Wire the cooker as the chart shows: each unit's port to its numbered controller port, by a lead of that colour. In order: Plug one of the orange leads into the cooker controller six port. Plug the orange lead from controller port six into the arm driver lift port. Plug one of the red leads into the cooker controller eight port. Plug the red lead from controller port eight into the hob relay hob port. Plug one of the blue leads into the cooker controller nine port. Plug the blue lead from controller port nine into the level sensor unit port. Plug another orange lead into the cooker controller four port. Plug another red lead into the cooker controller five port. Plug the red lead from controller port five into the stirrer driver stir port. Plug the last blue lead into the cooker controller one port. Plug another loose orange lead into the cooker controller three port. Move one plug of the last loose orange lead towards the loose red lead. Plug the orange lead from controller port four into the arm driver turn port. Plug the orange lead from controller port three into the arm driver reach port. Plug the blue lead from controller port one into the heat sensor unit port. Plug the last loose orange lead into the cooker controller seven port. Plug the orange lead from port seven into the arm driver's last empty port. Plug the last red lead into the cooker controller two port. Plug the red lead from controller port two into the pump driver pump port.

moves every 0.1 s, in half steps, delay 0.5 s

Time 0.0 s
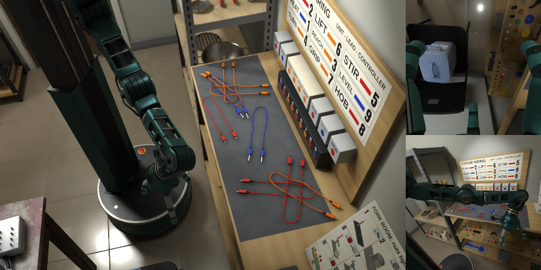C552 R456752383500600500597500474148t500416653i573542653m427542653e441683435

hold
R513506504501504494500
R532516509502510486500
R551526516502516475500e499524508
R570534521503520467500e495550517
R580540527502524461500e491566518
R584540530503528457500
R585538536503528457500t500506500i495497500m505497500
R582534541503530457500t500512500i490494500m510494500
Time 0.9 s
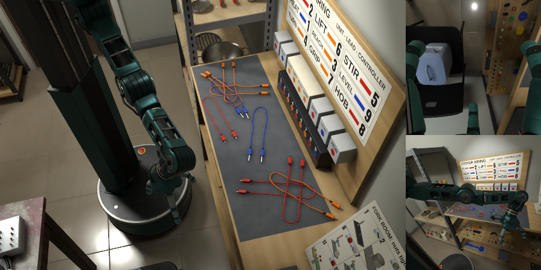C552 R461754384508600500595493469148t500416653i573542653m427542653e441682434

R575524550503530459500i490494500m510494500
R569516561504530461500t500509500i491495500m509495500
R559504573504532463500t500506500i491495500m509495500
R550492583505532467500t500505500i491495500m509495500
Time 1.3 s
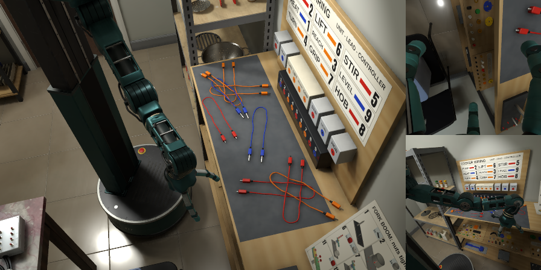C552 R479762390535593498582468452148t500416653i573542653m427542653e440695439

R542480592508530472500t500505500i491495500m509495500
R534472596510528476500t500507500i491495500m509495500
R529466599513528480500t500508500i490494500m510494500
R523462602513526484500t500508500i490494500m510494500
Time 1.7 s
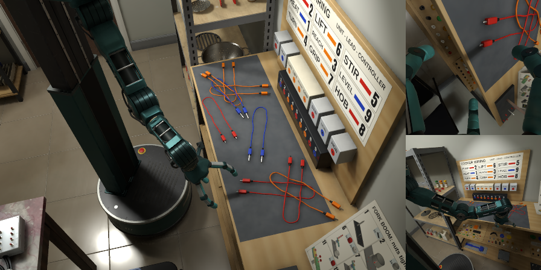C552 R496766401559580488556449435124t500429653i561535653m439535653e436714450

R519458600514524486500t500508500i490494500m510494500
R519454600514524486500t500508500i490494500m510494500
R516456597516522487500t500508500i490494500m510494500
R513458591516520489500t500508500i489494500m511494500
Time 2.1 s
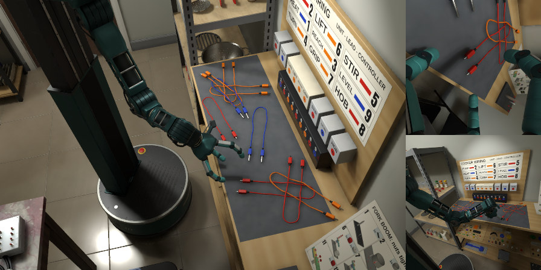C552 R505761421569568478529445422103t500437653i550529653m450529653e431731467

R511462579514516489500t500511500i490494500m510494500
R509470565511514490500t500512500i495497500m505497500
R507480541507510495500t500512500i496498500m504498500
R503492518t500506499i498499499m502499499
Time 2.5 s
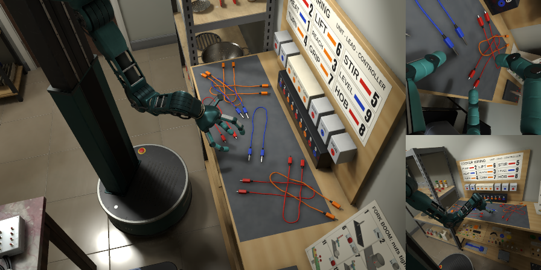C552 R510750446571563470506453412075t500448653i537521653m463521653e427740484

Rt500506498i490494497m510494497
Rt500503500i499500500m501500500
Rt500503500i497498499m503498499
Rt500509498i492495497m508495497
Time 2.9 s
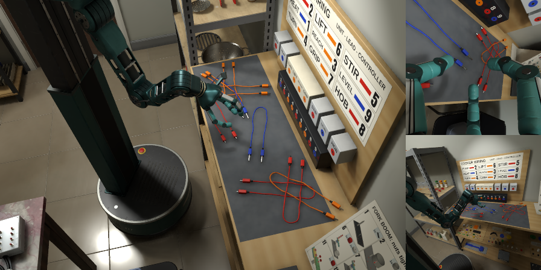C552 R511744459572562468493460409055t500459653i529517653m471516653e425742489

Rt500502501i503502501m497502501 B500500499
B500500494
Rt500497501i507504502m493504502 B500500484
B500500473
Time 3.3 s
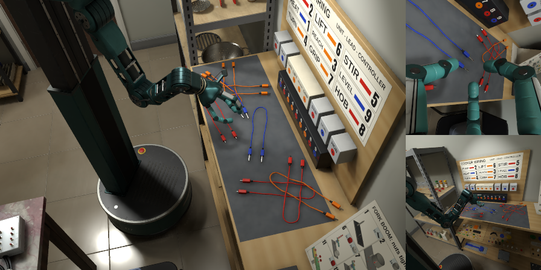C552 R512744460572562468493460408042t500466652i524514652m476514652e425742490

R500500498 B500500463
B500500453
R500498498 B500500445
B500500438
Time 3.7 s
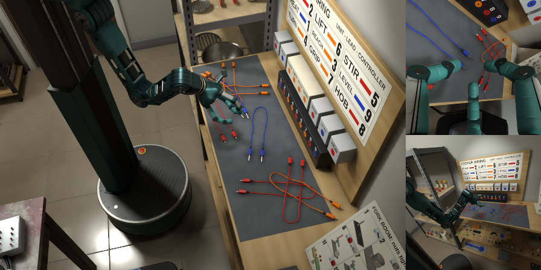C552 R511744459571562467492460409043t500469653i525514652m475514652e425742490

R499500498 B500500432
B500500427
R497500499 B500500423
B500500421
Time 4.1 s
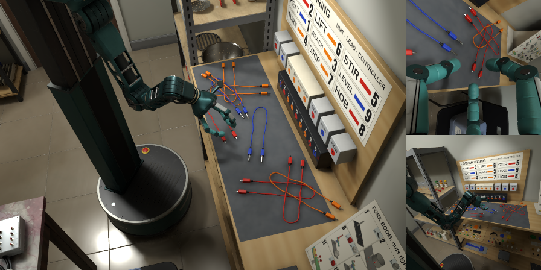C552 R504744443567562458481460410045t500468652i527515652m473515652e423742485

B500500420
B500500421
B500500423
B500500427
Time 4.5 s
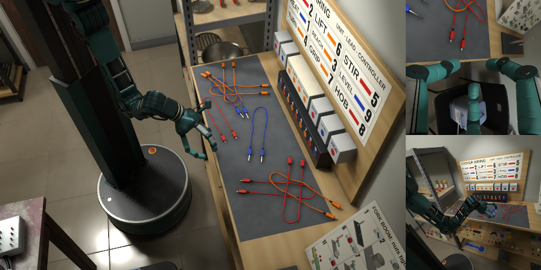C552 R486744419557562446463460416046t500468652i527515652m473515652e417742477

B500500432
B500500439
R502500501 B500500447
B500500455
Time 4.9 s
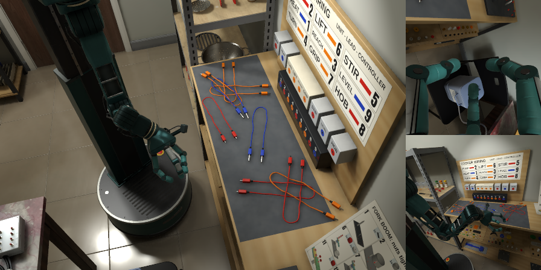C552 R461744396542562434444460427046t500468652i527515652m473515652e407742470

B500500464
R502500501 B500500474
B500500485
R504500500 B502500495
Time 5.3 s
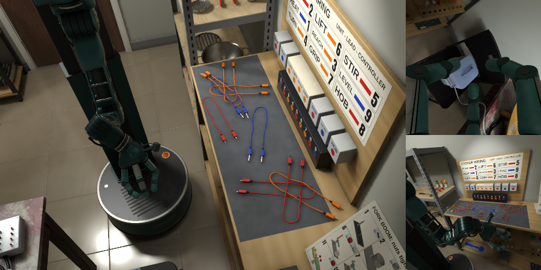C552 R436744382528562427430461440046t500468652i527515652m473515652e398742465

B509500500
R501500498 B521500501
R500502496500500500500 B535500501
B546500501
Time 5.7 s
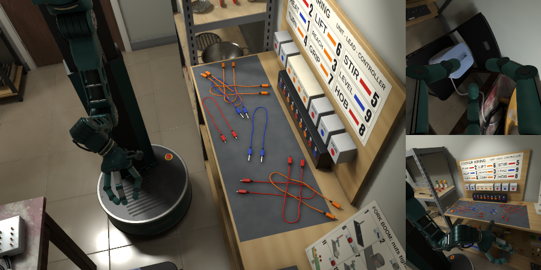C552 R423744378521562424425461447046t500468652i527515652m473515652e392742463

B555500501
B560500500
B562500500
B561500500
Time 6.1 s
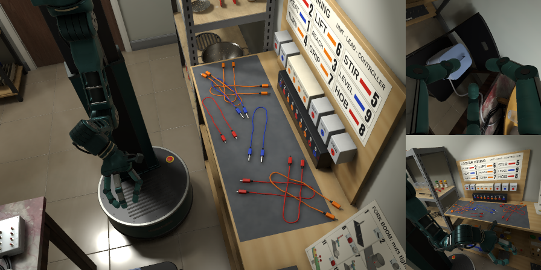C552 R425743373520561424424460448046t500468652i527515652m473515652e394742459

B556500500
B549500500
B539500500
B526500500
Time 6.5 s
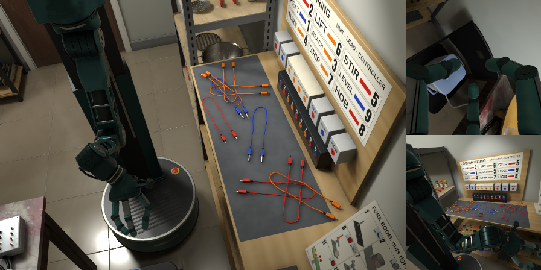C552 R436744350520562424425460448046t500468652i527515652m473515652e403742439

R499496506 B512500500
B503500504
B500500512
B499500524
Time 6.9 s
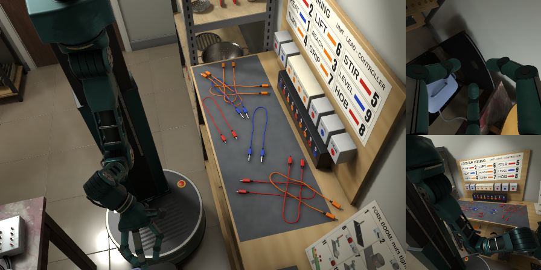C552 R446744328520562424425461447046t500468652i527515652m473515652e413742417

B500500535
R504502498 B500500545
B500500553
B500500561
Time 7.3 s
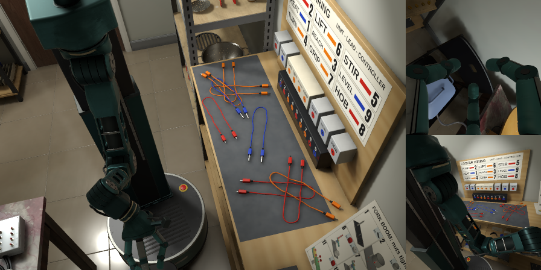C552 R448744324521562424425460447046t500468652i527515652m473515652e416742410

R500498503 B500500568
R502500501 B500500573
B500500576
B500500579
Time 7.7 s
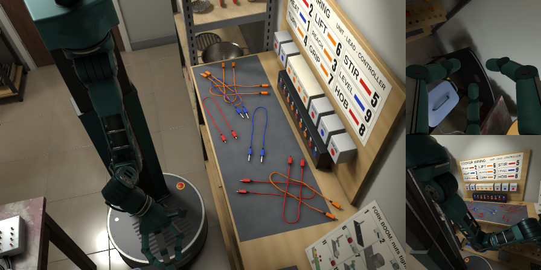C552 R464744330530562427431461439046t500468652i527515652m473515652e421742412

B500500579
B500500578
B500500574
B500500570
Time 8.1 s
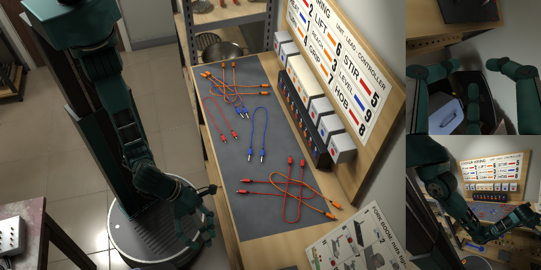C552 R489743346544562435446460426046t500468652i527515652m473515652e430742416

B500500565
B500500558
B500500549
B500500539
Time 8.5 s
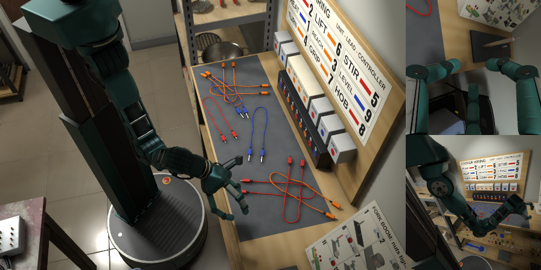C552 R513744369558562447465460415046t500468652i527515652m473515652e439742423

B500500529
R500500498 B500500518
R499500496
hold
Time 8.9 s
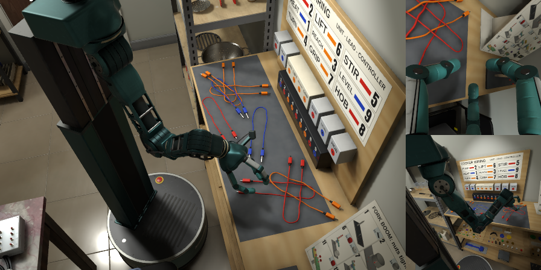C552 R529744393568562460483460410046t500468652i527515652m473515652e447742432

hold
hold
hold
R523502495
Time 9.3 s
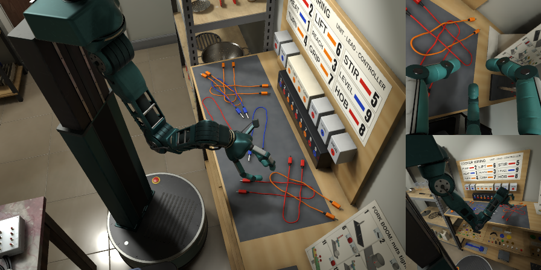C552 R533744401570562464488460409046t500468652i527515652m473515652e448742435

R551504491500502500500
R577506485
R592508481502502500500
R602508479502504500500
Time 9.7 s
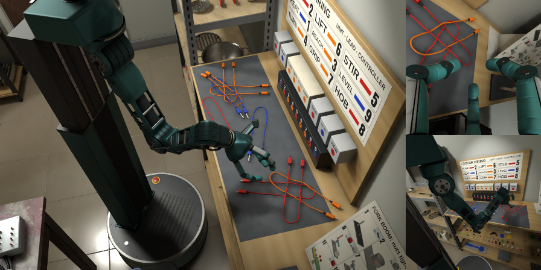C552 R533744400570562464488460409046t500468652i527515652m473515652e448742435

R604508481t500502500i498499500m502499500
R603506483500504498500t500507500i496498500m504498500
R598504482t500510500
R585504485498504500500t500504500i496498500m504498500
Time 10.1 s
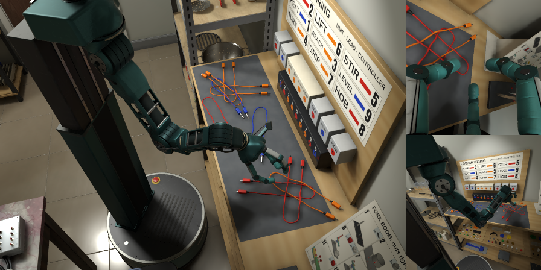C552 R545745397570562463487461409046t500468652i527515652m473515652e454739432

R571504488t500504500i496498500m504498500
R556502492500502498500i496498500m504498500
R539500493500502498500t500501500i499500500m501500500
R520500496t500505498i493496497m507496497
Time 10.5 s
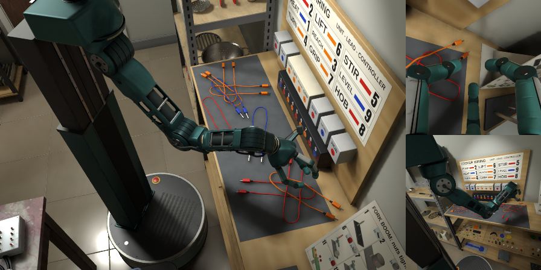C552 R568746393569562462484461409040t500472652i525514652m475514652e469730428

Rt500501500i498499500m502499500
Rt500503499i495497498m505497498
Rt500506497i492495496m508495496
Rt500500501i499500500m501500500
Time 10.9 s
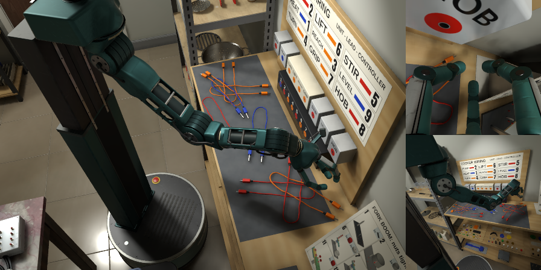C552 R582747391568562460482461410030t500478652i520512652m480512652e481720425

R500510500t500502499i497498499m503498499e500510500
R500524500t500495503i506503504m494503504e500524500
R500538500e500538500
R500548500e498544500
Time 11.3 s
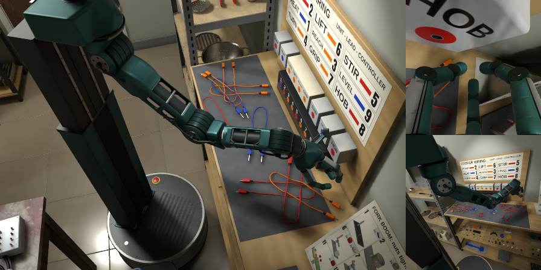C552 R584747390568561459482460410019t500481651i515509650m485509650e483717425

R500552500e498544500
R500548500e500542500
R500544502e500542500
R500540502e500542500
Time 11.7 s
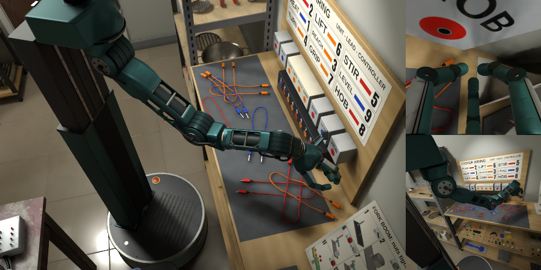C552 R584751390568561460482460410019t500481651i515509651m485509651e483720425

R500540500e500542500
R500538500e500542500
R500530500e502540500
R500516500e502524500
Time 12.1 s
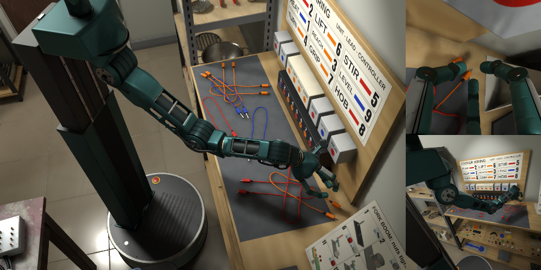C552 R584763390568561459482460410025t500479653i518510653m482510653e482732425

hold
hold
R498500500
hold
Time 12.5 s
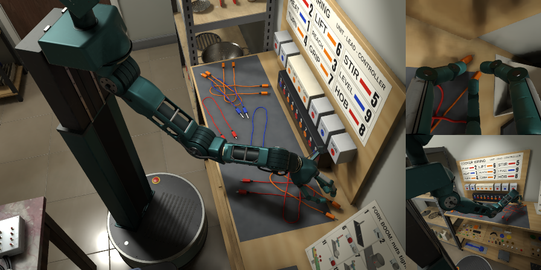C552 R584770390568561460482460410025t500479653i518510653m482510653e482738425

hold
R515506493500498500500
R530514487500494500500
R535516484500494500500
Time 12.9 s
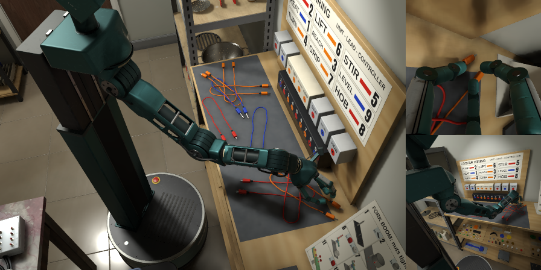C552 R584771390568561459482460410025t500479653i518510653m482510653e483741425

R531518485502494500500
R526520488502494500500
R519522492500494500500
R509520496
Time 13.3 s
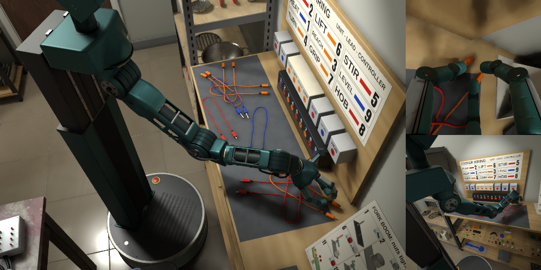C552 R586772389568561460483460410025t500479653i518510653m482510653e483740425

R502514500t500502500i498499500m502499500
R500510500t500503499i495497498m505497498
R498512500t500507497i490494495m510494495
R500512500t500514493i481489489m519489489
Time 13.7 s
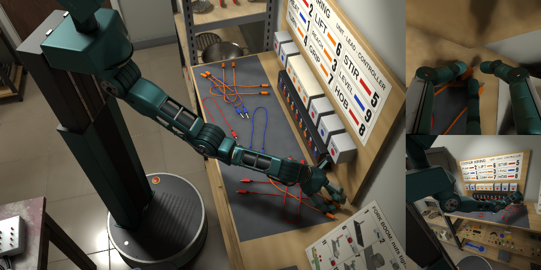C552 R592777387570562464487461409025t500479653i518510653m482510653e490730420

R500512498t500519490i476486484m524486484
R498510498t500516492i482490488
R496512501t500516492i488493492
hold
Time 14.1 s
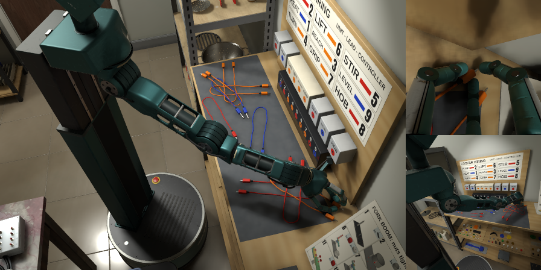C552 R593778386571561464488461409019t500482652i515509652m485509652e492725419

hold
hold
R498514500
hold
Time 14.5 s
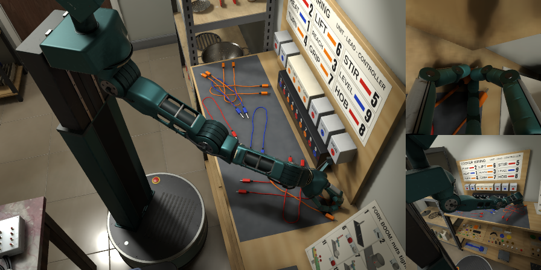C552 R593779386571561464488461409004t500486650i503502645m488507650e492724419

hold
R498506500
R496496501500498502500
R496490499498490498500
R492486500496480493500
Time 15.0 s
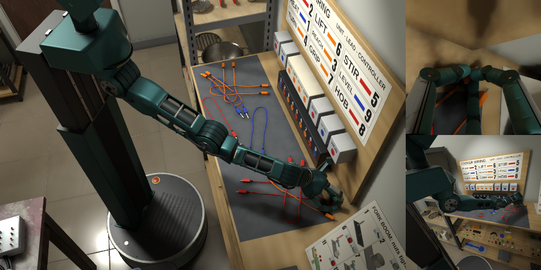C552 R593779386571560464488460409004t500486650i503502645m488507650e492724419

R483474506495468487500t500511495i498498499m515490491
R471464517495460485500t500510495i498499499m514490491
R460458533498462490500t500512494i497498498m515490490
R452460552502468498500t500514493i495497496m517488488
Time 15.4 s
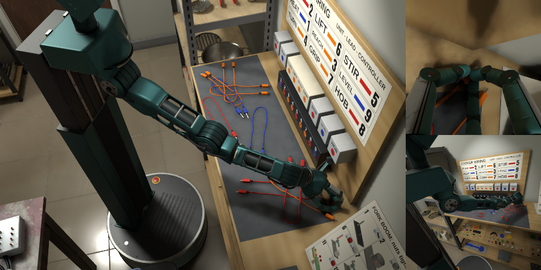C552 R593779386571561464488460409004t500486650i502501645m488507650e492726419

R447470567500476502500t500516491i492495494m520486485
R446482580500482502500t500517491m521486485
R449494591500484502500m521485485
R452500597500486502500m520485485
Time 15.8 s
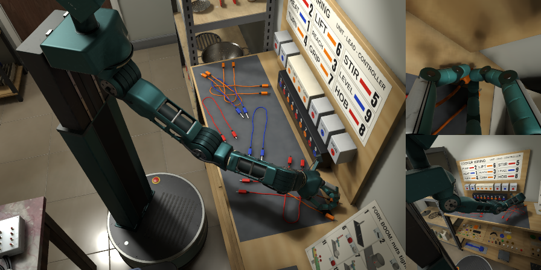C552 R590773388582554479505457410004t500486651i502501645m488507651e486732417

R457504602500486502500m520485485
R460504603500486500500i492495494m520485485
R464502604500484500500m520485485
R471502607500482502500m520485485
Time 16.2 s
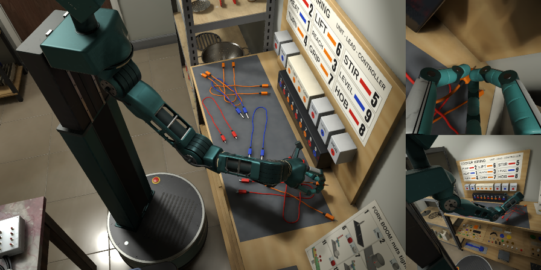C552 R579767402585553495522457412003t500486650i502501645m488507651e478744421

R476500606502482502500t499514492i495497496m517486487
R482500602502484502500t499512493i497498498m515487489
R488500591502486500500t499510494i499499499m513488491
R493500577502488498500m513488491
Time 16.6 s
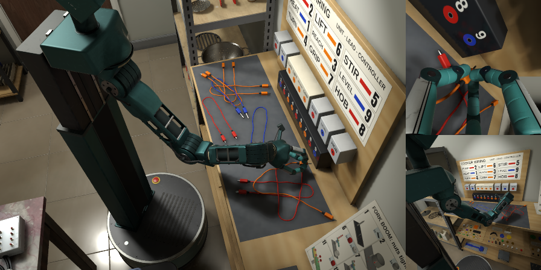C552 R569767424584554504531457415003t500486651i502501645m488507651e471754431

R504500556500488498500t499511495m512488491
R515498538500488500500t499511495m512488491
R512498518t499511495m512487491
Rt499511494m512487490
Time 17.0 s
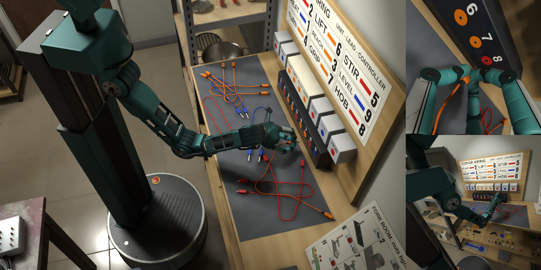C552 R563767447583555515542458419003t500486650i502501645m488507651e467759440

R500500500t499511494m512487490
Rt499511494i499499500m512487491
Rt499511494m512487491
Rt499511494m512487490
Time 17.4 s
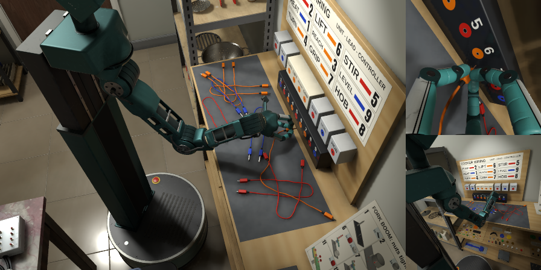C552 R564767461581554522548458423004t500486651i502501645m488507651e468759445

Rt499511494i500499500m512487490
Rt499511494m512487490
Rt499511494m512486490
Rt499512494m512486490
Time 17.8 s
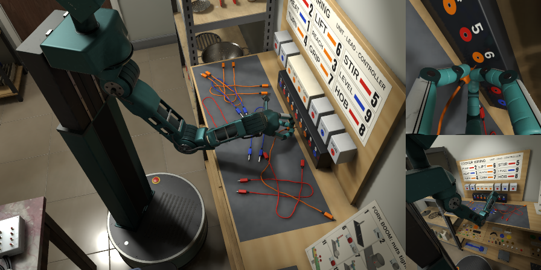C552 R564767461581554523549458424003t500486650i502501645m488507651e468758445

Rt499512494m512486490
Rt499512494m512486490
Rt499512494m512486490
Rt499512494i500499500m512486490
Rt499512494m512486490
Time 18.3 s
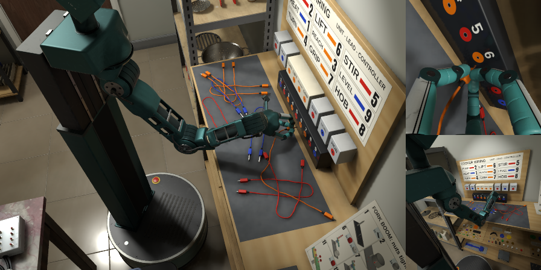C552 R564767461581554523549458424003t500486650i502501645m488507650e468758445

Rt499512494m512486490
Rt499512494m512486490
Rt499512494m512486490
Rt499512494m512486490
Rt499512494i501500500m512485490
Rt499512494i501500500m512485490
Rt499512494i501500500m512485490
Rt499511494i497499498m512487490
Rt499507496i502501501m508491494
Rt499507497m508491495
Rt499509496i503502502m509489493
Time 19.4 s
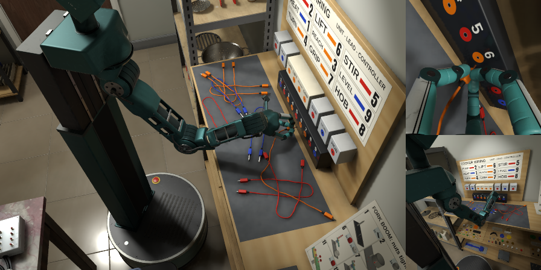C552 R564767461581554523549458424004t500486650i502501645m488507650e468758445

Rt499508496i501501501m508491494
Rt499508496m508491494
Rt499508496m508491494
Rt499508496m508491494
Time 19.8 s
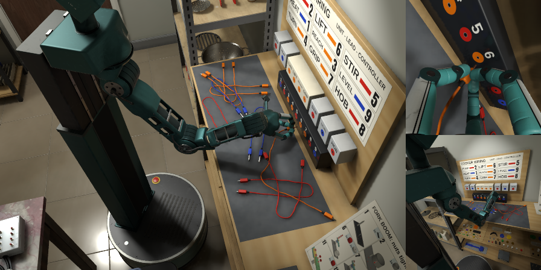C552 R564767461581554523549458424004t500485650i503501645m488507650e468758445

Rt499508496m508491494
Rt499508496m508491494
Rt499508496m508491494
R501500504500502500500t499508496m508491494
R505498511500506500500t499508496m508491494
R506496517500508502500t499508496m508491494
R505496513t499508496m508491494
Rt499508496m508491494
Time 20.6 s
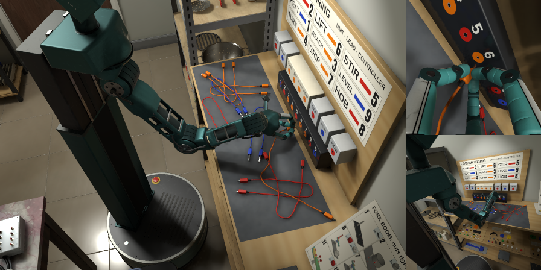C552 R564767461581554523549458424006t500485651i504503647m488507650e468758445

Rt499508496m508491494
Rt499508496m508491494
Rt499508496m508491495
Rt499508496m508491495
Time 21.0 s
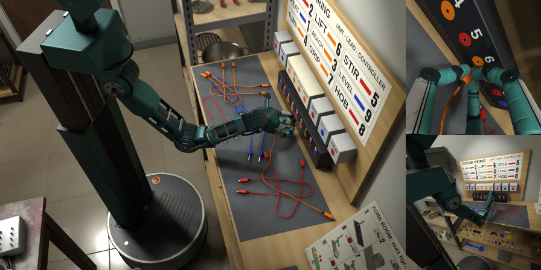C552 R565766464582555519546459422006t500485651i504503647m488507650e469758446

Rt499508496m508491495
Rt499508496m508491494
Rt499508496m508491494
Rt499508496m508491494
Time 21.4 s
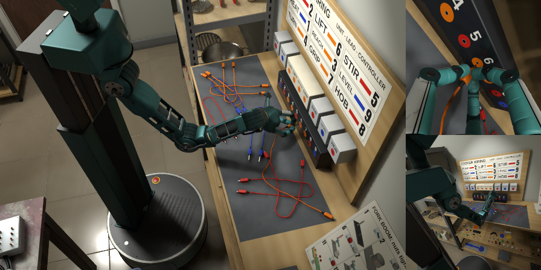C552 R566766464582555519546459422006t500485651i504503647m488507650e469758446

Rt499508496m508491494
Rt499508496m508491494
R504500499498502502500t499508496m508491494
R508500500499502504500t499508496m508491494
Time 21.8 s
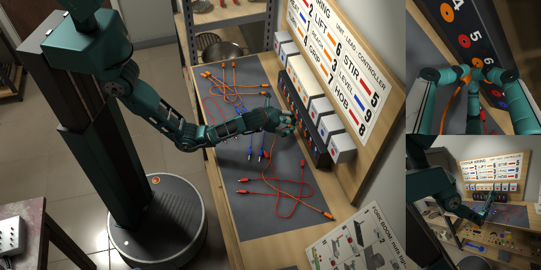C552 R566766464582555519546459422006t500485650i504503647m488507651e469758446

R509500502t499508496m508491495
R509502502t499508496m508491495
R511500502t499508496m508491495
R511498502t499508496m508491494
Rt499508496m508491494
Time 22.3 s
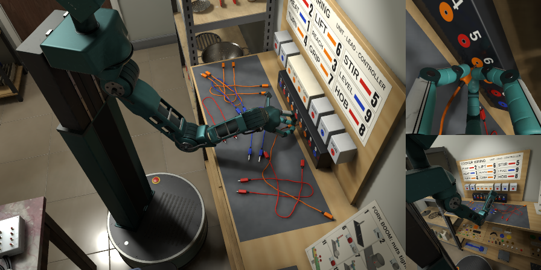C552 R566766464581555519546459421006t500485651i504503647m488507651e469758446

R504500501t499508496i499499500m509490494
Rt499510495i496498498m511489492
Rt499512494i494496496m513487491
Rt499514492i492496494m515486488
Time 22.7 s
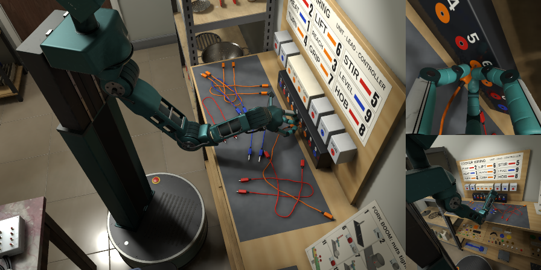C552 R568767464581556518546459421006t500485650i504503647m488507651e471757447

Rt499516491m517484487
Rt499517490i492495494m519483485
Rt499518490m520482484
R506502501t499518490i491495494m520482484
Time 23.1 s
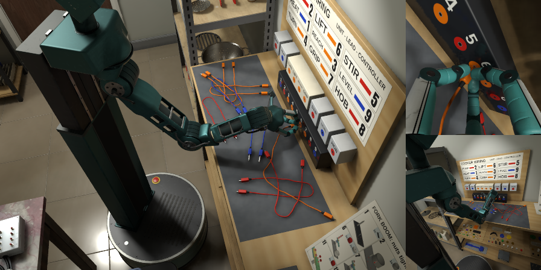C552 R569766464581556518546459421004t500486650i503502646m488507650e472756447

R509502502t499518490m520482484
R513502503t499518490m520482484
R515504503t499518490m520482484
R515504505t499518490m520482484
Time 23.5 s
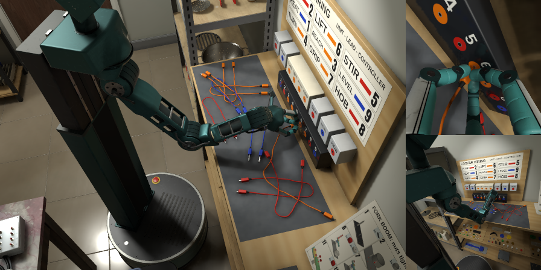C552 R569766464581556518546459421003t500486650i501501645m488507650e472756447

R517504504t499518490m520482484
R519504504t499518489m520482483
R524506507t499518490m520482484
R524506507t499518490m520482484
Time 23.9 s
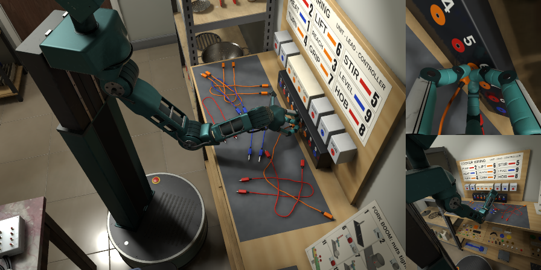C552 R570766464581556519546459421002t500486650i501501644m488507650e473756447

R524506507t500516491i491495493
R526506508
R528506508
R524506507
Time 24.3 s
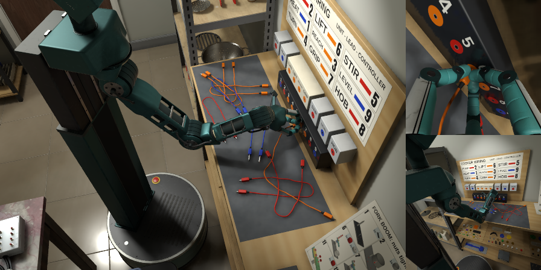C552 R571766465581556519547459421002t500486650i501500644m488507650e474755447

R509508502500500500500
hold
hold
hold
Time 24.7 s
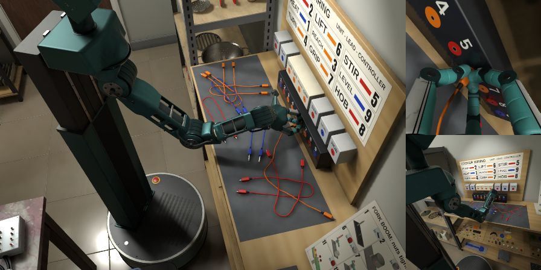C552 R572766465580557518546459421002t500486650i499500643m488507650e475754447

R511506504
hold
R507506505t500509495i495497497m513492492
R502506502t500501500i499500500m502499500
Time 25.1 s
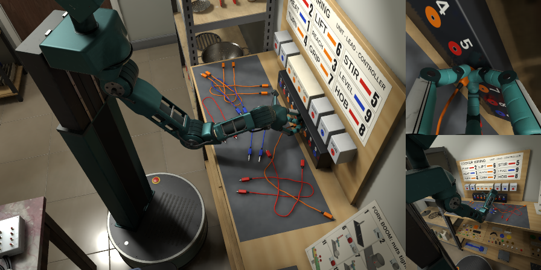C552 R572766465581556518546459421002t500486650i500500643m488507650e474754447

R496506501t500499500i501500500m499500500
R490506500t500499500i502501500m499501500
R479504498t500498499i502501500m499501499
R466496493t500497500i502501500m499501499
R459484489500502500500i502501500
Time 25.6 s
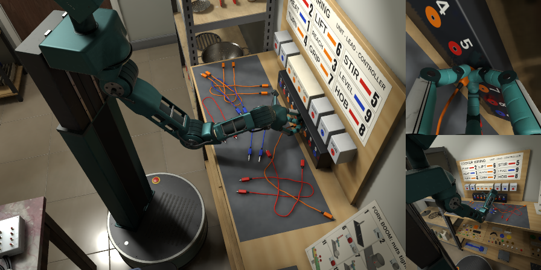C552 R572766465581556518546459421002t500486650i500500643m488507650e474754447

R460474484500506502500t500499500
R464470469503512503500t500498501i509505504m497501501
R471472443505518503500t500497502i512507507m496502502
R484478418503524503500t500496502i512507507
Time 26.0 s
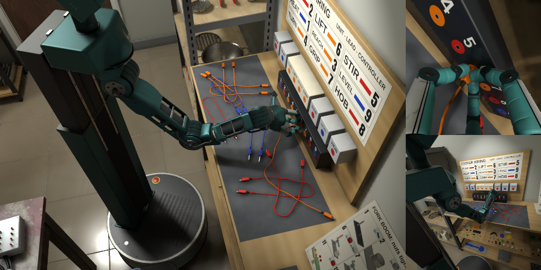C552 R570767465580556518546459421007t500484650i502501644m485508651e472756447

R501492402501530504500i509505505m497502501
R516504396500532502500t500499501i505503503m499500501
R524510394498532502500
R528512395498532502500
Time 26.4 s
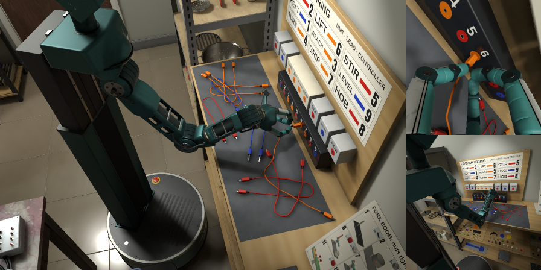C552 R561762460581557515543461419011t500482650i505503644m485509650e468759446

R528516395498530502500
R526516396498530502500
R524516396498532502500
R526516398498532502500
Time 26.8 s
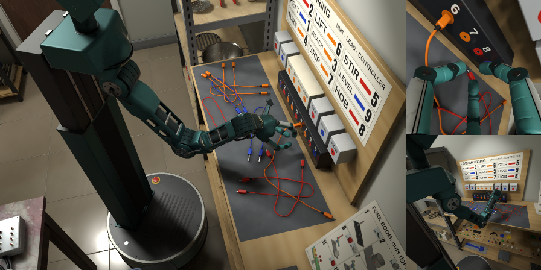C552 R560760440581559499526463411026t500478652i517510652m481511652e467758440

R527516402498530502500
R525518410496528501500
R522520425496526501500
R522522442498522500500
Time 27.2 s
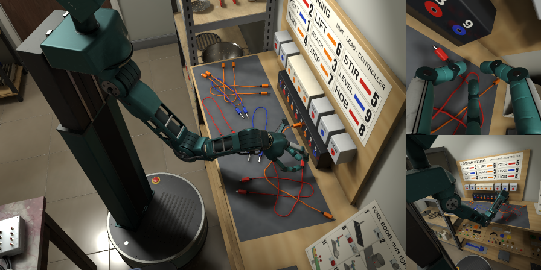C552 R566763416577561481506462408026t500478653i518510652m481511653e470755433

R520520461500516500500
R513516477500512500500
R506508490
R502502500
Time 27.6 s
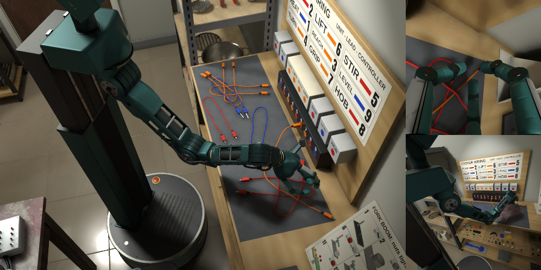C552 R572767394570562463486461409026t500478653i518510653m481511653e475750427

hold
hold
R514508489
R526514478500498500500
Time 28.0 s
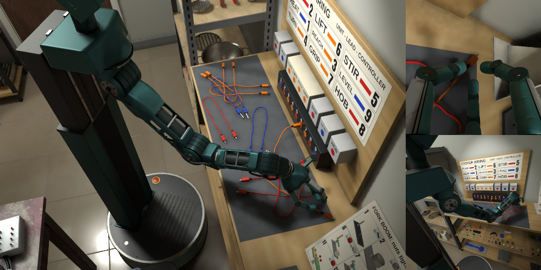C552 R576771384564562454474461412026t500478653i518510653m481511653e478746424

R529516475
R526518478500498500500
R520518481
R513518487500498500500
R507518494
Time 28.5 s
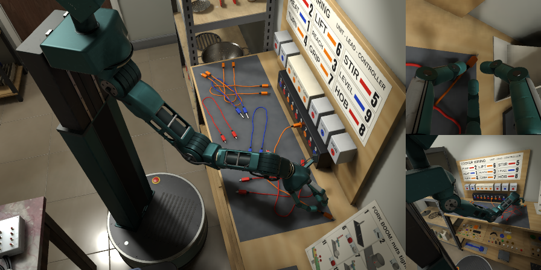C552 R577772383564562454474461412026t500478653i518510653m481511653e479745424

R502514500t500503500i498499500m502499500
R500510500t500504498i496497498m504497498
Rt500508497i489494495m511494495
R500510498t500515492i480488488m520489488
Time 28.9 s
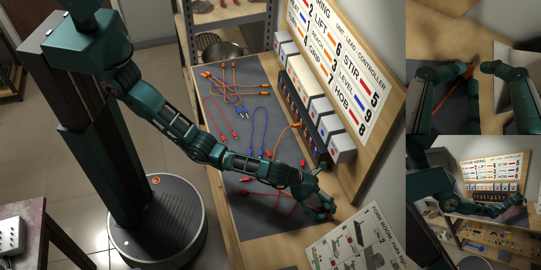C552 R583776378564562454475461412026t500478653i518510653m481511653e483738420

R500510500t500518491i477487485m523487485
R498508500t500514493i485492490m519489488
R498510500t500516492i489494493m520488487
hold
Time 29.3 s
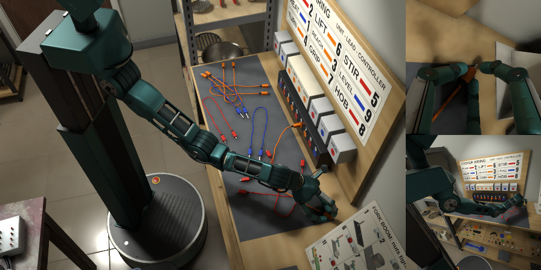C552 R584778378565561455475461411022t500482652i517510652m483510652e484736419

Rm520488486
R498512500
hold
hold
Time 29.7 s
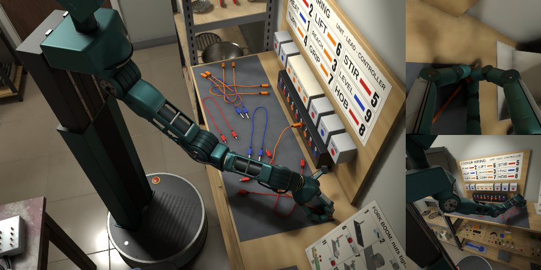C552 R584779377565561455475461411004t500486650i503502645m488507650e484736419

hold
R498504500
R496494499
R481492490
R464490477t500514492i495497497m517489489
R448490469t500510494i500499500m513491492
R440492462500502500500m513491492
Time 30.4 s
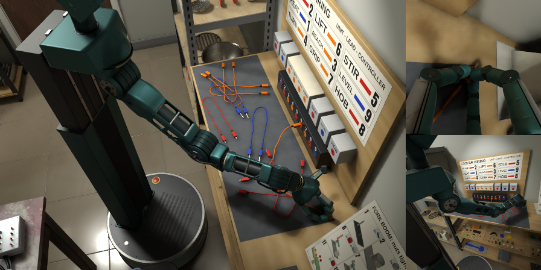C552 R584779377565561455475461412004t500487650i503502645m488507650e484736419

R438496461500506500500t500511494i498499499m514490491
R438496461500510500500t500514492i496497497m516488489
R436496463498510500500t500512493i497498498m514489490
R433498466498510500500t500511495i500499500m512490492
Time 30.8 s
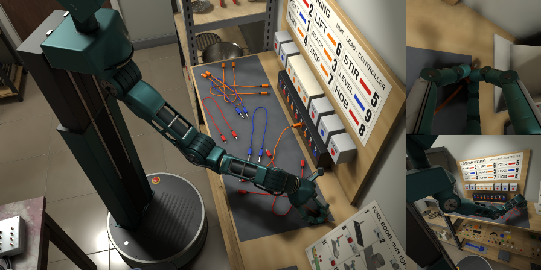C552 R579777374564562455475461411003t500486650i502501645m488507650e481739419

R432498470500508500500m512490492
R430498473500506500500t500512494i498499499m513489491
R429498477t499514492i496497497m516487489
R427498486t499513493i498498499m514488491
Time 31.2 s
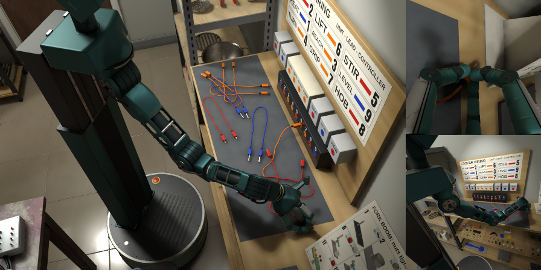C552 R565776365562562452471461413003t500486650i502501645m488507650e473746417

R426496492500498500500t499514492i496497497m515487489
R426496500500496500500t499516491i494496496m518486487
R428492510500492500500t499517490i493495495m519485486
R433488521500488502500t499517490m519485486
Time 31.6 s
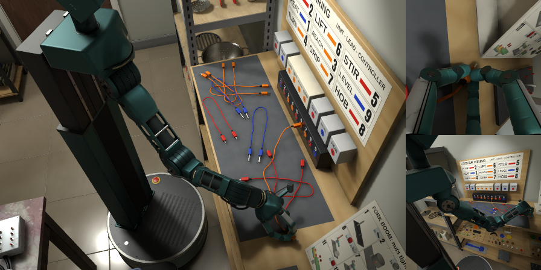C552 R549776359560561448467460414004t500486651i502501645m488507650e464752416

R443488529500488502500t499517490i494496495m518485486
R454488531500488500500t499517490i494496495m518484486
R463488529500488500500t499517490i494496495m518484485
R472490523500490500500t499517490m518484485
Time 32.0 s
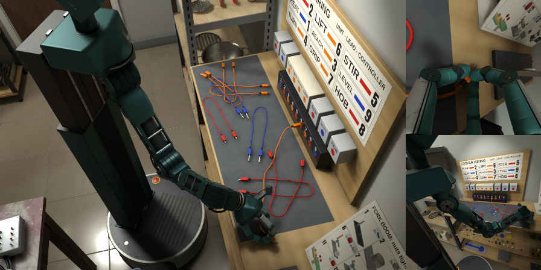C552 R533775358561561450469460414003t500486650i502501645m488507650e454758418

R487496513500494500500t499517490i494496496m518484486
Rt499514492i497497498m515485488
R500500500t499511494i502500501m511488492
Rt499511494i502500501m511487492
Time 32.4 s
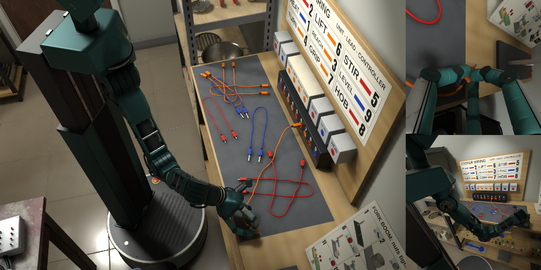C552 R521772364565561455477460411003t500486650i502501645m488507650e447762421

Rt499512494i502500501m511487492
R500492500t499512494i501500501m511487492e502492498
R500480500t499509495i499500499m509490493e502478498
R500466500t499507496i502501501m506492495e502464500
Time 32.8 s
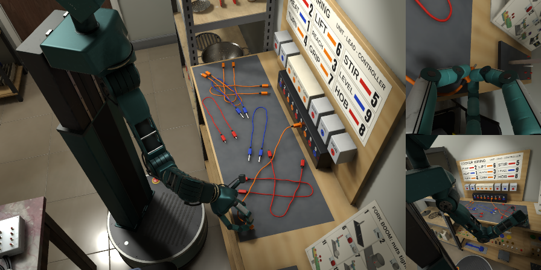C552 R519771367567561458480460410003t500486650i502501645m488507650e444763422

R500454500m506492495e502456498
R500448500m506492495e503454495
R500450500m506492496e503456495
R500456500m507492496e502458498
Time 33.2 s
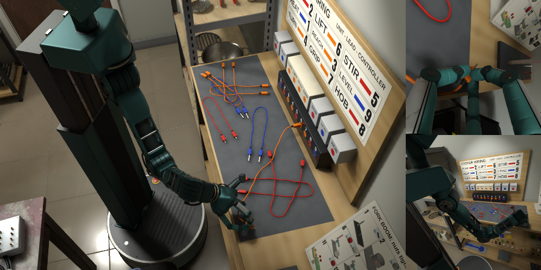C552 R519770367567561458480460410004t500486650i503502646m488507650e445763422

R500460500m507492496e500458500
R500458500m507492495e500458500
R500460500m507492495e500458500
R500458500m507492495e502458498
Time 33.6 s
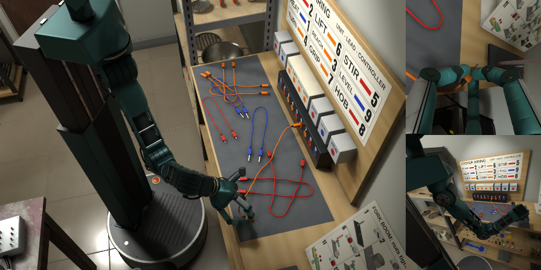C552 R519760367567561458480460410006t500486650i504503646m488507650e445754421

R500462500m506492496e500460500
R500460500m506492496e500460500
R500466500m506492496e498460502
R500478500m506492496e497466505
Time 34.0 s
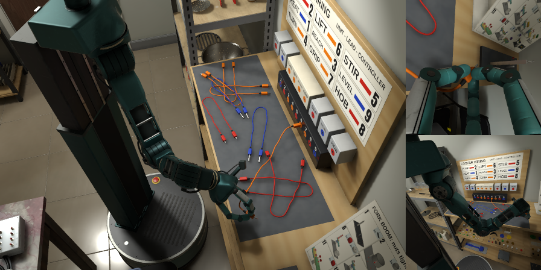C552 R519750367567561458480460410006t500486650i504503646m488507650e445745421

Rm506492496
Rm506492496
Rm506492496
Rm506492496
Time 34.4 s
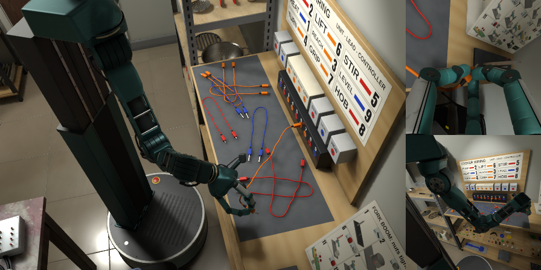C552 R519742367567561458480460410006t500486650i504503646m488507650e445736421

Rm506492496
R499494506500498500500m506492496
R502480526501494494500m506492496
R505466550504492489500m506492496
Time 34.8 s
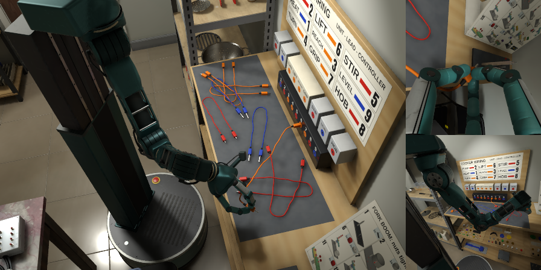C552 R519740367567561458480460410006t500486650i505503646m488507650e444732422

R508452572505488485500m506492496
R509442588504484481500t500508496m507491496
R512438598503480479500t499510495i497499499m509490494
R512434600503480479500t499512494i495497497m511488492
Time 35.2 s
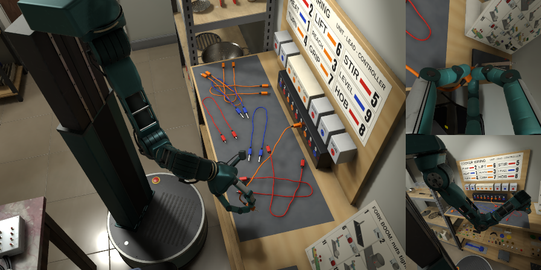C552 R519739368568561459481460410006t500486650i505503646m488507650e445732422

R510432600505480478500t499514492i493496495m514486490
R510430598506478480500t499515491i493496495m515485488
R510432598504476483500t499517490i492495494m518483486
R510434600503474485500t499517490m518483486
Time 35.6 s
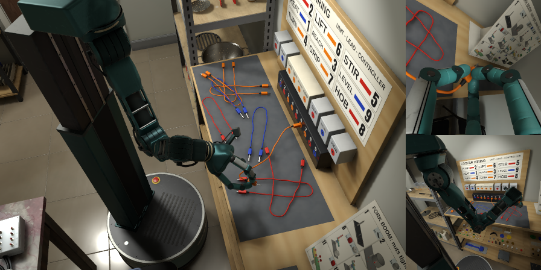C552 R521728385578553467485465407006t500486650i504503646m488507650e443734426

R511444606503474487500t499517490m518483486
R514458610502472491500t499517490m518483486
R521478612499472496500t499517490i493496495m518483486
R529500612498474500500t499517490m518483486
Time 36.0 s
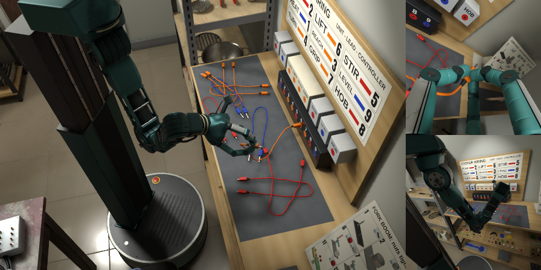C552 R523711410590540484496470405003t500487650i502501645m488507650e443735431

R537524609497478503500t499515491i496498497m515484488
R540542604493480506500t499517490i494496496m517483486
R539554600492484508500t499517490m518483486
R540562596490486510500t499517490m518483486
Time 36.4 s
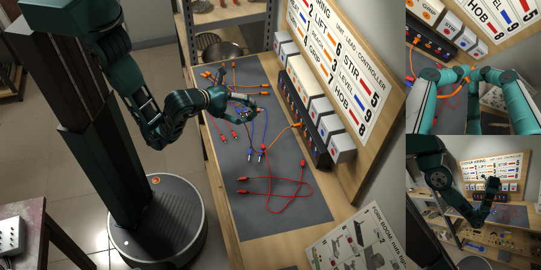C552 R526702431594534500511471405003t500487650i501501645m488507650e447735433

R543568593490486510500t499517490m518483486
R547570590490488510500t499517490m518483486
R550568585490490510500t499517490m518483486
R553562580488492509500t499517490m518483486
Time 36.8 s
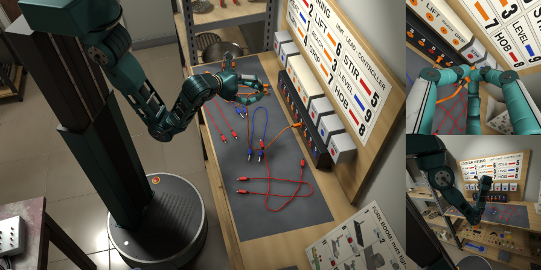C552 R534708455592538513526468409003t500487650i501501645m488507650e450735442

R556550567487492507500t499517490m518482485
R556538551489494507500t499517490m518482485
R551522534493496506500t499518490m518482485
R539512518495496503500t499518489m518482485
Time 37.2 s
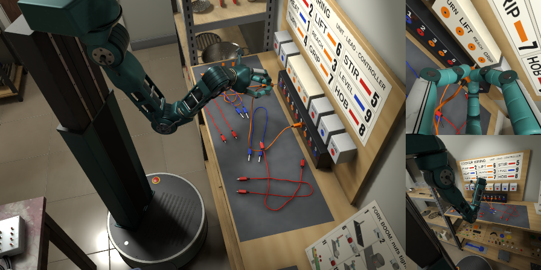C552 R543723475587546518537463415003t500487650i501501645m488507650e451736451

R522504505t499517490i495497497m517483486
Rt499512493i502501501m511486491
Rt499512493m511486491
Rt499512493m511486491
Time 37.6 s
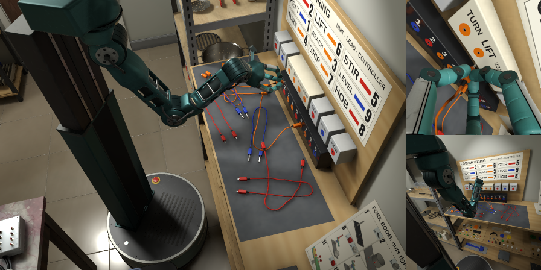C552 R555733489584552518543459420003t500487650i501501645m488507650e459733457

Ri498499498m511487491
Rt499507497i503501502m507492496
R502500498m507492496
Rm507491495
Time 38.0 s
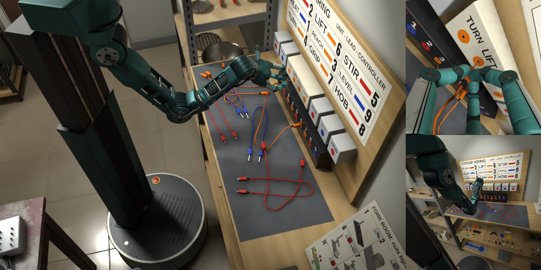C552 R559734491583553519545458421003t500487650i502501645m488507650e463730458

Rm507491495
R500500500m507491495
Rm507491495
Rm507491495
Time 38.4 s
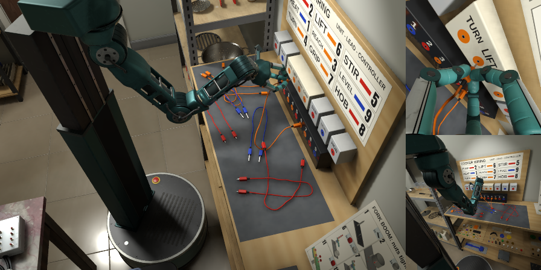C552 R559734491583553519545458421005t500486650i503502645m488507650e463730458

R502500502m507491495
R507502503498502500500m507491495
R509500504m507491495
R509500504500502500500m507491495
R511500502m507491495
R511500502m507491495
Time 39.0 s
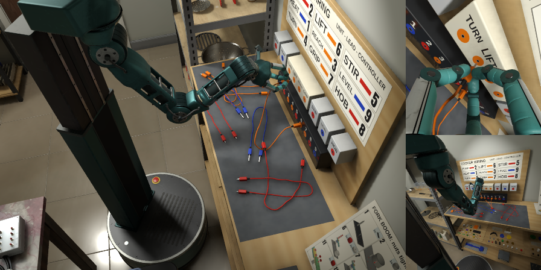C552 R559734491583553519545458421006t500486650i505503647m488507651e463730458

R508500500m507491495
Rt499509496i499499499m508490494
R504500501t499510494i496498497m510489492
Rt499512493i494496495m513487490
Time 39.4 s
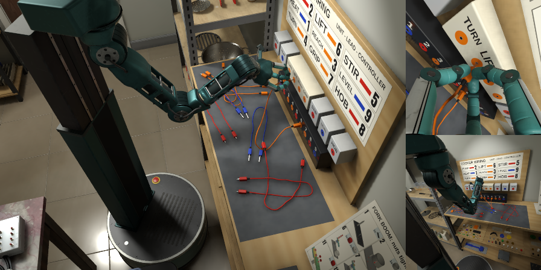C552 R561734491583553517544457421006t500486650i505503647m488507651e464730459

Rt499515492i492495494m515486489
Rt499516491i492495494m517484487
Rt499517490i493496495m518483486
Rt499517490m518483485
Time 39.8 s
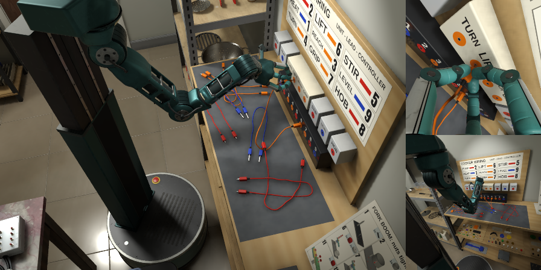C552 R562734491583553517544457421006t500486650i505503647m488507650e465729459

R506500501t499518490i493496495m519483485
R511500502t499518490m519483485
R513502503t499518490m519483485
R515502503t499518490m519483485
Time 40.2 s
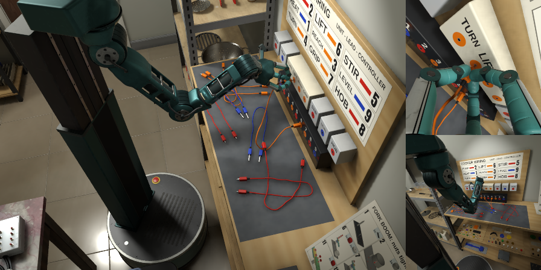C552 R562734491583553517544457421003t500487650i501501644m488507650e466729459

R515502503t499518490m519482485
R517504504t499518489i493496495m519482484
R521506503t499518489m519482484
R524506505t499518490m519482485
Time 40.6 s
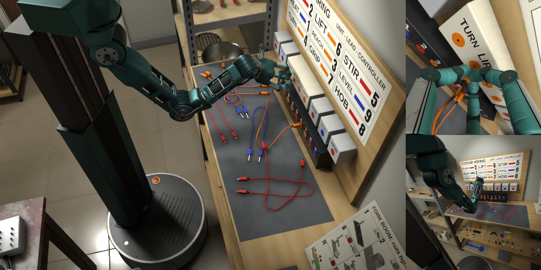C552 R563734491583553517544457421002t500487650i501501644m488507650e466729459

R524506505t499518490m519482485
R524506505500500500500t500516491i491495494
R528506506
R532506505
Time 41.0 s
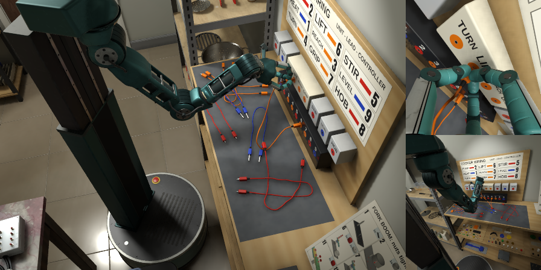C552 R564734492583553517544457421002t500487650i501501644m488507650e467728459

hold
R519508504
R515510503
hold
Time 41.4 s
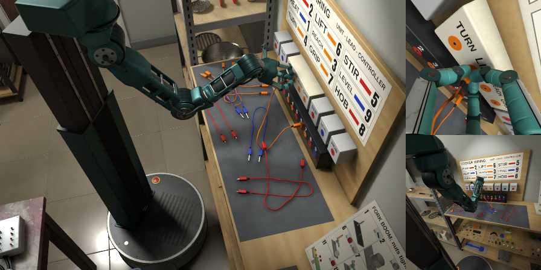C552 R565734492583554517544457421002t500487650i501500643m488507650e469727459

hold
R506510501t500512494i495497497m516491491
R498508498t500503498i499499499m505497497
R491508498t500499500i500500499m499500500
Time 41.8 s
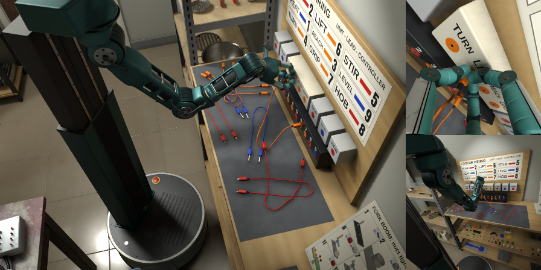C552 R566734492583554517544457421002t500487650i499499642m488507649e470726460

R485508497t500499500i501501500
R470502492t500498500i502501500m499501500
R457492489t500498500i502501500m498501500
R452480488502504500500
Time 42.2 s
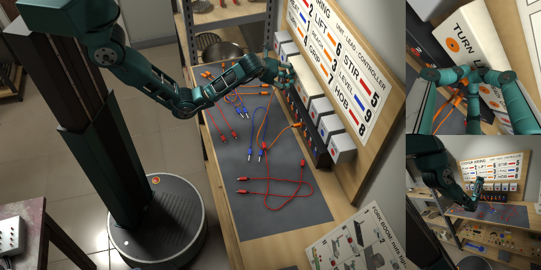C552 R566734492583553517544457421002t500487650i499500642m488507650e469727459

R455476481504508501500t500498500i507504503
R455474457505516503500t500497501i511507506m497502501
R460478429505522505500t500496502i513508508m496502502
R471496406504524507500i511507507
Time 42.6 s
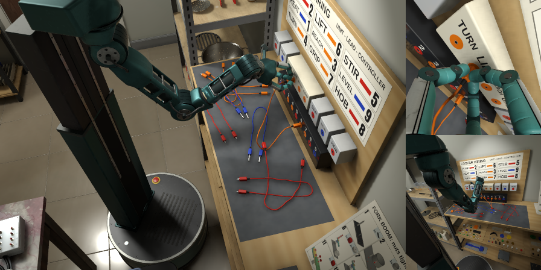C552 R563734491583553517544457421006t500484650i501501643m486508650e466729459

R482514393502524508500t500500502i506503505m499500502
R490532390499522506500t500504501i500500503m505497501
R493542393499522506500t500505500i498499501m508495500
R493548397499522506500t500506500i496497500m505497500
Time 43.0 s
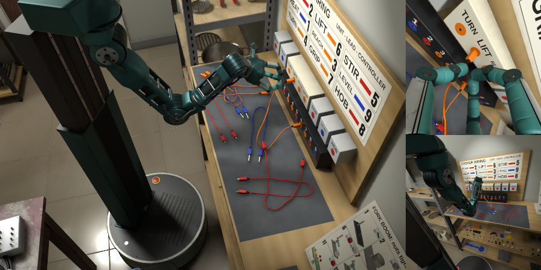C552 R552729486584553513539459417013t500482650i506504645m485509650e460732457

R491550397499520506500
R491550397499520506500t500506497i492495496m507496496
R493548395499522506500t500503500i498499500m502499500
R493550395499522506500t500504498i495497498m505497498
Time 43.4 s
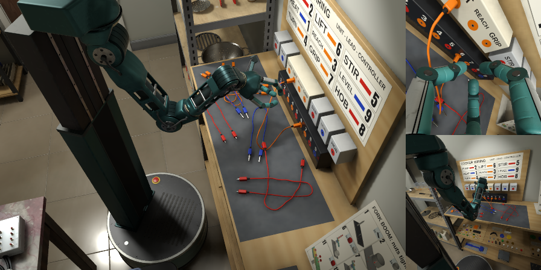C552 R548731463582557500526463411023t500480653i517510653m482510653e455734451

R493550397499522506500t500508497i491495495m509495495
R493550397500522508500t500501500i499500500m501500500
R493548397500522508500t500497502i503502502m497502502
R492552401500522508500
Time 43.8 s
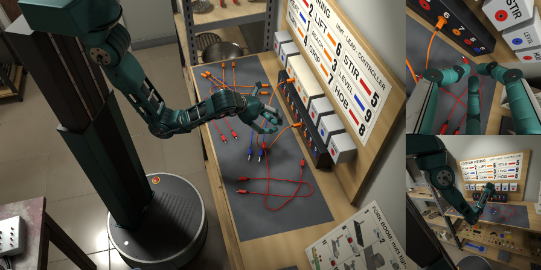C552 R546742441578561488514464408011t500486652i512507652m488507652e449736445

R494554407499522506500
R493554424499518506500
R493554442499516506500
R496548464501514504500
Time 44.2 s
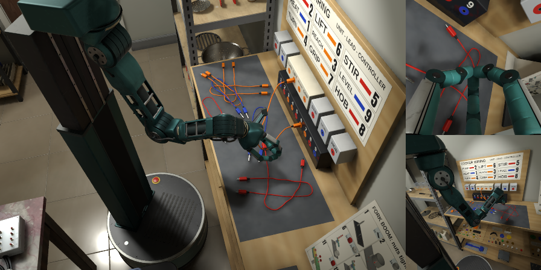C552 R544753417572565476501465407000t500491651i507504650m493504650e448736441

R497540478501510504500
R500522490500506502500
R500508498
hold
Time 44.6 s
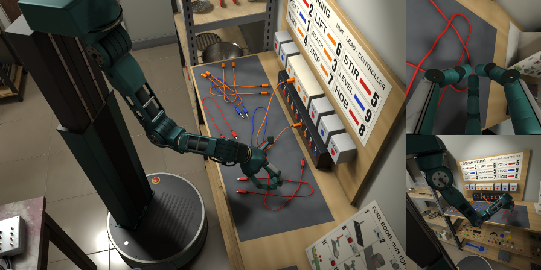C552 R543765397564569466489465407007t500488653i511506652m490506652e450734435

hold
hold
hold
hold
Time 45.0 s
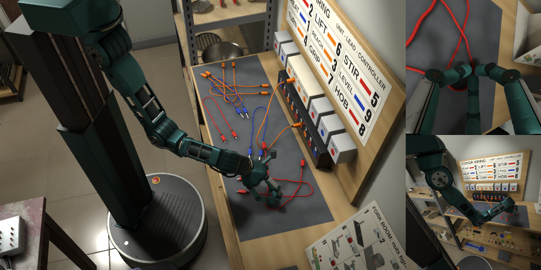C552 R542774391559571461482465408007t500488653i511506652m490506652e450734434

R500498502
hold
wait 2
R500514498
R499526496
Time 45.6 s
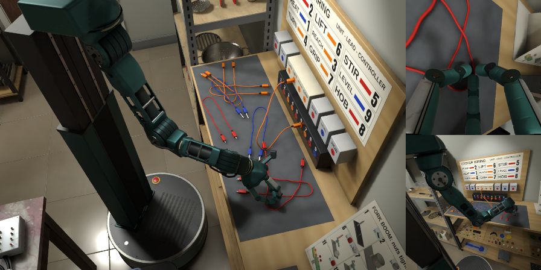C552 R542774391559571461482465408007t500488653i511506652m490506652e450734434

R500526498
R500520500
R500512500
R500508498
R505508485
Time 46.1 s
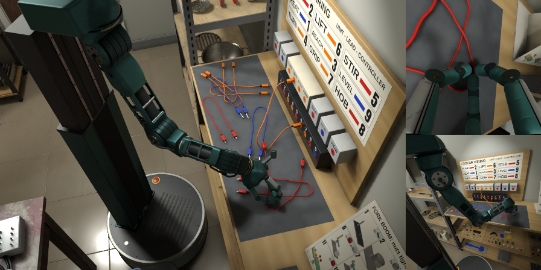C552 R542775391559571461482465408007t500488653i511506652m490506652e450734434

R513506468
R518506461
R518506461t500497501
R518504461t500496502
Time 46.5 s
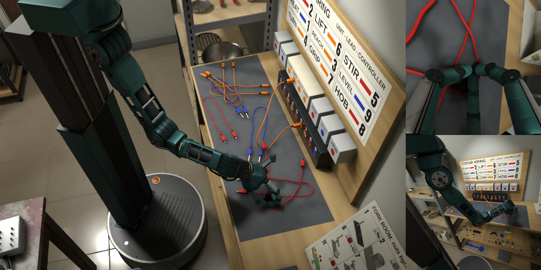C552 R542779391559571461482465408007t500489652i511506652m490506652e450734434

R518504461m498501501
R518504461t500495502
R516506462
R516506462t500495502
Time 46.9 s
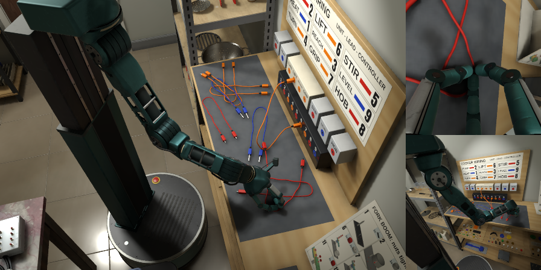C552 R544779386560570461482465408006t500490651i511506652m490506652e453732431

R516506462
R518506461
R516506464t500495502
R511506477t500495503
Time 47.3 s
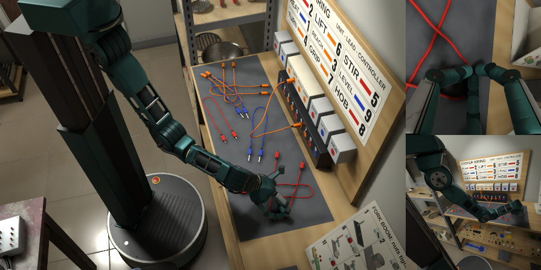C552 R548779379560570462482465408006t500489652i511506652m490506652e459728425

hold
hold
hold
hold
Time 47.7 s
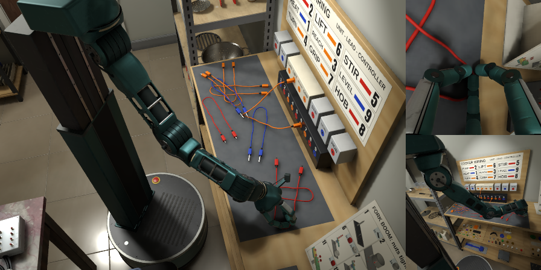C552 R552779371560570461482465408007t500488652i511506652m490506652e464722418

hold
R498500500
R497490503
R500472502
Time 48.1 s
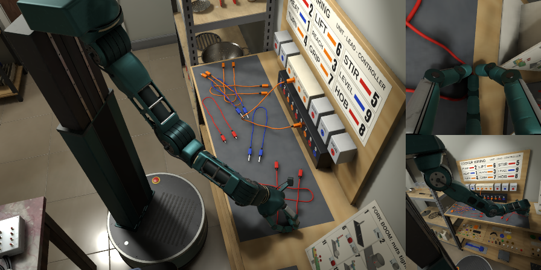C552 R553779368560570461482465408008t500488652i511506652m489506653e466719416

R503458497t500501500
R501470496t500503498
R500490498t500504498
hold
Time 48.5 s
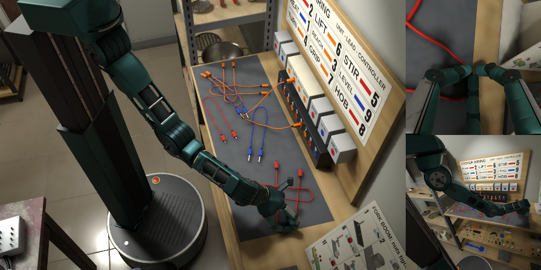C552 R553779368560570461482465408009t500487653i511506652m489506653e466719416

hold
hold
R500500500
hold
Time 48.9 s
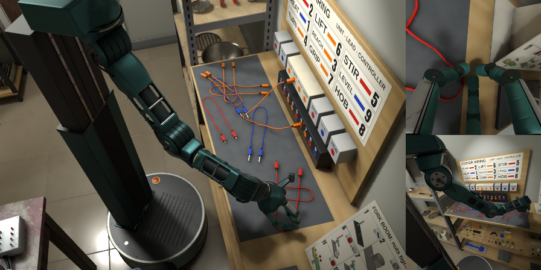C552 R553772368559571461482465408010t500485654i511506652m489506653e466720417

R500498500498498500500t500497500i502501500m498501500
R499492506493488497500t500492500i507504500m493504500
R501486512487476495500t500491500i508504500m493504500
R500482516478466495500
R499480521474458494500
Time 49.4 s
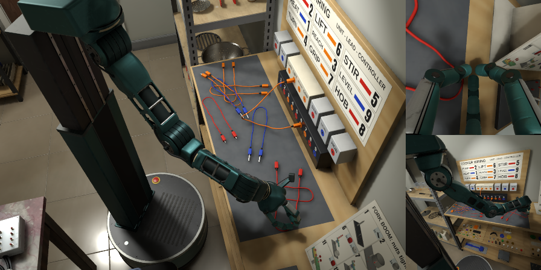C552 R553772368559571461482465408008t500488653i511506652m489506653e466720417

R497482525470452492500
R498486527467450491500
R498488527469450490500
R498492527470450492500
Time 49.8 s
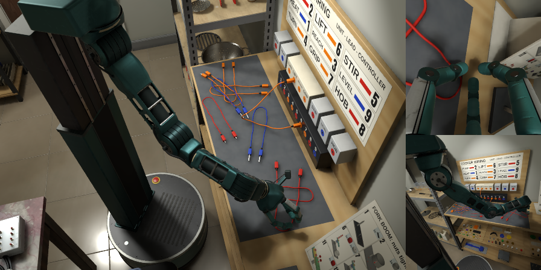C552 R553770370565567464493458409022t500480653i516509652m484509653e464721417

R498492529468450493500
R499494531467450491500
R497496531467450491500
R496496530468450493500
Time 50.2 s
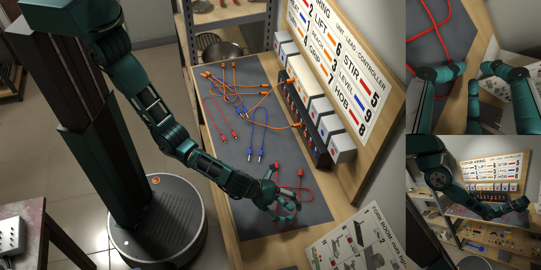C552 R553766376580555476520438424026t500479653i518511652m482510653e461724419

R498494529468450493500
R499494531468450493500
R497498531468450493500
R497498531468450493500
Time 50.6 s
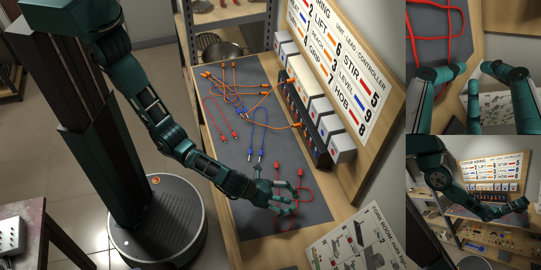C552 R553764383589546496539421453026t500479653i519511652m482510653e460725420

R497498531468450493500
R497498531468450493500
R497498531467448491500
R499498531467448491500
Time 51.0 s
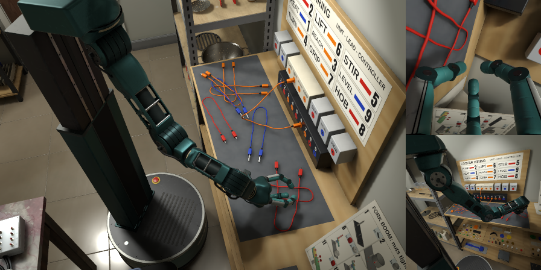C552 R552763390588543519546412490026t500479653i519511652m482510653e460725420

R499500531468450493500
R497500531468450493500
R497500531468448493500
R499500531468448493500
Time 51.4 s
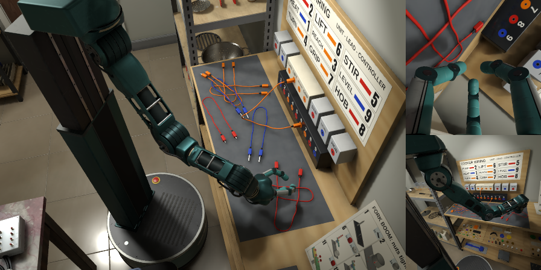C552 R551763397579546541537411528026t500479653i519511652m482510653e461725421

R499502531468448493500
R499502531467448491500
R499500531467448491500
R499502531468448493500
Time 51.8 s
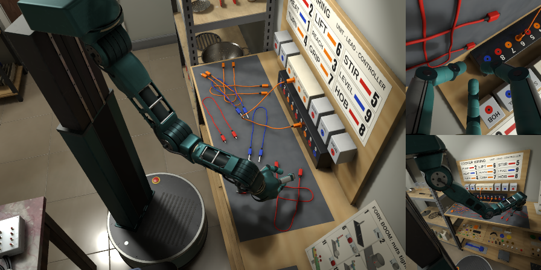C552 R550763405563554557514421559026t500479653i519511652m482510653e463724422

R499502531468448493500
R501504531468448493500
R500506529468448493500
R499506525470450494500
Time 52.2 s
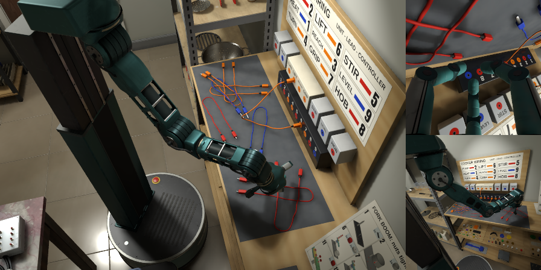C552 R549764411542565563482438576026t500479653i519511652m482510653e466723424

R500508520472456494500
R502508516476462495500
R500508510483470496500
R499506506487478497500
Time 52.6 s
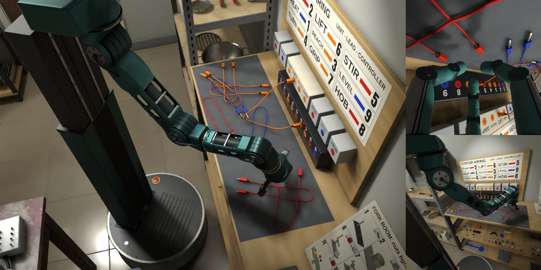C552 R548765418522579558449459576026t500479653i519511652m482510653e469723428

R499504504491488498500
R500502502
hold
hold
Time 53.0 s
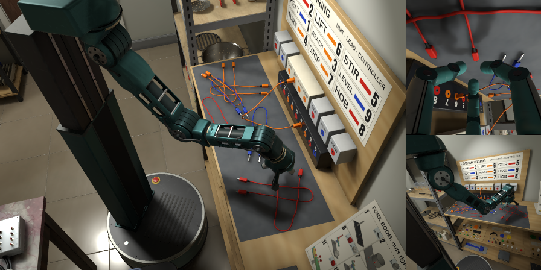C552 R548767422508589546425475562026t500479653i519511652m482510653e471723432

R500510510502498500500
R500522518502494500500
R501530522500494502500
R500530520500494500500
R502534516500494500500
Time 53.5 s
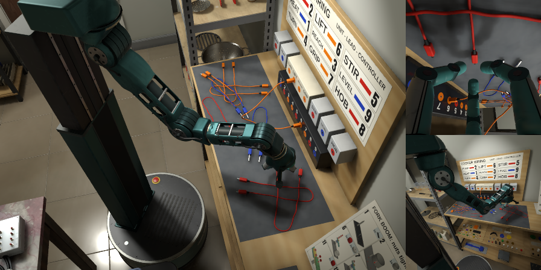C552 R548768422506591541420479557026t500479653i519511652m482510653e471723433

R500536510
R501526506
R500516502t500502500i498499500m502499500
R498510500t500502499i496498498m505497498
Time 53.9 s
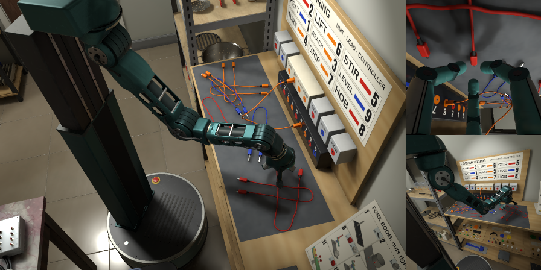C552 R548772425504591542419479554026t500479653i519511652m482510653e470724434

R498512502t500507497i490494495m511494494
R497514503t500514494i482490490m519489489
R496512501500498502500t500516492i479488487m522488486
R496512501t500513494i482490489m519489489
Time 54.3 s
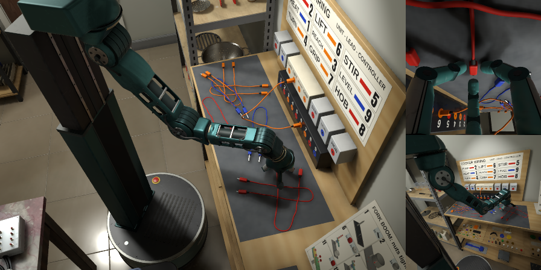C552 R549778428503591542417479552025t500480652i519511652m482510653e470724435

R496514499t500513493i482489488m517490490
Rt500514493i481489488
R496516499t500514492i480488487m518490488
hold
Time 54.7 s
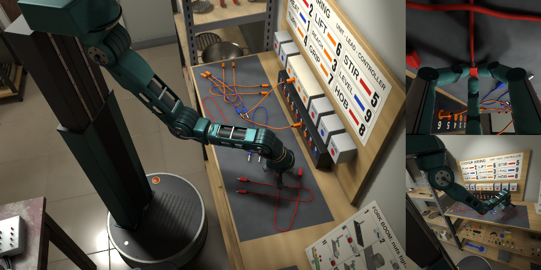C552 R549779428504591542417479552012t500485649i513507650m488507650e470724435

hold
R496508501
R496500501498502502500
R498494500498512502500
R502486502498522502500
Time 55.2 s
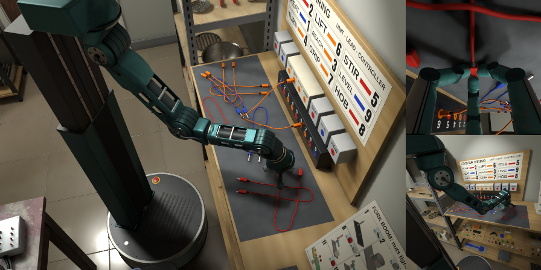C552 R549779428504590543417479551010t500487649i512507649m490506649e470724435

R512476506500532502500t500509496i486491492m511494494
R518474508500542502500i487492492m510495494
R527478510498548500500t500510495i485491491m511494493
R532484513498550500500t500512493i483489489m514492491
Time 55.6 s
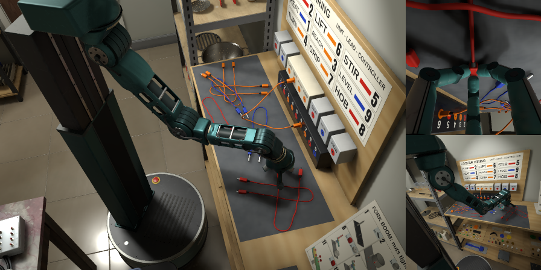C552 R549779428504590543418479553009t500487649i512507649m490506649e470725435

R530494514500550500500t500514492i481488487m516491489
R528502514500552500500t500515492i480487486m517491489
R523512513500550500500i480487486
R519516512500546498500i480487486
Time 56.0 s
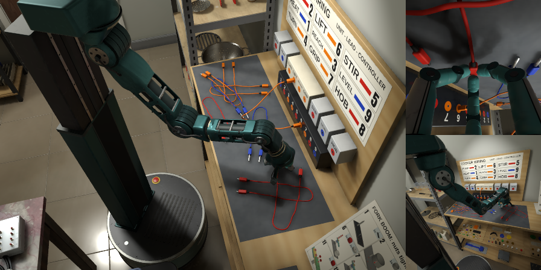C552 R552774429514591540435478573010t500486650i512507650m490505649e469725438

R514516509500540498500t500512494i483489489m514493491
R510516506500534500500t500509496i487491492m509495494
R505512503500528500500i487491492
R500510502498520500500i487491492
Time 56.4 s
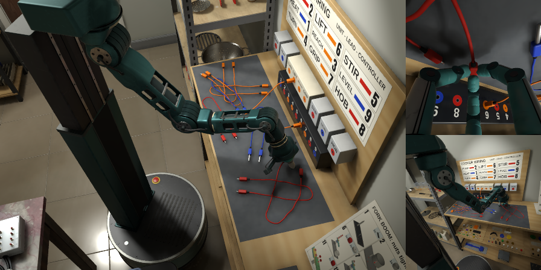C552 R558774432528591532467478592009t500487649i512507650m491505649e472725442

R500512500500510500500i487491492m509495494
R500514500t500510495i487490492
R500510500i487490492
Rt500508496i489492494m508496496
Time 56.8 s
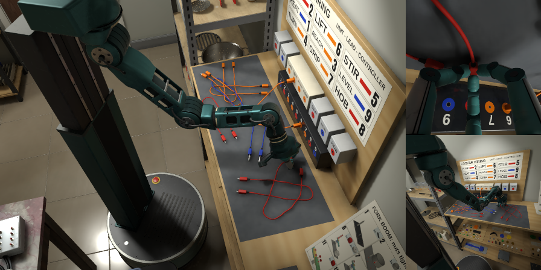C552 R561777433536590522494478597009t500486650i512507650m491505650e474724446

Rt500503499i496497498m503498499
Rt500499500i501500500m499500500
Rt500499500
Rt500498500i501501500m498501501
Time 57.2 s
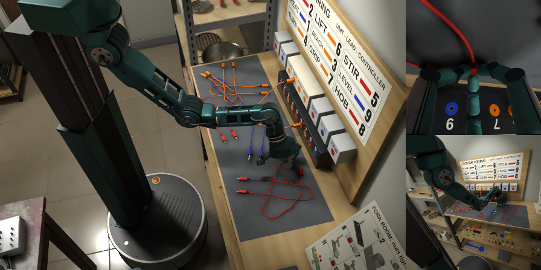C552 R562779433539590519501478598009t500486650i512507650m491505649e474723447

Rt500498500i502501500m497502501
Rt500493500i505503500m491505502
Rt500489501i509505501m486508503
Rt500486503i509505502m484509504
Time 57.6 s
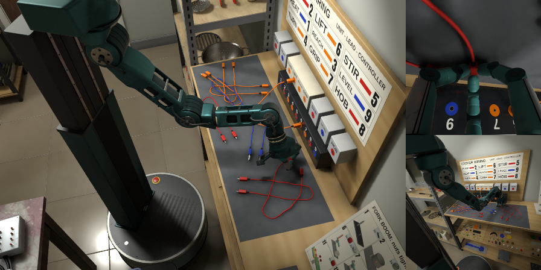C552 R562779433539590519501478598011t500485650i514508650m491505649e474723447

Rt500486504i510506503m491505502
Rt500487504i509505503m497501501
R496504499t500491504i506504503
R498496498500500502500t500498502i499499501m504498499
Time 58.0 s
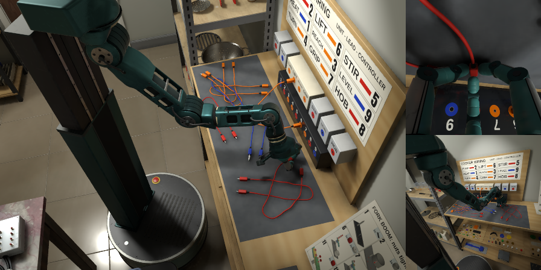C552 R562779433539590519501478598017t500483649i516509650m487508649e474723447

R498480498t500506499i491495497m510494496
R500466500t500512496i484491493m515491493
R498472500t500499501i502501501m498501502
R498488500t500495502m493504503
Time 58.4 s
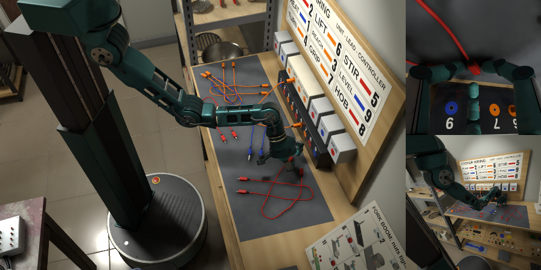C552 R562778434539590519501479598036t500475650i522513651m476514652e474723447

hold
hold
hold
hold
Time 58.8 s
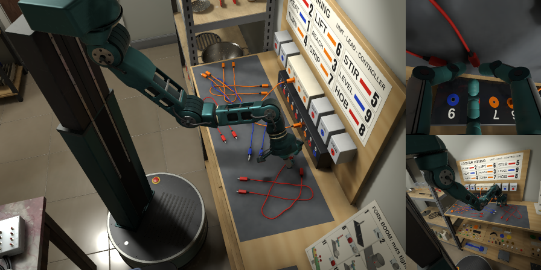C552 R562774433538590519501479598017t500481650i513508648m487508648e474723447

R500492500507510503500
R498484498518522506500
R497480495526530508500
R497480495531538511500
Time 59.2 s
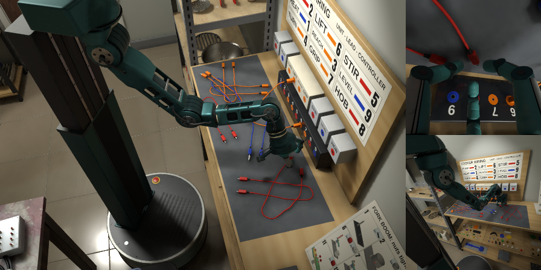C552 R561773433538590519501478598036t500474652i522513652m478513652e474723447

R496482493536542513500
R494486493538544512500
R490492494540544514500
R490496494540544514500
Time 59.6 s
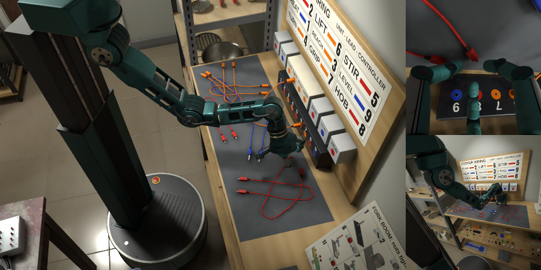C552 R561771433538590523512470595036t500474652i523513653m477513652e476722446

R490500492540544514500
R490502492540544514500
R490502492538544514500
R490502492538544516500
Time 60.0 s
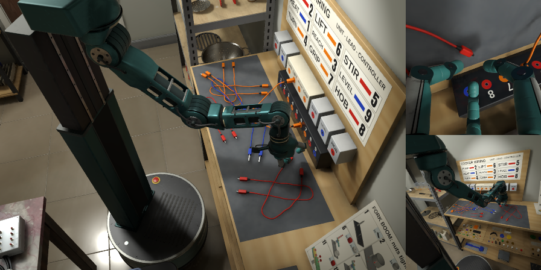C552 R560767432540585534544450575036t500474652i523513653m477513652e481717440

R490502494538544516500
R490502494538544516500
R488502494538542516500
R490500492536540514500
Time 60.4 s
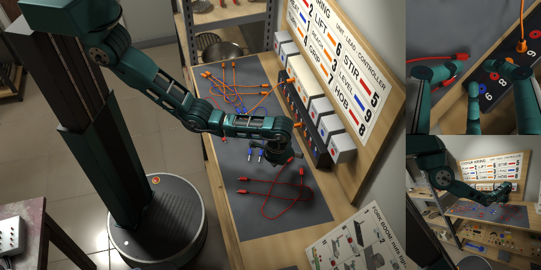C552 R558767431545578545569438538036t500474652i523513653m477513652e482714434

R492502493534536513500
R493502495529530512500t500503500i497499500m502499500
R495502495523524509500t500505500i496497500m504498500
R495502497516518507500
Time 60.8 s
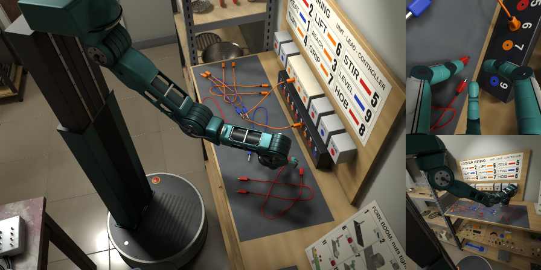C552 R556767430552570549582443494036t500474652i523513653m477513652e481713428

R498500498509510502500t500501500i498499500m501500500
Rt500505498i494496497m505497498
R500500502500500500500t500501500i499500500m501499500
Rt500503499i497498499m503498499
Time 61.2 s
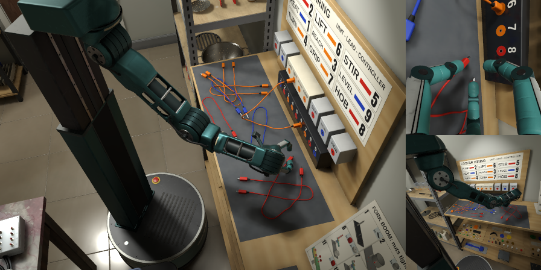C552 R555768428559563551581458459032t500476652i521512653m478512652e478714423

Rt500504499i495497498m505497498
R500510500t500499501i502501501m499500501e500510500
R500524500e500524500
R500532500e500534500
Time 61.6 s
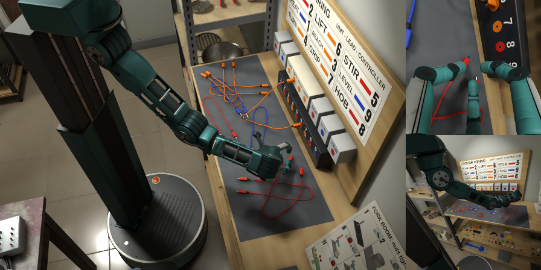C552 R555768428561562551579460454024t500480652i517510651m482511651e477715423

R500528500e500530500
R500514500t500499500e500516500
Re500504500
hold
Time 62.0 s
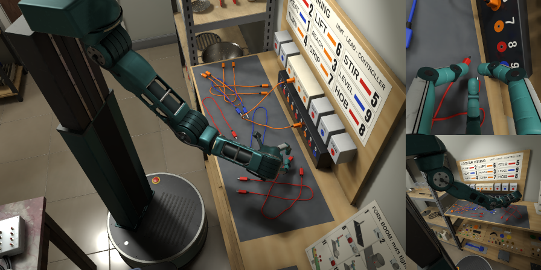C552 R555769428560562551579460454020t500482652i515509651m484509651e477715423

hold
hold
R512506508
R522510516
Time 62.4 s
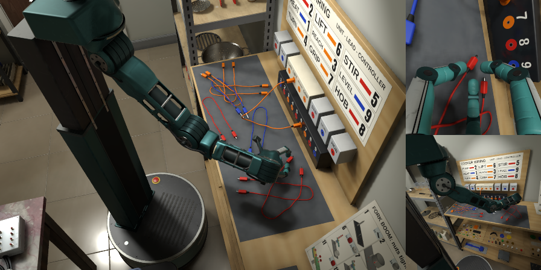C552 R555774428560562551579460454026t500479653i518511653m482510652e477721423

R524510517
R522510516500498500500
R517512513
R510514508
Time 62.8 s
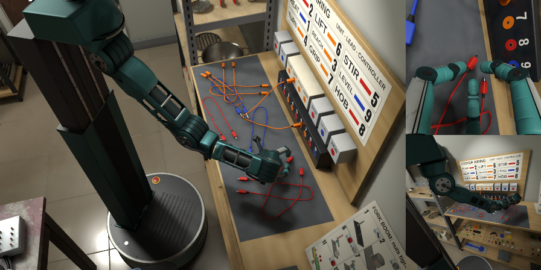C552 R555774428560562550579460454026t500479653i518511653m482510652e477721423

R505514503
R502510502t500502500i498499500m502499500
R500510500t500503499i495497498m504498498
R500512500t500508497i488493495m511494495
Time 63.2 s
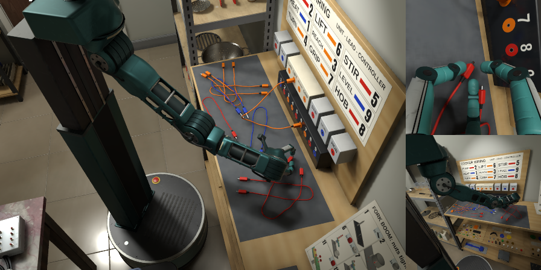C552 R560776432560562551580461454026t500479653i518511653m482510652e482716423

Rt500515493i479488488m520489488
R500510498t500517491i477487484m523487485
R500510498i484491488
R498512498t500516492i488493492m521488486
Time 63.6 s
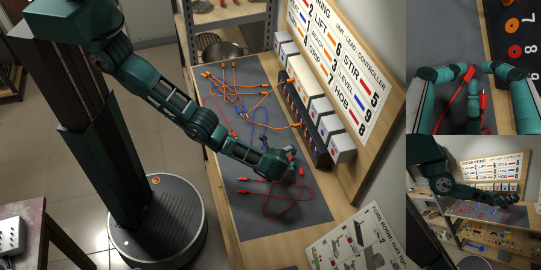C552 R561778433560561552580460454023t500481652i518510653m483510652e485712422

Ri489494493
hold
R500514500
hold
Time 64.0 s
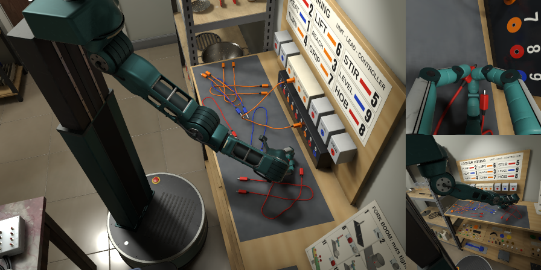C552 R561779433560561552580460455005t500486650i504502645m488507650e486711422

hold
hold
R500504500
R500496500
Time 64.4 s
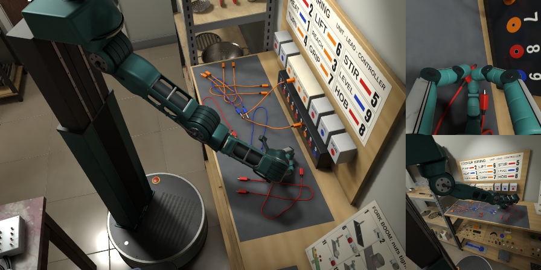C552 R561779433560561552579460454004t500487650i504502645m488507650e487710421

R502490500502506502500
R505486503504512499500t500517490i491495494m521487486
R510478510503520497500t500511494i499499500m514490492
R516472517501526496500m514490492
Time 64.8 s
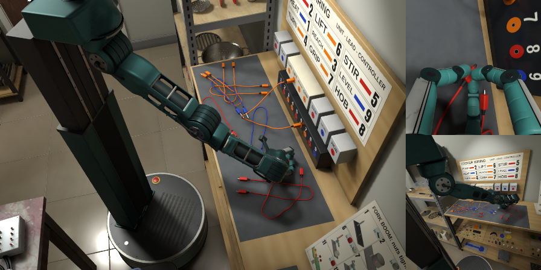C552 R561779433560561552580460454004t500486650i504502645m488507650e487708421

R522470526503534493500i499499500m514490491
R525468529502538491500t500513493i497498498m517488489
R523472528502538491500t500515491i494496496m519487486
R518476525504534491500t500514492i496497497m517487488
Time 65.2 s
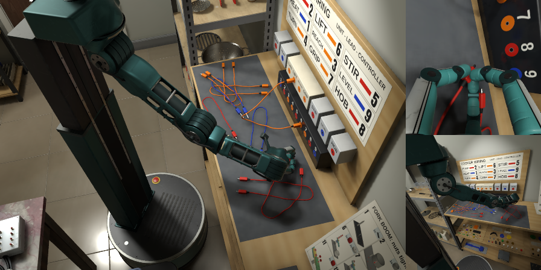C552 R562777433563561549577461449003t500486650i502501645m488507650e483715423

R514484517505528493500t500515492i495496497m518487487
R511492512503522493500t500511494i500499500m513489491
R507498505501512496500i500499500m513489491
R502500502500504498500i500499500m513489491
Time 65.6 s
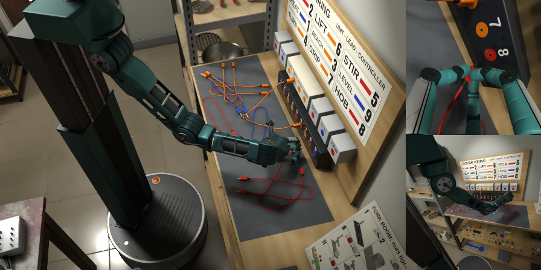C552 R567770438576557531559459431004t500486650i502501645m488507651e474727431

Rm513488491
Rm513488491
Rm513488491
Ri500499500m513488491
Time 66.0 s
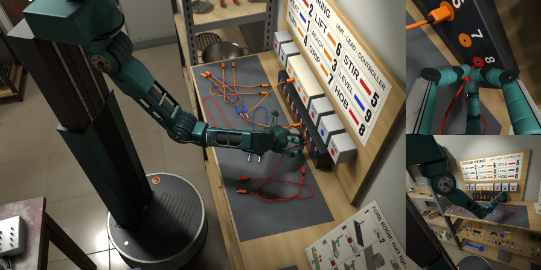C552 R570767441583553517543458420004t500486650i502501645m488507650e467733438

Ri500499500m513488491
Rt499512494i500499500m513488491
Rt499512494i500499500m513487491
Rt499512494i500499500m513487490
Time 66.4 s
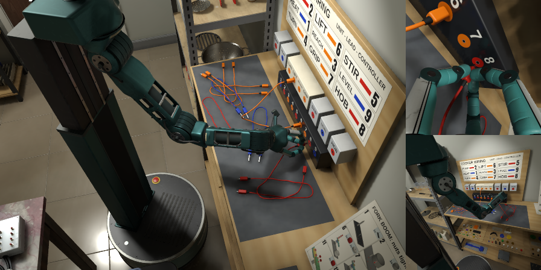C552 R570767441584552516542458420004t500486650i502501646m488507650e467733438

Ri500499500m513487490
Rt499512493i500499500m513487490
Rt499512493i501499500m513487490
Rt499512493i501499500m513487490
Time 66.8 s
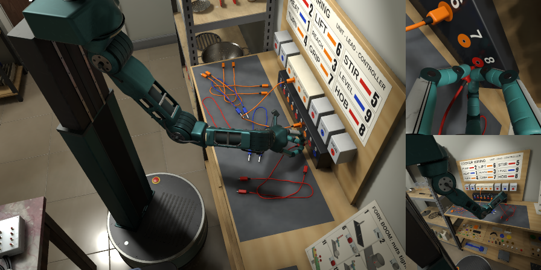C552 R570767441584552516542458420004t500486650i502501646m488507650e467733438

R504498499502504498500t499512493m513487490
R508498500501506496500t499512493m513487490
R511500502501504496500t499512494i501499501m513486491
R511500502t499512494i501499501m513486490
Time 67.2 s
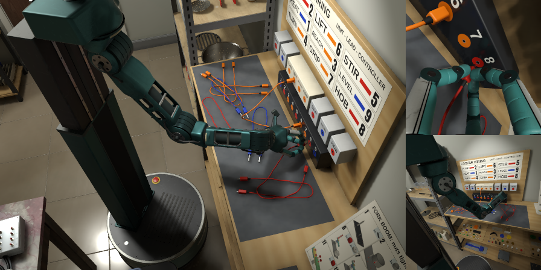C552 R570767441584552516542458420004t500486650i503501646m488507650e467733438

R509498502t499512494i501499501m513486490
R507498503t499508496i507503504m507490494
Ri500500499m509490494
R504500501t499511495i496498497m511489492
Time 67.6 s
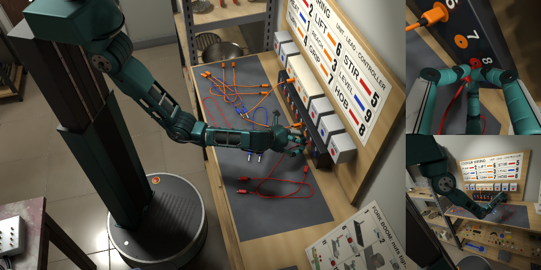C552 R572767441585551514539457418004t500486650i503502646m488507650e467734439

Rt499512493i492495493m514487490
Rt499514492i492495494m516485488
Rt499516491m517484487
Rt499518490i492495495m520482484
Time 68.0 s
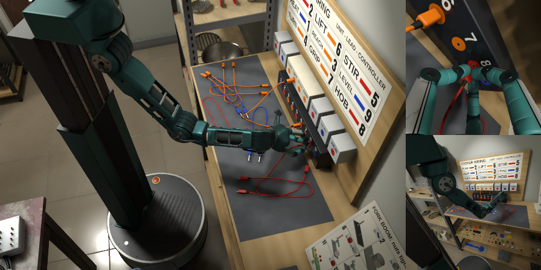C552 R573767441585550514539457418007t500486650i506504648m488507650e468733439

R507500503t499518489i491495494m521482483
R511500504t499518489m521482483
R515502503t499518489m521482483
R517504504t499518489m521482483
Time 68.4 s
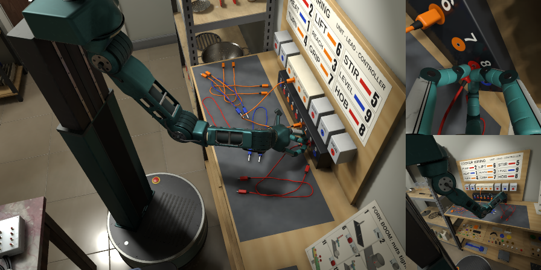C552 R573767442585550514539457418003t500486650i502501644m488507650e468733439

R519504504t499518489m521482483
R524504505t499518489i492496495m521482483
R524506505t499518489m521482483
R524504505t500517491i490494493m522487485
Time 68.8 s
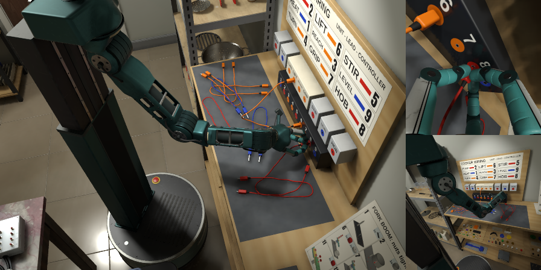C552 R574766442585550514539457418003t500487650i501501644m488507650e469732439

R528504506
R532504507
R526506506
R515508503
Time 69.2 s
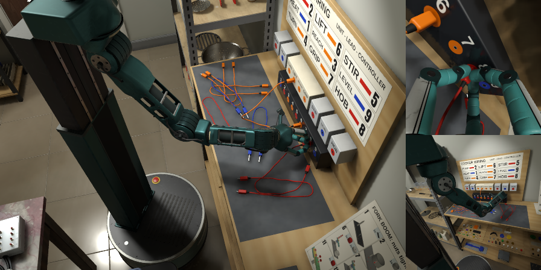C552 R575767442585551514539458418002t500487650i501501644m488507650e470731438

R509508502500500500500
hold
hold
hold
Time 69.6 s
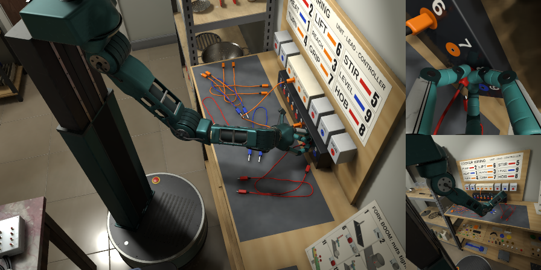C552 R577766442585551514539458418002t500487650i499499642m488507650e472730438

hold
hold
R502508502t500510495i495497497m514492492
R496508499t500502499i499500500m503498499
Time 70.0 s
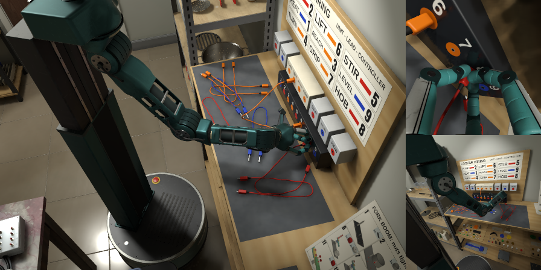C552 R576766442585551514539458418002t500487650i499499642m488507650e471730438

R489508498t500499500i501500500m499500500
R483506498t500499500i501501500m499501500
R468500495t500498500i502501500m499501500
R459490491t500498499i502501499m499501499
R462476488500492502500t500497500i502501500m499501499
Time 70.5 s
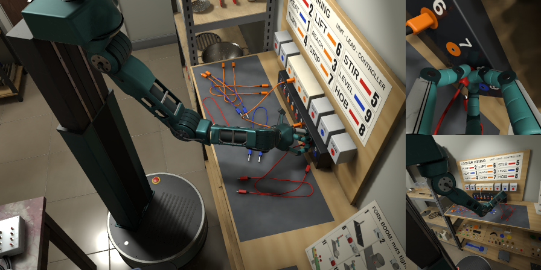C552 R576766442585550514539457418003t500486650i499500643m488507650e471731438

R473466481501482506500i508505504m497501500
R490466457500474508500t500497502i512507507m496502502
R501470432496470511500t500497502i514508508
R507476423494474512500t500497502i511506506m497502502
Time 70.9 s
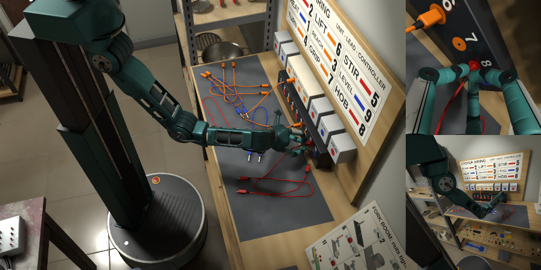C552 R572766441585551514539458418006t500484651i501500643m486508651e467733439

R509482428494478510500t500499501m499500501
R506488445493484508500
R504490462495490505500
R500496482497494505500
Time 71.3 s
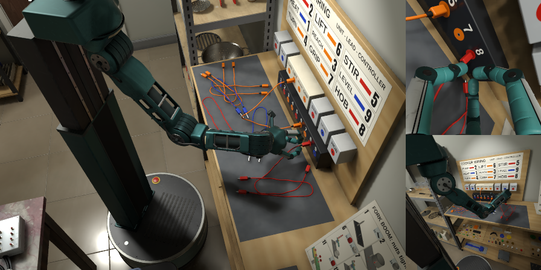C552 R567760435580554526552459425017t500480651i509505647m483510651e468732434

R501498494498498502500
hold
Ri501501501
R500502500
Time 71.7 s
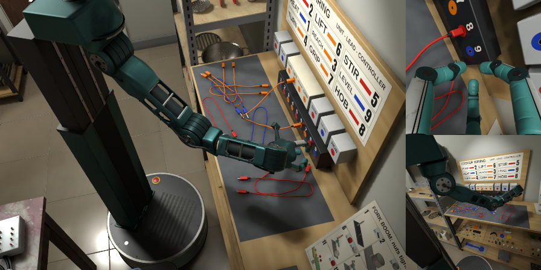C552 R568757421572560535565460435025t500479653i517510652m482511653e479718422

R500510500e498512500
R500526500e498528500
R500540502e498542500
R500550502e498546500
R500554500e500544500
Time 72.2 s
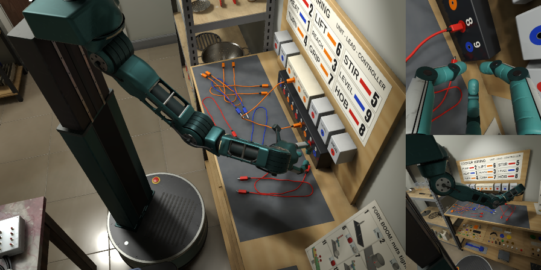C552 R568756419570561535566460437025t500479653i518510652m482511653e481715420

R500550500e500542500
R500540500e500542500
R500528500e500542500
hold
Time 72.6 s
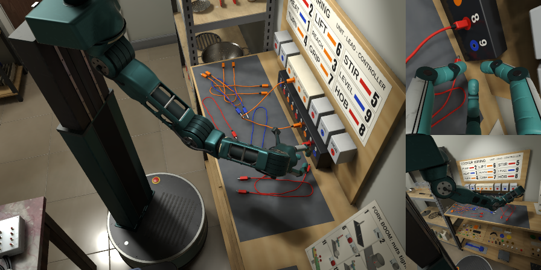C552 R568761419570562535566460437026t500479653i518511653m482511653e481720420

hold
hold
hold
hold
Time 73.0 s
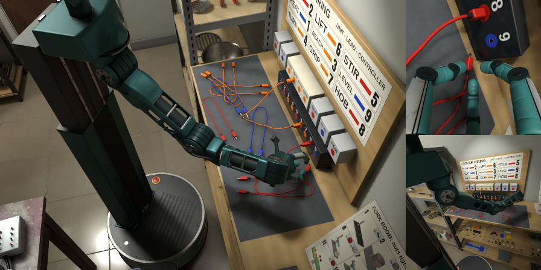C552 R568772420571561535566460437026t500479653i518511653m482511653e481730420

R513506505
R527510510502500498500
R531512511501498496500
R527512510502498498500
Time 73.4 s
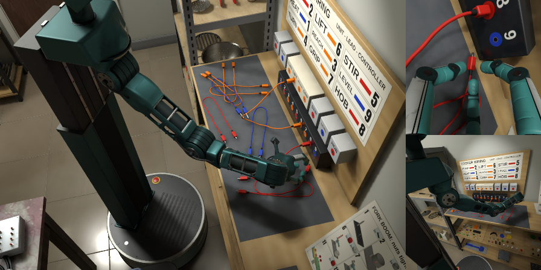C552 R568774420571561535566460437026t500479653i518511653m482511653e481733420

R522512507502500498500
R515514505502500498500
R507514503
R502512502t500502500i498499500m502499500
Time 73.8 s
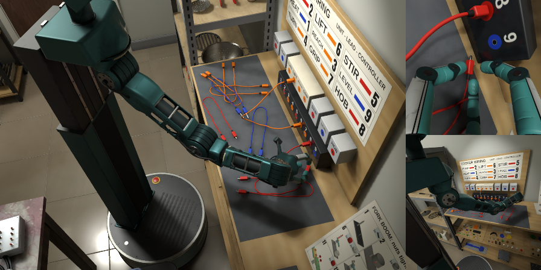C552 R572775421571560536566460437026t500479653i518511653m482511653e484730420

R500512500t500503499i495497498m504497498
R500512500t500508497i488493495m511494495
R500512500t500515493i480488488m520489489
R502512500t500518490i477487484m523487484
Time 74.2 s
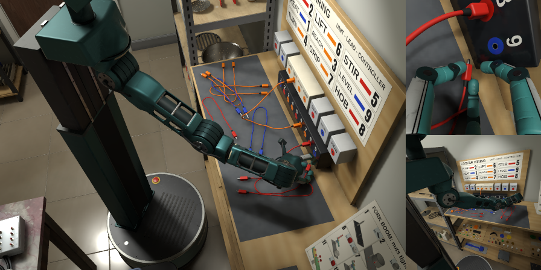C552 R576778423572559537566459437026t500479653i518511653m482511653e488723419

R500512498i484491488m521488486
Rt500516492i488493492
R500512498
R500514498
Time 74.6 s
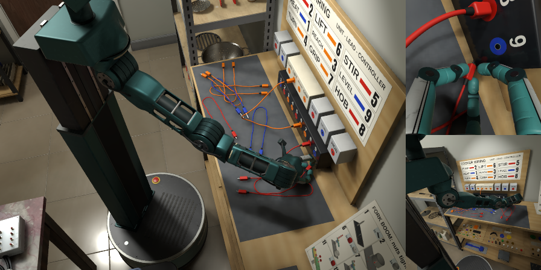C552 R576779423572558537566459437013t500485650i511507650m487508650e489722419

hold
hold
R500510500t500508496i494497496m511493494
R500506500t500500499i500500501m501500500
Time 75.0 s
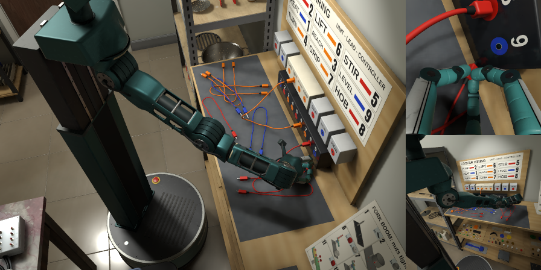C552 R576779423572558538566459437004t500487650i504502645m488507650e490720419

R500500500t500499500i501501500m499500500
R500494500t500498500i502501500m499501499
R503494505t500498500i503502500m499501499
R507496511t500501499i501500500m501499499
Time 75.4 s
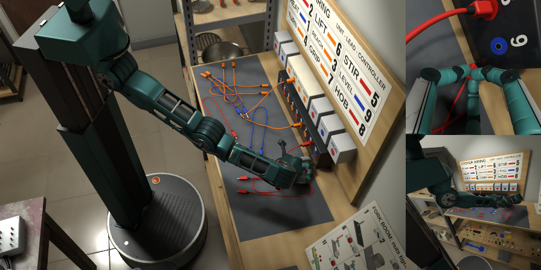C552 R576779423572558538566459437005t500486650i503502645m488507650e490720418

R504502509t500500499i501501501m500500499
R500508502t500496502i510506507m496502502
R500508500t500500501i506503505m501499500
R500506498t500505499i499499500m507496497
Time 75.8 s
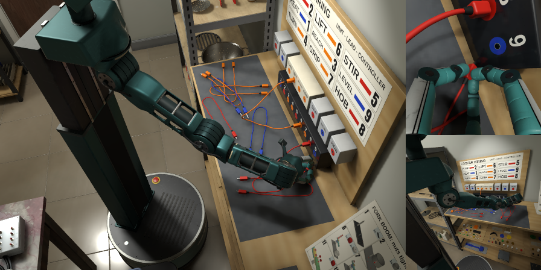C552 R576779423572559537566460437009t500484651i504502645m486508650e489722419

R500510500t500512495i486492491m516491491
R502510500t500516491i480488485m521488486
R502512500i485491489
Rt500516492m521488487
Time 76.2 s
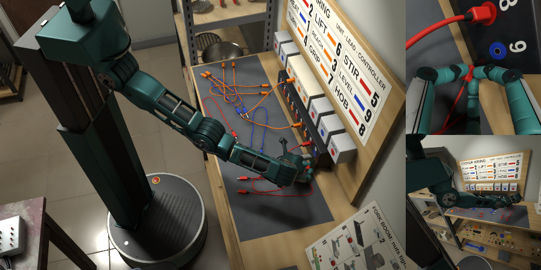C552 R577779424572558537566459437015t500483650i511507650m485509651e490721420

R500512498m520488487
R502514498
hold
hold
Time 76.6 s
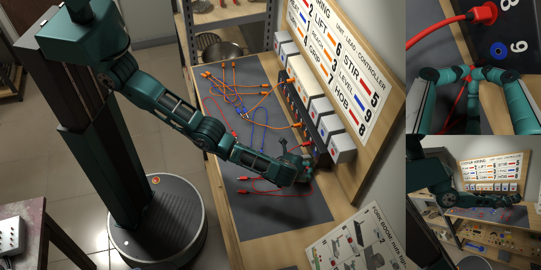C552 R577779424572558538566459437005t500486649i504502646m488507649e490721419

hold
R502504500
R502496500
R502496500
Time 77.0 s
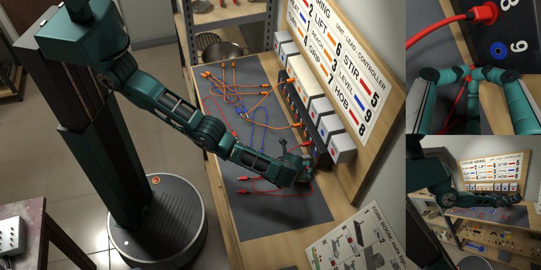C552 R577779424572558538566459437005t500486650i504502646m488507649e491719419

Rt500516491i489494493m520488487
R500500500
hold
Rt500511495i497498499m513491492
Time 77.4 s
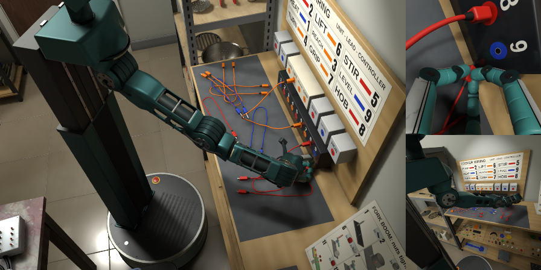C552 R577779424572559538566460437004t500486650i503501645m488507650e490721420

R500500500t500513493i496497497m515490490
R500492500t500515492i494496496m517488488e500490500
R502476500t500514493i495496497m516489490e502472500
R502458500t500511494i498498499m512491492e500464500
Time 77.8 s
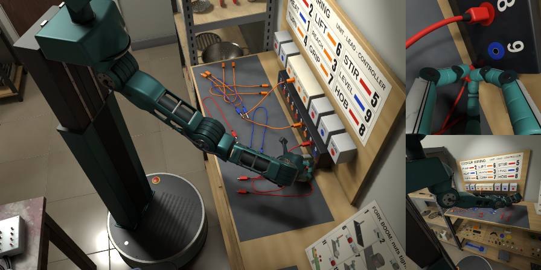C552 R577778424572559537566459437003t500486650i501501645m488507650e490722420

R500448500i499498499m512490492e497466503
R500450502t500513493i497497497m515489490e497464503
R500456502t500511494i499498499m512490492e498460500
R500460502i499498499m512490492e500458500
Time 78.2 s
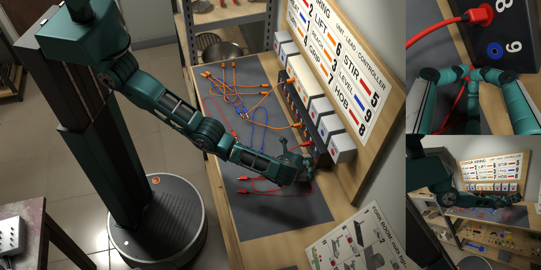C552 R577777424572559537566460437003t500485650i501501645m488507650e489721420

R500468500i499498499m512490492e503452497
R500484500i499498499m512489492e505462497
Ri499498499m512489492
Ri499498499m511489492
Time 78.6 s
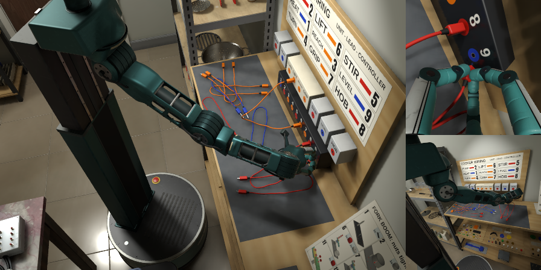C552 R577766424572559537566459437003t500485650i501501645m488507650e489714420

Ri499498499m511489491
Ri499498499m511488491
Ri499498500m511488492
R497494495500502502500i500498500m511488492
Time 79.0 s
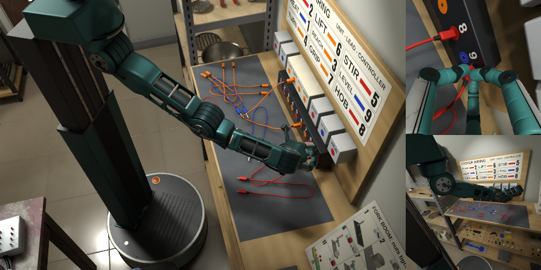C552 R577761424572559537566460437004t500485650i502501645m488507650e490704420

R491488486502506502500i500498500m511488492
R483480477503510503500i499497499m511488492
R475472471503514503500t499512494i499498499m511488492
R478456464502520502500t499512494i500498499m511488492
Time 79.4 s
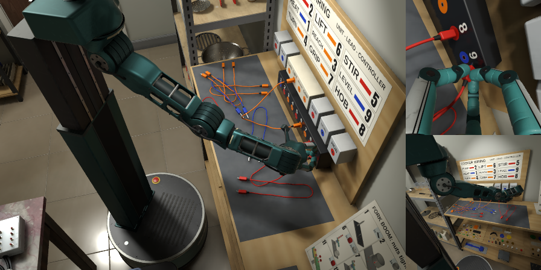C552 R577761424572559537566460437004t500485650i502501645m488507650e490704420

R487440460500528500500t499514493i497496498m513486490
R496432462500532498500t499516491i495495496m516485488
R502430465499534496500t499518490i493494495m518483486
R510438471497532497500t499516491i494495496m516484487
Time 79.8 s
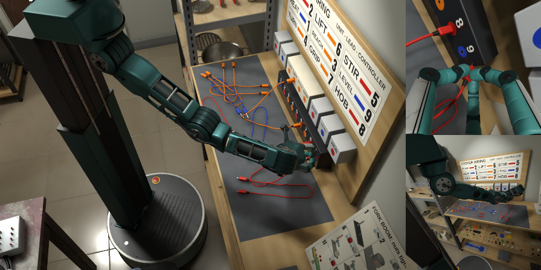C552 R574758420573560534563462433004t500485650i502501646m488507650e486709420

R518448480497530497500t499512494i501498500m510487492
R523464491499526494500t499512493i501498500m510487492
R524478497499520494500t499512493i501498500m510487492
R515490501499512496500t499512493i501498500m511487492
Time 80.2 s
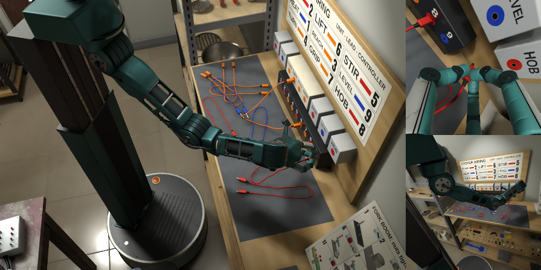C552 R572745412578560518547462421003t500486650i502501646m488507650e480717420

Rt499512493i501498500m511487491
R500500500t499512493i501498500m511487491
Rt499512493i501498500m511487491
Rt499512493i501498500m510487491
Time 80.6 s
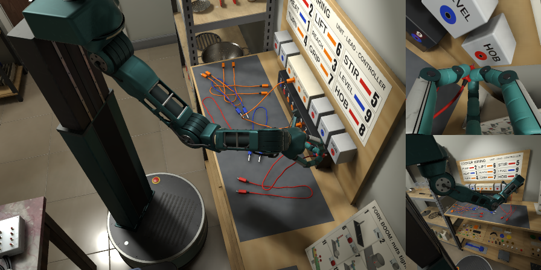C552 R576735407582557500528459413004t500486650i502501646m488507650e479718421

Rt499512493i501498500m510487491
Rt499512493i501498500m510486492
R500500498501494496500t499512493i501498500m510486492
R500500498502488491500t499512493i501498500m510486492
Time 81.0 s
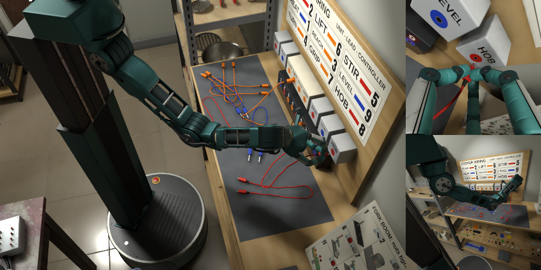C552 R577734407583556497525459412004t500486650i502501646m488507650e480718422

R500500498501484487500t499512493i501498500m511486492
R500500498503482487500t499512493i501498500m511486492
R500502498502486491500t499512493i501498500m511486492
R500500500t499512493i501498500m511486491
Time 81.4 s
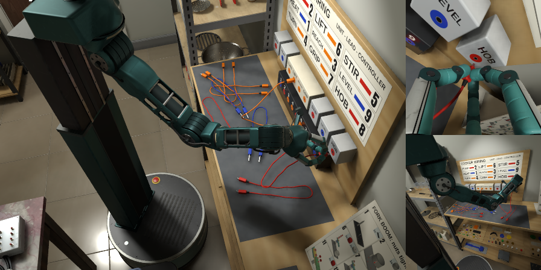C552 R577734407583556497525459412004t500486650i502501646m488507650e480718422

Rt499512493i501498500m511486491
Rt499512493i501498500m511486491
Rt499512493i501498500m510486491
Rt499512493i501498500m510486491
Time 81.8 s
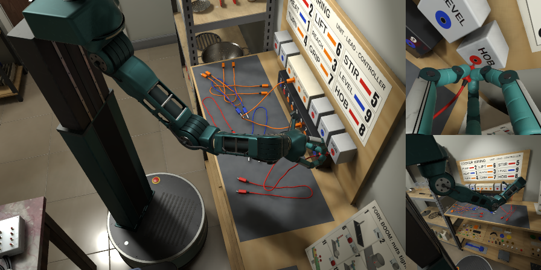C552 R577734407587548509532458415004t500486650i502501646m488507650e479718419

Rt499513493i501498500m510486492
R504500501t499513493i501498500m510486492
R507500503500498500500t499513493i501498500m510486492
R509500502t499513493i501498500m510486492
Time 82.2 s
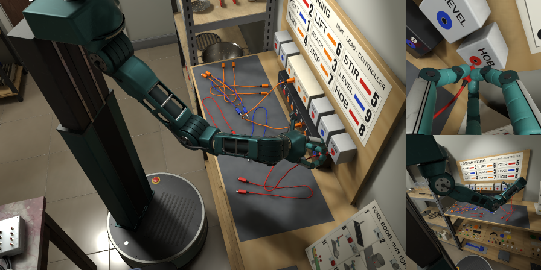C552 R577734407587548510533458416004t500486650i502501646m488507650e479718419

R509500502t499513493i501498500m510486492
R509498502t499513493i501498500m510485492
R509498502t499513493i501498500m510485492
Rt499513493i501498500m510485492
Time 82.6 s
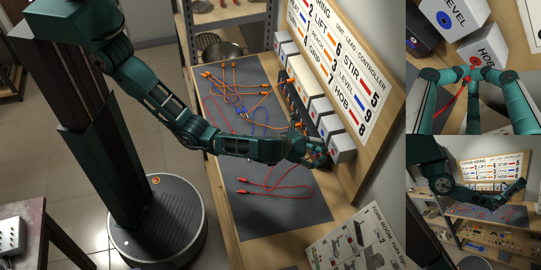C552 R578734407587548510533458416004t500486650i502501646m488507650e479717419

Rt499515492i499497499m513484490
Rt499516491i496495497m515483488
Rt499518489i494494495m517482486
Rt499518489i494494495m517482486
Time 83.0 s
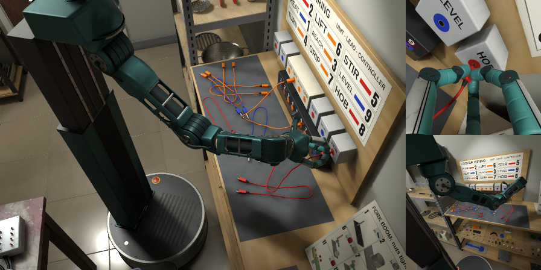C552 R580734408587548510533458416004t500486650i503501646m488507650e480716419

Rt499518489i494494495m517481486
Rt499518489i495494495m517481486
Rt499518489i494494495m518481485
R506502501t499519489i494494495m518481485
R511502502t499519489i494494495m518481485
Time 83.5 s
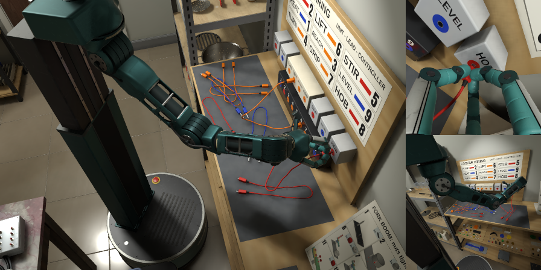C552 R580734408587548510533458416003t500486650i502501646m488507649e481715419

R515502503t499519489i494494495m518481485
R517504504t499519489i494494495m518481485
R522506505t499518489i494494495m518481485
R524506505t499518489i494494495m518481485
R524506505t499518489i494494496m518480485
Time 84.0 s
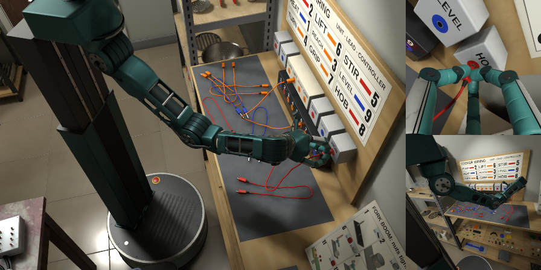C552 R580734408587548510533458416003t500487649i502501646m488507649e481715419

R524506505t499518490i495495496m518480485
R530506506t499517490i495495496m518480485
R532506507t500516492i488493491m521488486
R528508506
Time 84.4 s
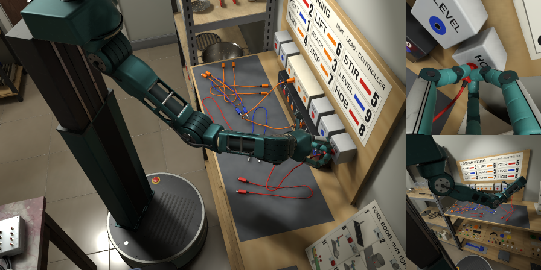C552 R582734408587548510533458416003t500487649i502501645m488507649e482714419

R522508505
R517508504t500516491i491495494
hold
hold
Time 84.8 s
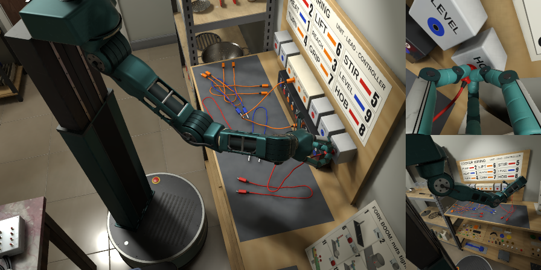C552 R582734408587549510534458416002t500487649i501500644m488507649e483712419

hold
R509508502t500509496i495497497m512493493
R500508500t500501500i499500500m501499500
R494508499t500499500i501500500m499500500
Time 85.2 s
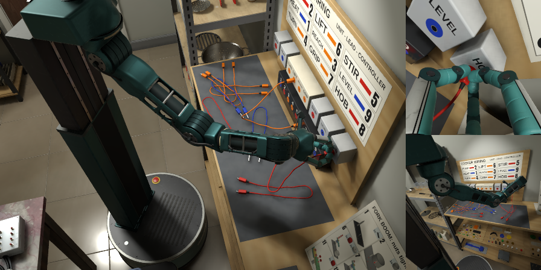C552 R583734408587548510534458416002t500486650i499500643m488507649e483712419

R487508499t500498500i501501500m499501500
R472500494i502501500m499501500
R459492491t500498499i502501499m499501499
R461484490500508500500
R466482495498518502500t500498501i507504503m499501501
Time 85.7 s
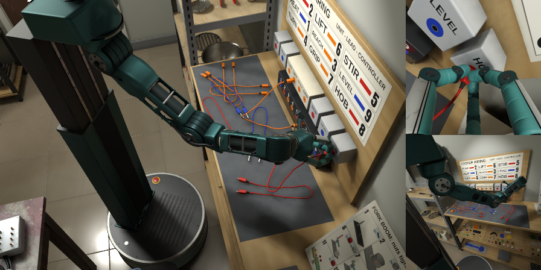C552 R583734408587548510533457416003t500486650i500500644m488507650e482713419

R460480505498530502500t500497502i512507506m497502502
R452478515498538502500t500496502i513508507m496502502
R444486533501546504500i511506506m497502502
R441500548505548503500t500497501i507504504
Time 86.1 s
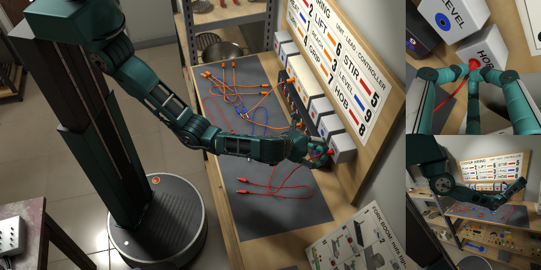C552 R577733407587548510533458416007t500483650i502501644m486508650e479717419

R441520564507548503500m498501501
R443536574507546503500m499500500
R444548578507542505500t500503499i496498498m504497498
R441554577507538505500t500501500i500500501m501499500
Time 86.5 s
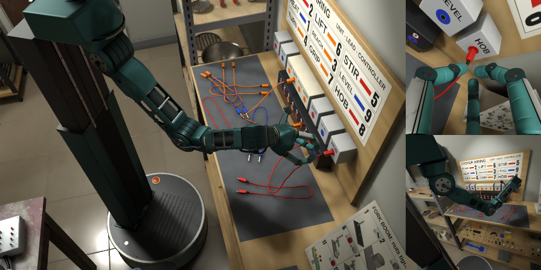C552 R568729407586550492516457411019t500480651i512507648m483510651e472726425

R440556573507538503500t500502499i497498499m503498499
R440558571507536503500t500504499i494497498m506497498
R441558566509536502500t500500501i501501501m499501501
R446558561508536500500i503502501
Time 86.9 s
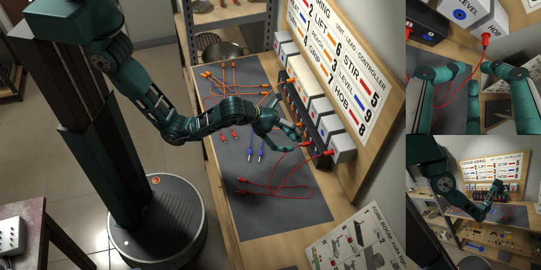C552 R555733420577553464485461409027t500478652i518511652m481511652e460738440

R457560557510538500500
R471560552513540501500
R491558543515544503500t500499500
R512554534515548503500
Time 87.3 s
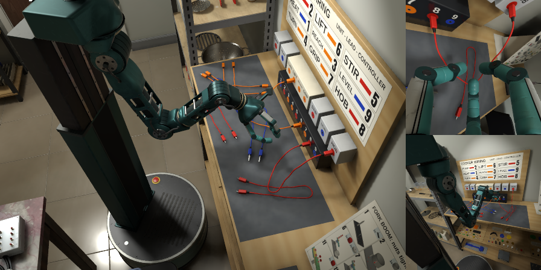C552 R542745435562557447460465415021t500480651i515509651m484509651e445744452

R526544527513552505500
R533534519510552510500
R529522510505546511500
R519514504501538512500
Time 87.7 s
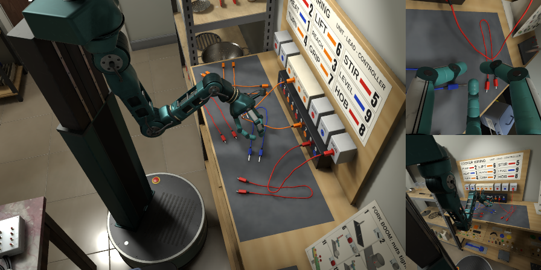C552 R531760449542563435435471430025t500479653i518510652m482510653e439745457

R508508500499530513500
R502504500496522509500
R500502500497512505500
hold
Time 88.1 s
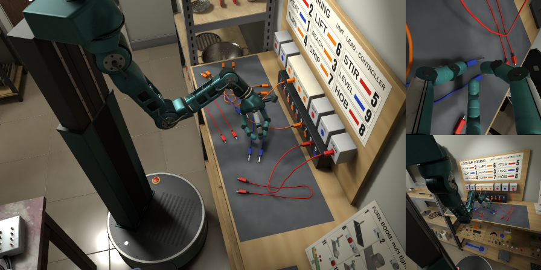C552 R535768453516569430416473453026t500479653i518511652m482510653e452741463

hold
R498508480500500500500
R495516460500502500500
R494520456500504500500
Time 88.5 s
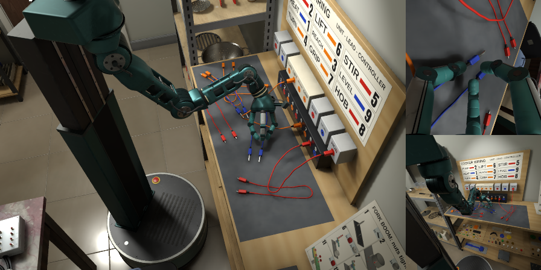C552 R537770454493568427410465475026t500479653i518511652m482510653e464735468

R494522462502504500500
R496524472500504500500
R496526480
R498520490500502500500
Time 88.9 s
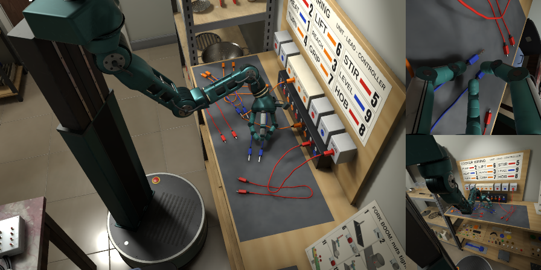C552 R537771452491568427410464477026t500479653i518511652m482510653e465734468

R499514496t500502500i498499500m502499500
R500510498t500503499i496498498m505497498
R498512498t500508497i489493495m511493495
R498512498t500515493i480488488m520488488
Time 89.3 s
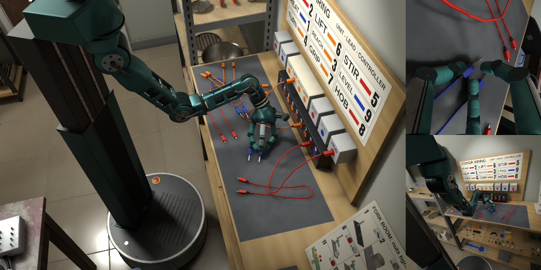C552 R536776444489568428409464480026t500479653i518511652m482510653e463736464

R498510500t500517491i477487485m523487484
R498510500i484491489m521488485
R498512500t500516492i488493493m522487486
hold
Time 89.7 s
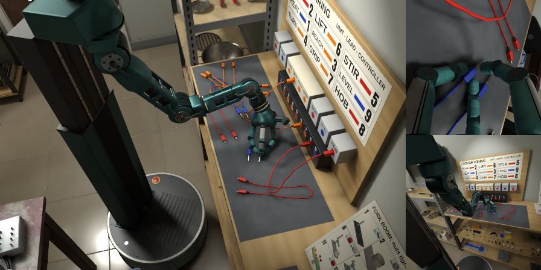C552 R536778443489568428409464481021t500482652i517510652m484509652e463736463

R498514500i489494494
hold
hold
R498504498
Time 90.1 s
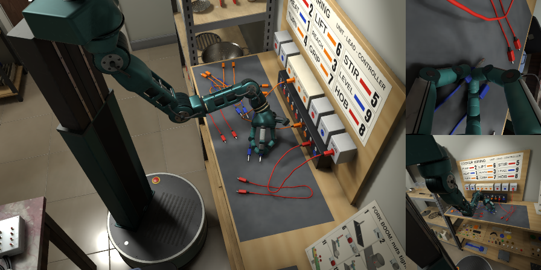C552 R536779443489568428409464481005t500486650i504502645m488507650e463736463

R496496499502498502500
R491488498502490500500t500516491m521487484
R485482495502480498500
R475474489499468496500t500511494i498499499m515490490
R468468487498458498500i499499500m514490491
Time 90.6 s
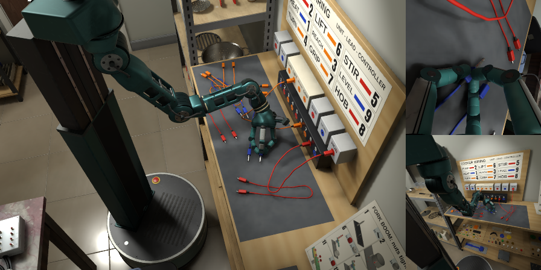C552 R536779443489568427409464481005t500486650i504502645m488507651e463736463

R470466484497452503500t500512494i498499499m515489489
R478468482495450507500t500514492i496497497m518488487
R492468481495448507500t500516491i493496495m520486485
R504468481496448509500t500517491i492495495m521485484
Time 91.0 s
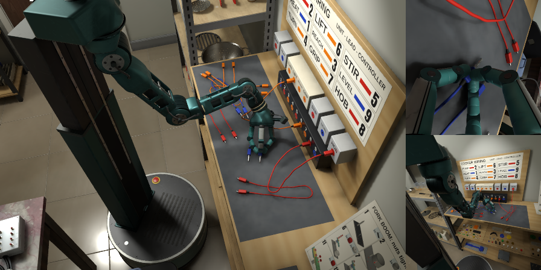C552 R534777442495569428410465473003t500486650i502501645m488507651e458739462

R518470480498450509500t500515492i495497497m519486486
R530472477498450509500t500513493i498498498m516487488
R541474474499450506500t499515492i495497497m518486486
R549478473499450504500t499517490i493495495m521484483
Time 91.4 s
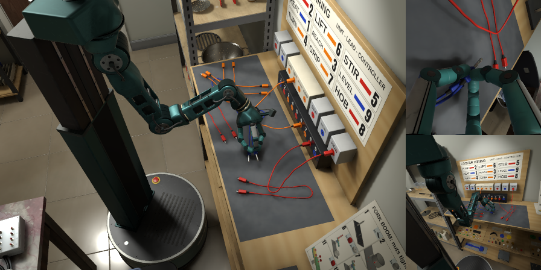C552 R529770439519568429425463445004t500486650i502501645m488507651e443744457

R549486473500448502500t499517490m521484483
R548494475502448500500t499515492i496497497m518485486
R546500477503448495500t499513493i498498499m515486488
R547506479503446493500t499512494i500499500m514487489
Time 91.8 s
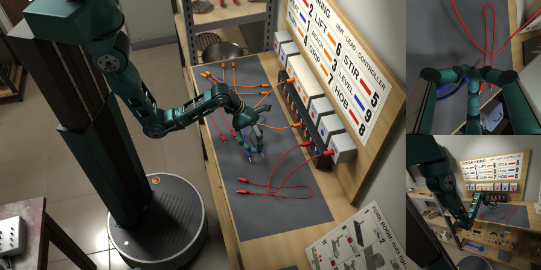C552 R533763435541568439454458422003t500486650i502501645m488507651e441745453

R545510482502448491500t499511494i501500501m513487490
R546514486504448491500t499512494i500499500m514486489
R547518491504450491500t499511494i501500501m513487490
R549518497502452489500t499512493i499499499m514486489
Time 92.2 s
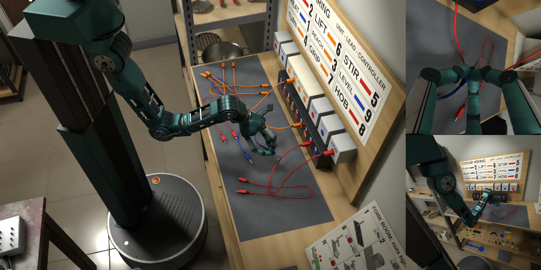C552 R544760430560569459487458410003t500486650i502501645m488507651e449743448

R546516502502458491500t499513493m514486489
R540512503503468493500t499515492i497497498m516484487
R534510505503476495500t499517490i495496496m518483484
R526506505502484498500t499515491i497497498m517484486
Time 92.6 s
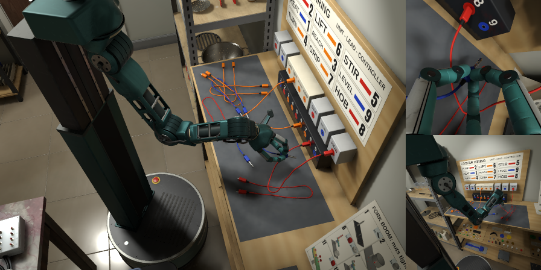C552 R554762427575566488521460411004t500486650i502501646m488507651e457739440

R513502501500492500500t499512494i502500501m512486490
Rt499512494i502500501m512486490
R500500500t499512494i502500501m512486490
R500500500500500500500t499512494i502500501m513486490
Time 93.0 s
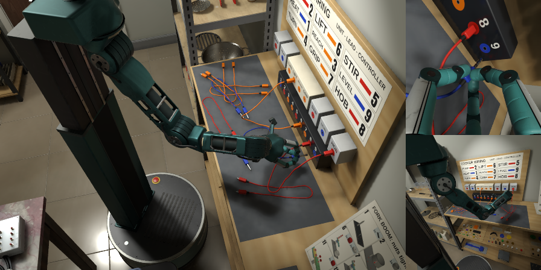C552 R564765428579560513545460420004t500486650i502501645m488507651e467732433

Rt499507496m508491494
Ri502501500m508491494
Rm508491494
Rm508491494
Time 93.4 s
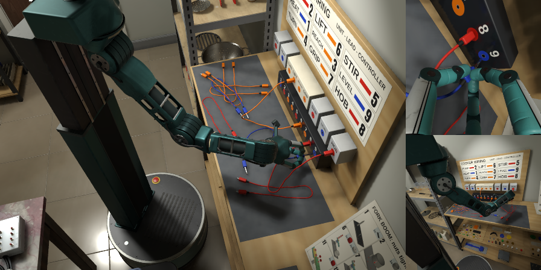C552 R568766428578559520550460423004t500486650i503502646m488507651e472728431

Rm508491494
Rm508491494
Rm508491494
Rm508491494
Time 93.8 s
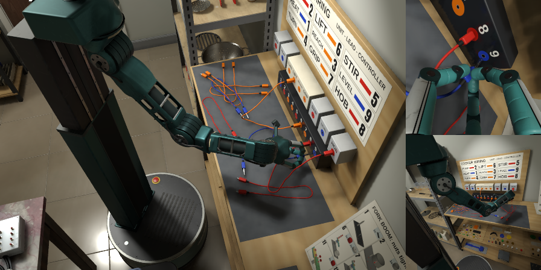C552 R568766428578559520550460424005t500485650i504502647m488507651e472728430

Rm508491494
Rm507491494
Rm507491494
R503500503m507491495
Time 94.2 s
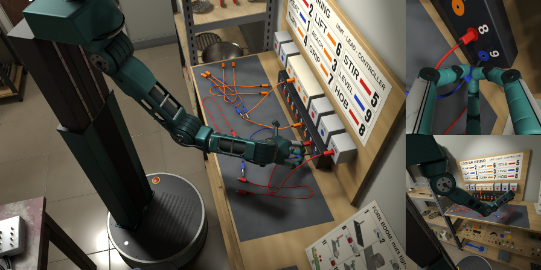C552 R568766428578559520550460423006t500485650i505503646m488507650e472728431

R507500505498504502500m507491495
R511500504499504504500m507491495
R511498504m508491495
R511500504t500508496m508491495
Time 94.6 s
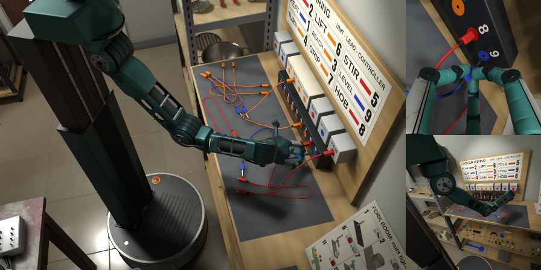C552 R568766428578559520550460423006t500485650i505503646m488507650e472728431

R511500502m507491495
R511500502m508491495
R509498502m508491495
Rm508491495
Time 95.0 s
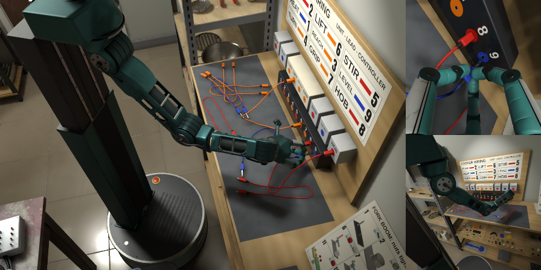C552 R569767429577561518550460423006t500485650i505503646m488507650e473728431

Rm508491495
R500500500m508491495
Rm508491495
R502500500i499500500m508490494
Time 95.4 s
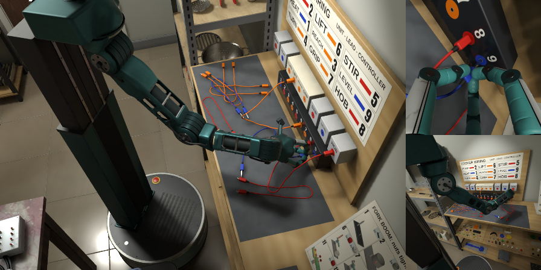C552 R572767430577561518550460423006t500486650i505503646m488507650e475726431

R506500501m508490494
R511500502m508490494
R511500504t500509496m508490495
R513500503t499510495i498499499m509489494
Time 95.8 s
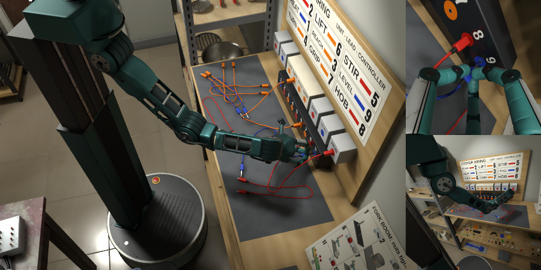C552 R572766430577561518550460423006t500486650i505503646m488507651e475726431

R515500505t499512494i495497497m512488492
R515500505t499514492i492496495m515485489
R515500505t499516491i491495494m517484487
R517500504t499519489i491495493m520482483
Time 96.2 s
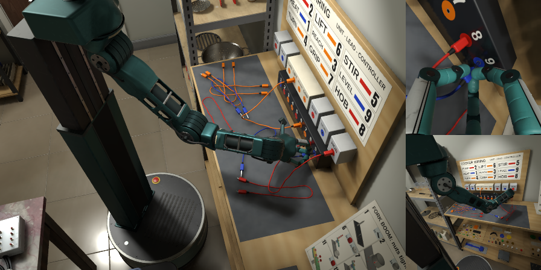C552 R573766430577561518550461423006t500486650i505503646m488507650e476725431

R520500506t499518489i491495493m520482483
R524502505t499518489m520482484
R526502506t499518490m520482485
R524502507t499518490m520482485
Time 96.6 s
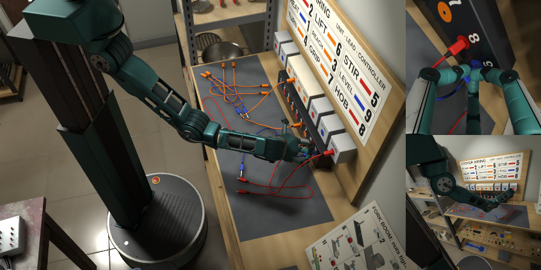C552 R575767430577561518550461423004t500486650i502501645m488507650e478723431

R522504505t499518490m520482485
R522504505m520482484
R526504506t499518490m520482485
R530504508t500516491i490494493
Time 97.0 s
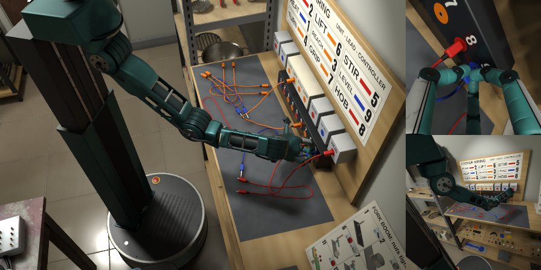C552 R577767431577561518550461423003t500487649i502501644m488507650e480721430

R526504506
R520506506
R517506504
hold
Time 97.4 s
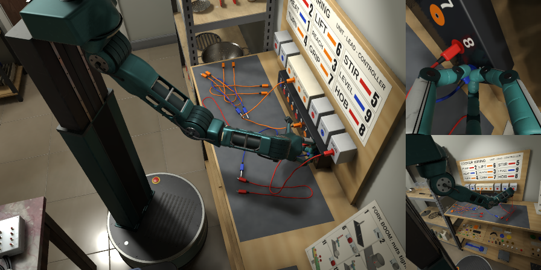C552 R578767431577562518550461423002t500487649i501501644m488507650e482719430

hold
R507506503t500511495i495497497m515491491
R498506502t500503499i499499499m504498498
R492506500t500499500i501500500m499500500
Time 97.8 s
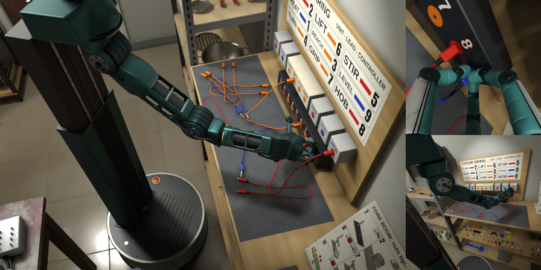C552 R579766431577561518550461423002t500486650i499500643m488507650e483718430

R485504499t500499500i501501500
R470500496t500498500i502501500m499501500
R457492491500502502500t500498500i502501500m499501500
R459486491504510499500t500498499i502501500m499501499
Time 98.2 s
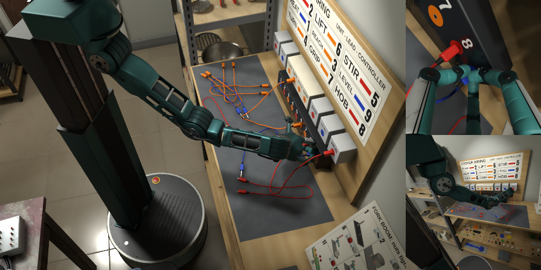C552 R579766431577561518549460423002t500486650i500500643m488507650e482719430

R466484493506518499500t500498500i507504503m498501500
R460486497507530503500t500497501i511507506m497502501
R453488502505540505500t500496502i513508507m496502501
R448492507503548505500t500496502i511506506m497502501
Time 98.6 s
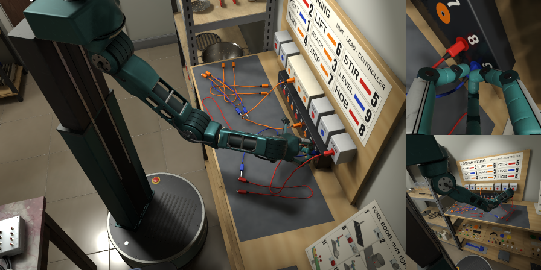C552 R574766430577561518550460423006t500484650i501501643m486508651e478723431

R447494512501552506500i508504504m498501501
R448498516499554506500m499501501
R450502515499556506500
R450504515499554506500i502501501
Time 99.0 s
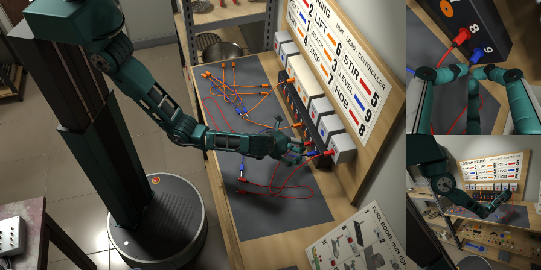C552 R565763428578562507536464414016t500481650i509505647m484509651e468731433

R448504516499554506500i501500500
R448504516497554507500t500503499i496498498m504497498
R446506516497554505500t500501500i499500500m501499500
R446506516498554502500t500502499i497498499m504498499
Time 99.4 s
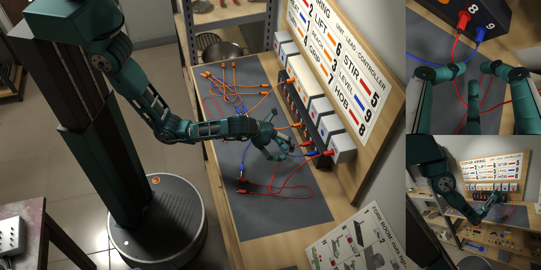C552 R554762430572565477501465406027t500478652i518510652m481511652e454740443

R446506516498554502500t500505498i494496497m506496497
R448510516498554500500t500499501i501501501m499501501
R449516518498554500500
R451520519498552500500
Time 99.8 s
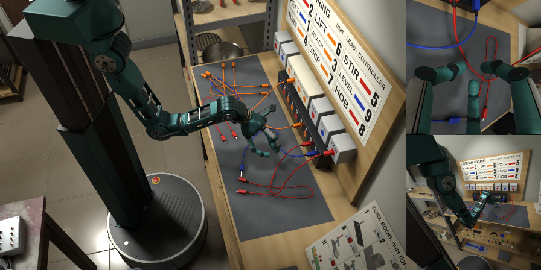C552 R542763433554568450466464413025t500479652i517510651m482510652e445744450

R455522520496552499500
R464522514493548497500
R475520508493540497500
R486516501492532500500
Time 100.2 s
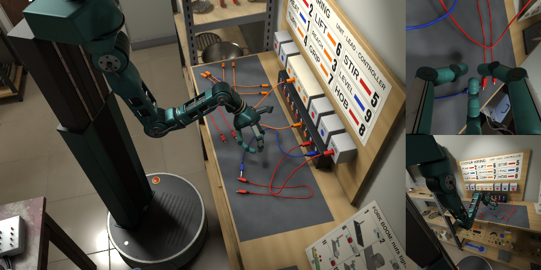C552 R530765436529568432435462434019t500481651i515509651m485509651e441745454

R495510497492526500500
R500504498496514499500
hold
R498500498
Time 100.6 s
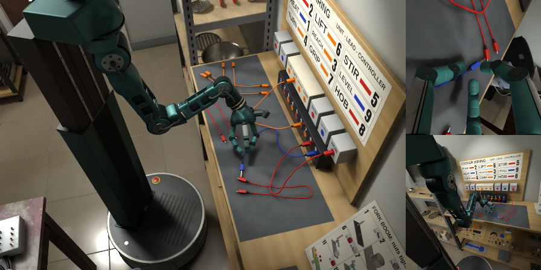C552 R520769439503565424415462463026t500479653i518510652m482510653e442744458

hold
hold
hold
R498508482500502500500
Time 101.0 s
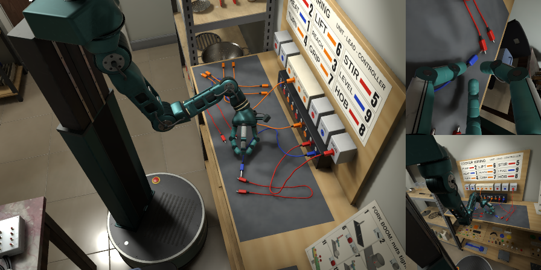C552 R519771439492561421411461479026t500479653i518510652m482510653e446743460

R496514462500506500500
R495518458500506500500
R496518464500506500500
R496522472500506500500
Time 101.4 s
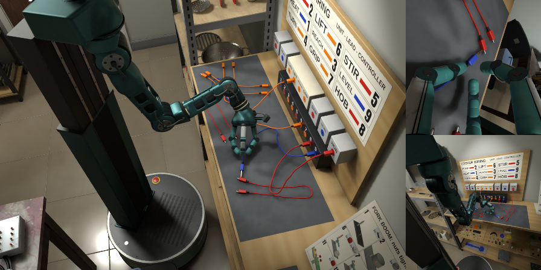C552 R518771438492561421411461478026t500479653i518510652m482510653e446743460

R496524480
R497520488500502500500
R499514496t500502500i498499500m502499500
R500510500t500503499i496498498m505497498
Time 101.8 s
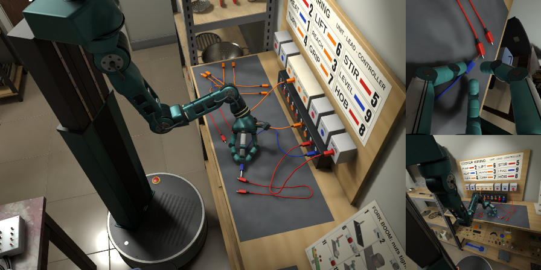C552 R517774431489561422410461482026t500479653i518510652m482510653e445744458

R498512500t500507497i490494495m510494495
R500512498t500513494i482489490m518490490
R498510498t500517491i477486485m523487485
R498510498i483490488
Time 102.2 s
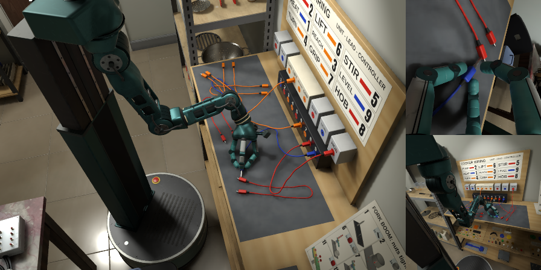C552 R517778428487561422409461484025t500480652i518510652m482510653e444744457

R496512499t500516492i489493492
hold
hold
hold
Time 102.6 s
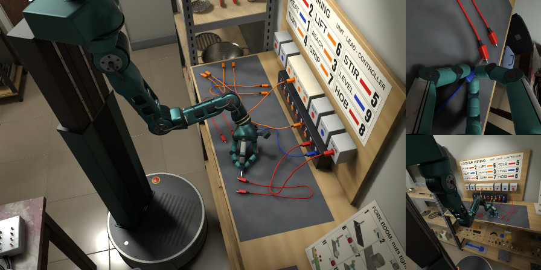C552 R517779428487561422409461484006t500486650i506503646m488507650e444744457

R496514499
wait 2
R496504499
R496494499502498502500
R497484497501488504500
R501474496499478506500
R506460488499466506500t500511495i498498499m514491491
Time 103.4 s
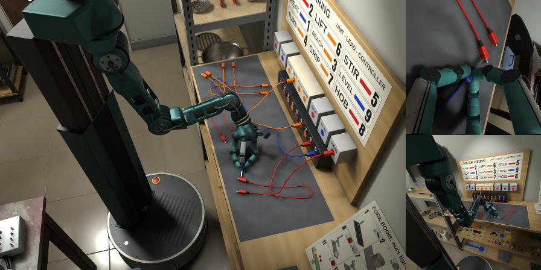C552 R517779428488561422409461484005t500486650i504502645m488507650e444744457

R512448481499458506500t500510495m514491492
R523440472499454506500m514491492
R528436467501452504500i498499499m514491491
R531434464500452502500m514490491
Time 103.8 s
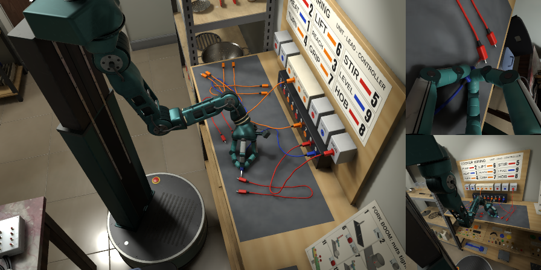C552 R517778427490561422410460481003t500486650i502501644m488507650e443744456

R531432464500452500500m514490491
R534430468500450498500t500512494i497498498m515489490
R535432474498448498500t500511494i498499499m514490491
R542440487497446497500m514490491
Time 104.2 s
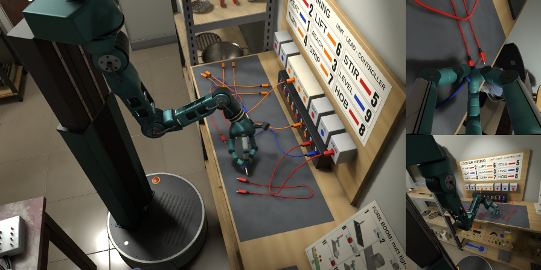C552 R520767424510561421422456456004t500486650i502501645m488507651e439745454

R547448498499442494500t500513493i496497498m516488489
R554456511499440494500t500512494i497498499m515489490
R560464519499440496500m515489490
R565472524501440496500t500514493i495497497m517487488
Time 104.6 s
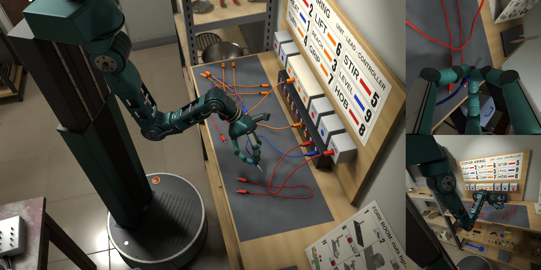C552 R528752417538562431443456430004t500486650i502501645m488507651e441745450

R569480524503440495500t500516491i493496495m519486486
R572484521503442495500t499511494i499499499m513489491
R571486515501444496500t499513493i497498498m515487489
R564490510501452496500t499515492i495497496m518486487
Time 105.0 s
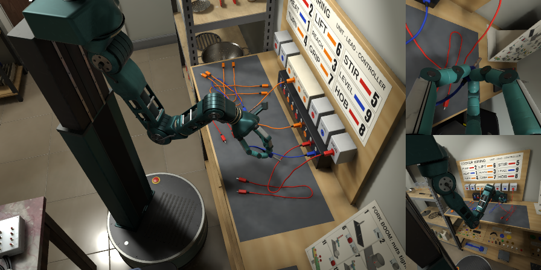C552 R539741416566559453476457413003t500486650i502501645m488507651e449742444

R553494509503460495500t499517490i492495494m520484484
R541496507503468497500t499514492i495497496m517486487
R530498506502476498500t499512493i498498498m514487489
R515498503500488498500t499511494i501500500m512488491
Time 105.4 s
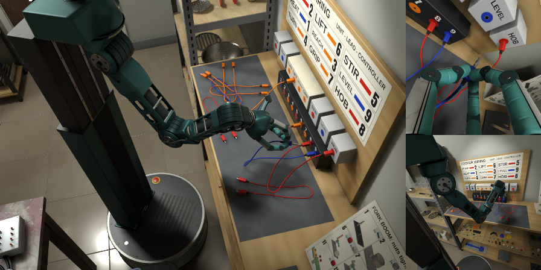C552 R554736422582556487515458411003t500486650i502501645m488507651e462736436

Rt499511494m512488491
Rt499511494m512487491
Rt499511494i500499500m512487491
Rt499511494m512487491
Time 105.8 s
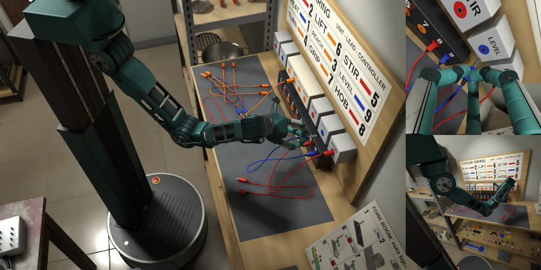C552 R566734425583554514541458419003t500486650i501501645m488507650e473727428

R506502501500502502500t499509495i503501502m510489492
R511502504499502504500t499511494i500500501m512487491
R511500504t499511494m512487491
R509498502t499507497i502501501m507492495
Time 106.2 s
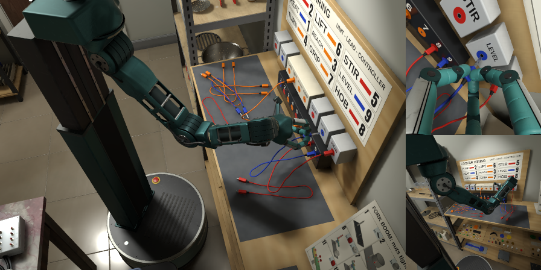C552 R568734426583553518545458421003t500486650i502501645m488507651e475725427

R511498502m507492495
R511500502m507492495
R511500502m507492495
R507500503m507492495
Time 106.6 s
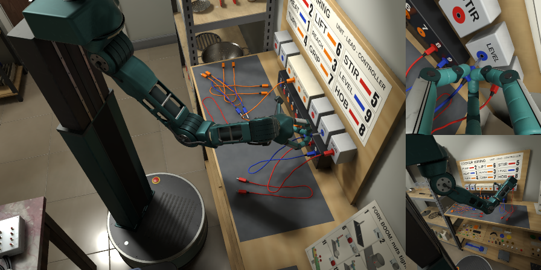C552 R569734426582554517545458421004t500486650i503502646m488507650e476724428

Rm507492495
Rm507492495
Rm507492495
Rm507491495
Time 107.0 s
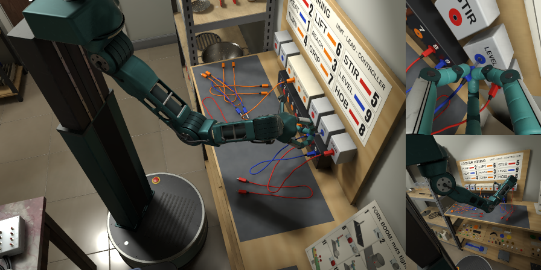C552 R572734427582555517545458421006t500485651i505503647m488507651e478722428

R504500501t499508496i499500500m507491495
R509500502m507491495
R513498501m507491495
R515500503t499510495i497498498m509490493
R515500505t499512494i495497496m512488491
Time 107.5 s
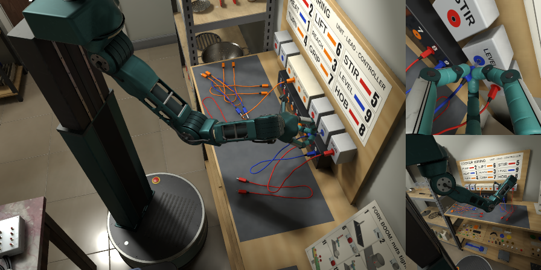C552 R572734427582555517545458421006t500485651i505503647m488507651e478722428

R515502505t499514492i493496494m514486489
R515502503t499516491i492496494m517484487
R517500504500500500500t499518489i491495493m519483485
R519502504t499518490m520483485
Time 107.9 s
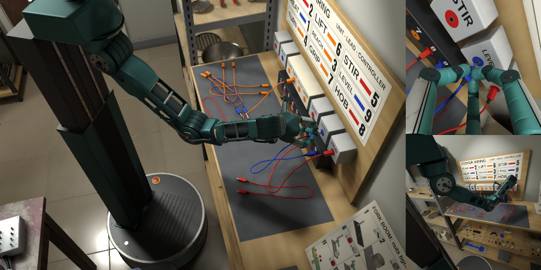C552 R574734427582555517545458421005t500486650i504502647m488507650e479721428

R522504505t499518490m520483485
R526504506t499518490m520483485
R526504506t499518490m520483485
R524506505t499518490m520483485
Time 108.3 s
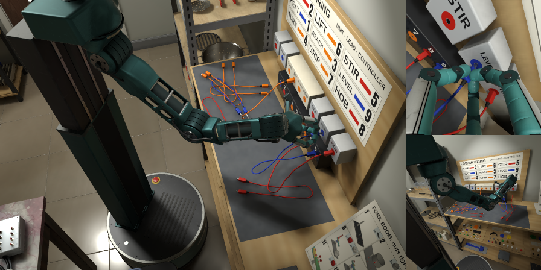C552 R575734427582555517545458421003t500486650i502501644m488507650e480720428

R522506505t499518490m520483485
R526506506t499518490i492495495m519483485
R530506508t499518490m520483485
Rt500516491i491495494
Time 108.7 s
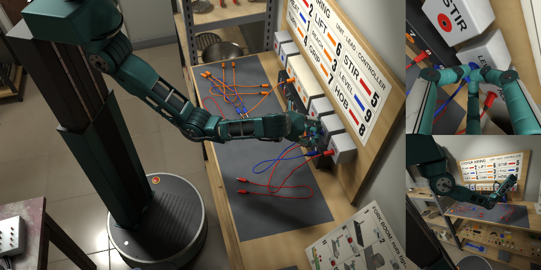C552 R577734428582555517545458421003t500486650i502501644m488507650e482719428

R522508505
R517508504
hold
hold
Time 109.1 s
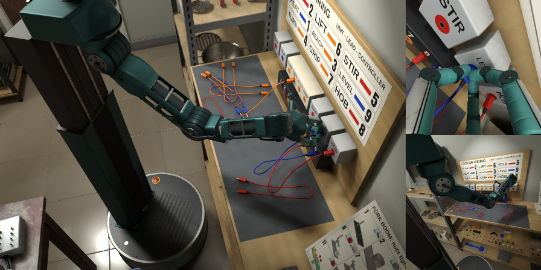C552 R578734428582555517545459421002t500486650i500500643m488507650e483717428

R509508502t500510495i495497497m514492492
R500508500t500502499i499499500m503498499
R494508499t500499500i501500500m499500500
R485508499t500499500i501501500m499501500
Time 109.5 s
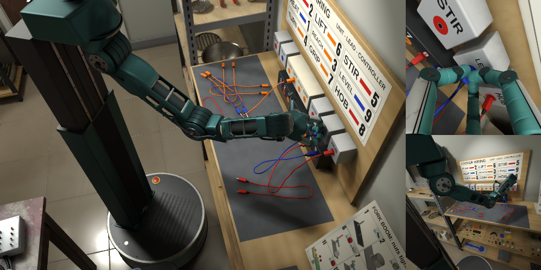C552 R579734428582555517545458421002t500486650i500500642m488507650e483717428

R472502496t500498500i502501500m499501500
R459492491500502502500t500501499i499499498m502499499
R453484490500506498500t500496500i502501499m498501499
R451482492499510496500t500489501i516509505m491505500
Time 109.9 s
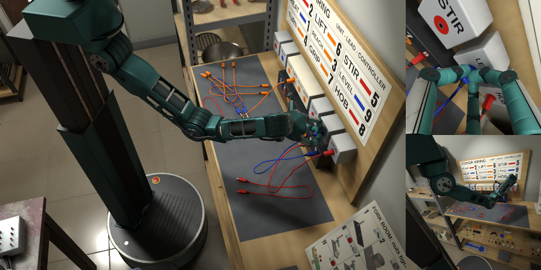C552 R578734428582555517545458421003t500485650i500500643m488507650e482718428

R443478500499516496500t500481502i524514508m484509502
R432474515499522494500t500481502i526515508m483510502
R423482542499524496500i519511505m487507502
R422492565500524498500i512507503
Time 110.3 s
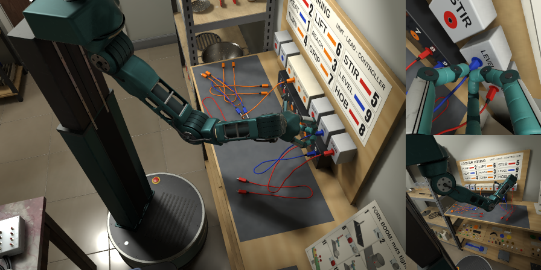C552 R572733427582555516544458420005t500484650i501501643m487508650e479721428

R428510582498522500500
R435524592499520504500
R437534596499516506500
R439538596499512506500
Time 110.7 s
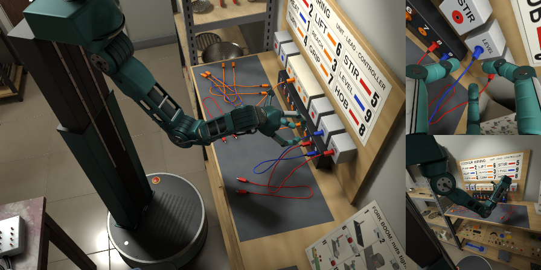C552 R558728428585552504531456416047t500465652i524514650m472516652e469730431

R439540594499510506500
R440542591499510506500
R440542591499510506500
R443542593501508506500
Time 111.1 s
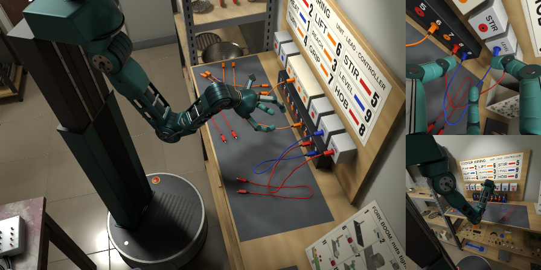C552 R543731446584553490517456412060t500462652i533519653m467519653e456740444

R445544592503506505500
R445544592503506505500
R443544593503506505500
R443542593505504505500
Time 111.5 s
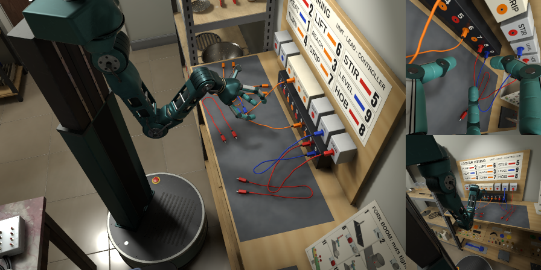C552 R529740466580557482512455411060t500462652i533519653m467519653e440745454

R443544593505502505500
R443544593505502505500
R440544591505504505500
R442542587503504505500
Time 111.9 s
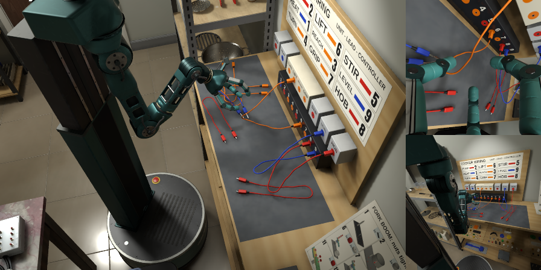C552 R517749486576561478508457410060t500462652i533519653m467519653e430746456

R448538577503502505500
R454532568505502503500
R463526553505502503500
R474518539
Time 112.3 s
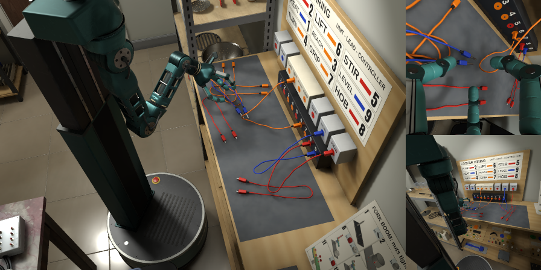C552 R504759506574564477506460409060t500462652i533519653m467519653e427746457

R486510520
hold
R500500500
hold
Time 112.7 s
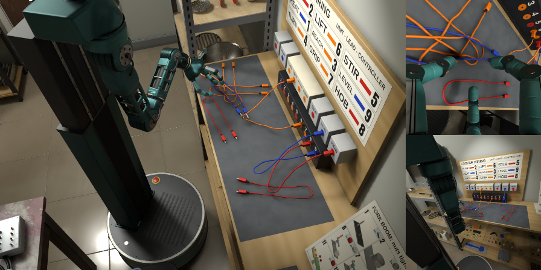C552 R493767522571566476505462408060t500462652i533519653m467519653e428746462

R504500499
R520498498500496500500
R542498495500492498500
R564498492500488498500
R580500490498484498500
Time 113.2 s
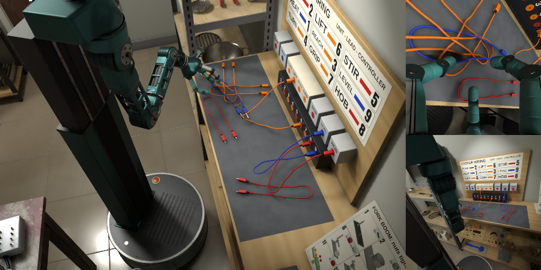C552 R490769526571567477505463407060t500462652i533519653m467519653e428746465

R590498490499480496500
R593498487499480496500t500503500i497499500m503498500
R592496488499480496500t500508500i493496500m508496500
R586496489501480494500t500512500i489494500m511494500
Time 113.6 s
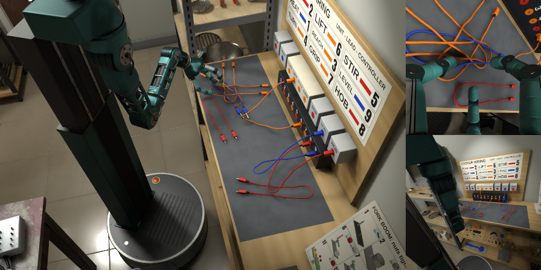C552 R495769525572566479507463407060t500462652i533519653m467519653e429746465

R574502490501482496500t500512500i489494500m511494500
R561510490501484496500t500503500i498499500m502499500
R548516493502488498500t500507498i491495497m509495497
R534518496500490498500t500502500i498499500m502499500
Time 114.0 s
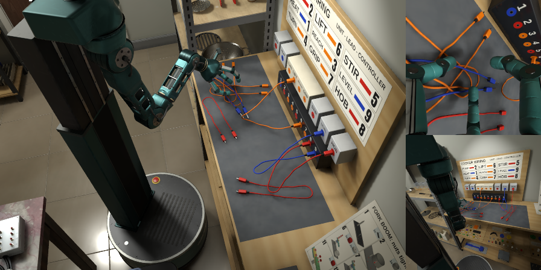C552 R514768523575565488519461410059t500462652i533519653m467519653e434745466

R518512498t500504499i495497498m505497498
Rt500511496i487492494m514492494
Rt500500501i501500500m500500501
Rt500505498i493496497m507496497
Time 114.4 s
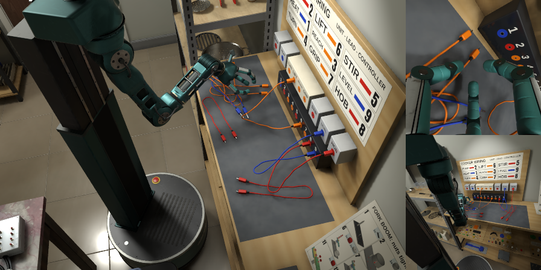C552 R531769522578562499530461413035t500474652i522513653m478513653e441743467

R502500500t500496503i506503504m493504504
R516506500500502500500
R533512501500504500500t500497502
R539516500500504500500
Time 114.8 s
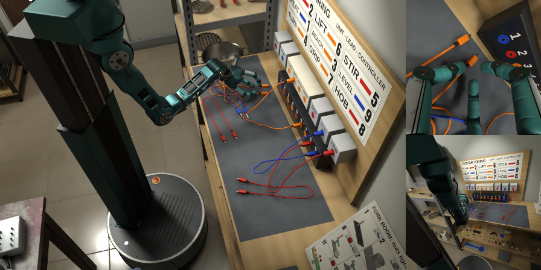C552 R535772521579562502533461414023t500479651i517510650m484509650e444743467

R534518498500504500500
R526520498502504500500
R518522498502504500500
R508518500
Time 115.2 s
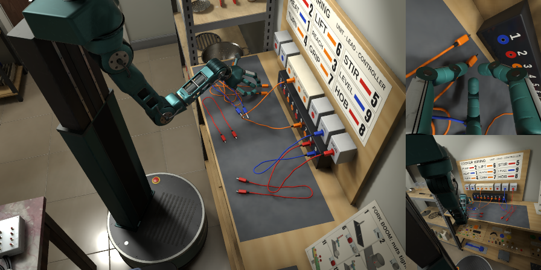C552 R537772521579562502533461414021t500480652i516509651m484509652e444743467

R502512500t500502500i499499500m502499500
R500508500t500503499i496498498m505497498
R500510498t500508497i490494495m510494495
R500510498t500514494i482489490m518490490
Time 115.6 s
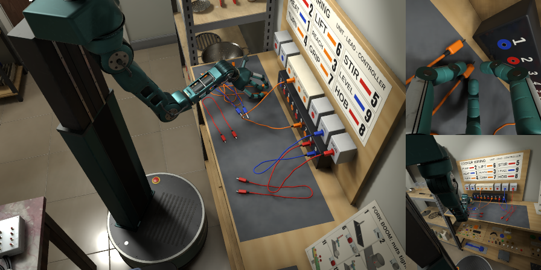C552 R544776521579562499530461413025t500479652i518510652m482511653e449741470

R500510498t500518491i477487485m523487485
R498510498i483490488
R498510498t500516491i488493492m522487485
Rm521488486
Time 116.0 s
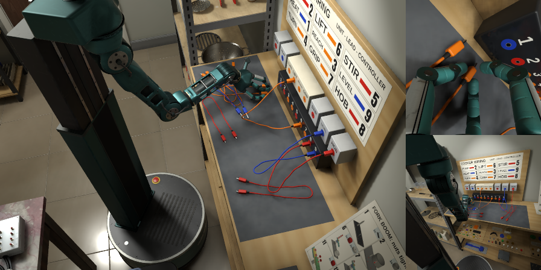C552 R545778521579561499529461412022t500481652i517510652m483510652e450740470

hold
hold
hold
R498512498
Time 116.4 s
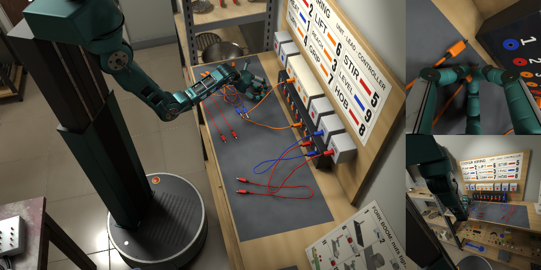C552 R545779521580561499528461412005t500486650i504502645m488507650e450740470

hold
hold
R498502498
R499492496
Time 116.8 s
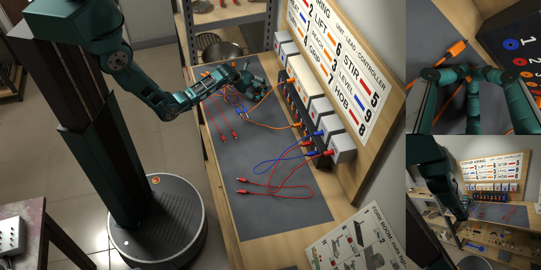C552 R545779521580560499528461412004t500486650i503502645m488507650e450740470

R505476485498496502500i490495494m521487486
R510460469500492500500t500514493i494497497m518488488
R515450449500488498500t500511495i499500500m514490492
R522446434499486496500m514490491
R525446429501484494500t500513493i496498498m516488489
R522450434502482491500t500515491i494497496m519487486
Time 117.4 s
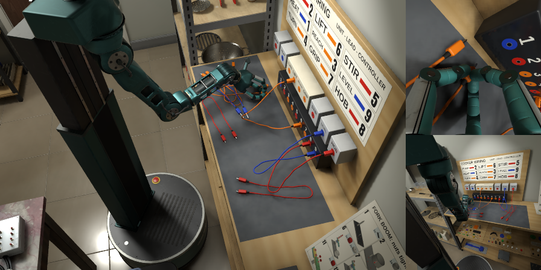C552 R545778521579561499529461413003t500486650i502501644m488507650e450741470

R520462452502482489500t500517490i491495494m521485484
R518476469500482490500m521485484
R522488469501490494500t499515492i495497497m518487487
R524498460t499511494i499500500m513489491
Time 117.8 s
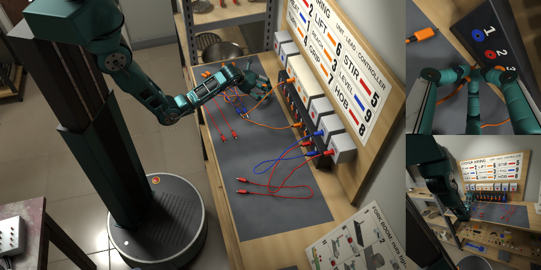C552 R549767509580560507537460416004t500486651i502501645m488507651e451741465

R525502456500500498500t500512495i496497498m516491491
R521506454
R514522462t500512494i495497497
R508534472t500513493m517490490
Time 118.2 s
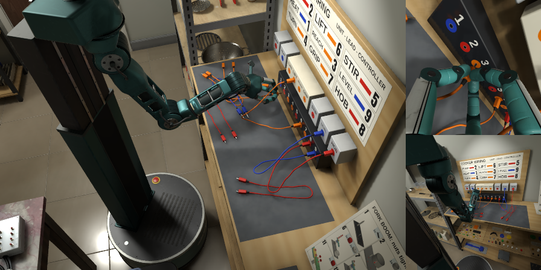C552 R553760500582554518545458421003t500486650i502501645m488507650e453741460

R503532479
R503520487
R503510493
hold
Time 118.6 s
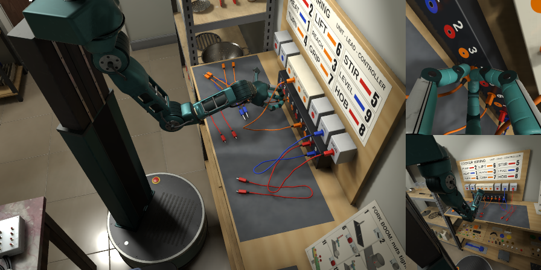C552 R558761490583553519545458421003t500486651i502501646m488507651e455740457

hold
hold
hold
hold
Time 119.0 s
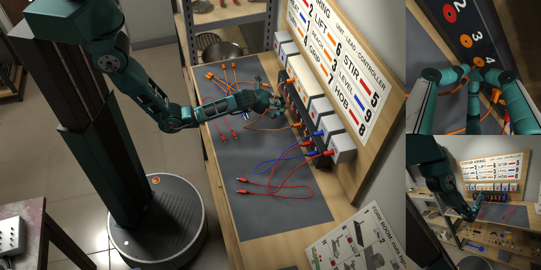C552 R559766486583553519545458421003t500486651i501501645m488507651e455740455

hold
hold
hold
hold
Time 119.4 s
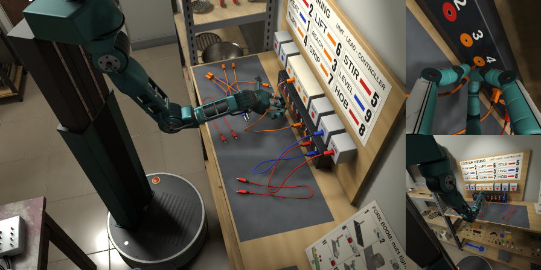C552 R559767486583553518545458421003t500486651i501501645m488507651e455740455

hold
hold
hold
hold
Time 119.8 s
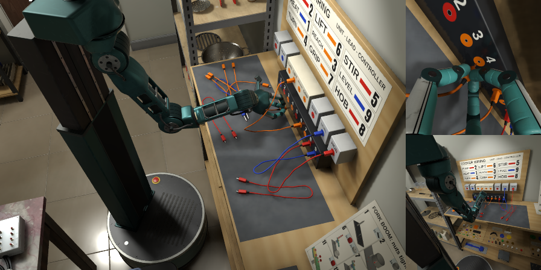C552 R559767486583553518545458421003t500486651i501501645m488507651e455740455

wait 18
R503500497500498498500
R507498496501496496500
R510498498
R508500500
R509500502
R511500504
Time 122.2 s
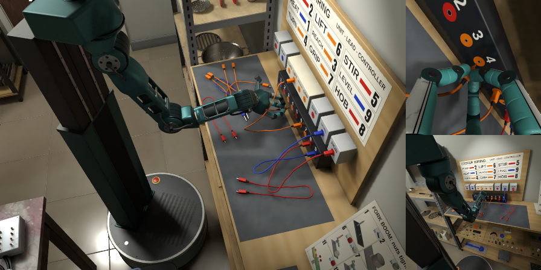C552 R560767486583553519545458421002t500486651i501500645m488507651e455740455

R509500502
Rt500514493i495497497m518490489
Rt500516491i493496495m520488487
Rt500518490i490494493m523487485
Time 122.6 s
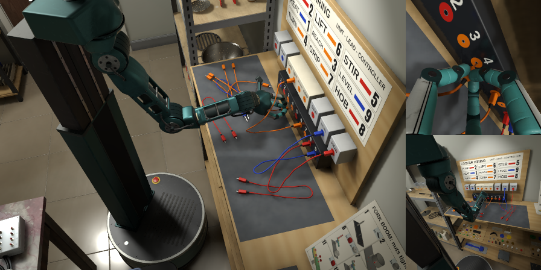C552 R561766486583551520545457422002t500486651i501500645m488507651e456740455

Rt500520489i489494492m524486483
hold
hold
Ri488493491m525486483
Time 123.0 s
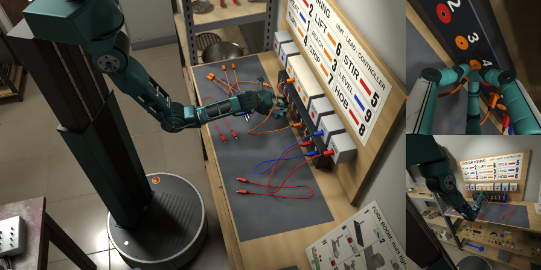C552 R562766486584551520545457422002t500486651i501500645m488507651e457739455

R506500501
R511500502t500521488m525485482
R513502503
R515504503
R515504503
R517504504
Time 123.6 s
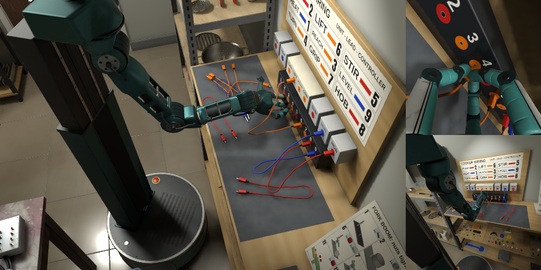C552 R562766486584551520545457422002t500486651i500500645m489507651e458739455

R521504503
R524504505
R524506505
R524506505
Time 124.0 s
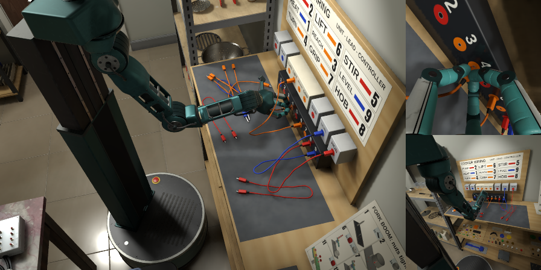C552 R564766487583551520545457422002t500486651i500500645m489507651e459739455

R528506506
R532506507
R528506506
R517510502i492496495
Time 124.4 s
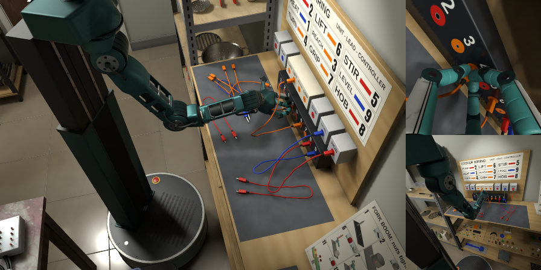C552 R565766487583552520545458422002t500486651i500500644m489507651e461738456

R509508502
R509510502
hold
hold
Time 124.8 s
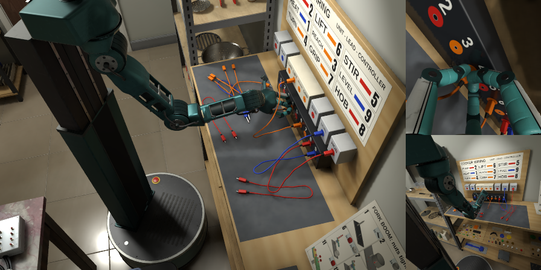C552 R566766487583551520545458422004t500486651i497498641m489507651e462737456

hold
hold
hold
hold
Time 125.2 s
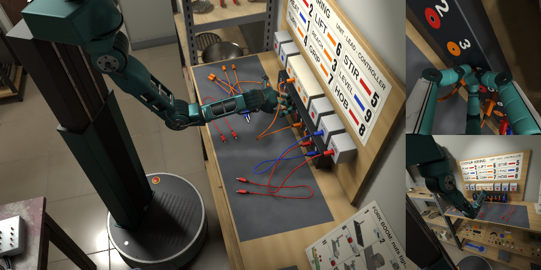C552 R567765487584551520545457422005t500487651i495497641m489506651e462737456

R502512500500500500500t500519489i495497497
R496512499t500513493i502501502m518490489
R489512498t500500498i515508508m503498497
R483510496t500491501i524514511m493504501
R468504493t500490501i524514511m491505501
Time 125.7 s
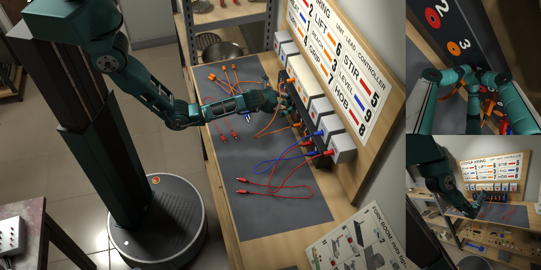C552 R567765487584551520545457421005t500487651i495497641m489506651e462737456

R455496490t500491502m490506502
R450486489502504500500t500496501m495503501
R442488488504508499500t500500501
R425486484502512500500t500501500m501500500
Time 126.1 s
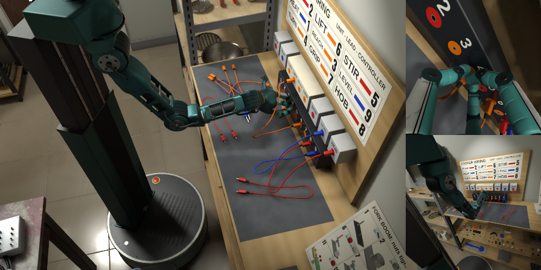C552 R566766487584550520544457421003t500486651i498499643m488507651e460738456

R407482480500516502500t500503500i499500500m502499500
R395480478501520504500t500504499i497498499m504498499
R391480481499526504500t500501500i499500500m501499500
R400482485497534507500
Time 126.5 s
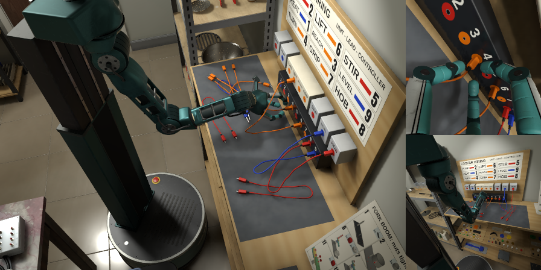C552 R556764485584551519543458420030t500476653i519511652m479512652e453741455

R413486489500540508500t500499500
R431496493502546508500
R448504497502548508500
R462510502502548508500
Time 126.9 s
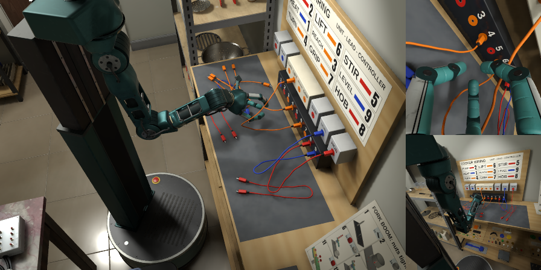C552 R536761480585552508533459415025t500479652i518510652m482511652e434746453

R470518505502548508500
R477526507502550508500
R481530508500554508500
R483532508499556506500
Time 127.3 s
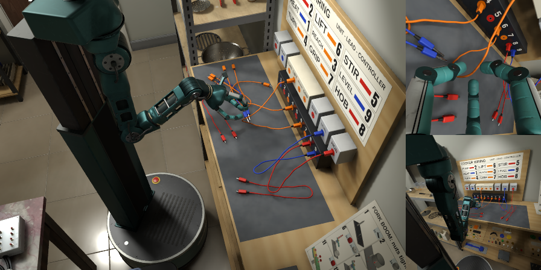C552 R517759477579558479504461408026t500479652i518510652m481511652e417746450

R485532507498554502500
R486528503500550498500
R489522498500544498500
R495514495500536498500
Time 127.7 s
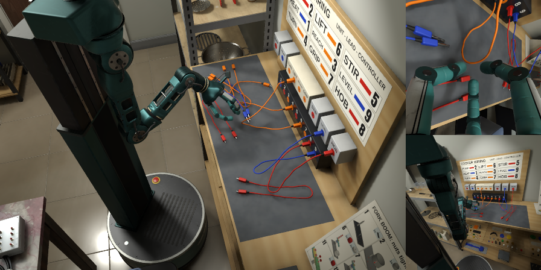C552 R511763477565562455476461411026t500479652i518510652m481511652e420747450

R499510494500528498500
hold
R502502500502504500500
hold
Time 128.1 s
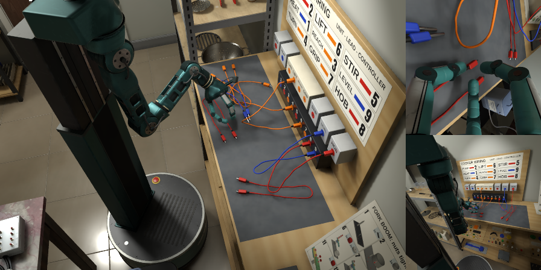C552 R507769478542562434444460427026t500479652i518510652m481511652e428746457

R500500500500500500500
R501500496
R506506482500502500500
R513514466500504500500
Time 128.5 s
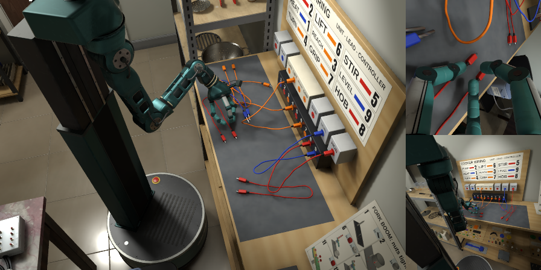C552 R507771477531561427433460438026t500479652i518510652m481511652e432746462

R516518464500504500500
R515518466500504500500
R510520473500504500500
R506522482500504500500
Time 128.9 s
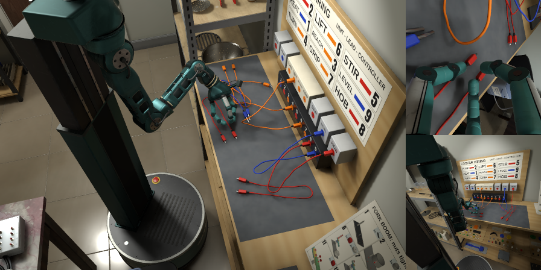C552 R507771476531561427432461438026t500479652i518510652m481511652e432746462

R504520491
R501514496t500502500i499499500m502499500
R500510498t500502499i497499499m503498499
R498510498500500500500t500507497i490494495m511494495
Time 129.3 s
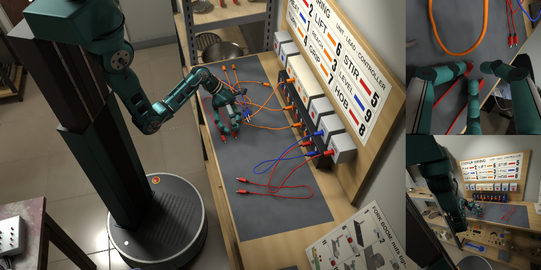C552 R510775469528561426430460440026t500479652i518510652m481511652e432746460

R500510498t500514493i481489489m519489489
R500510500t500517491i477487485m522487485
R498508500i483490489m520489487
R498510498t500515493i490494494
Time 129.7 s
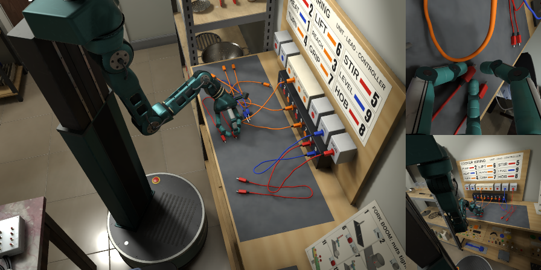C552 R511778467528561426429461441023t500481652i518510652m483510652e432746459

hold
hold
R498512498
hold
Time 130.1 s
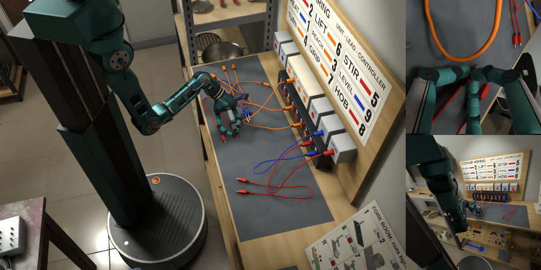C552 R511779467528561426429461441005t500486649i504502644m488507649e431746459

hold
R498502498
R498492498
R496484493498490502500
R495476487498476502500t500513493i494496496m517490489
R493468471497466503500t500509495i498499499m512492493
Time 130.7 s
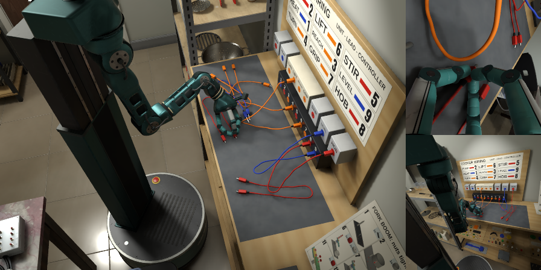C552 R511779467528561426429461441005t500486650i504502645m488507649e431746459

R494460454494462501500m512492493
R500458445494462501500m513492492
R507460441495464503500m513491492
R518464445495464503500m513491492
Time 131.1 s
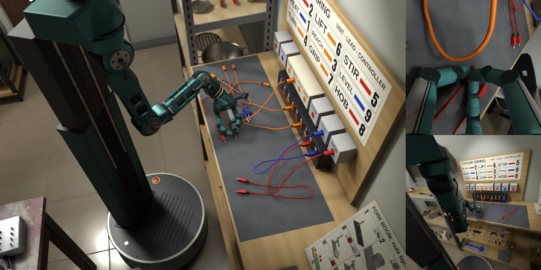C552 R511778466530561426431460439004t500486650i502501644m488507650e430746458

R528468451494464501500m512491492
R538472461494464501500m512491492
R551476470498462498500m512491492
R566480483499456496500m512491492
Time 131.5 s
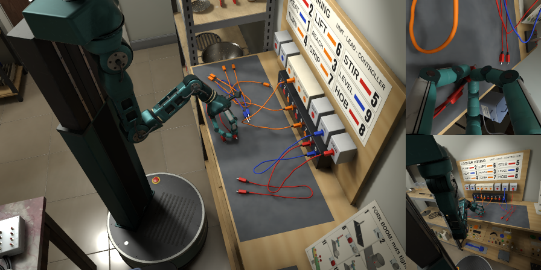C552 R510770458547560435451457424004t500486650i502501645m488507650e420747450

R577482497501454496500m512491492
R585484512503452495500m512491492
R589488523503452495500m512490492
R589492533505450495500m512490492
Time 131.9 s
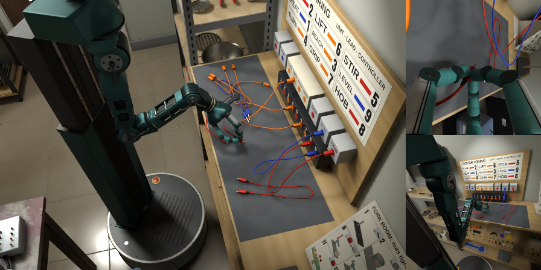C552 R518762447564558450476454415004t500486650i502501645m488507650e418746452

R586496538505452495500t500511494i497498498m513490491
R581502539503456495500t499513493i495497496m515488489
R574506537503462495500t499515492i493496495m518487488
R562508531503470497500t499516491i492495494m518486486
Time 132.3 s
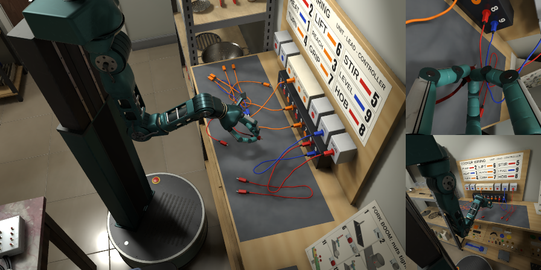C552 R533759447578557473501455411004t500486650i502501645m488507650e429746452

R549508526502478500500m518486487
R529506530500488500500t499515491i493496495m518486487
R514502536t499513493i496498498m515487489
R505502540t499510495i500500501m511489492
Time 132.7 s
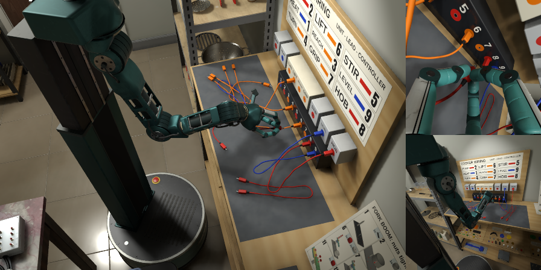C552 R554758457584553506534457416003t500486650i502501644m488507650e452742448

R500506539t499510495m511489492
R497522533t499510495m511489492
R498534527t499510495m510489493
R497530521i499500499m510489492
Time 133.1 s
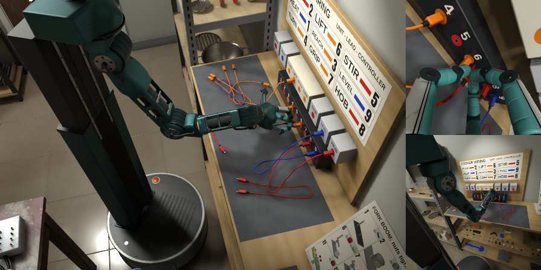C552 R563759463583553518544458421003t500486650i501501644m488507650e459738447

R497520513t499510494m510488492
R497510507t499510494m510488492
Rt499510495m510488493
Rt499510495m510488493
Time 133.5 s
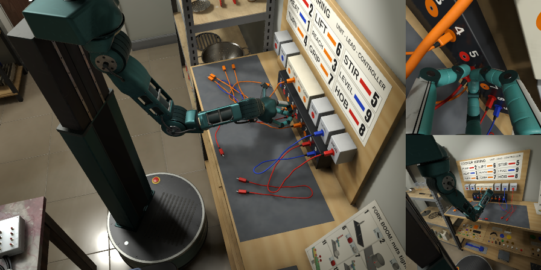C552 R563762471583553518544457421004t500486650i502501645m488507650e459739450

Rt499510495m510488492
Rt499511495m510488492
R504500501502500498500t499511495i500500501m510488492
R509502502501498496500t499511494m510488492
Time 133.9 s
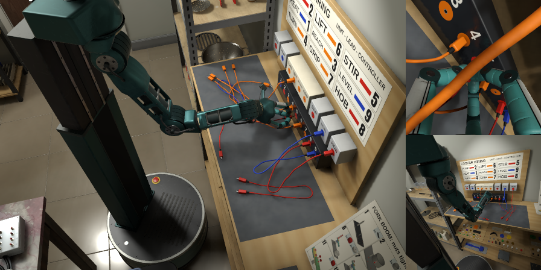C552 R563766475583553518544457421004t500486650i502501645m488507650e458739452

R511502504t499511494m510488492
R511500502500500498500t499511494i500500499m510488492
R509498502t499511494m511487492
R509498502t499511494m511487492
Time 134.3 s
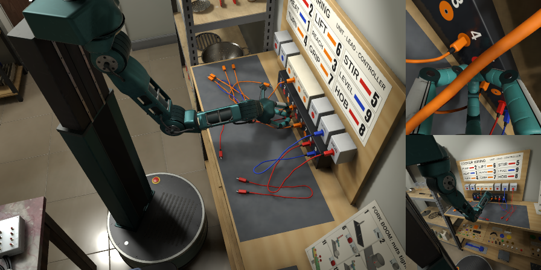C552 R563766475583553518544457421004t500486650i502501644m488507650e458739452

Rt499506497i504502503m506492496
Rt499508496i501501501m508491494
R504500501t499510495i499499500m511489493
Rt499512494i494497496m513487491
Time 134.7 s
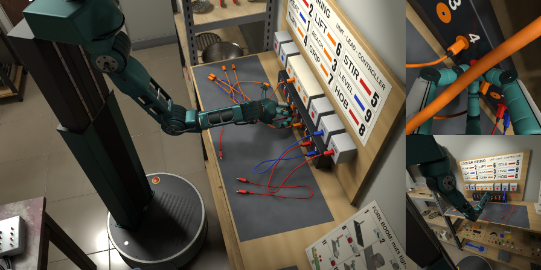C552 R565767475584551519544457421004t500486650i502501645m488507650e459739452

Rt499515492i492495494m516486488
R506500501t499517490i492495494m519484486
R511500502t499517489m519483485
R515502503t499517490m519483486
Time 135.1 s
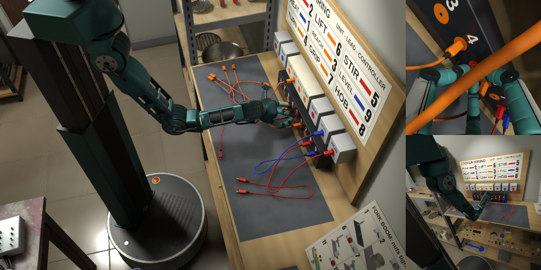C552 R566767475584551519544457421006t500486650i504502646m488507650e460739452

R517504504t499517490m519483485
R519504504t499517490m519483485
R522504505t499517490m519483485
R524504505t499517490m519483485
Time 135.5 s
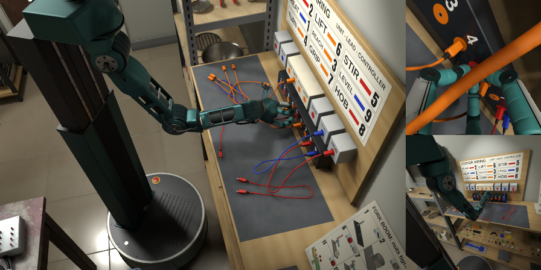C552 R566766475584551519544457421003t500486650i501501644m488507650e460738452

R524504505t500515492i491495494
R528504506
R532504507
R528506506
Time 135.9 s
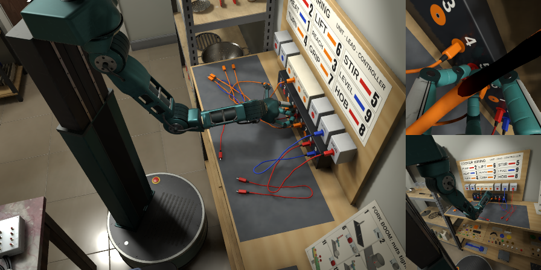C552 R568767476584551519544457421003t500487649i501501644m488507650e462738452

R519506504
R515508503
hold
hold
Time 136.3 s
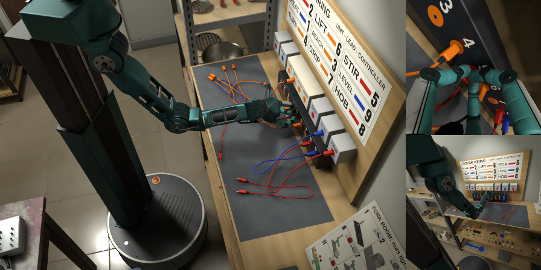C552 R569766476584551519544457421002t500486649i500500642m488507649e463737452

R506508501t500511494i495497497m515491491
R496506499t500503499i499499499m505497498
R491506498t500499500i500500499m499500500
R483506498t500499500i501501500
R468500495t500498499i502501500m499501499
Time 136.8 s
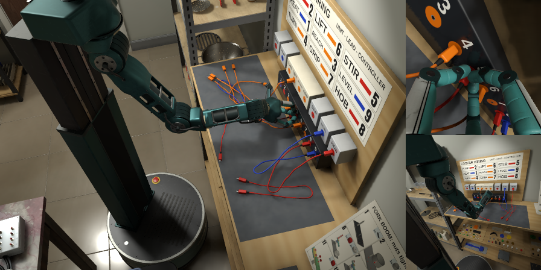C552 R569766476584551519544457421002t500486650i500500642m488507649e464737452

R457492491i502501500m499501499
R450486489502500498500i502501500
R446484486503502495500t500498501i508505504m498501501
R428484481508506498500t500496502i512507507m496502502
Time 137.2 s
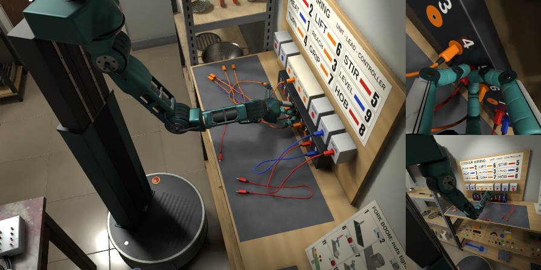C552 R569767476584550519543457421003t500485650i500500643m488507650e462738452

R408484475513512503500t500495503i513508508m496502503
R399486469514522509500i511506506m496502502
R400488467511532514500i507504504
R413490468508542517500m499500500
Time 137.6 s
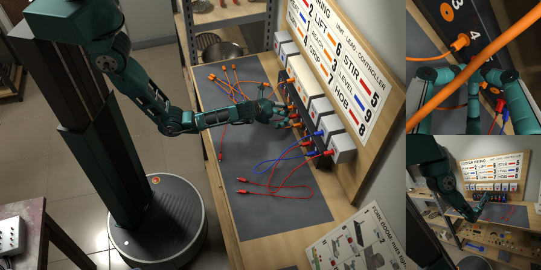C552 R560765474585550519543457421007t500483649i502501643m486508649e454741451

R429494469502548520500
R442500472500550520500t500501500
R451502474500552518500
R456504479497552515500m500500501
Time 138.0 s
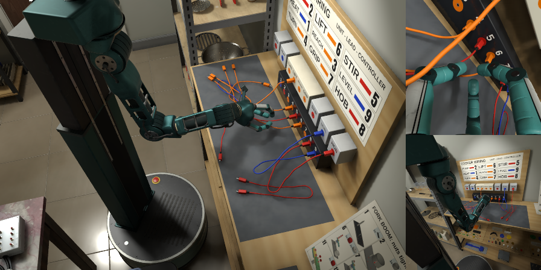C552 R542762469585551515536464414023t500479652i515508650m482510652e436746451

R462508486497552513500
R467510491496552511500
R470512494496554511500
R471512498495554507500
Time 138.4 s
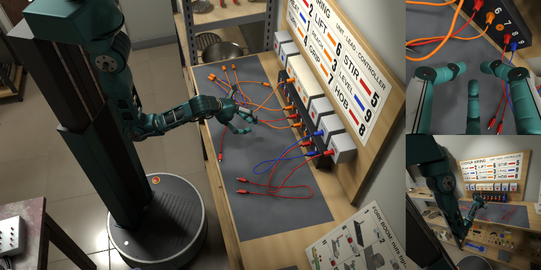C552 R525761461578562489510470405026t500478652i518510652m481511652e422747452

R471512500495554505500
R467514499494556501500
R465516498494558499500
R466516495494558499500
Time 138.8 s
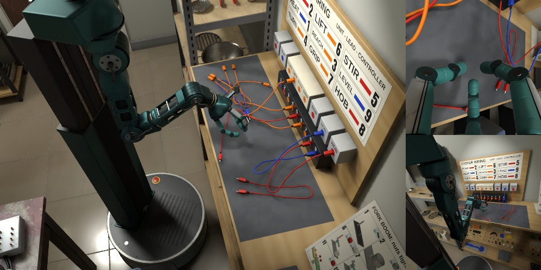C552 R516762457561569460476468408026t500479652i518511652m481511653e419746451

R470516492493558497500
R475518489491554498500
R483518487491546498500
R489514488493536497500
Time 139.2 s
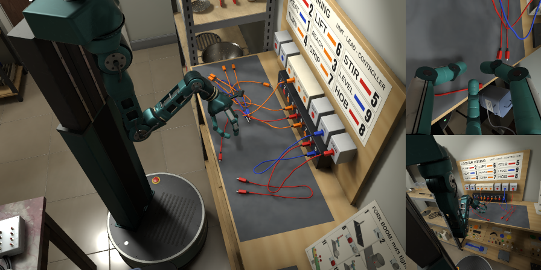C552 R508766455533568435439463430026t500479652i518511652m481511653e425747453

R493512489496526499500
R496506493498514500500
hold
hold
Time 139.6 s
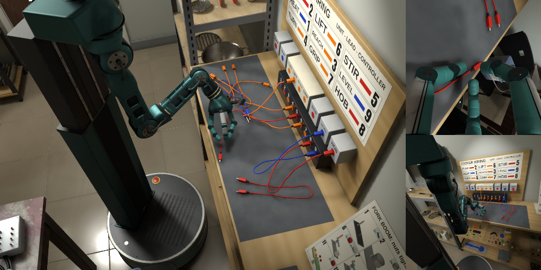C552 R501769453508564424418461459026t500479652i518511652m481511653e430746456

R496508480
R494514462
R492518457
R493518461500500498500
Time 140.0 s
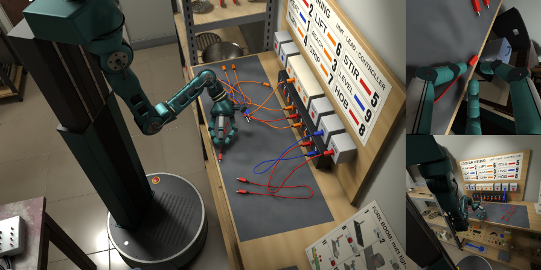C552 R499771451492561421411461478026t500479652i518511652m481511653e434746459

R493522469
R495522479
R498520490
R500514498t500502500i498499500m502499500
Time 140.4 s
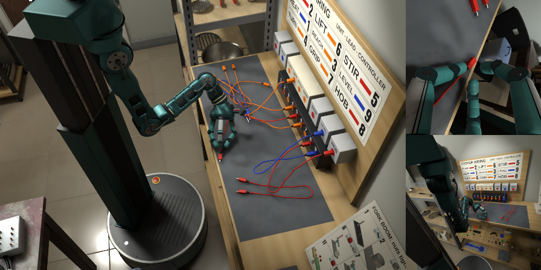C552 R498773447492561422411460478026t500479652i518511652m481511653e431746457

R500510500t500503499i496498498m505497498
R500510500t500507497i489494495m510494495
R500510500t500513494i481489490m518490490
R498510500t500518491i477487485m523487485
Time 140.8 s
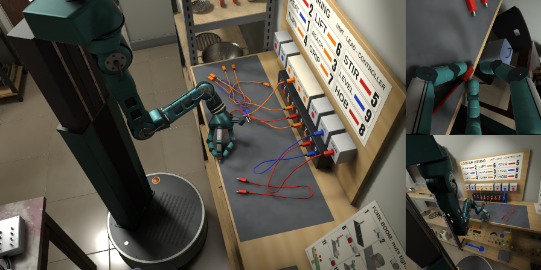C552 R497777440492561421410461478026t500479652i518511652m481511653e427747454

R496510499t500516492i483490488m521488486
R496510499t500516492i488493492m521488486
R496512499
hold
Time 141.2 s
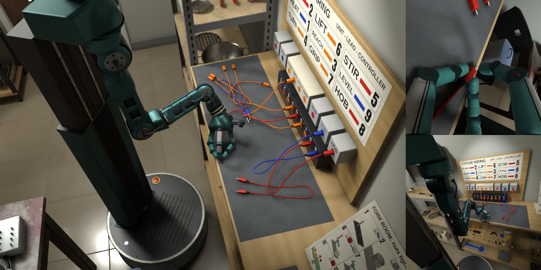C552 R497779440493561421410462478016t500484651i514508651m486508651e427746454

hold
R496504499
R496492499502498502500
R500480498503488503500
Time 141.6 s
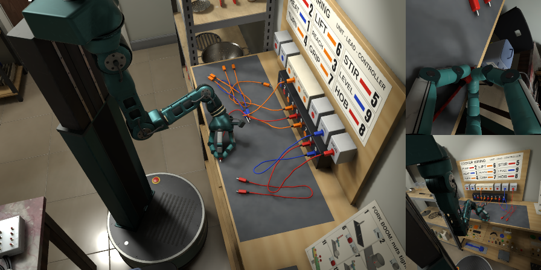C552 R497779440493561421410462478005t500486650i504502646m489507650e426746454

R506468501501476504500t500514492i493496495m518489488
R521458501501464504500t500510495i498499499m514491492
R537452502501456506500m514491492
R552452503501452504500
R564452502501452504500t500512494i497498498m515490490
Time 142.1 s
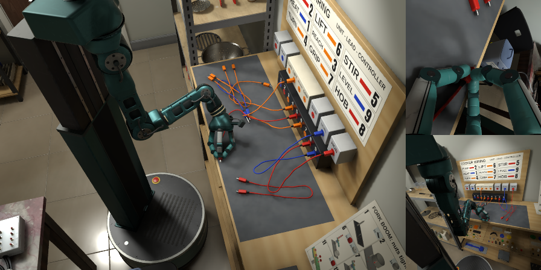C552 R497779440493561421410462477004t500486650i503501645m488507650e426747454

R570454501500452502500t500511495i498499499m514490491
R570454503500450500500t500512494i497498498m515490490
R570454503498450500500t500511495i498499499m514490491
R572452502498450500500t500512494i497498498m515489490
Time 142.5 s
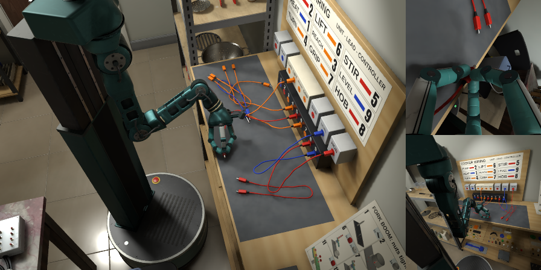C552 R502770440511562423420459456004t500486650i503501645m488507651e424747453

R574454502500448498500m515489490
R574456502499448496500t500511494i498499499m514490491
R574454502499446496500m513490491
R574454502499446496500t500513493i496497497m516488489
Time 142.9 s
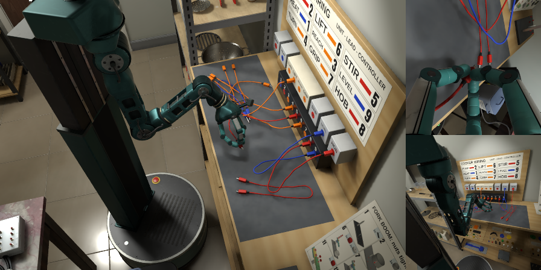C552 R519759441540563434446458427004t500486651i503501645m488507651e431746454

R574456500501446496500t500515491i494496495m518487486
R576458499501444494500t500514492i495497497m516487488
R574460502501444494500t499515492i494496496m518486487
R573466504501446494500t499513493i496498498m516487489
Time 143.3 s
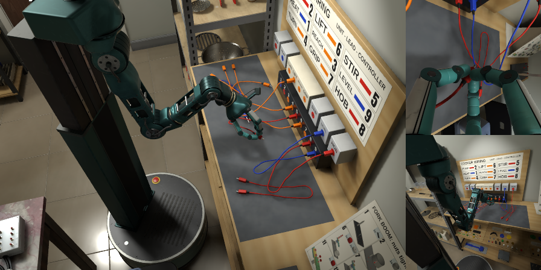C552 R534750442561562450472458414004t500486651i502501645m488507651e440745453

R565474506503452493500t499511494i500499500m513489491
R555482506505460493500t499511494m513488491
R543490507505470493500t499511494m513488491
R532494507503478495500t499511494m513488491
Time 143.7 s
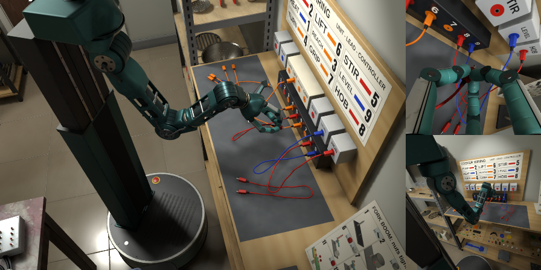C552 R551740443578559479508458410003t500486650i502501645m488507650e456740447

R517498504t499511494m512488491
Rt499511494m512488491
R500500500500500500500t499511494m512487491
R500500500t499511494m512487491
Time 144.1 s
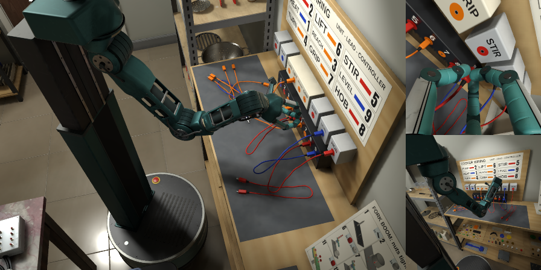C552 R565734445583555509537458417003t500486651i502501645m488507650e470731440

Rt499511494m512487491
Rt499511494m512487491
Rt499512494i500500501m512487491
Rt499512494m512487491
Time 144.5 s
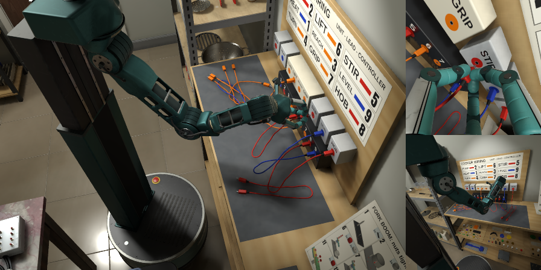C552 R570734447583553518544458421004t500486651i502501645m488507650e474728438

R498500500t499512493i501500500m512487490
Rt499512493m512487490
Rt499512493m512487490
Rt499512494m512487491
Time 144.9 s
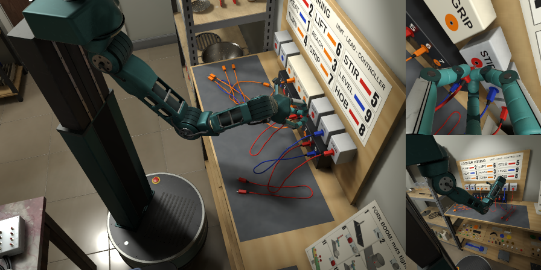C552 R570734447583553519545458421004t500486651i502501645m488507650e474728438

Rt499512494m512487491
R504500501t499508496i505503503m508489494
R509500502t499507496i502501501m508491495
R511498502500498502500m508491495
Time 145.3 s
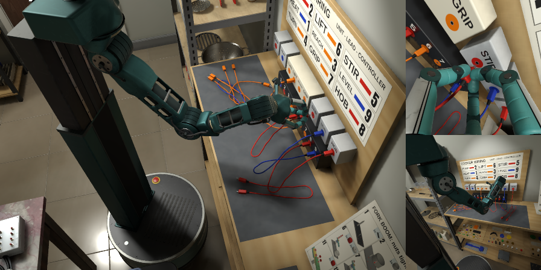C552 R569734447583553519545458421004t500486650i503502646m488507650e474728438

R511498502m508491495
R509500502m508491495
R509500502m508491495
Rm508491494
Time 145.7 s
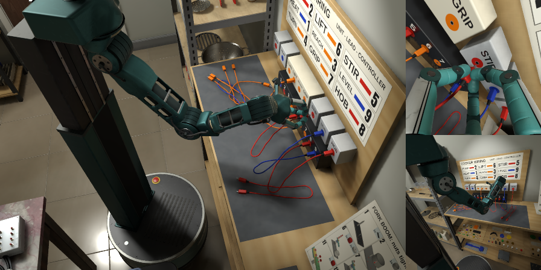C552 R570734447583553519545458421006t500486650i505503646m488507650e475728438

Rt499510495i497498498m510489493
Rt499512494i495497497m512488491
Rt499513493i493496495m514486489
Rt499516491i492495494m517485487
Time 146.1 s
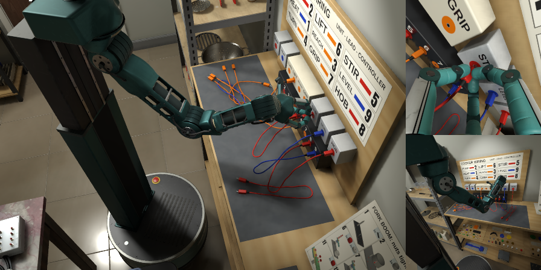C552 R572734447582554519546459421006t500486650i505503647m488507650e476727438

R505500503t499518489i492495494m520483484
R511502504t499518489m520482484
R513502503t499518489m520482484
R515504505t499518490m520482484
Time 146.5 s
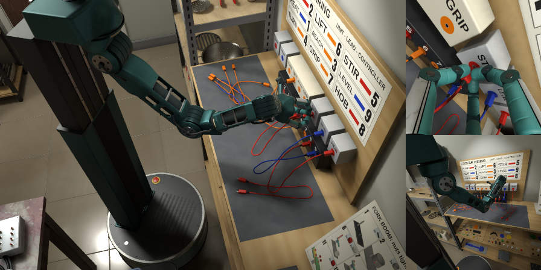C552 R572734447582554519546459421004t500486650i503502645m488507650e477726438

R520504506t499518490m520482484
R522506505t499518490m520482484
R524506507t499518490m520482484
R526506506t499518490m520482484
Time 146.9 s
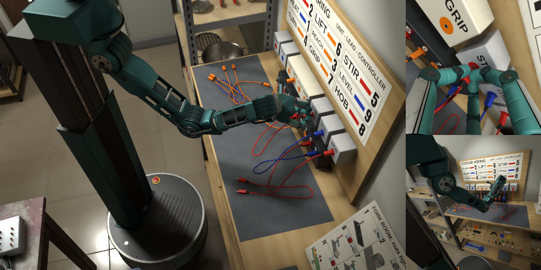C552 R573734447582554519545459421003t500486650i501501644m488507650e477726438

R528506506t500517491i491495494m522487485
R530506508
hold
R520508506
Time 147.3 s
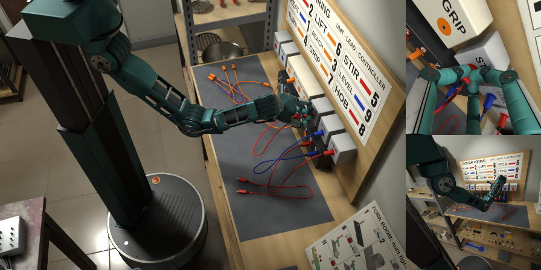C552 R574734447582554519546459421002t500486650i501501644m488507650e478725438

R515508505
hold
hold
R507508503t500512494i495497497m516491490
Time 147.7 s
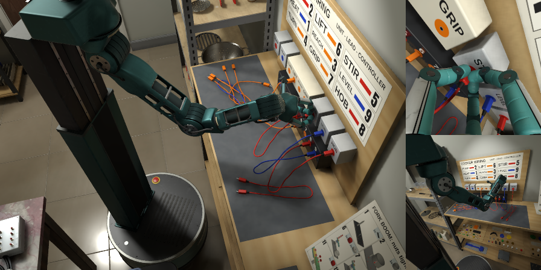C552 R575733448582554519546459421002t500486650i499500642m488507650e480724438

R500508502t500504498i499499499m505497497
R494508499t500499500i500500499m499500500
R485506499t500499500i501501500
R472500496t500498500i502501500m499501500
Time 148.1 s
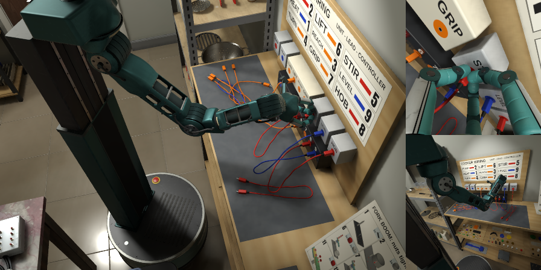C552 R575734448582554519546459421002t500486650i499499642m488507650e480724438

R459492493498502502500t500498499i502501500m499501499
R456484494498510502500t500498500i502501500
R458480497499520504500t500498500i504502502m499501500
R450478507502528510500t500497501i511506506m497502501
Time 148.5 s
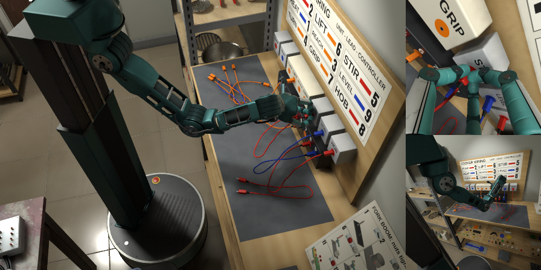C552 R575734448582553519545459421004t500485650i499500642m487508650e478725438

R440476517503536512500t500496502i513508508m496502502
R432484534505540513500i513507507m496502502
R429496549507542513500i509505506m498501502
R428512561507542513500t500501500i501501502m502499500
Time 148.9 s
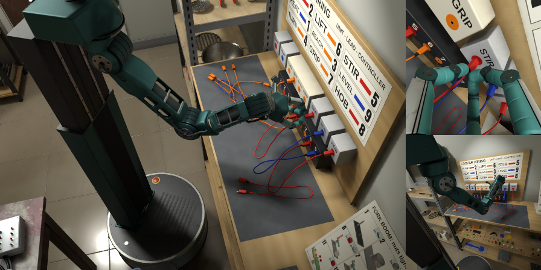C552 R566732446582555515542459419007t500483650i502501642m486508650e474729438

R429526569507542513500t500500501i503501502m500500501
R430534573507540513500
R430538573509538512500
R430542573509536512500
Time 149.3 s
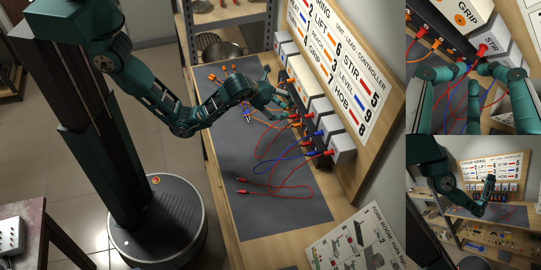C552 R553728451578562494522464409023t500479652i515508650m482510651e468733444

R434544572509536512500
R438546573509536512500
R445550574509538512500
R453554572509538512500
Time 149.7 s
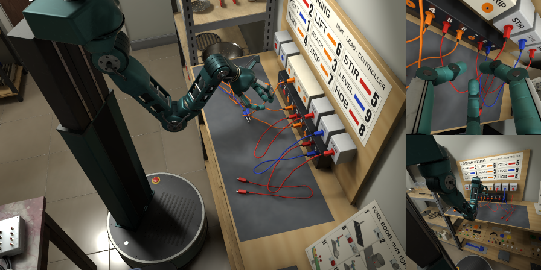C552 R537734465567570475496470405025t500479653i518510653m482510653e458739456

R462560570508540510500
R479568562508542510500
R495574550508542510500
R510572535508538508500
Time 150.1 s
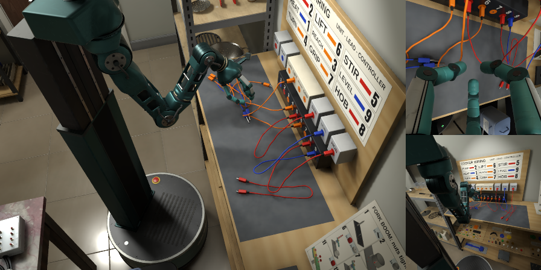C552 R522744481552577463472474407026t500479653i518511653m482511653e448742464

R521562520506532507500
R524548507506524507500
R522536499505516505500
R514518499502508502500
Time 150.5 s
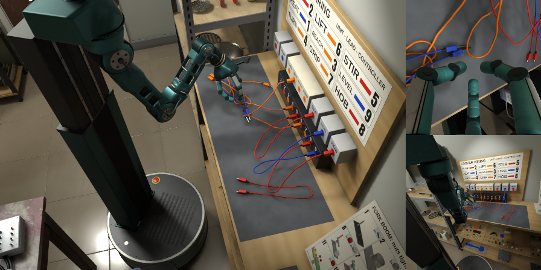C552 R515758495532583454447476419026t500479653i518511653m482511653e445742470

hold
hold
R498500500
R498502498
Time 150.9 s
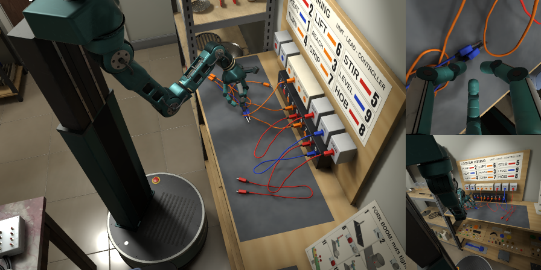C552 R519771499516586452431475432026t500479653i518511653m482511653e449740474

R496514493
R493526487
R493530489
R497524495
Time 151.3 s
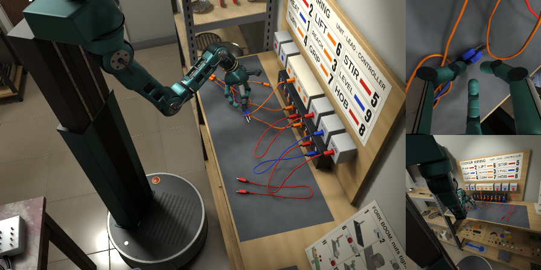C552 R520772498515586452430475433026t500479653i518511653m482511653e451739475

R498516498
R496510499
R487508497t500499500
R476506495500496502500
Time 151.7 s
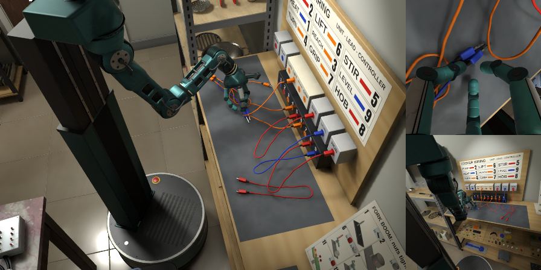C552 R519776497515586452430475433026t500479653i518511653m482511653e449740473

R465506491498490502500
R455506490498486502500t500498501
R446506489498484502500m498501500
R443506492498484502500t500497501
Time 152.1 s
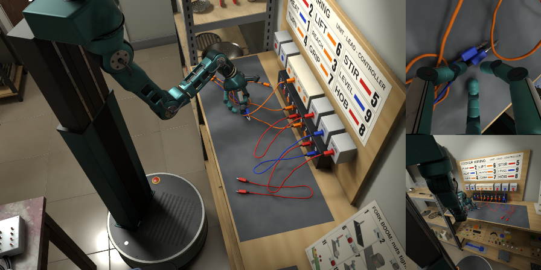C552 R518778497516586452430476433025t500480652i518511653m482510652e448741472

R439506495498482502500
R438506499498482502500m498501501
R439506503498484502500
R446504508498486502500
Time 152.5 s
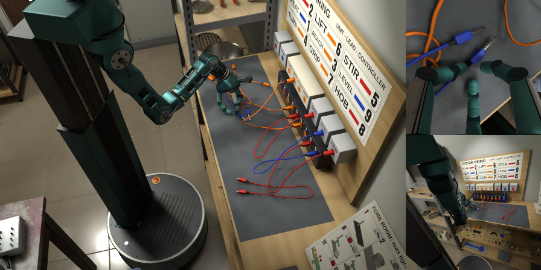C552 R511778495519586454435476428024t500480652i518511653m483510652e442743468

R466498505t500497502
R493490504
R516472507500498502500
R527458512t500501500m501500500
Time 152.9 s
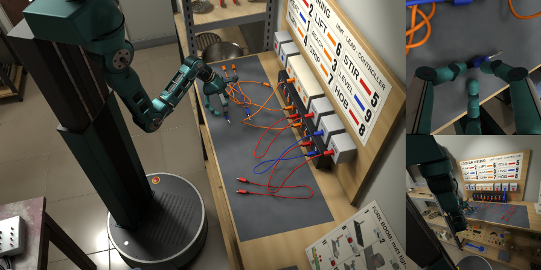C552 R499778495526586456445476420025t500480652i518511653m482510652e432746462

R520470508t500502499
hold
hold
hold
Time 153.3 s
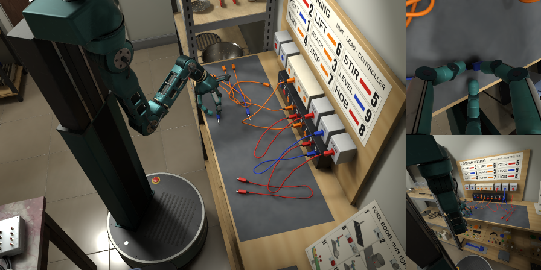C552 R494777496527586457449475418028t500477654i518511653m481511653e429746459

hold
R518490508493506497500
R538480516487512495500
R557484526482516492500
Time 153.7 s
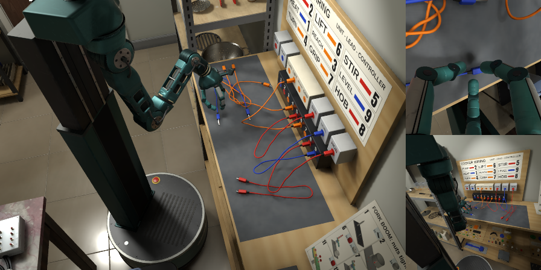C552 R497772497527586458450475417026t500478653i518511653m481511653e433745463

R569494532477518489500
R574498531475518487500
R572500529477518489500
R559506524481514490500
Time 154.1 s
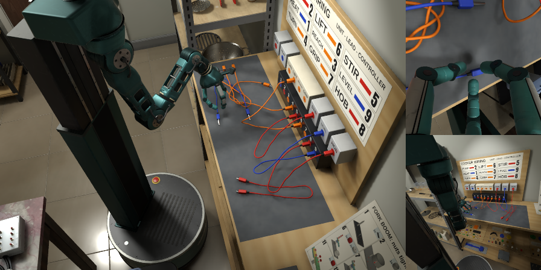C552 R500770498527585454447473420026t500479653i518511653m481511653e434745464

R544512515484510491500
R530516506486508493500
R518514500488508494500
R508508498
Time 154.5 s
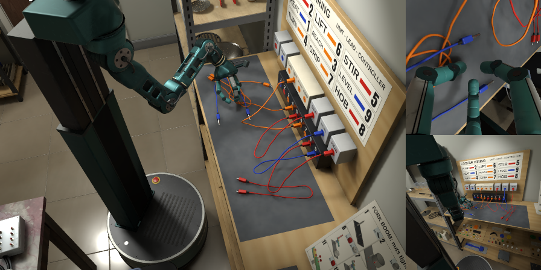C552 R515769504525573436434465433026t500479653i518511653m481511653e446739479

hold
hold
R515488482506508501500
R529480465510518500500
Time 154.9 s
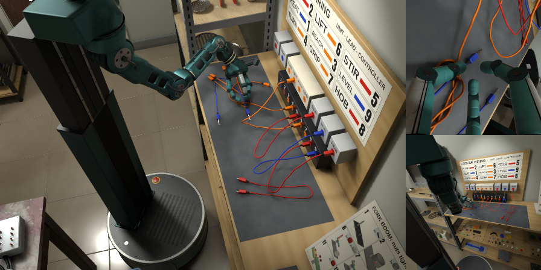C552 R523771506523563426427461444026t500479653i518511653m481511653e454732489

R532494460511520502500
R525512464511516502500
R514514479
R503506493502502502500
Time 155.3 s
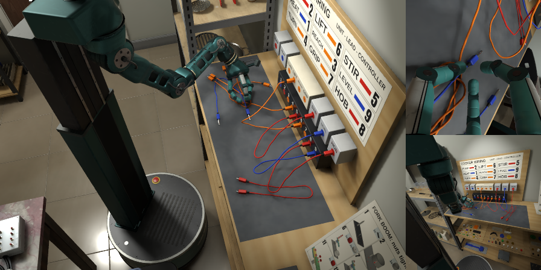C552 R524771506522562425426461446026t500479653i518511653m481511653e455731490

hold
hold
R489488517500498498500
R478480531
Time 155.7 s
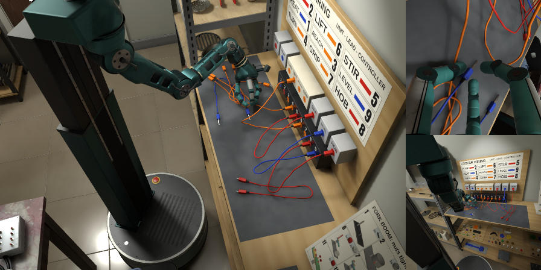C552 R530771498512568428419464453026t500479653i518511653m481511653e460730487

R473492535498496500500
R476508528498496500500
R485510516500498500500
hold
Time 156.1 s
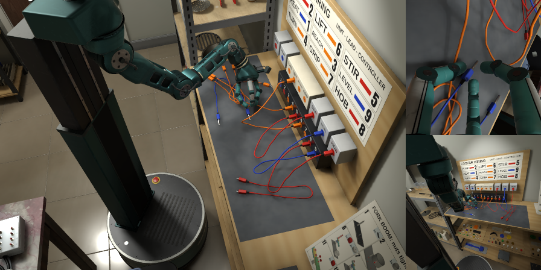C552 R530771498512568428419464453026t500479653i518511653m481511653e461730487

hold
hold
R500500500
R500502498
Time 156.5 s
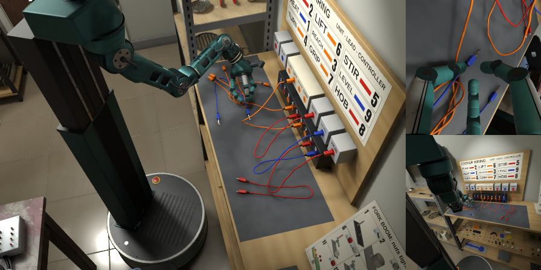C552 R524770505514568428421464451026t500479653i518511653m481511653e458730490

R502508483496496501500
R505516466494492499500
R506520462491492498500
R505522466491494498500
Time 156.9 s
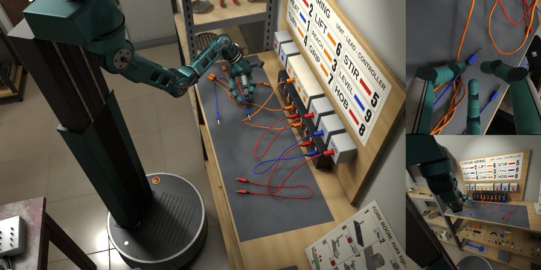C552 R525770505514568428421464451026t500479653i518511653m481511653e458730490

R505524474494494499500
R504526481494494499500
R502520491
R500514498t500502500i498499500m502499500
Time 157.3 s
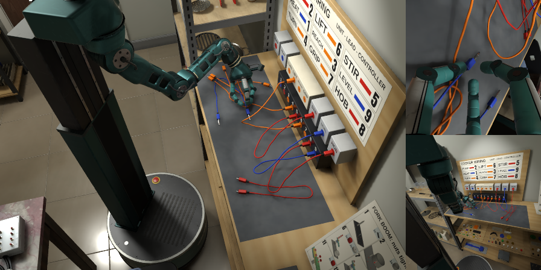C552 R525773500517566426422463449026t500479653i518511653m481511653e457732487

R500510500t500503499i495497498m505497498
R498512498t500507497i489494495m510494495
R498512498t500513494i481489489m518490490
R498510498t500517491i477487485m523487485
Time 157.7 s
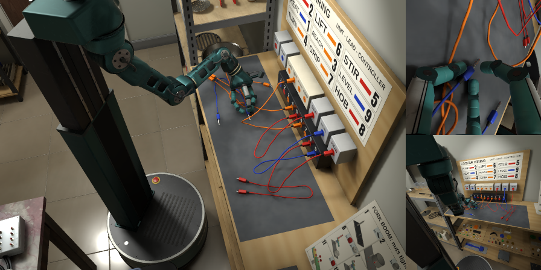C552 R526778495520562424424461448026t500479653i518511653m481511653e455734484

R498510498t500516492
R498512498t500516492m521488486
hold
Rm521488486
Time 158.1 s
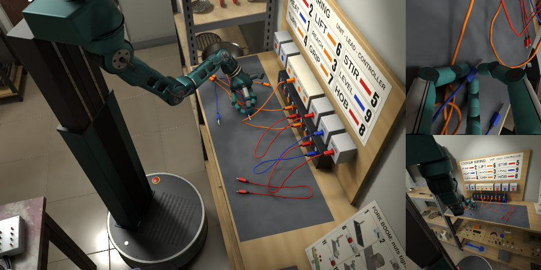C552 R527779495521561424424461448013t500485650i512507650m487508650e455734484

hold
hold
hold
hold
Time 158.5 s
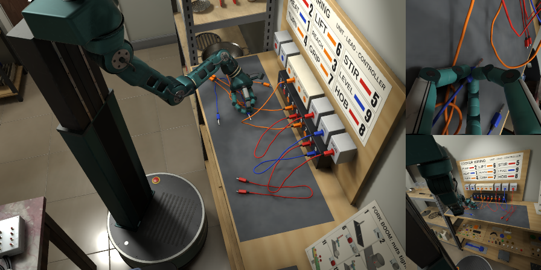C552 R527779495521561424424461448006t500486650i505503646m488507650e455734484

R498504498
R498494498500498502500
R496490501498486502500
R495486507498474502500
R496476517500460500500t500512495i493496497m516491491
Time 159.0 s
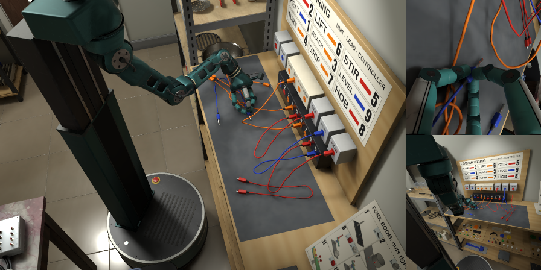C552 R527779495521561424424461448006t500486650i505503646m488507650e455734484

R500466527500450498500t500511495i495497497m515491491
R508464529498444500500
R518466527498444500500i494497496
R526472523498444498500t500512493i493496495m517490489
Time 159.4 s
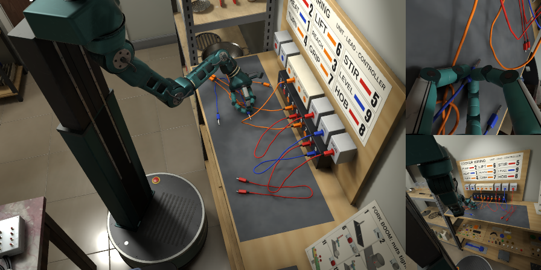C552 R527778496526561425428460443004t500486650i503502645m488507650e453735482

R530480522498444498500t500511494i494497496m515491491
R532488524498444498500
R534492525500446498500t500512494i493496496m517490490
R533496529501446496500t500511494i494497496m515491490
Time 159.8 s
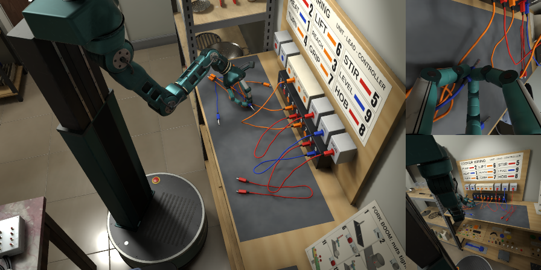C552 R528771502552561440455460421004t500486651i503502646m488507651e446740476

R534500531501446496500t500513493i492496495m518490489
R533500529501448494500t500512494i494497496m516491490
R532500526501450494500t500513493i492496495m518490489
R527500521499456494500t500512494i494497496m516491490
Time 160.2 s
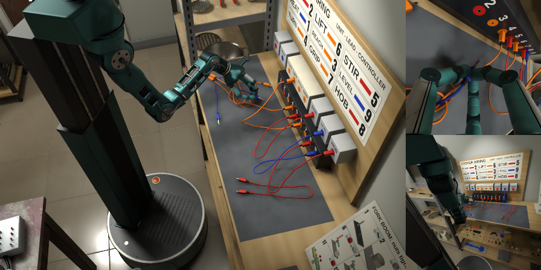C552 R535767508573559465490459409004t500486651i503502646m488507651e443742470

R524500515499462494500
R520500508501470496500t500511494i495497496
R517498502502478498500
hold
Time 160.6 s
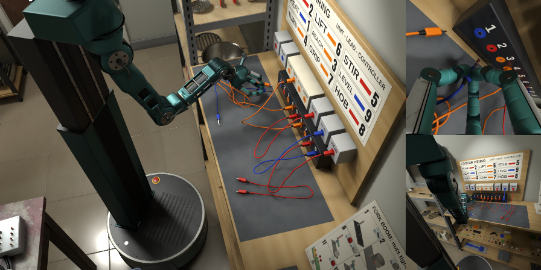C552 R543767515583556496524459412004t500486651i503502646m488507651e445743467

R502502500500496500500
hold
hold
hold
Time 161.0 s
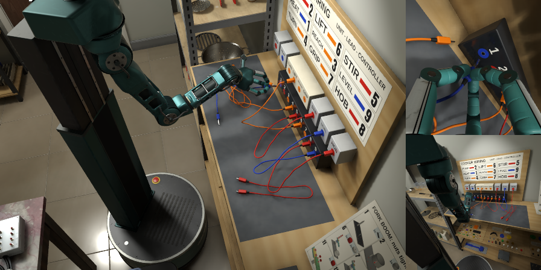C552 R548766518583553518544458421004t500486651i503501646m488507651e449742465

hold
R500500502500500498500
R502500502502500489500
R507502503504502483500
R509502502503502485500
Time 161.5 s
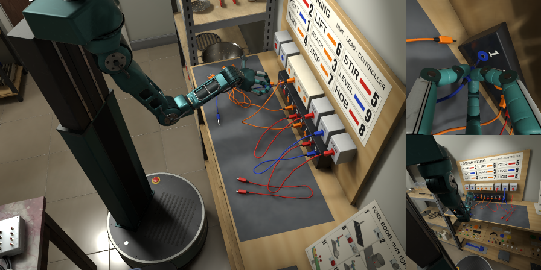C552 R548767519582553521547458423004t500486651i502501646m488507651e450741465

R511500502501500494500
R511500502
R513498501
R511500502i496498497m515490490
R507500503
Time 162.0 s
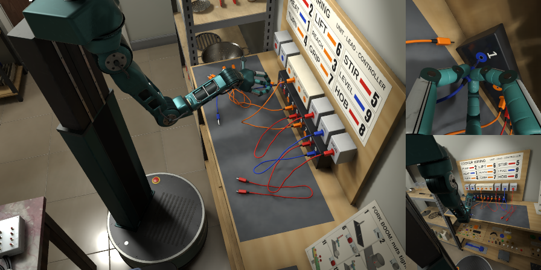C552 R549767519586547521544456422004t500486651i502501646m488507651e449742465

hold
hold
R500500500
R504500501
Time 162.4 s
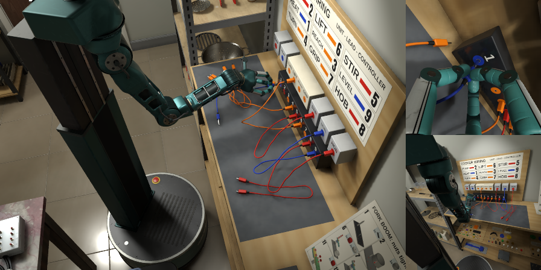C552 R551767520587544521542455421004t500486651i502501645m488507651e450741465

R509500502t500512494m516490490
R511500502
R513498503t500514492i493496496m518488487
R515498503t500517491i491495494m521487485
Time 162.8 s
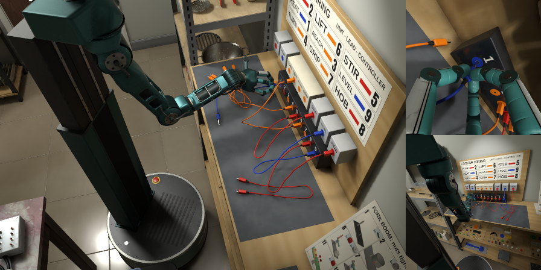C552 R552767520587544521542455421004t500486651i502501645m488507651e451741465

R519500504t500519489i489493492m523485483
R522500505m523485483
R519500504m523485483
R519500504i490494493m523485483
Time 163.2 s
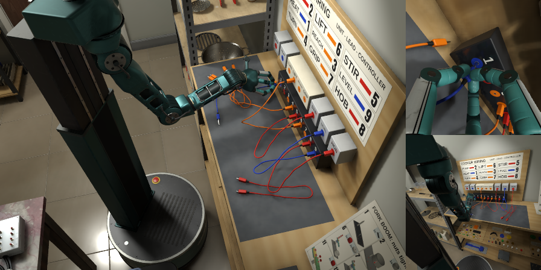C552 R553767520587545521542455421004t500486651i502501645m488507650e452741466

R522500505m523485483
R526502506t500518490m523485483
R526502506m523485483
R526502506m523485483
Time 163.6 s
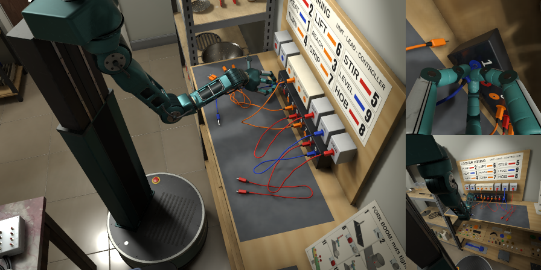C552 R555767520587545521543455421003t500486650i502501645m488507650e453740466

R524502507m523485483
R524504507i489493492m523487484
R528504508
R530504508
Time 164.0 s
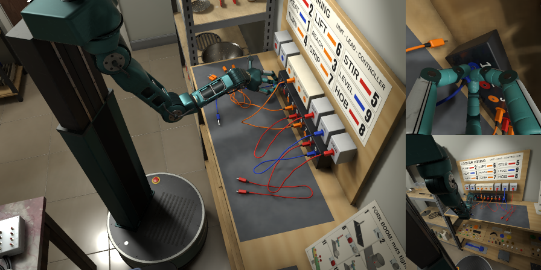C552 R557767521587545521543455422003t500486650i502501645m488507650e455739467

R524506507
R517506504
hold
hold
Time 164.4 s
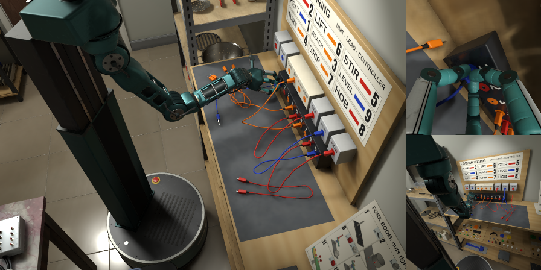C552 R559767521587545521543455422002t500486650i501500644m488507650e457738468

R507506503t500513493i494496496m517490489
R496506501t500504498i498499499m505497497
R490506500t500499500i500500499m499500500
R483504498t500499500i501501500
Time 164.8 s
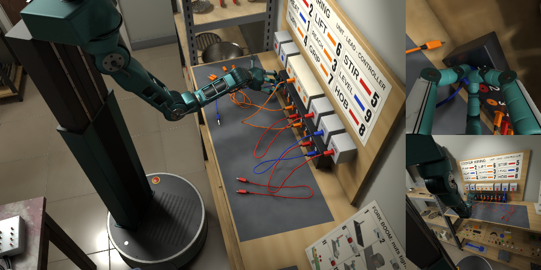C552 R559766521587545521543455422002t500486650i500500643m488507650e457738468

R468500495t500498500i502501500m499501500
R459494493t500498500i502501500m499501500
R472492494t500497500i503501500m498501500
R491496498t500497500i508504503m497502500
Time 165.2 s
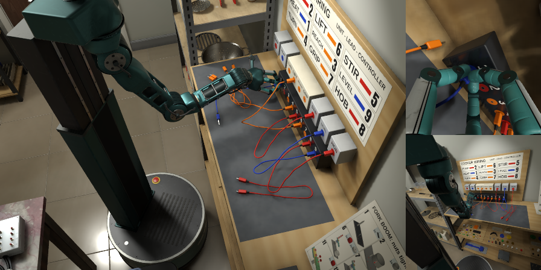C552 R559767521587544521542455421003t500486651i500500643m488507650e456739467

Rt500496501i512507506m496502501
Ri513507507
Rt500497501i510506506m497502501
Ri507504504m498501501
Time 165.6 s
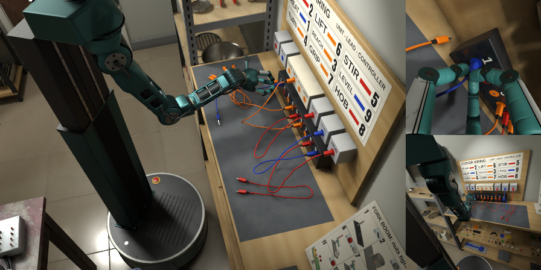C552 R552766520587545521542455422007t500483651i502501643m486508651e451741466

R500494500
R500482500e500482500
R500466500e500464500
R500458500i501501500e500456498
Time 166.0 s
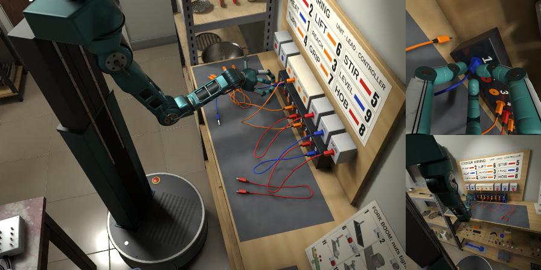C552 R552766520587545521542455422022t500479652i514508649m482510652e450741465

R500462500e500458498
R500474500e500470498
R500490500
hold
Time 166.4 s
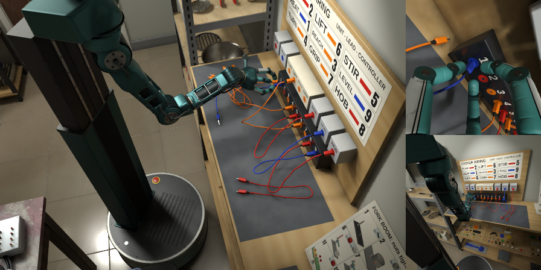C552 R552763520587544521542455421027t500478652i519511652m481511652e450740465

hold
hold
R479502507494490499500
R456506514485480499500
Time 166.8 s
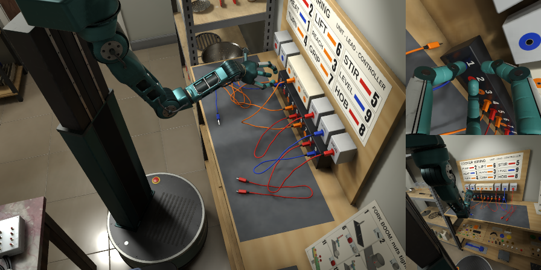C552 R552756520587544521542455421028t500478652i519511652m481511652e450731465

R438512518480468500500
R429516522476458501500
R421520524474452504500
R420518526473450506500t500501500i499499500m501499500
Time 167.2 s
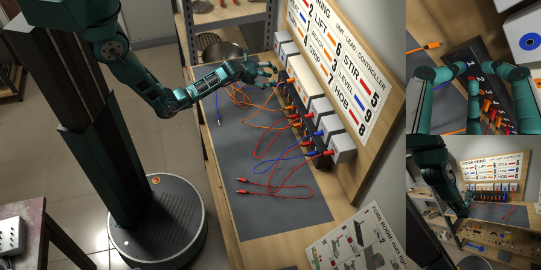C552 R552756520587545522543454422028t500478652i520511652m481511652e450731465

R419518524473448506500t500502499i496498498m504498498
R421518524475448506500t500501500i499499500m501499500
R423520523475448506500t500502500i497498499m503498499
R425518523475448506500t500505498i494497497m506496497
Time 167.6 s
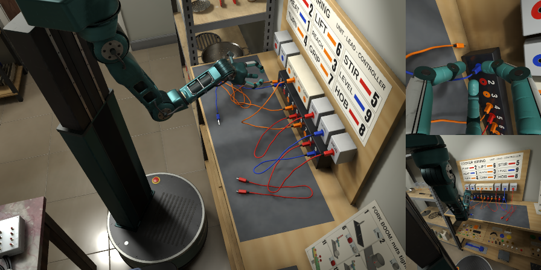C552 R537759525579549536561444444028t500478652i520511652m481511652e446733464

R437518520477454507500t500500501i501501501m499501501
R451518517479460507500t500498501
R469518515482468504500
R486516511488476503500
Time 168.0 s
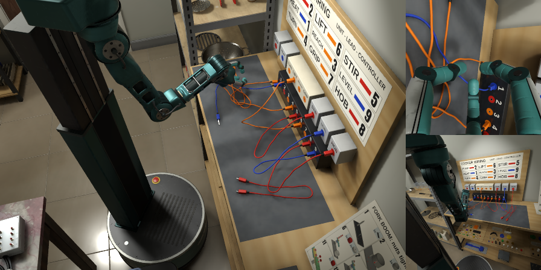C552 R519763530560561552577439483024t500479652i517510651m483510652e443734464

R495510505494486501500
hold
R500500500
hold
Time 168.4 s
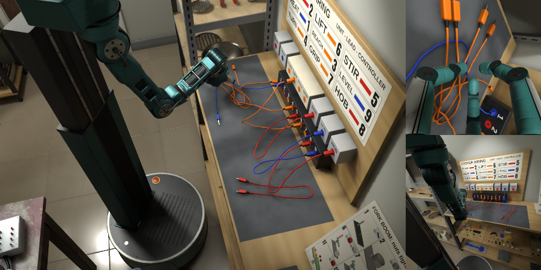C552 R506768534538572558579442519024t500480652i517510652m483510652e445733467

R500502502
R503516512
R505528521
R505530521
R503526516
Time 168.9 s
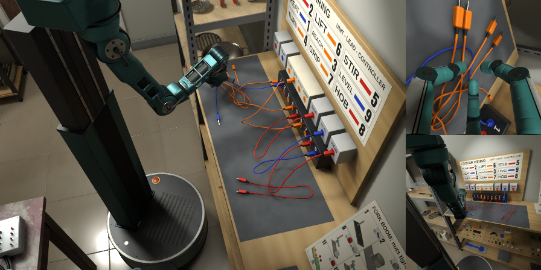C552 R504770536533575558577444529026t500479652i518511652m482511653e447732469

R502518510
R503510505
R512504508
R521504512
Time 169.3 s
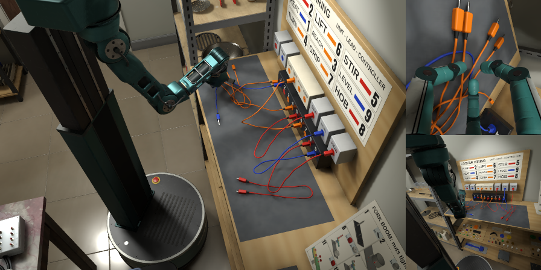C552 R505774539533575558578444528026t500479652i518511652m482511653e448731471

R528502514
R528500514t500498501
R516494509
R502484500
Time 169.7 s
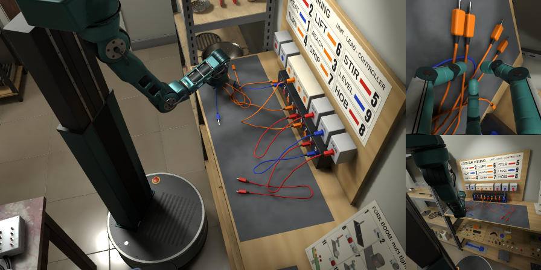C552 R506777541533574558577444528025t500480652i518511652m482511653e449731472

R497474497500500500500
R496472499500498502500
R493482504504490507500
R487498505509480514500
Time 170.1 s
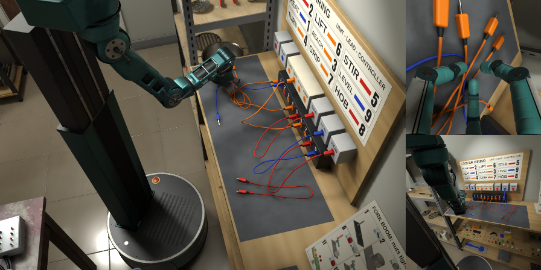C552 R511777544533575558578444528025t500480652i518511652m482511653e453728475

R482504504512476518500
R482504504512476518500
R482504504510474518500
R481504506510474518500
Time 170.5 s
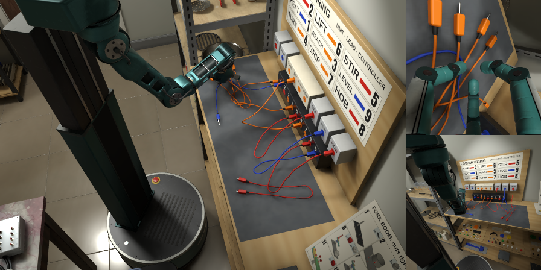C552 R510772543531575559578445529026t500478653i518511652m482511653e454728475

R481504506510476518500
R483506506512476518500
R483504506512476518500
R484504503510478516500
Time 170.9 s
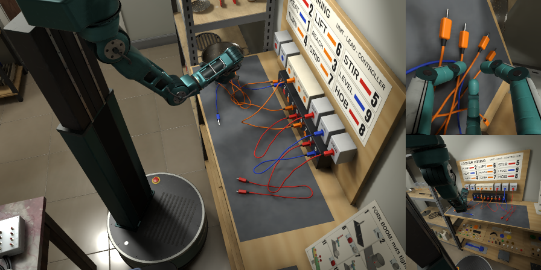C552 R506773545511572569578452539026t500478653i518511652m482511653e458726476

R488502503506486509500
hold
hold
hold
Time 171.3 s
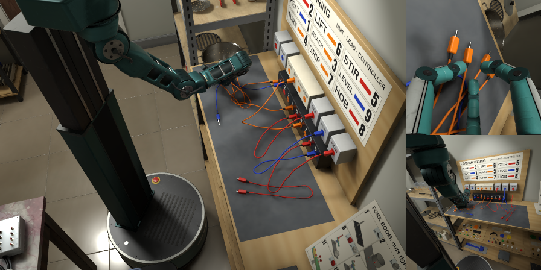C552 R502774546487566574576458550026t500478653i518511652m482511653e465721478

R498504511496498499500
R497508523491496498500
R498508527491496498500
R497510525491496498500
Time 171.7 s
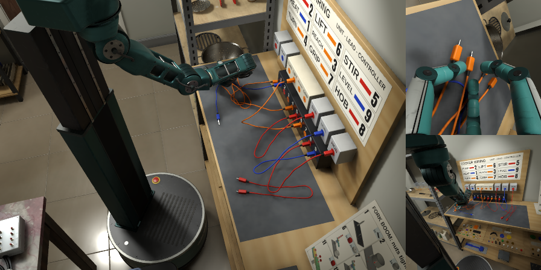C552 R499774547477562575574461554026t500478653i518511652m482511653e470718480

R498512519493498497500
R499512513493498497500
R499512504
R498514500t500502500i498499500m502499500
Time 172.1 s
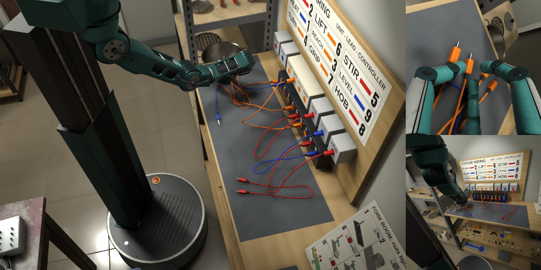C552 R499775551476565572572462558026t500478653i518511652m482511653e472714484

R500514498500500500500t500502499i496498498m504498498
R498512498t500504498i491495496m510494496
R498510500t500510495i483490491m517490491
R498510500t500516492i477487486m524486485
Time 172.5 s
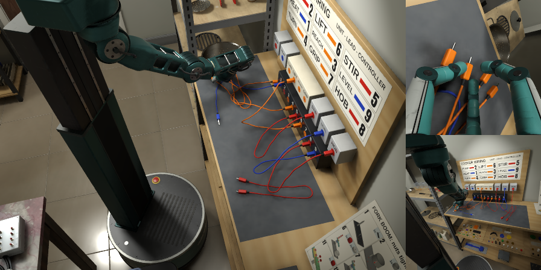C552 R499777554476569569571464561025t500480652i518511652m482511653e474711488

R498510500t500516492m522487485
R498510500t500516492
hold
R500512500
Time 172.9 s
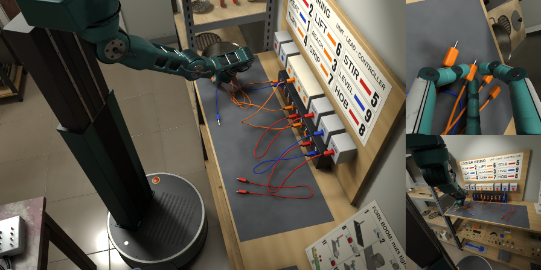C552 R499779553476569569571464561014t500485650i513508650m486508651e475709489

hold
hold
R498502502
R500494502i488493492
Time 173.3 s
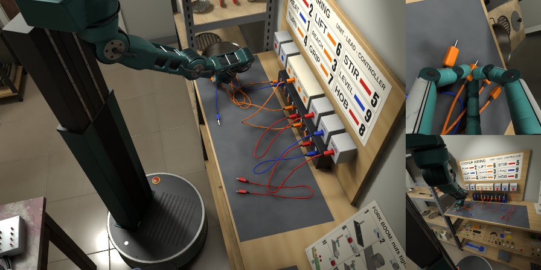C552 R498779553476568569571463561006t500487650i505503646m488507650e475708489

R500488500500506500500
R500486498502512500500t500516491i490495494m522487485
R498480490503520497500
R500472482503526495500
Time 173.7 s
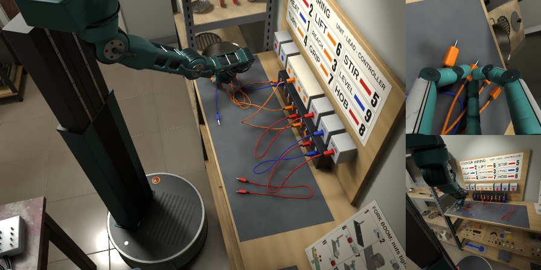C552 R498779553476568569571463561006t500487650i505503646m488507650e476708489

R504468470505534495500
R510466461507540494500i492496495m522487485
R514466452505544493500
R518464445505548493500m521486485
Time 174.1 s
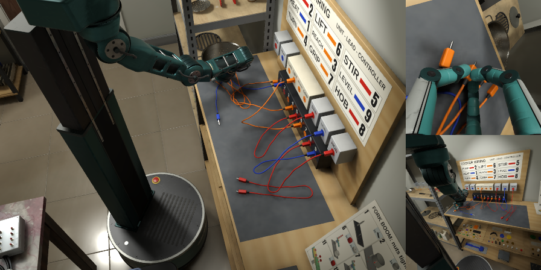C552 R499777554481568571574463556004t500486650i503501645m488507650e472713487

R521466436503552493500t500517490i493496495m521486484
R524468431501554496500m521486484
R525470427502554498500m521486484
R526470424502552500500m521485484
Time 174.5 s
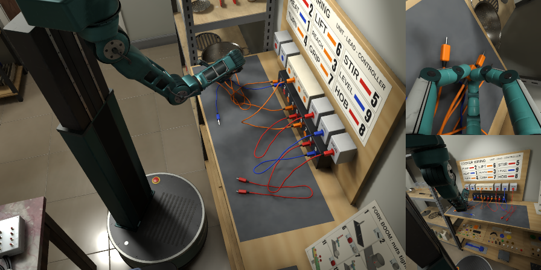C552 R501770546503567575584458533004t500486650i502501645m488507650e460725476

R528472422500552502500m521485484
R530474422500554502500m521485484
R532478425503554503500m521485484
R542482429505554505500i494496496m521485484
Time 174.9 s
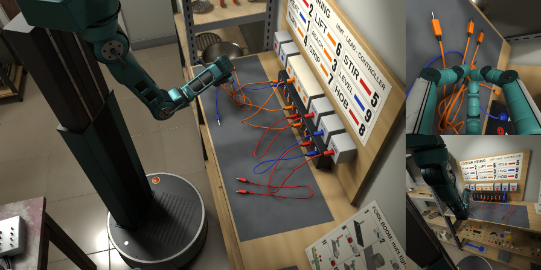C552 R506762532534565568589454499003t500486650i502501645m488507650e447732465

R557490442507554505500t499517490m520485484
R570498458507552505500t499517490m520484484
R585506475507550505500t499517490m520484484
R595512487507546503500t499517490m520484484
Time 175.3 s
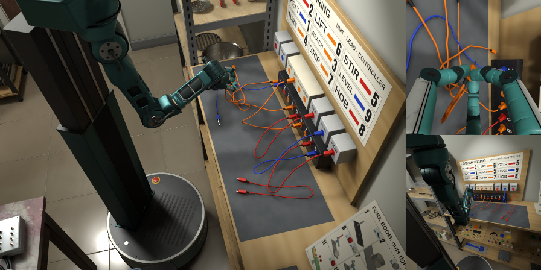C552 R513756515557565549582456464003t500486650i502501645m488507650e438735458

R594516498504540501500t499517490m520484485
R587516503500534500500t499517490m520484485
R573514504498526500500t499517490i495497497m520484485
R558512501496518501500t499517490m520483485
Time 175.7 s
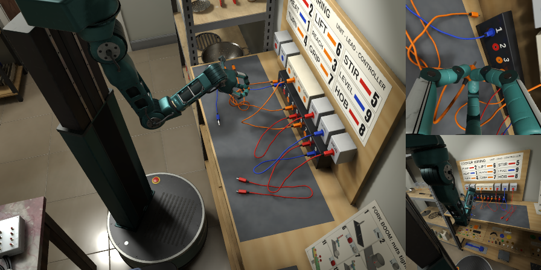C552 R530755502571566524560463429003t500486650i502501645m488507650e441735458

R536510498498510500500t499517490m520483485
R518510496t499518490m520483484
R513520487t499518490m520483484
R516532482t499518489m520483484
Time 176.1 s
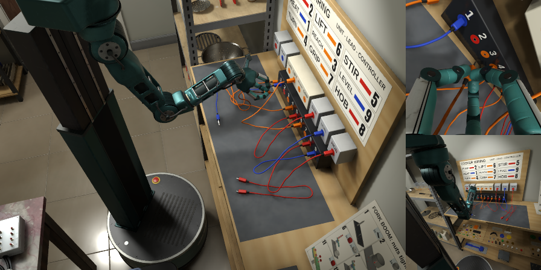C552 R549758501574567506539464415003t500486650i502501645m488507650e453731462

R515530482t499518489i496497497m520483484
R508520488t499518489m520483483
R503510493t499518489m520482484
R500504498t500517491i489494492m523487485
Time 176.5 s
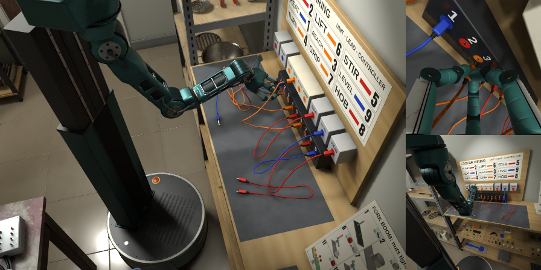C552 R555761500574567502535464414003t500487650i502501645m488507650e457729463

hold
hold
R500500500502498491500
R498502498504494481500
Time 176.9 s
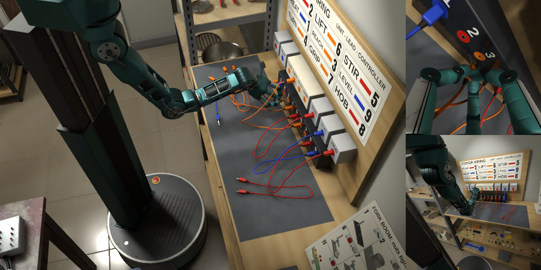C552 R557766497574567502536464414003t500487650i502501645m488507650e457729462

R496504499503494477500
R498502498505494476500
R498502498505494476500
R500504498503494479500
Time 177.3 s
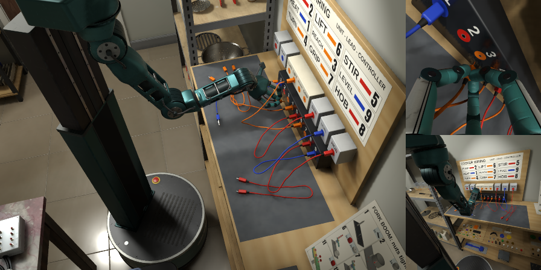C552 R557766497575567502535463414002t500486651i501501645m488507651e457729462

R500504500503496487500
hold
hold
hold
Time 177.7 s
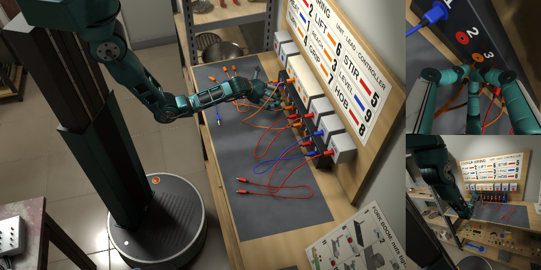C552 R556766497584553508533461414002t500486651i501501645m488507651e451732460

R502500500500498498500
R506498499501494494500
R508498498501494494500
R508500500
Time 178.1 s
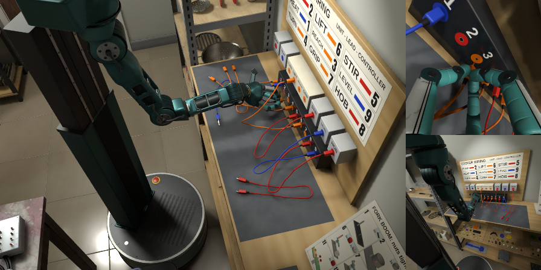C552 R557767497588546511532460414002t500486651i501501645m488507651e447733459

R509500502
R511500504
R509500502
hold
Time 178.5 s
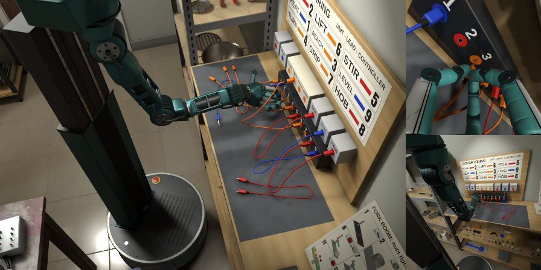C552 R558766497589543514533459415002t500486651i501501645m488507651e448733458

hold
R502500502
R500500500t500517491i492495494m521488485
R496500499t500508496i501501500m511493493
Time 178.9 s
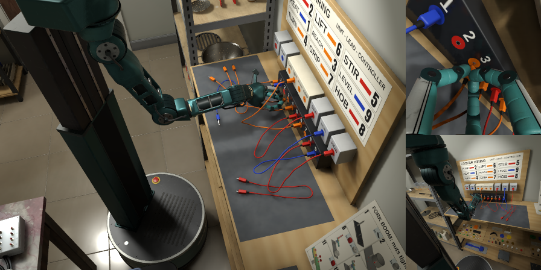C552 R559767497589543514533459415002t500486651i501500644m488507651e449732459

R496502499498498502500t500496500i513508506m498501500
R500502500496494509500t500492502i518511508m493504502
R504502501492490512500t500491502i518510508m492505502
R508504500491488514500t500492502i510506504m492504502
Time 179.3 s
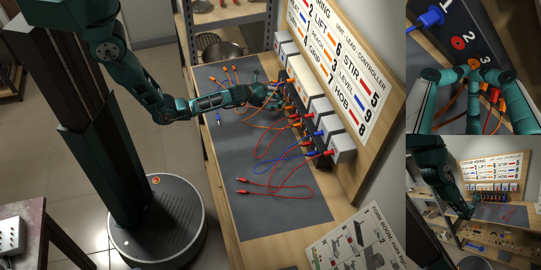C552 R559766497589543514533459415002t500486651i501500644m488507651e450732459

R508502500492490512500t500498500i504502501m496502501
hold
hold
R500500500
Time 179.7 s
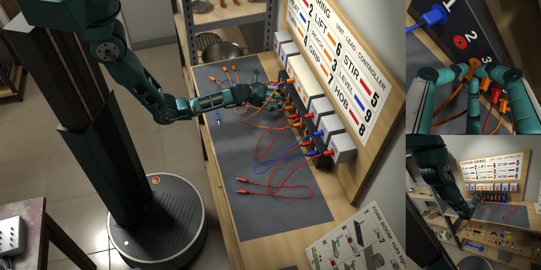C552 R559767497587547515537458417018t500481652i513508650m485509652e451732459

Rt500505500i495497500m505497500
hold
Rt500505500m505497500
Rt500502500i497498499m503498499
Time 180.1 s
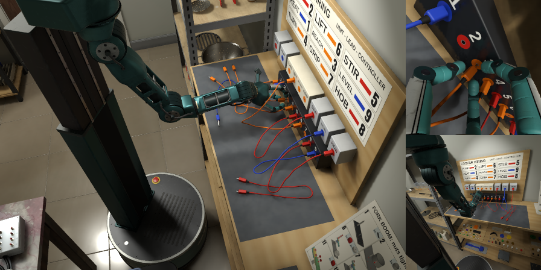C552 R560767498583553518544457421029t500477652i519511653m480512653e456730459

Rt500506498i491495496m509495496
Rt500501500i498499499m502499499
Rt500508496i490494494m511494494
Rt500516492i483490489m520489488
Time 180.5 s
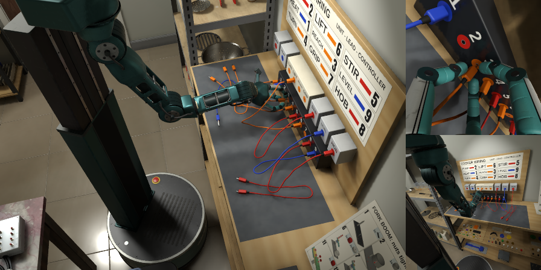C552 R560767498583553518544457421021t500481652i516509653m484509653e456730459

Rt500522488i477487483m526485481
Rt500518490i482489487m523487484
Rt500514492i486492491m519489488
Rt500513493i488493492m518490489
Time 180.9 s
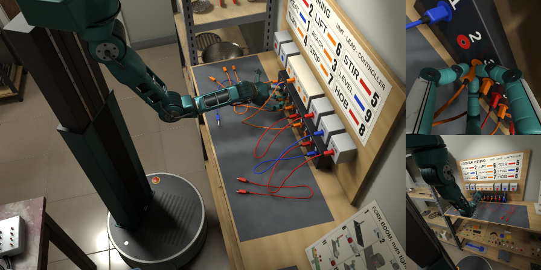C552 R560767498583553518544457421013t500483652i511506651m487508652e456730459

hold
hold
R502500502
R507500503
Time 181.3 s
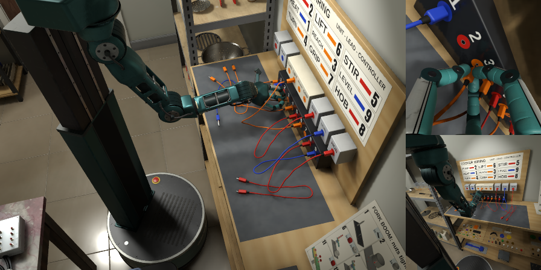C552 R560768498583553518544457421007t500486651i506504648m489507651e456730459

R511500502t500515493i487493492m519489488
R515500503t500517491i485491489m522488485
R519500504t500519489i483490487m524486483
R521502503t500520489i482490487m525486482
R526502505
R528502504i484491488
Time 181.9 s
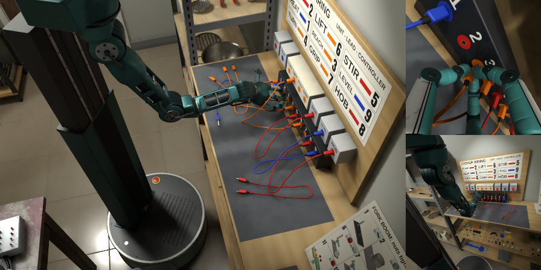C552 R560768498583553518545457421006t500486651i506503648m488507651e456730460

R526502505
R526502505
R523502503
R521500503
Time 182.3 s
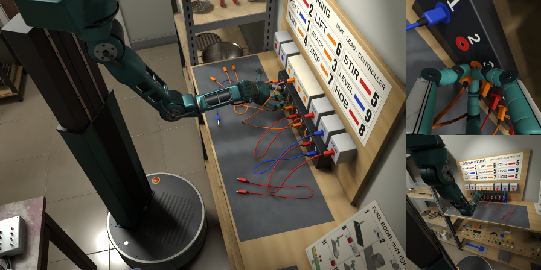C552 R561767498583554518545458421004t500486651i503502646m489506651e458729460

R522496505i488493491m523487484
hold
hold
hold
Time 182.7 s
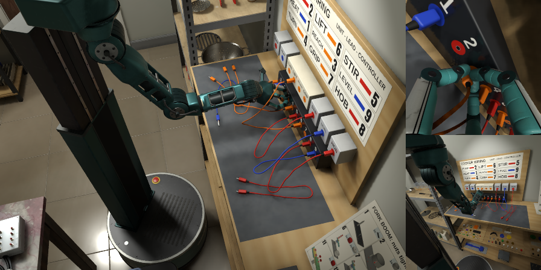C552 R565768499582554518545458421001t500486651i500500645m489506650e461728461

hold
R507496503
R494494499m522487485
R474496495t500510494i495497496m516491490
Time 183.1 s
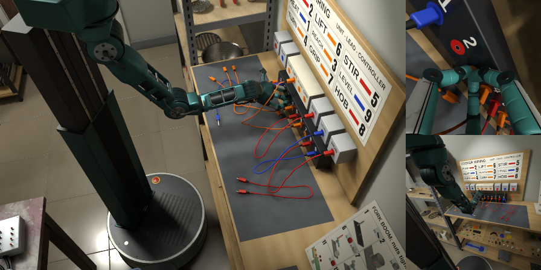C552 R565768498582554518545458421000t500489650i500500645m491505649e462727461

R457496491500502500500t500499499i508505503m502499498
R449496493502510498500t500491502i517510507m492505502
R450498497503520497500t500490502i518510507m491505502
R456504497500532500500
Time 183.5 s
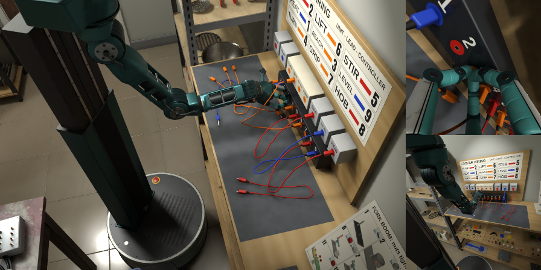C552 R565768499583553518544457421000t500489650i500500645m491505650e461728461

R467510497497540505500t500496501m495503502
R481516498496546509500m498501501
R498516498498548509500
R509516502500548508500
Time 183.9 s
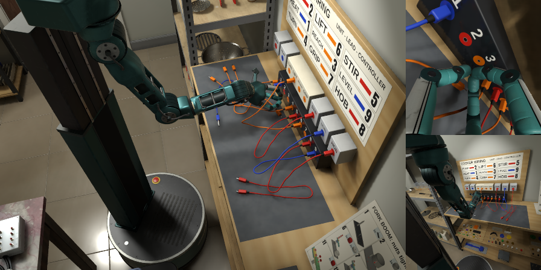C552 R556767497584552514540458419010t500485651i509505649m488507650e452731459

R513514505502550508500
R516512507503550505500
R516510509505548503500
R514508507504542501500
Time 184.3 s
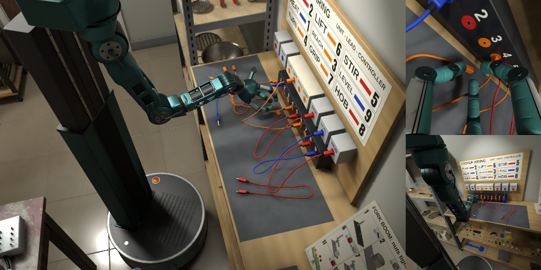C552 R550770496581557483511457410026t500479652i518510652m482510652e446733462

R509506504504536501500
R504502501504530499500
R502500500502522500500
R502500500500512500500
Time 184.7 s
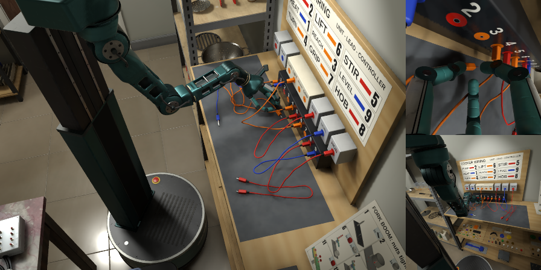C552 R553773496569560460484458411026t500479652i518510652m482510652e452730469

hold
hold
hold
R503514493502504502500
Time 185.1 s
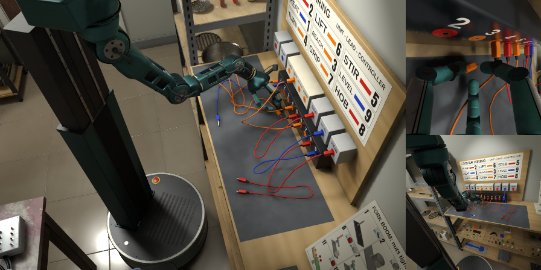C552 R554774496557561445461460417026t500479652i518510652m482510652e460725476

R507526486502506502500
R511526483
R513520483500502500500
R515510482t500503499i496498498m504497498
R511508483t500506498i491495496m509495496
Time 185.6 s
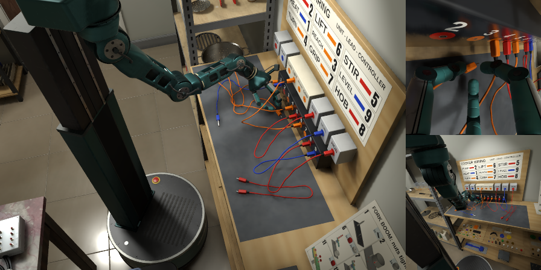C552 R555774496555561443459460418026t500479652i518510652m482510652e461723478

R506510488t500511495i484491492m515491492
R503508495t500514493i481489489m519489489
R500506498t500515492i481489488m521488486
R500506498t500514493i486492490
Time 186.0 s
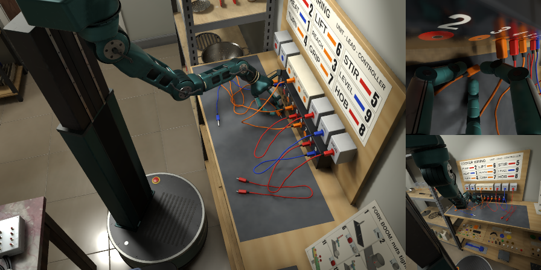C552 R557778493553562442456461419025t500480652i518510652m482510652e464722478

R500508500t500512495i490494494m517490489
R500510498t500508497i494497497m513493493
Rt500504499i499499501m508495496
R500510498t500503499i500500501m506496497
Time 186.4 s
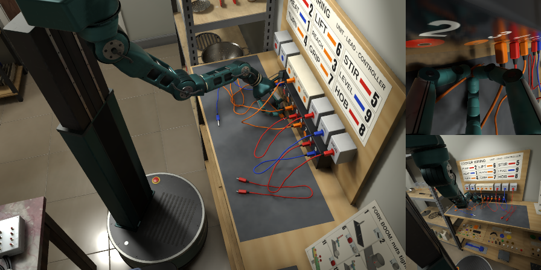C552 R558779491553562442456461419006t500487649i507504647m489507649e465722478

R500512498t500504499i499499501m508496497
Rt500505498i498499499m509495495
Rt500506498i496498499m510494495
Rt500507497i495497498m512493494
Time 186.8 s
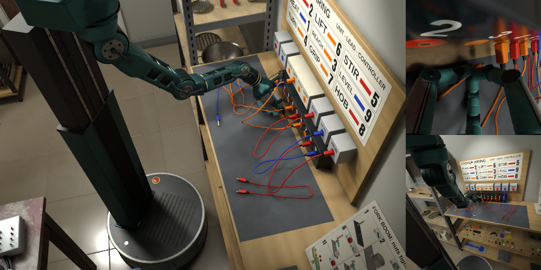C552 R558779491553561442456461419004t500488649i505503646m489506650e465721478

Rt500508497i494496497m513493493
Rt500509496i493496496m514492492
Rt500508497i494497497m512493493
R499510496t500503498i499499499m507496496
R499504496t500496501i508504503m498501500
R501498496t500490502i514508505m492505502
R502492498500502502500t500489502i514508505m491505502
R503492495500510500500t500489502m491505502
R509496494500516500500t500491502i507504502m493504501
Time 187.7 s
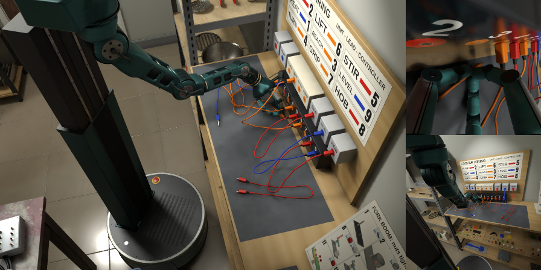C552 R558779492553561442456461419004t500488650i505503648m489506651e465721478

R512498491500520500500t500494502i508504502m497502501
R512500489500520500500t500499501i506503502m501500500
R512504489500514500500t500502500i501500501m505497499
R510510490t500507497i495497498m511494495
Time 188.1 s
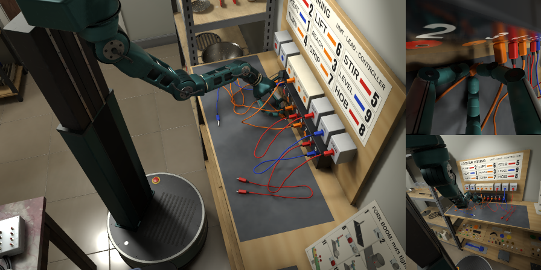C552 R558779491552562441456461419018t500482651i514508651m484509652e465722477

R508512488t500514494i487492493m519489490
R506510490t500514494i486492492m518490490
R505508497t500514493i487492491m517490489
R502508500t500514493m518489488
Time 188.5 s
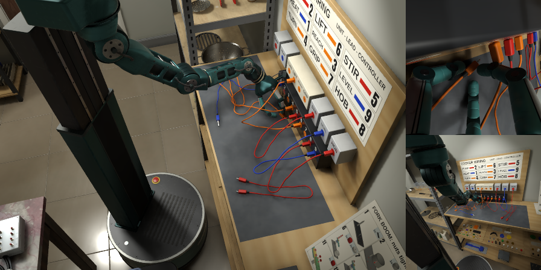C552 R559778491544562435445461426025t500477652i513507650m479512653e470717481

R502510500
R502512500
hold
Ri489494493m518489487
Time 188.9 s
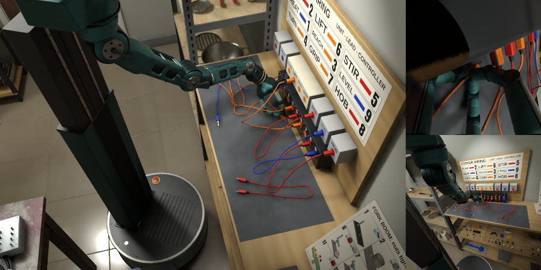C552 R560779489543561434443461427005t500485649i504502646m489506649e472715482

R502514500
hold
hold
hold
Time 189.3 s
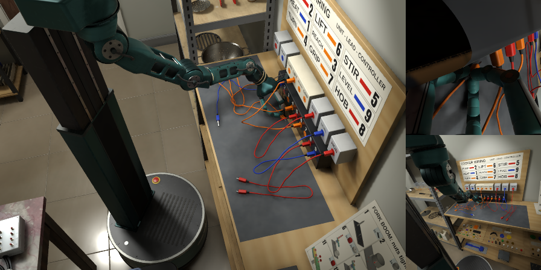C552 R560779489543561433443461428005t500485649i504502645m489506649e472714482

R498504500503486503500
R491496504503474503500
R484492510500468502500i490495494m518488487
R477488517500466500500
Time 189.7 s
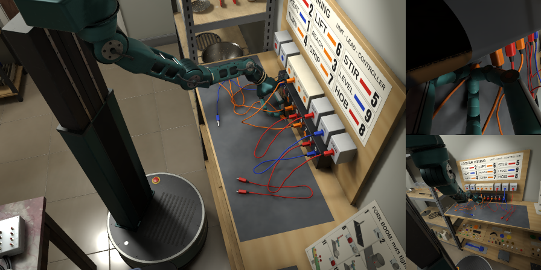C552 R560779489543561433443461427005t500485649i504502646m489506649e473714483

R474488520500466500500t500515493i488493492
R477488517500470500500t500513494i491495494m517490490
R488494511500482500500t500511495i493496496m515492492
Rt500510496i495497497m513492493
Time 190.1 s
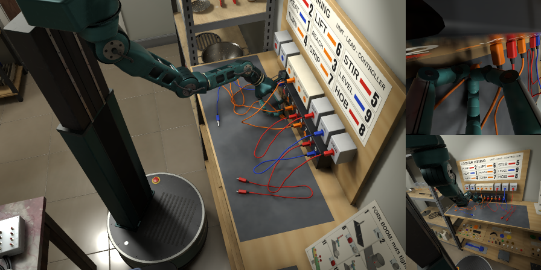C552 R558778491552562441456461419004t500485649i503501645m489506649e465722477

Rm514492492
Rt500511495i495497497
R498498500
R496500501500498500500
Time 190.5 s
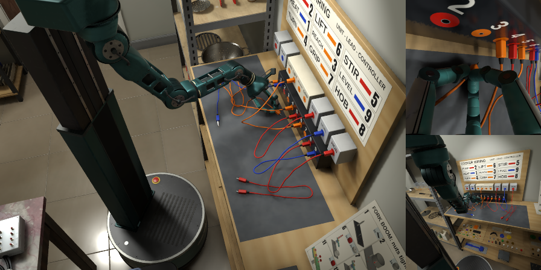C552 R554776494563562453473461412003t500485650i501501645m489506649e457727473

R493504504500490500500t500512494i494497496m515491491
R490510508500482500500
R490514508500480500500
R491516506500482500500i494497497
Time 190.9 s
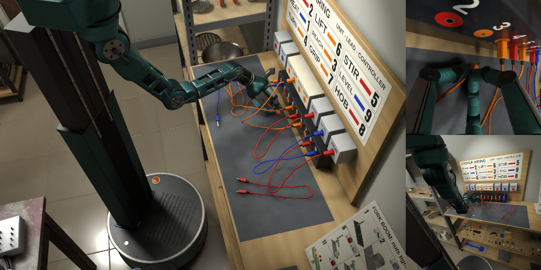C552 R554776495563562453473461412003t500485651i501501645m489506650e457728472

R495512503500488500500t500503498i500500499m506496496
Rt500494501i510506504m496502501
Rt500488503i518510506m489506503
Rt500487504i518510507m488507504
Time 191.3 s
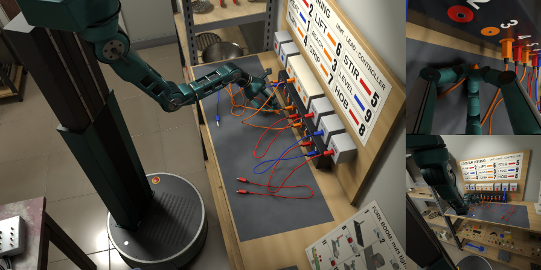C552 R553778496567562459481461410000t500488649i501500645m492505649e454729471

Rt500488504m488507503
Rt500488504m489506503
Rt500489504m490506503
R500508498t500489503m491505503
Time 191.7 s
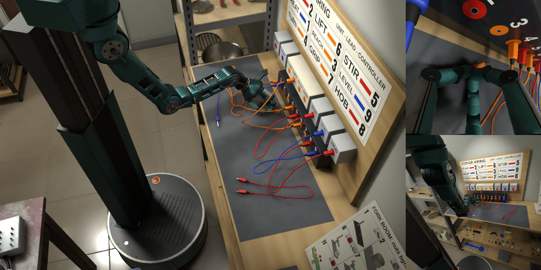C552 R552779497570562464488461409003t500487649i505503647m490506649e452730469

R500504498t500490503m491505503
R496498499t500490503
R489488505
R481480508
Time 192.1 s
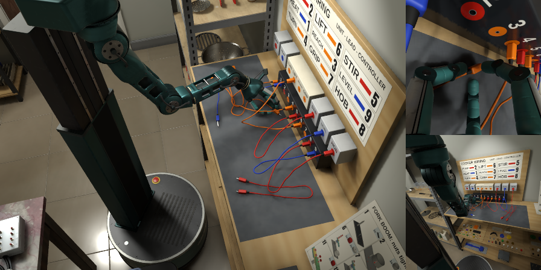C552 R552778497570561464488461409027t500479651i520512652m481511651e452730469

R485482507t500504499i496498499m505497498
Rt500511496i492496497m512493495
Rt500507498i501500500m505497498
Rm502499500
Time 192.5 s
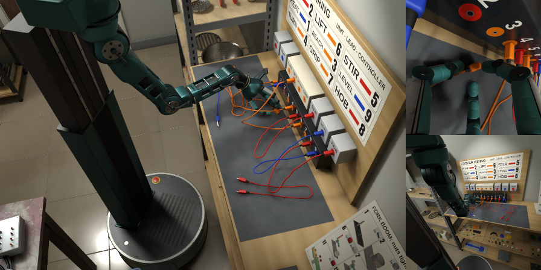C552 R551777497570562464488461409036t500473653i520512653m475514654e452730469

hold
hold
R517500492500518500500t500501500i498499500m501499500
R532504487500534500500t500504499i493496498m506497498
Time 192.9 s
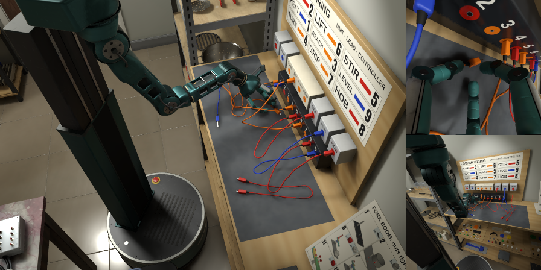C552 R549775498570562464488461409027t500476652i516509651m481511651e450731469

R534508488500540500500t500501500i499499500m501499500
R529514492500538500500t500505498i494497497m506496497
R519514494500524500500t500500501i502501501m498501501
R511514493
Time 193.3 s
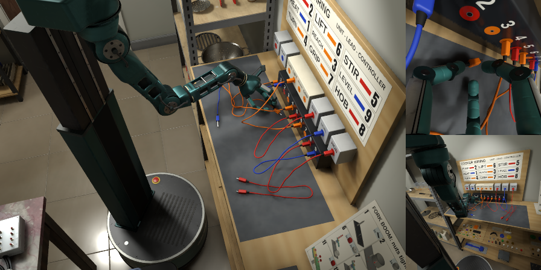C552 R549775498569562463486461409030t500477652i520512652m480512652e450731469

R505512493m497502502
R501508496t500501500i500500501m501500501
R500510498t500502499i496498498m504498498
R500512498t500507497i490494495m510494495
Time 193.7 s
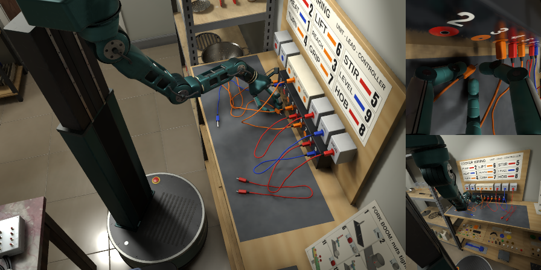C552 R556777495556562445462461416021t500480651i516509651m484509651e461724476

R500512498t500514494i482490490m517490490
R497510497t500518491i478487485m522487485
R497510497i483490489m520488487
R497512497t500516491i489493493m520488487
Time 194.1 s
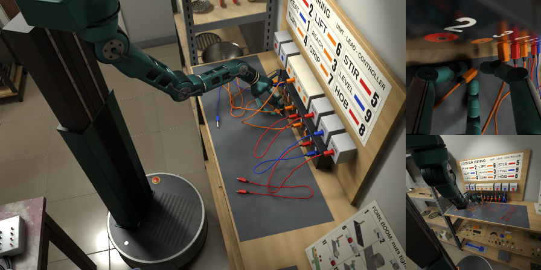C552 R557778494556562444460461417023t500481652i517510652m483510652e463723477

Rt500517491i490494494
R497514497500500502500m519488487
hold
hold
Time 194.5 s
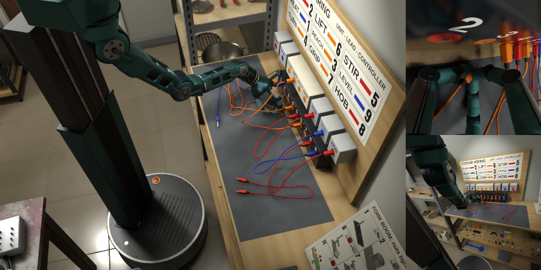C552 R557779494556562445460461417005t500486650i504502645m489507649e463722477

Rt500516491i491494494m519488487
R495508497500498502500m519487487
R492500500500490502500m519487487
R488488503498480502500t500517491i491494495m518487487
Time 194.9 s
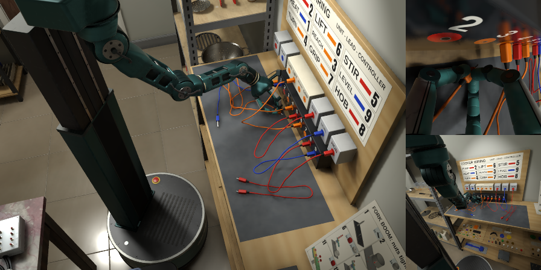C552 R557779494557561445460462417005t500486650i504502645m489507649e463722477

R485476507498470498500m518487487
R483470508499460496500t500515492i495496497m515488489
R485472505499450496500t500513493i499498499m512489492
R490472502499444494500t500515492i491495494m517490489
R498474498499440494500t500517491i489494492m520489487
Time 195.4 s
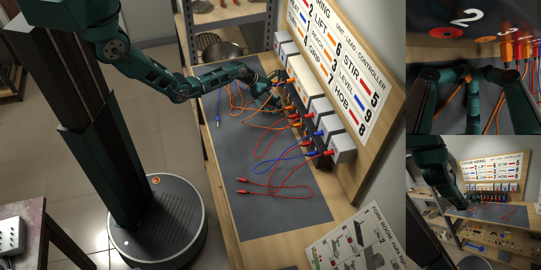C552 R557779495559561448465461415004t500486650i504502645m489506650e462724476

R503478497499438494500t500518491i488493491m521488486
R507484496498442492500
R511486495499450494500
R514484497499460496500t500516492i492495494m518489488
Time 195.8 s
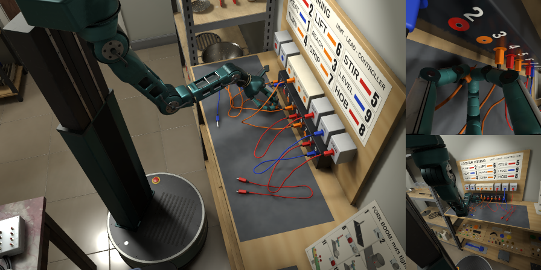C552 R553772497576559473498461408004t500485650i503502646m489507650e450731466

R514486499499474496500t500512494i496498498m514492492
R510494500498484498500
R506498501
R502500502500498500500
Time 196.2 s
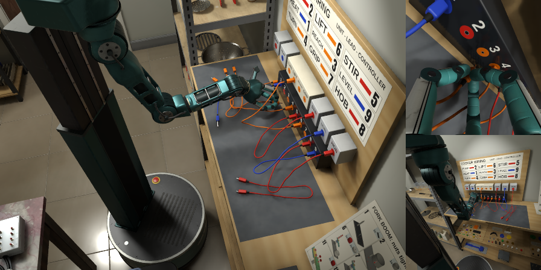C552 R554768497583555503530460414003t500486651i502501645m489506650e449732461

hold
hold
hold
R504502499501494496500
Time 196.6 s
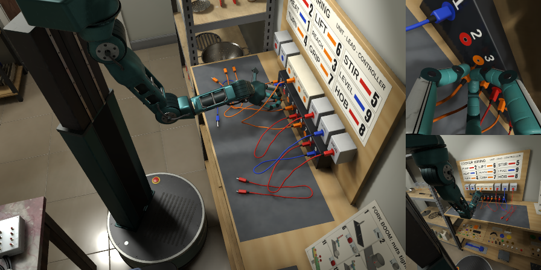C552 R557766497582554518545458421004t500485651i502501646m489507650e453731459

R510504498502490489500
R512502497
R510500500
R509500502500498500500
R509500504
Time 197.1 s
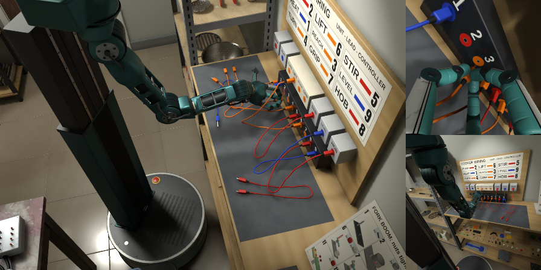C552 R557766497582554518545458421004t500485651i502501646m489507650e453731459

R507500503
R504500501
Ri496498497m515491491
Rt500514493i494497496m516490490
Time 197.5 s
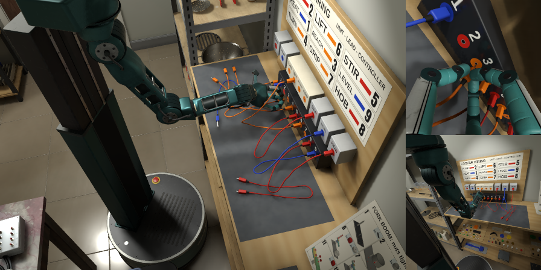C552 R559766497584550522546457423004t500485651i502501646m489507650e454731458

Rt500517490i491495493m520488486
R506500501t500519489i488493491m522487484
R509500502
R513500503m522487484
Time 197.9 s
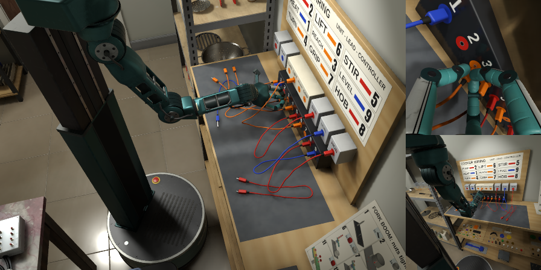C552 R560766498584550523547457423004t500485651i502501646m489507650e456730459

R515502503i489494491m522487484
R515504503
R517504504
R519504504
R522502505
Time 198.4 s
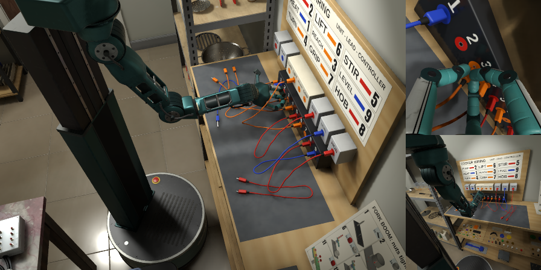C552 R561766498584550523547457423003t500486651i502501645m489506650e456730459

R524504505
R524504505i490494493
R526504506t500519489i489494492
R530504506
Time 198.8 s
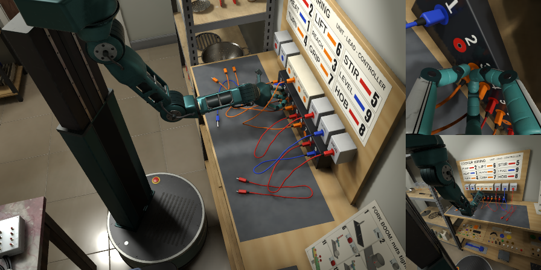C552 R562767498583550523547457423003t500486651i501501644m489506650e458729459

R526504506
R519504504
hold
R517506504
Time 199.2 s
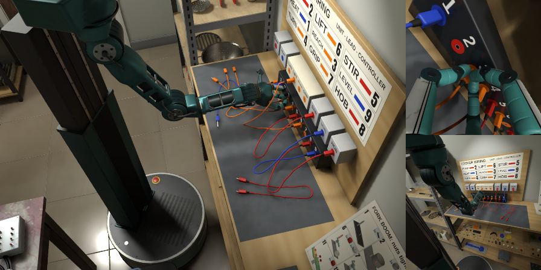C552 R564767498583550523547457423002t500486651i501501644m489507650e460728459

hold
hold
R509506502t500513494i494496497m516491491
R500506500t500503498i498499499m504498498
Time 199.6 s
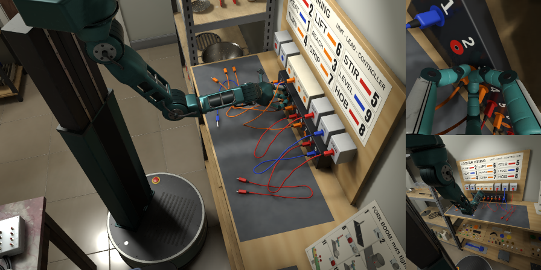C552 R564766498583550523547457423002t500486651i500500642m489507650e461728459

R496506499t500499500i501500500m499500500
R487504497500500500500t500499500m499501500
R472498494t500498500i502501500m499501500
R457492491t500498500i503502500m498501500
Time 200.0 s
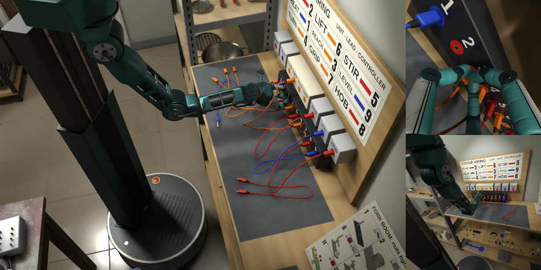C552 R564766498583550523547457423002t500486651i500500643m489507650e460728459

R449490493503498503500t500497499m498501499
R443492494508496508500t500497500i506504503m498501500
R431494493509496514500t500497501i510506506m497502501
R414494491510496518500t500497501i512507507m496502502
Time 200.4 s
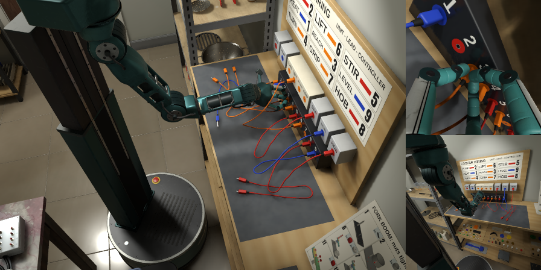C552 R562767498584550523547457423005t500484651i501500643m487508651e458729459

R402492491511496522500i511506506
R396492493512498528500i507504504
R400496502516502535500t500500501
R411502516519504541500m500500501
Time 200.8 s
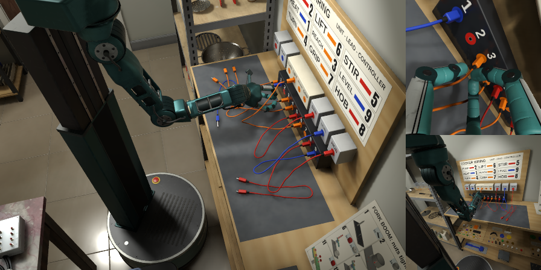C552 R550765496581553526550462423012t500481651i505503644m485509650e449733457

R433504538522506544500i501501501
R453506556527508547500
R469508571528510545500
R476508583528508543500
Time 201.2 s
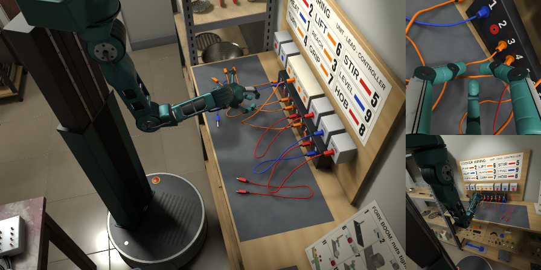C552 R529763495570564533557479421025t500478652i517510651m482511652e436736454

R482506592528504541500
R484504596527504539500
R489504599525504538500
R494506600521504538500
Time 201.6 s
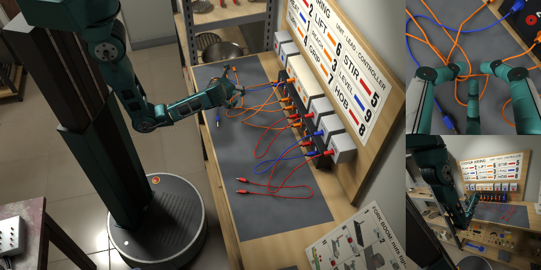C552 R514765504548577542554512417026t500479653i518510652m481511653e432736454

R499506595517504541500
R500508584515502540500
R500510566510498537500
R502512545507496533500
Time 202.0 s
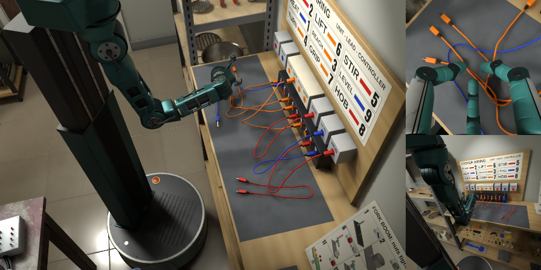C552 R510766525526579556542543420026t500479653i518511653m482511653e439735457

R501510524504496526500
R500506510502496520500
hold
R500500500
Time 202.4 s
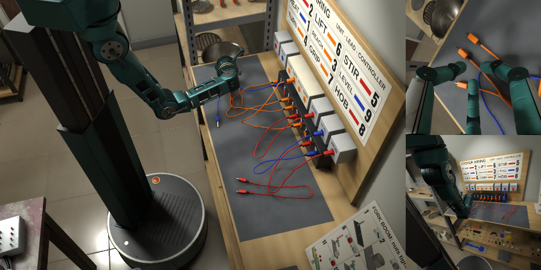C552 R508768545503576565524562426026t500479653i518511653m482511653e450732465

hold
hold
R495496507491502498500
R493492514483504496500
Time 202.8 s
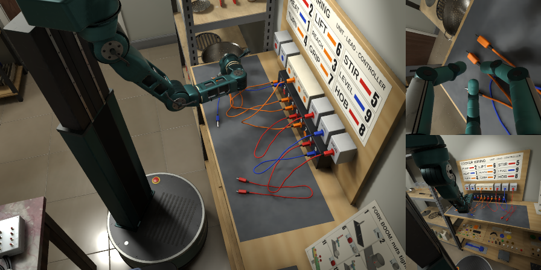C552 R508770550487573567514568428026t500479653i518511653m482511653e459727470

R496492517478502495500
R500496516479498497500
R500496510487498499500
hold
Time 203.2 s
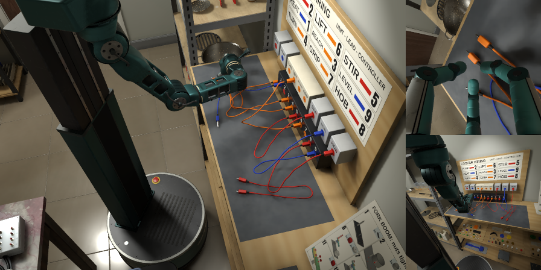C552 R508770550487574566514567428026t500479653i518511653m482511653e459727470

hold
hold
R500500500
R500506508
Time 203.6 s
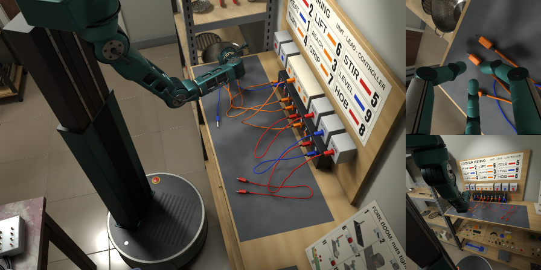C552 R507769553490583555516555418026t500479653i518511653m482511653e459726473

R498516519498500500500
R495524526
R495526526
R497528521
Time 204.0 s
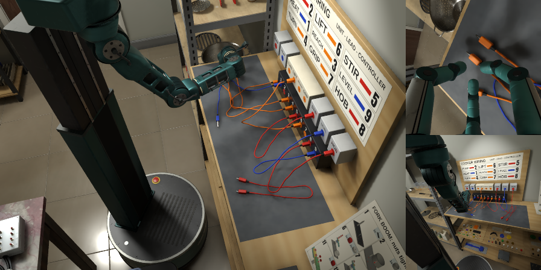C552 R507768553490583554516555418026t500479653i518511653m482511653e459726473

R498532517
R496528511
R499518504
R500512500t500502499i498499499m503499499
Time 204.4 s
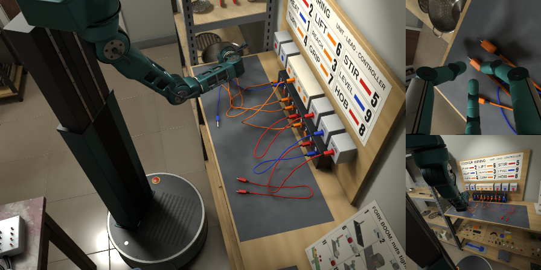C552 R506772557489584553516554418026t500479653i518511653m482511653e460725476

R500512498t500506497i494496497m506496497
R500512498t500511495i488493494m512493494
R500512500t500516492i481489489m518489489
Rt500512494i484491491m516491491
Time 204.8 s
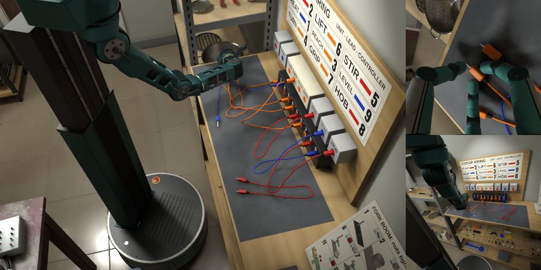C552 R506778560489584553516555418026t500479653i518510652m482510653e462723479

R500510500t500511495i480488487m520488487
hold
R500510498t500509495
R500512498
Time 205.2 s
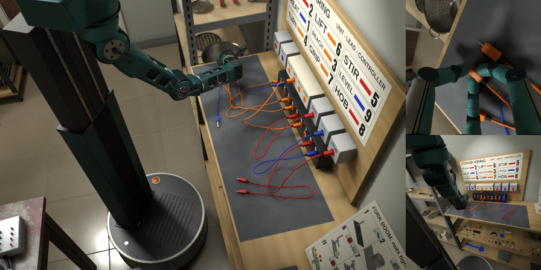C552 R506779560490584554516555418012t500486649i513507649m487507650e462723479

Ri480489487m520489487
Ri480489487
Ri480489487m520489487
hold
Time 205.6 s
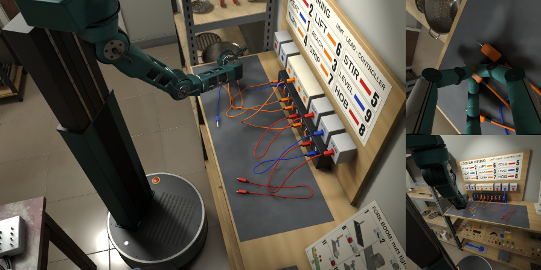C552 R506780560490584554516555418008t500490648i512507649m488507649e462722479

R498510500
R498504500
R498496498498500498500
R498488498495492489500i479490487m521489487
R498478498491484479500i479490487m521490487
R496470491489476468500i479490487m521490487
R494468483487470460500i479490486m521490486
R490468475486466456500i479490486m521490486
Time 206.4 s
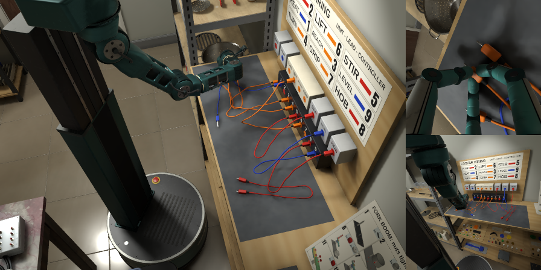C552 R506780560490584554516555418008t500490648i512507649m488507649e462723479

R487468468486464454500i479490486m521490486
R487470458483464453500i479490486m521490486
R485474450483466453500i479490486m521490486
R483476442484466454500i479490486m521490486
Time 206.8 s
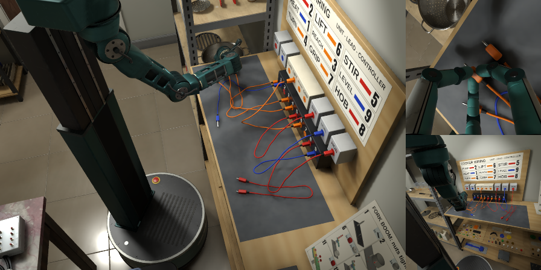C552 R505775559500588547537544418008t500490648i512507649m488507649e460724479

R482478436484466454500i479490486m521490486
R481480433484468454500i478491486m522490486
R482482430484468454500i478491486m522490486
R482484428482468455500i478491486m522491486
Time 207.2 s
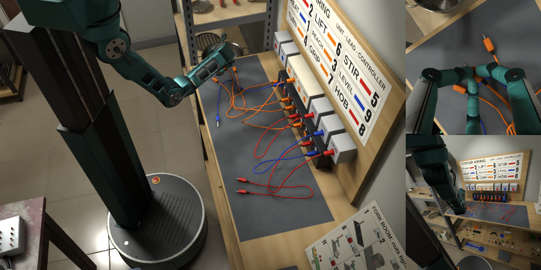C552 R503768551520590539568516429008t500490648i512507649m488507649e453728476

R484484428480468455500i478491486m522491486
R484484428478468456500t500508495i478491486m522491486
R486486429478468458500i478491486m522491486
R487488431477468460500i478491486m522491486
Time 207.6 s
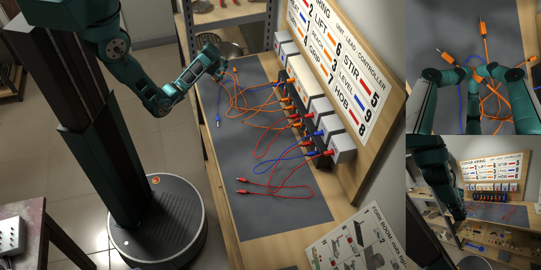C552 R500763537541583537584482448008t500490648i512507649m488507649e443733468

R489490433473468463500i478491486m522491486
R494492436470468466500i478491486m522491486
R498496437468468468500i478491486m522491486
R500500436465468471500i478492486m522491486
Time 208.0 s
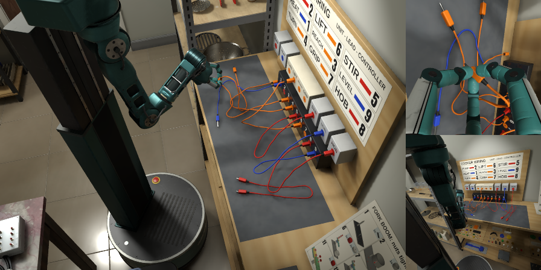C552 R497759521558572538581448474008t500490648i512507649m488507649e432736459

R504504438462468476500i478492486m522491486
R511510438459470481500i478492486m522492486
R515514439456470485500i477492486m522492486
R517520437455472492500i477492486m523492486
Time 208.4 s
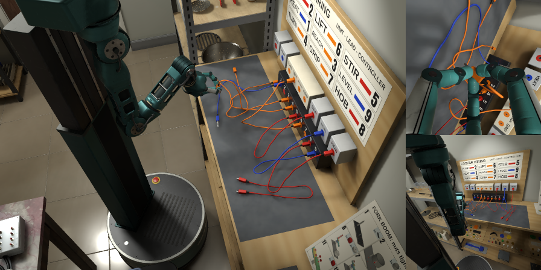C552 R495757506567562541566425506008t500490648i512507649m488507649e421737451

R521522436454474496500t500508496i477492486m523492486
R522524436452474498500i477492486m523492486
R521526438451474503500i477492486m523492486
R521524438450474507500i477492486m523492486
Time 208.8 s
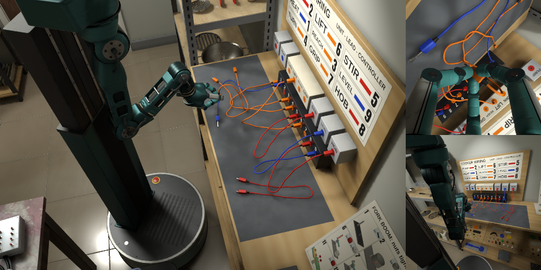C552 R497758492568562540547422542008t500490648i512507649m488507649e415736447

R523522438449476511500i477492486m523492486
R523520439450476515500i477492486m523492486
R524516441451476517500i477492485m523492485
R522514444449476520500i477492485m523492485
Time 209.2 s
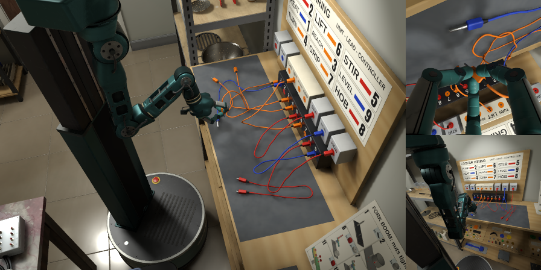C552 R500763478562573530532442575008t500491648i512507649m488507649e415736448

R521514448450476523500i477492485m523492485
R521514454448478526500t500507496i477492486m523492486
R518514461449478528500i477492486m523492486
R516518470451480527500i477492486m523492486
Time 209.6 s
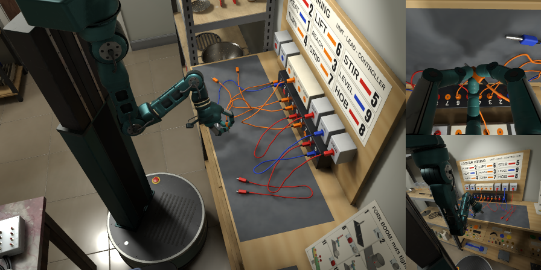C552 R505768462548587509518481597008t500491648i512507649m488507649e423737452

R512520479453482527500i476492485m523492485
R508522488458484524500i476492485m524492485
R505522495466486520500i476492485m524492485
R503518497475488516500i476492485m524492485
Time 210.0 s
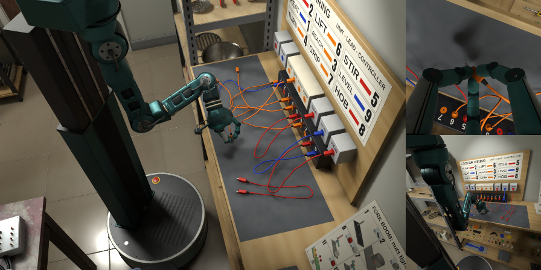C552 R509771452533593484503516599008t500491648i512507649m488507649e429736455

R502516500482492510500i476492485m524492485
R500516500491496504500i476492485m524492485
R498514500t500506496i476492485m524492485
R498508500i476493485m524492485
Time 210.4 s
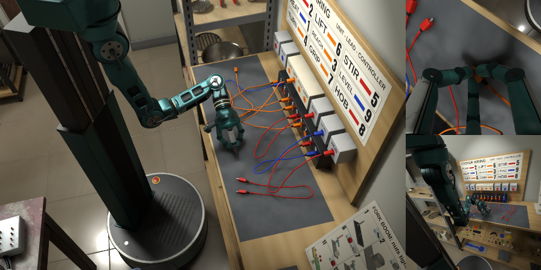C552 R510776447519588457484546587008t500491648i512507649m488507649e436735458

R500504500500500500500t500505497i482493490m518493490
Rt500502499i493498497m507498497
Rt500499500i501500500m499500500
hold
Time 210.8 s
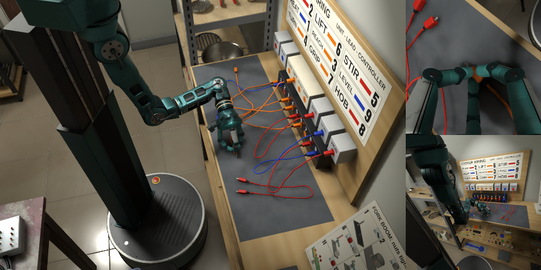C552 R511779447516584448476554580008t500491648i512507649m488507649e439735461

Rt500498501i501501500m499501500
Rt500497501i502501500m498501500
Rt500490502i506503501m494503501
Rt500485503i510506502m490506502
Rt500485503i512507503m488507503
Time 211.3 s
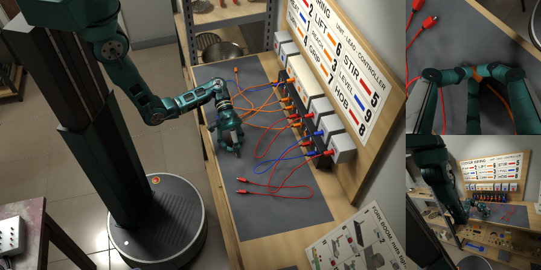C552 R511779447516584448476555580010t500490648i513508649m487508649e439735461

Rt500492502i514508504m486508504
Ri514508505m486508505
R500500500t500500501i514508505m487508505
R500494500i513508505m487508505
R500480498i512507504m489507504
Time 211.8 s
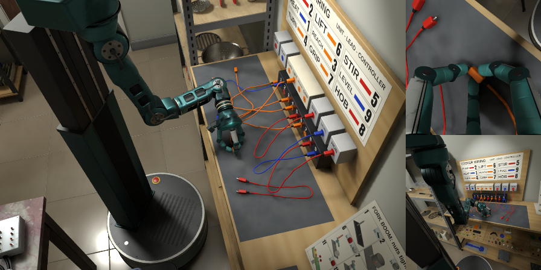C552 R511779447516584448476555580022t500479651i516509649m484509649e439735461

R498466498
R498472500i498499500m502499500
R498488500i492495498m508495498
Ri491495498m509495498
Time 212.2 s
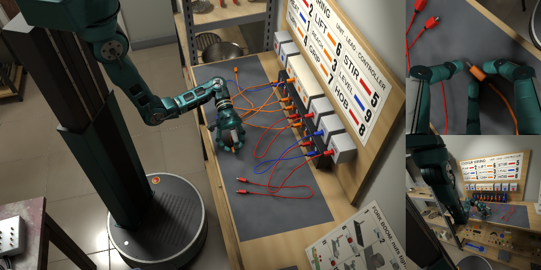C552 R511778447516584448476555580038t500473652i524514651m476514652e439735461

Ri493496498
R500500502502500500500m503498499
R494490520507500496500i498499500
R486480540514498491500
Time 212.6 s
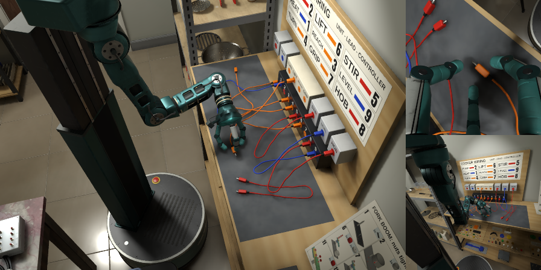C552 R510773447516584448476554581050t500473653i532518654m469518655e439735460

R481474562525496482500
R479474579536498478500
R483482588542498476500
R489492590546500477500t500503500i497498500m502499500
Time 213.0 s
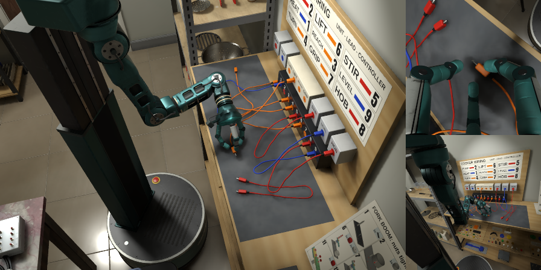C552 R510772447516585449476553581038t500473653i523514652m476514653e439735460

R496500593549504479500t500505500i495497500m504498500
R502506592549506481500t500505500
R507508589549510483500t500501499i498499499m501499499
R512508583550514485500t500505498i494497497m506497498
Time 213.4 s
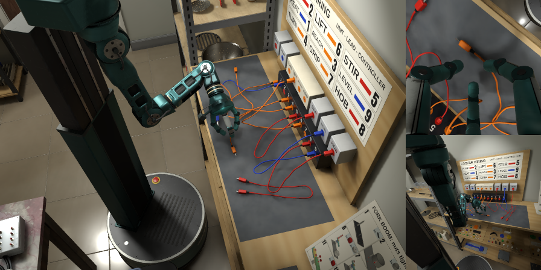C552 R506767465532591472482535592037t500473653i523513653m476514652e433736460

R518506580548518485500t500501500i499500500m502499500
R521504575546522488500
R526502570547526490500
R531498565547528491500
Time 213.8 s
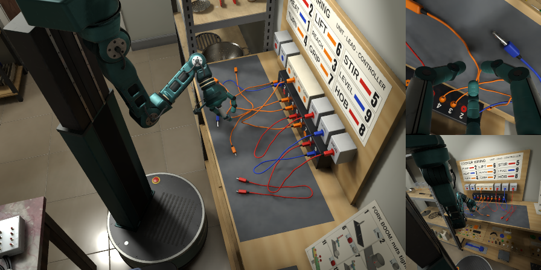C552 R507768483544590499488507599028t500478653i519511653m480512652e432736460

R533496558548532493500
R538496551546534496500
R540496542545536500500
R541494538546538502500
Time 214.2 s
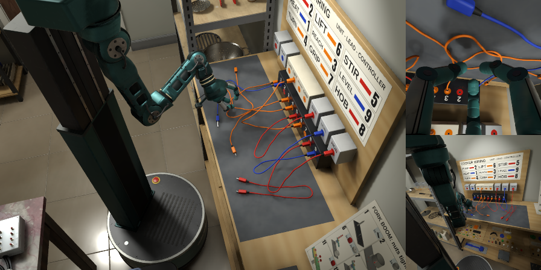C552 R511768501555581522502472596025t500479652i517510652m482511652e433736462

R540494532544540506500
R539496528543540511500
R539496526544540513500
R536498525544540513500
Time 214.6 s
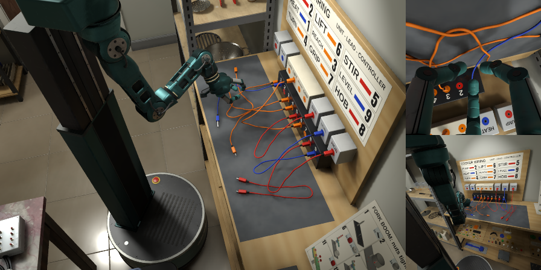C552 R519768514565568533522441578025t500479652i518510652m482511652e437735465

R535498521544540515500
R533498521544540515500
R531500522544538515500
R530500524546538514500
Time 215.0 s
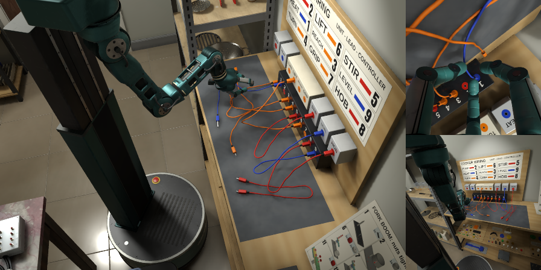C552 R528767521572561534545422544025t500479652i518510652m482511652e443733469

R530502524547540516500
R530504524545540517500
R528508523542540515500
R527510521538540514500
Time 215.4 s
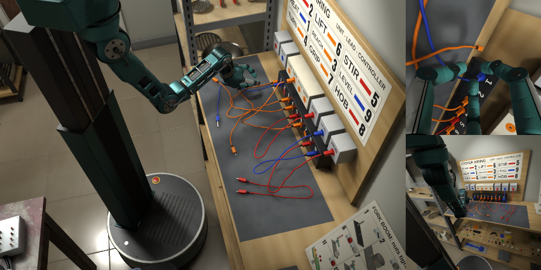C552 R536766526576558531561420501025t500479652i518510652m482511652e449731471

R527514519534536515500
R522516516528532514500
R519514510521526510500
R514512509514520507500
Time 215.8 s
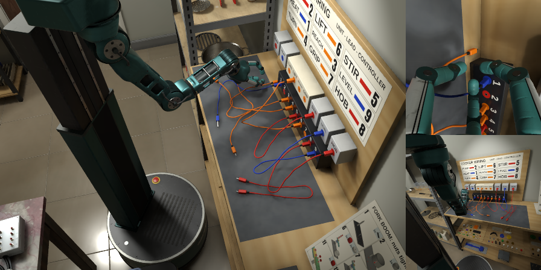C552 R542767531577557527563436456025t500479652i518510652m482511652e453729472

R507506505507512505500
R500502502
hold
hold
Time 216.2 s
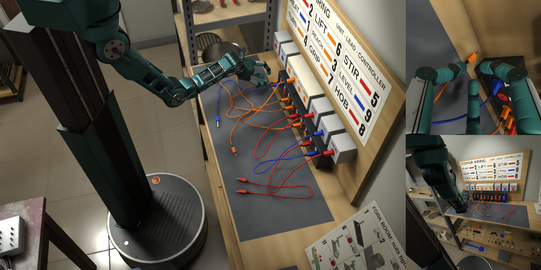C552 R548770535577560519553456427025t500479652i518510652m482511652e457727474

R517506502500496500500
R536514506500494500500
R543516507500494500500
R534518505500494500500
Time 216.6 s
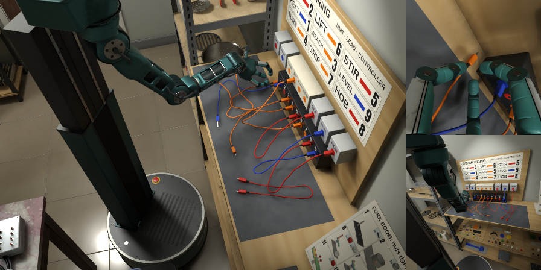C552 R549771536577562516548461422025t500479652i518510652m482511652e458726476

R526520505
R519520502500496500500
R510516500
R502512500t500502500i499499500m502499500
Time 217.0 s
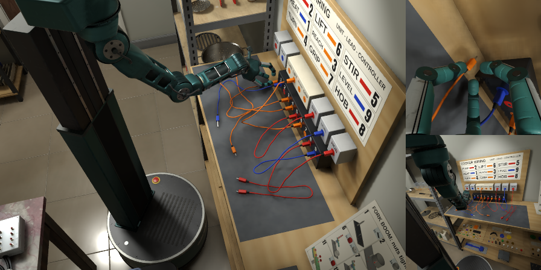C552 R554773537577562518550461423025t500479652i518510652m482511652e462723477

R500510500t500502499i496498498m503498498
R500510500t500508497i489494495m510494495
R500510500t500514493i480488488m519489489
R500510498t500518490i477486484m523487485
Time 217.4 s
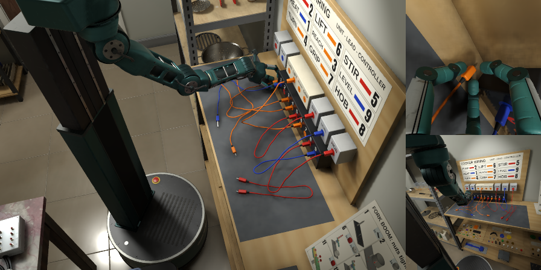C552 R559778538576561521553460425025t500479652i518510652m482511652e469718480

R498510498t500515492i483490488m520488487
R498510498t500515492i488493492m520488487
hold
R498512498i489494493
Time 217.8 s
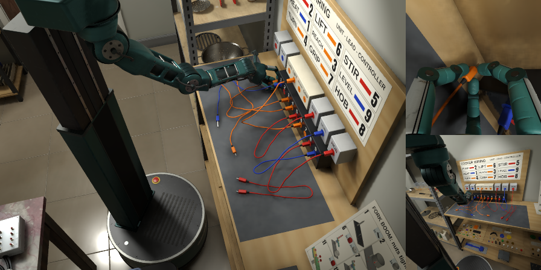C552 R559779538576561521553461425013t500485650i512507650m487508650e471717480

hold
hold
hold
hold
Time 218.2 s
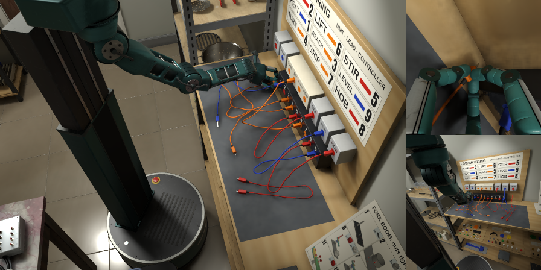C552 R560779538577561521552460425004t500486650i503502645m488507649e471716481

R498504498
R496494499
R486482503502506502500
R473470506506510501500
R461452499506508501500t500511495i498499500m513491492
R453438484502504502500t500510495i499499500m513491492
R457428463t500511494i498498499m514490491
R467418446500502500500t500514493i495497497m516488489
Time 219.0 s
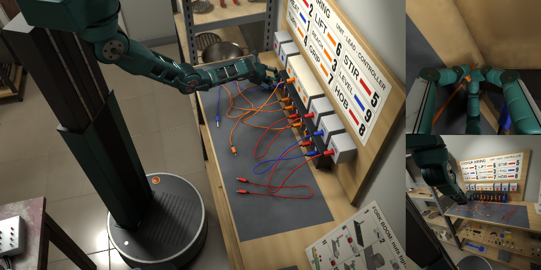C552 R559779538576561521553460425004t500486650i502501645m488507650e470717480

R479412435497502497500t500515492i493495495m519487487
R490408428495502495500t500516491i492495494m520486486
R501410422495502495500m519486486
R511414420497504495500m519486486
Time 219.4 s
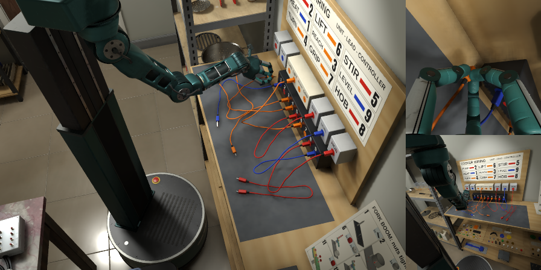C552 R552769537577561519549464421004t500486650i502501645m488507650e461724476

R521430421498502492500m519486486
R532448431500500490500m519486486
R540470450500498492500i493495495m519485486
R541486472503496493500t499511494i499498499m512489491
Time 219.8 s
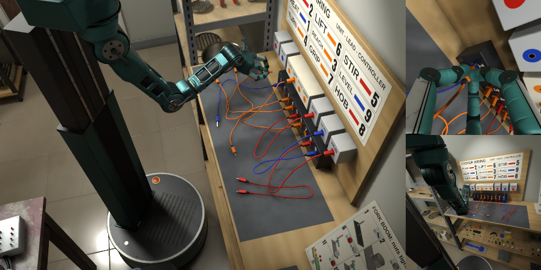C552 R546750524578560518548462421003t500486650i502501645m488507650e455729469

R526496488501496496500t499510495i500499500m511489492
Ri500499500m511489492
Ri500499500m511488492
Ri500499500m511488492
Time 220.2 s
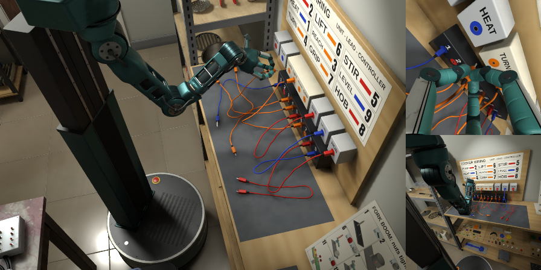C552 R550735507581556516545458421003t500486650i502501645m488507650e458729465

R500500500t499511494i500498499m511488491
Rt499511494i500498499m511488491
Rt499511494i500498499m511488491
Rt499511494i500499500m511488491
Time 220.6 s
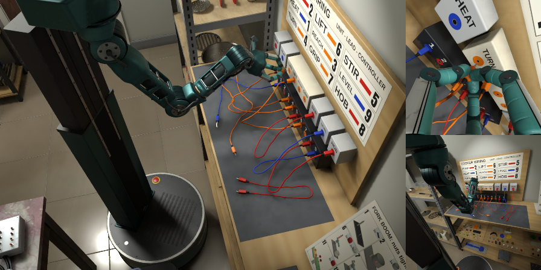C552 R556733504582553519545458422004t500486650i502501645m488507650e461727463

Rt499511494i500499500m511488491
Rt499511494i500499500m511487491
Rt499511494i500499500m511487491
Rt499511494i500499500m511487491
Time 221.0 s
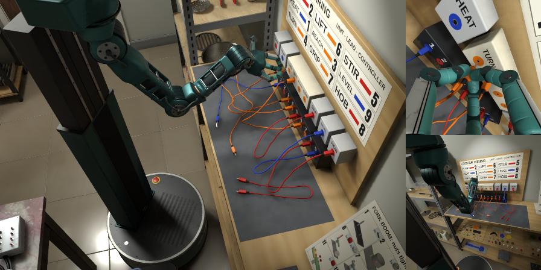C552 R556733504582553519545458422004t500486650i502501645m488507650e461727463

Rt499511494i501499501m511487492
R504502501t499511494i501499501m511487492
R508504500t499512494i501499501m511487492
R511504502500498500500t499511494i500498500m511487491
R511502502t499511494i500498499m511487491
R511500502t499512494i500498499m511487491
R509498502t499512494i500498499m511487491
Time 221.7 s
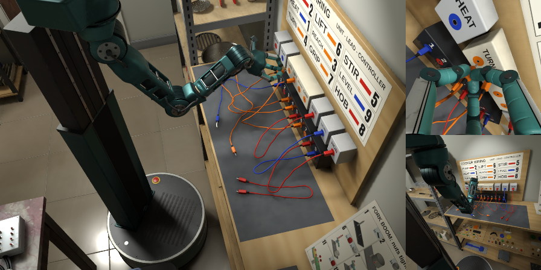C552 R556733504582553519545458422004t500486650i503502646m488507650e461727463

R506498501t499512494i500498500m511487492
Rt499514492i498497498m513485489
Rt499516491i496496497m516484488
Rt499518490i493494495m518483486
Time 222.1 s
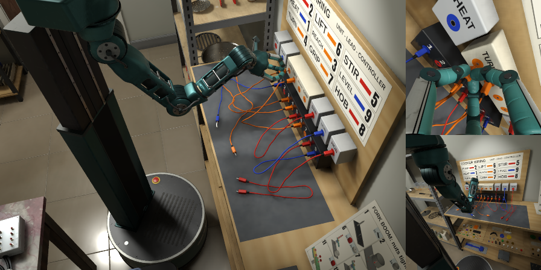C552 R558734504582554519546458422004t500486650i503502646m488507650e463726463

R504500501t499518490i493494495m518482485
R507500503t499518489i493494494m519482484
R511502502t499518489i493494494m519482484
R513502503t499518489i493494494m519482484
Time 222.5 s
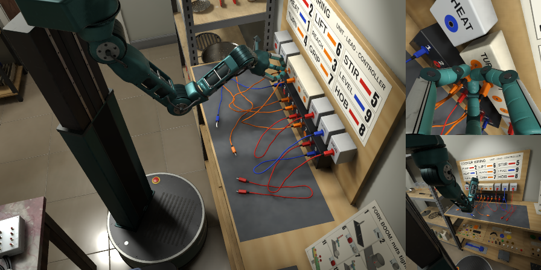C552 R559734504582553519546458422004t500486650i503501646m488507650e463726463

R515504503t499518489i494494494m519482484
R517504502t499518489i494495495m519482484
R519504504t499518489i494495495m519482484
R522504505t499518489i494495495m519481484
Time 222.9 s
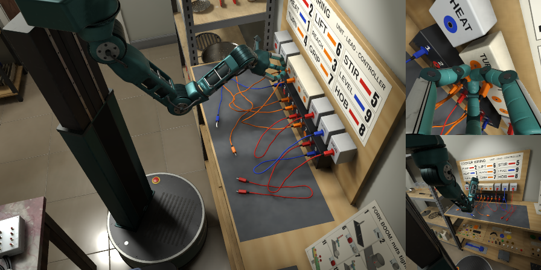C552 R559734504582553519546458422003t500487650i502501645m488507649e464726464

R524504505t499518489i494495496m519481484
R524504505t499518489i494495496m519481484
R526504506t499518489i495495496m519481484
R530504506t500516491i489494492m521488486
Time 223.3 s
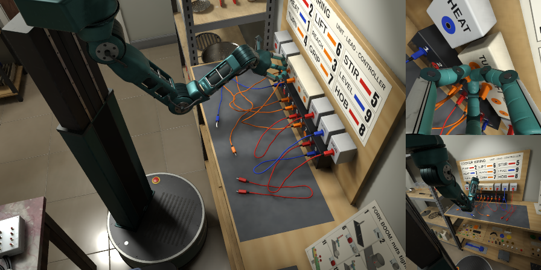C552 R560734504582554520546458422003t500487650i502501645m488507649e465725464

R532506507
R528506506
R517508504i493496496
R513508503
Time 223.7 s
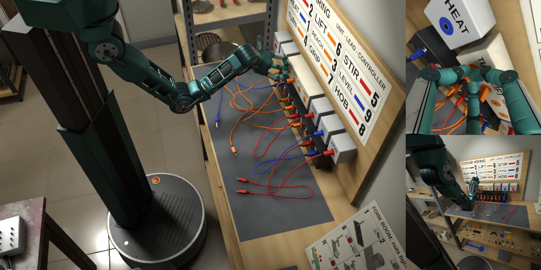C552 R562734505582554519546458422003t500487649i502501644m488507649e466724464

hold
hold
hold
hold
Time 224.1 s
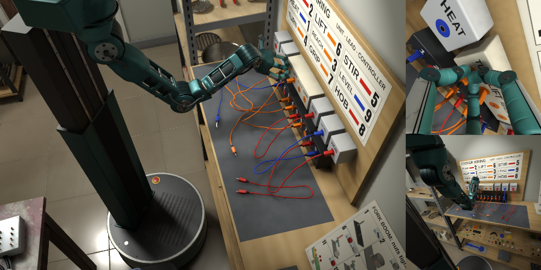C552 R563733505582554520546458422003t500487649i499499641m488507649e467724464

hold
hold
hold
hold
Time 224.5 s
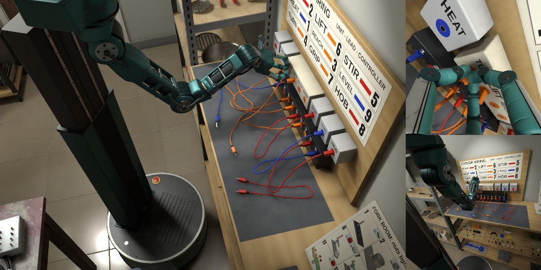C552 R563733505582553520546458422003t500487650i499499642m488507649e467724464

hold
hold
R507508503t500509496i496498498m512493493
R500508500t500501500i499500500m501499500
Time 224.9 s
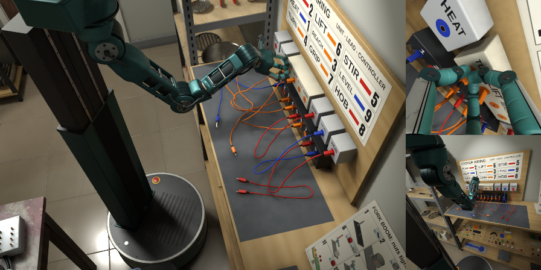C552 R563733505582553520546458422003t500487650i499499642m488507649e467724464

R494508499t500499500i501500500m499500500
R485508497t500499500i501501500m499501500
R470502494t500498500i502501500m499501500
R457492491t500498499i501501499m499501499
R453480492498492500500
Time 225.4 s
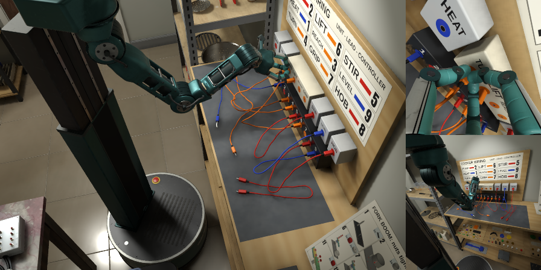C552 R563733505582553520546457422003t500486650i499499642m488507650e467724464

R450476497498480498500t500498500i508504503m498501500
R438476514495468497500t500497502i512507507m497502502
R427480533493458495500t500496502i514508508m496502502
R424498554493452495500t500496502i511507507m497502502
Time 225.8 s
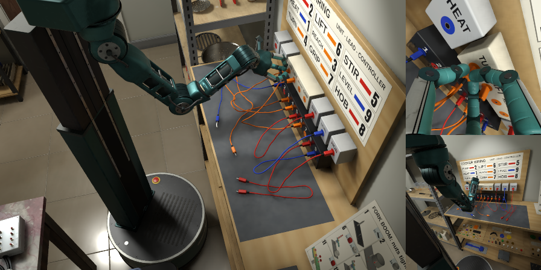C552 R560734504582553519546458422006t500484650i501501643m486508650e464726464

R425518570493452495500t500498501i507504504
R431538575495454497500t500502500i500500501m502499500
R436556570496454499500t500500501i502501501m500500501
R441568564496456501500t500502499i498499499m503499499
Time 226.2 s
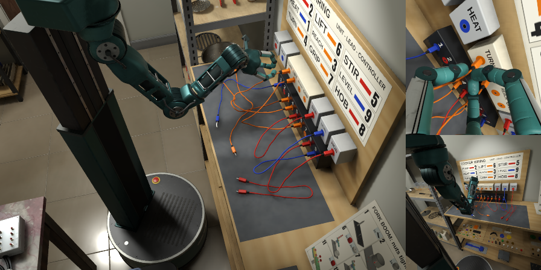C552 R548729505580553529556455430013t500482650i507504645m484509650e459728462

R442572560498456502500t500499501i502501501m499500501
R441574558498458502500t500499500
R440576554499458504500
R442576552499454506500
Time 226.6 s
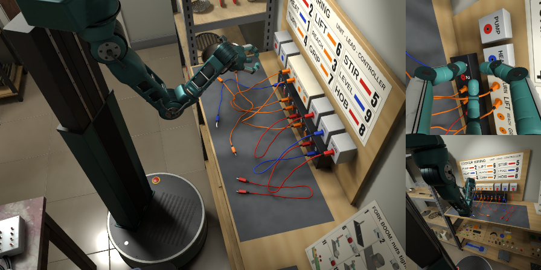C552 R531732519567552553574450455025t500479652i517510652m482511652e454730463

R447574547497452507500
R457570536497450505500
R466562524497446503500
R479552507497446503500
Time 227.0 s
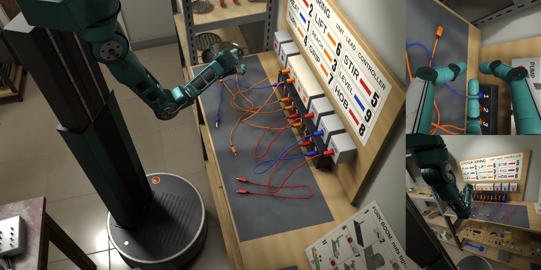C552 R518748533546554570585450482024t500479652i517510652m482510652e450732464

R489540496497448505500
R496526491499456506500
R500514490499466506500
R503506493499476506500
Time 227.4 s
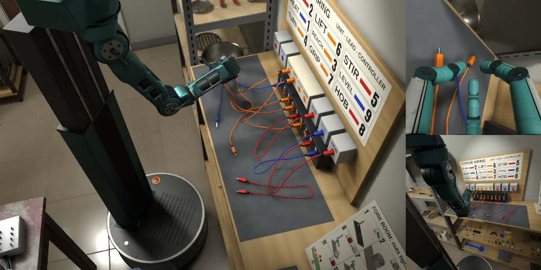C552 R505764543517556581587453514026t500479652i518510652m482511653e453730468

R502502498499484504500
hold
R498500500500498500500
hold
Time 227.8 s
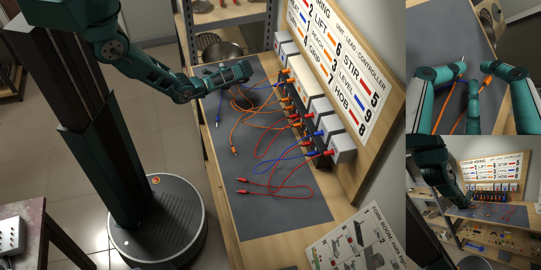C552 R501773544484556581577456546026t500478652i518510652m482511653e466722475

hold
R497504505496500499500
R494508510493498497500
R494508512493496497500
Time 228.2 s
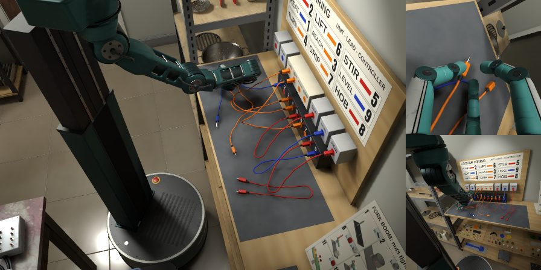C552 R501774543472556578572458556026t500478652i518510652m482511653e474715479

R494510510493496497500
R495510507493498497500
R497512505494498499500
R498512502
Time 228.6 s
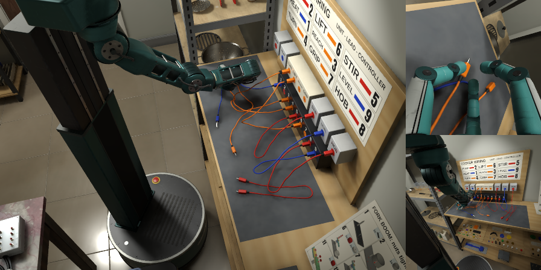C552 R501774543472556578572459556026t500478652i518510652m482511653e474715479

R498512500t500502500i498499500m502499500
R500510500t500503499i496498498m505497498
R500510500t500507497i490494495m510494495
R498510500t500513494i481489490m518489490
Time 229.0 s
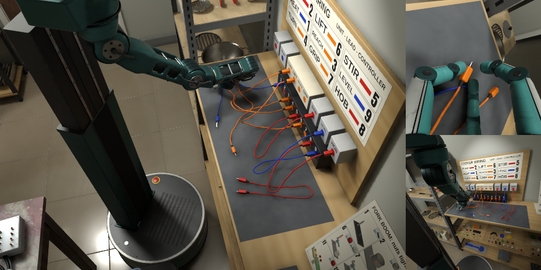C552 R499777545471561574570460560026t500478652i518510652m482511653e474713482

R498510500t500513493i482490489m518490489
R498510500t500516492i482490488m521488486
R498510500t500516492i488493492m521488486
R498512500
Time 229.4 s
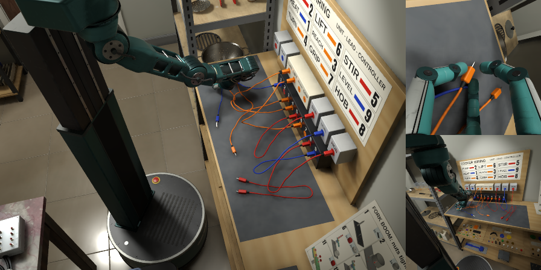C552 R499778545471561573569461561022t500481652i517510652m484510652e476711483

hold
Rt500516492i488493492
hold
hold
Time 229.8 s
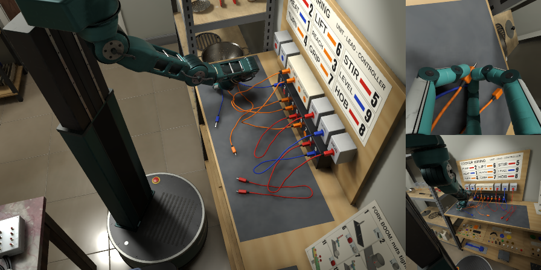C552 R499779546470561573569461561005t500485649i504502645m489506649e477710484

R498504500
R498496500
R498492502498508498500
R496492501497516497500t500517491m522487485
R492492500496522493500t500515492i492495494m520489487
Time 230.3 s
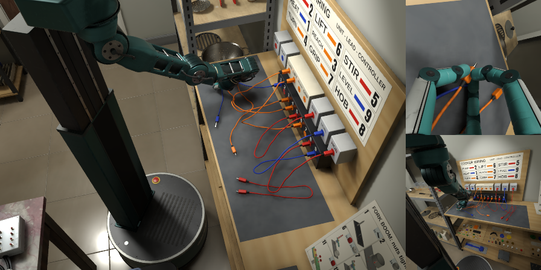C552 R499779545470561573569461561004t500486650i504502645m489506650e477710484

R489488498495528489500t500511495i496498498m515491491
R486482493499532486500t500512494i495497497m516491490
R482474485500536484500
R483464471502540483500t500514492i493496495m519489488
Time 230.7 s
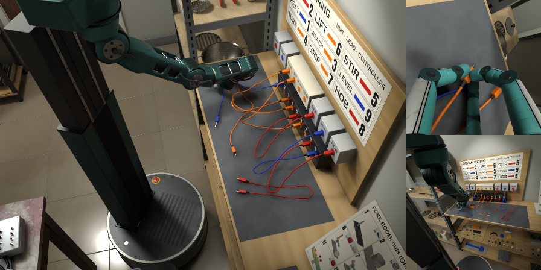C552 R500778546474563573571461559003t500486650i501501645m489507650e474713482

R486454456507540484500t500516491i491495493m521488486
R490448437509540486500t500517490i490494492m522487484
R493446424507542486500m522487485
R499448412508542488500
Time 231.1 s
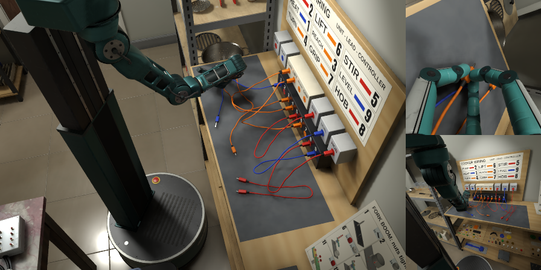C552 R497774544500566575579454540003t500485651i501501645m489507650e455728473

R503448405506540488500
R507450402504540489500
R508452400504540489500
R510452397504540489500
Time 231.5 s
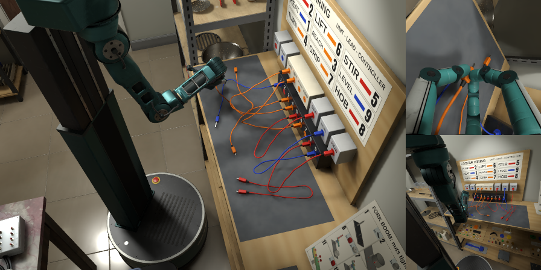C552 R496765534526562574582445517002t500486650i501501645m489507650e442734463

R512452399502542491500
R521452401503544493500
R532452405503544493500
R551454415507544494500
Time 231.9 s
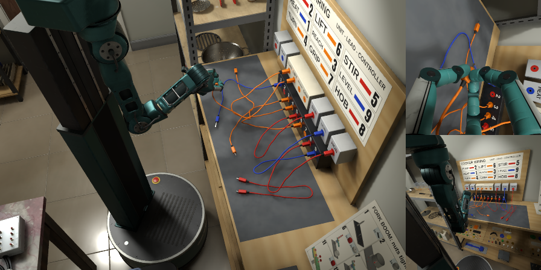C552 R497753513552557564578439490002t500486650i501500644m489506650e426737453

R572456429512542497500
R592462445514538499500t500514492i494496495m519488487
R606468462517534502500t500511495i498499499m515491491
R616478478518528506500
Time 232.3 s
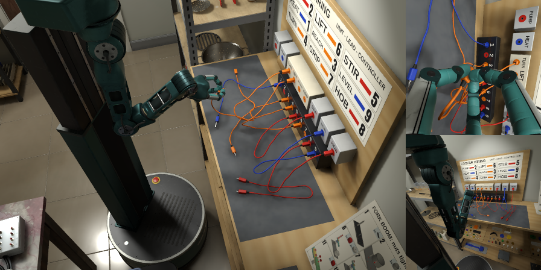C552 R501741488575551542566435463002t500486650i501500644m489507650e415736452

R617484490518524508500t500513494i495497497m518489489
R615492503518520508500t500515492i493496495m520488487
R609500512516518509500t500517490i491495493m522487484
R598508517512514508500m522487484
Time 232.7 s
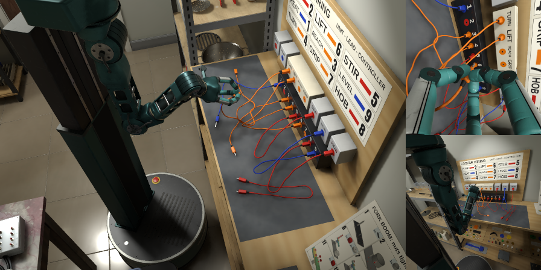C552 R517733476584548526553439442002t500486650i501500644m489507650e425737452

R584512516508512507500m522487484
R565510514505508505500m522487484
R546508512505506503500
R524506507
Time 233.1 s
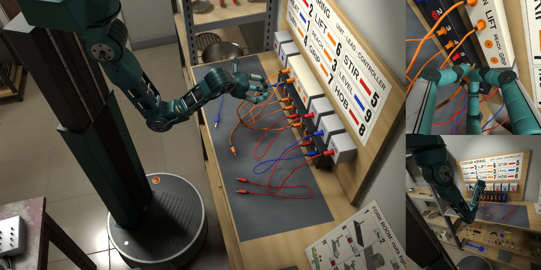C552 R543731475584550518545451426002t500486651i501500645m489506651e447733452

Rt500515492i494497496m519488487
Rt500511494i498499499m515490490
Rm515490490
R500500500500500498500m515490490
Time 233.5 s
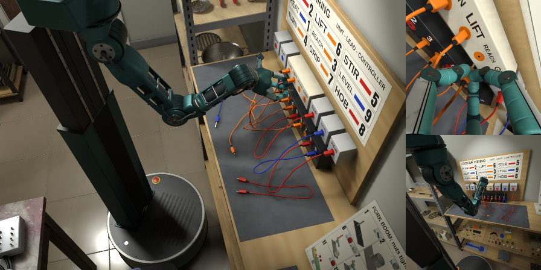C552 R560733478583554515541458419002t500486651i500500645m489506650e461728453

R506502501500500492500m515490490
R509504502503502487500
R508502500502502489500
R508498500
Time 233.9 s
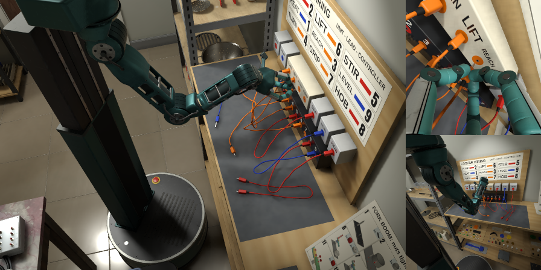C552 R561733478583554514541459419002t500486651i501500645m489507651e463727454

R511500502
R511500504m515490490
R509500502m515490490
Rt500513494i497498498m516489489
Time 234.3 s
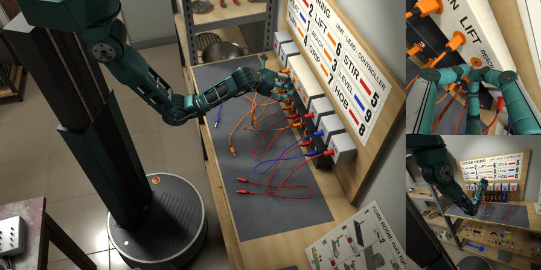C552 R563734478586548514537457418002t500485651i501500645m489507651e461728454

Rt500515492i495497496m519488487
Rt500516491i492496494m521486485
Rt500518490i491495493m522485483
R506500501m523485483
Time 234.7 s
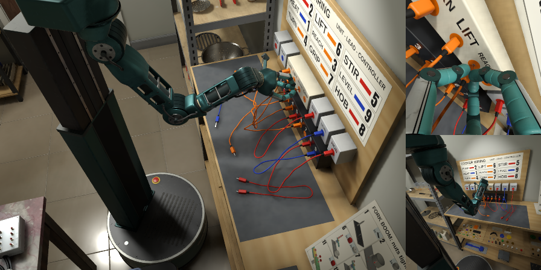C552 R565734479587547514537456418002t500485651i501500645m489507651e462728454

R511500502m523485483
R515500503m523485483
R515502503m523485483
R515504503m523485483
R519504504t500518489m523485482
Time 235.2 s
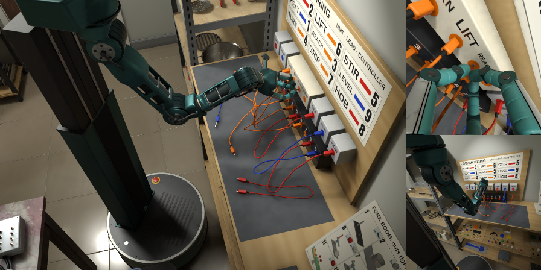C552 R565734479587547514537456418002t500486651i500500645m489506650e462728454

R522504505m523485483
R524504505m523485483
R524506505m523485483
R524506505i490494493m523487484
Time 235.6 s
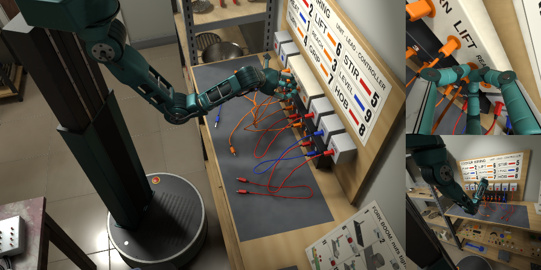C552 R566733479587548514537456418002t500486651i500500644m489506650e463727454

R528506506
R532506507
R528506506
R519506504
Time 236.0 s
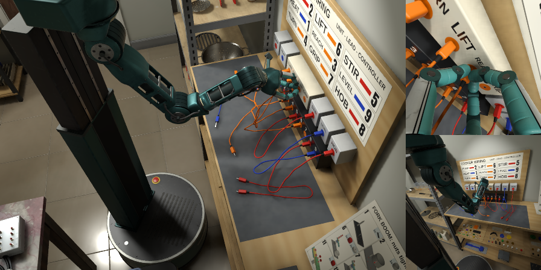C552 R567734479587548514537456418001t500486650i500500644m489506650e465726454

R517508504
hold
hold
R507508503t500510495i495497497m514492492
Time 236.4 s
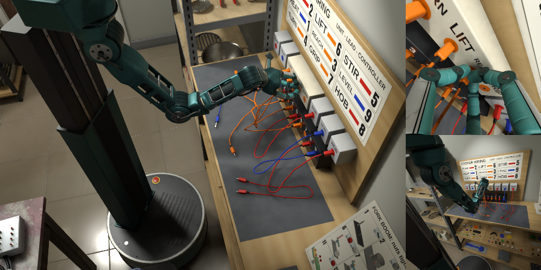C552 R568733479587548514537456418002t500486650i499499643m489507650e466725454

R496508501t500501500i499500500m502499500
R491506498t500499500i501500500m499500500
R483506498t500499500i501501500m499501500
R470500494t500498499i502501499m499501499
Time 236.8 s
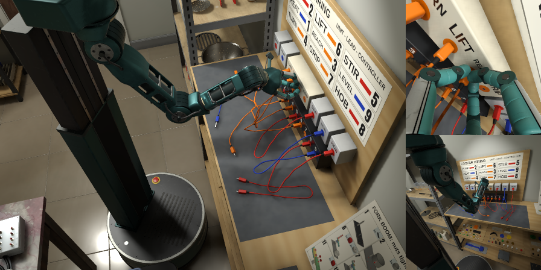C552 R568733479587547514537456418002t500486650i499499643m489507650e466726454

R457492491500502502500t500498499i502501499m499501499
R455484492500510502500t500497500i502501500m498501499
R456480494499520504500t500497501i509505504m497502501
R448478497499530506500t500497502i513507507m496502502
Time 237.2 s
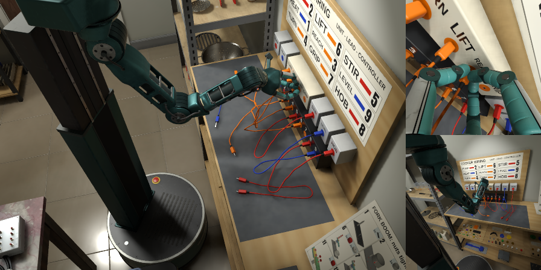C552 R568734479587547514537456418004t500485651i499499644m487507651e464727454

R439480501500540508500t500497502i514508507m496502502
R432486509502546510500i511506505
R430496516502550510500t500498501i507504503
R430512524502550510500
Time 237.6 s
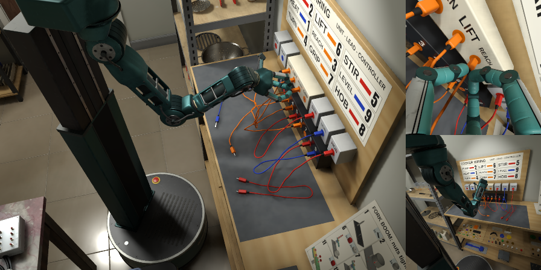C552 R560732478587548511535457417008t500482650i502501643m486508650e458729454

R429526530502550510500t500500501m501500500
R429534532502550508500t500501500i500500501
R430538534501548506500
R432540534501548506500
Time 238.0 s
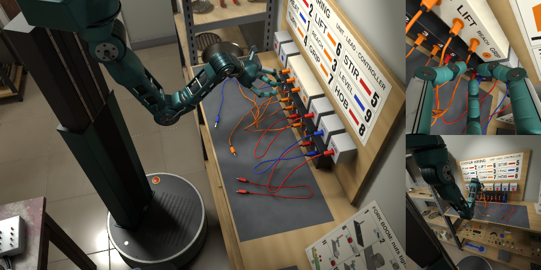C552 R547728477584553488513458410023t500479652i515509650m482511652e451732458

R433542531501548504500
R434542533501548504500
R434542533502548502500
R434542533502548500500
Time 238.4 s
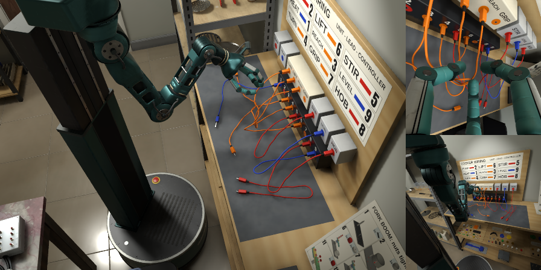C552 R531733482570559459481460410027t500478653i519511652m481511652e443734464

R433542531500548500500
R441538528500542500500
R448532524502536500500
R459526517502528500500
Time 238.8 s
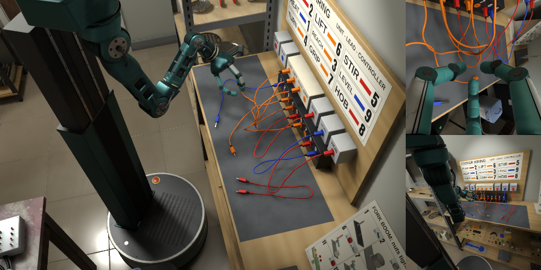C552 R515742489549561438453459422026t500479652i518511653m482510652e440733470

R470520513502522500500
R483510508
hold
hold
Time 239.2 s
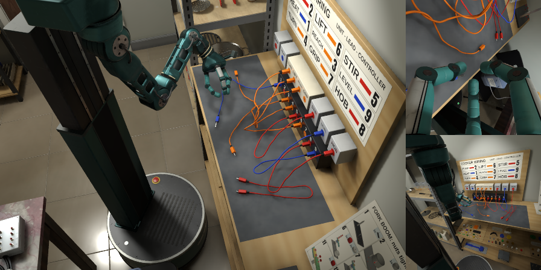C552 R501751495526561425429460443025t500479652i518510653m482510652e439732477

hold
hold
R500502500
R500510500e500508502
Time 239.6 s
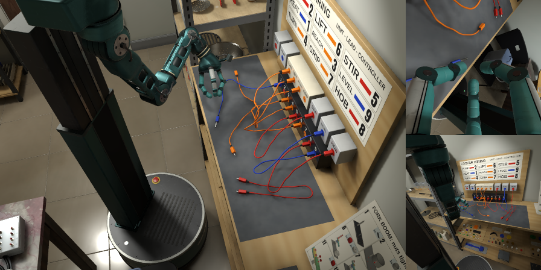C552 R493755498514561422420461455025t500479652i518510653m482510652e439730480

R500526500e500524502
R500540500e500538500
R500550500e500542500
R500550500e500542500
R500544500e500542500
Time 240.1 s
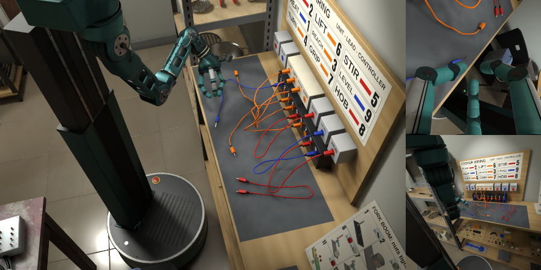C552 R493755498514562422420461454025t500479652i518510653m482510652e439731480

R500536500500500500500e500540502
R500522500e503536503
hold
hold
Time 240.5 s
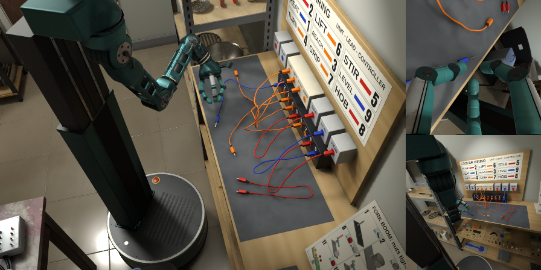C552 R493765498514561422420460455025t500479652i518510653m482510652e439737480

hold
R500502498
hold
R502504489500502500500
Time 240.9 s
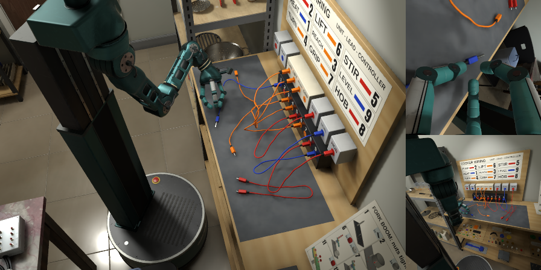C552 R493771498514561422420460454025t500479652i518510653m482510652e439746480

R504510470
R507516457500504500500
R507518457
R506520464500502498500
R504522472500502498500
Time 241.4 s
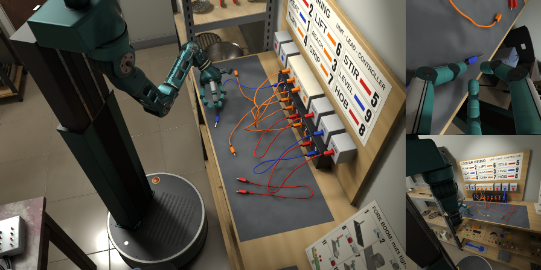C552 R493771498514561422420460455025t500479652i518510653m482510652e439747480

R502522483500502500500
R500518492
R500512498t500501499i498499499m501499499
Rt500504499i493496497m506497498
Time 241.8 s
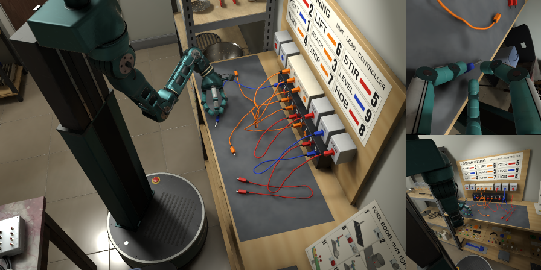C552 R495774491512562422419460456025t500479652i518510653m482510652e438749475

R500512498t500509497i486492493m513493494
R500512500t500515493i479488487m520489488
R500510498t500516492i479488486m521488486
R498512498t500516492m521488486
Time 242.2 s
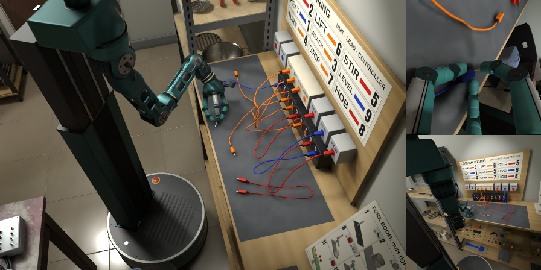C552 R495778487511561422418461458024t500480652i518510653m482510652e437750472

Ri489493493
R500514498
hold
hold
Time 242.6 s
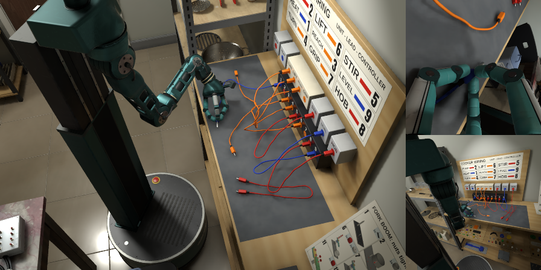C552 R495779487511561422418461458007t500486650i506503647m488507650e437750471

R500504498
R500494498
R500482502500488502500
R502470510500474502500
R508460525503460503500t500510495i497498498m515491491
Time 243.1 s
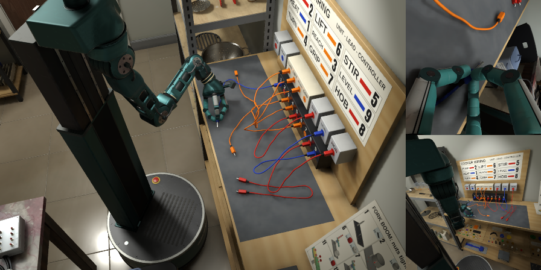C552 R495779487512561422418461458005t500486650i504502645m488507650e437750472

R517456541503450503500m514491491
R531458557503444503500i496498498m516491491
R539462565505444505500i497498499m514491491
R545464566505444505500t500511494i496498498m516490490
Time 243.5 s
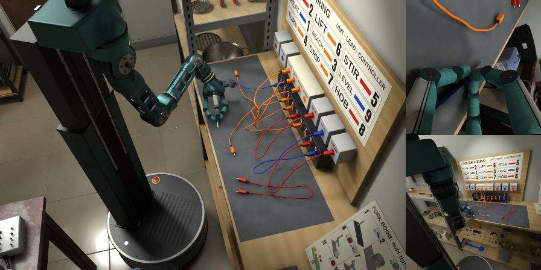C552 R496778487513561422420460455004t500486650i502501645m488507650e436750471

R549464563505444503500t500513493i494496496m518489488
R555458555504444499500t500515492i492495494m520487486
R559454544503446497500t500516491i491495493m521487485
R563446535501448496500m521486485
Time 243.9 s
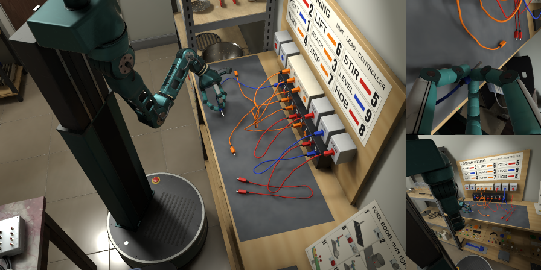C552 R500769495538563433442460429004t500486650i502501645m488507650e435750470

R567442526499450494500m521486485
R570438519498450492500t500514493i494496496m519488487
R572438513500450490500t500513493i496498497m517488488
R572440509500450490500t500514492i494497496m518487487
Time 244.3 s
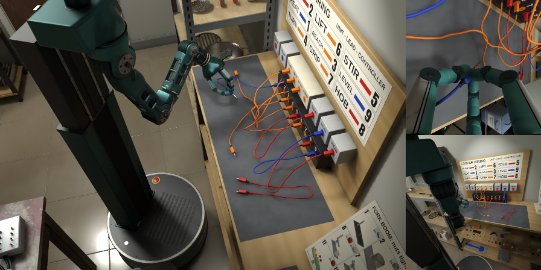C552 R511761510560566456477461411004t500486650i502501645m488507650e439749474

R571444507500452490500t500513493i496498497m517488488
R565456508502456489500t500511494i498499499m515489490
R559470507502462491500t500510495i499499500m513490491
R546484506501468494500m513489491
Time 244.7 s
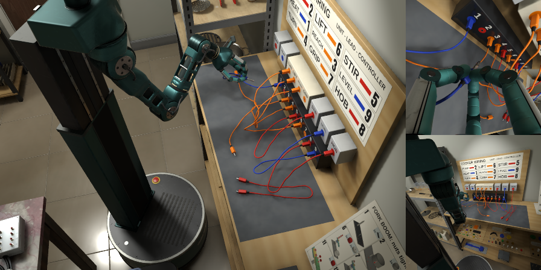C552 R526748517575563482511461408003t500486650i502501645m488507650e447746476

R533492503501476494500i499499500m513489491
R517496502501488496500m513489490
Rm513489490
Rm513489490
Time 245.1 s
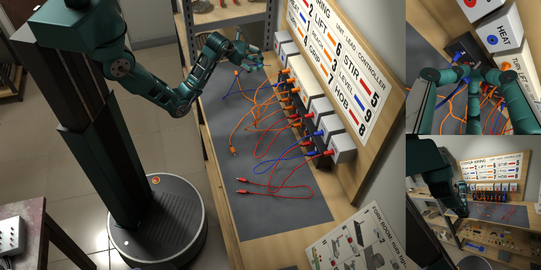C552 R541736520582557511539460417003t500486650i502501645m488507650e460741474

Ri499499499m513489491
Ri499499499m513489491
Rt499511494m513488491
Rt499511494m513488491
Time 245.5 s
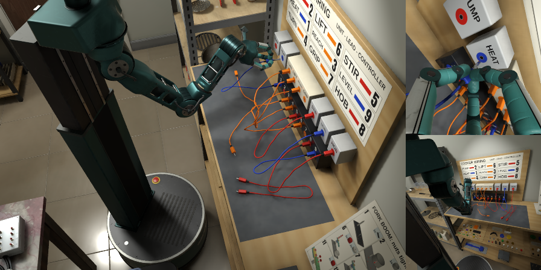C552 R549734521581553525551458425004t500486650i502501645m488507650e466739472

Rt499511494i499499500m513488491
Rm513488491
Rt499511494m512488490
Rt499511494i500499499m512488490
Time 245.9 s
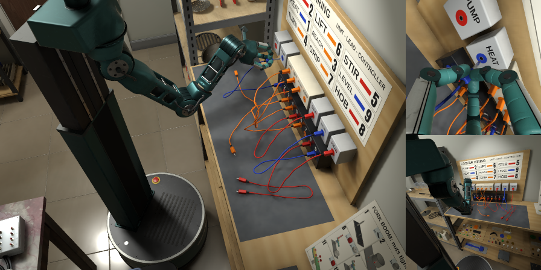C552 R549733521581553525551458425004t500486650i502501645m488507650e466739472

Rt499511494i500499499m512487490
Rt499511494i500499499m512487491
Rt499511494i500499500m512487491
Rt499511494i500499500m512487491
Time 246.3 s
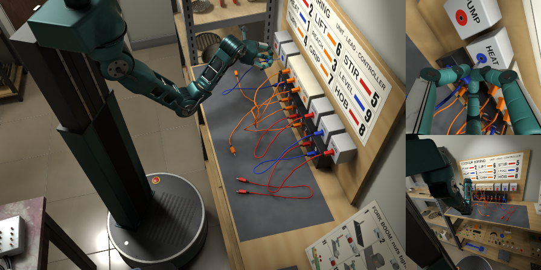C552 R549733521581553525551458425004t500486650i502501645m488507650e466739472

Rt499511494i500499500m512487491
R504502501t499511494i500499500m512487491
R507502503t499511494i500499500m512487491
R509502504500498498500t499511494i500499500m512487491
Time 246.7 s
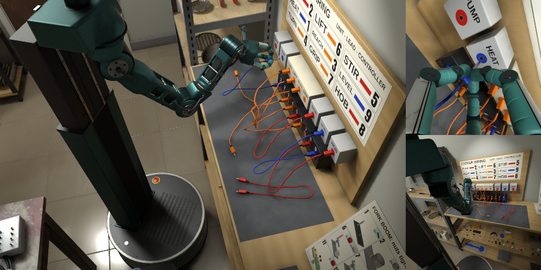C552 R549733521581553525551458425004t500486650i502501645m488507650e466739472

R511500504t499511494i500499500m512487491
R511500502t499511494i500499501m512487491
R511500502t499511494i501499501m512487491
R511500502t499511494i501499500m512487491
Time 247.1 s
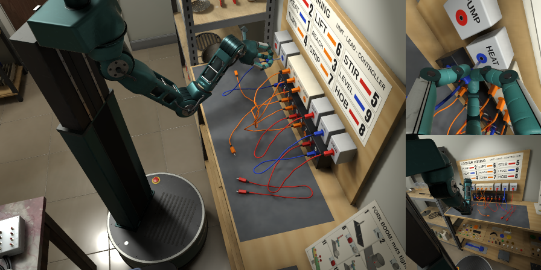C552 R549734521581553525551458425004t500486650i502501645m488507650e466739472

R509500502t499511494i500499500m512487491
R504500501t499511494m512487491
Rt499508495i504502502m509489493
Rt499510494i501500500m511487491
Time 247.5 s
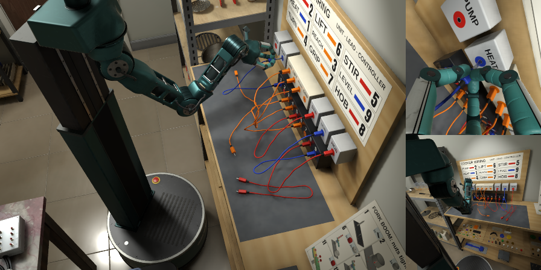C552 R552734522581553526552457426004t500486650i502501645m488507650e467738473

Rt499512494i500499499m512487491
R502500500t499507497i500500499m507491495
R504500501m508491495
R509498502m508491495
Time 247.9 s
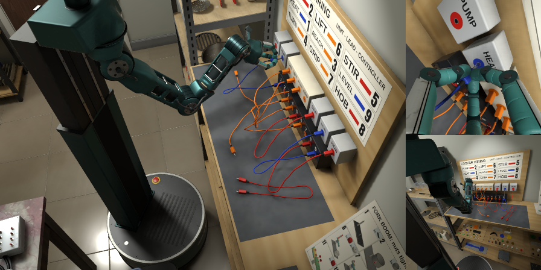C552 R553734523581553526552457426004t500486650i503501646m488507650e469737473

R513498503m508491495
R515500503t499509496i499499500m509490494
R517502502t499511495i496498498m511488492
R517502502t499514492i492496495m515486489
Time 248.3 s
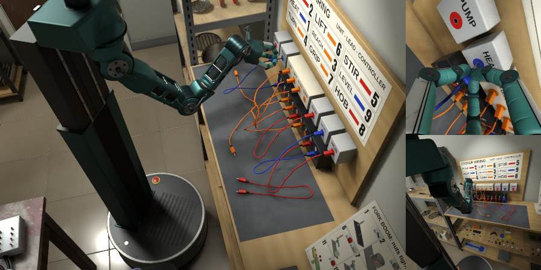C552 R554734523581553526552457426005t500485650i504502646m488507650e469737473

R515502503t499516491i491495494m517484487
R517500504t499518489i490495493m520482484
R521502503t499518490m520482484
R524504505t499518490m520482484
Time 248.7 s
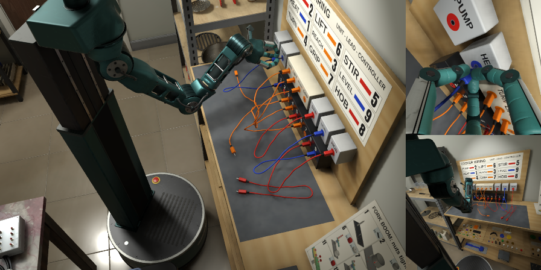C552 R555734523581553526552457426005t500486650i504502646m488507650e470736473

R526504506t499518490m520482484
R526504505t499518490m520482484
R524506505t499518490i492495494m520482484
R522506505t499518490m520482484
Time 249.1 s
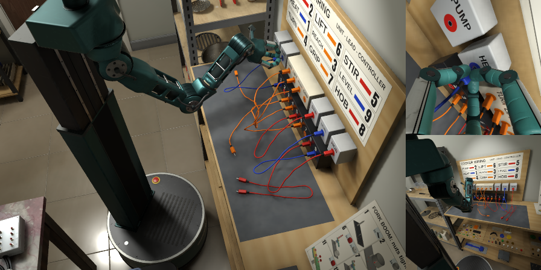C552 R557734523581553526552458426003t500486650i502501645m488507650e471735474

R526506506t499518490m520482484
R532506507t499518490m520482484
Rt500516491i490494493m522487485
R509508504500500500500
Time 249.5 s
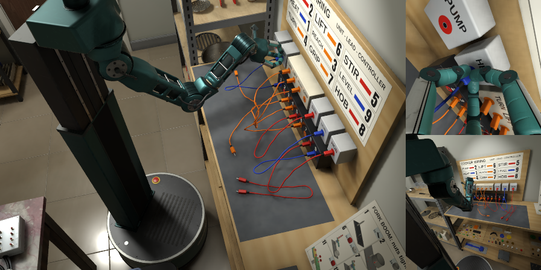C552 R559734524581553526552458426003t500486650i502501645m488507650e473734474

R509506502
hold
hold
hold
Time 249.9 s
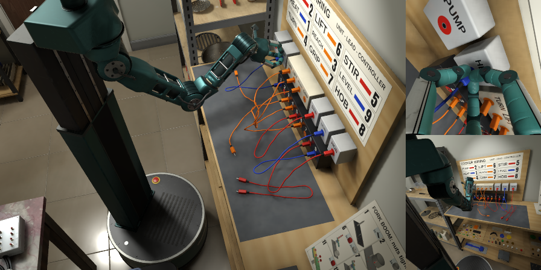C552 R559734524580553526552458426002t500487650i501500644m488507649e473733474

hold
R506506501502500500500t500511494i494496495m515491491
R502506500t500503499i498499499m504498498
R496506499t500499500i501500500m499500500
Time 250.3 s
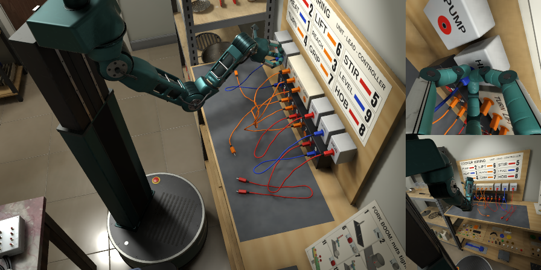C552 R559734524580553526552458426002t500486650i501500644m488507650e473734474

R487506497t500499500i501501500m499501500
R472500494t500498500i502501500m499501500
R459492491498502500500t500498500i502501500m498501500
R453484490500508500500
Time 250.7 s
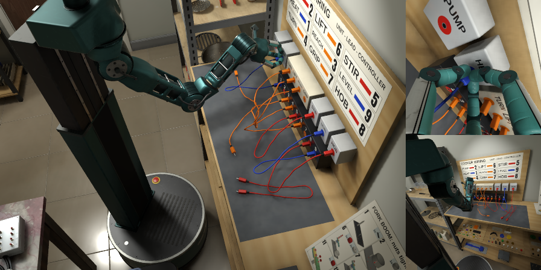C552 R559734524581553526552458425003t500486650i501501644m488507650e473734474

R446482489502516502500t500498500i505503502m498501500
R433480484502526502500t500497501i510506505m498501501
R419482475501534504500t500496502i512507506m497502502
R406490466501538506500i511506506m497502502
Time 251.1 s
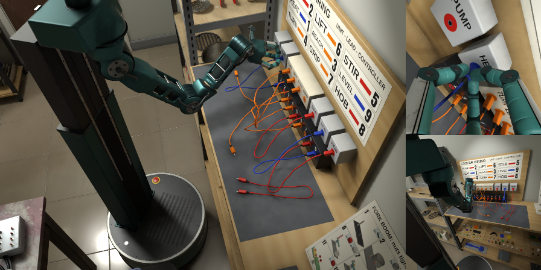C552 R555734523581553526552458425007t500483651i503501644m486508650e470736473

R405502458503540505500
R407516451501542506500i504502502m499500501
R414528445501544506500
R423538441499544506500
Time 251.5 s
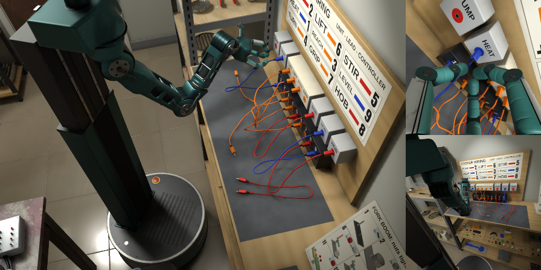C552 R542730519583553515540459418016t500481651i509505647m484509651e464740474

R434546435499544506500
R447554426499544504500
R459560419497542505500
R471564418497542505500
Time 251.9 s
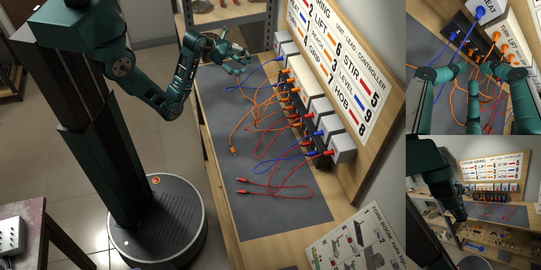C552 R522731509582557491516462409026t500479652i518510652m481511652e451745474

R484566418497542503500
R492568418497544503500
R499570420497544503500
R506568427498546500500
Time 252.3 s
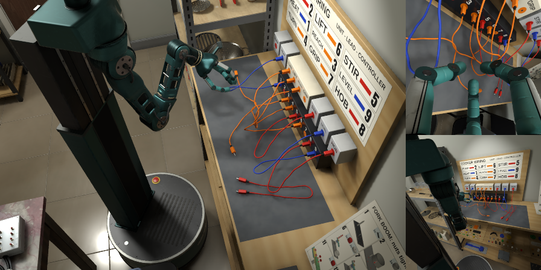C552 R508742493572560465487462408026t500478652i518510652m481511653e437751467

R512562434500548498500
R515550449500546498500
R515536466502540500500
R512524481502534500500
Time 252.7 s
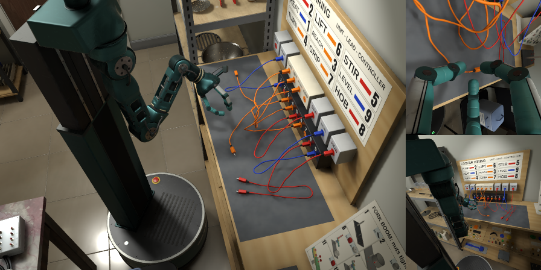C552 R504756474555561443460460418026t500478652i518510652m481511653e427753456

R510514490502526498500
R505506495502514498500
hold
hold
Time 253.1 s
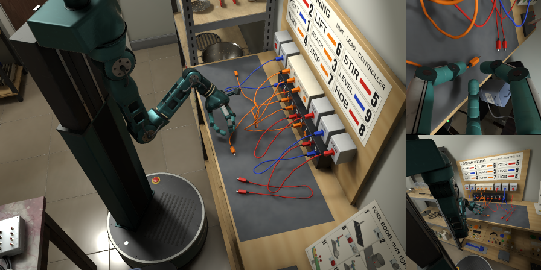C552 R506769461533560427434459437026t500478652i518510652m481511653e426753455

hold
R491498496500494502500
R484498491500490502500
R488498490500492502500
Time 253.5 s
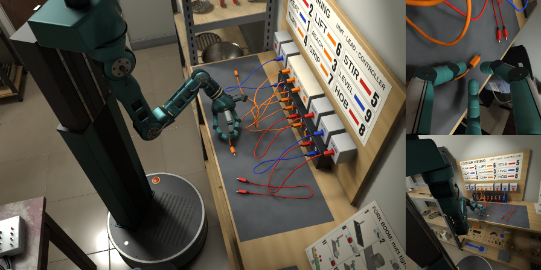C552 R508772459521561424424461448026t500478652i518510652m481511653e431752458

hold
R500500500
hold
hold
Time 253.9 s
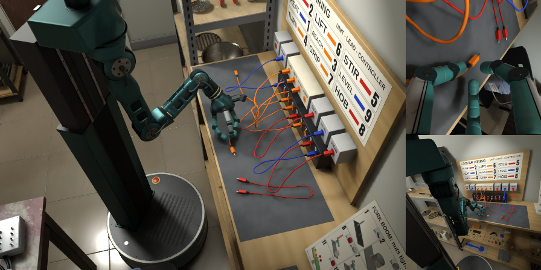C552 R506771458523561424426460445026t500478652i518510652m481511653e430752457

hold
R504506481
R510514463502500498500
R514518460
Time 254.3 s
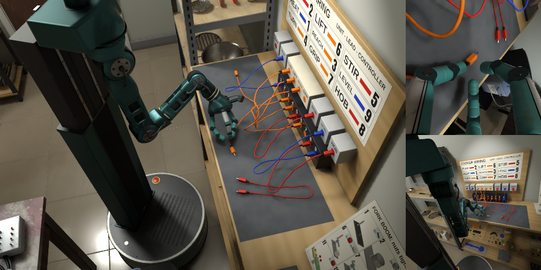C552 R505771457525562425428460443026t500478652i518510652m481511653e428753455

R513518466500502498500
R508520474
R506522480500500500500
R504518489
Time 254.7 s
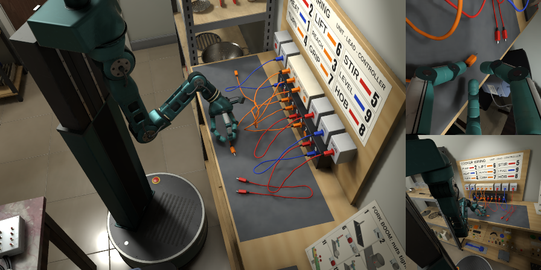C552 R506772455524562425428460444026t500478652i518510652m481511653e427753455

R502514498t500503500i498499500m502499500
R498510500t500503499i496498499m505497498
R498510500t500508497i489494495m511493495
R500510500t500514493i481489489m519489489
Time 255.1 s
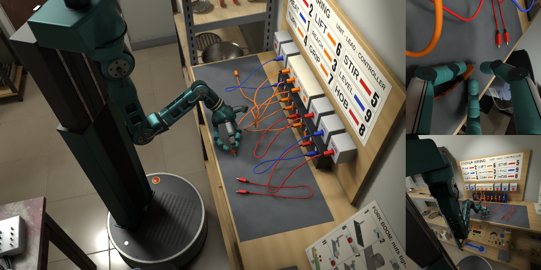C552 R508777448524562425427461444026t500478652i518510652m481511653e425753453

R498512498t500519490i477487485m524486484
R498510498i484491489m521488486
R498510498t500516492i488493492
R498512498i490494494
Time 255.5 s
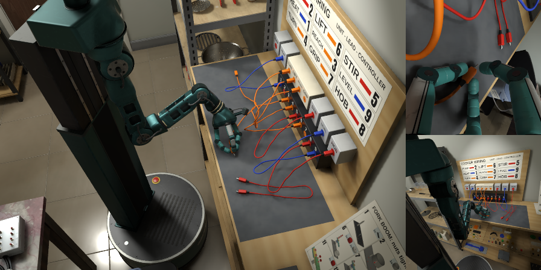C552 R509778447525561425426462444020t500482652i516509652m484509652e424753453

hold
Rm519488488
hold
Ri490493493m519488487
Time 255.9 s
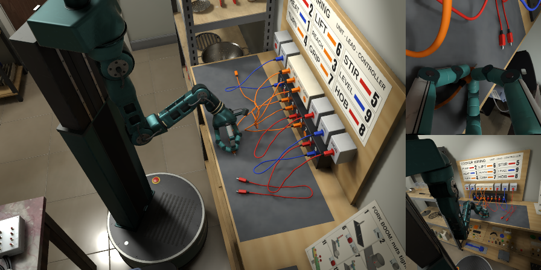C552 R509779447525561425426462444005t500485650i504502645m489506649e424753453

Ri490493493m518488487
R497510497500498502500i490493493m518487487
R499492494500488502500i490493493m518487487
R498470492500476502500i490493493m518487487
R500458492500462498500t500515492i494495496m515489490
R499462496499452496500t500512494i499498499m510491493
R498470498497448497500i499498499m510490493
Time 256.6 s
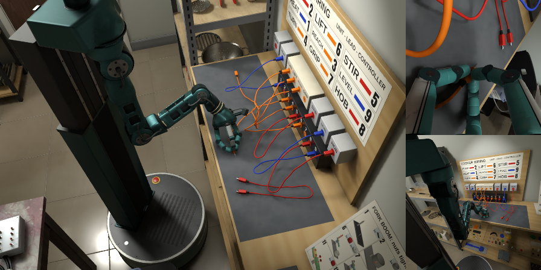C552 R509779447525561425426462444005t500485650i504503646m489506650e424753453

R500476500497448497500i499497499m510490493
R502480500497448497500i499497499m510490493
R504482499497448497500i499497499m510489493
R506482499497446497500i500497499m510489493
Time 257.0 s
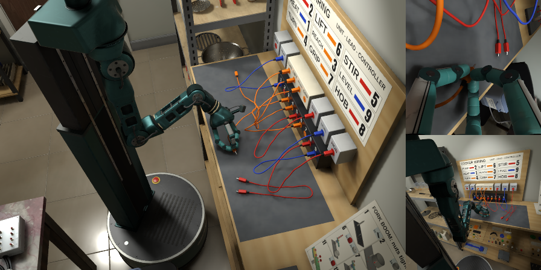C552 R509774446538561430437462432004t500485650i503502645m489506650e418753450

R508480498497446497500i500497499m510489493
R512480499499446496500t500513493i499496498m511488491
R518484498499446496500i499496498m511487491
R526486498497448497500i499496499m510487492
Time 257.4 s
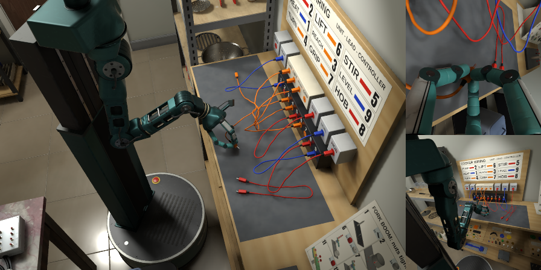C552 R510768446563559450467462414005t500485651i503502645m489506650e407751449

R537488500497448497500t499515492i497495497m513486490
R556492504497452497500t499518490i495493496m515484488
R573494506498462498500t499516491i497495497m512486490
R584496508500476498500t499514492i499496499m511486491
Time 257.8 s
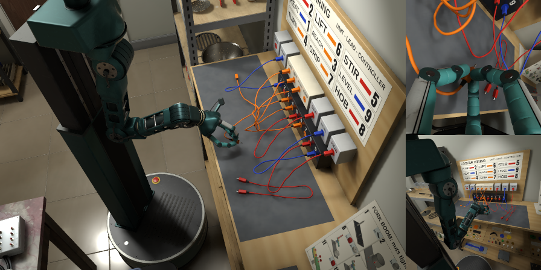C552 R512764447580556478502461408005t500485651i503502645m489506650e407751456

R590500507500488500500t499514493i500496500m510486492
R591506502500496500500t499514493i501496500m510486492
R590510498t500515493i492495495m518489489
R587514497t500517491i489494492m521488486
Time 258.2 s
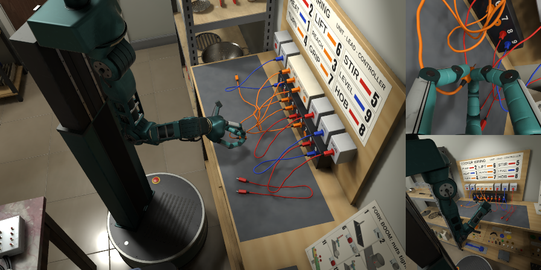C552 R520762448584553509535459416004t500485650i503502645m489506650e424753452

R586516499t500518490i488493491m522487484
R577514505t500519490
R566512510
R552508511
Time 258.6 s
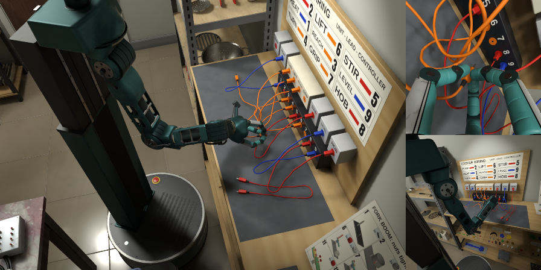C552 R542762450583553519545458421004t500485651i503502646m489506650e446749444

R539506510
R522502507t500517491i491495494m520489487
Rt500513494i495497497m516491491
hold
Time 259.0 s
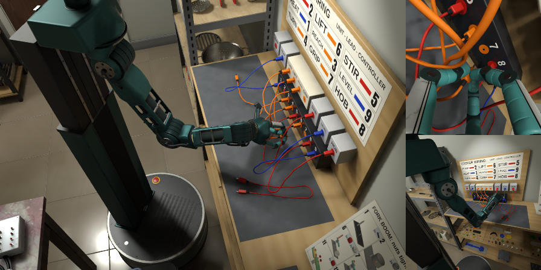C552 R558765450583553519545458421003t500485651i502501645m489506650e457745443

hold
Rt500514493
hold
hold
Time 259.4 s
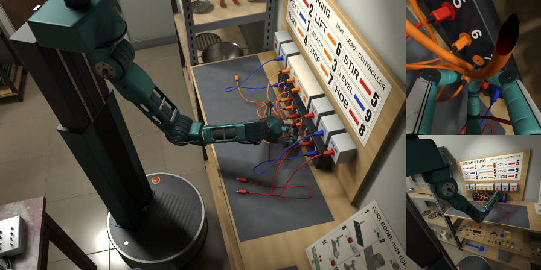C552 R567766452583553519544458421003t500485651i502501645m489506650e464742442

R504502499501500496500
R508504500500500492500
R511504502501500494500
R509500504
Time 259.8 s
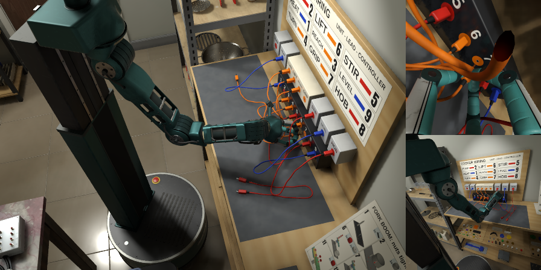C552 R567766452583553519544458421003t500485652i502501646m489506651e464742443

R511498504
R511500502
R508500500
R504500501
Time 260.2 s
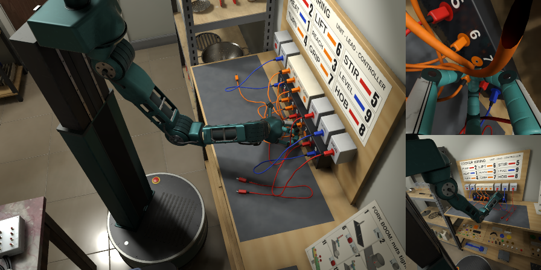C552 R568766452585550519543457420003t500485652i502501646m489506651e463742443

Rt500516492i492495495m519489488
Rt500518490i490494493m522488485
Rt500520489i488493491m524486483
hold
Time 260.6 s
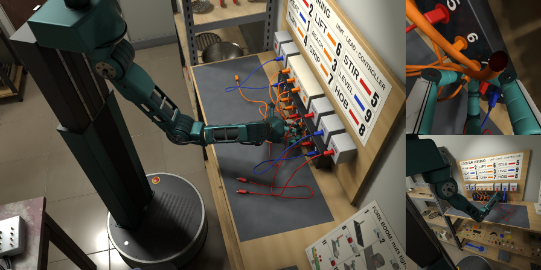C552 R570766453585549519543457420003t500485652i502501646m489506651e465741443

hold
Rt500521488i487493490
R506502501
R511502502m525486482
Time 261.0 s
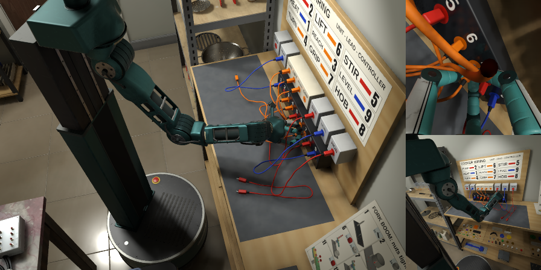C552 R570766453585549519543457420003t500485652i502501646m489506651e465741443

R513502503
R515502503
R515504503
R517504504
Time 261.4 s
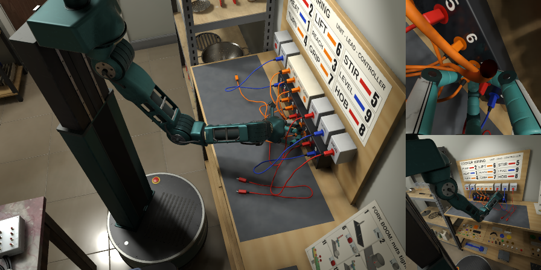C552 R570766453585549519543457420003t500486652i501501646m489506651e465741443

R519504504
R524504505
R526506505
R524506505
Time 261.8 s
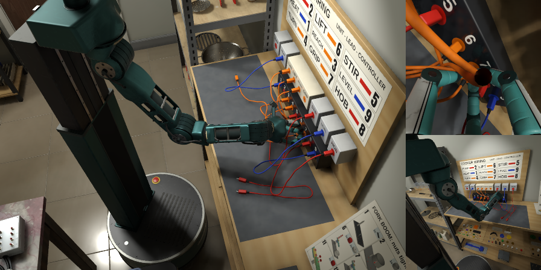C552 R571766453585549519543457420002t500486652i501501645m489506651e467740442

R526506506
R530506508
R526506506
R519506504
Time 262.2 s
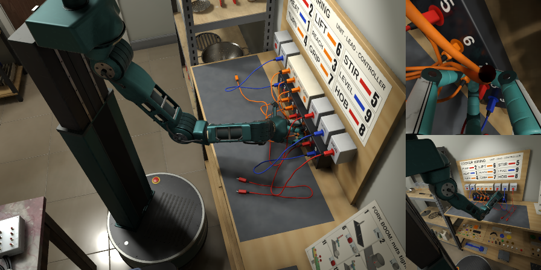C552 R573767453585549519543457420002t500486651i501501645m489506651e468739442

R515508505
hold
hold
R507508503t500519489i491495494m523486483
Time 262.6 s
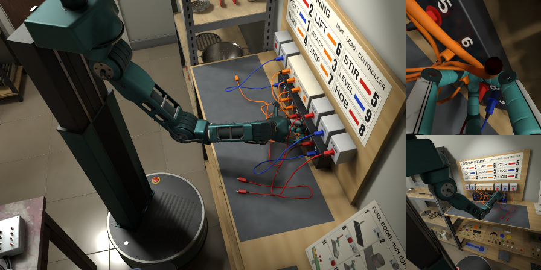C552 R574766453585549519543457420002t500486651i499500643m489506651e470739442

R496508501t500511494i500500501m514492491
R490508500t500498499i514508507m499501499
R483506498t500492501i520512509m492505502
R468498495t500491501i519511508m491505502
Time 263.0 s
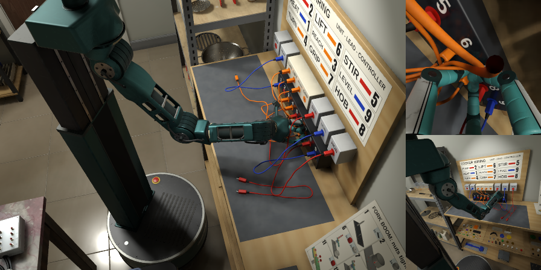C552 R574766453585549519543457420002t500486651i499499643m489506651e469739442

R455488492t500494502i510506504m493504502
R449478491t500493501i506503501m495503501
R444472490t500494501m498501500
R438468489t500498500
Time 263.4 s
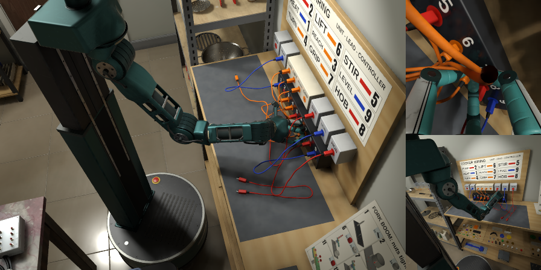C552 R573767453585549519542457420007t500484651i504503647m488507651e467740443

R432466489t500501500
R425464486
R423464484
R421470485502500498500t500501500
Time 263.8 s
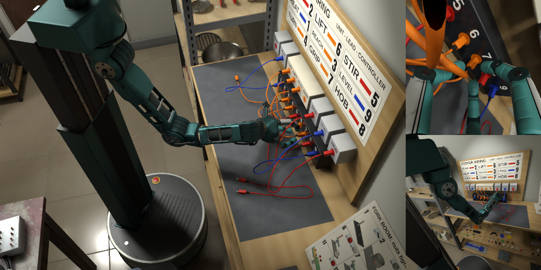C552 R563764451585549519543457420031t500475653i519511652m480512653e461744443

R421476487501500496500
R422484491501500494500
R423490493502500491500
R423496495502500491500
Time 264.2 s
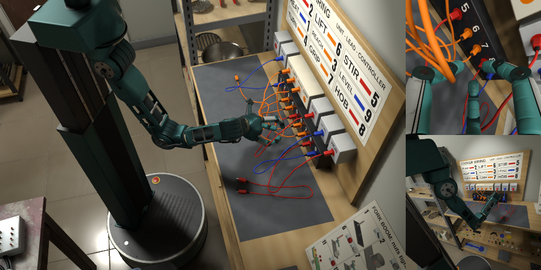C552 R547756448585549519543457420032t500475653i521512652m479512653e451748443

R430500499502500491500
R446502504503500493500
R462504504501500496500
R480504502
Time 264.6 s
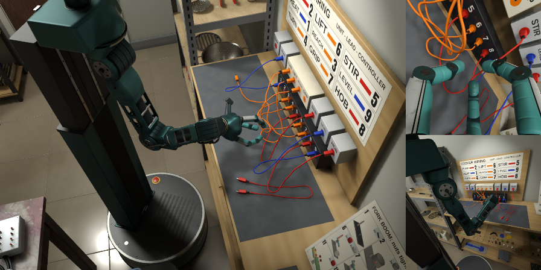C552 R530751446587546519541456420032t500476653i521512652m479512653e439751445

R494502501
hold
hold
R493502524500492500500
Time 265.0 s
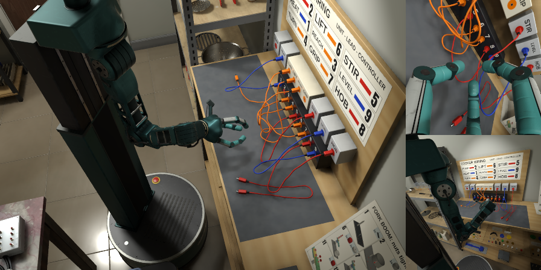C552 R516751446589540520538455419032t500476653i521512652m479512653e425753451

R486504554500484500500
R477506581502476502500
R471508599503470503500t500503500i498499500m502499500
R468508605505466503500t500504499i497498499m504498499
R467508610505462503500t500508497i491495496m509495496
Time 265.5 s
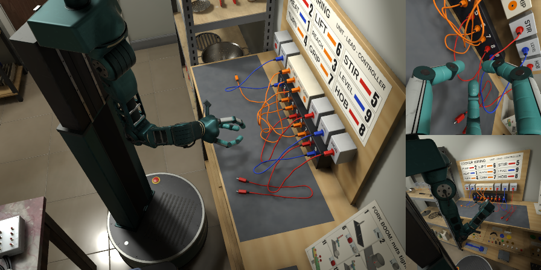C552 R515751446589540520538455419032t500476653i521512652m479512653e423753453

R467506610507460505500t500502499i499499499m502499499
R467506610508458507500t500499501i501500501m499501501
R469506609507456505500
R469508609505454505500t500498501
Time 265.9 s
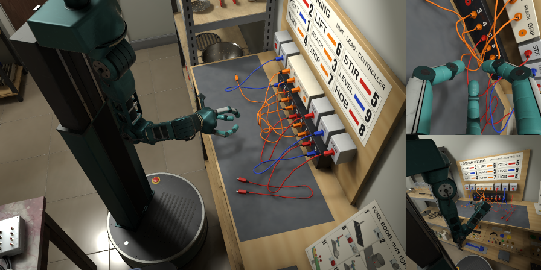C552 R510752463584541535551456426031t500476653i521512652m479512653e418753455

R473510608505454503500
R475512610503456503500
R480516613500456502500
R486520614496458499500
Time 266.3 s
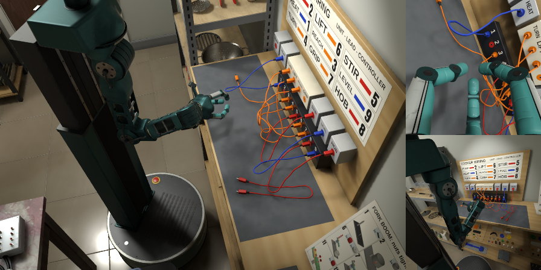C552 R502754487570541559572461442022t500481652i517510651m484509651e417753454

R499522613489462496500
R512524610484468491500
R543532591477476491500
R571540562476486493500
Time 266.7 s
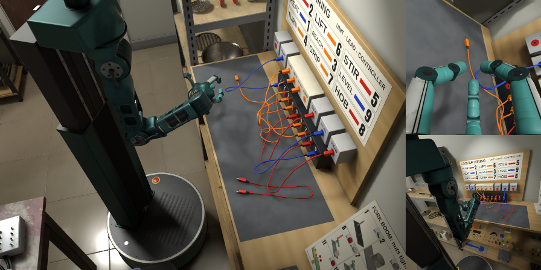C552 R495756512546541579588464468026t500479653i519511652m482511652e424753453

R578538536479490499500
R569534517482490502500
R555528506486492503500
R537520502493494504500
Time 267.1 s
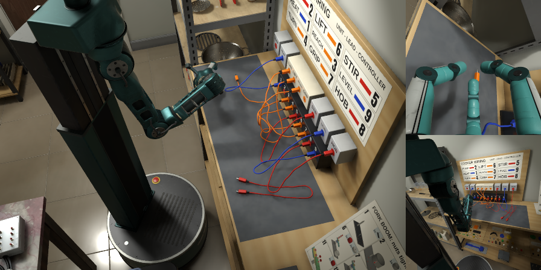C552 R494761536524546585592460495026t500479653i519511652m482511653e440751460

R518510500496496501500
hold
hold
hold
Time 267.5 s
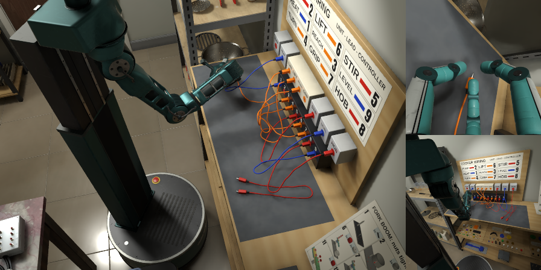C552 R508770546517558579590459511026t500479653i519511652m482511653e458743471

R509506502
R517510502498498500500
R519512502
R517514502500498502500
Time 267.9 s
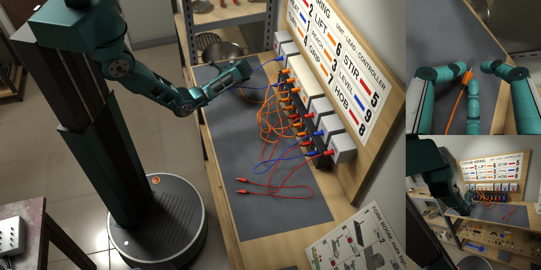C552 R513773546513561578590460516026t500479653i519511652m482511653e464740474

R513516501500498502500
R508516500500498500500
R504514501
R502512500t500502500i498499500m502499500
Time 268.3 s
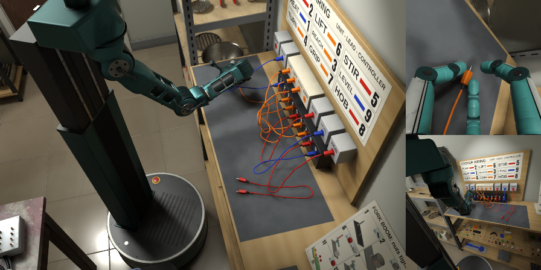C552 R515774546513562577590460516026t500479653i519511652m482511653e465739474

R500510500t500503499i496498499m504498499
R500510500t500508497i489494495m511493495
R500512500498500500500t500515493i480488488m520488488
Rt500519490i476486484m524486484
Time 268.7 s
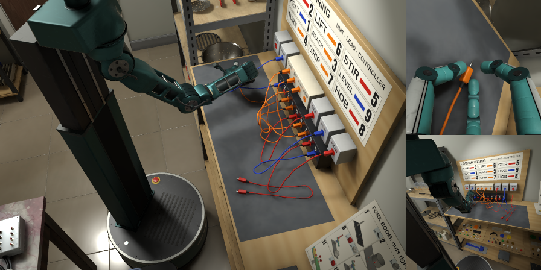C552 R518777547511562578590461518026t500479653i519511652m482511653e469736475

R502510500t500516491i483490488m521488485
R500512500t500516492i490494494m522487486
Rt500516491m521488486
hold
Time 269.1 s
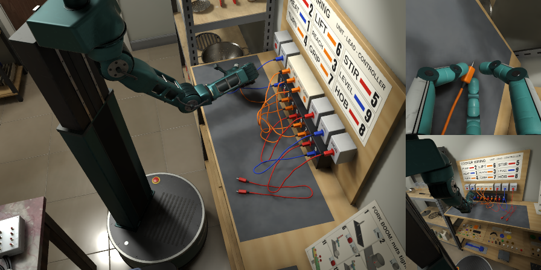C552 R518779547511562578590461518017t500483651i515509651m486508651e469736475

R500514500
hold
hold
R483502496498504500500
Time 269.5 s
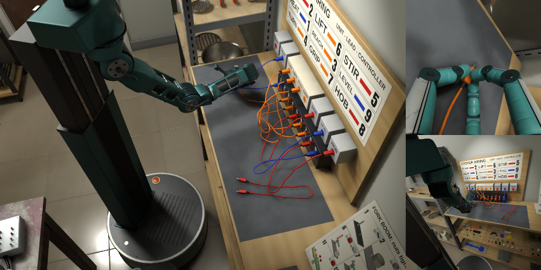C552 R518779547511561578590460518004t500486650i503502644m488507650e469736475

R461492492498508500500
R437486485502516500500
R420482473503524497500
R418482453505530497500t500515493i494496496m518488488
R426482435507536496500t500517491i492495494m521487486
R441484421507542496500m521487486
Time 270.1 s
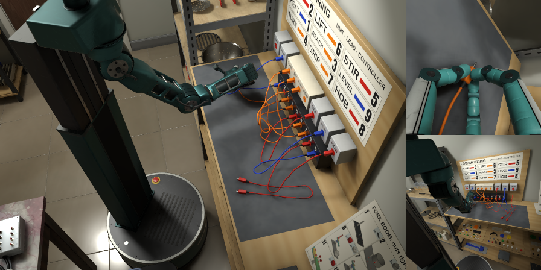C552 R517779547512561578590460517004t500486650i503502645m488507650e467737475

R456484413507542494500m521486485
R472480410507538494500m521486485
R486474409507534496500m520486485
R500468410507532496500m520486485
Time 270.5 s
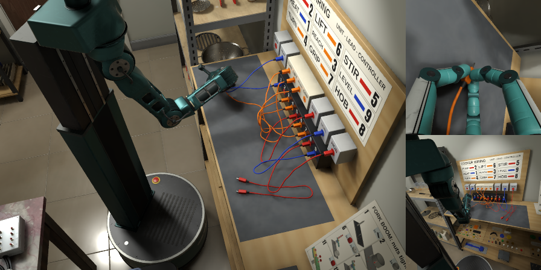C552 R502776540526560576591459501003t500486650i502501645m488507650e447748466

R511466411505530495500m520486485
R520460416503530495500m520486485
R525454419503530497500m520485485
R530452422503528497500m520485485
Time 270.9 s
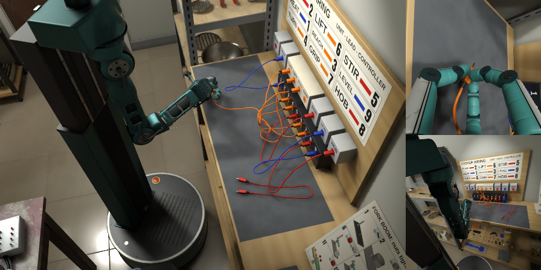C552 R493772522550555567586456472003t500486650i501501645m488507650e423753452

R534452423503526497500m520485485
R538456430503524497500m520485485
R537460436503522497500t499517490m520485485
R533466447503518497500t499517490m520485485
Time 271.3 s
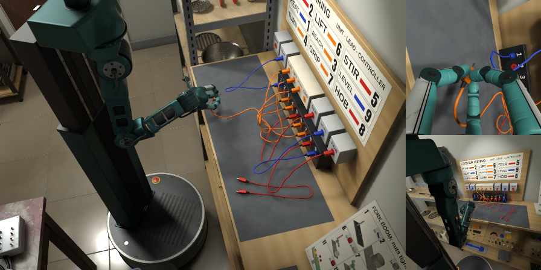C552 R495764502566551556576455452003t500486650i501501644m488507650e411752450

R528472459502514498500t499512494i499499499m513488491
R515484476500510498500t499511494i500499499m512488491
Rt499511494i500499500m512488491
Rt499511494m512488491
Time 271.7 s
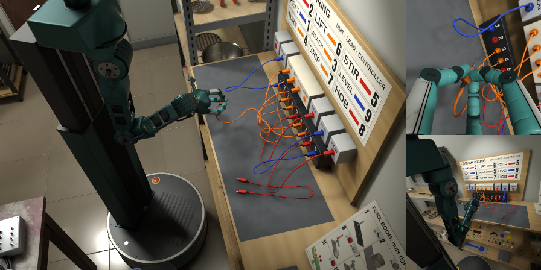C552 R502753485576548544564456437003t500486650i501501644m488507650e414752453

Rt499511494m512487491
R504498499t499511494m512487491
R516488488502504498500t499512494m512487491
R531476475502510498500t499512494m512487491
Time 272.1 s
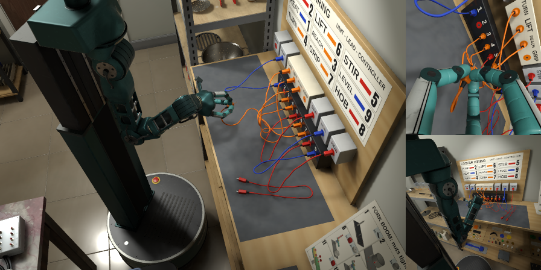C552 R508747476581546536556456430003t500486651i502501644m488507651e420753453

R549462462502518498500t499512494i500499500m512487491
R563454453503522497500t499512494i500499500m512487491
R577452452503522497500t499512494m512487491
R589454458500520500500t499512494m512487491
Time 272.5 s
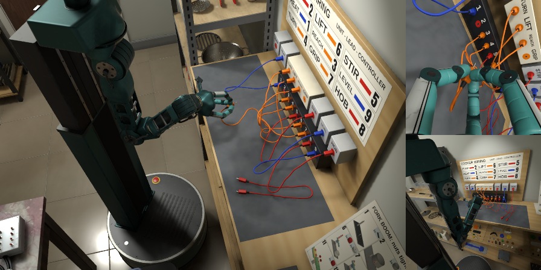C552 R508747476581546536556456430003t500486650i502501645m488507651e420753453

R598462472499518504500t499512493i500499500m512487491
R602472488500516508500t499512493i500499500m512487491
R603486502498512511500t499514492i498498498m514485489
R599496513496508511500t499516491i495497497m517484487
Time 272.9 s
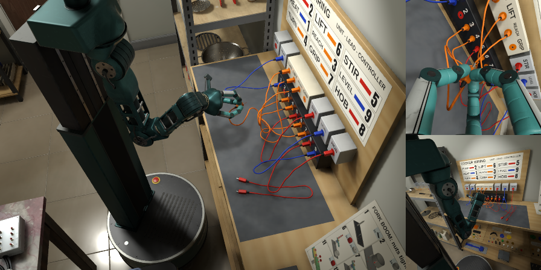C552 R518740468586544527546456423003t500486651i502501645m488507651e431753451

R586504518498506509500t499518490i493495495m519483485
R571508517497506507500t499518489i494496495m519482484
R556510514497504507500t499518489i494496495m519482484
R541508511499502504500t499518490m519482485
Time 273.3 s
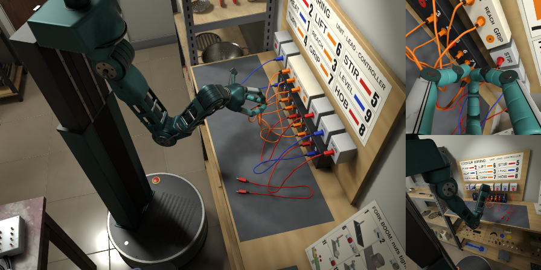C552 R539732461587546515537458417003t500486650i502501645m488507651e453747447

R520506508t499518490i495496496m519482485
R505502503t499515491i497498498m516484487
Rt499512494i502501502m512486491
Rt499512494m512486491
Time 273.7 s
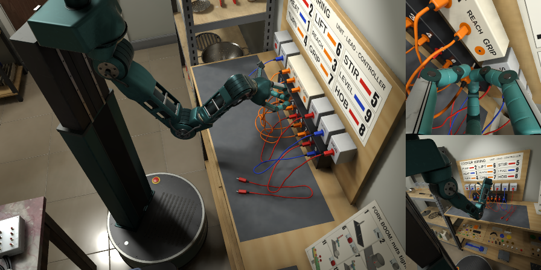C552 R560732465584554509535458416003t500486650i501501644m488507650e471738449

R500502500t499512493m512485490
R504504499501498496500t499511494i500500499m511488492
R508506498502496489500t499508496i503502501m508491495
R510506498502496489500t499508496m508491495
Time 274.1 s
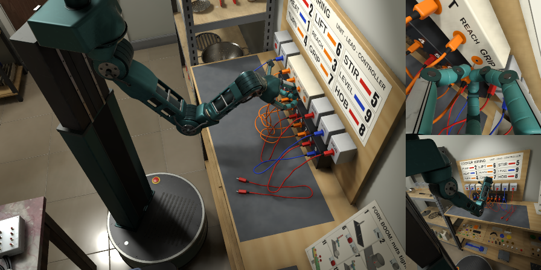C552 R564733466583555508535459416003t500486650i501501644m488507650e472737449

R508502498501498494500t499508496m508491495
R508500500t499508496m508491494
R511500502t499508496m508491494
R511498504t499508496m508491494
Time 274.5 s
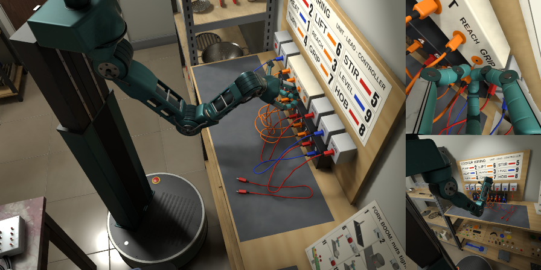C552 R565733466584554509535459416004t500486650i503502646m488507651e472738449

Rt499508496m508491494
R504500501t499509496i498499500m509490494
Rt499511494i496498497m512489492
Rt499512494i494496496m514487491
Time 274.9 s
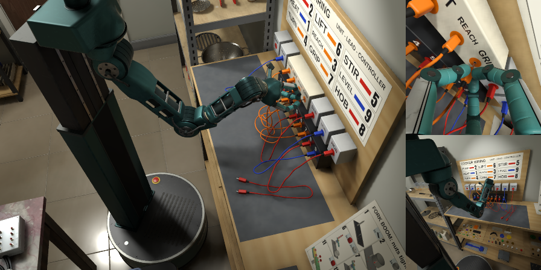C552 R567734465586549511534457416006t500486651i505503647m488507651e471739449

Rt499516491i491495493m517485487
R508500500t499518489i491495493m520483484
R513500501t499519489i492496495m520482484
R515502503t499518489m520482484
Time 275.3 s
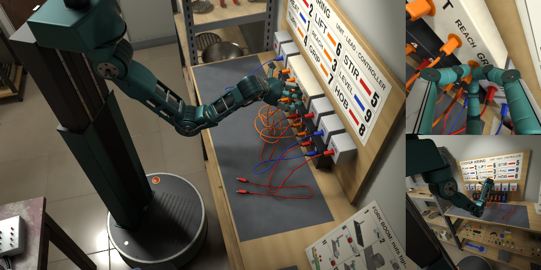C552 R568734466586549511535457416006t500486650i505503647m488507651e472738449

R513504503t499518489m520482484
R515504503t499518489m520482484
R519504504t499518489m520482484
R524506505t499518489m520482484
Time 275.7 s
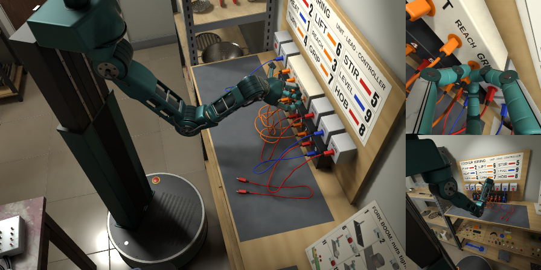C552 R568734466586549511535457416002t500486650i501501644m488507650e472738449

R526506505t499518489m520482484
R523506503t499518489m520482484
R526506505t500517491i491495494
R530508506
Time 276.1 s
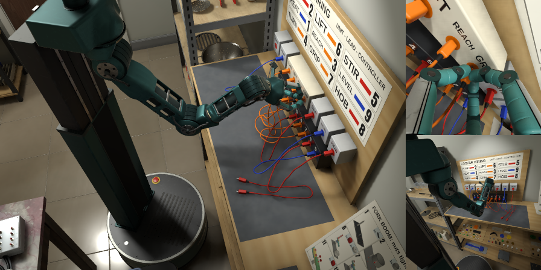C552 R569734466586549511535457416002t500487650i501500644m488507650e473737449

R532508505
R524508505
R511508502500500500500
hold
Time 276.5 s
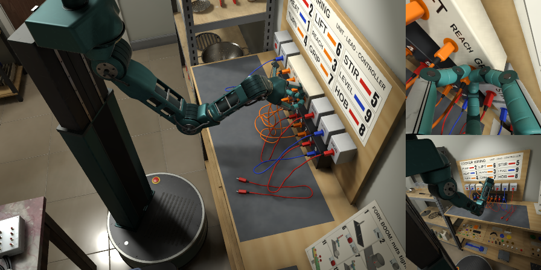C552 R571734467586549511535458416002t500487650i501500643m488507650e474736449

hold
hold
hold
hold
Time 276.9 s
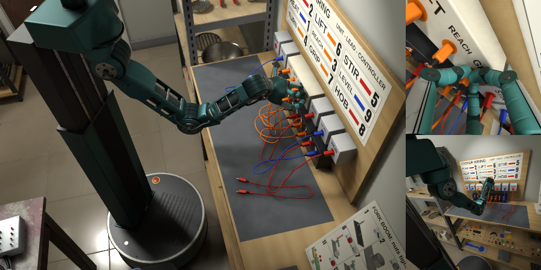C552 R571734467586549511535457416002t500487650i500500643m488507650e475736449

R504508501t500510495i495497497m514492492
R496508499t500502499i499500499m503498499
R491508498t500499500i501500500m499500500
R483506496t500499500i501501500m499501500
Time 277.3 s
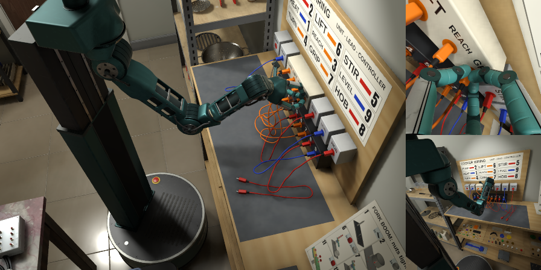C552 R571734467586549511535458416002t500487650i500500643m488507650e474736449

R470500492t500498499i502501500m499501499
R461494492t500498499i502501499m498501499
R472494496t500498500i502501500
Rt500498501i507504503m497502501
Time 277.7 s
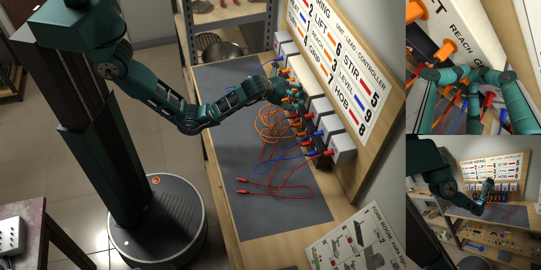C552 R571734467587549511535457416003t500486650i500500643m488507651e474737449

Rt500497502i511506507m497502502
R502500500t500496502i513507507m497502502
Ri511506506
R500492498i507504503m498501501e498494500
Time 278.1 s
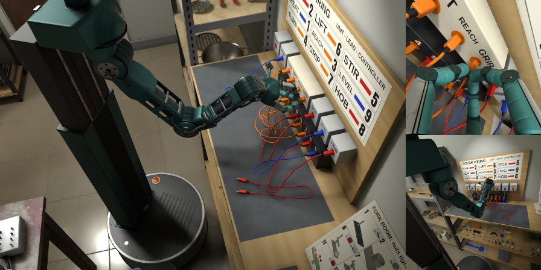C552 R564733465586549511535458416008t500483650i502501643m486508650e470739449

R500480498i504503502e498480500
R500466500t500499500e498466500
R500456500i502501501e500458500
R500448500e504454501
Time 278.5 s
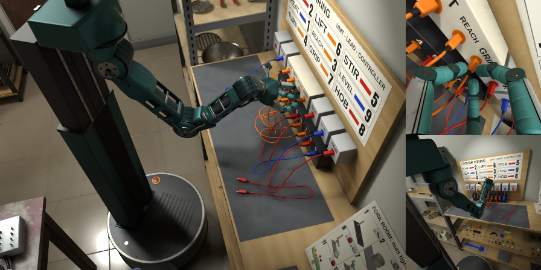C552 R564733465586550511535458416021t500479652i513508650m482510652e470739448

R500448500e504456501
R500454500e502458500
R500460500e498460500
R500458500e500458500
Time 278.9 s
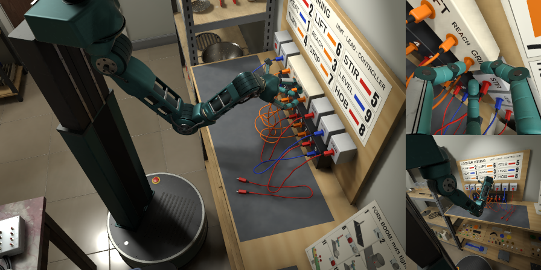C552 R564728465586549511535458416027t500478652i519511652m481511652e470735448

R500458500e498458500
R500458500e498458500
R500458500e498458500
R500456500e500458500
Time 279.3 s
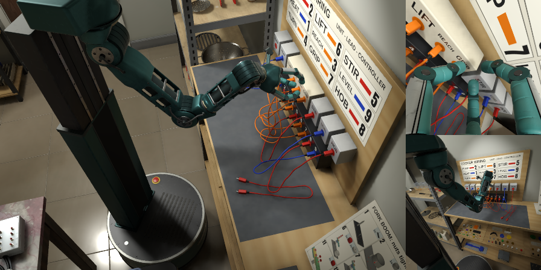C552 R564717465586549511535458416028t500478652i519511653m481511652e471725448

R500460500e498460500
R500468500e494462501
R500480500e492472502
hold
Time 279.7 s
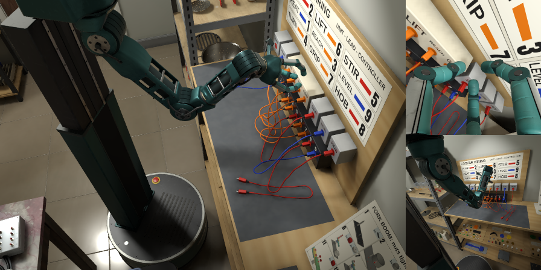C552 R564708465586549511535458416028t500478652i519511653m481511652e471716448

R500500500
hold
hold
hold
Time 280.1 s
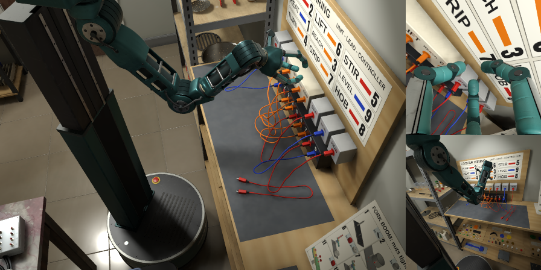C552 R564700465586549511535458416028t500478652i519511653m481511652e470707448

R490508492493492495500
R480518484483484489500
R470530476475476487500
R463536471468470485500
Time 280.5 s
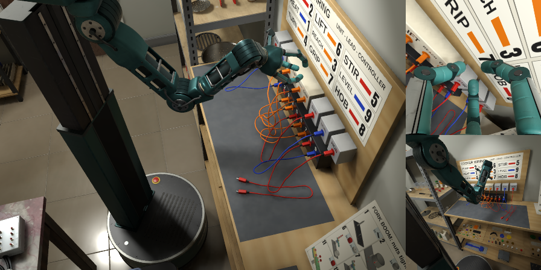C552 R564700465586550511535458416028t500478652i519511653m481511652e470705448

R460540468465466483500
R458542466465466483500
R458540466465466483500
R458540466464466484500t500501500i499499500m501500500
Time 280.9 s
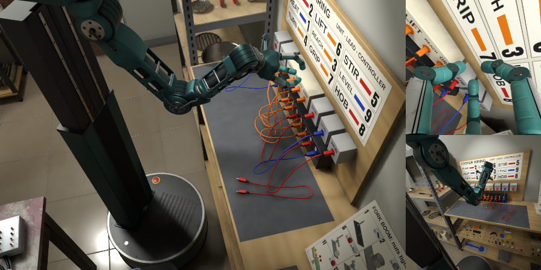C552 R560703462588546515541446426028t500478652i519511653m481511652e465708447

R456538467464464486500t500503499i495497498m504498498
R456538467466464485500t500501500i499499500m501500500
R455536465466464487500t500502500i496498499m503498499
R455534465466464487500t500499501i502501501m499501501
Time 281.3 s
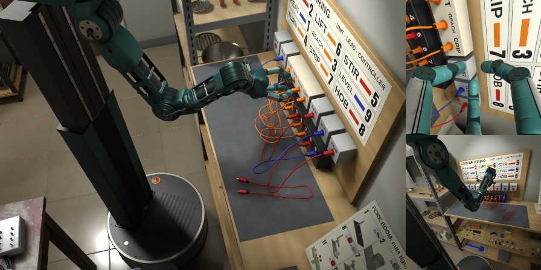C552 R553711456588540525547427450028t500478652i519511653m481511652e458711445

R455534465467464489500
R457536464465464491500
R455536465466462493500
R455536465466460495500
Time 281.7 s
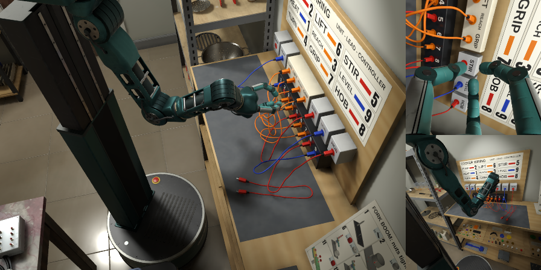C552 R543719449584538538546413484024t500479652i517510652m483510652e449715444

R456538467465460500500
R458540466464460504500
R459540464465458508500
R461542464466458512500
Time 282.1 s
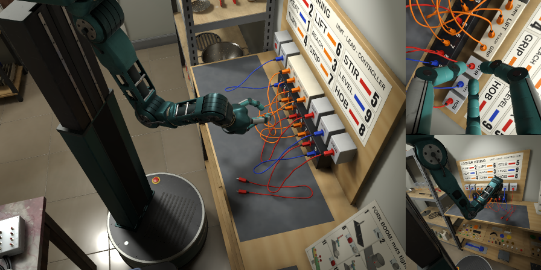C552 R533727441575543550539410519025t500479653i518510653m482510652e444716442

R467546460467458518500
R472550459466458524500
R481554459468460530500
R489558461469460534500
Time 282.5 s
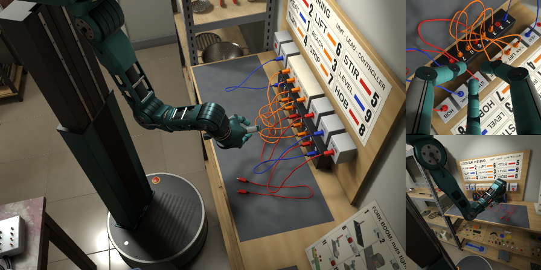C552 R523736434558557558528419552026t500479653i518511653m482510652e443716441

R496558464469462536500
R501556469469464536500
R506552474469466538500
R512546479471468535500
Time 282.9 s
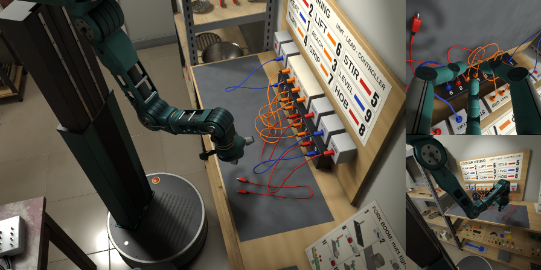C552 R515747425529578556518438577026t500479653i518511653m482510652e447715438

R515536484476472530500
R514528491481478525500
R512520497485486518500
R509514502490490512500
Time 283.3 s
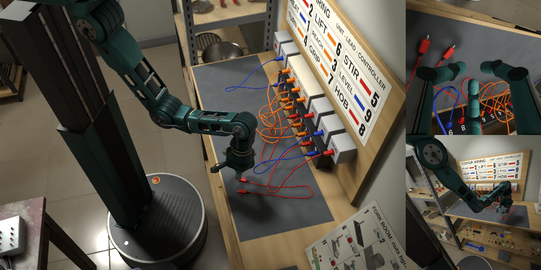C552 R513760417492591540507460592026t500479653i518511653m482510652e457710436

R504506501
hold
hold
R507468496
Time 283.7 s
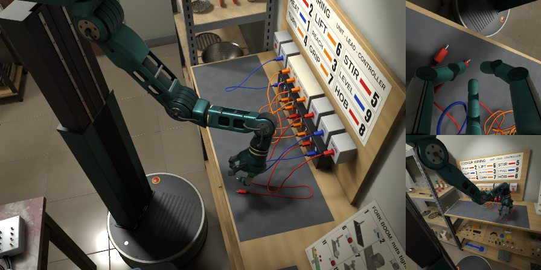C552 R515768413465591521496476597026t500479653i518511653m482510652e470703437

R515436493
R519424492
R517430492
R511456495
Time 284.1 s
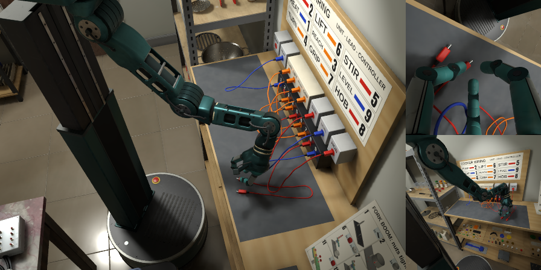C552 R516769413461591517493479597026t500479653i518511653m482510652e475700438

R502486500
R500498500
hold
R500504500
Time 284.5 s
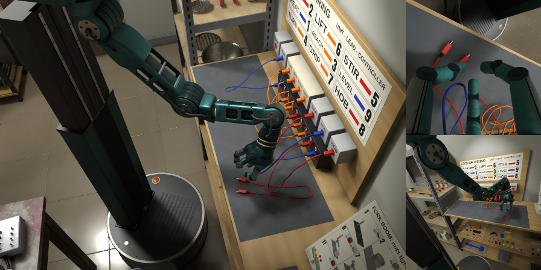C552 R519756412462591517493479597026t500479653i518511653m482510652e476699437

R493528506500496500500
R488554509500494500500
R488568509500494500500
R489572507498494500500
R491582504498494500500
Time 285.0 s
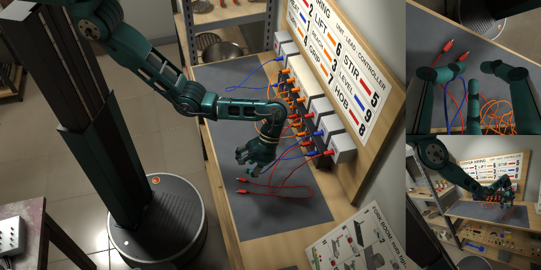C552 R520752411462591517493479597026t500479653i518511653m482510652e477698437

R493586504500494500500
R498560502
R500528502t500503500i498499500m501499500
R502510500t500503499i495497498m504498498
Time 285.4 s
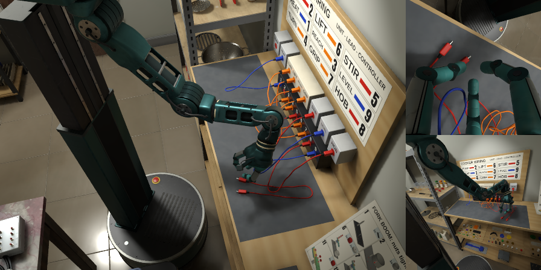C552 R518764413461590516490478597026t500479653i518511653m482510652e476700438

R498510502t500507497i488493494m511494495
R498512502t500515493i479488488m520488489
R498512502t500518491i477487485m523487485
R498512502t500515492i480488487m520488486
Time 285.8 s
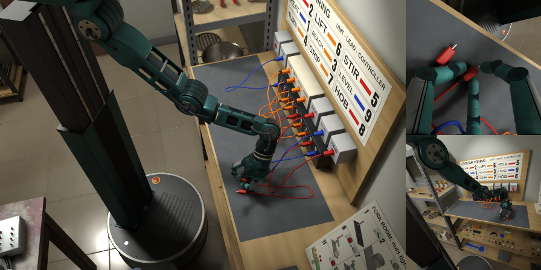C552 R517779413459590514487479597024t500481652i518511653m483510652e479697438

Rt500516492i480488487m521488486
R500514502
hold
hold
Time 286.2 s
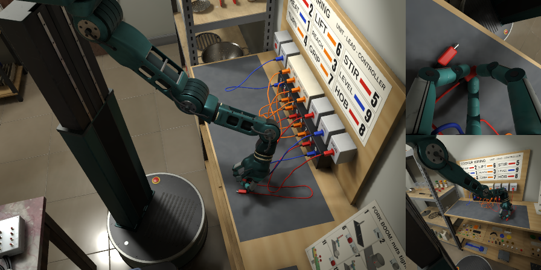C552 R517779413460590514487479597011t500486650i512507649m488507650e479696438

R498508502
R497500503500502498500
R488492503500508500500
R474484504500514500500
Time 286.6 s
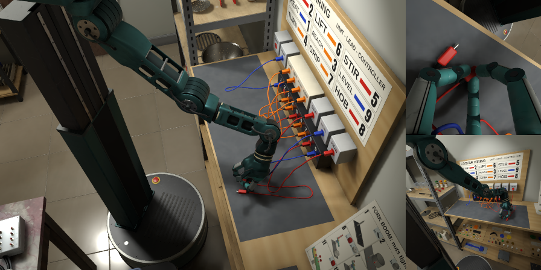C552 R516779413459590514487479597010t500486650i511507649m488507650e480695437

R462472513502526500500t500514493i483490489m519489488
R456466522505538497500t500511495i486492491m516491491
R465470536510546492500t500513493i483490489m518490489
R476478548514552489500t500516492i481489487m521488487
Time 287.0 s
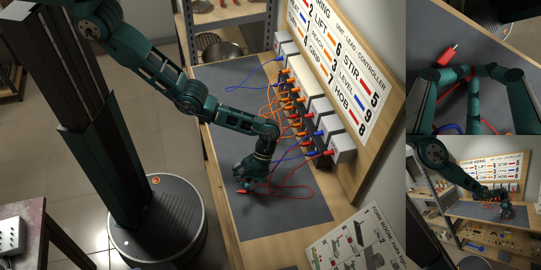C552 R516779413460591514488479597010t500486650i511506649m488507650e479697438

R484490557517554484500t500517491i480488485m522487485
R488500564518552482500
R483508571518548480500
R478510577516548478500
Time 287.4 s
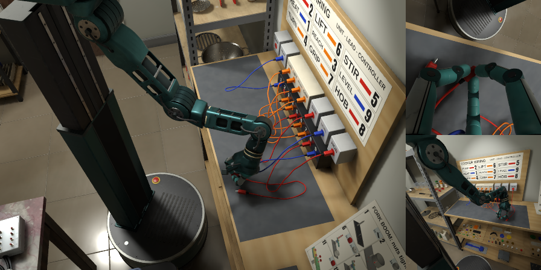C552 R509773417467591525509477597010t500486650i510506650m488507650e469705439

R477508579514548480500
R481504578515546484500
R486500575516546488500
R490500574515546493500
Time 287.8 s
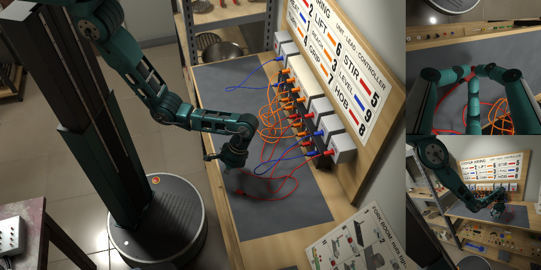C552 R506772431493589544541462583009t500486650i510506650m488507650e457711441

R495500569514544499500
R498498564513544503500
R503498559512546508500
R504502556510546510500
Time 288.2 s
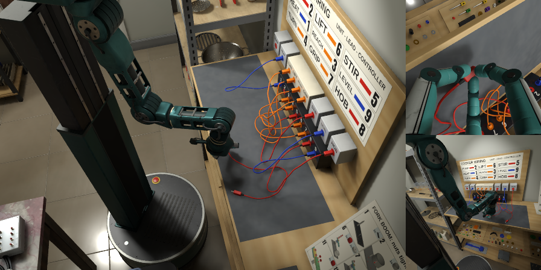C552 R502773448522584550560448560009t500486650i509505650m488507650e439717448

R508502554511544514500
R507500552510542516500
R509500547508542519500
R510502547507542523500
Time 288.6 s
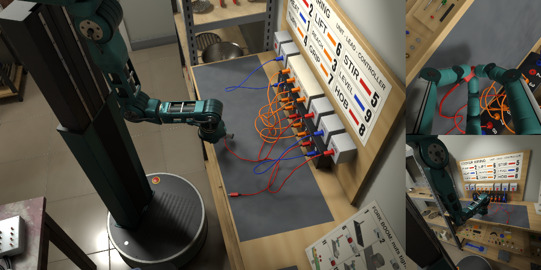C552 R502772463539579547576444532009t500486650i509505650m488507650e428719451

R514508544508542525500
R517512539506540525500
R521514530505536523500
R524516523504530520500
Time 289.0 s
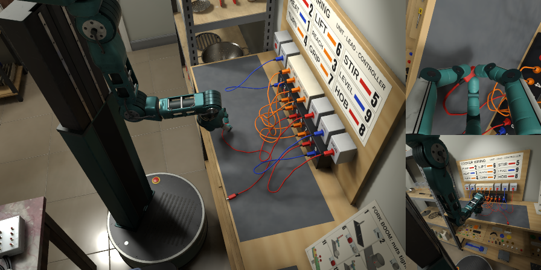C552 R503772474545581538587451501009t500486650i509505650m488507650e427719452

R522518516503524516500t500514493i484491488m519489488
R519516510503518512500t500510495i488493492m514491491
R511514504503510505500
R504514499m515491491
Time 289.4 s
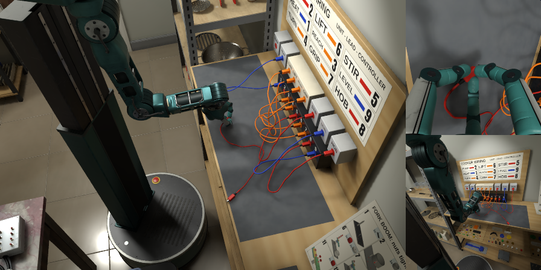C552 R506775483539587529590468471009t500486650i509505650m488507650e433719453

R500510498m515491491
Rt500512493i485492490m517489489
Rt500515492i483490488m519488487
Rt500516491i481489486m522487485
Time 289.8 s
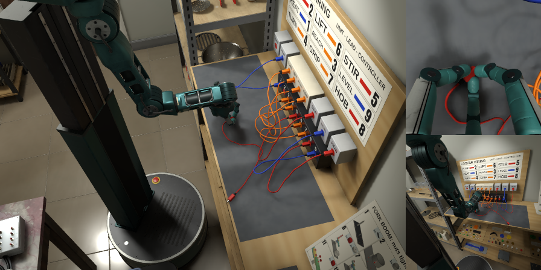C552 R511778487534591524587479456009t500486650i509505650m488507650e441717455

R502502502500500500500
Rm521487485
R502502500m521487485
hold
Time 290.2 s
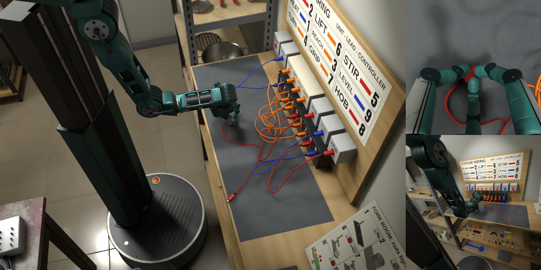C552 R511779486535590525587479455009t500486650i509505650m488507650e441717455

R500500500
hold
hold
hold
Ri482490487m520487486
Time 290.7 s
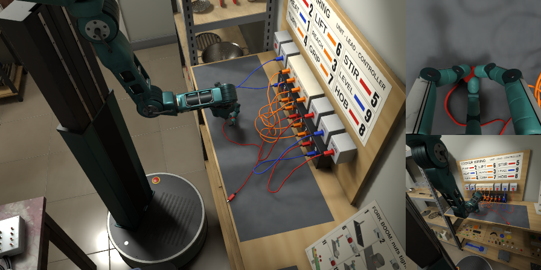C552 R511779487535590526587479455009t500486650i509505650m488507650e441717455

Rt500508496i491495494m510494494
Rt500499500i501500500m501500500
Rm499500500
Rt500498500i502501500m499501500
Ri502501500m499501499
Rt500497500i504502501m498501500
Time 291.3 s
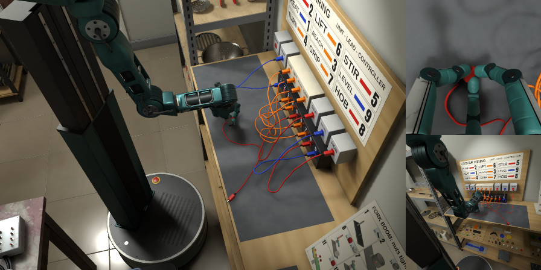C552 R511779487535590525587479455009t500486650i509505650m488507650e441717455

Rt500494501i508504502m494503501
Rt500493501i508505502m493504502
Rt500495502i507504502m495503502
Rt500495502
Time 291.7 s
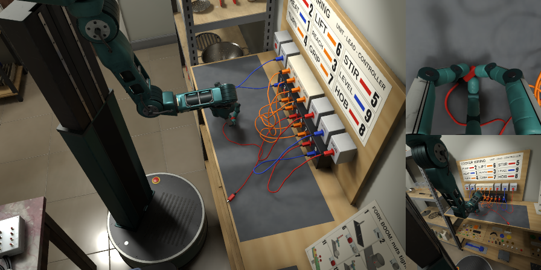C552 R511779487535590525587479455013t500484651i510506650m486508651e441717455

R500500500t500495502m498501501
R498498500498500500500t500496502
R495490497502498498500t500501500i497498499m502499499
R490478492508498488500t500506498i493496497m507496497
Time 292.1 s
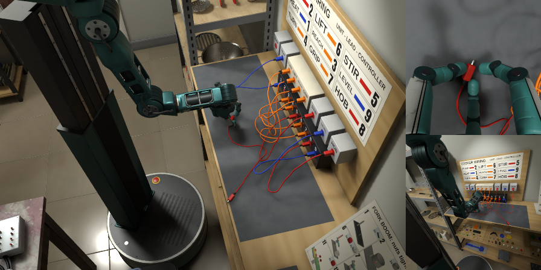C552 R511779487535590525587479455025t500479651i517510651m481511651e441717455

R485476489514496480500t500508497i492495497m508495497
R483484487519494475500t500499500i502501501m499501501
R482492485521494473500
R482498484521494473500
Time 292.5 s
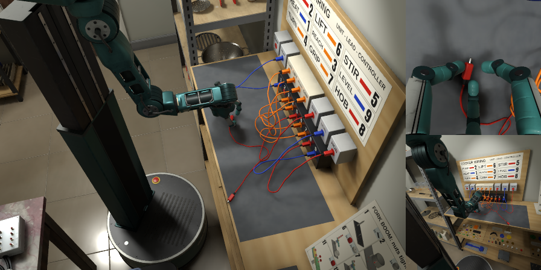C552 R511778487535590525587478455031t500475653i520511652m480512652e441717455

R480500484521494473500
R480500486521496473500t500500501
R485500489514498480500
R491500496506498490500
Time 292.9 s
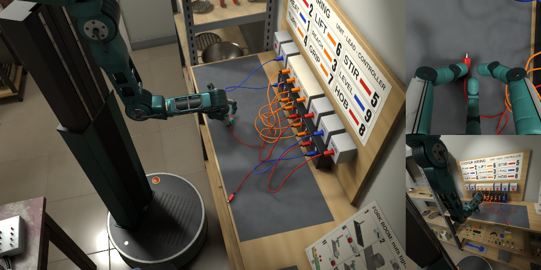C552 R508774484547580536585471455020t500480651i515509651m484509651e432719453

hold
hold
hold
hold
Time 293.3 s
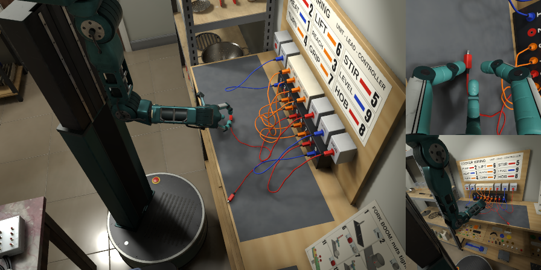C552 R504773481559563550580462453028t500477652i519511652m481511652e420719453

R505502503500486500500t500501500
R510504508500472500500t500505498i495497498m505497498
R514506507500468502500t500501500i499500500m501500500
R514506507498468502500
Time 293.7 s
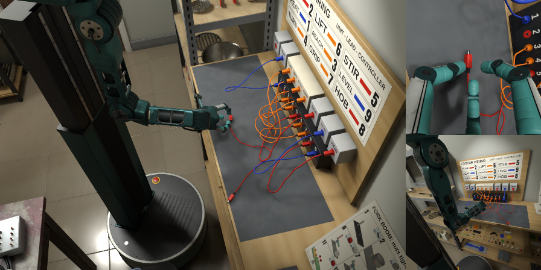C552 R504773481561561551579460453028t500478653i519511652m481511652e418719453

R514506509498470500500
R510506510500470500500
R508504508500470500500
R510504506500470500500
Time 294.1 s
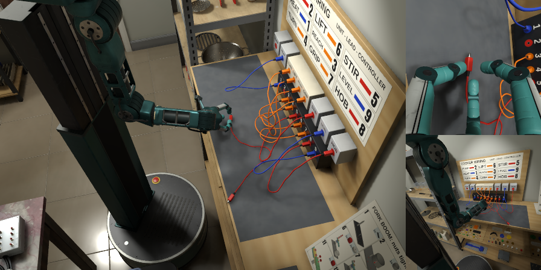C552 R505773483554561558584460464024t500480652i517510652m483510652e423719452

R510506506500472502500
R510506506498474502500
R510506506498474500500
R507508505500476500500
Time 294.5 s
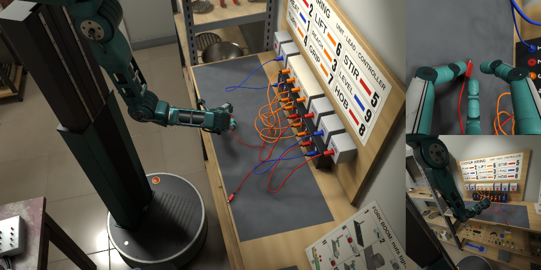C552 R507775485539561569591460485025t500479653i518510652m482510652e435718451

R505508505500478500500
R505508503498482500500
R502510502498490500500
R500512500t500502500i498499500m502499500
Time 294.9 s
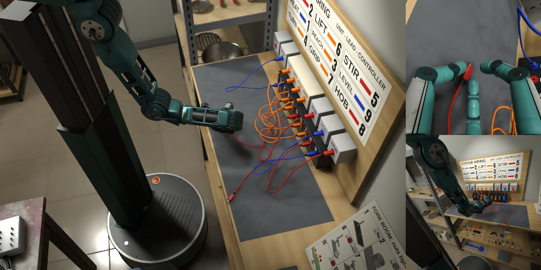C552 R508776486523562575592461504025t500479653i518510652m482510652e447716450

R500510500t500503499i497498499m503498499
R500510500t500508497i489494495m510494495
R502510500t500515493i480489488m519489489
R502510500t500518490i477487484m523487485
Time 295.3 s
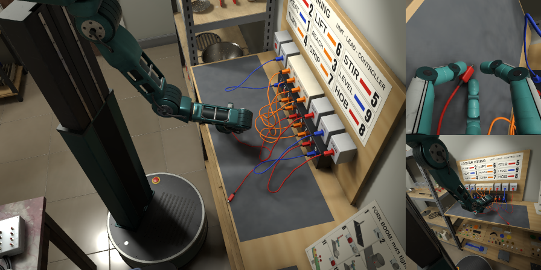C552 R509778487511562578590461518025t500479653i518510652m482510652e456712450

R502510500t500516492i484491489
R500510500i489494494
R500512500t500516492
hold
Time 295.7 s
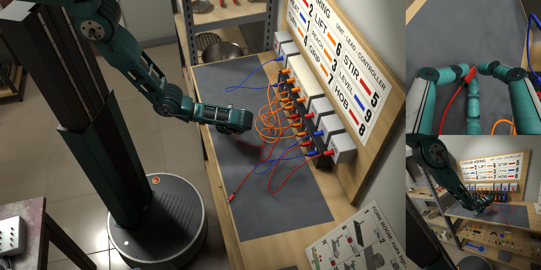C552 R509779487511562578590461518013t500485650i512507650m487508650e458712450

hold
R501496506498520500500
R500478510500538498500
R499466513503548497500
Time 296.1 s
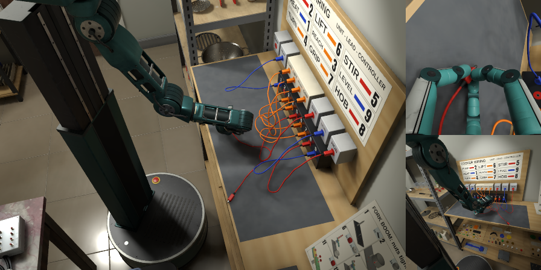C552 R509779487511561578590460518004t500487650i504502645m488507649e458711450

R496466509505552497500
R495470507505554495500
R496474509505554495500
R499476513505554497500
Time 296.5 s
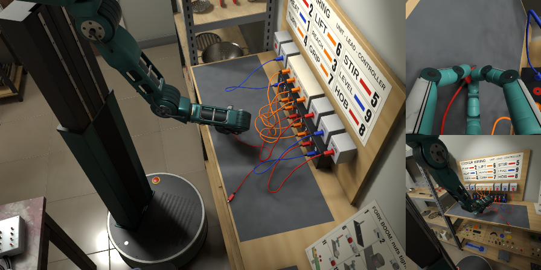C552 R509778488518562577591461510003t500487650i502501645m488507650e455713450

R503478514503552497500
R507480513503552495500t500516491i492495494m520487487
R513480513505552495500m520487487
R526480517505552495500m520487487
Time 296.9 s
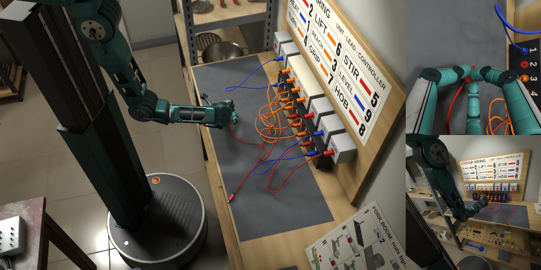C552 R510771490548559565587458474003t500487650i502501645m488507650e436718451

R544482523505550495500t500517490m520486486
R564488529503538497500m520486486
R579492532502522500500i493496494m520486486
R586498534502510500500m519486486
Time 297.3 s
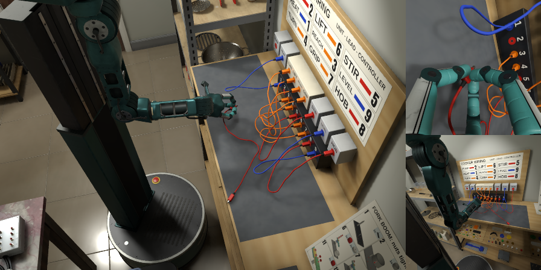C552 R512767492571556543569457442003t500487650i501501645m488507650e419719452

R586504536i490494493m522487485
R582508537
R578510536
R572512529
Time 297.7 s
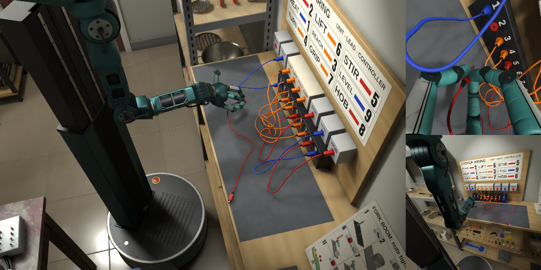C552 R523763496582553519546458422002t500487650i501501645m488507650e419719451

R566510520
R554506513
R539504510
R521502503t500516492i493496495m520489488
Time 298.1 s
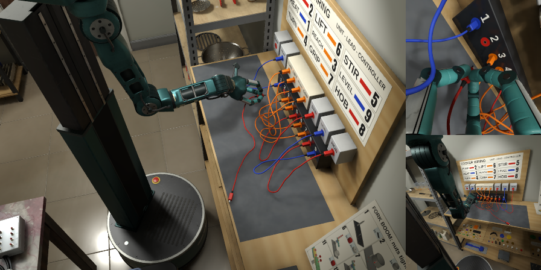C552 R543765505583553517543458420002t500487650i501500644m488507650e442717459

Rt500512494i497498498m515491491
hold
Rt500513494m516491491
hold
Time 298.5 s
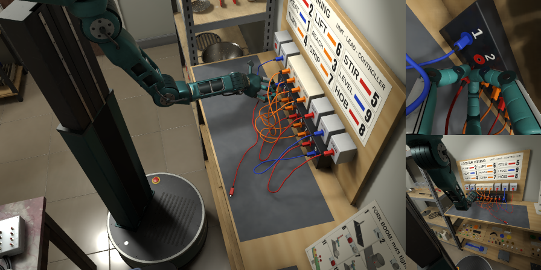C552 R555766509583553517544458420002t500487650i500500645m488507650e453713463

R500500502500500498500
R504502501502502491500
R509504502503502485500
R509502502
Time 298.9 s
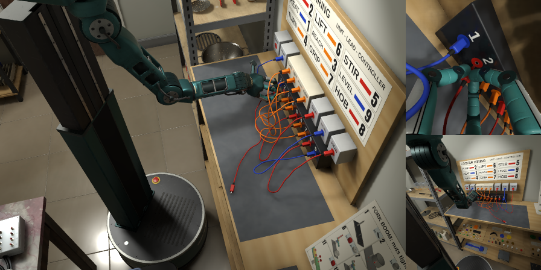C552 R556766509583553518544458420002t500486651i501500645m488507651e456712464

R509498502501500496500
R509500502
R508500500t500515493i495497497m518490489
hold
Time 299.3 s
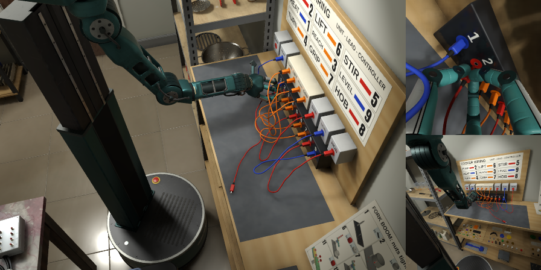C552 R557767509585549517541457420002t500486651i501500645m488507651e455712464

R504500501t500517491i492496495m521488487
Rt500519489i490494492m523487484
Rt500520488i489494491m525486483
hold
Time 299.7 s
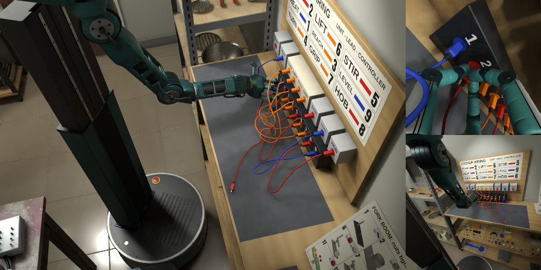C552 R559767509587546518540456419002t500487651i501500645m488507651e457711464

hold
R500500500
R494500499
R489502498t500518490i492495494m522487486
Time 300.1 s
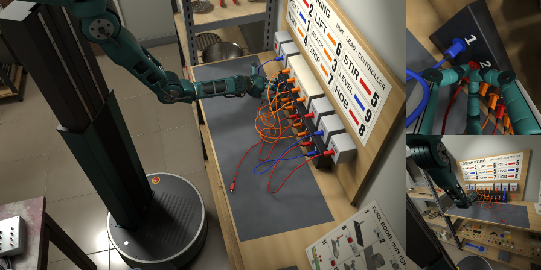C552 R559766509587546518540456419002t500487652i500500645m488507651e457711464

R489502498t500514493i496498498m517490490
R491500498
hold
Ri495497497m518490489
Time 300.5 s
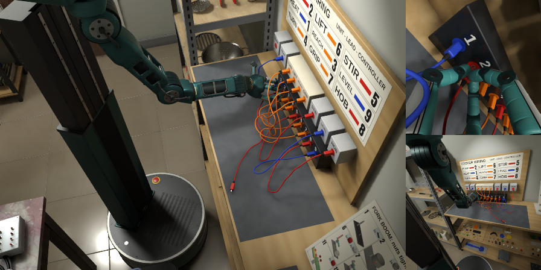C552 R559766509587546518540456419002t500487652i500500645m488507651e457711464

hold
hold
hold
R502498500500498498500
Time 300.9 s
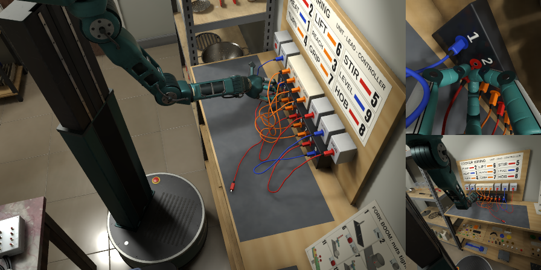C552 R557767509587546518540456419002t500487652i500500645m488507651e454712463

R504498499501496496500
R506498501
R509498502
R509500502500500498500
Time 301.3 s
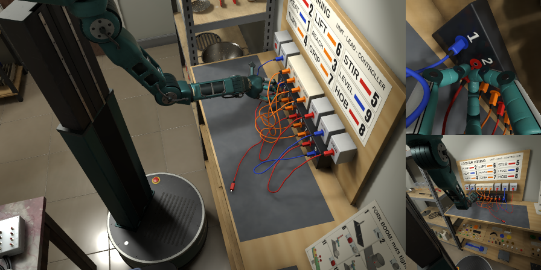C552 R557767509587546518540456419002t500486652i500500645m488507651e454712463

R507500503
R507500503t500516492i494497496m519489488
Rt500518490i492495494m522487486
R504500501t500520489i490494492m524486484
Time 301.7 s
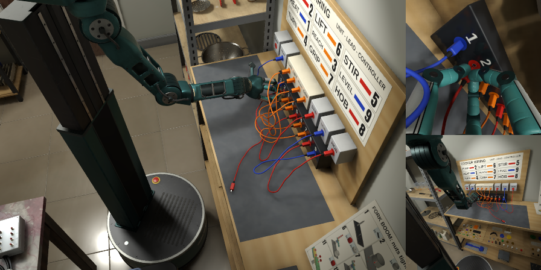C552 R558766509587544519540456420002t500486652i500500645m488507651e455712463

Rt500521488i489493491m525485483
hold
hold
R506500501t500522487i488493490m526485481
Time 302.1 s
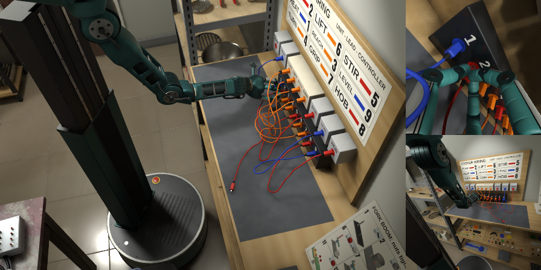C552 R559766509588544519540455420002t500487652i500500645m488507651e456712464

R511500502
R515502503
R517502504
R521502503
R524502505500500500500
R526504505
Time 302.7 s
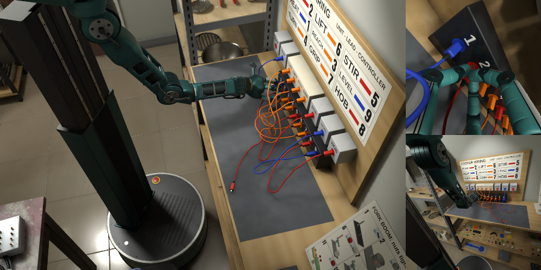C552 R559766509588544519540455420002t500487652i500500645m488507651e456712464

R524504505
R528504506
R535504509
R532504507
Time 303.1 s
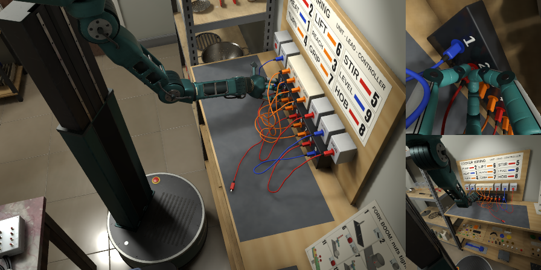C552 R560766509588544520540455420002t500487652i500500645m488507651e459710464

R509508502500500500500
R509506502
hold
hold
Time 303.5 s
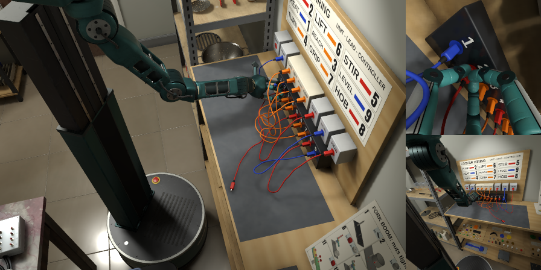C552 R561766510587544520541455420002t500487652i500500644m488507651e461709465

hold
hold
R504504501t500521488i489494492m525486483
R498504500t500512493i498499498m516491490
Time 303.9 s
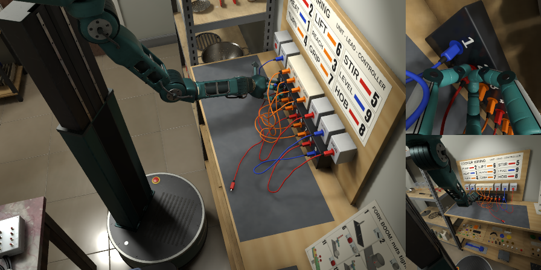C552 R561766510587545520541456420002t500487652i500500644m488507651e459710464

R492504500t500498498i512507505m501499498
R483504498500500500500t500491501i520511508m493504501
R468498495t500490501m492505501
R455488492t500494502i510506505m494504502
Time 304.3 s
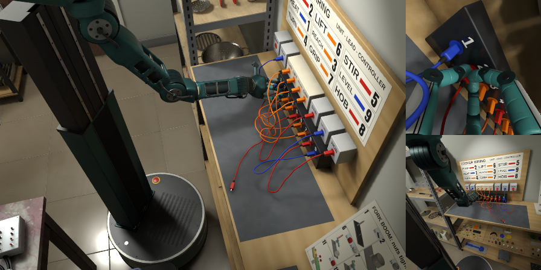C552 R561766510587545520541455420002t500487652i500500644m488507651e460710465

R450478489t500496500i506503501m495503501
R448474489t500499500m498501500
R442470486
R433466484
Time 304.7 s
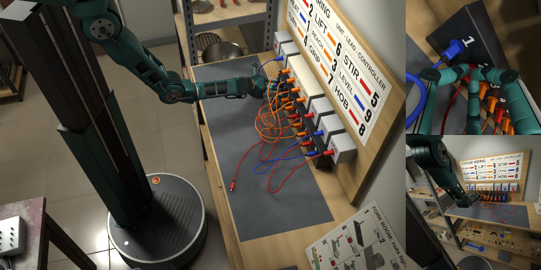C552 R560767509587544520541455420010t500484651i507504648m487508651e457711464

R421466479
R414468474
R414474466
R418482461500504500500
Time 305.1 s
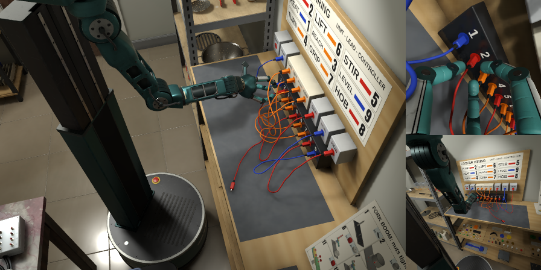C552 R549763507587545520541455420030t500477652i519511652m480512653e445716460

R425488466501516504500
R436488471502530510500
R449490466503538514500
R461494453501542514500
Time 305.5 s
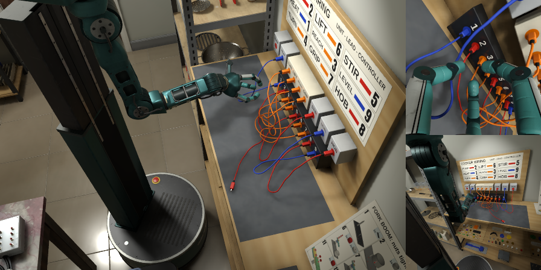C552 R532755503587545520541456420031t500476653i520512652m479512652e428719454

R474498438497546515500
R481500426497550515500t500502500i498499500m502499500
R488504417497552513500t500503499i497498499m503498499
R491508412496554509500t500507497i492495496m508495496
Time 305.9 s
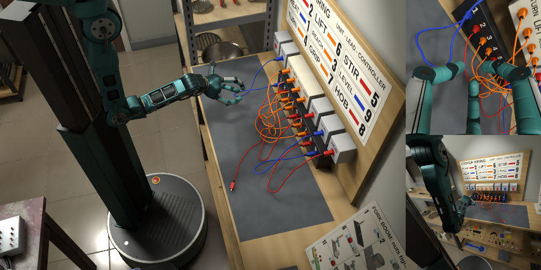C552 R515751494587549507530458414031t500477653i520512652m479512652e410718445

R494510407495556507500t500501500i499500500m501499500
R496514407495556505500t500504498i496497498m505497498
R499520406497558503500t500497502i503502503m497502503
R504524407497558503500
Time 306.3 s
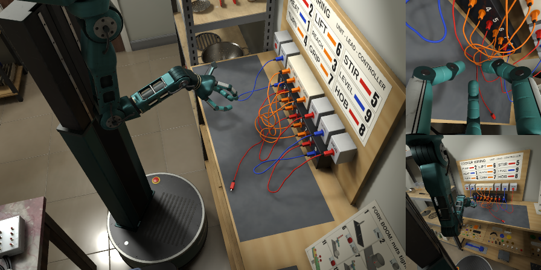C552 R509751481580557481508459409030t500477653i520512652m480512652e407717443

R509530410498558500500i503502502m497502502
R513534411498558498500
R513536413500558498500
R514538417503558495500
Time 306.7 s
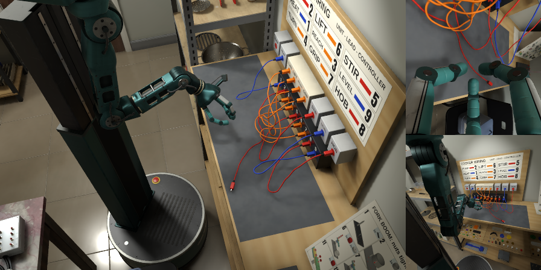C552 R507754458559560447469456416019t500482651i515509650m485509651e408717445

R514540423505558493500
R513540429505556493500
R510536444503550495500
R506528462502544498500
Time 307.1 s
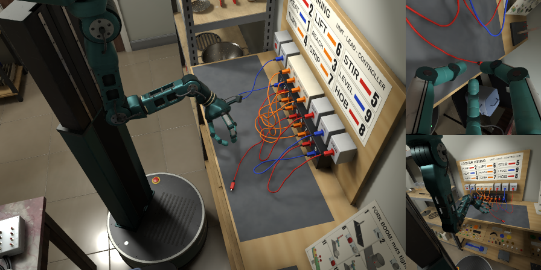C552 R508759440535560428440455433025t500479653i518510653m482510653e414718449

R503520477500536500500
R503512487498526500500
R501504496498514500500
hold
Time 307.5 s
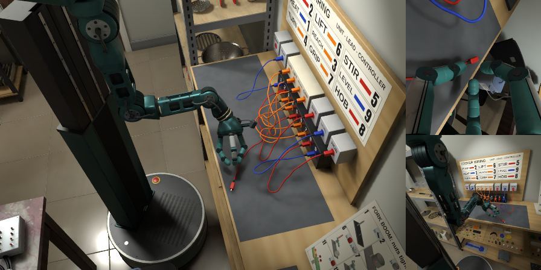C552 R509768423505561421416460464026t500479653i518511652m482510653e427719453

R500500500
hold
hold
hold
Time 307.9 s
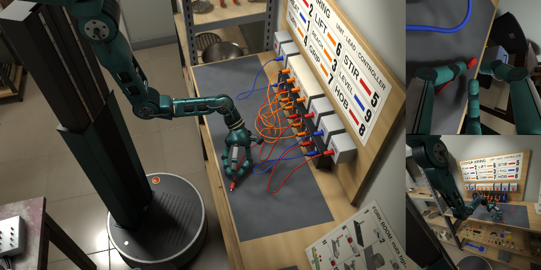C552 R510772417483561422409461489026t500479653i518511652m482510653e439718454

R497506484502502500500
R492512471
R491516467502502502500
R492516473500502500500
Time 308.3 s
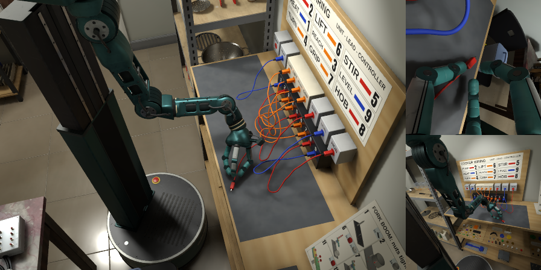C552 R510772417482561423409461490026t500479653i518511652m482510653e440717454

R495518479500502500500
R497520484502502500500
R498516492
R500512498t500502500i498499500m502499500
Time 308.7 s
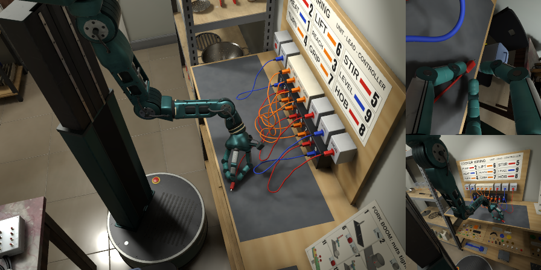C552 R509774413481562423409461491026t500479653i518511652m482510653e439718453

R498510498t500503499i496497498m505497498
R496512499t500507497i490494495m510494495
R496512499t500513494i482490490m517490490
R498510500t500517491i477487485m523487485
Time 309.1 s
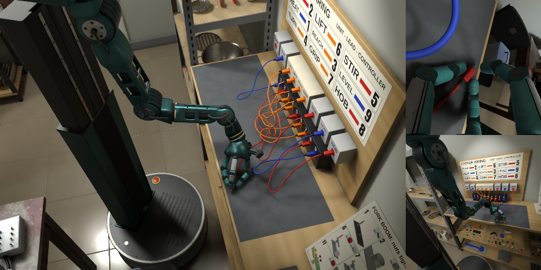C552 R508778408480562424408461492025t500479652i518511652m482510653e440717452

R496510501
R496512501i489493493
R496512501500502502500
R496514501i488493492
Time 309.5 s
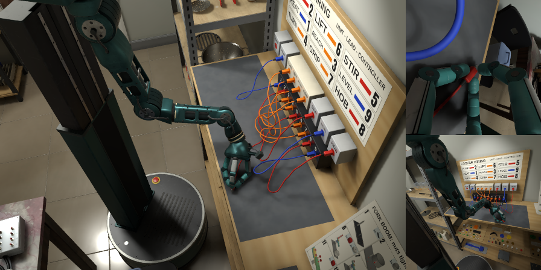C552 R508779408480562424408461492013t500485650i512507650m487507650e440717452

hold
hold
R493492504502494502500
R490470512502488500500
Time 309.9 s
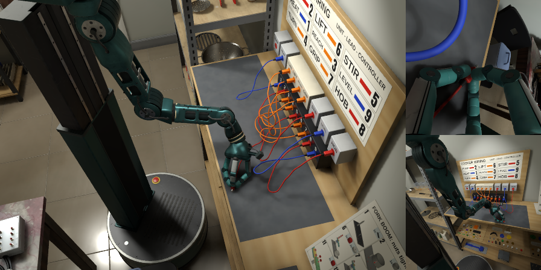C552 R508779408480562424408461492005t500486650i504502645m488507650e440717452

R490442527500478498500t500516492i490494493
R486426546500468498500t500514493i494496496m519489488
R484426565498458498500t500516492i491495494m521487486
R485434579496452499500t500516491
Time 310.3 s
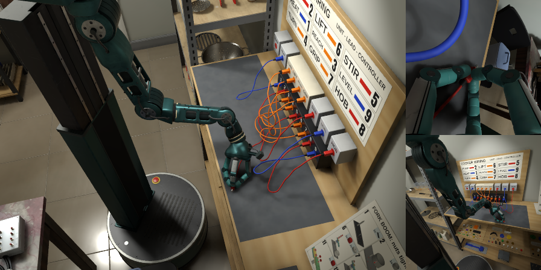C552 R508779408480561424408461492005t500486650i504502645m488507650e441717452

R487442587496450499500m521487485
R487450589498450498500m521487485
R487458589498450500500
R485462589498450498500m521486485
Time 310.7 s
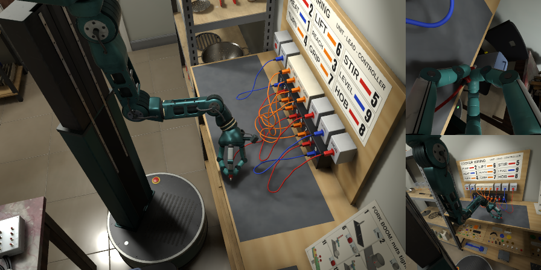C552 R506766416496562421411462474004t500486650i502501645m488507650e429719453

R484466594498448498500m520486485
R485470598498448498500m520486485
R486474602498450498500i492495494m520486485
R485476606498452498500m520486485
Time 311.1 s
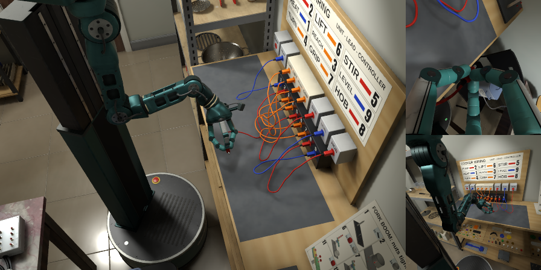C552 R504754435527560424426462444003t500486650i502501645m488507650e414718450

R485480608500454498500m520486485
R487482607500456498500m520486485
R493482608498454498500m520485485
R502482608498454498500m520485485
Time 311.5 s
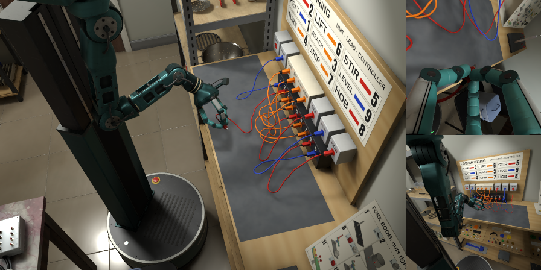C552 R501747456554558439452462421003t500486650i502501645m488507650e407717442

R507482607500454500500m520485485
R512482608500452500500m520485485
R516482607498454498500t499516491m520485485
R521482604498456498500m520485485
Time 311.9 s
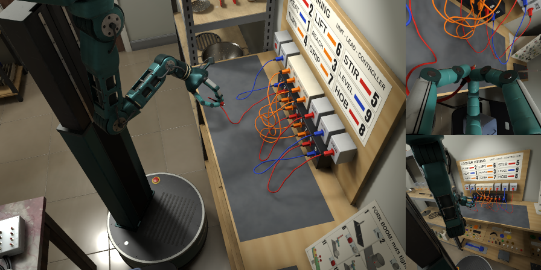C552 R498742479573556460480461410003t500486650i502501645m488507650e410717438

R536482598500460498500m519484485
R553484589500464500500t499516490m519484485
R570486577500468500500t499516491i493495495m519484485
R585488567500474500500t499516491m519484485
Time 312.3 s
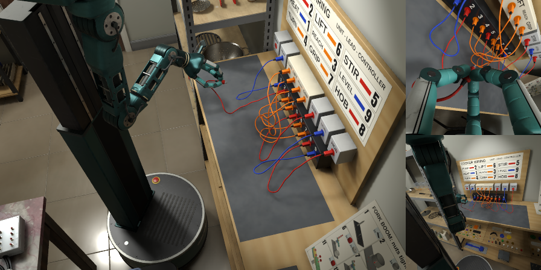C552 R500738503583555486512460409003t500486650i502501645m488507650e416718443

R595490557500482500500t499516491m519484485
R595492548500488500500t499516491m519484485
R591496539t499516491m519483485
R584498528500498500500t499516490i494496495m519483484
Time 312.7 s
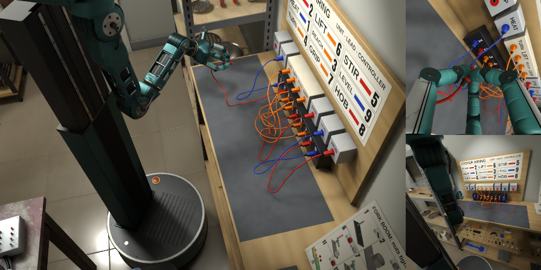C552 R510735525584554509536458417003t500486650i502501645m488507650e426719455

R574500518t499517490m519483484
R562504513t499517490m519483484
R549506509t499517491i494496496m519483485
R538504506t499517490i494496496m519483484
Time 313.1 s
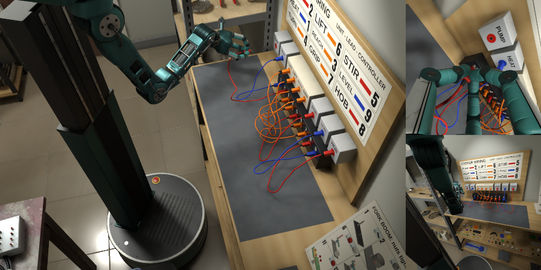C552 R530733537582553519546458422003t500486650i501501645m488507650e441715469

R519502504t499514492i497498498m516484487
Rt499511494i502501501m512486491
Rt499511494m512486490
Rt499512494m512486490
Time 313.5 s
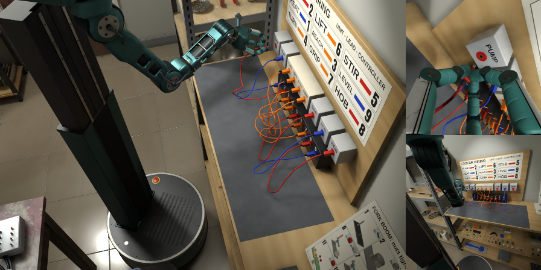C552 R545733541582553519546458422002t500486650i501501644m488507650e454710476

Rt499512494i497498498m513487490
Rt499507497i503502502m508491495
Rm508491495
R502500500t499509495m508489493
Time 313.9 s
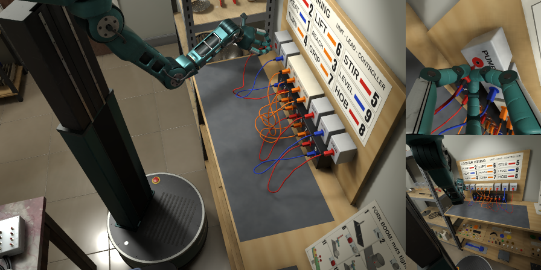C552 R549734542582553520546458422004t500486650i502501645m488507650e458708478

R504500501502500498500t499508496i501501501m508491495
R509500502501500494500t499508496m508491494
R511502502t499508496m508491495
R511500502t499508496m508491494
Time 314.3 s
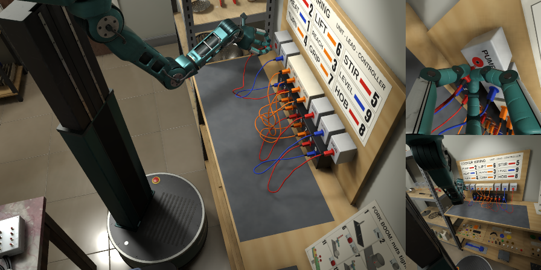C552 R549734542582553520546458422004t500486651i503502645m488507651e458708478

R509498502t499508496m508491494
R507500503t499508496m508491494
R506500501t499508496m508491495
Rt499510495i497498498m510489493
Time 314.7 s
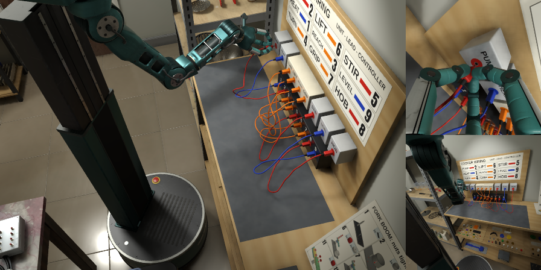C552 R550734542584551520545457422006t500486651i505503647m488507651e458708478

R504500501t499512494i495497497m512488492
Rt499513493i493496495m514486490
Rt499515491i493496494m516485487
R506500501t499518489i492495493m520482484
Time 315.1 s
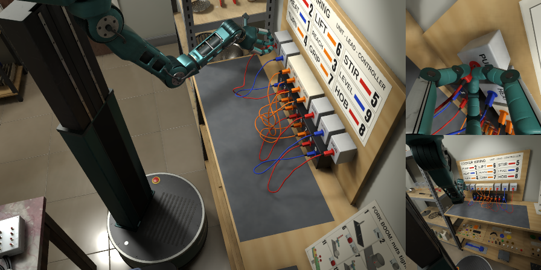C552 R552734543584551520545457422006t500486651i505503647m488507650e459707479

R511502502t499518489m520482484
R513502503t499518490i492496495m520482484
R517502502t499518490m520482484
R519504504t499518490m520482484
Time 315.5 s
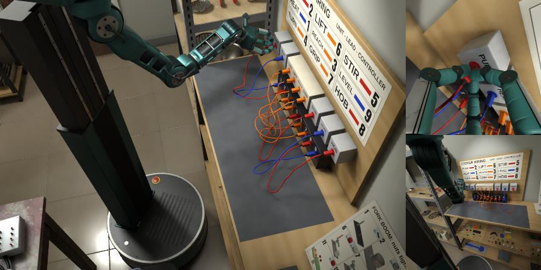C552 R552734543584551520545457422003t500486650i502501645m488507650e459707479

R524504505t499518489m520482484
R526506505t499518489m520482484
R524506505t499518489i493496495m520482484
R528506506502500498500t500516491i491495493
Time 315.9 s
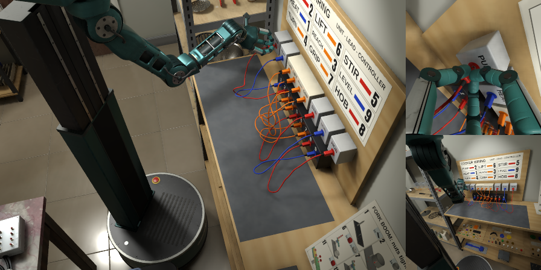C552 R553734543584551520545457422002t500487650i501501644m488507650e460706479

R532506507
hold
R526506505
R511508504500500500500
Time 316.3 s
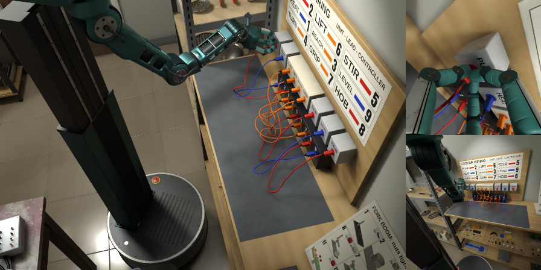C552 R554734543583551520545457422002t500487650i501501644m488507650e461705480

hold
hold
hold
hold
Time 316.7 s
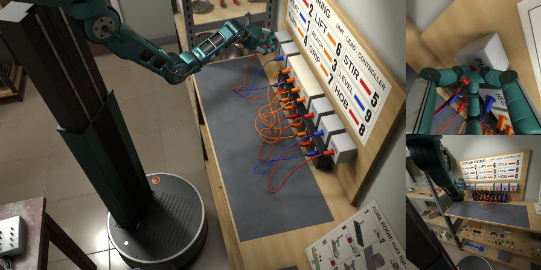C552 R555734543584551520545457422002t500487650i500500642m488507650e462704480

hold
R506506501t500512494i494497497m516491490
R500506498t500503498i498499499m505497497
R493506497t500499500i501500500m499500500
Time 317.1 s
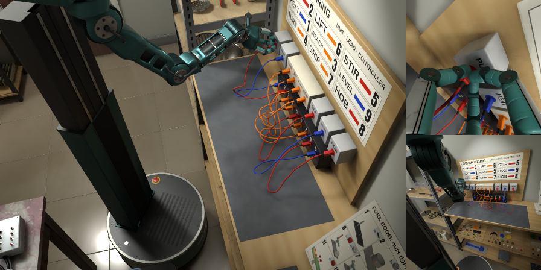C552 R554734543584551520545457422002t500487650i500500642m488507650e462705480

R485506495500500500500t500499500i501501500
R470500492t500499500i502501500m499501500
R459490491t500501499i500500499m501500499
R459480489507506503500t500498499i503502500m498501500
R462476484514514507500t500489501i515508505m491505501
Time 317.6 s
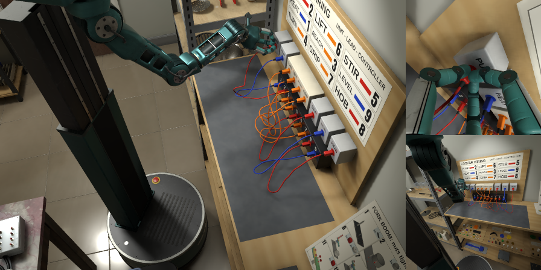C552 R554734543584551520545457422002t500486650i500500643m488507650e461705479

R464466467519522512500t500482502i523513508m485509502
R466456448523526513500t500479502i527516508m481511502
R467456427528530514500t500479501i526515505m481511501
R470462412528530514500t500480501i523513503m481511501
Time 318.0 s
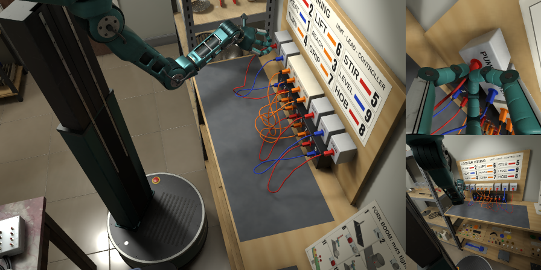C552 R549733542584551520545457422006t500484650i502501643m487508650e457708477

R474466403526530515500t500480500i521512501m482510500
R478468400526532515500t500487500m487508500
R478470400526532515500i509505500
R476470403523532513500
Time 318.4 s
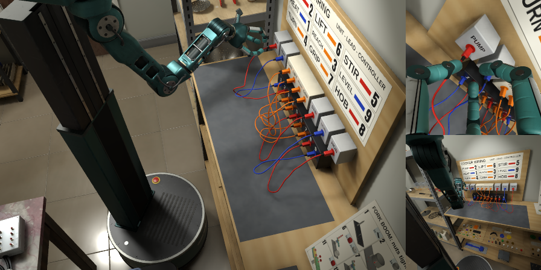C552 R541726535582555515535472411040t500468652i521512650m474515652e450712473

R476470403523534513500
R477470405523534513500
R479474417521528510500
R484478428516524509500
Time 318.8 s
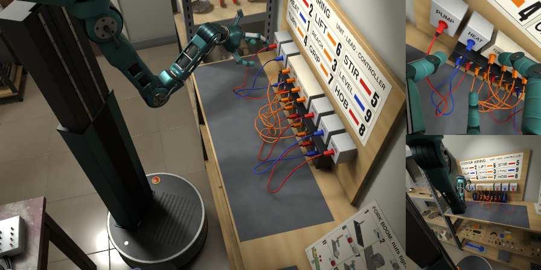C552 R534718514579561509516494401092t500444652i546527652m453527652e443716464

R487484441512520508500
R491488459510516506500
R495494479505510503500
hold
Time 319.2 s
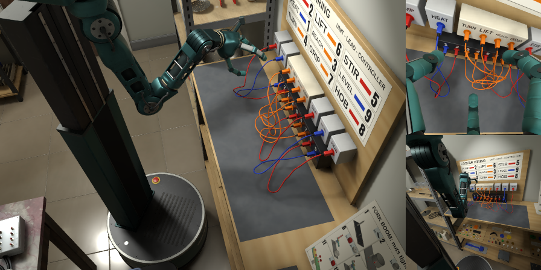C552 R529712493573568503492513401098t500443652i550529653m450529652e438718457

hold
R500498500
hold
hold
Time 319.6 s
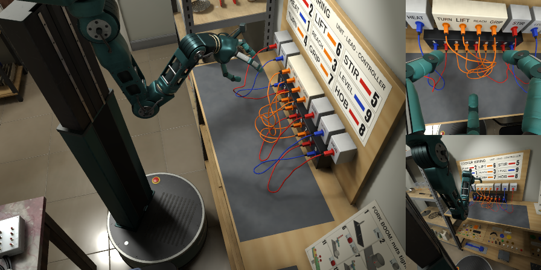C552 R526708481570572500477523405098t500443652i550529653m450529652e436718455

hold
hold
hold
hold
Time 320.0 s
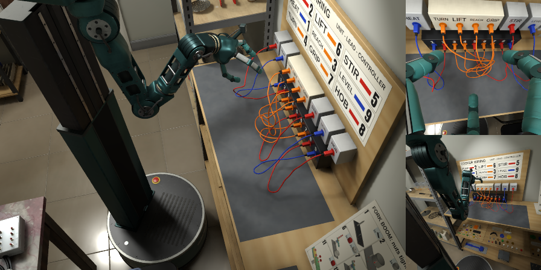C552 R525708480569572499475523406098t500443652i550529653m450529652e436718455

hold
hold
hold
hold
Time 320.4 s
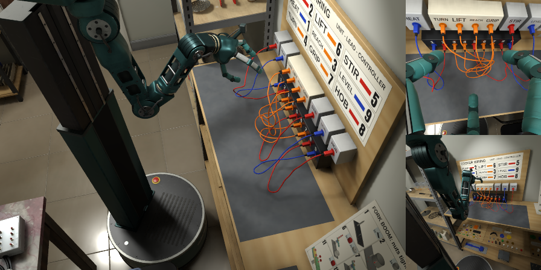C552 R525707480570572499475523406098t500443652i550529653m450529652e436718455

hold
hold
hold
hold
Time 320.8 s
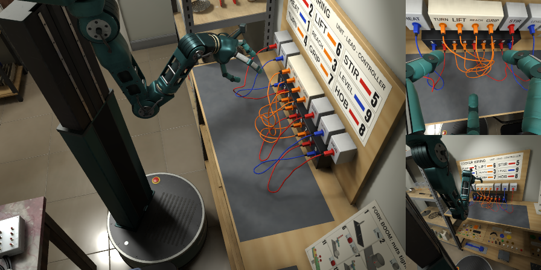C552 R525707480570572499475523406098t500443652i550529653m450529652e436718455

done
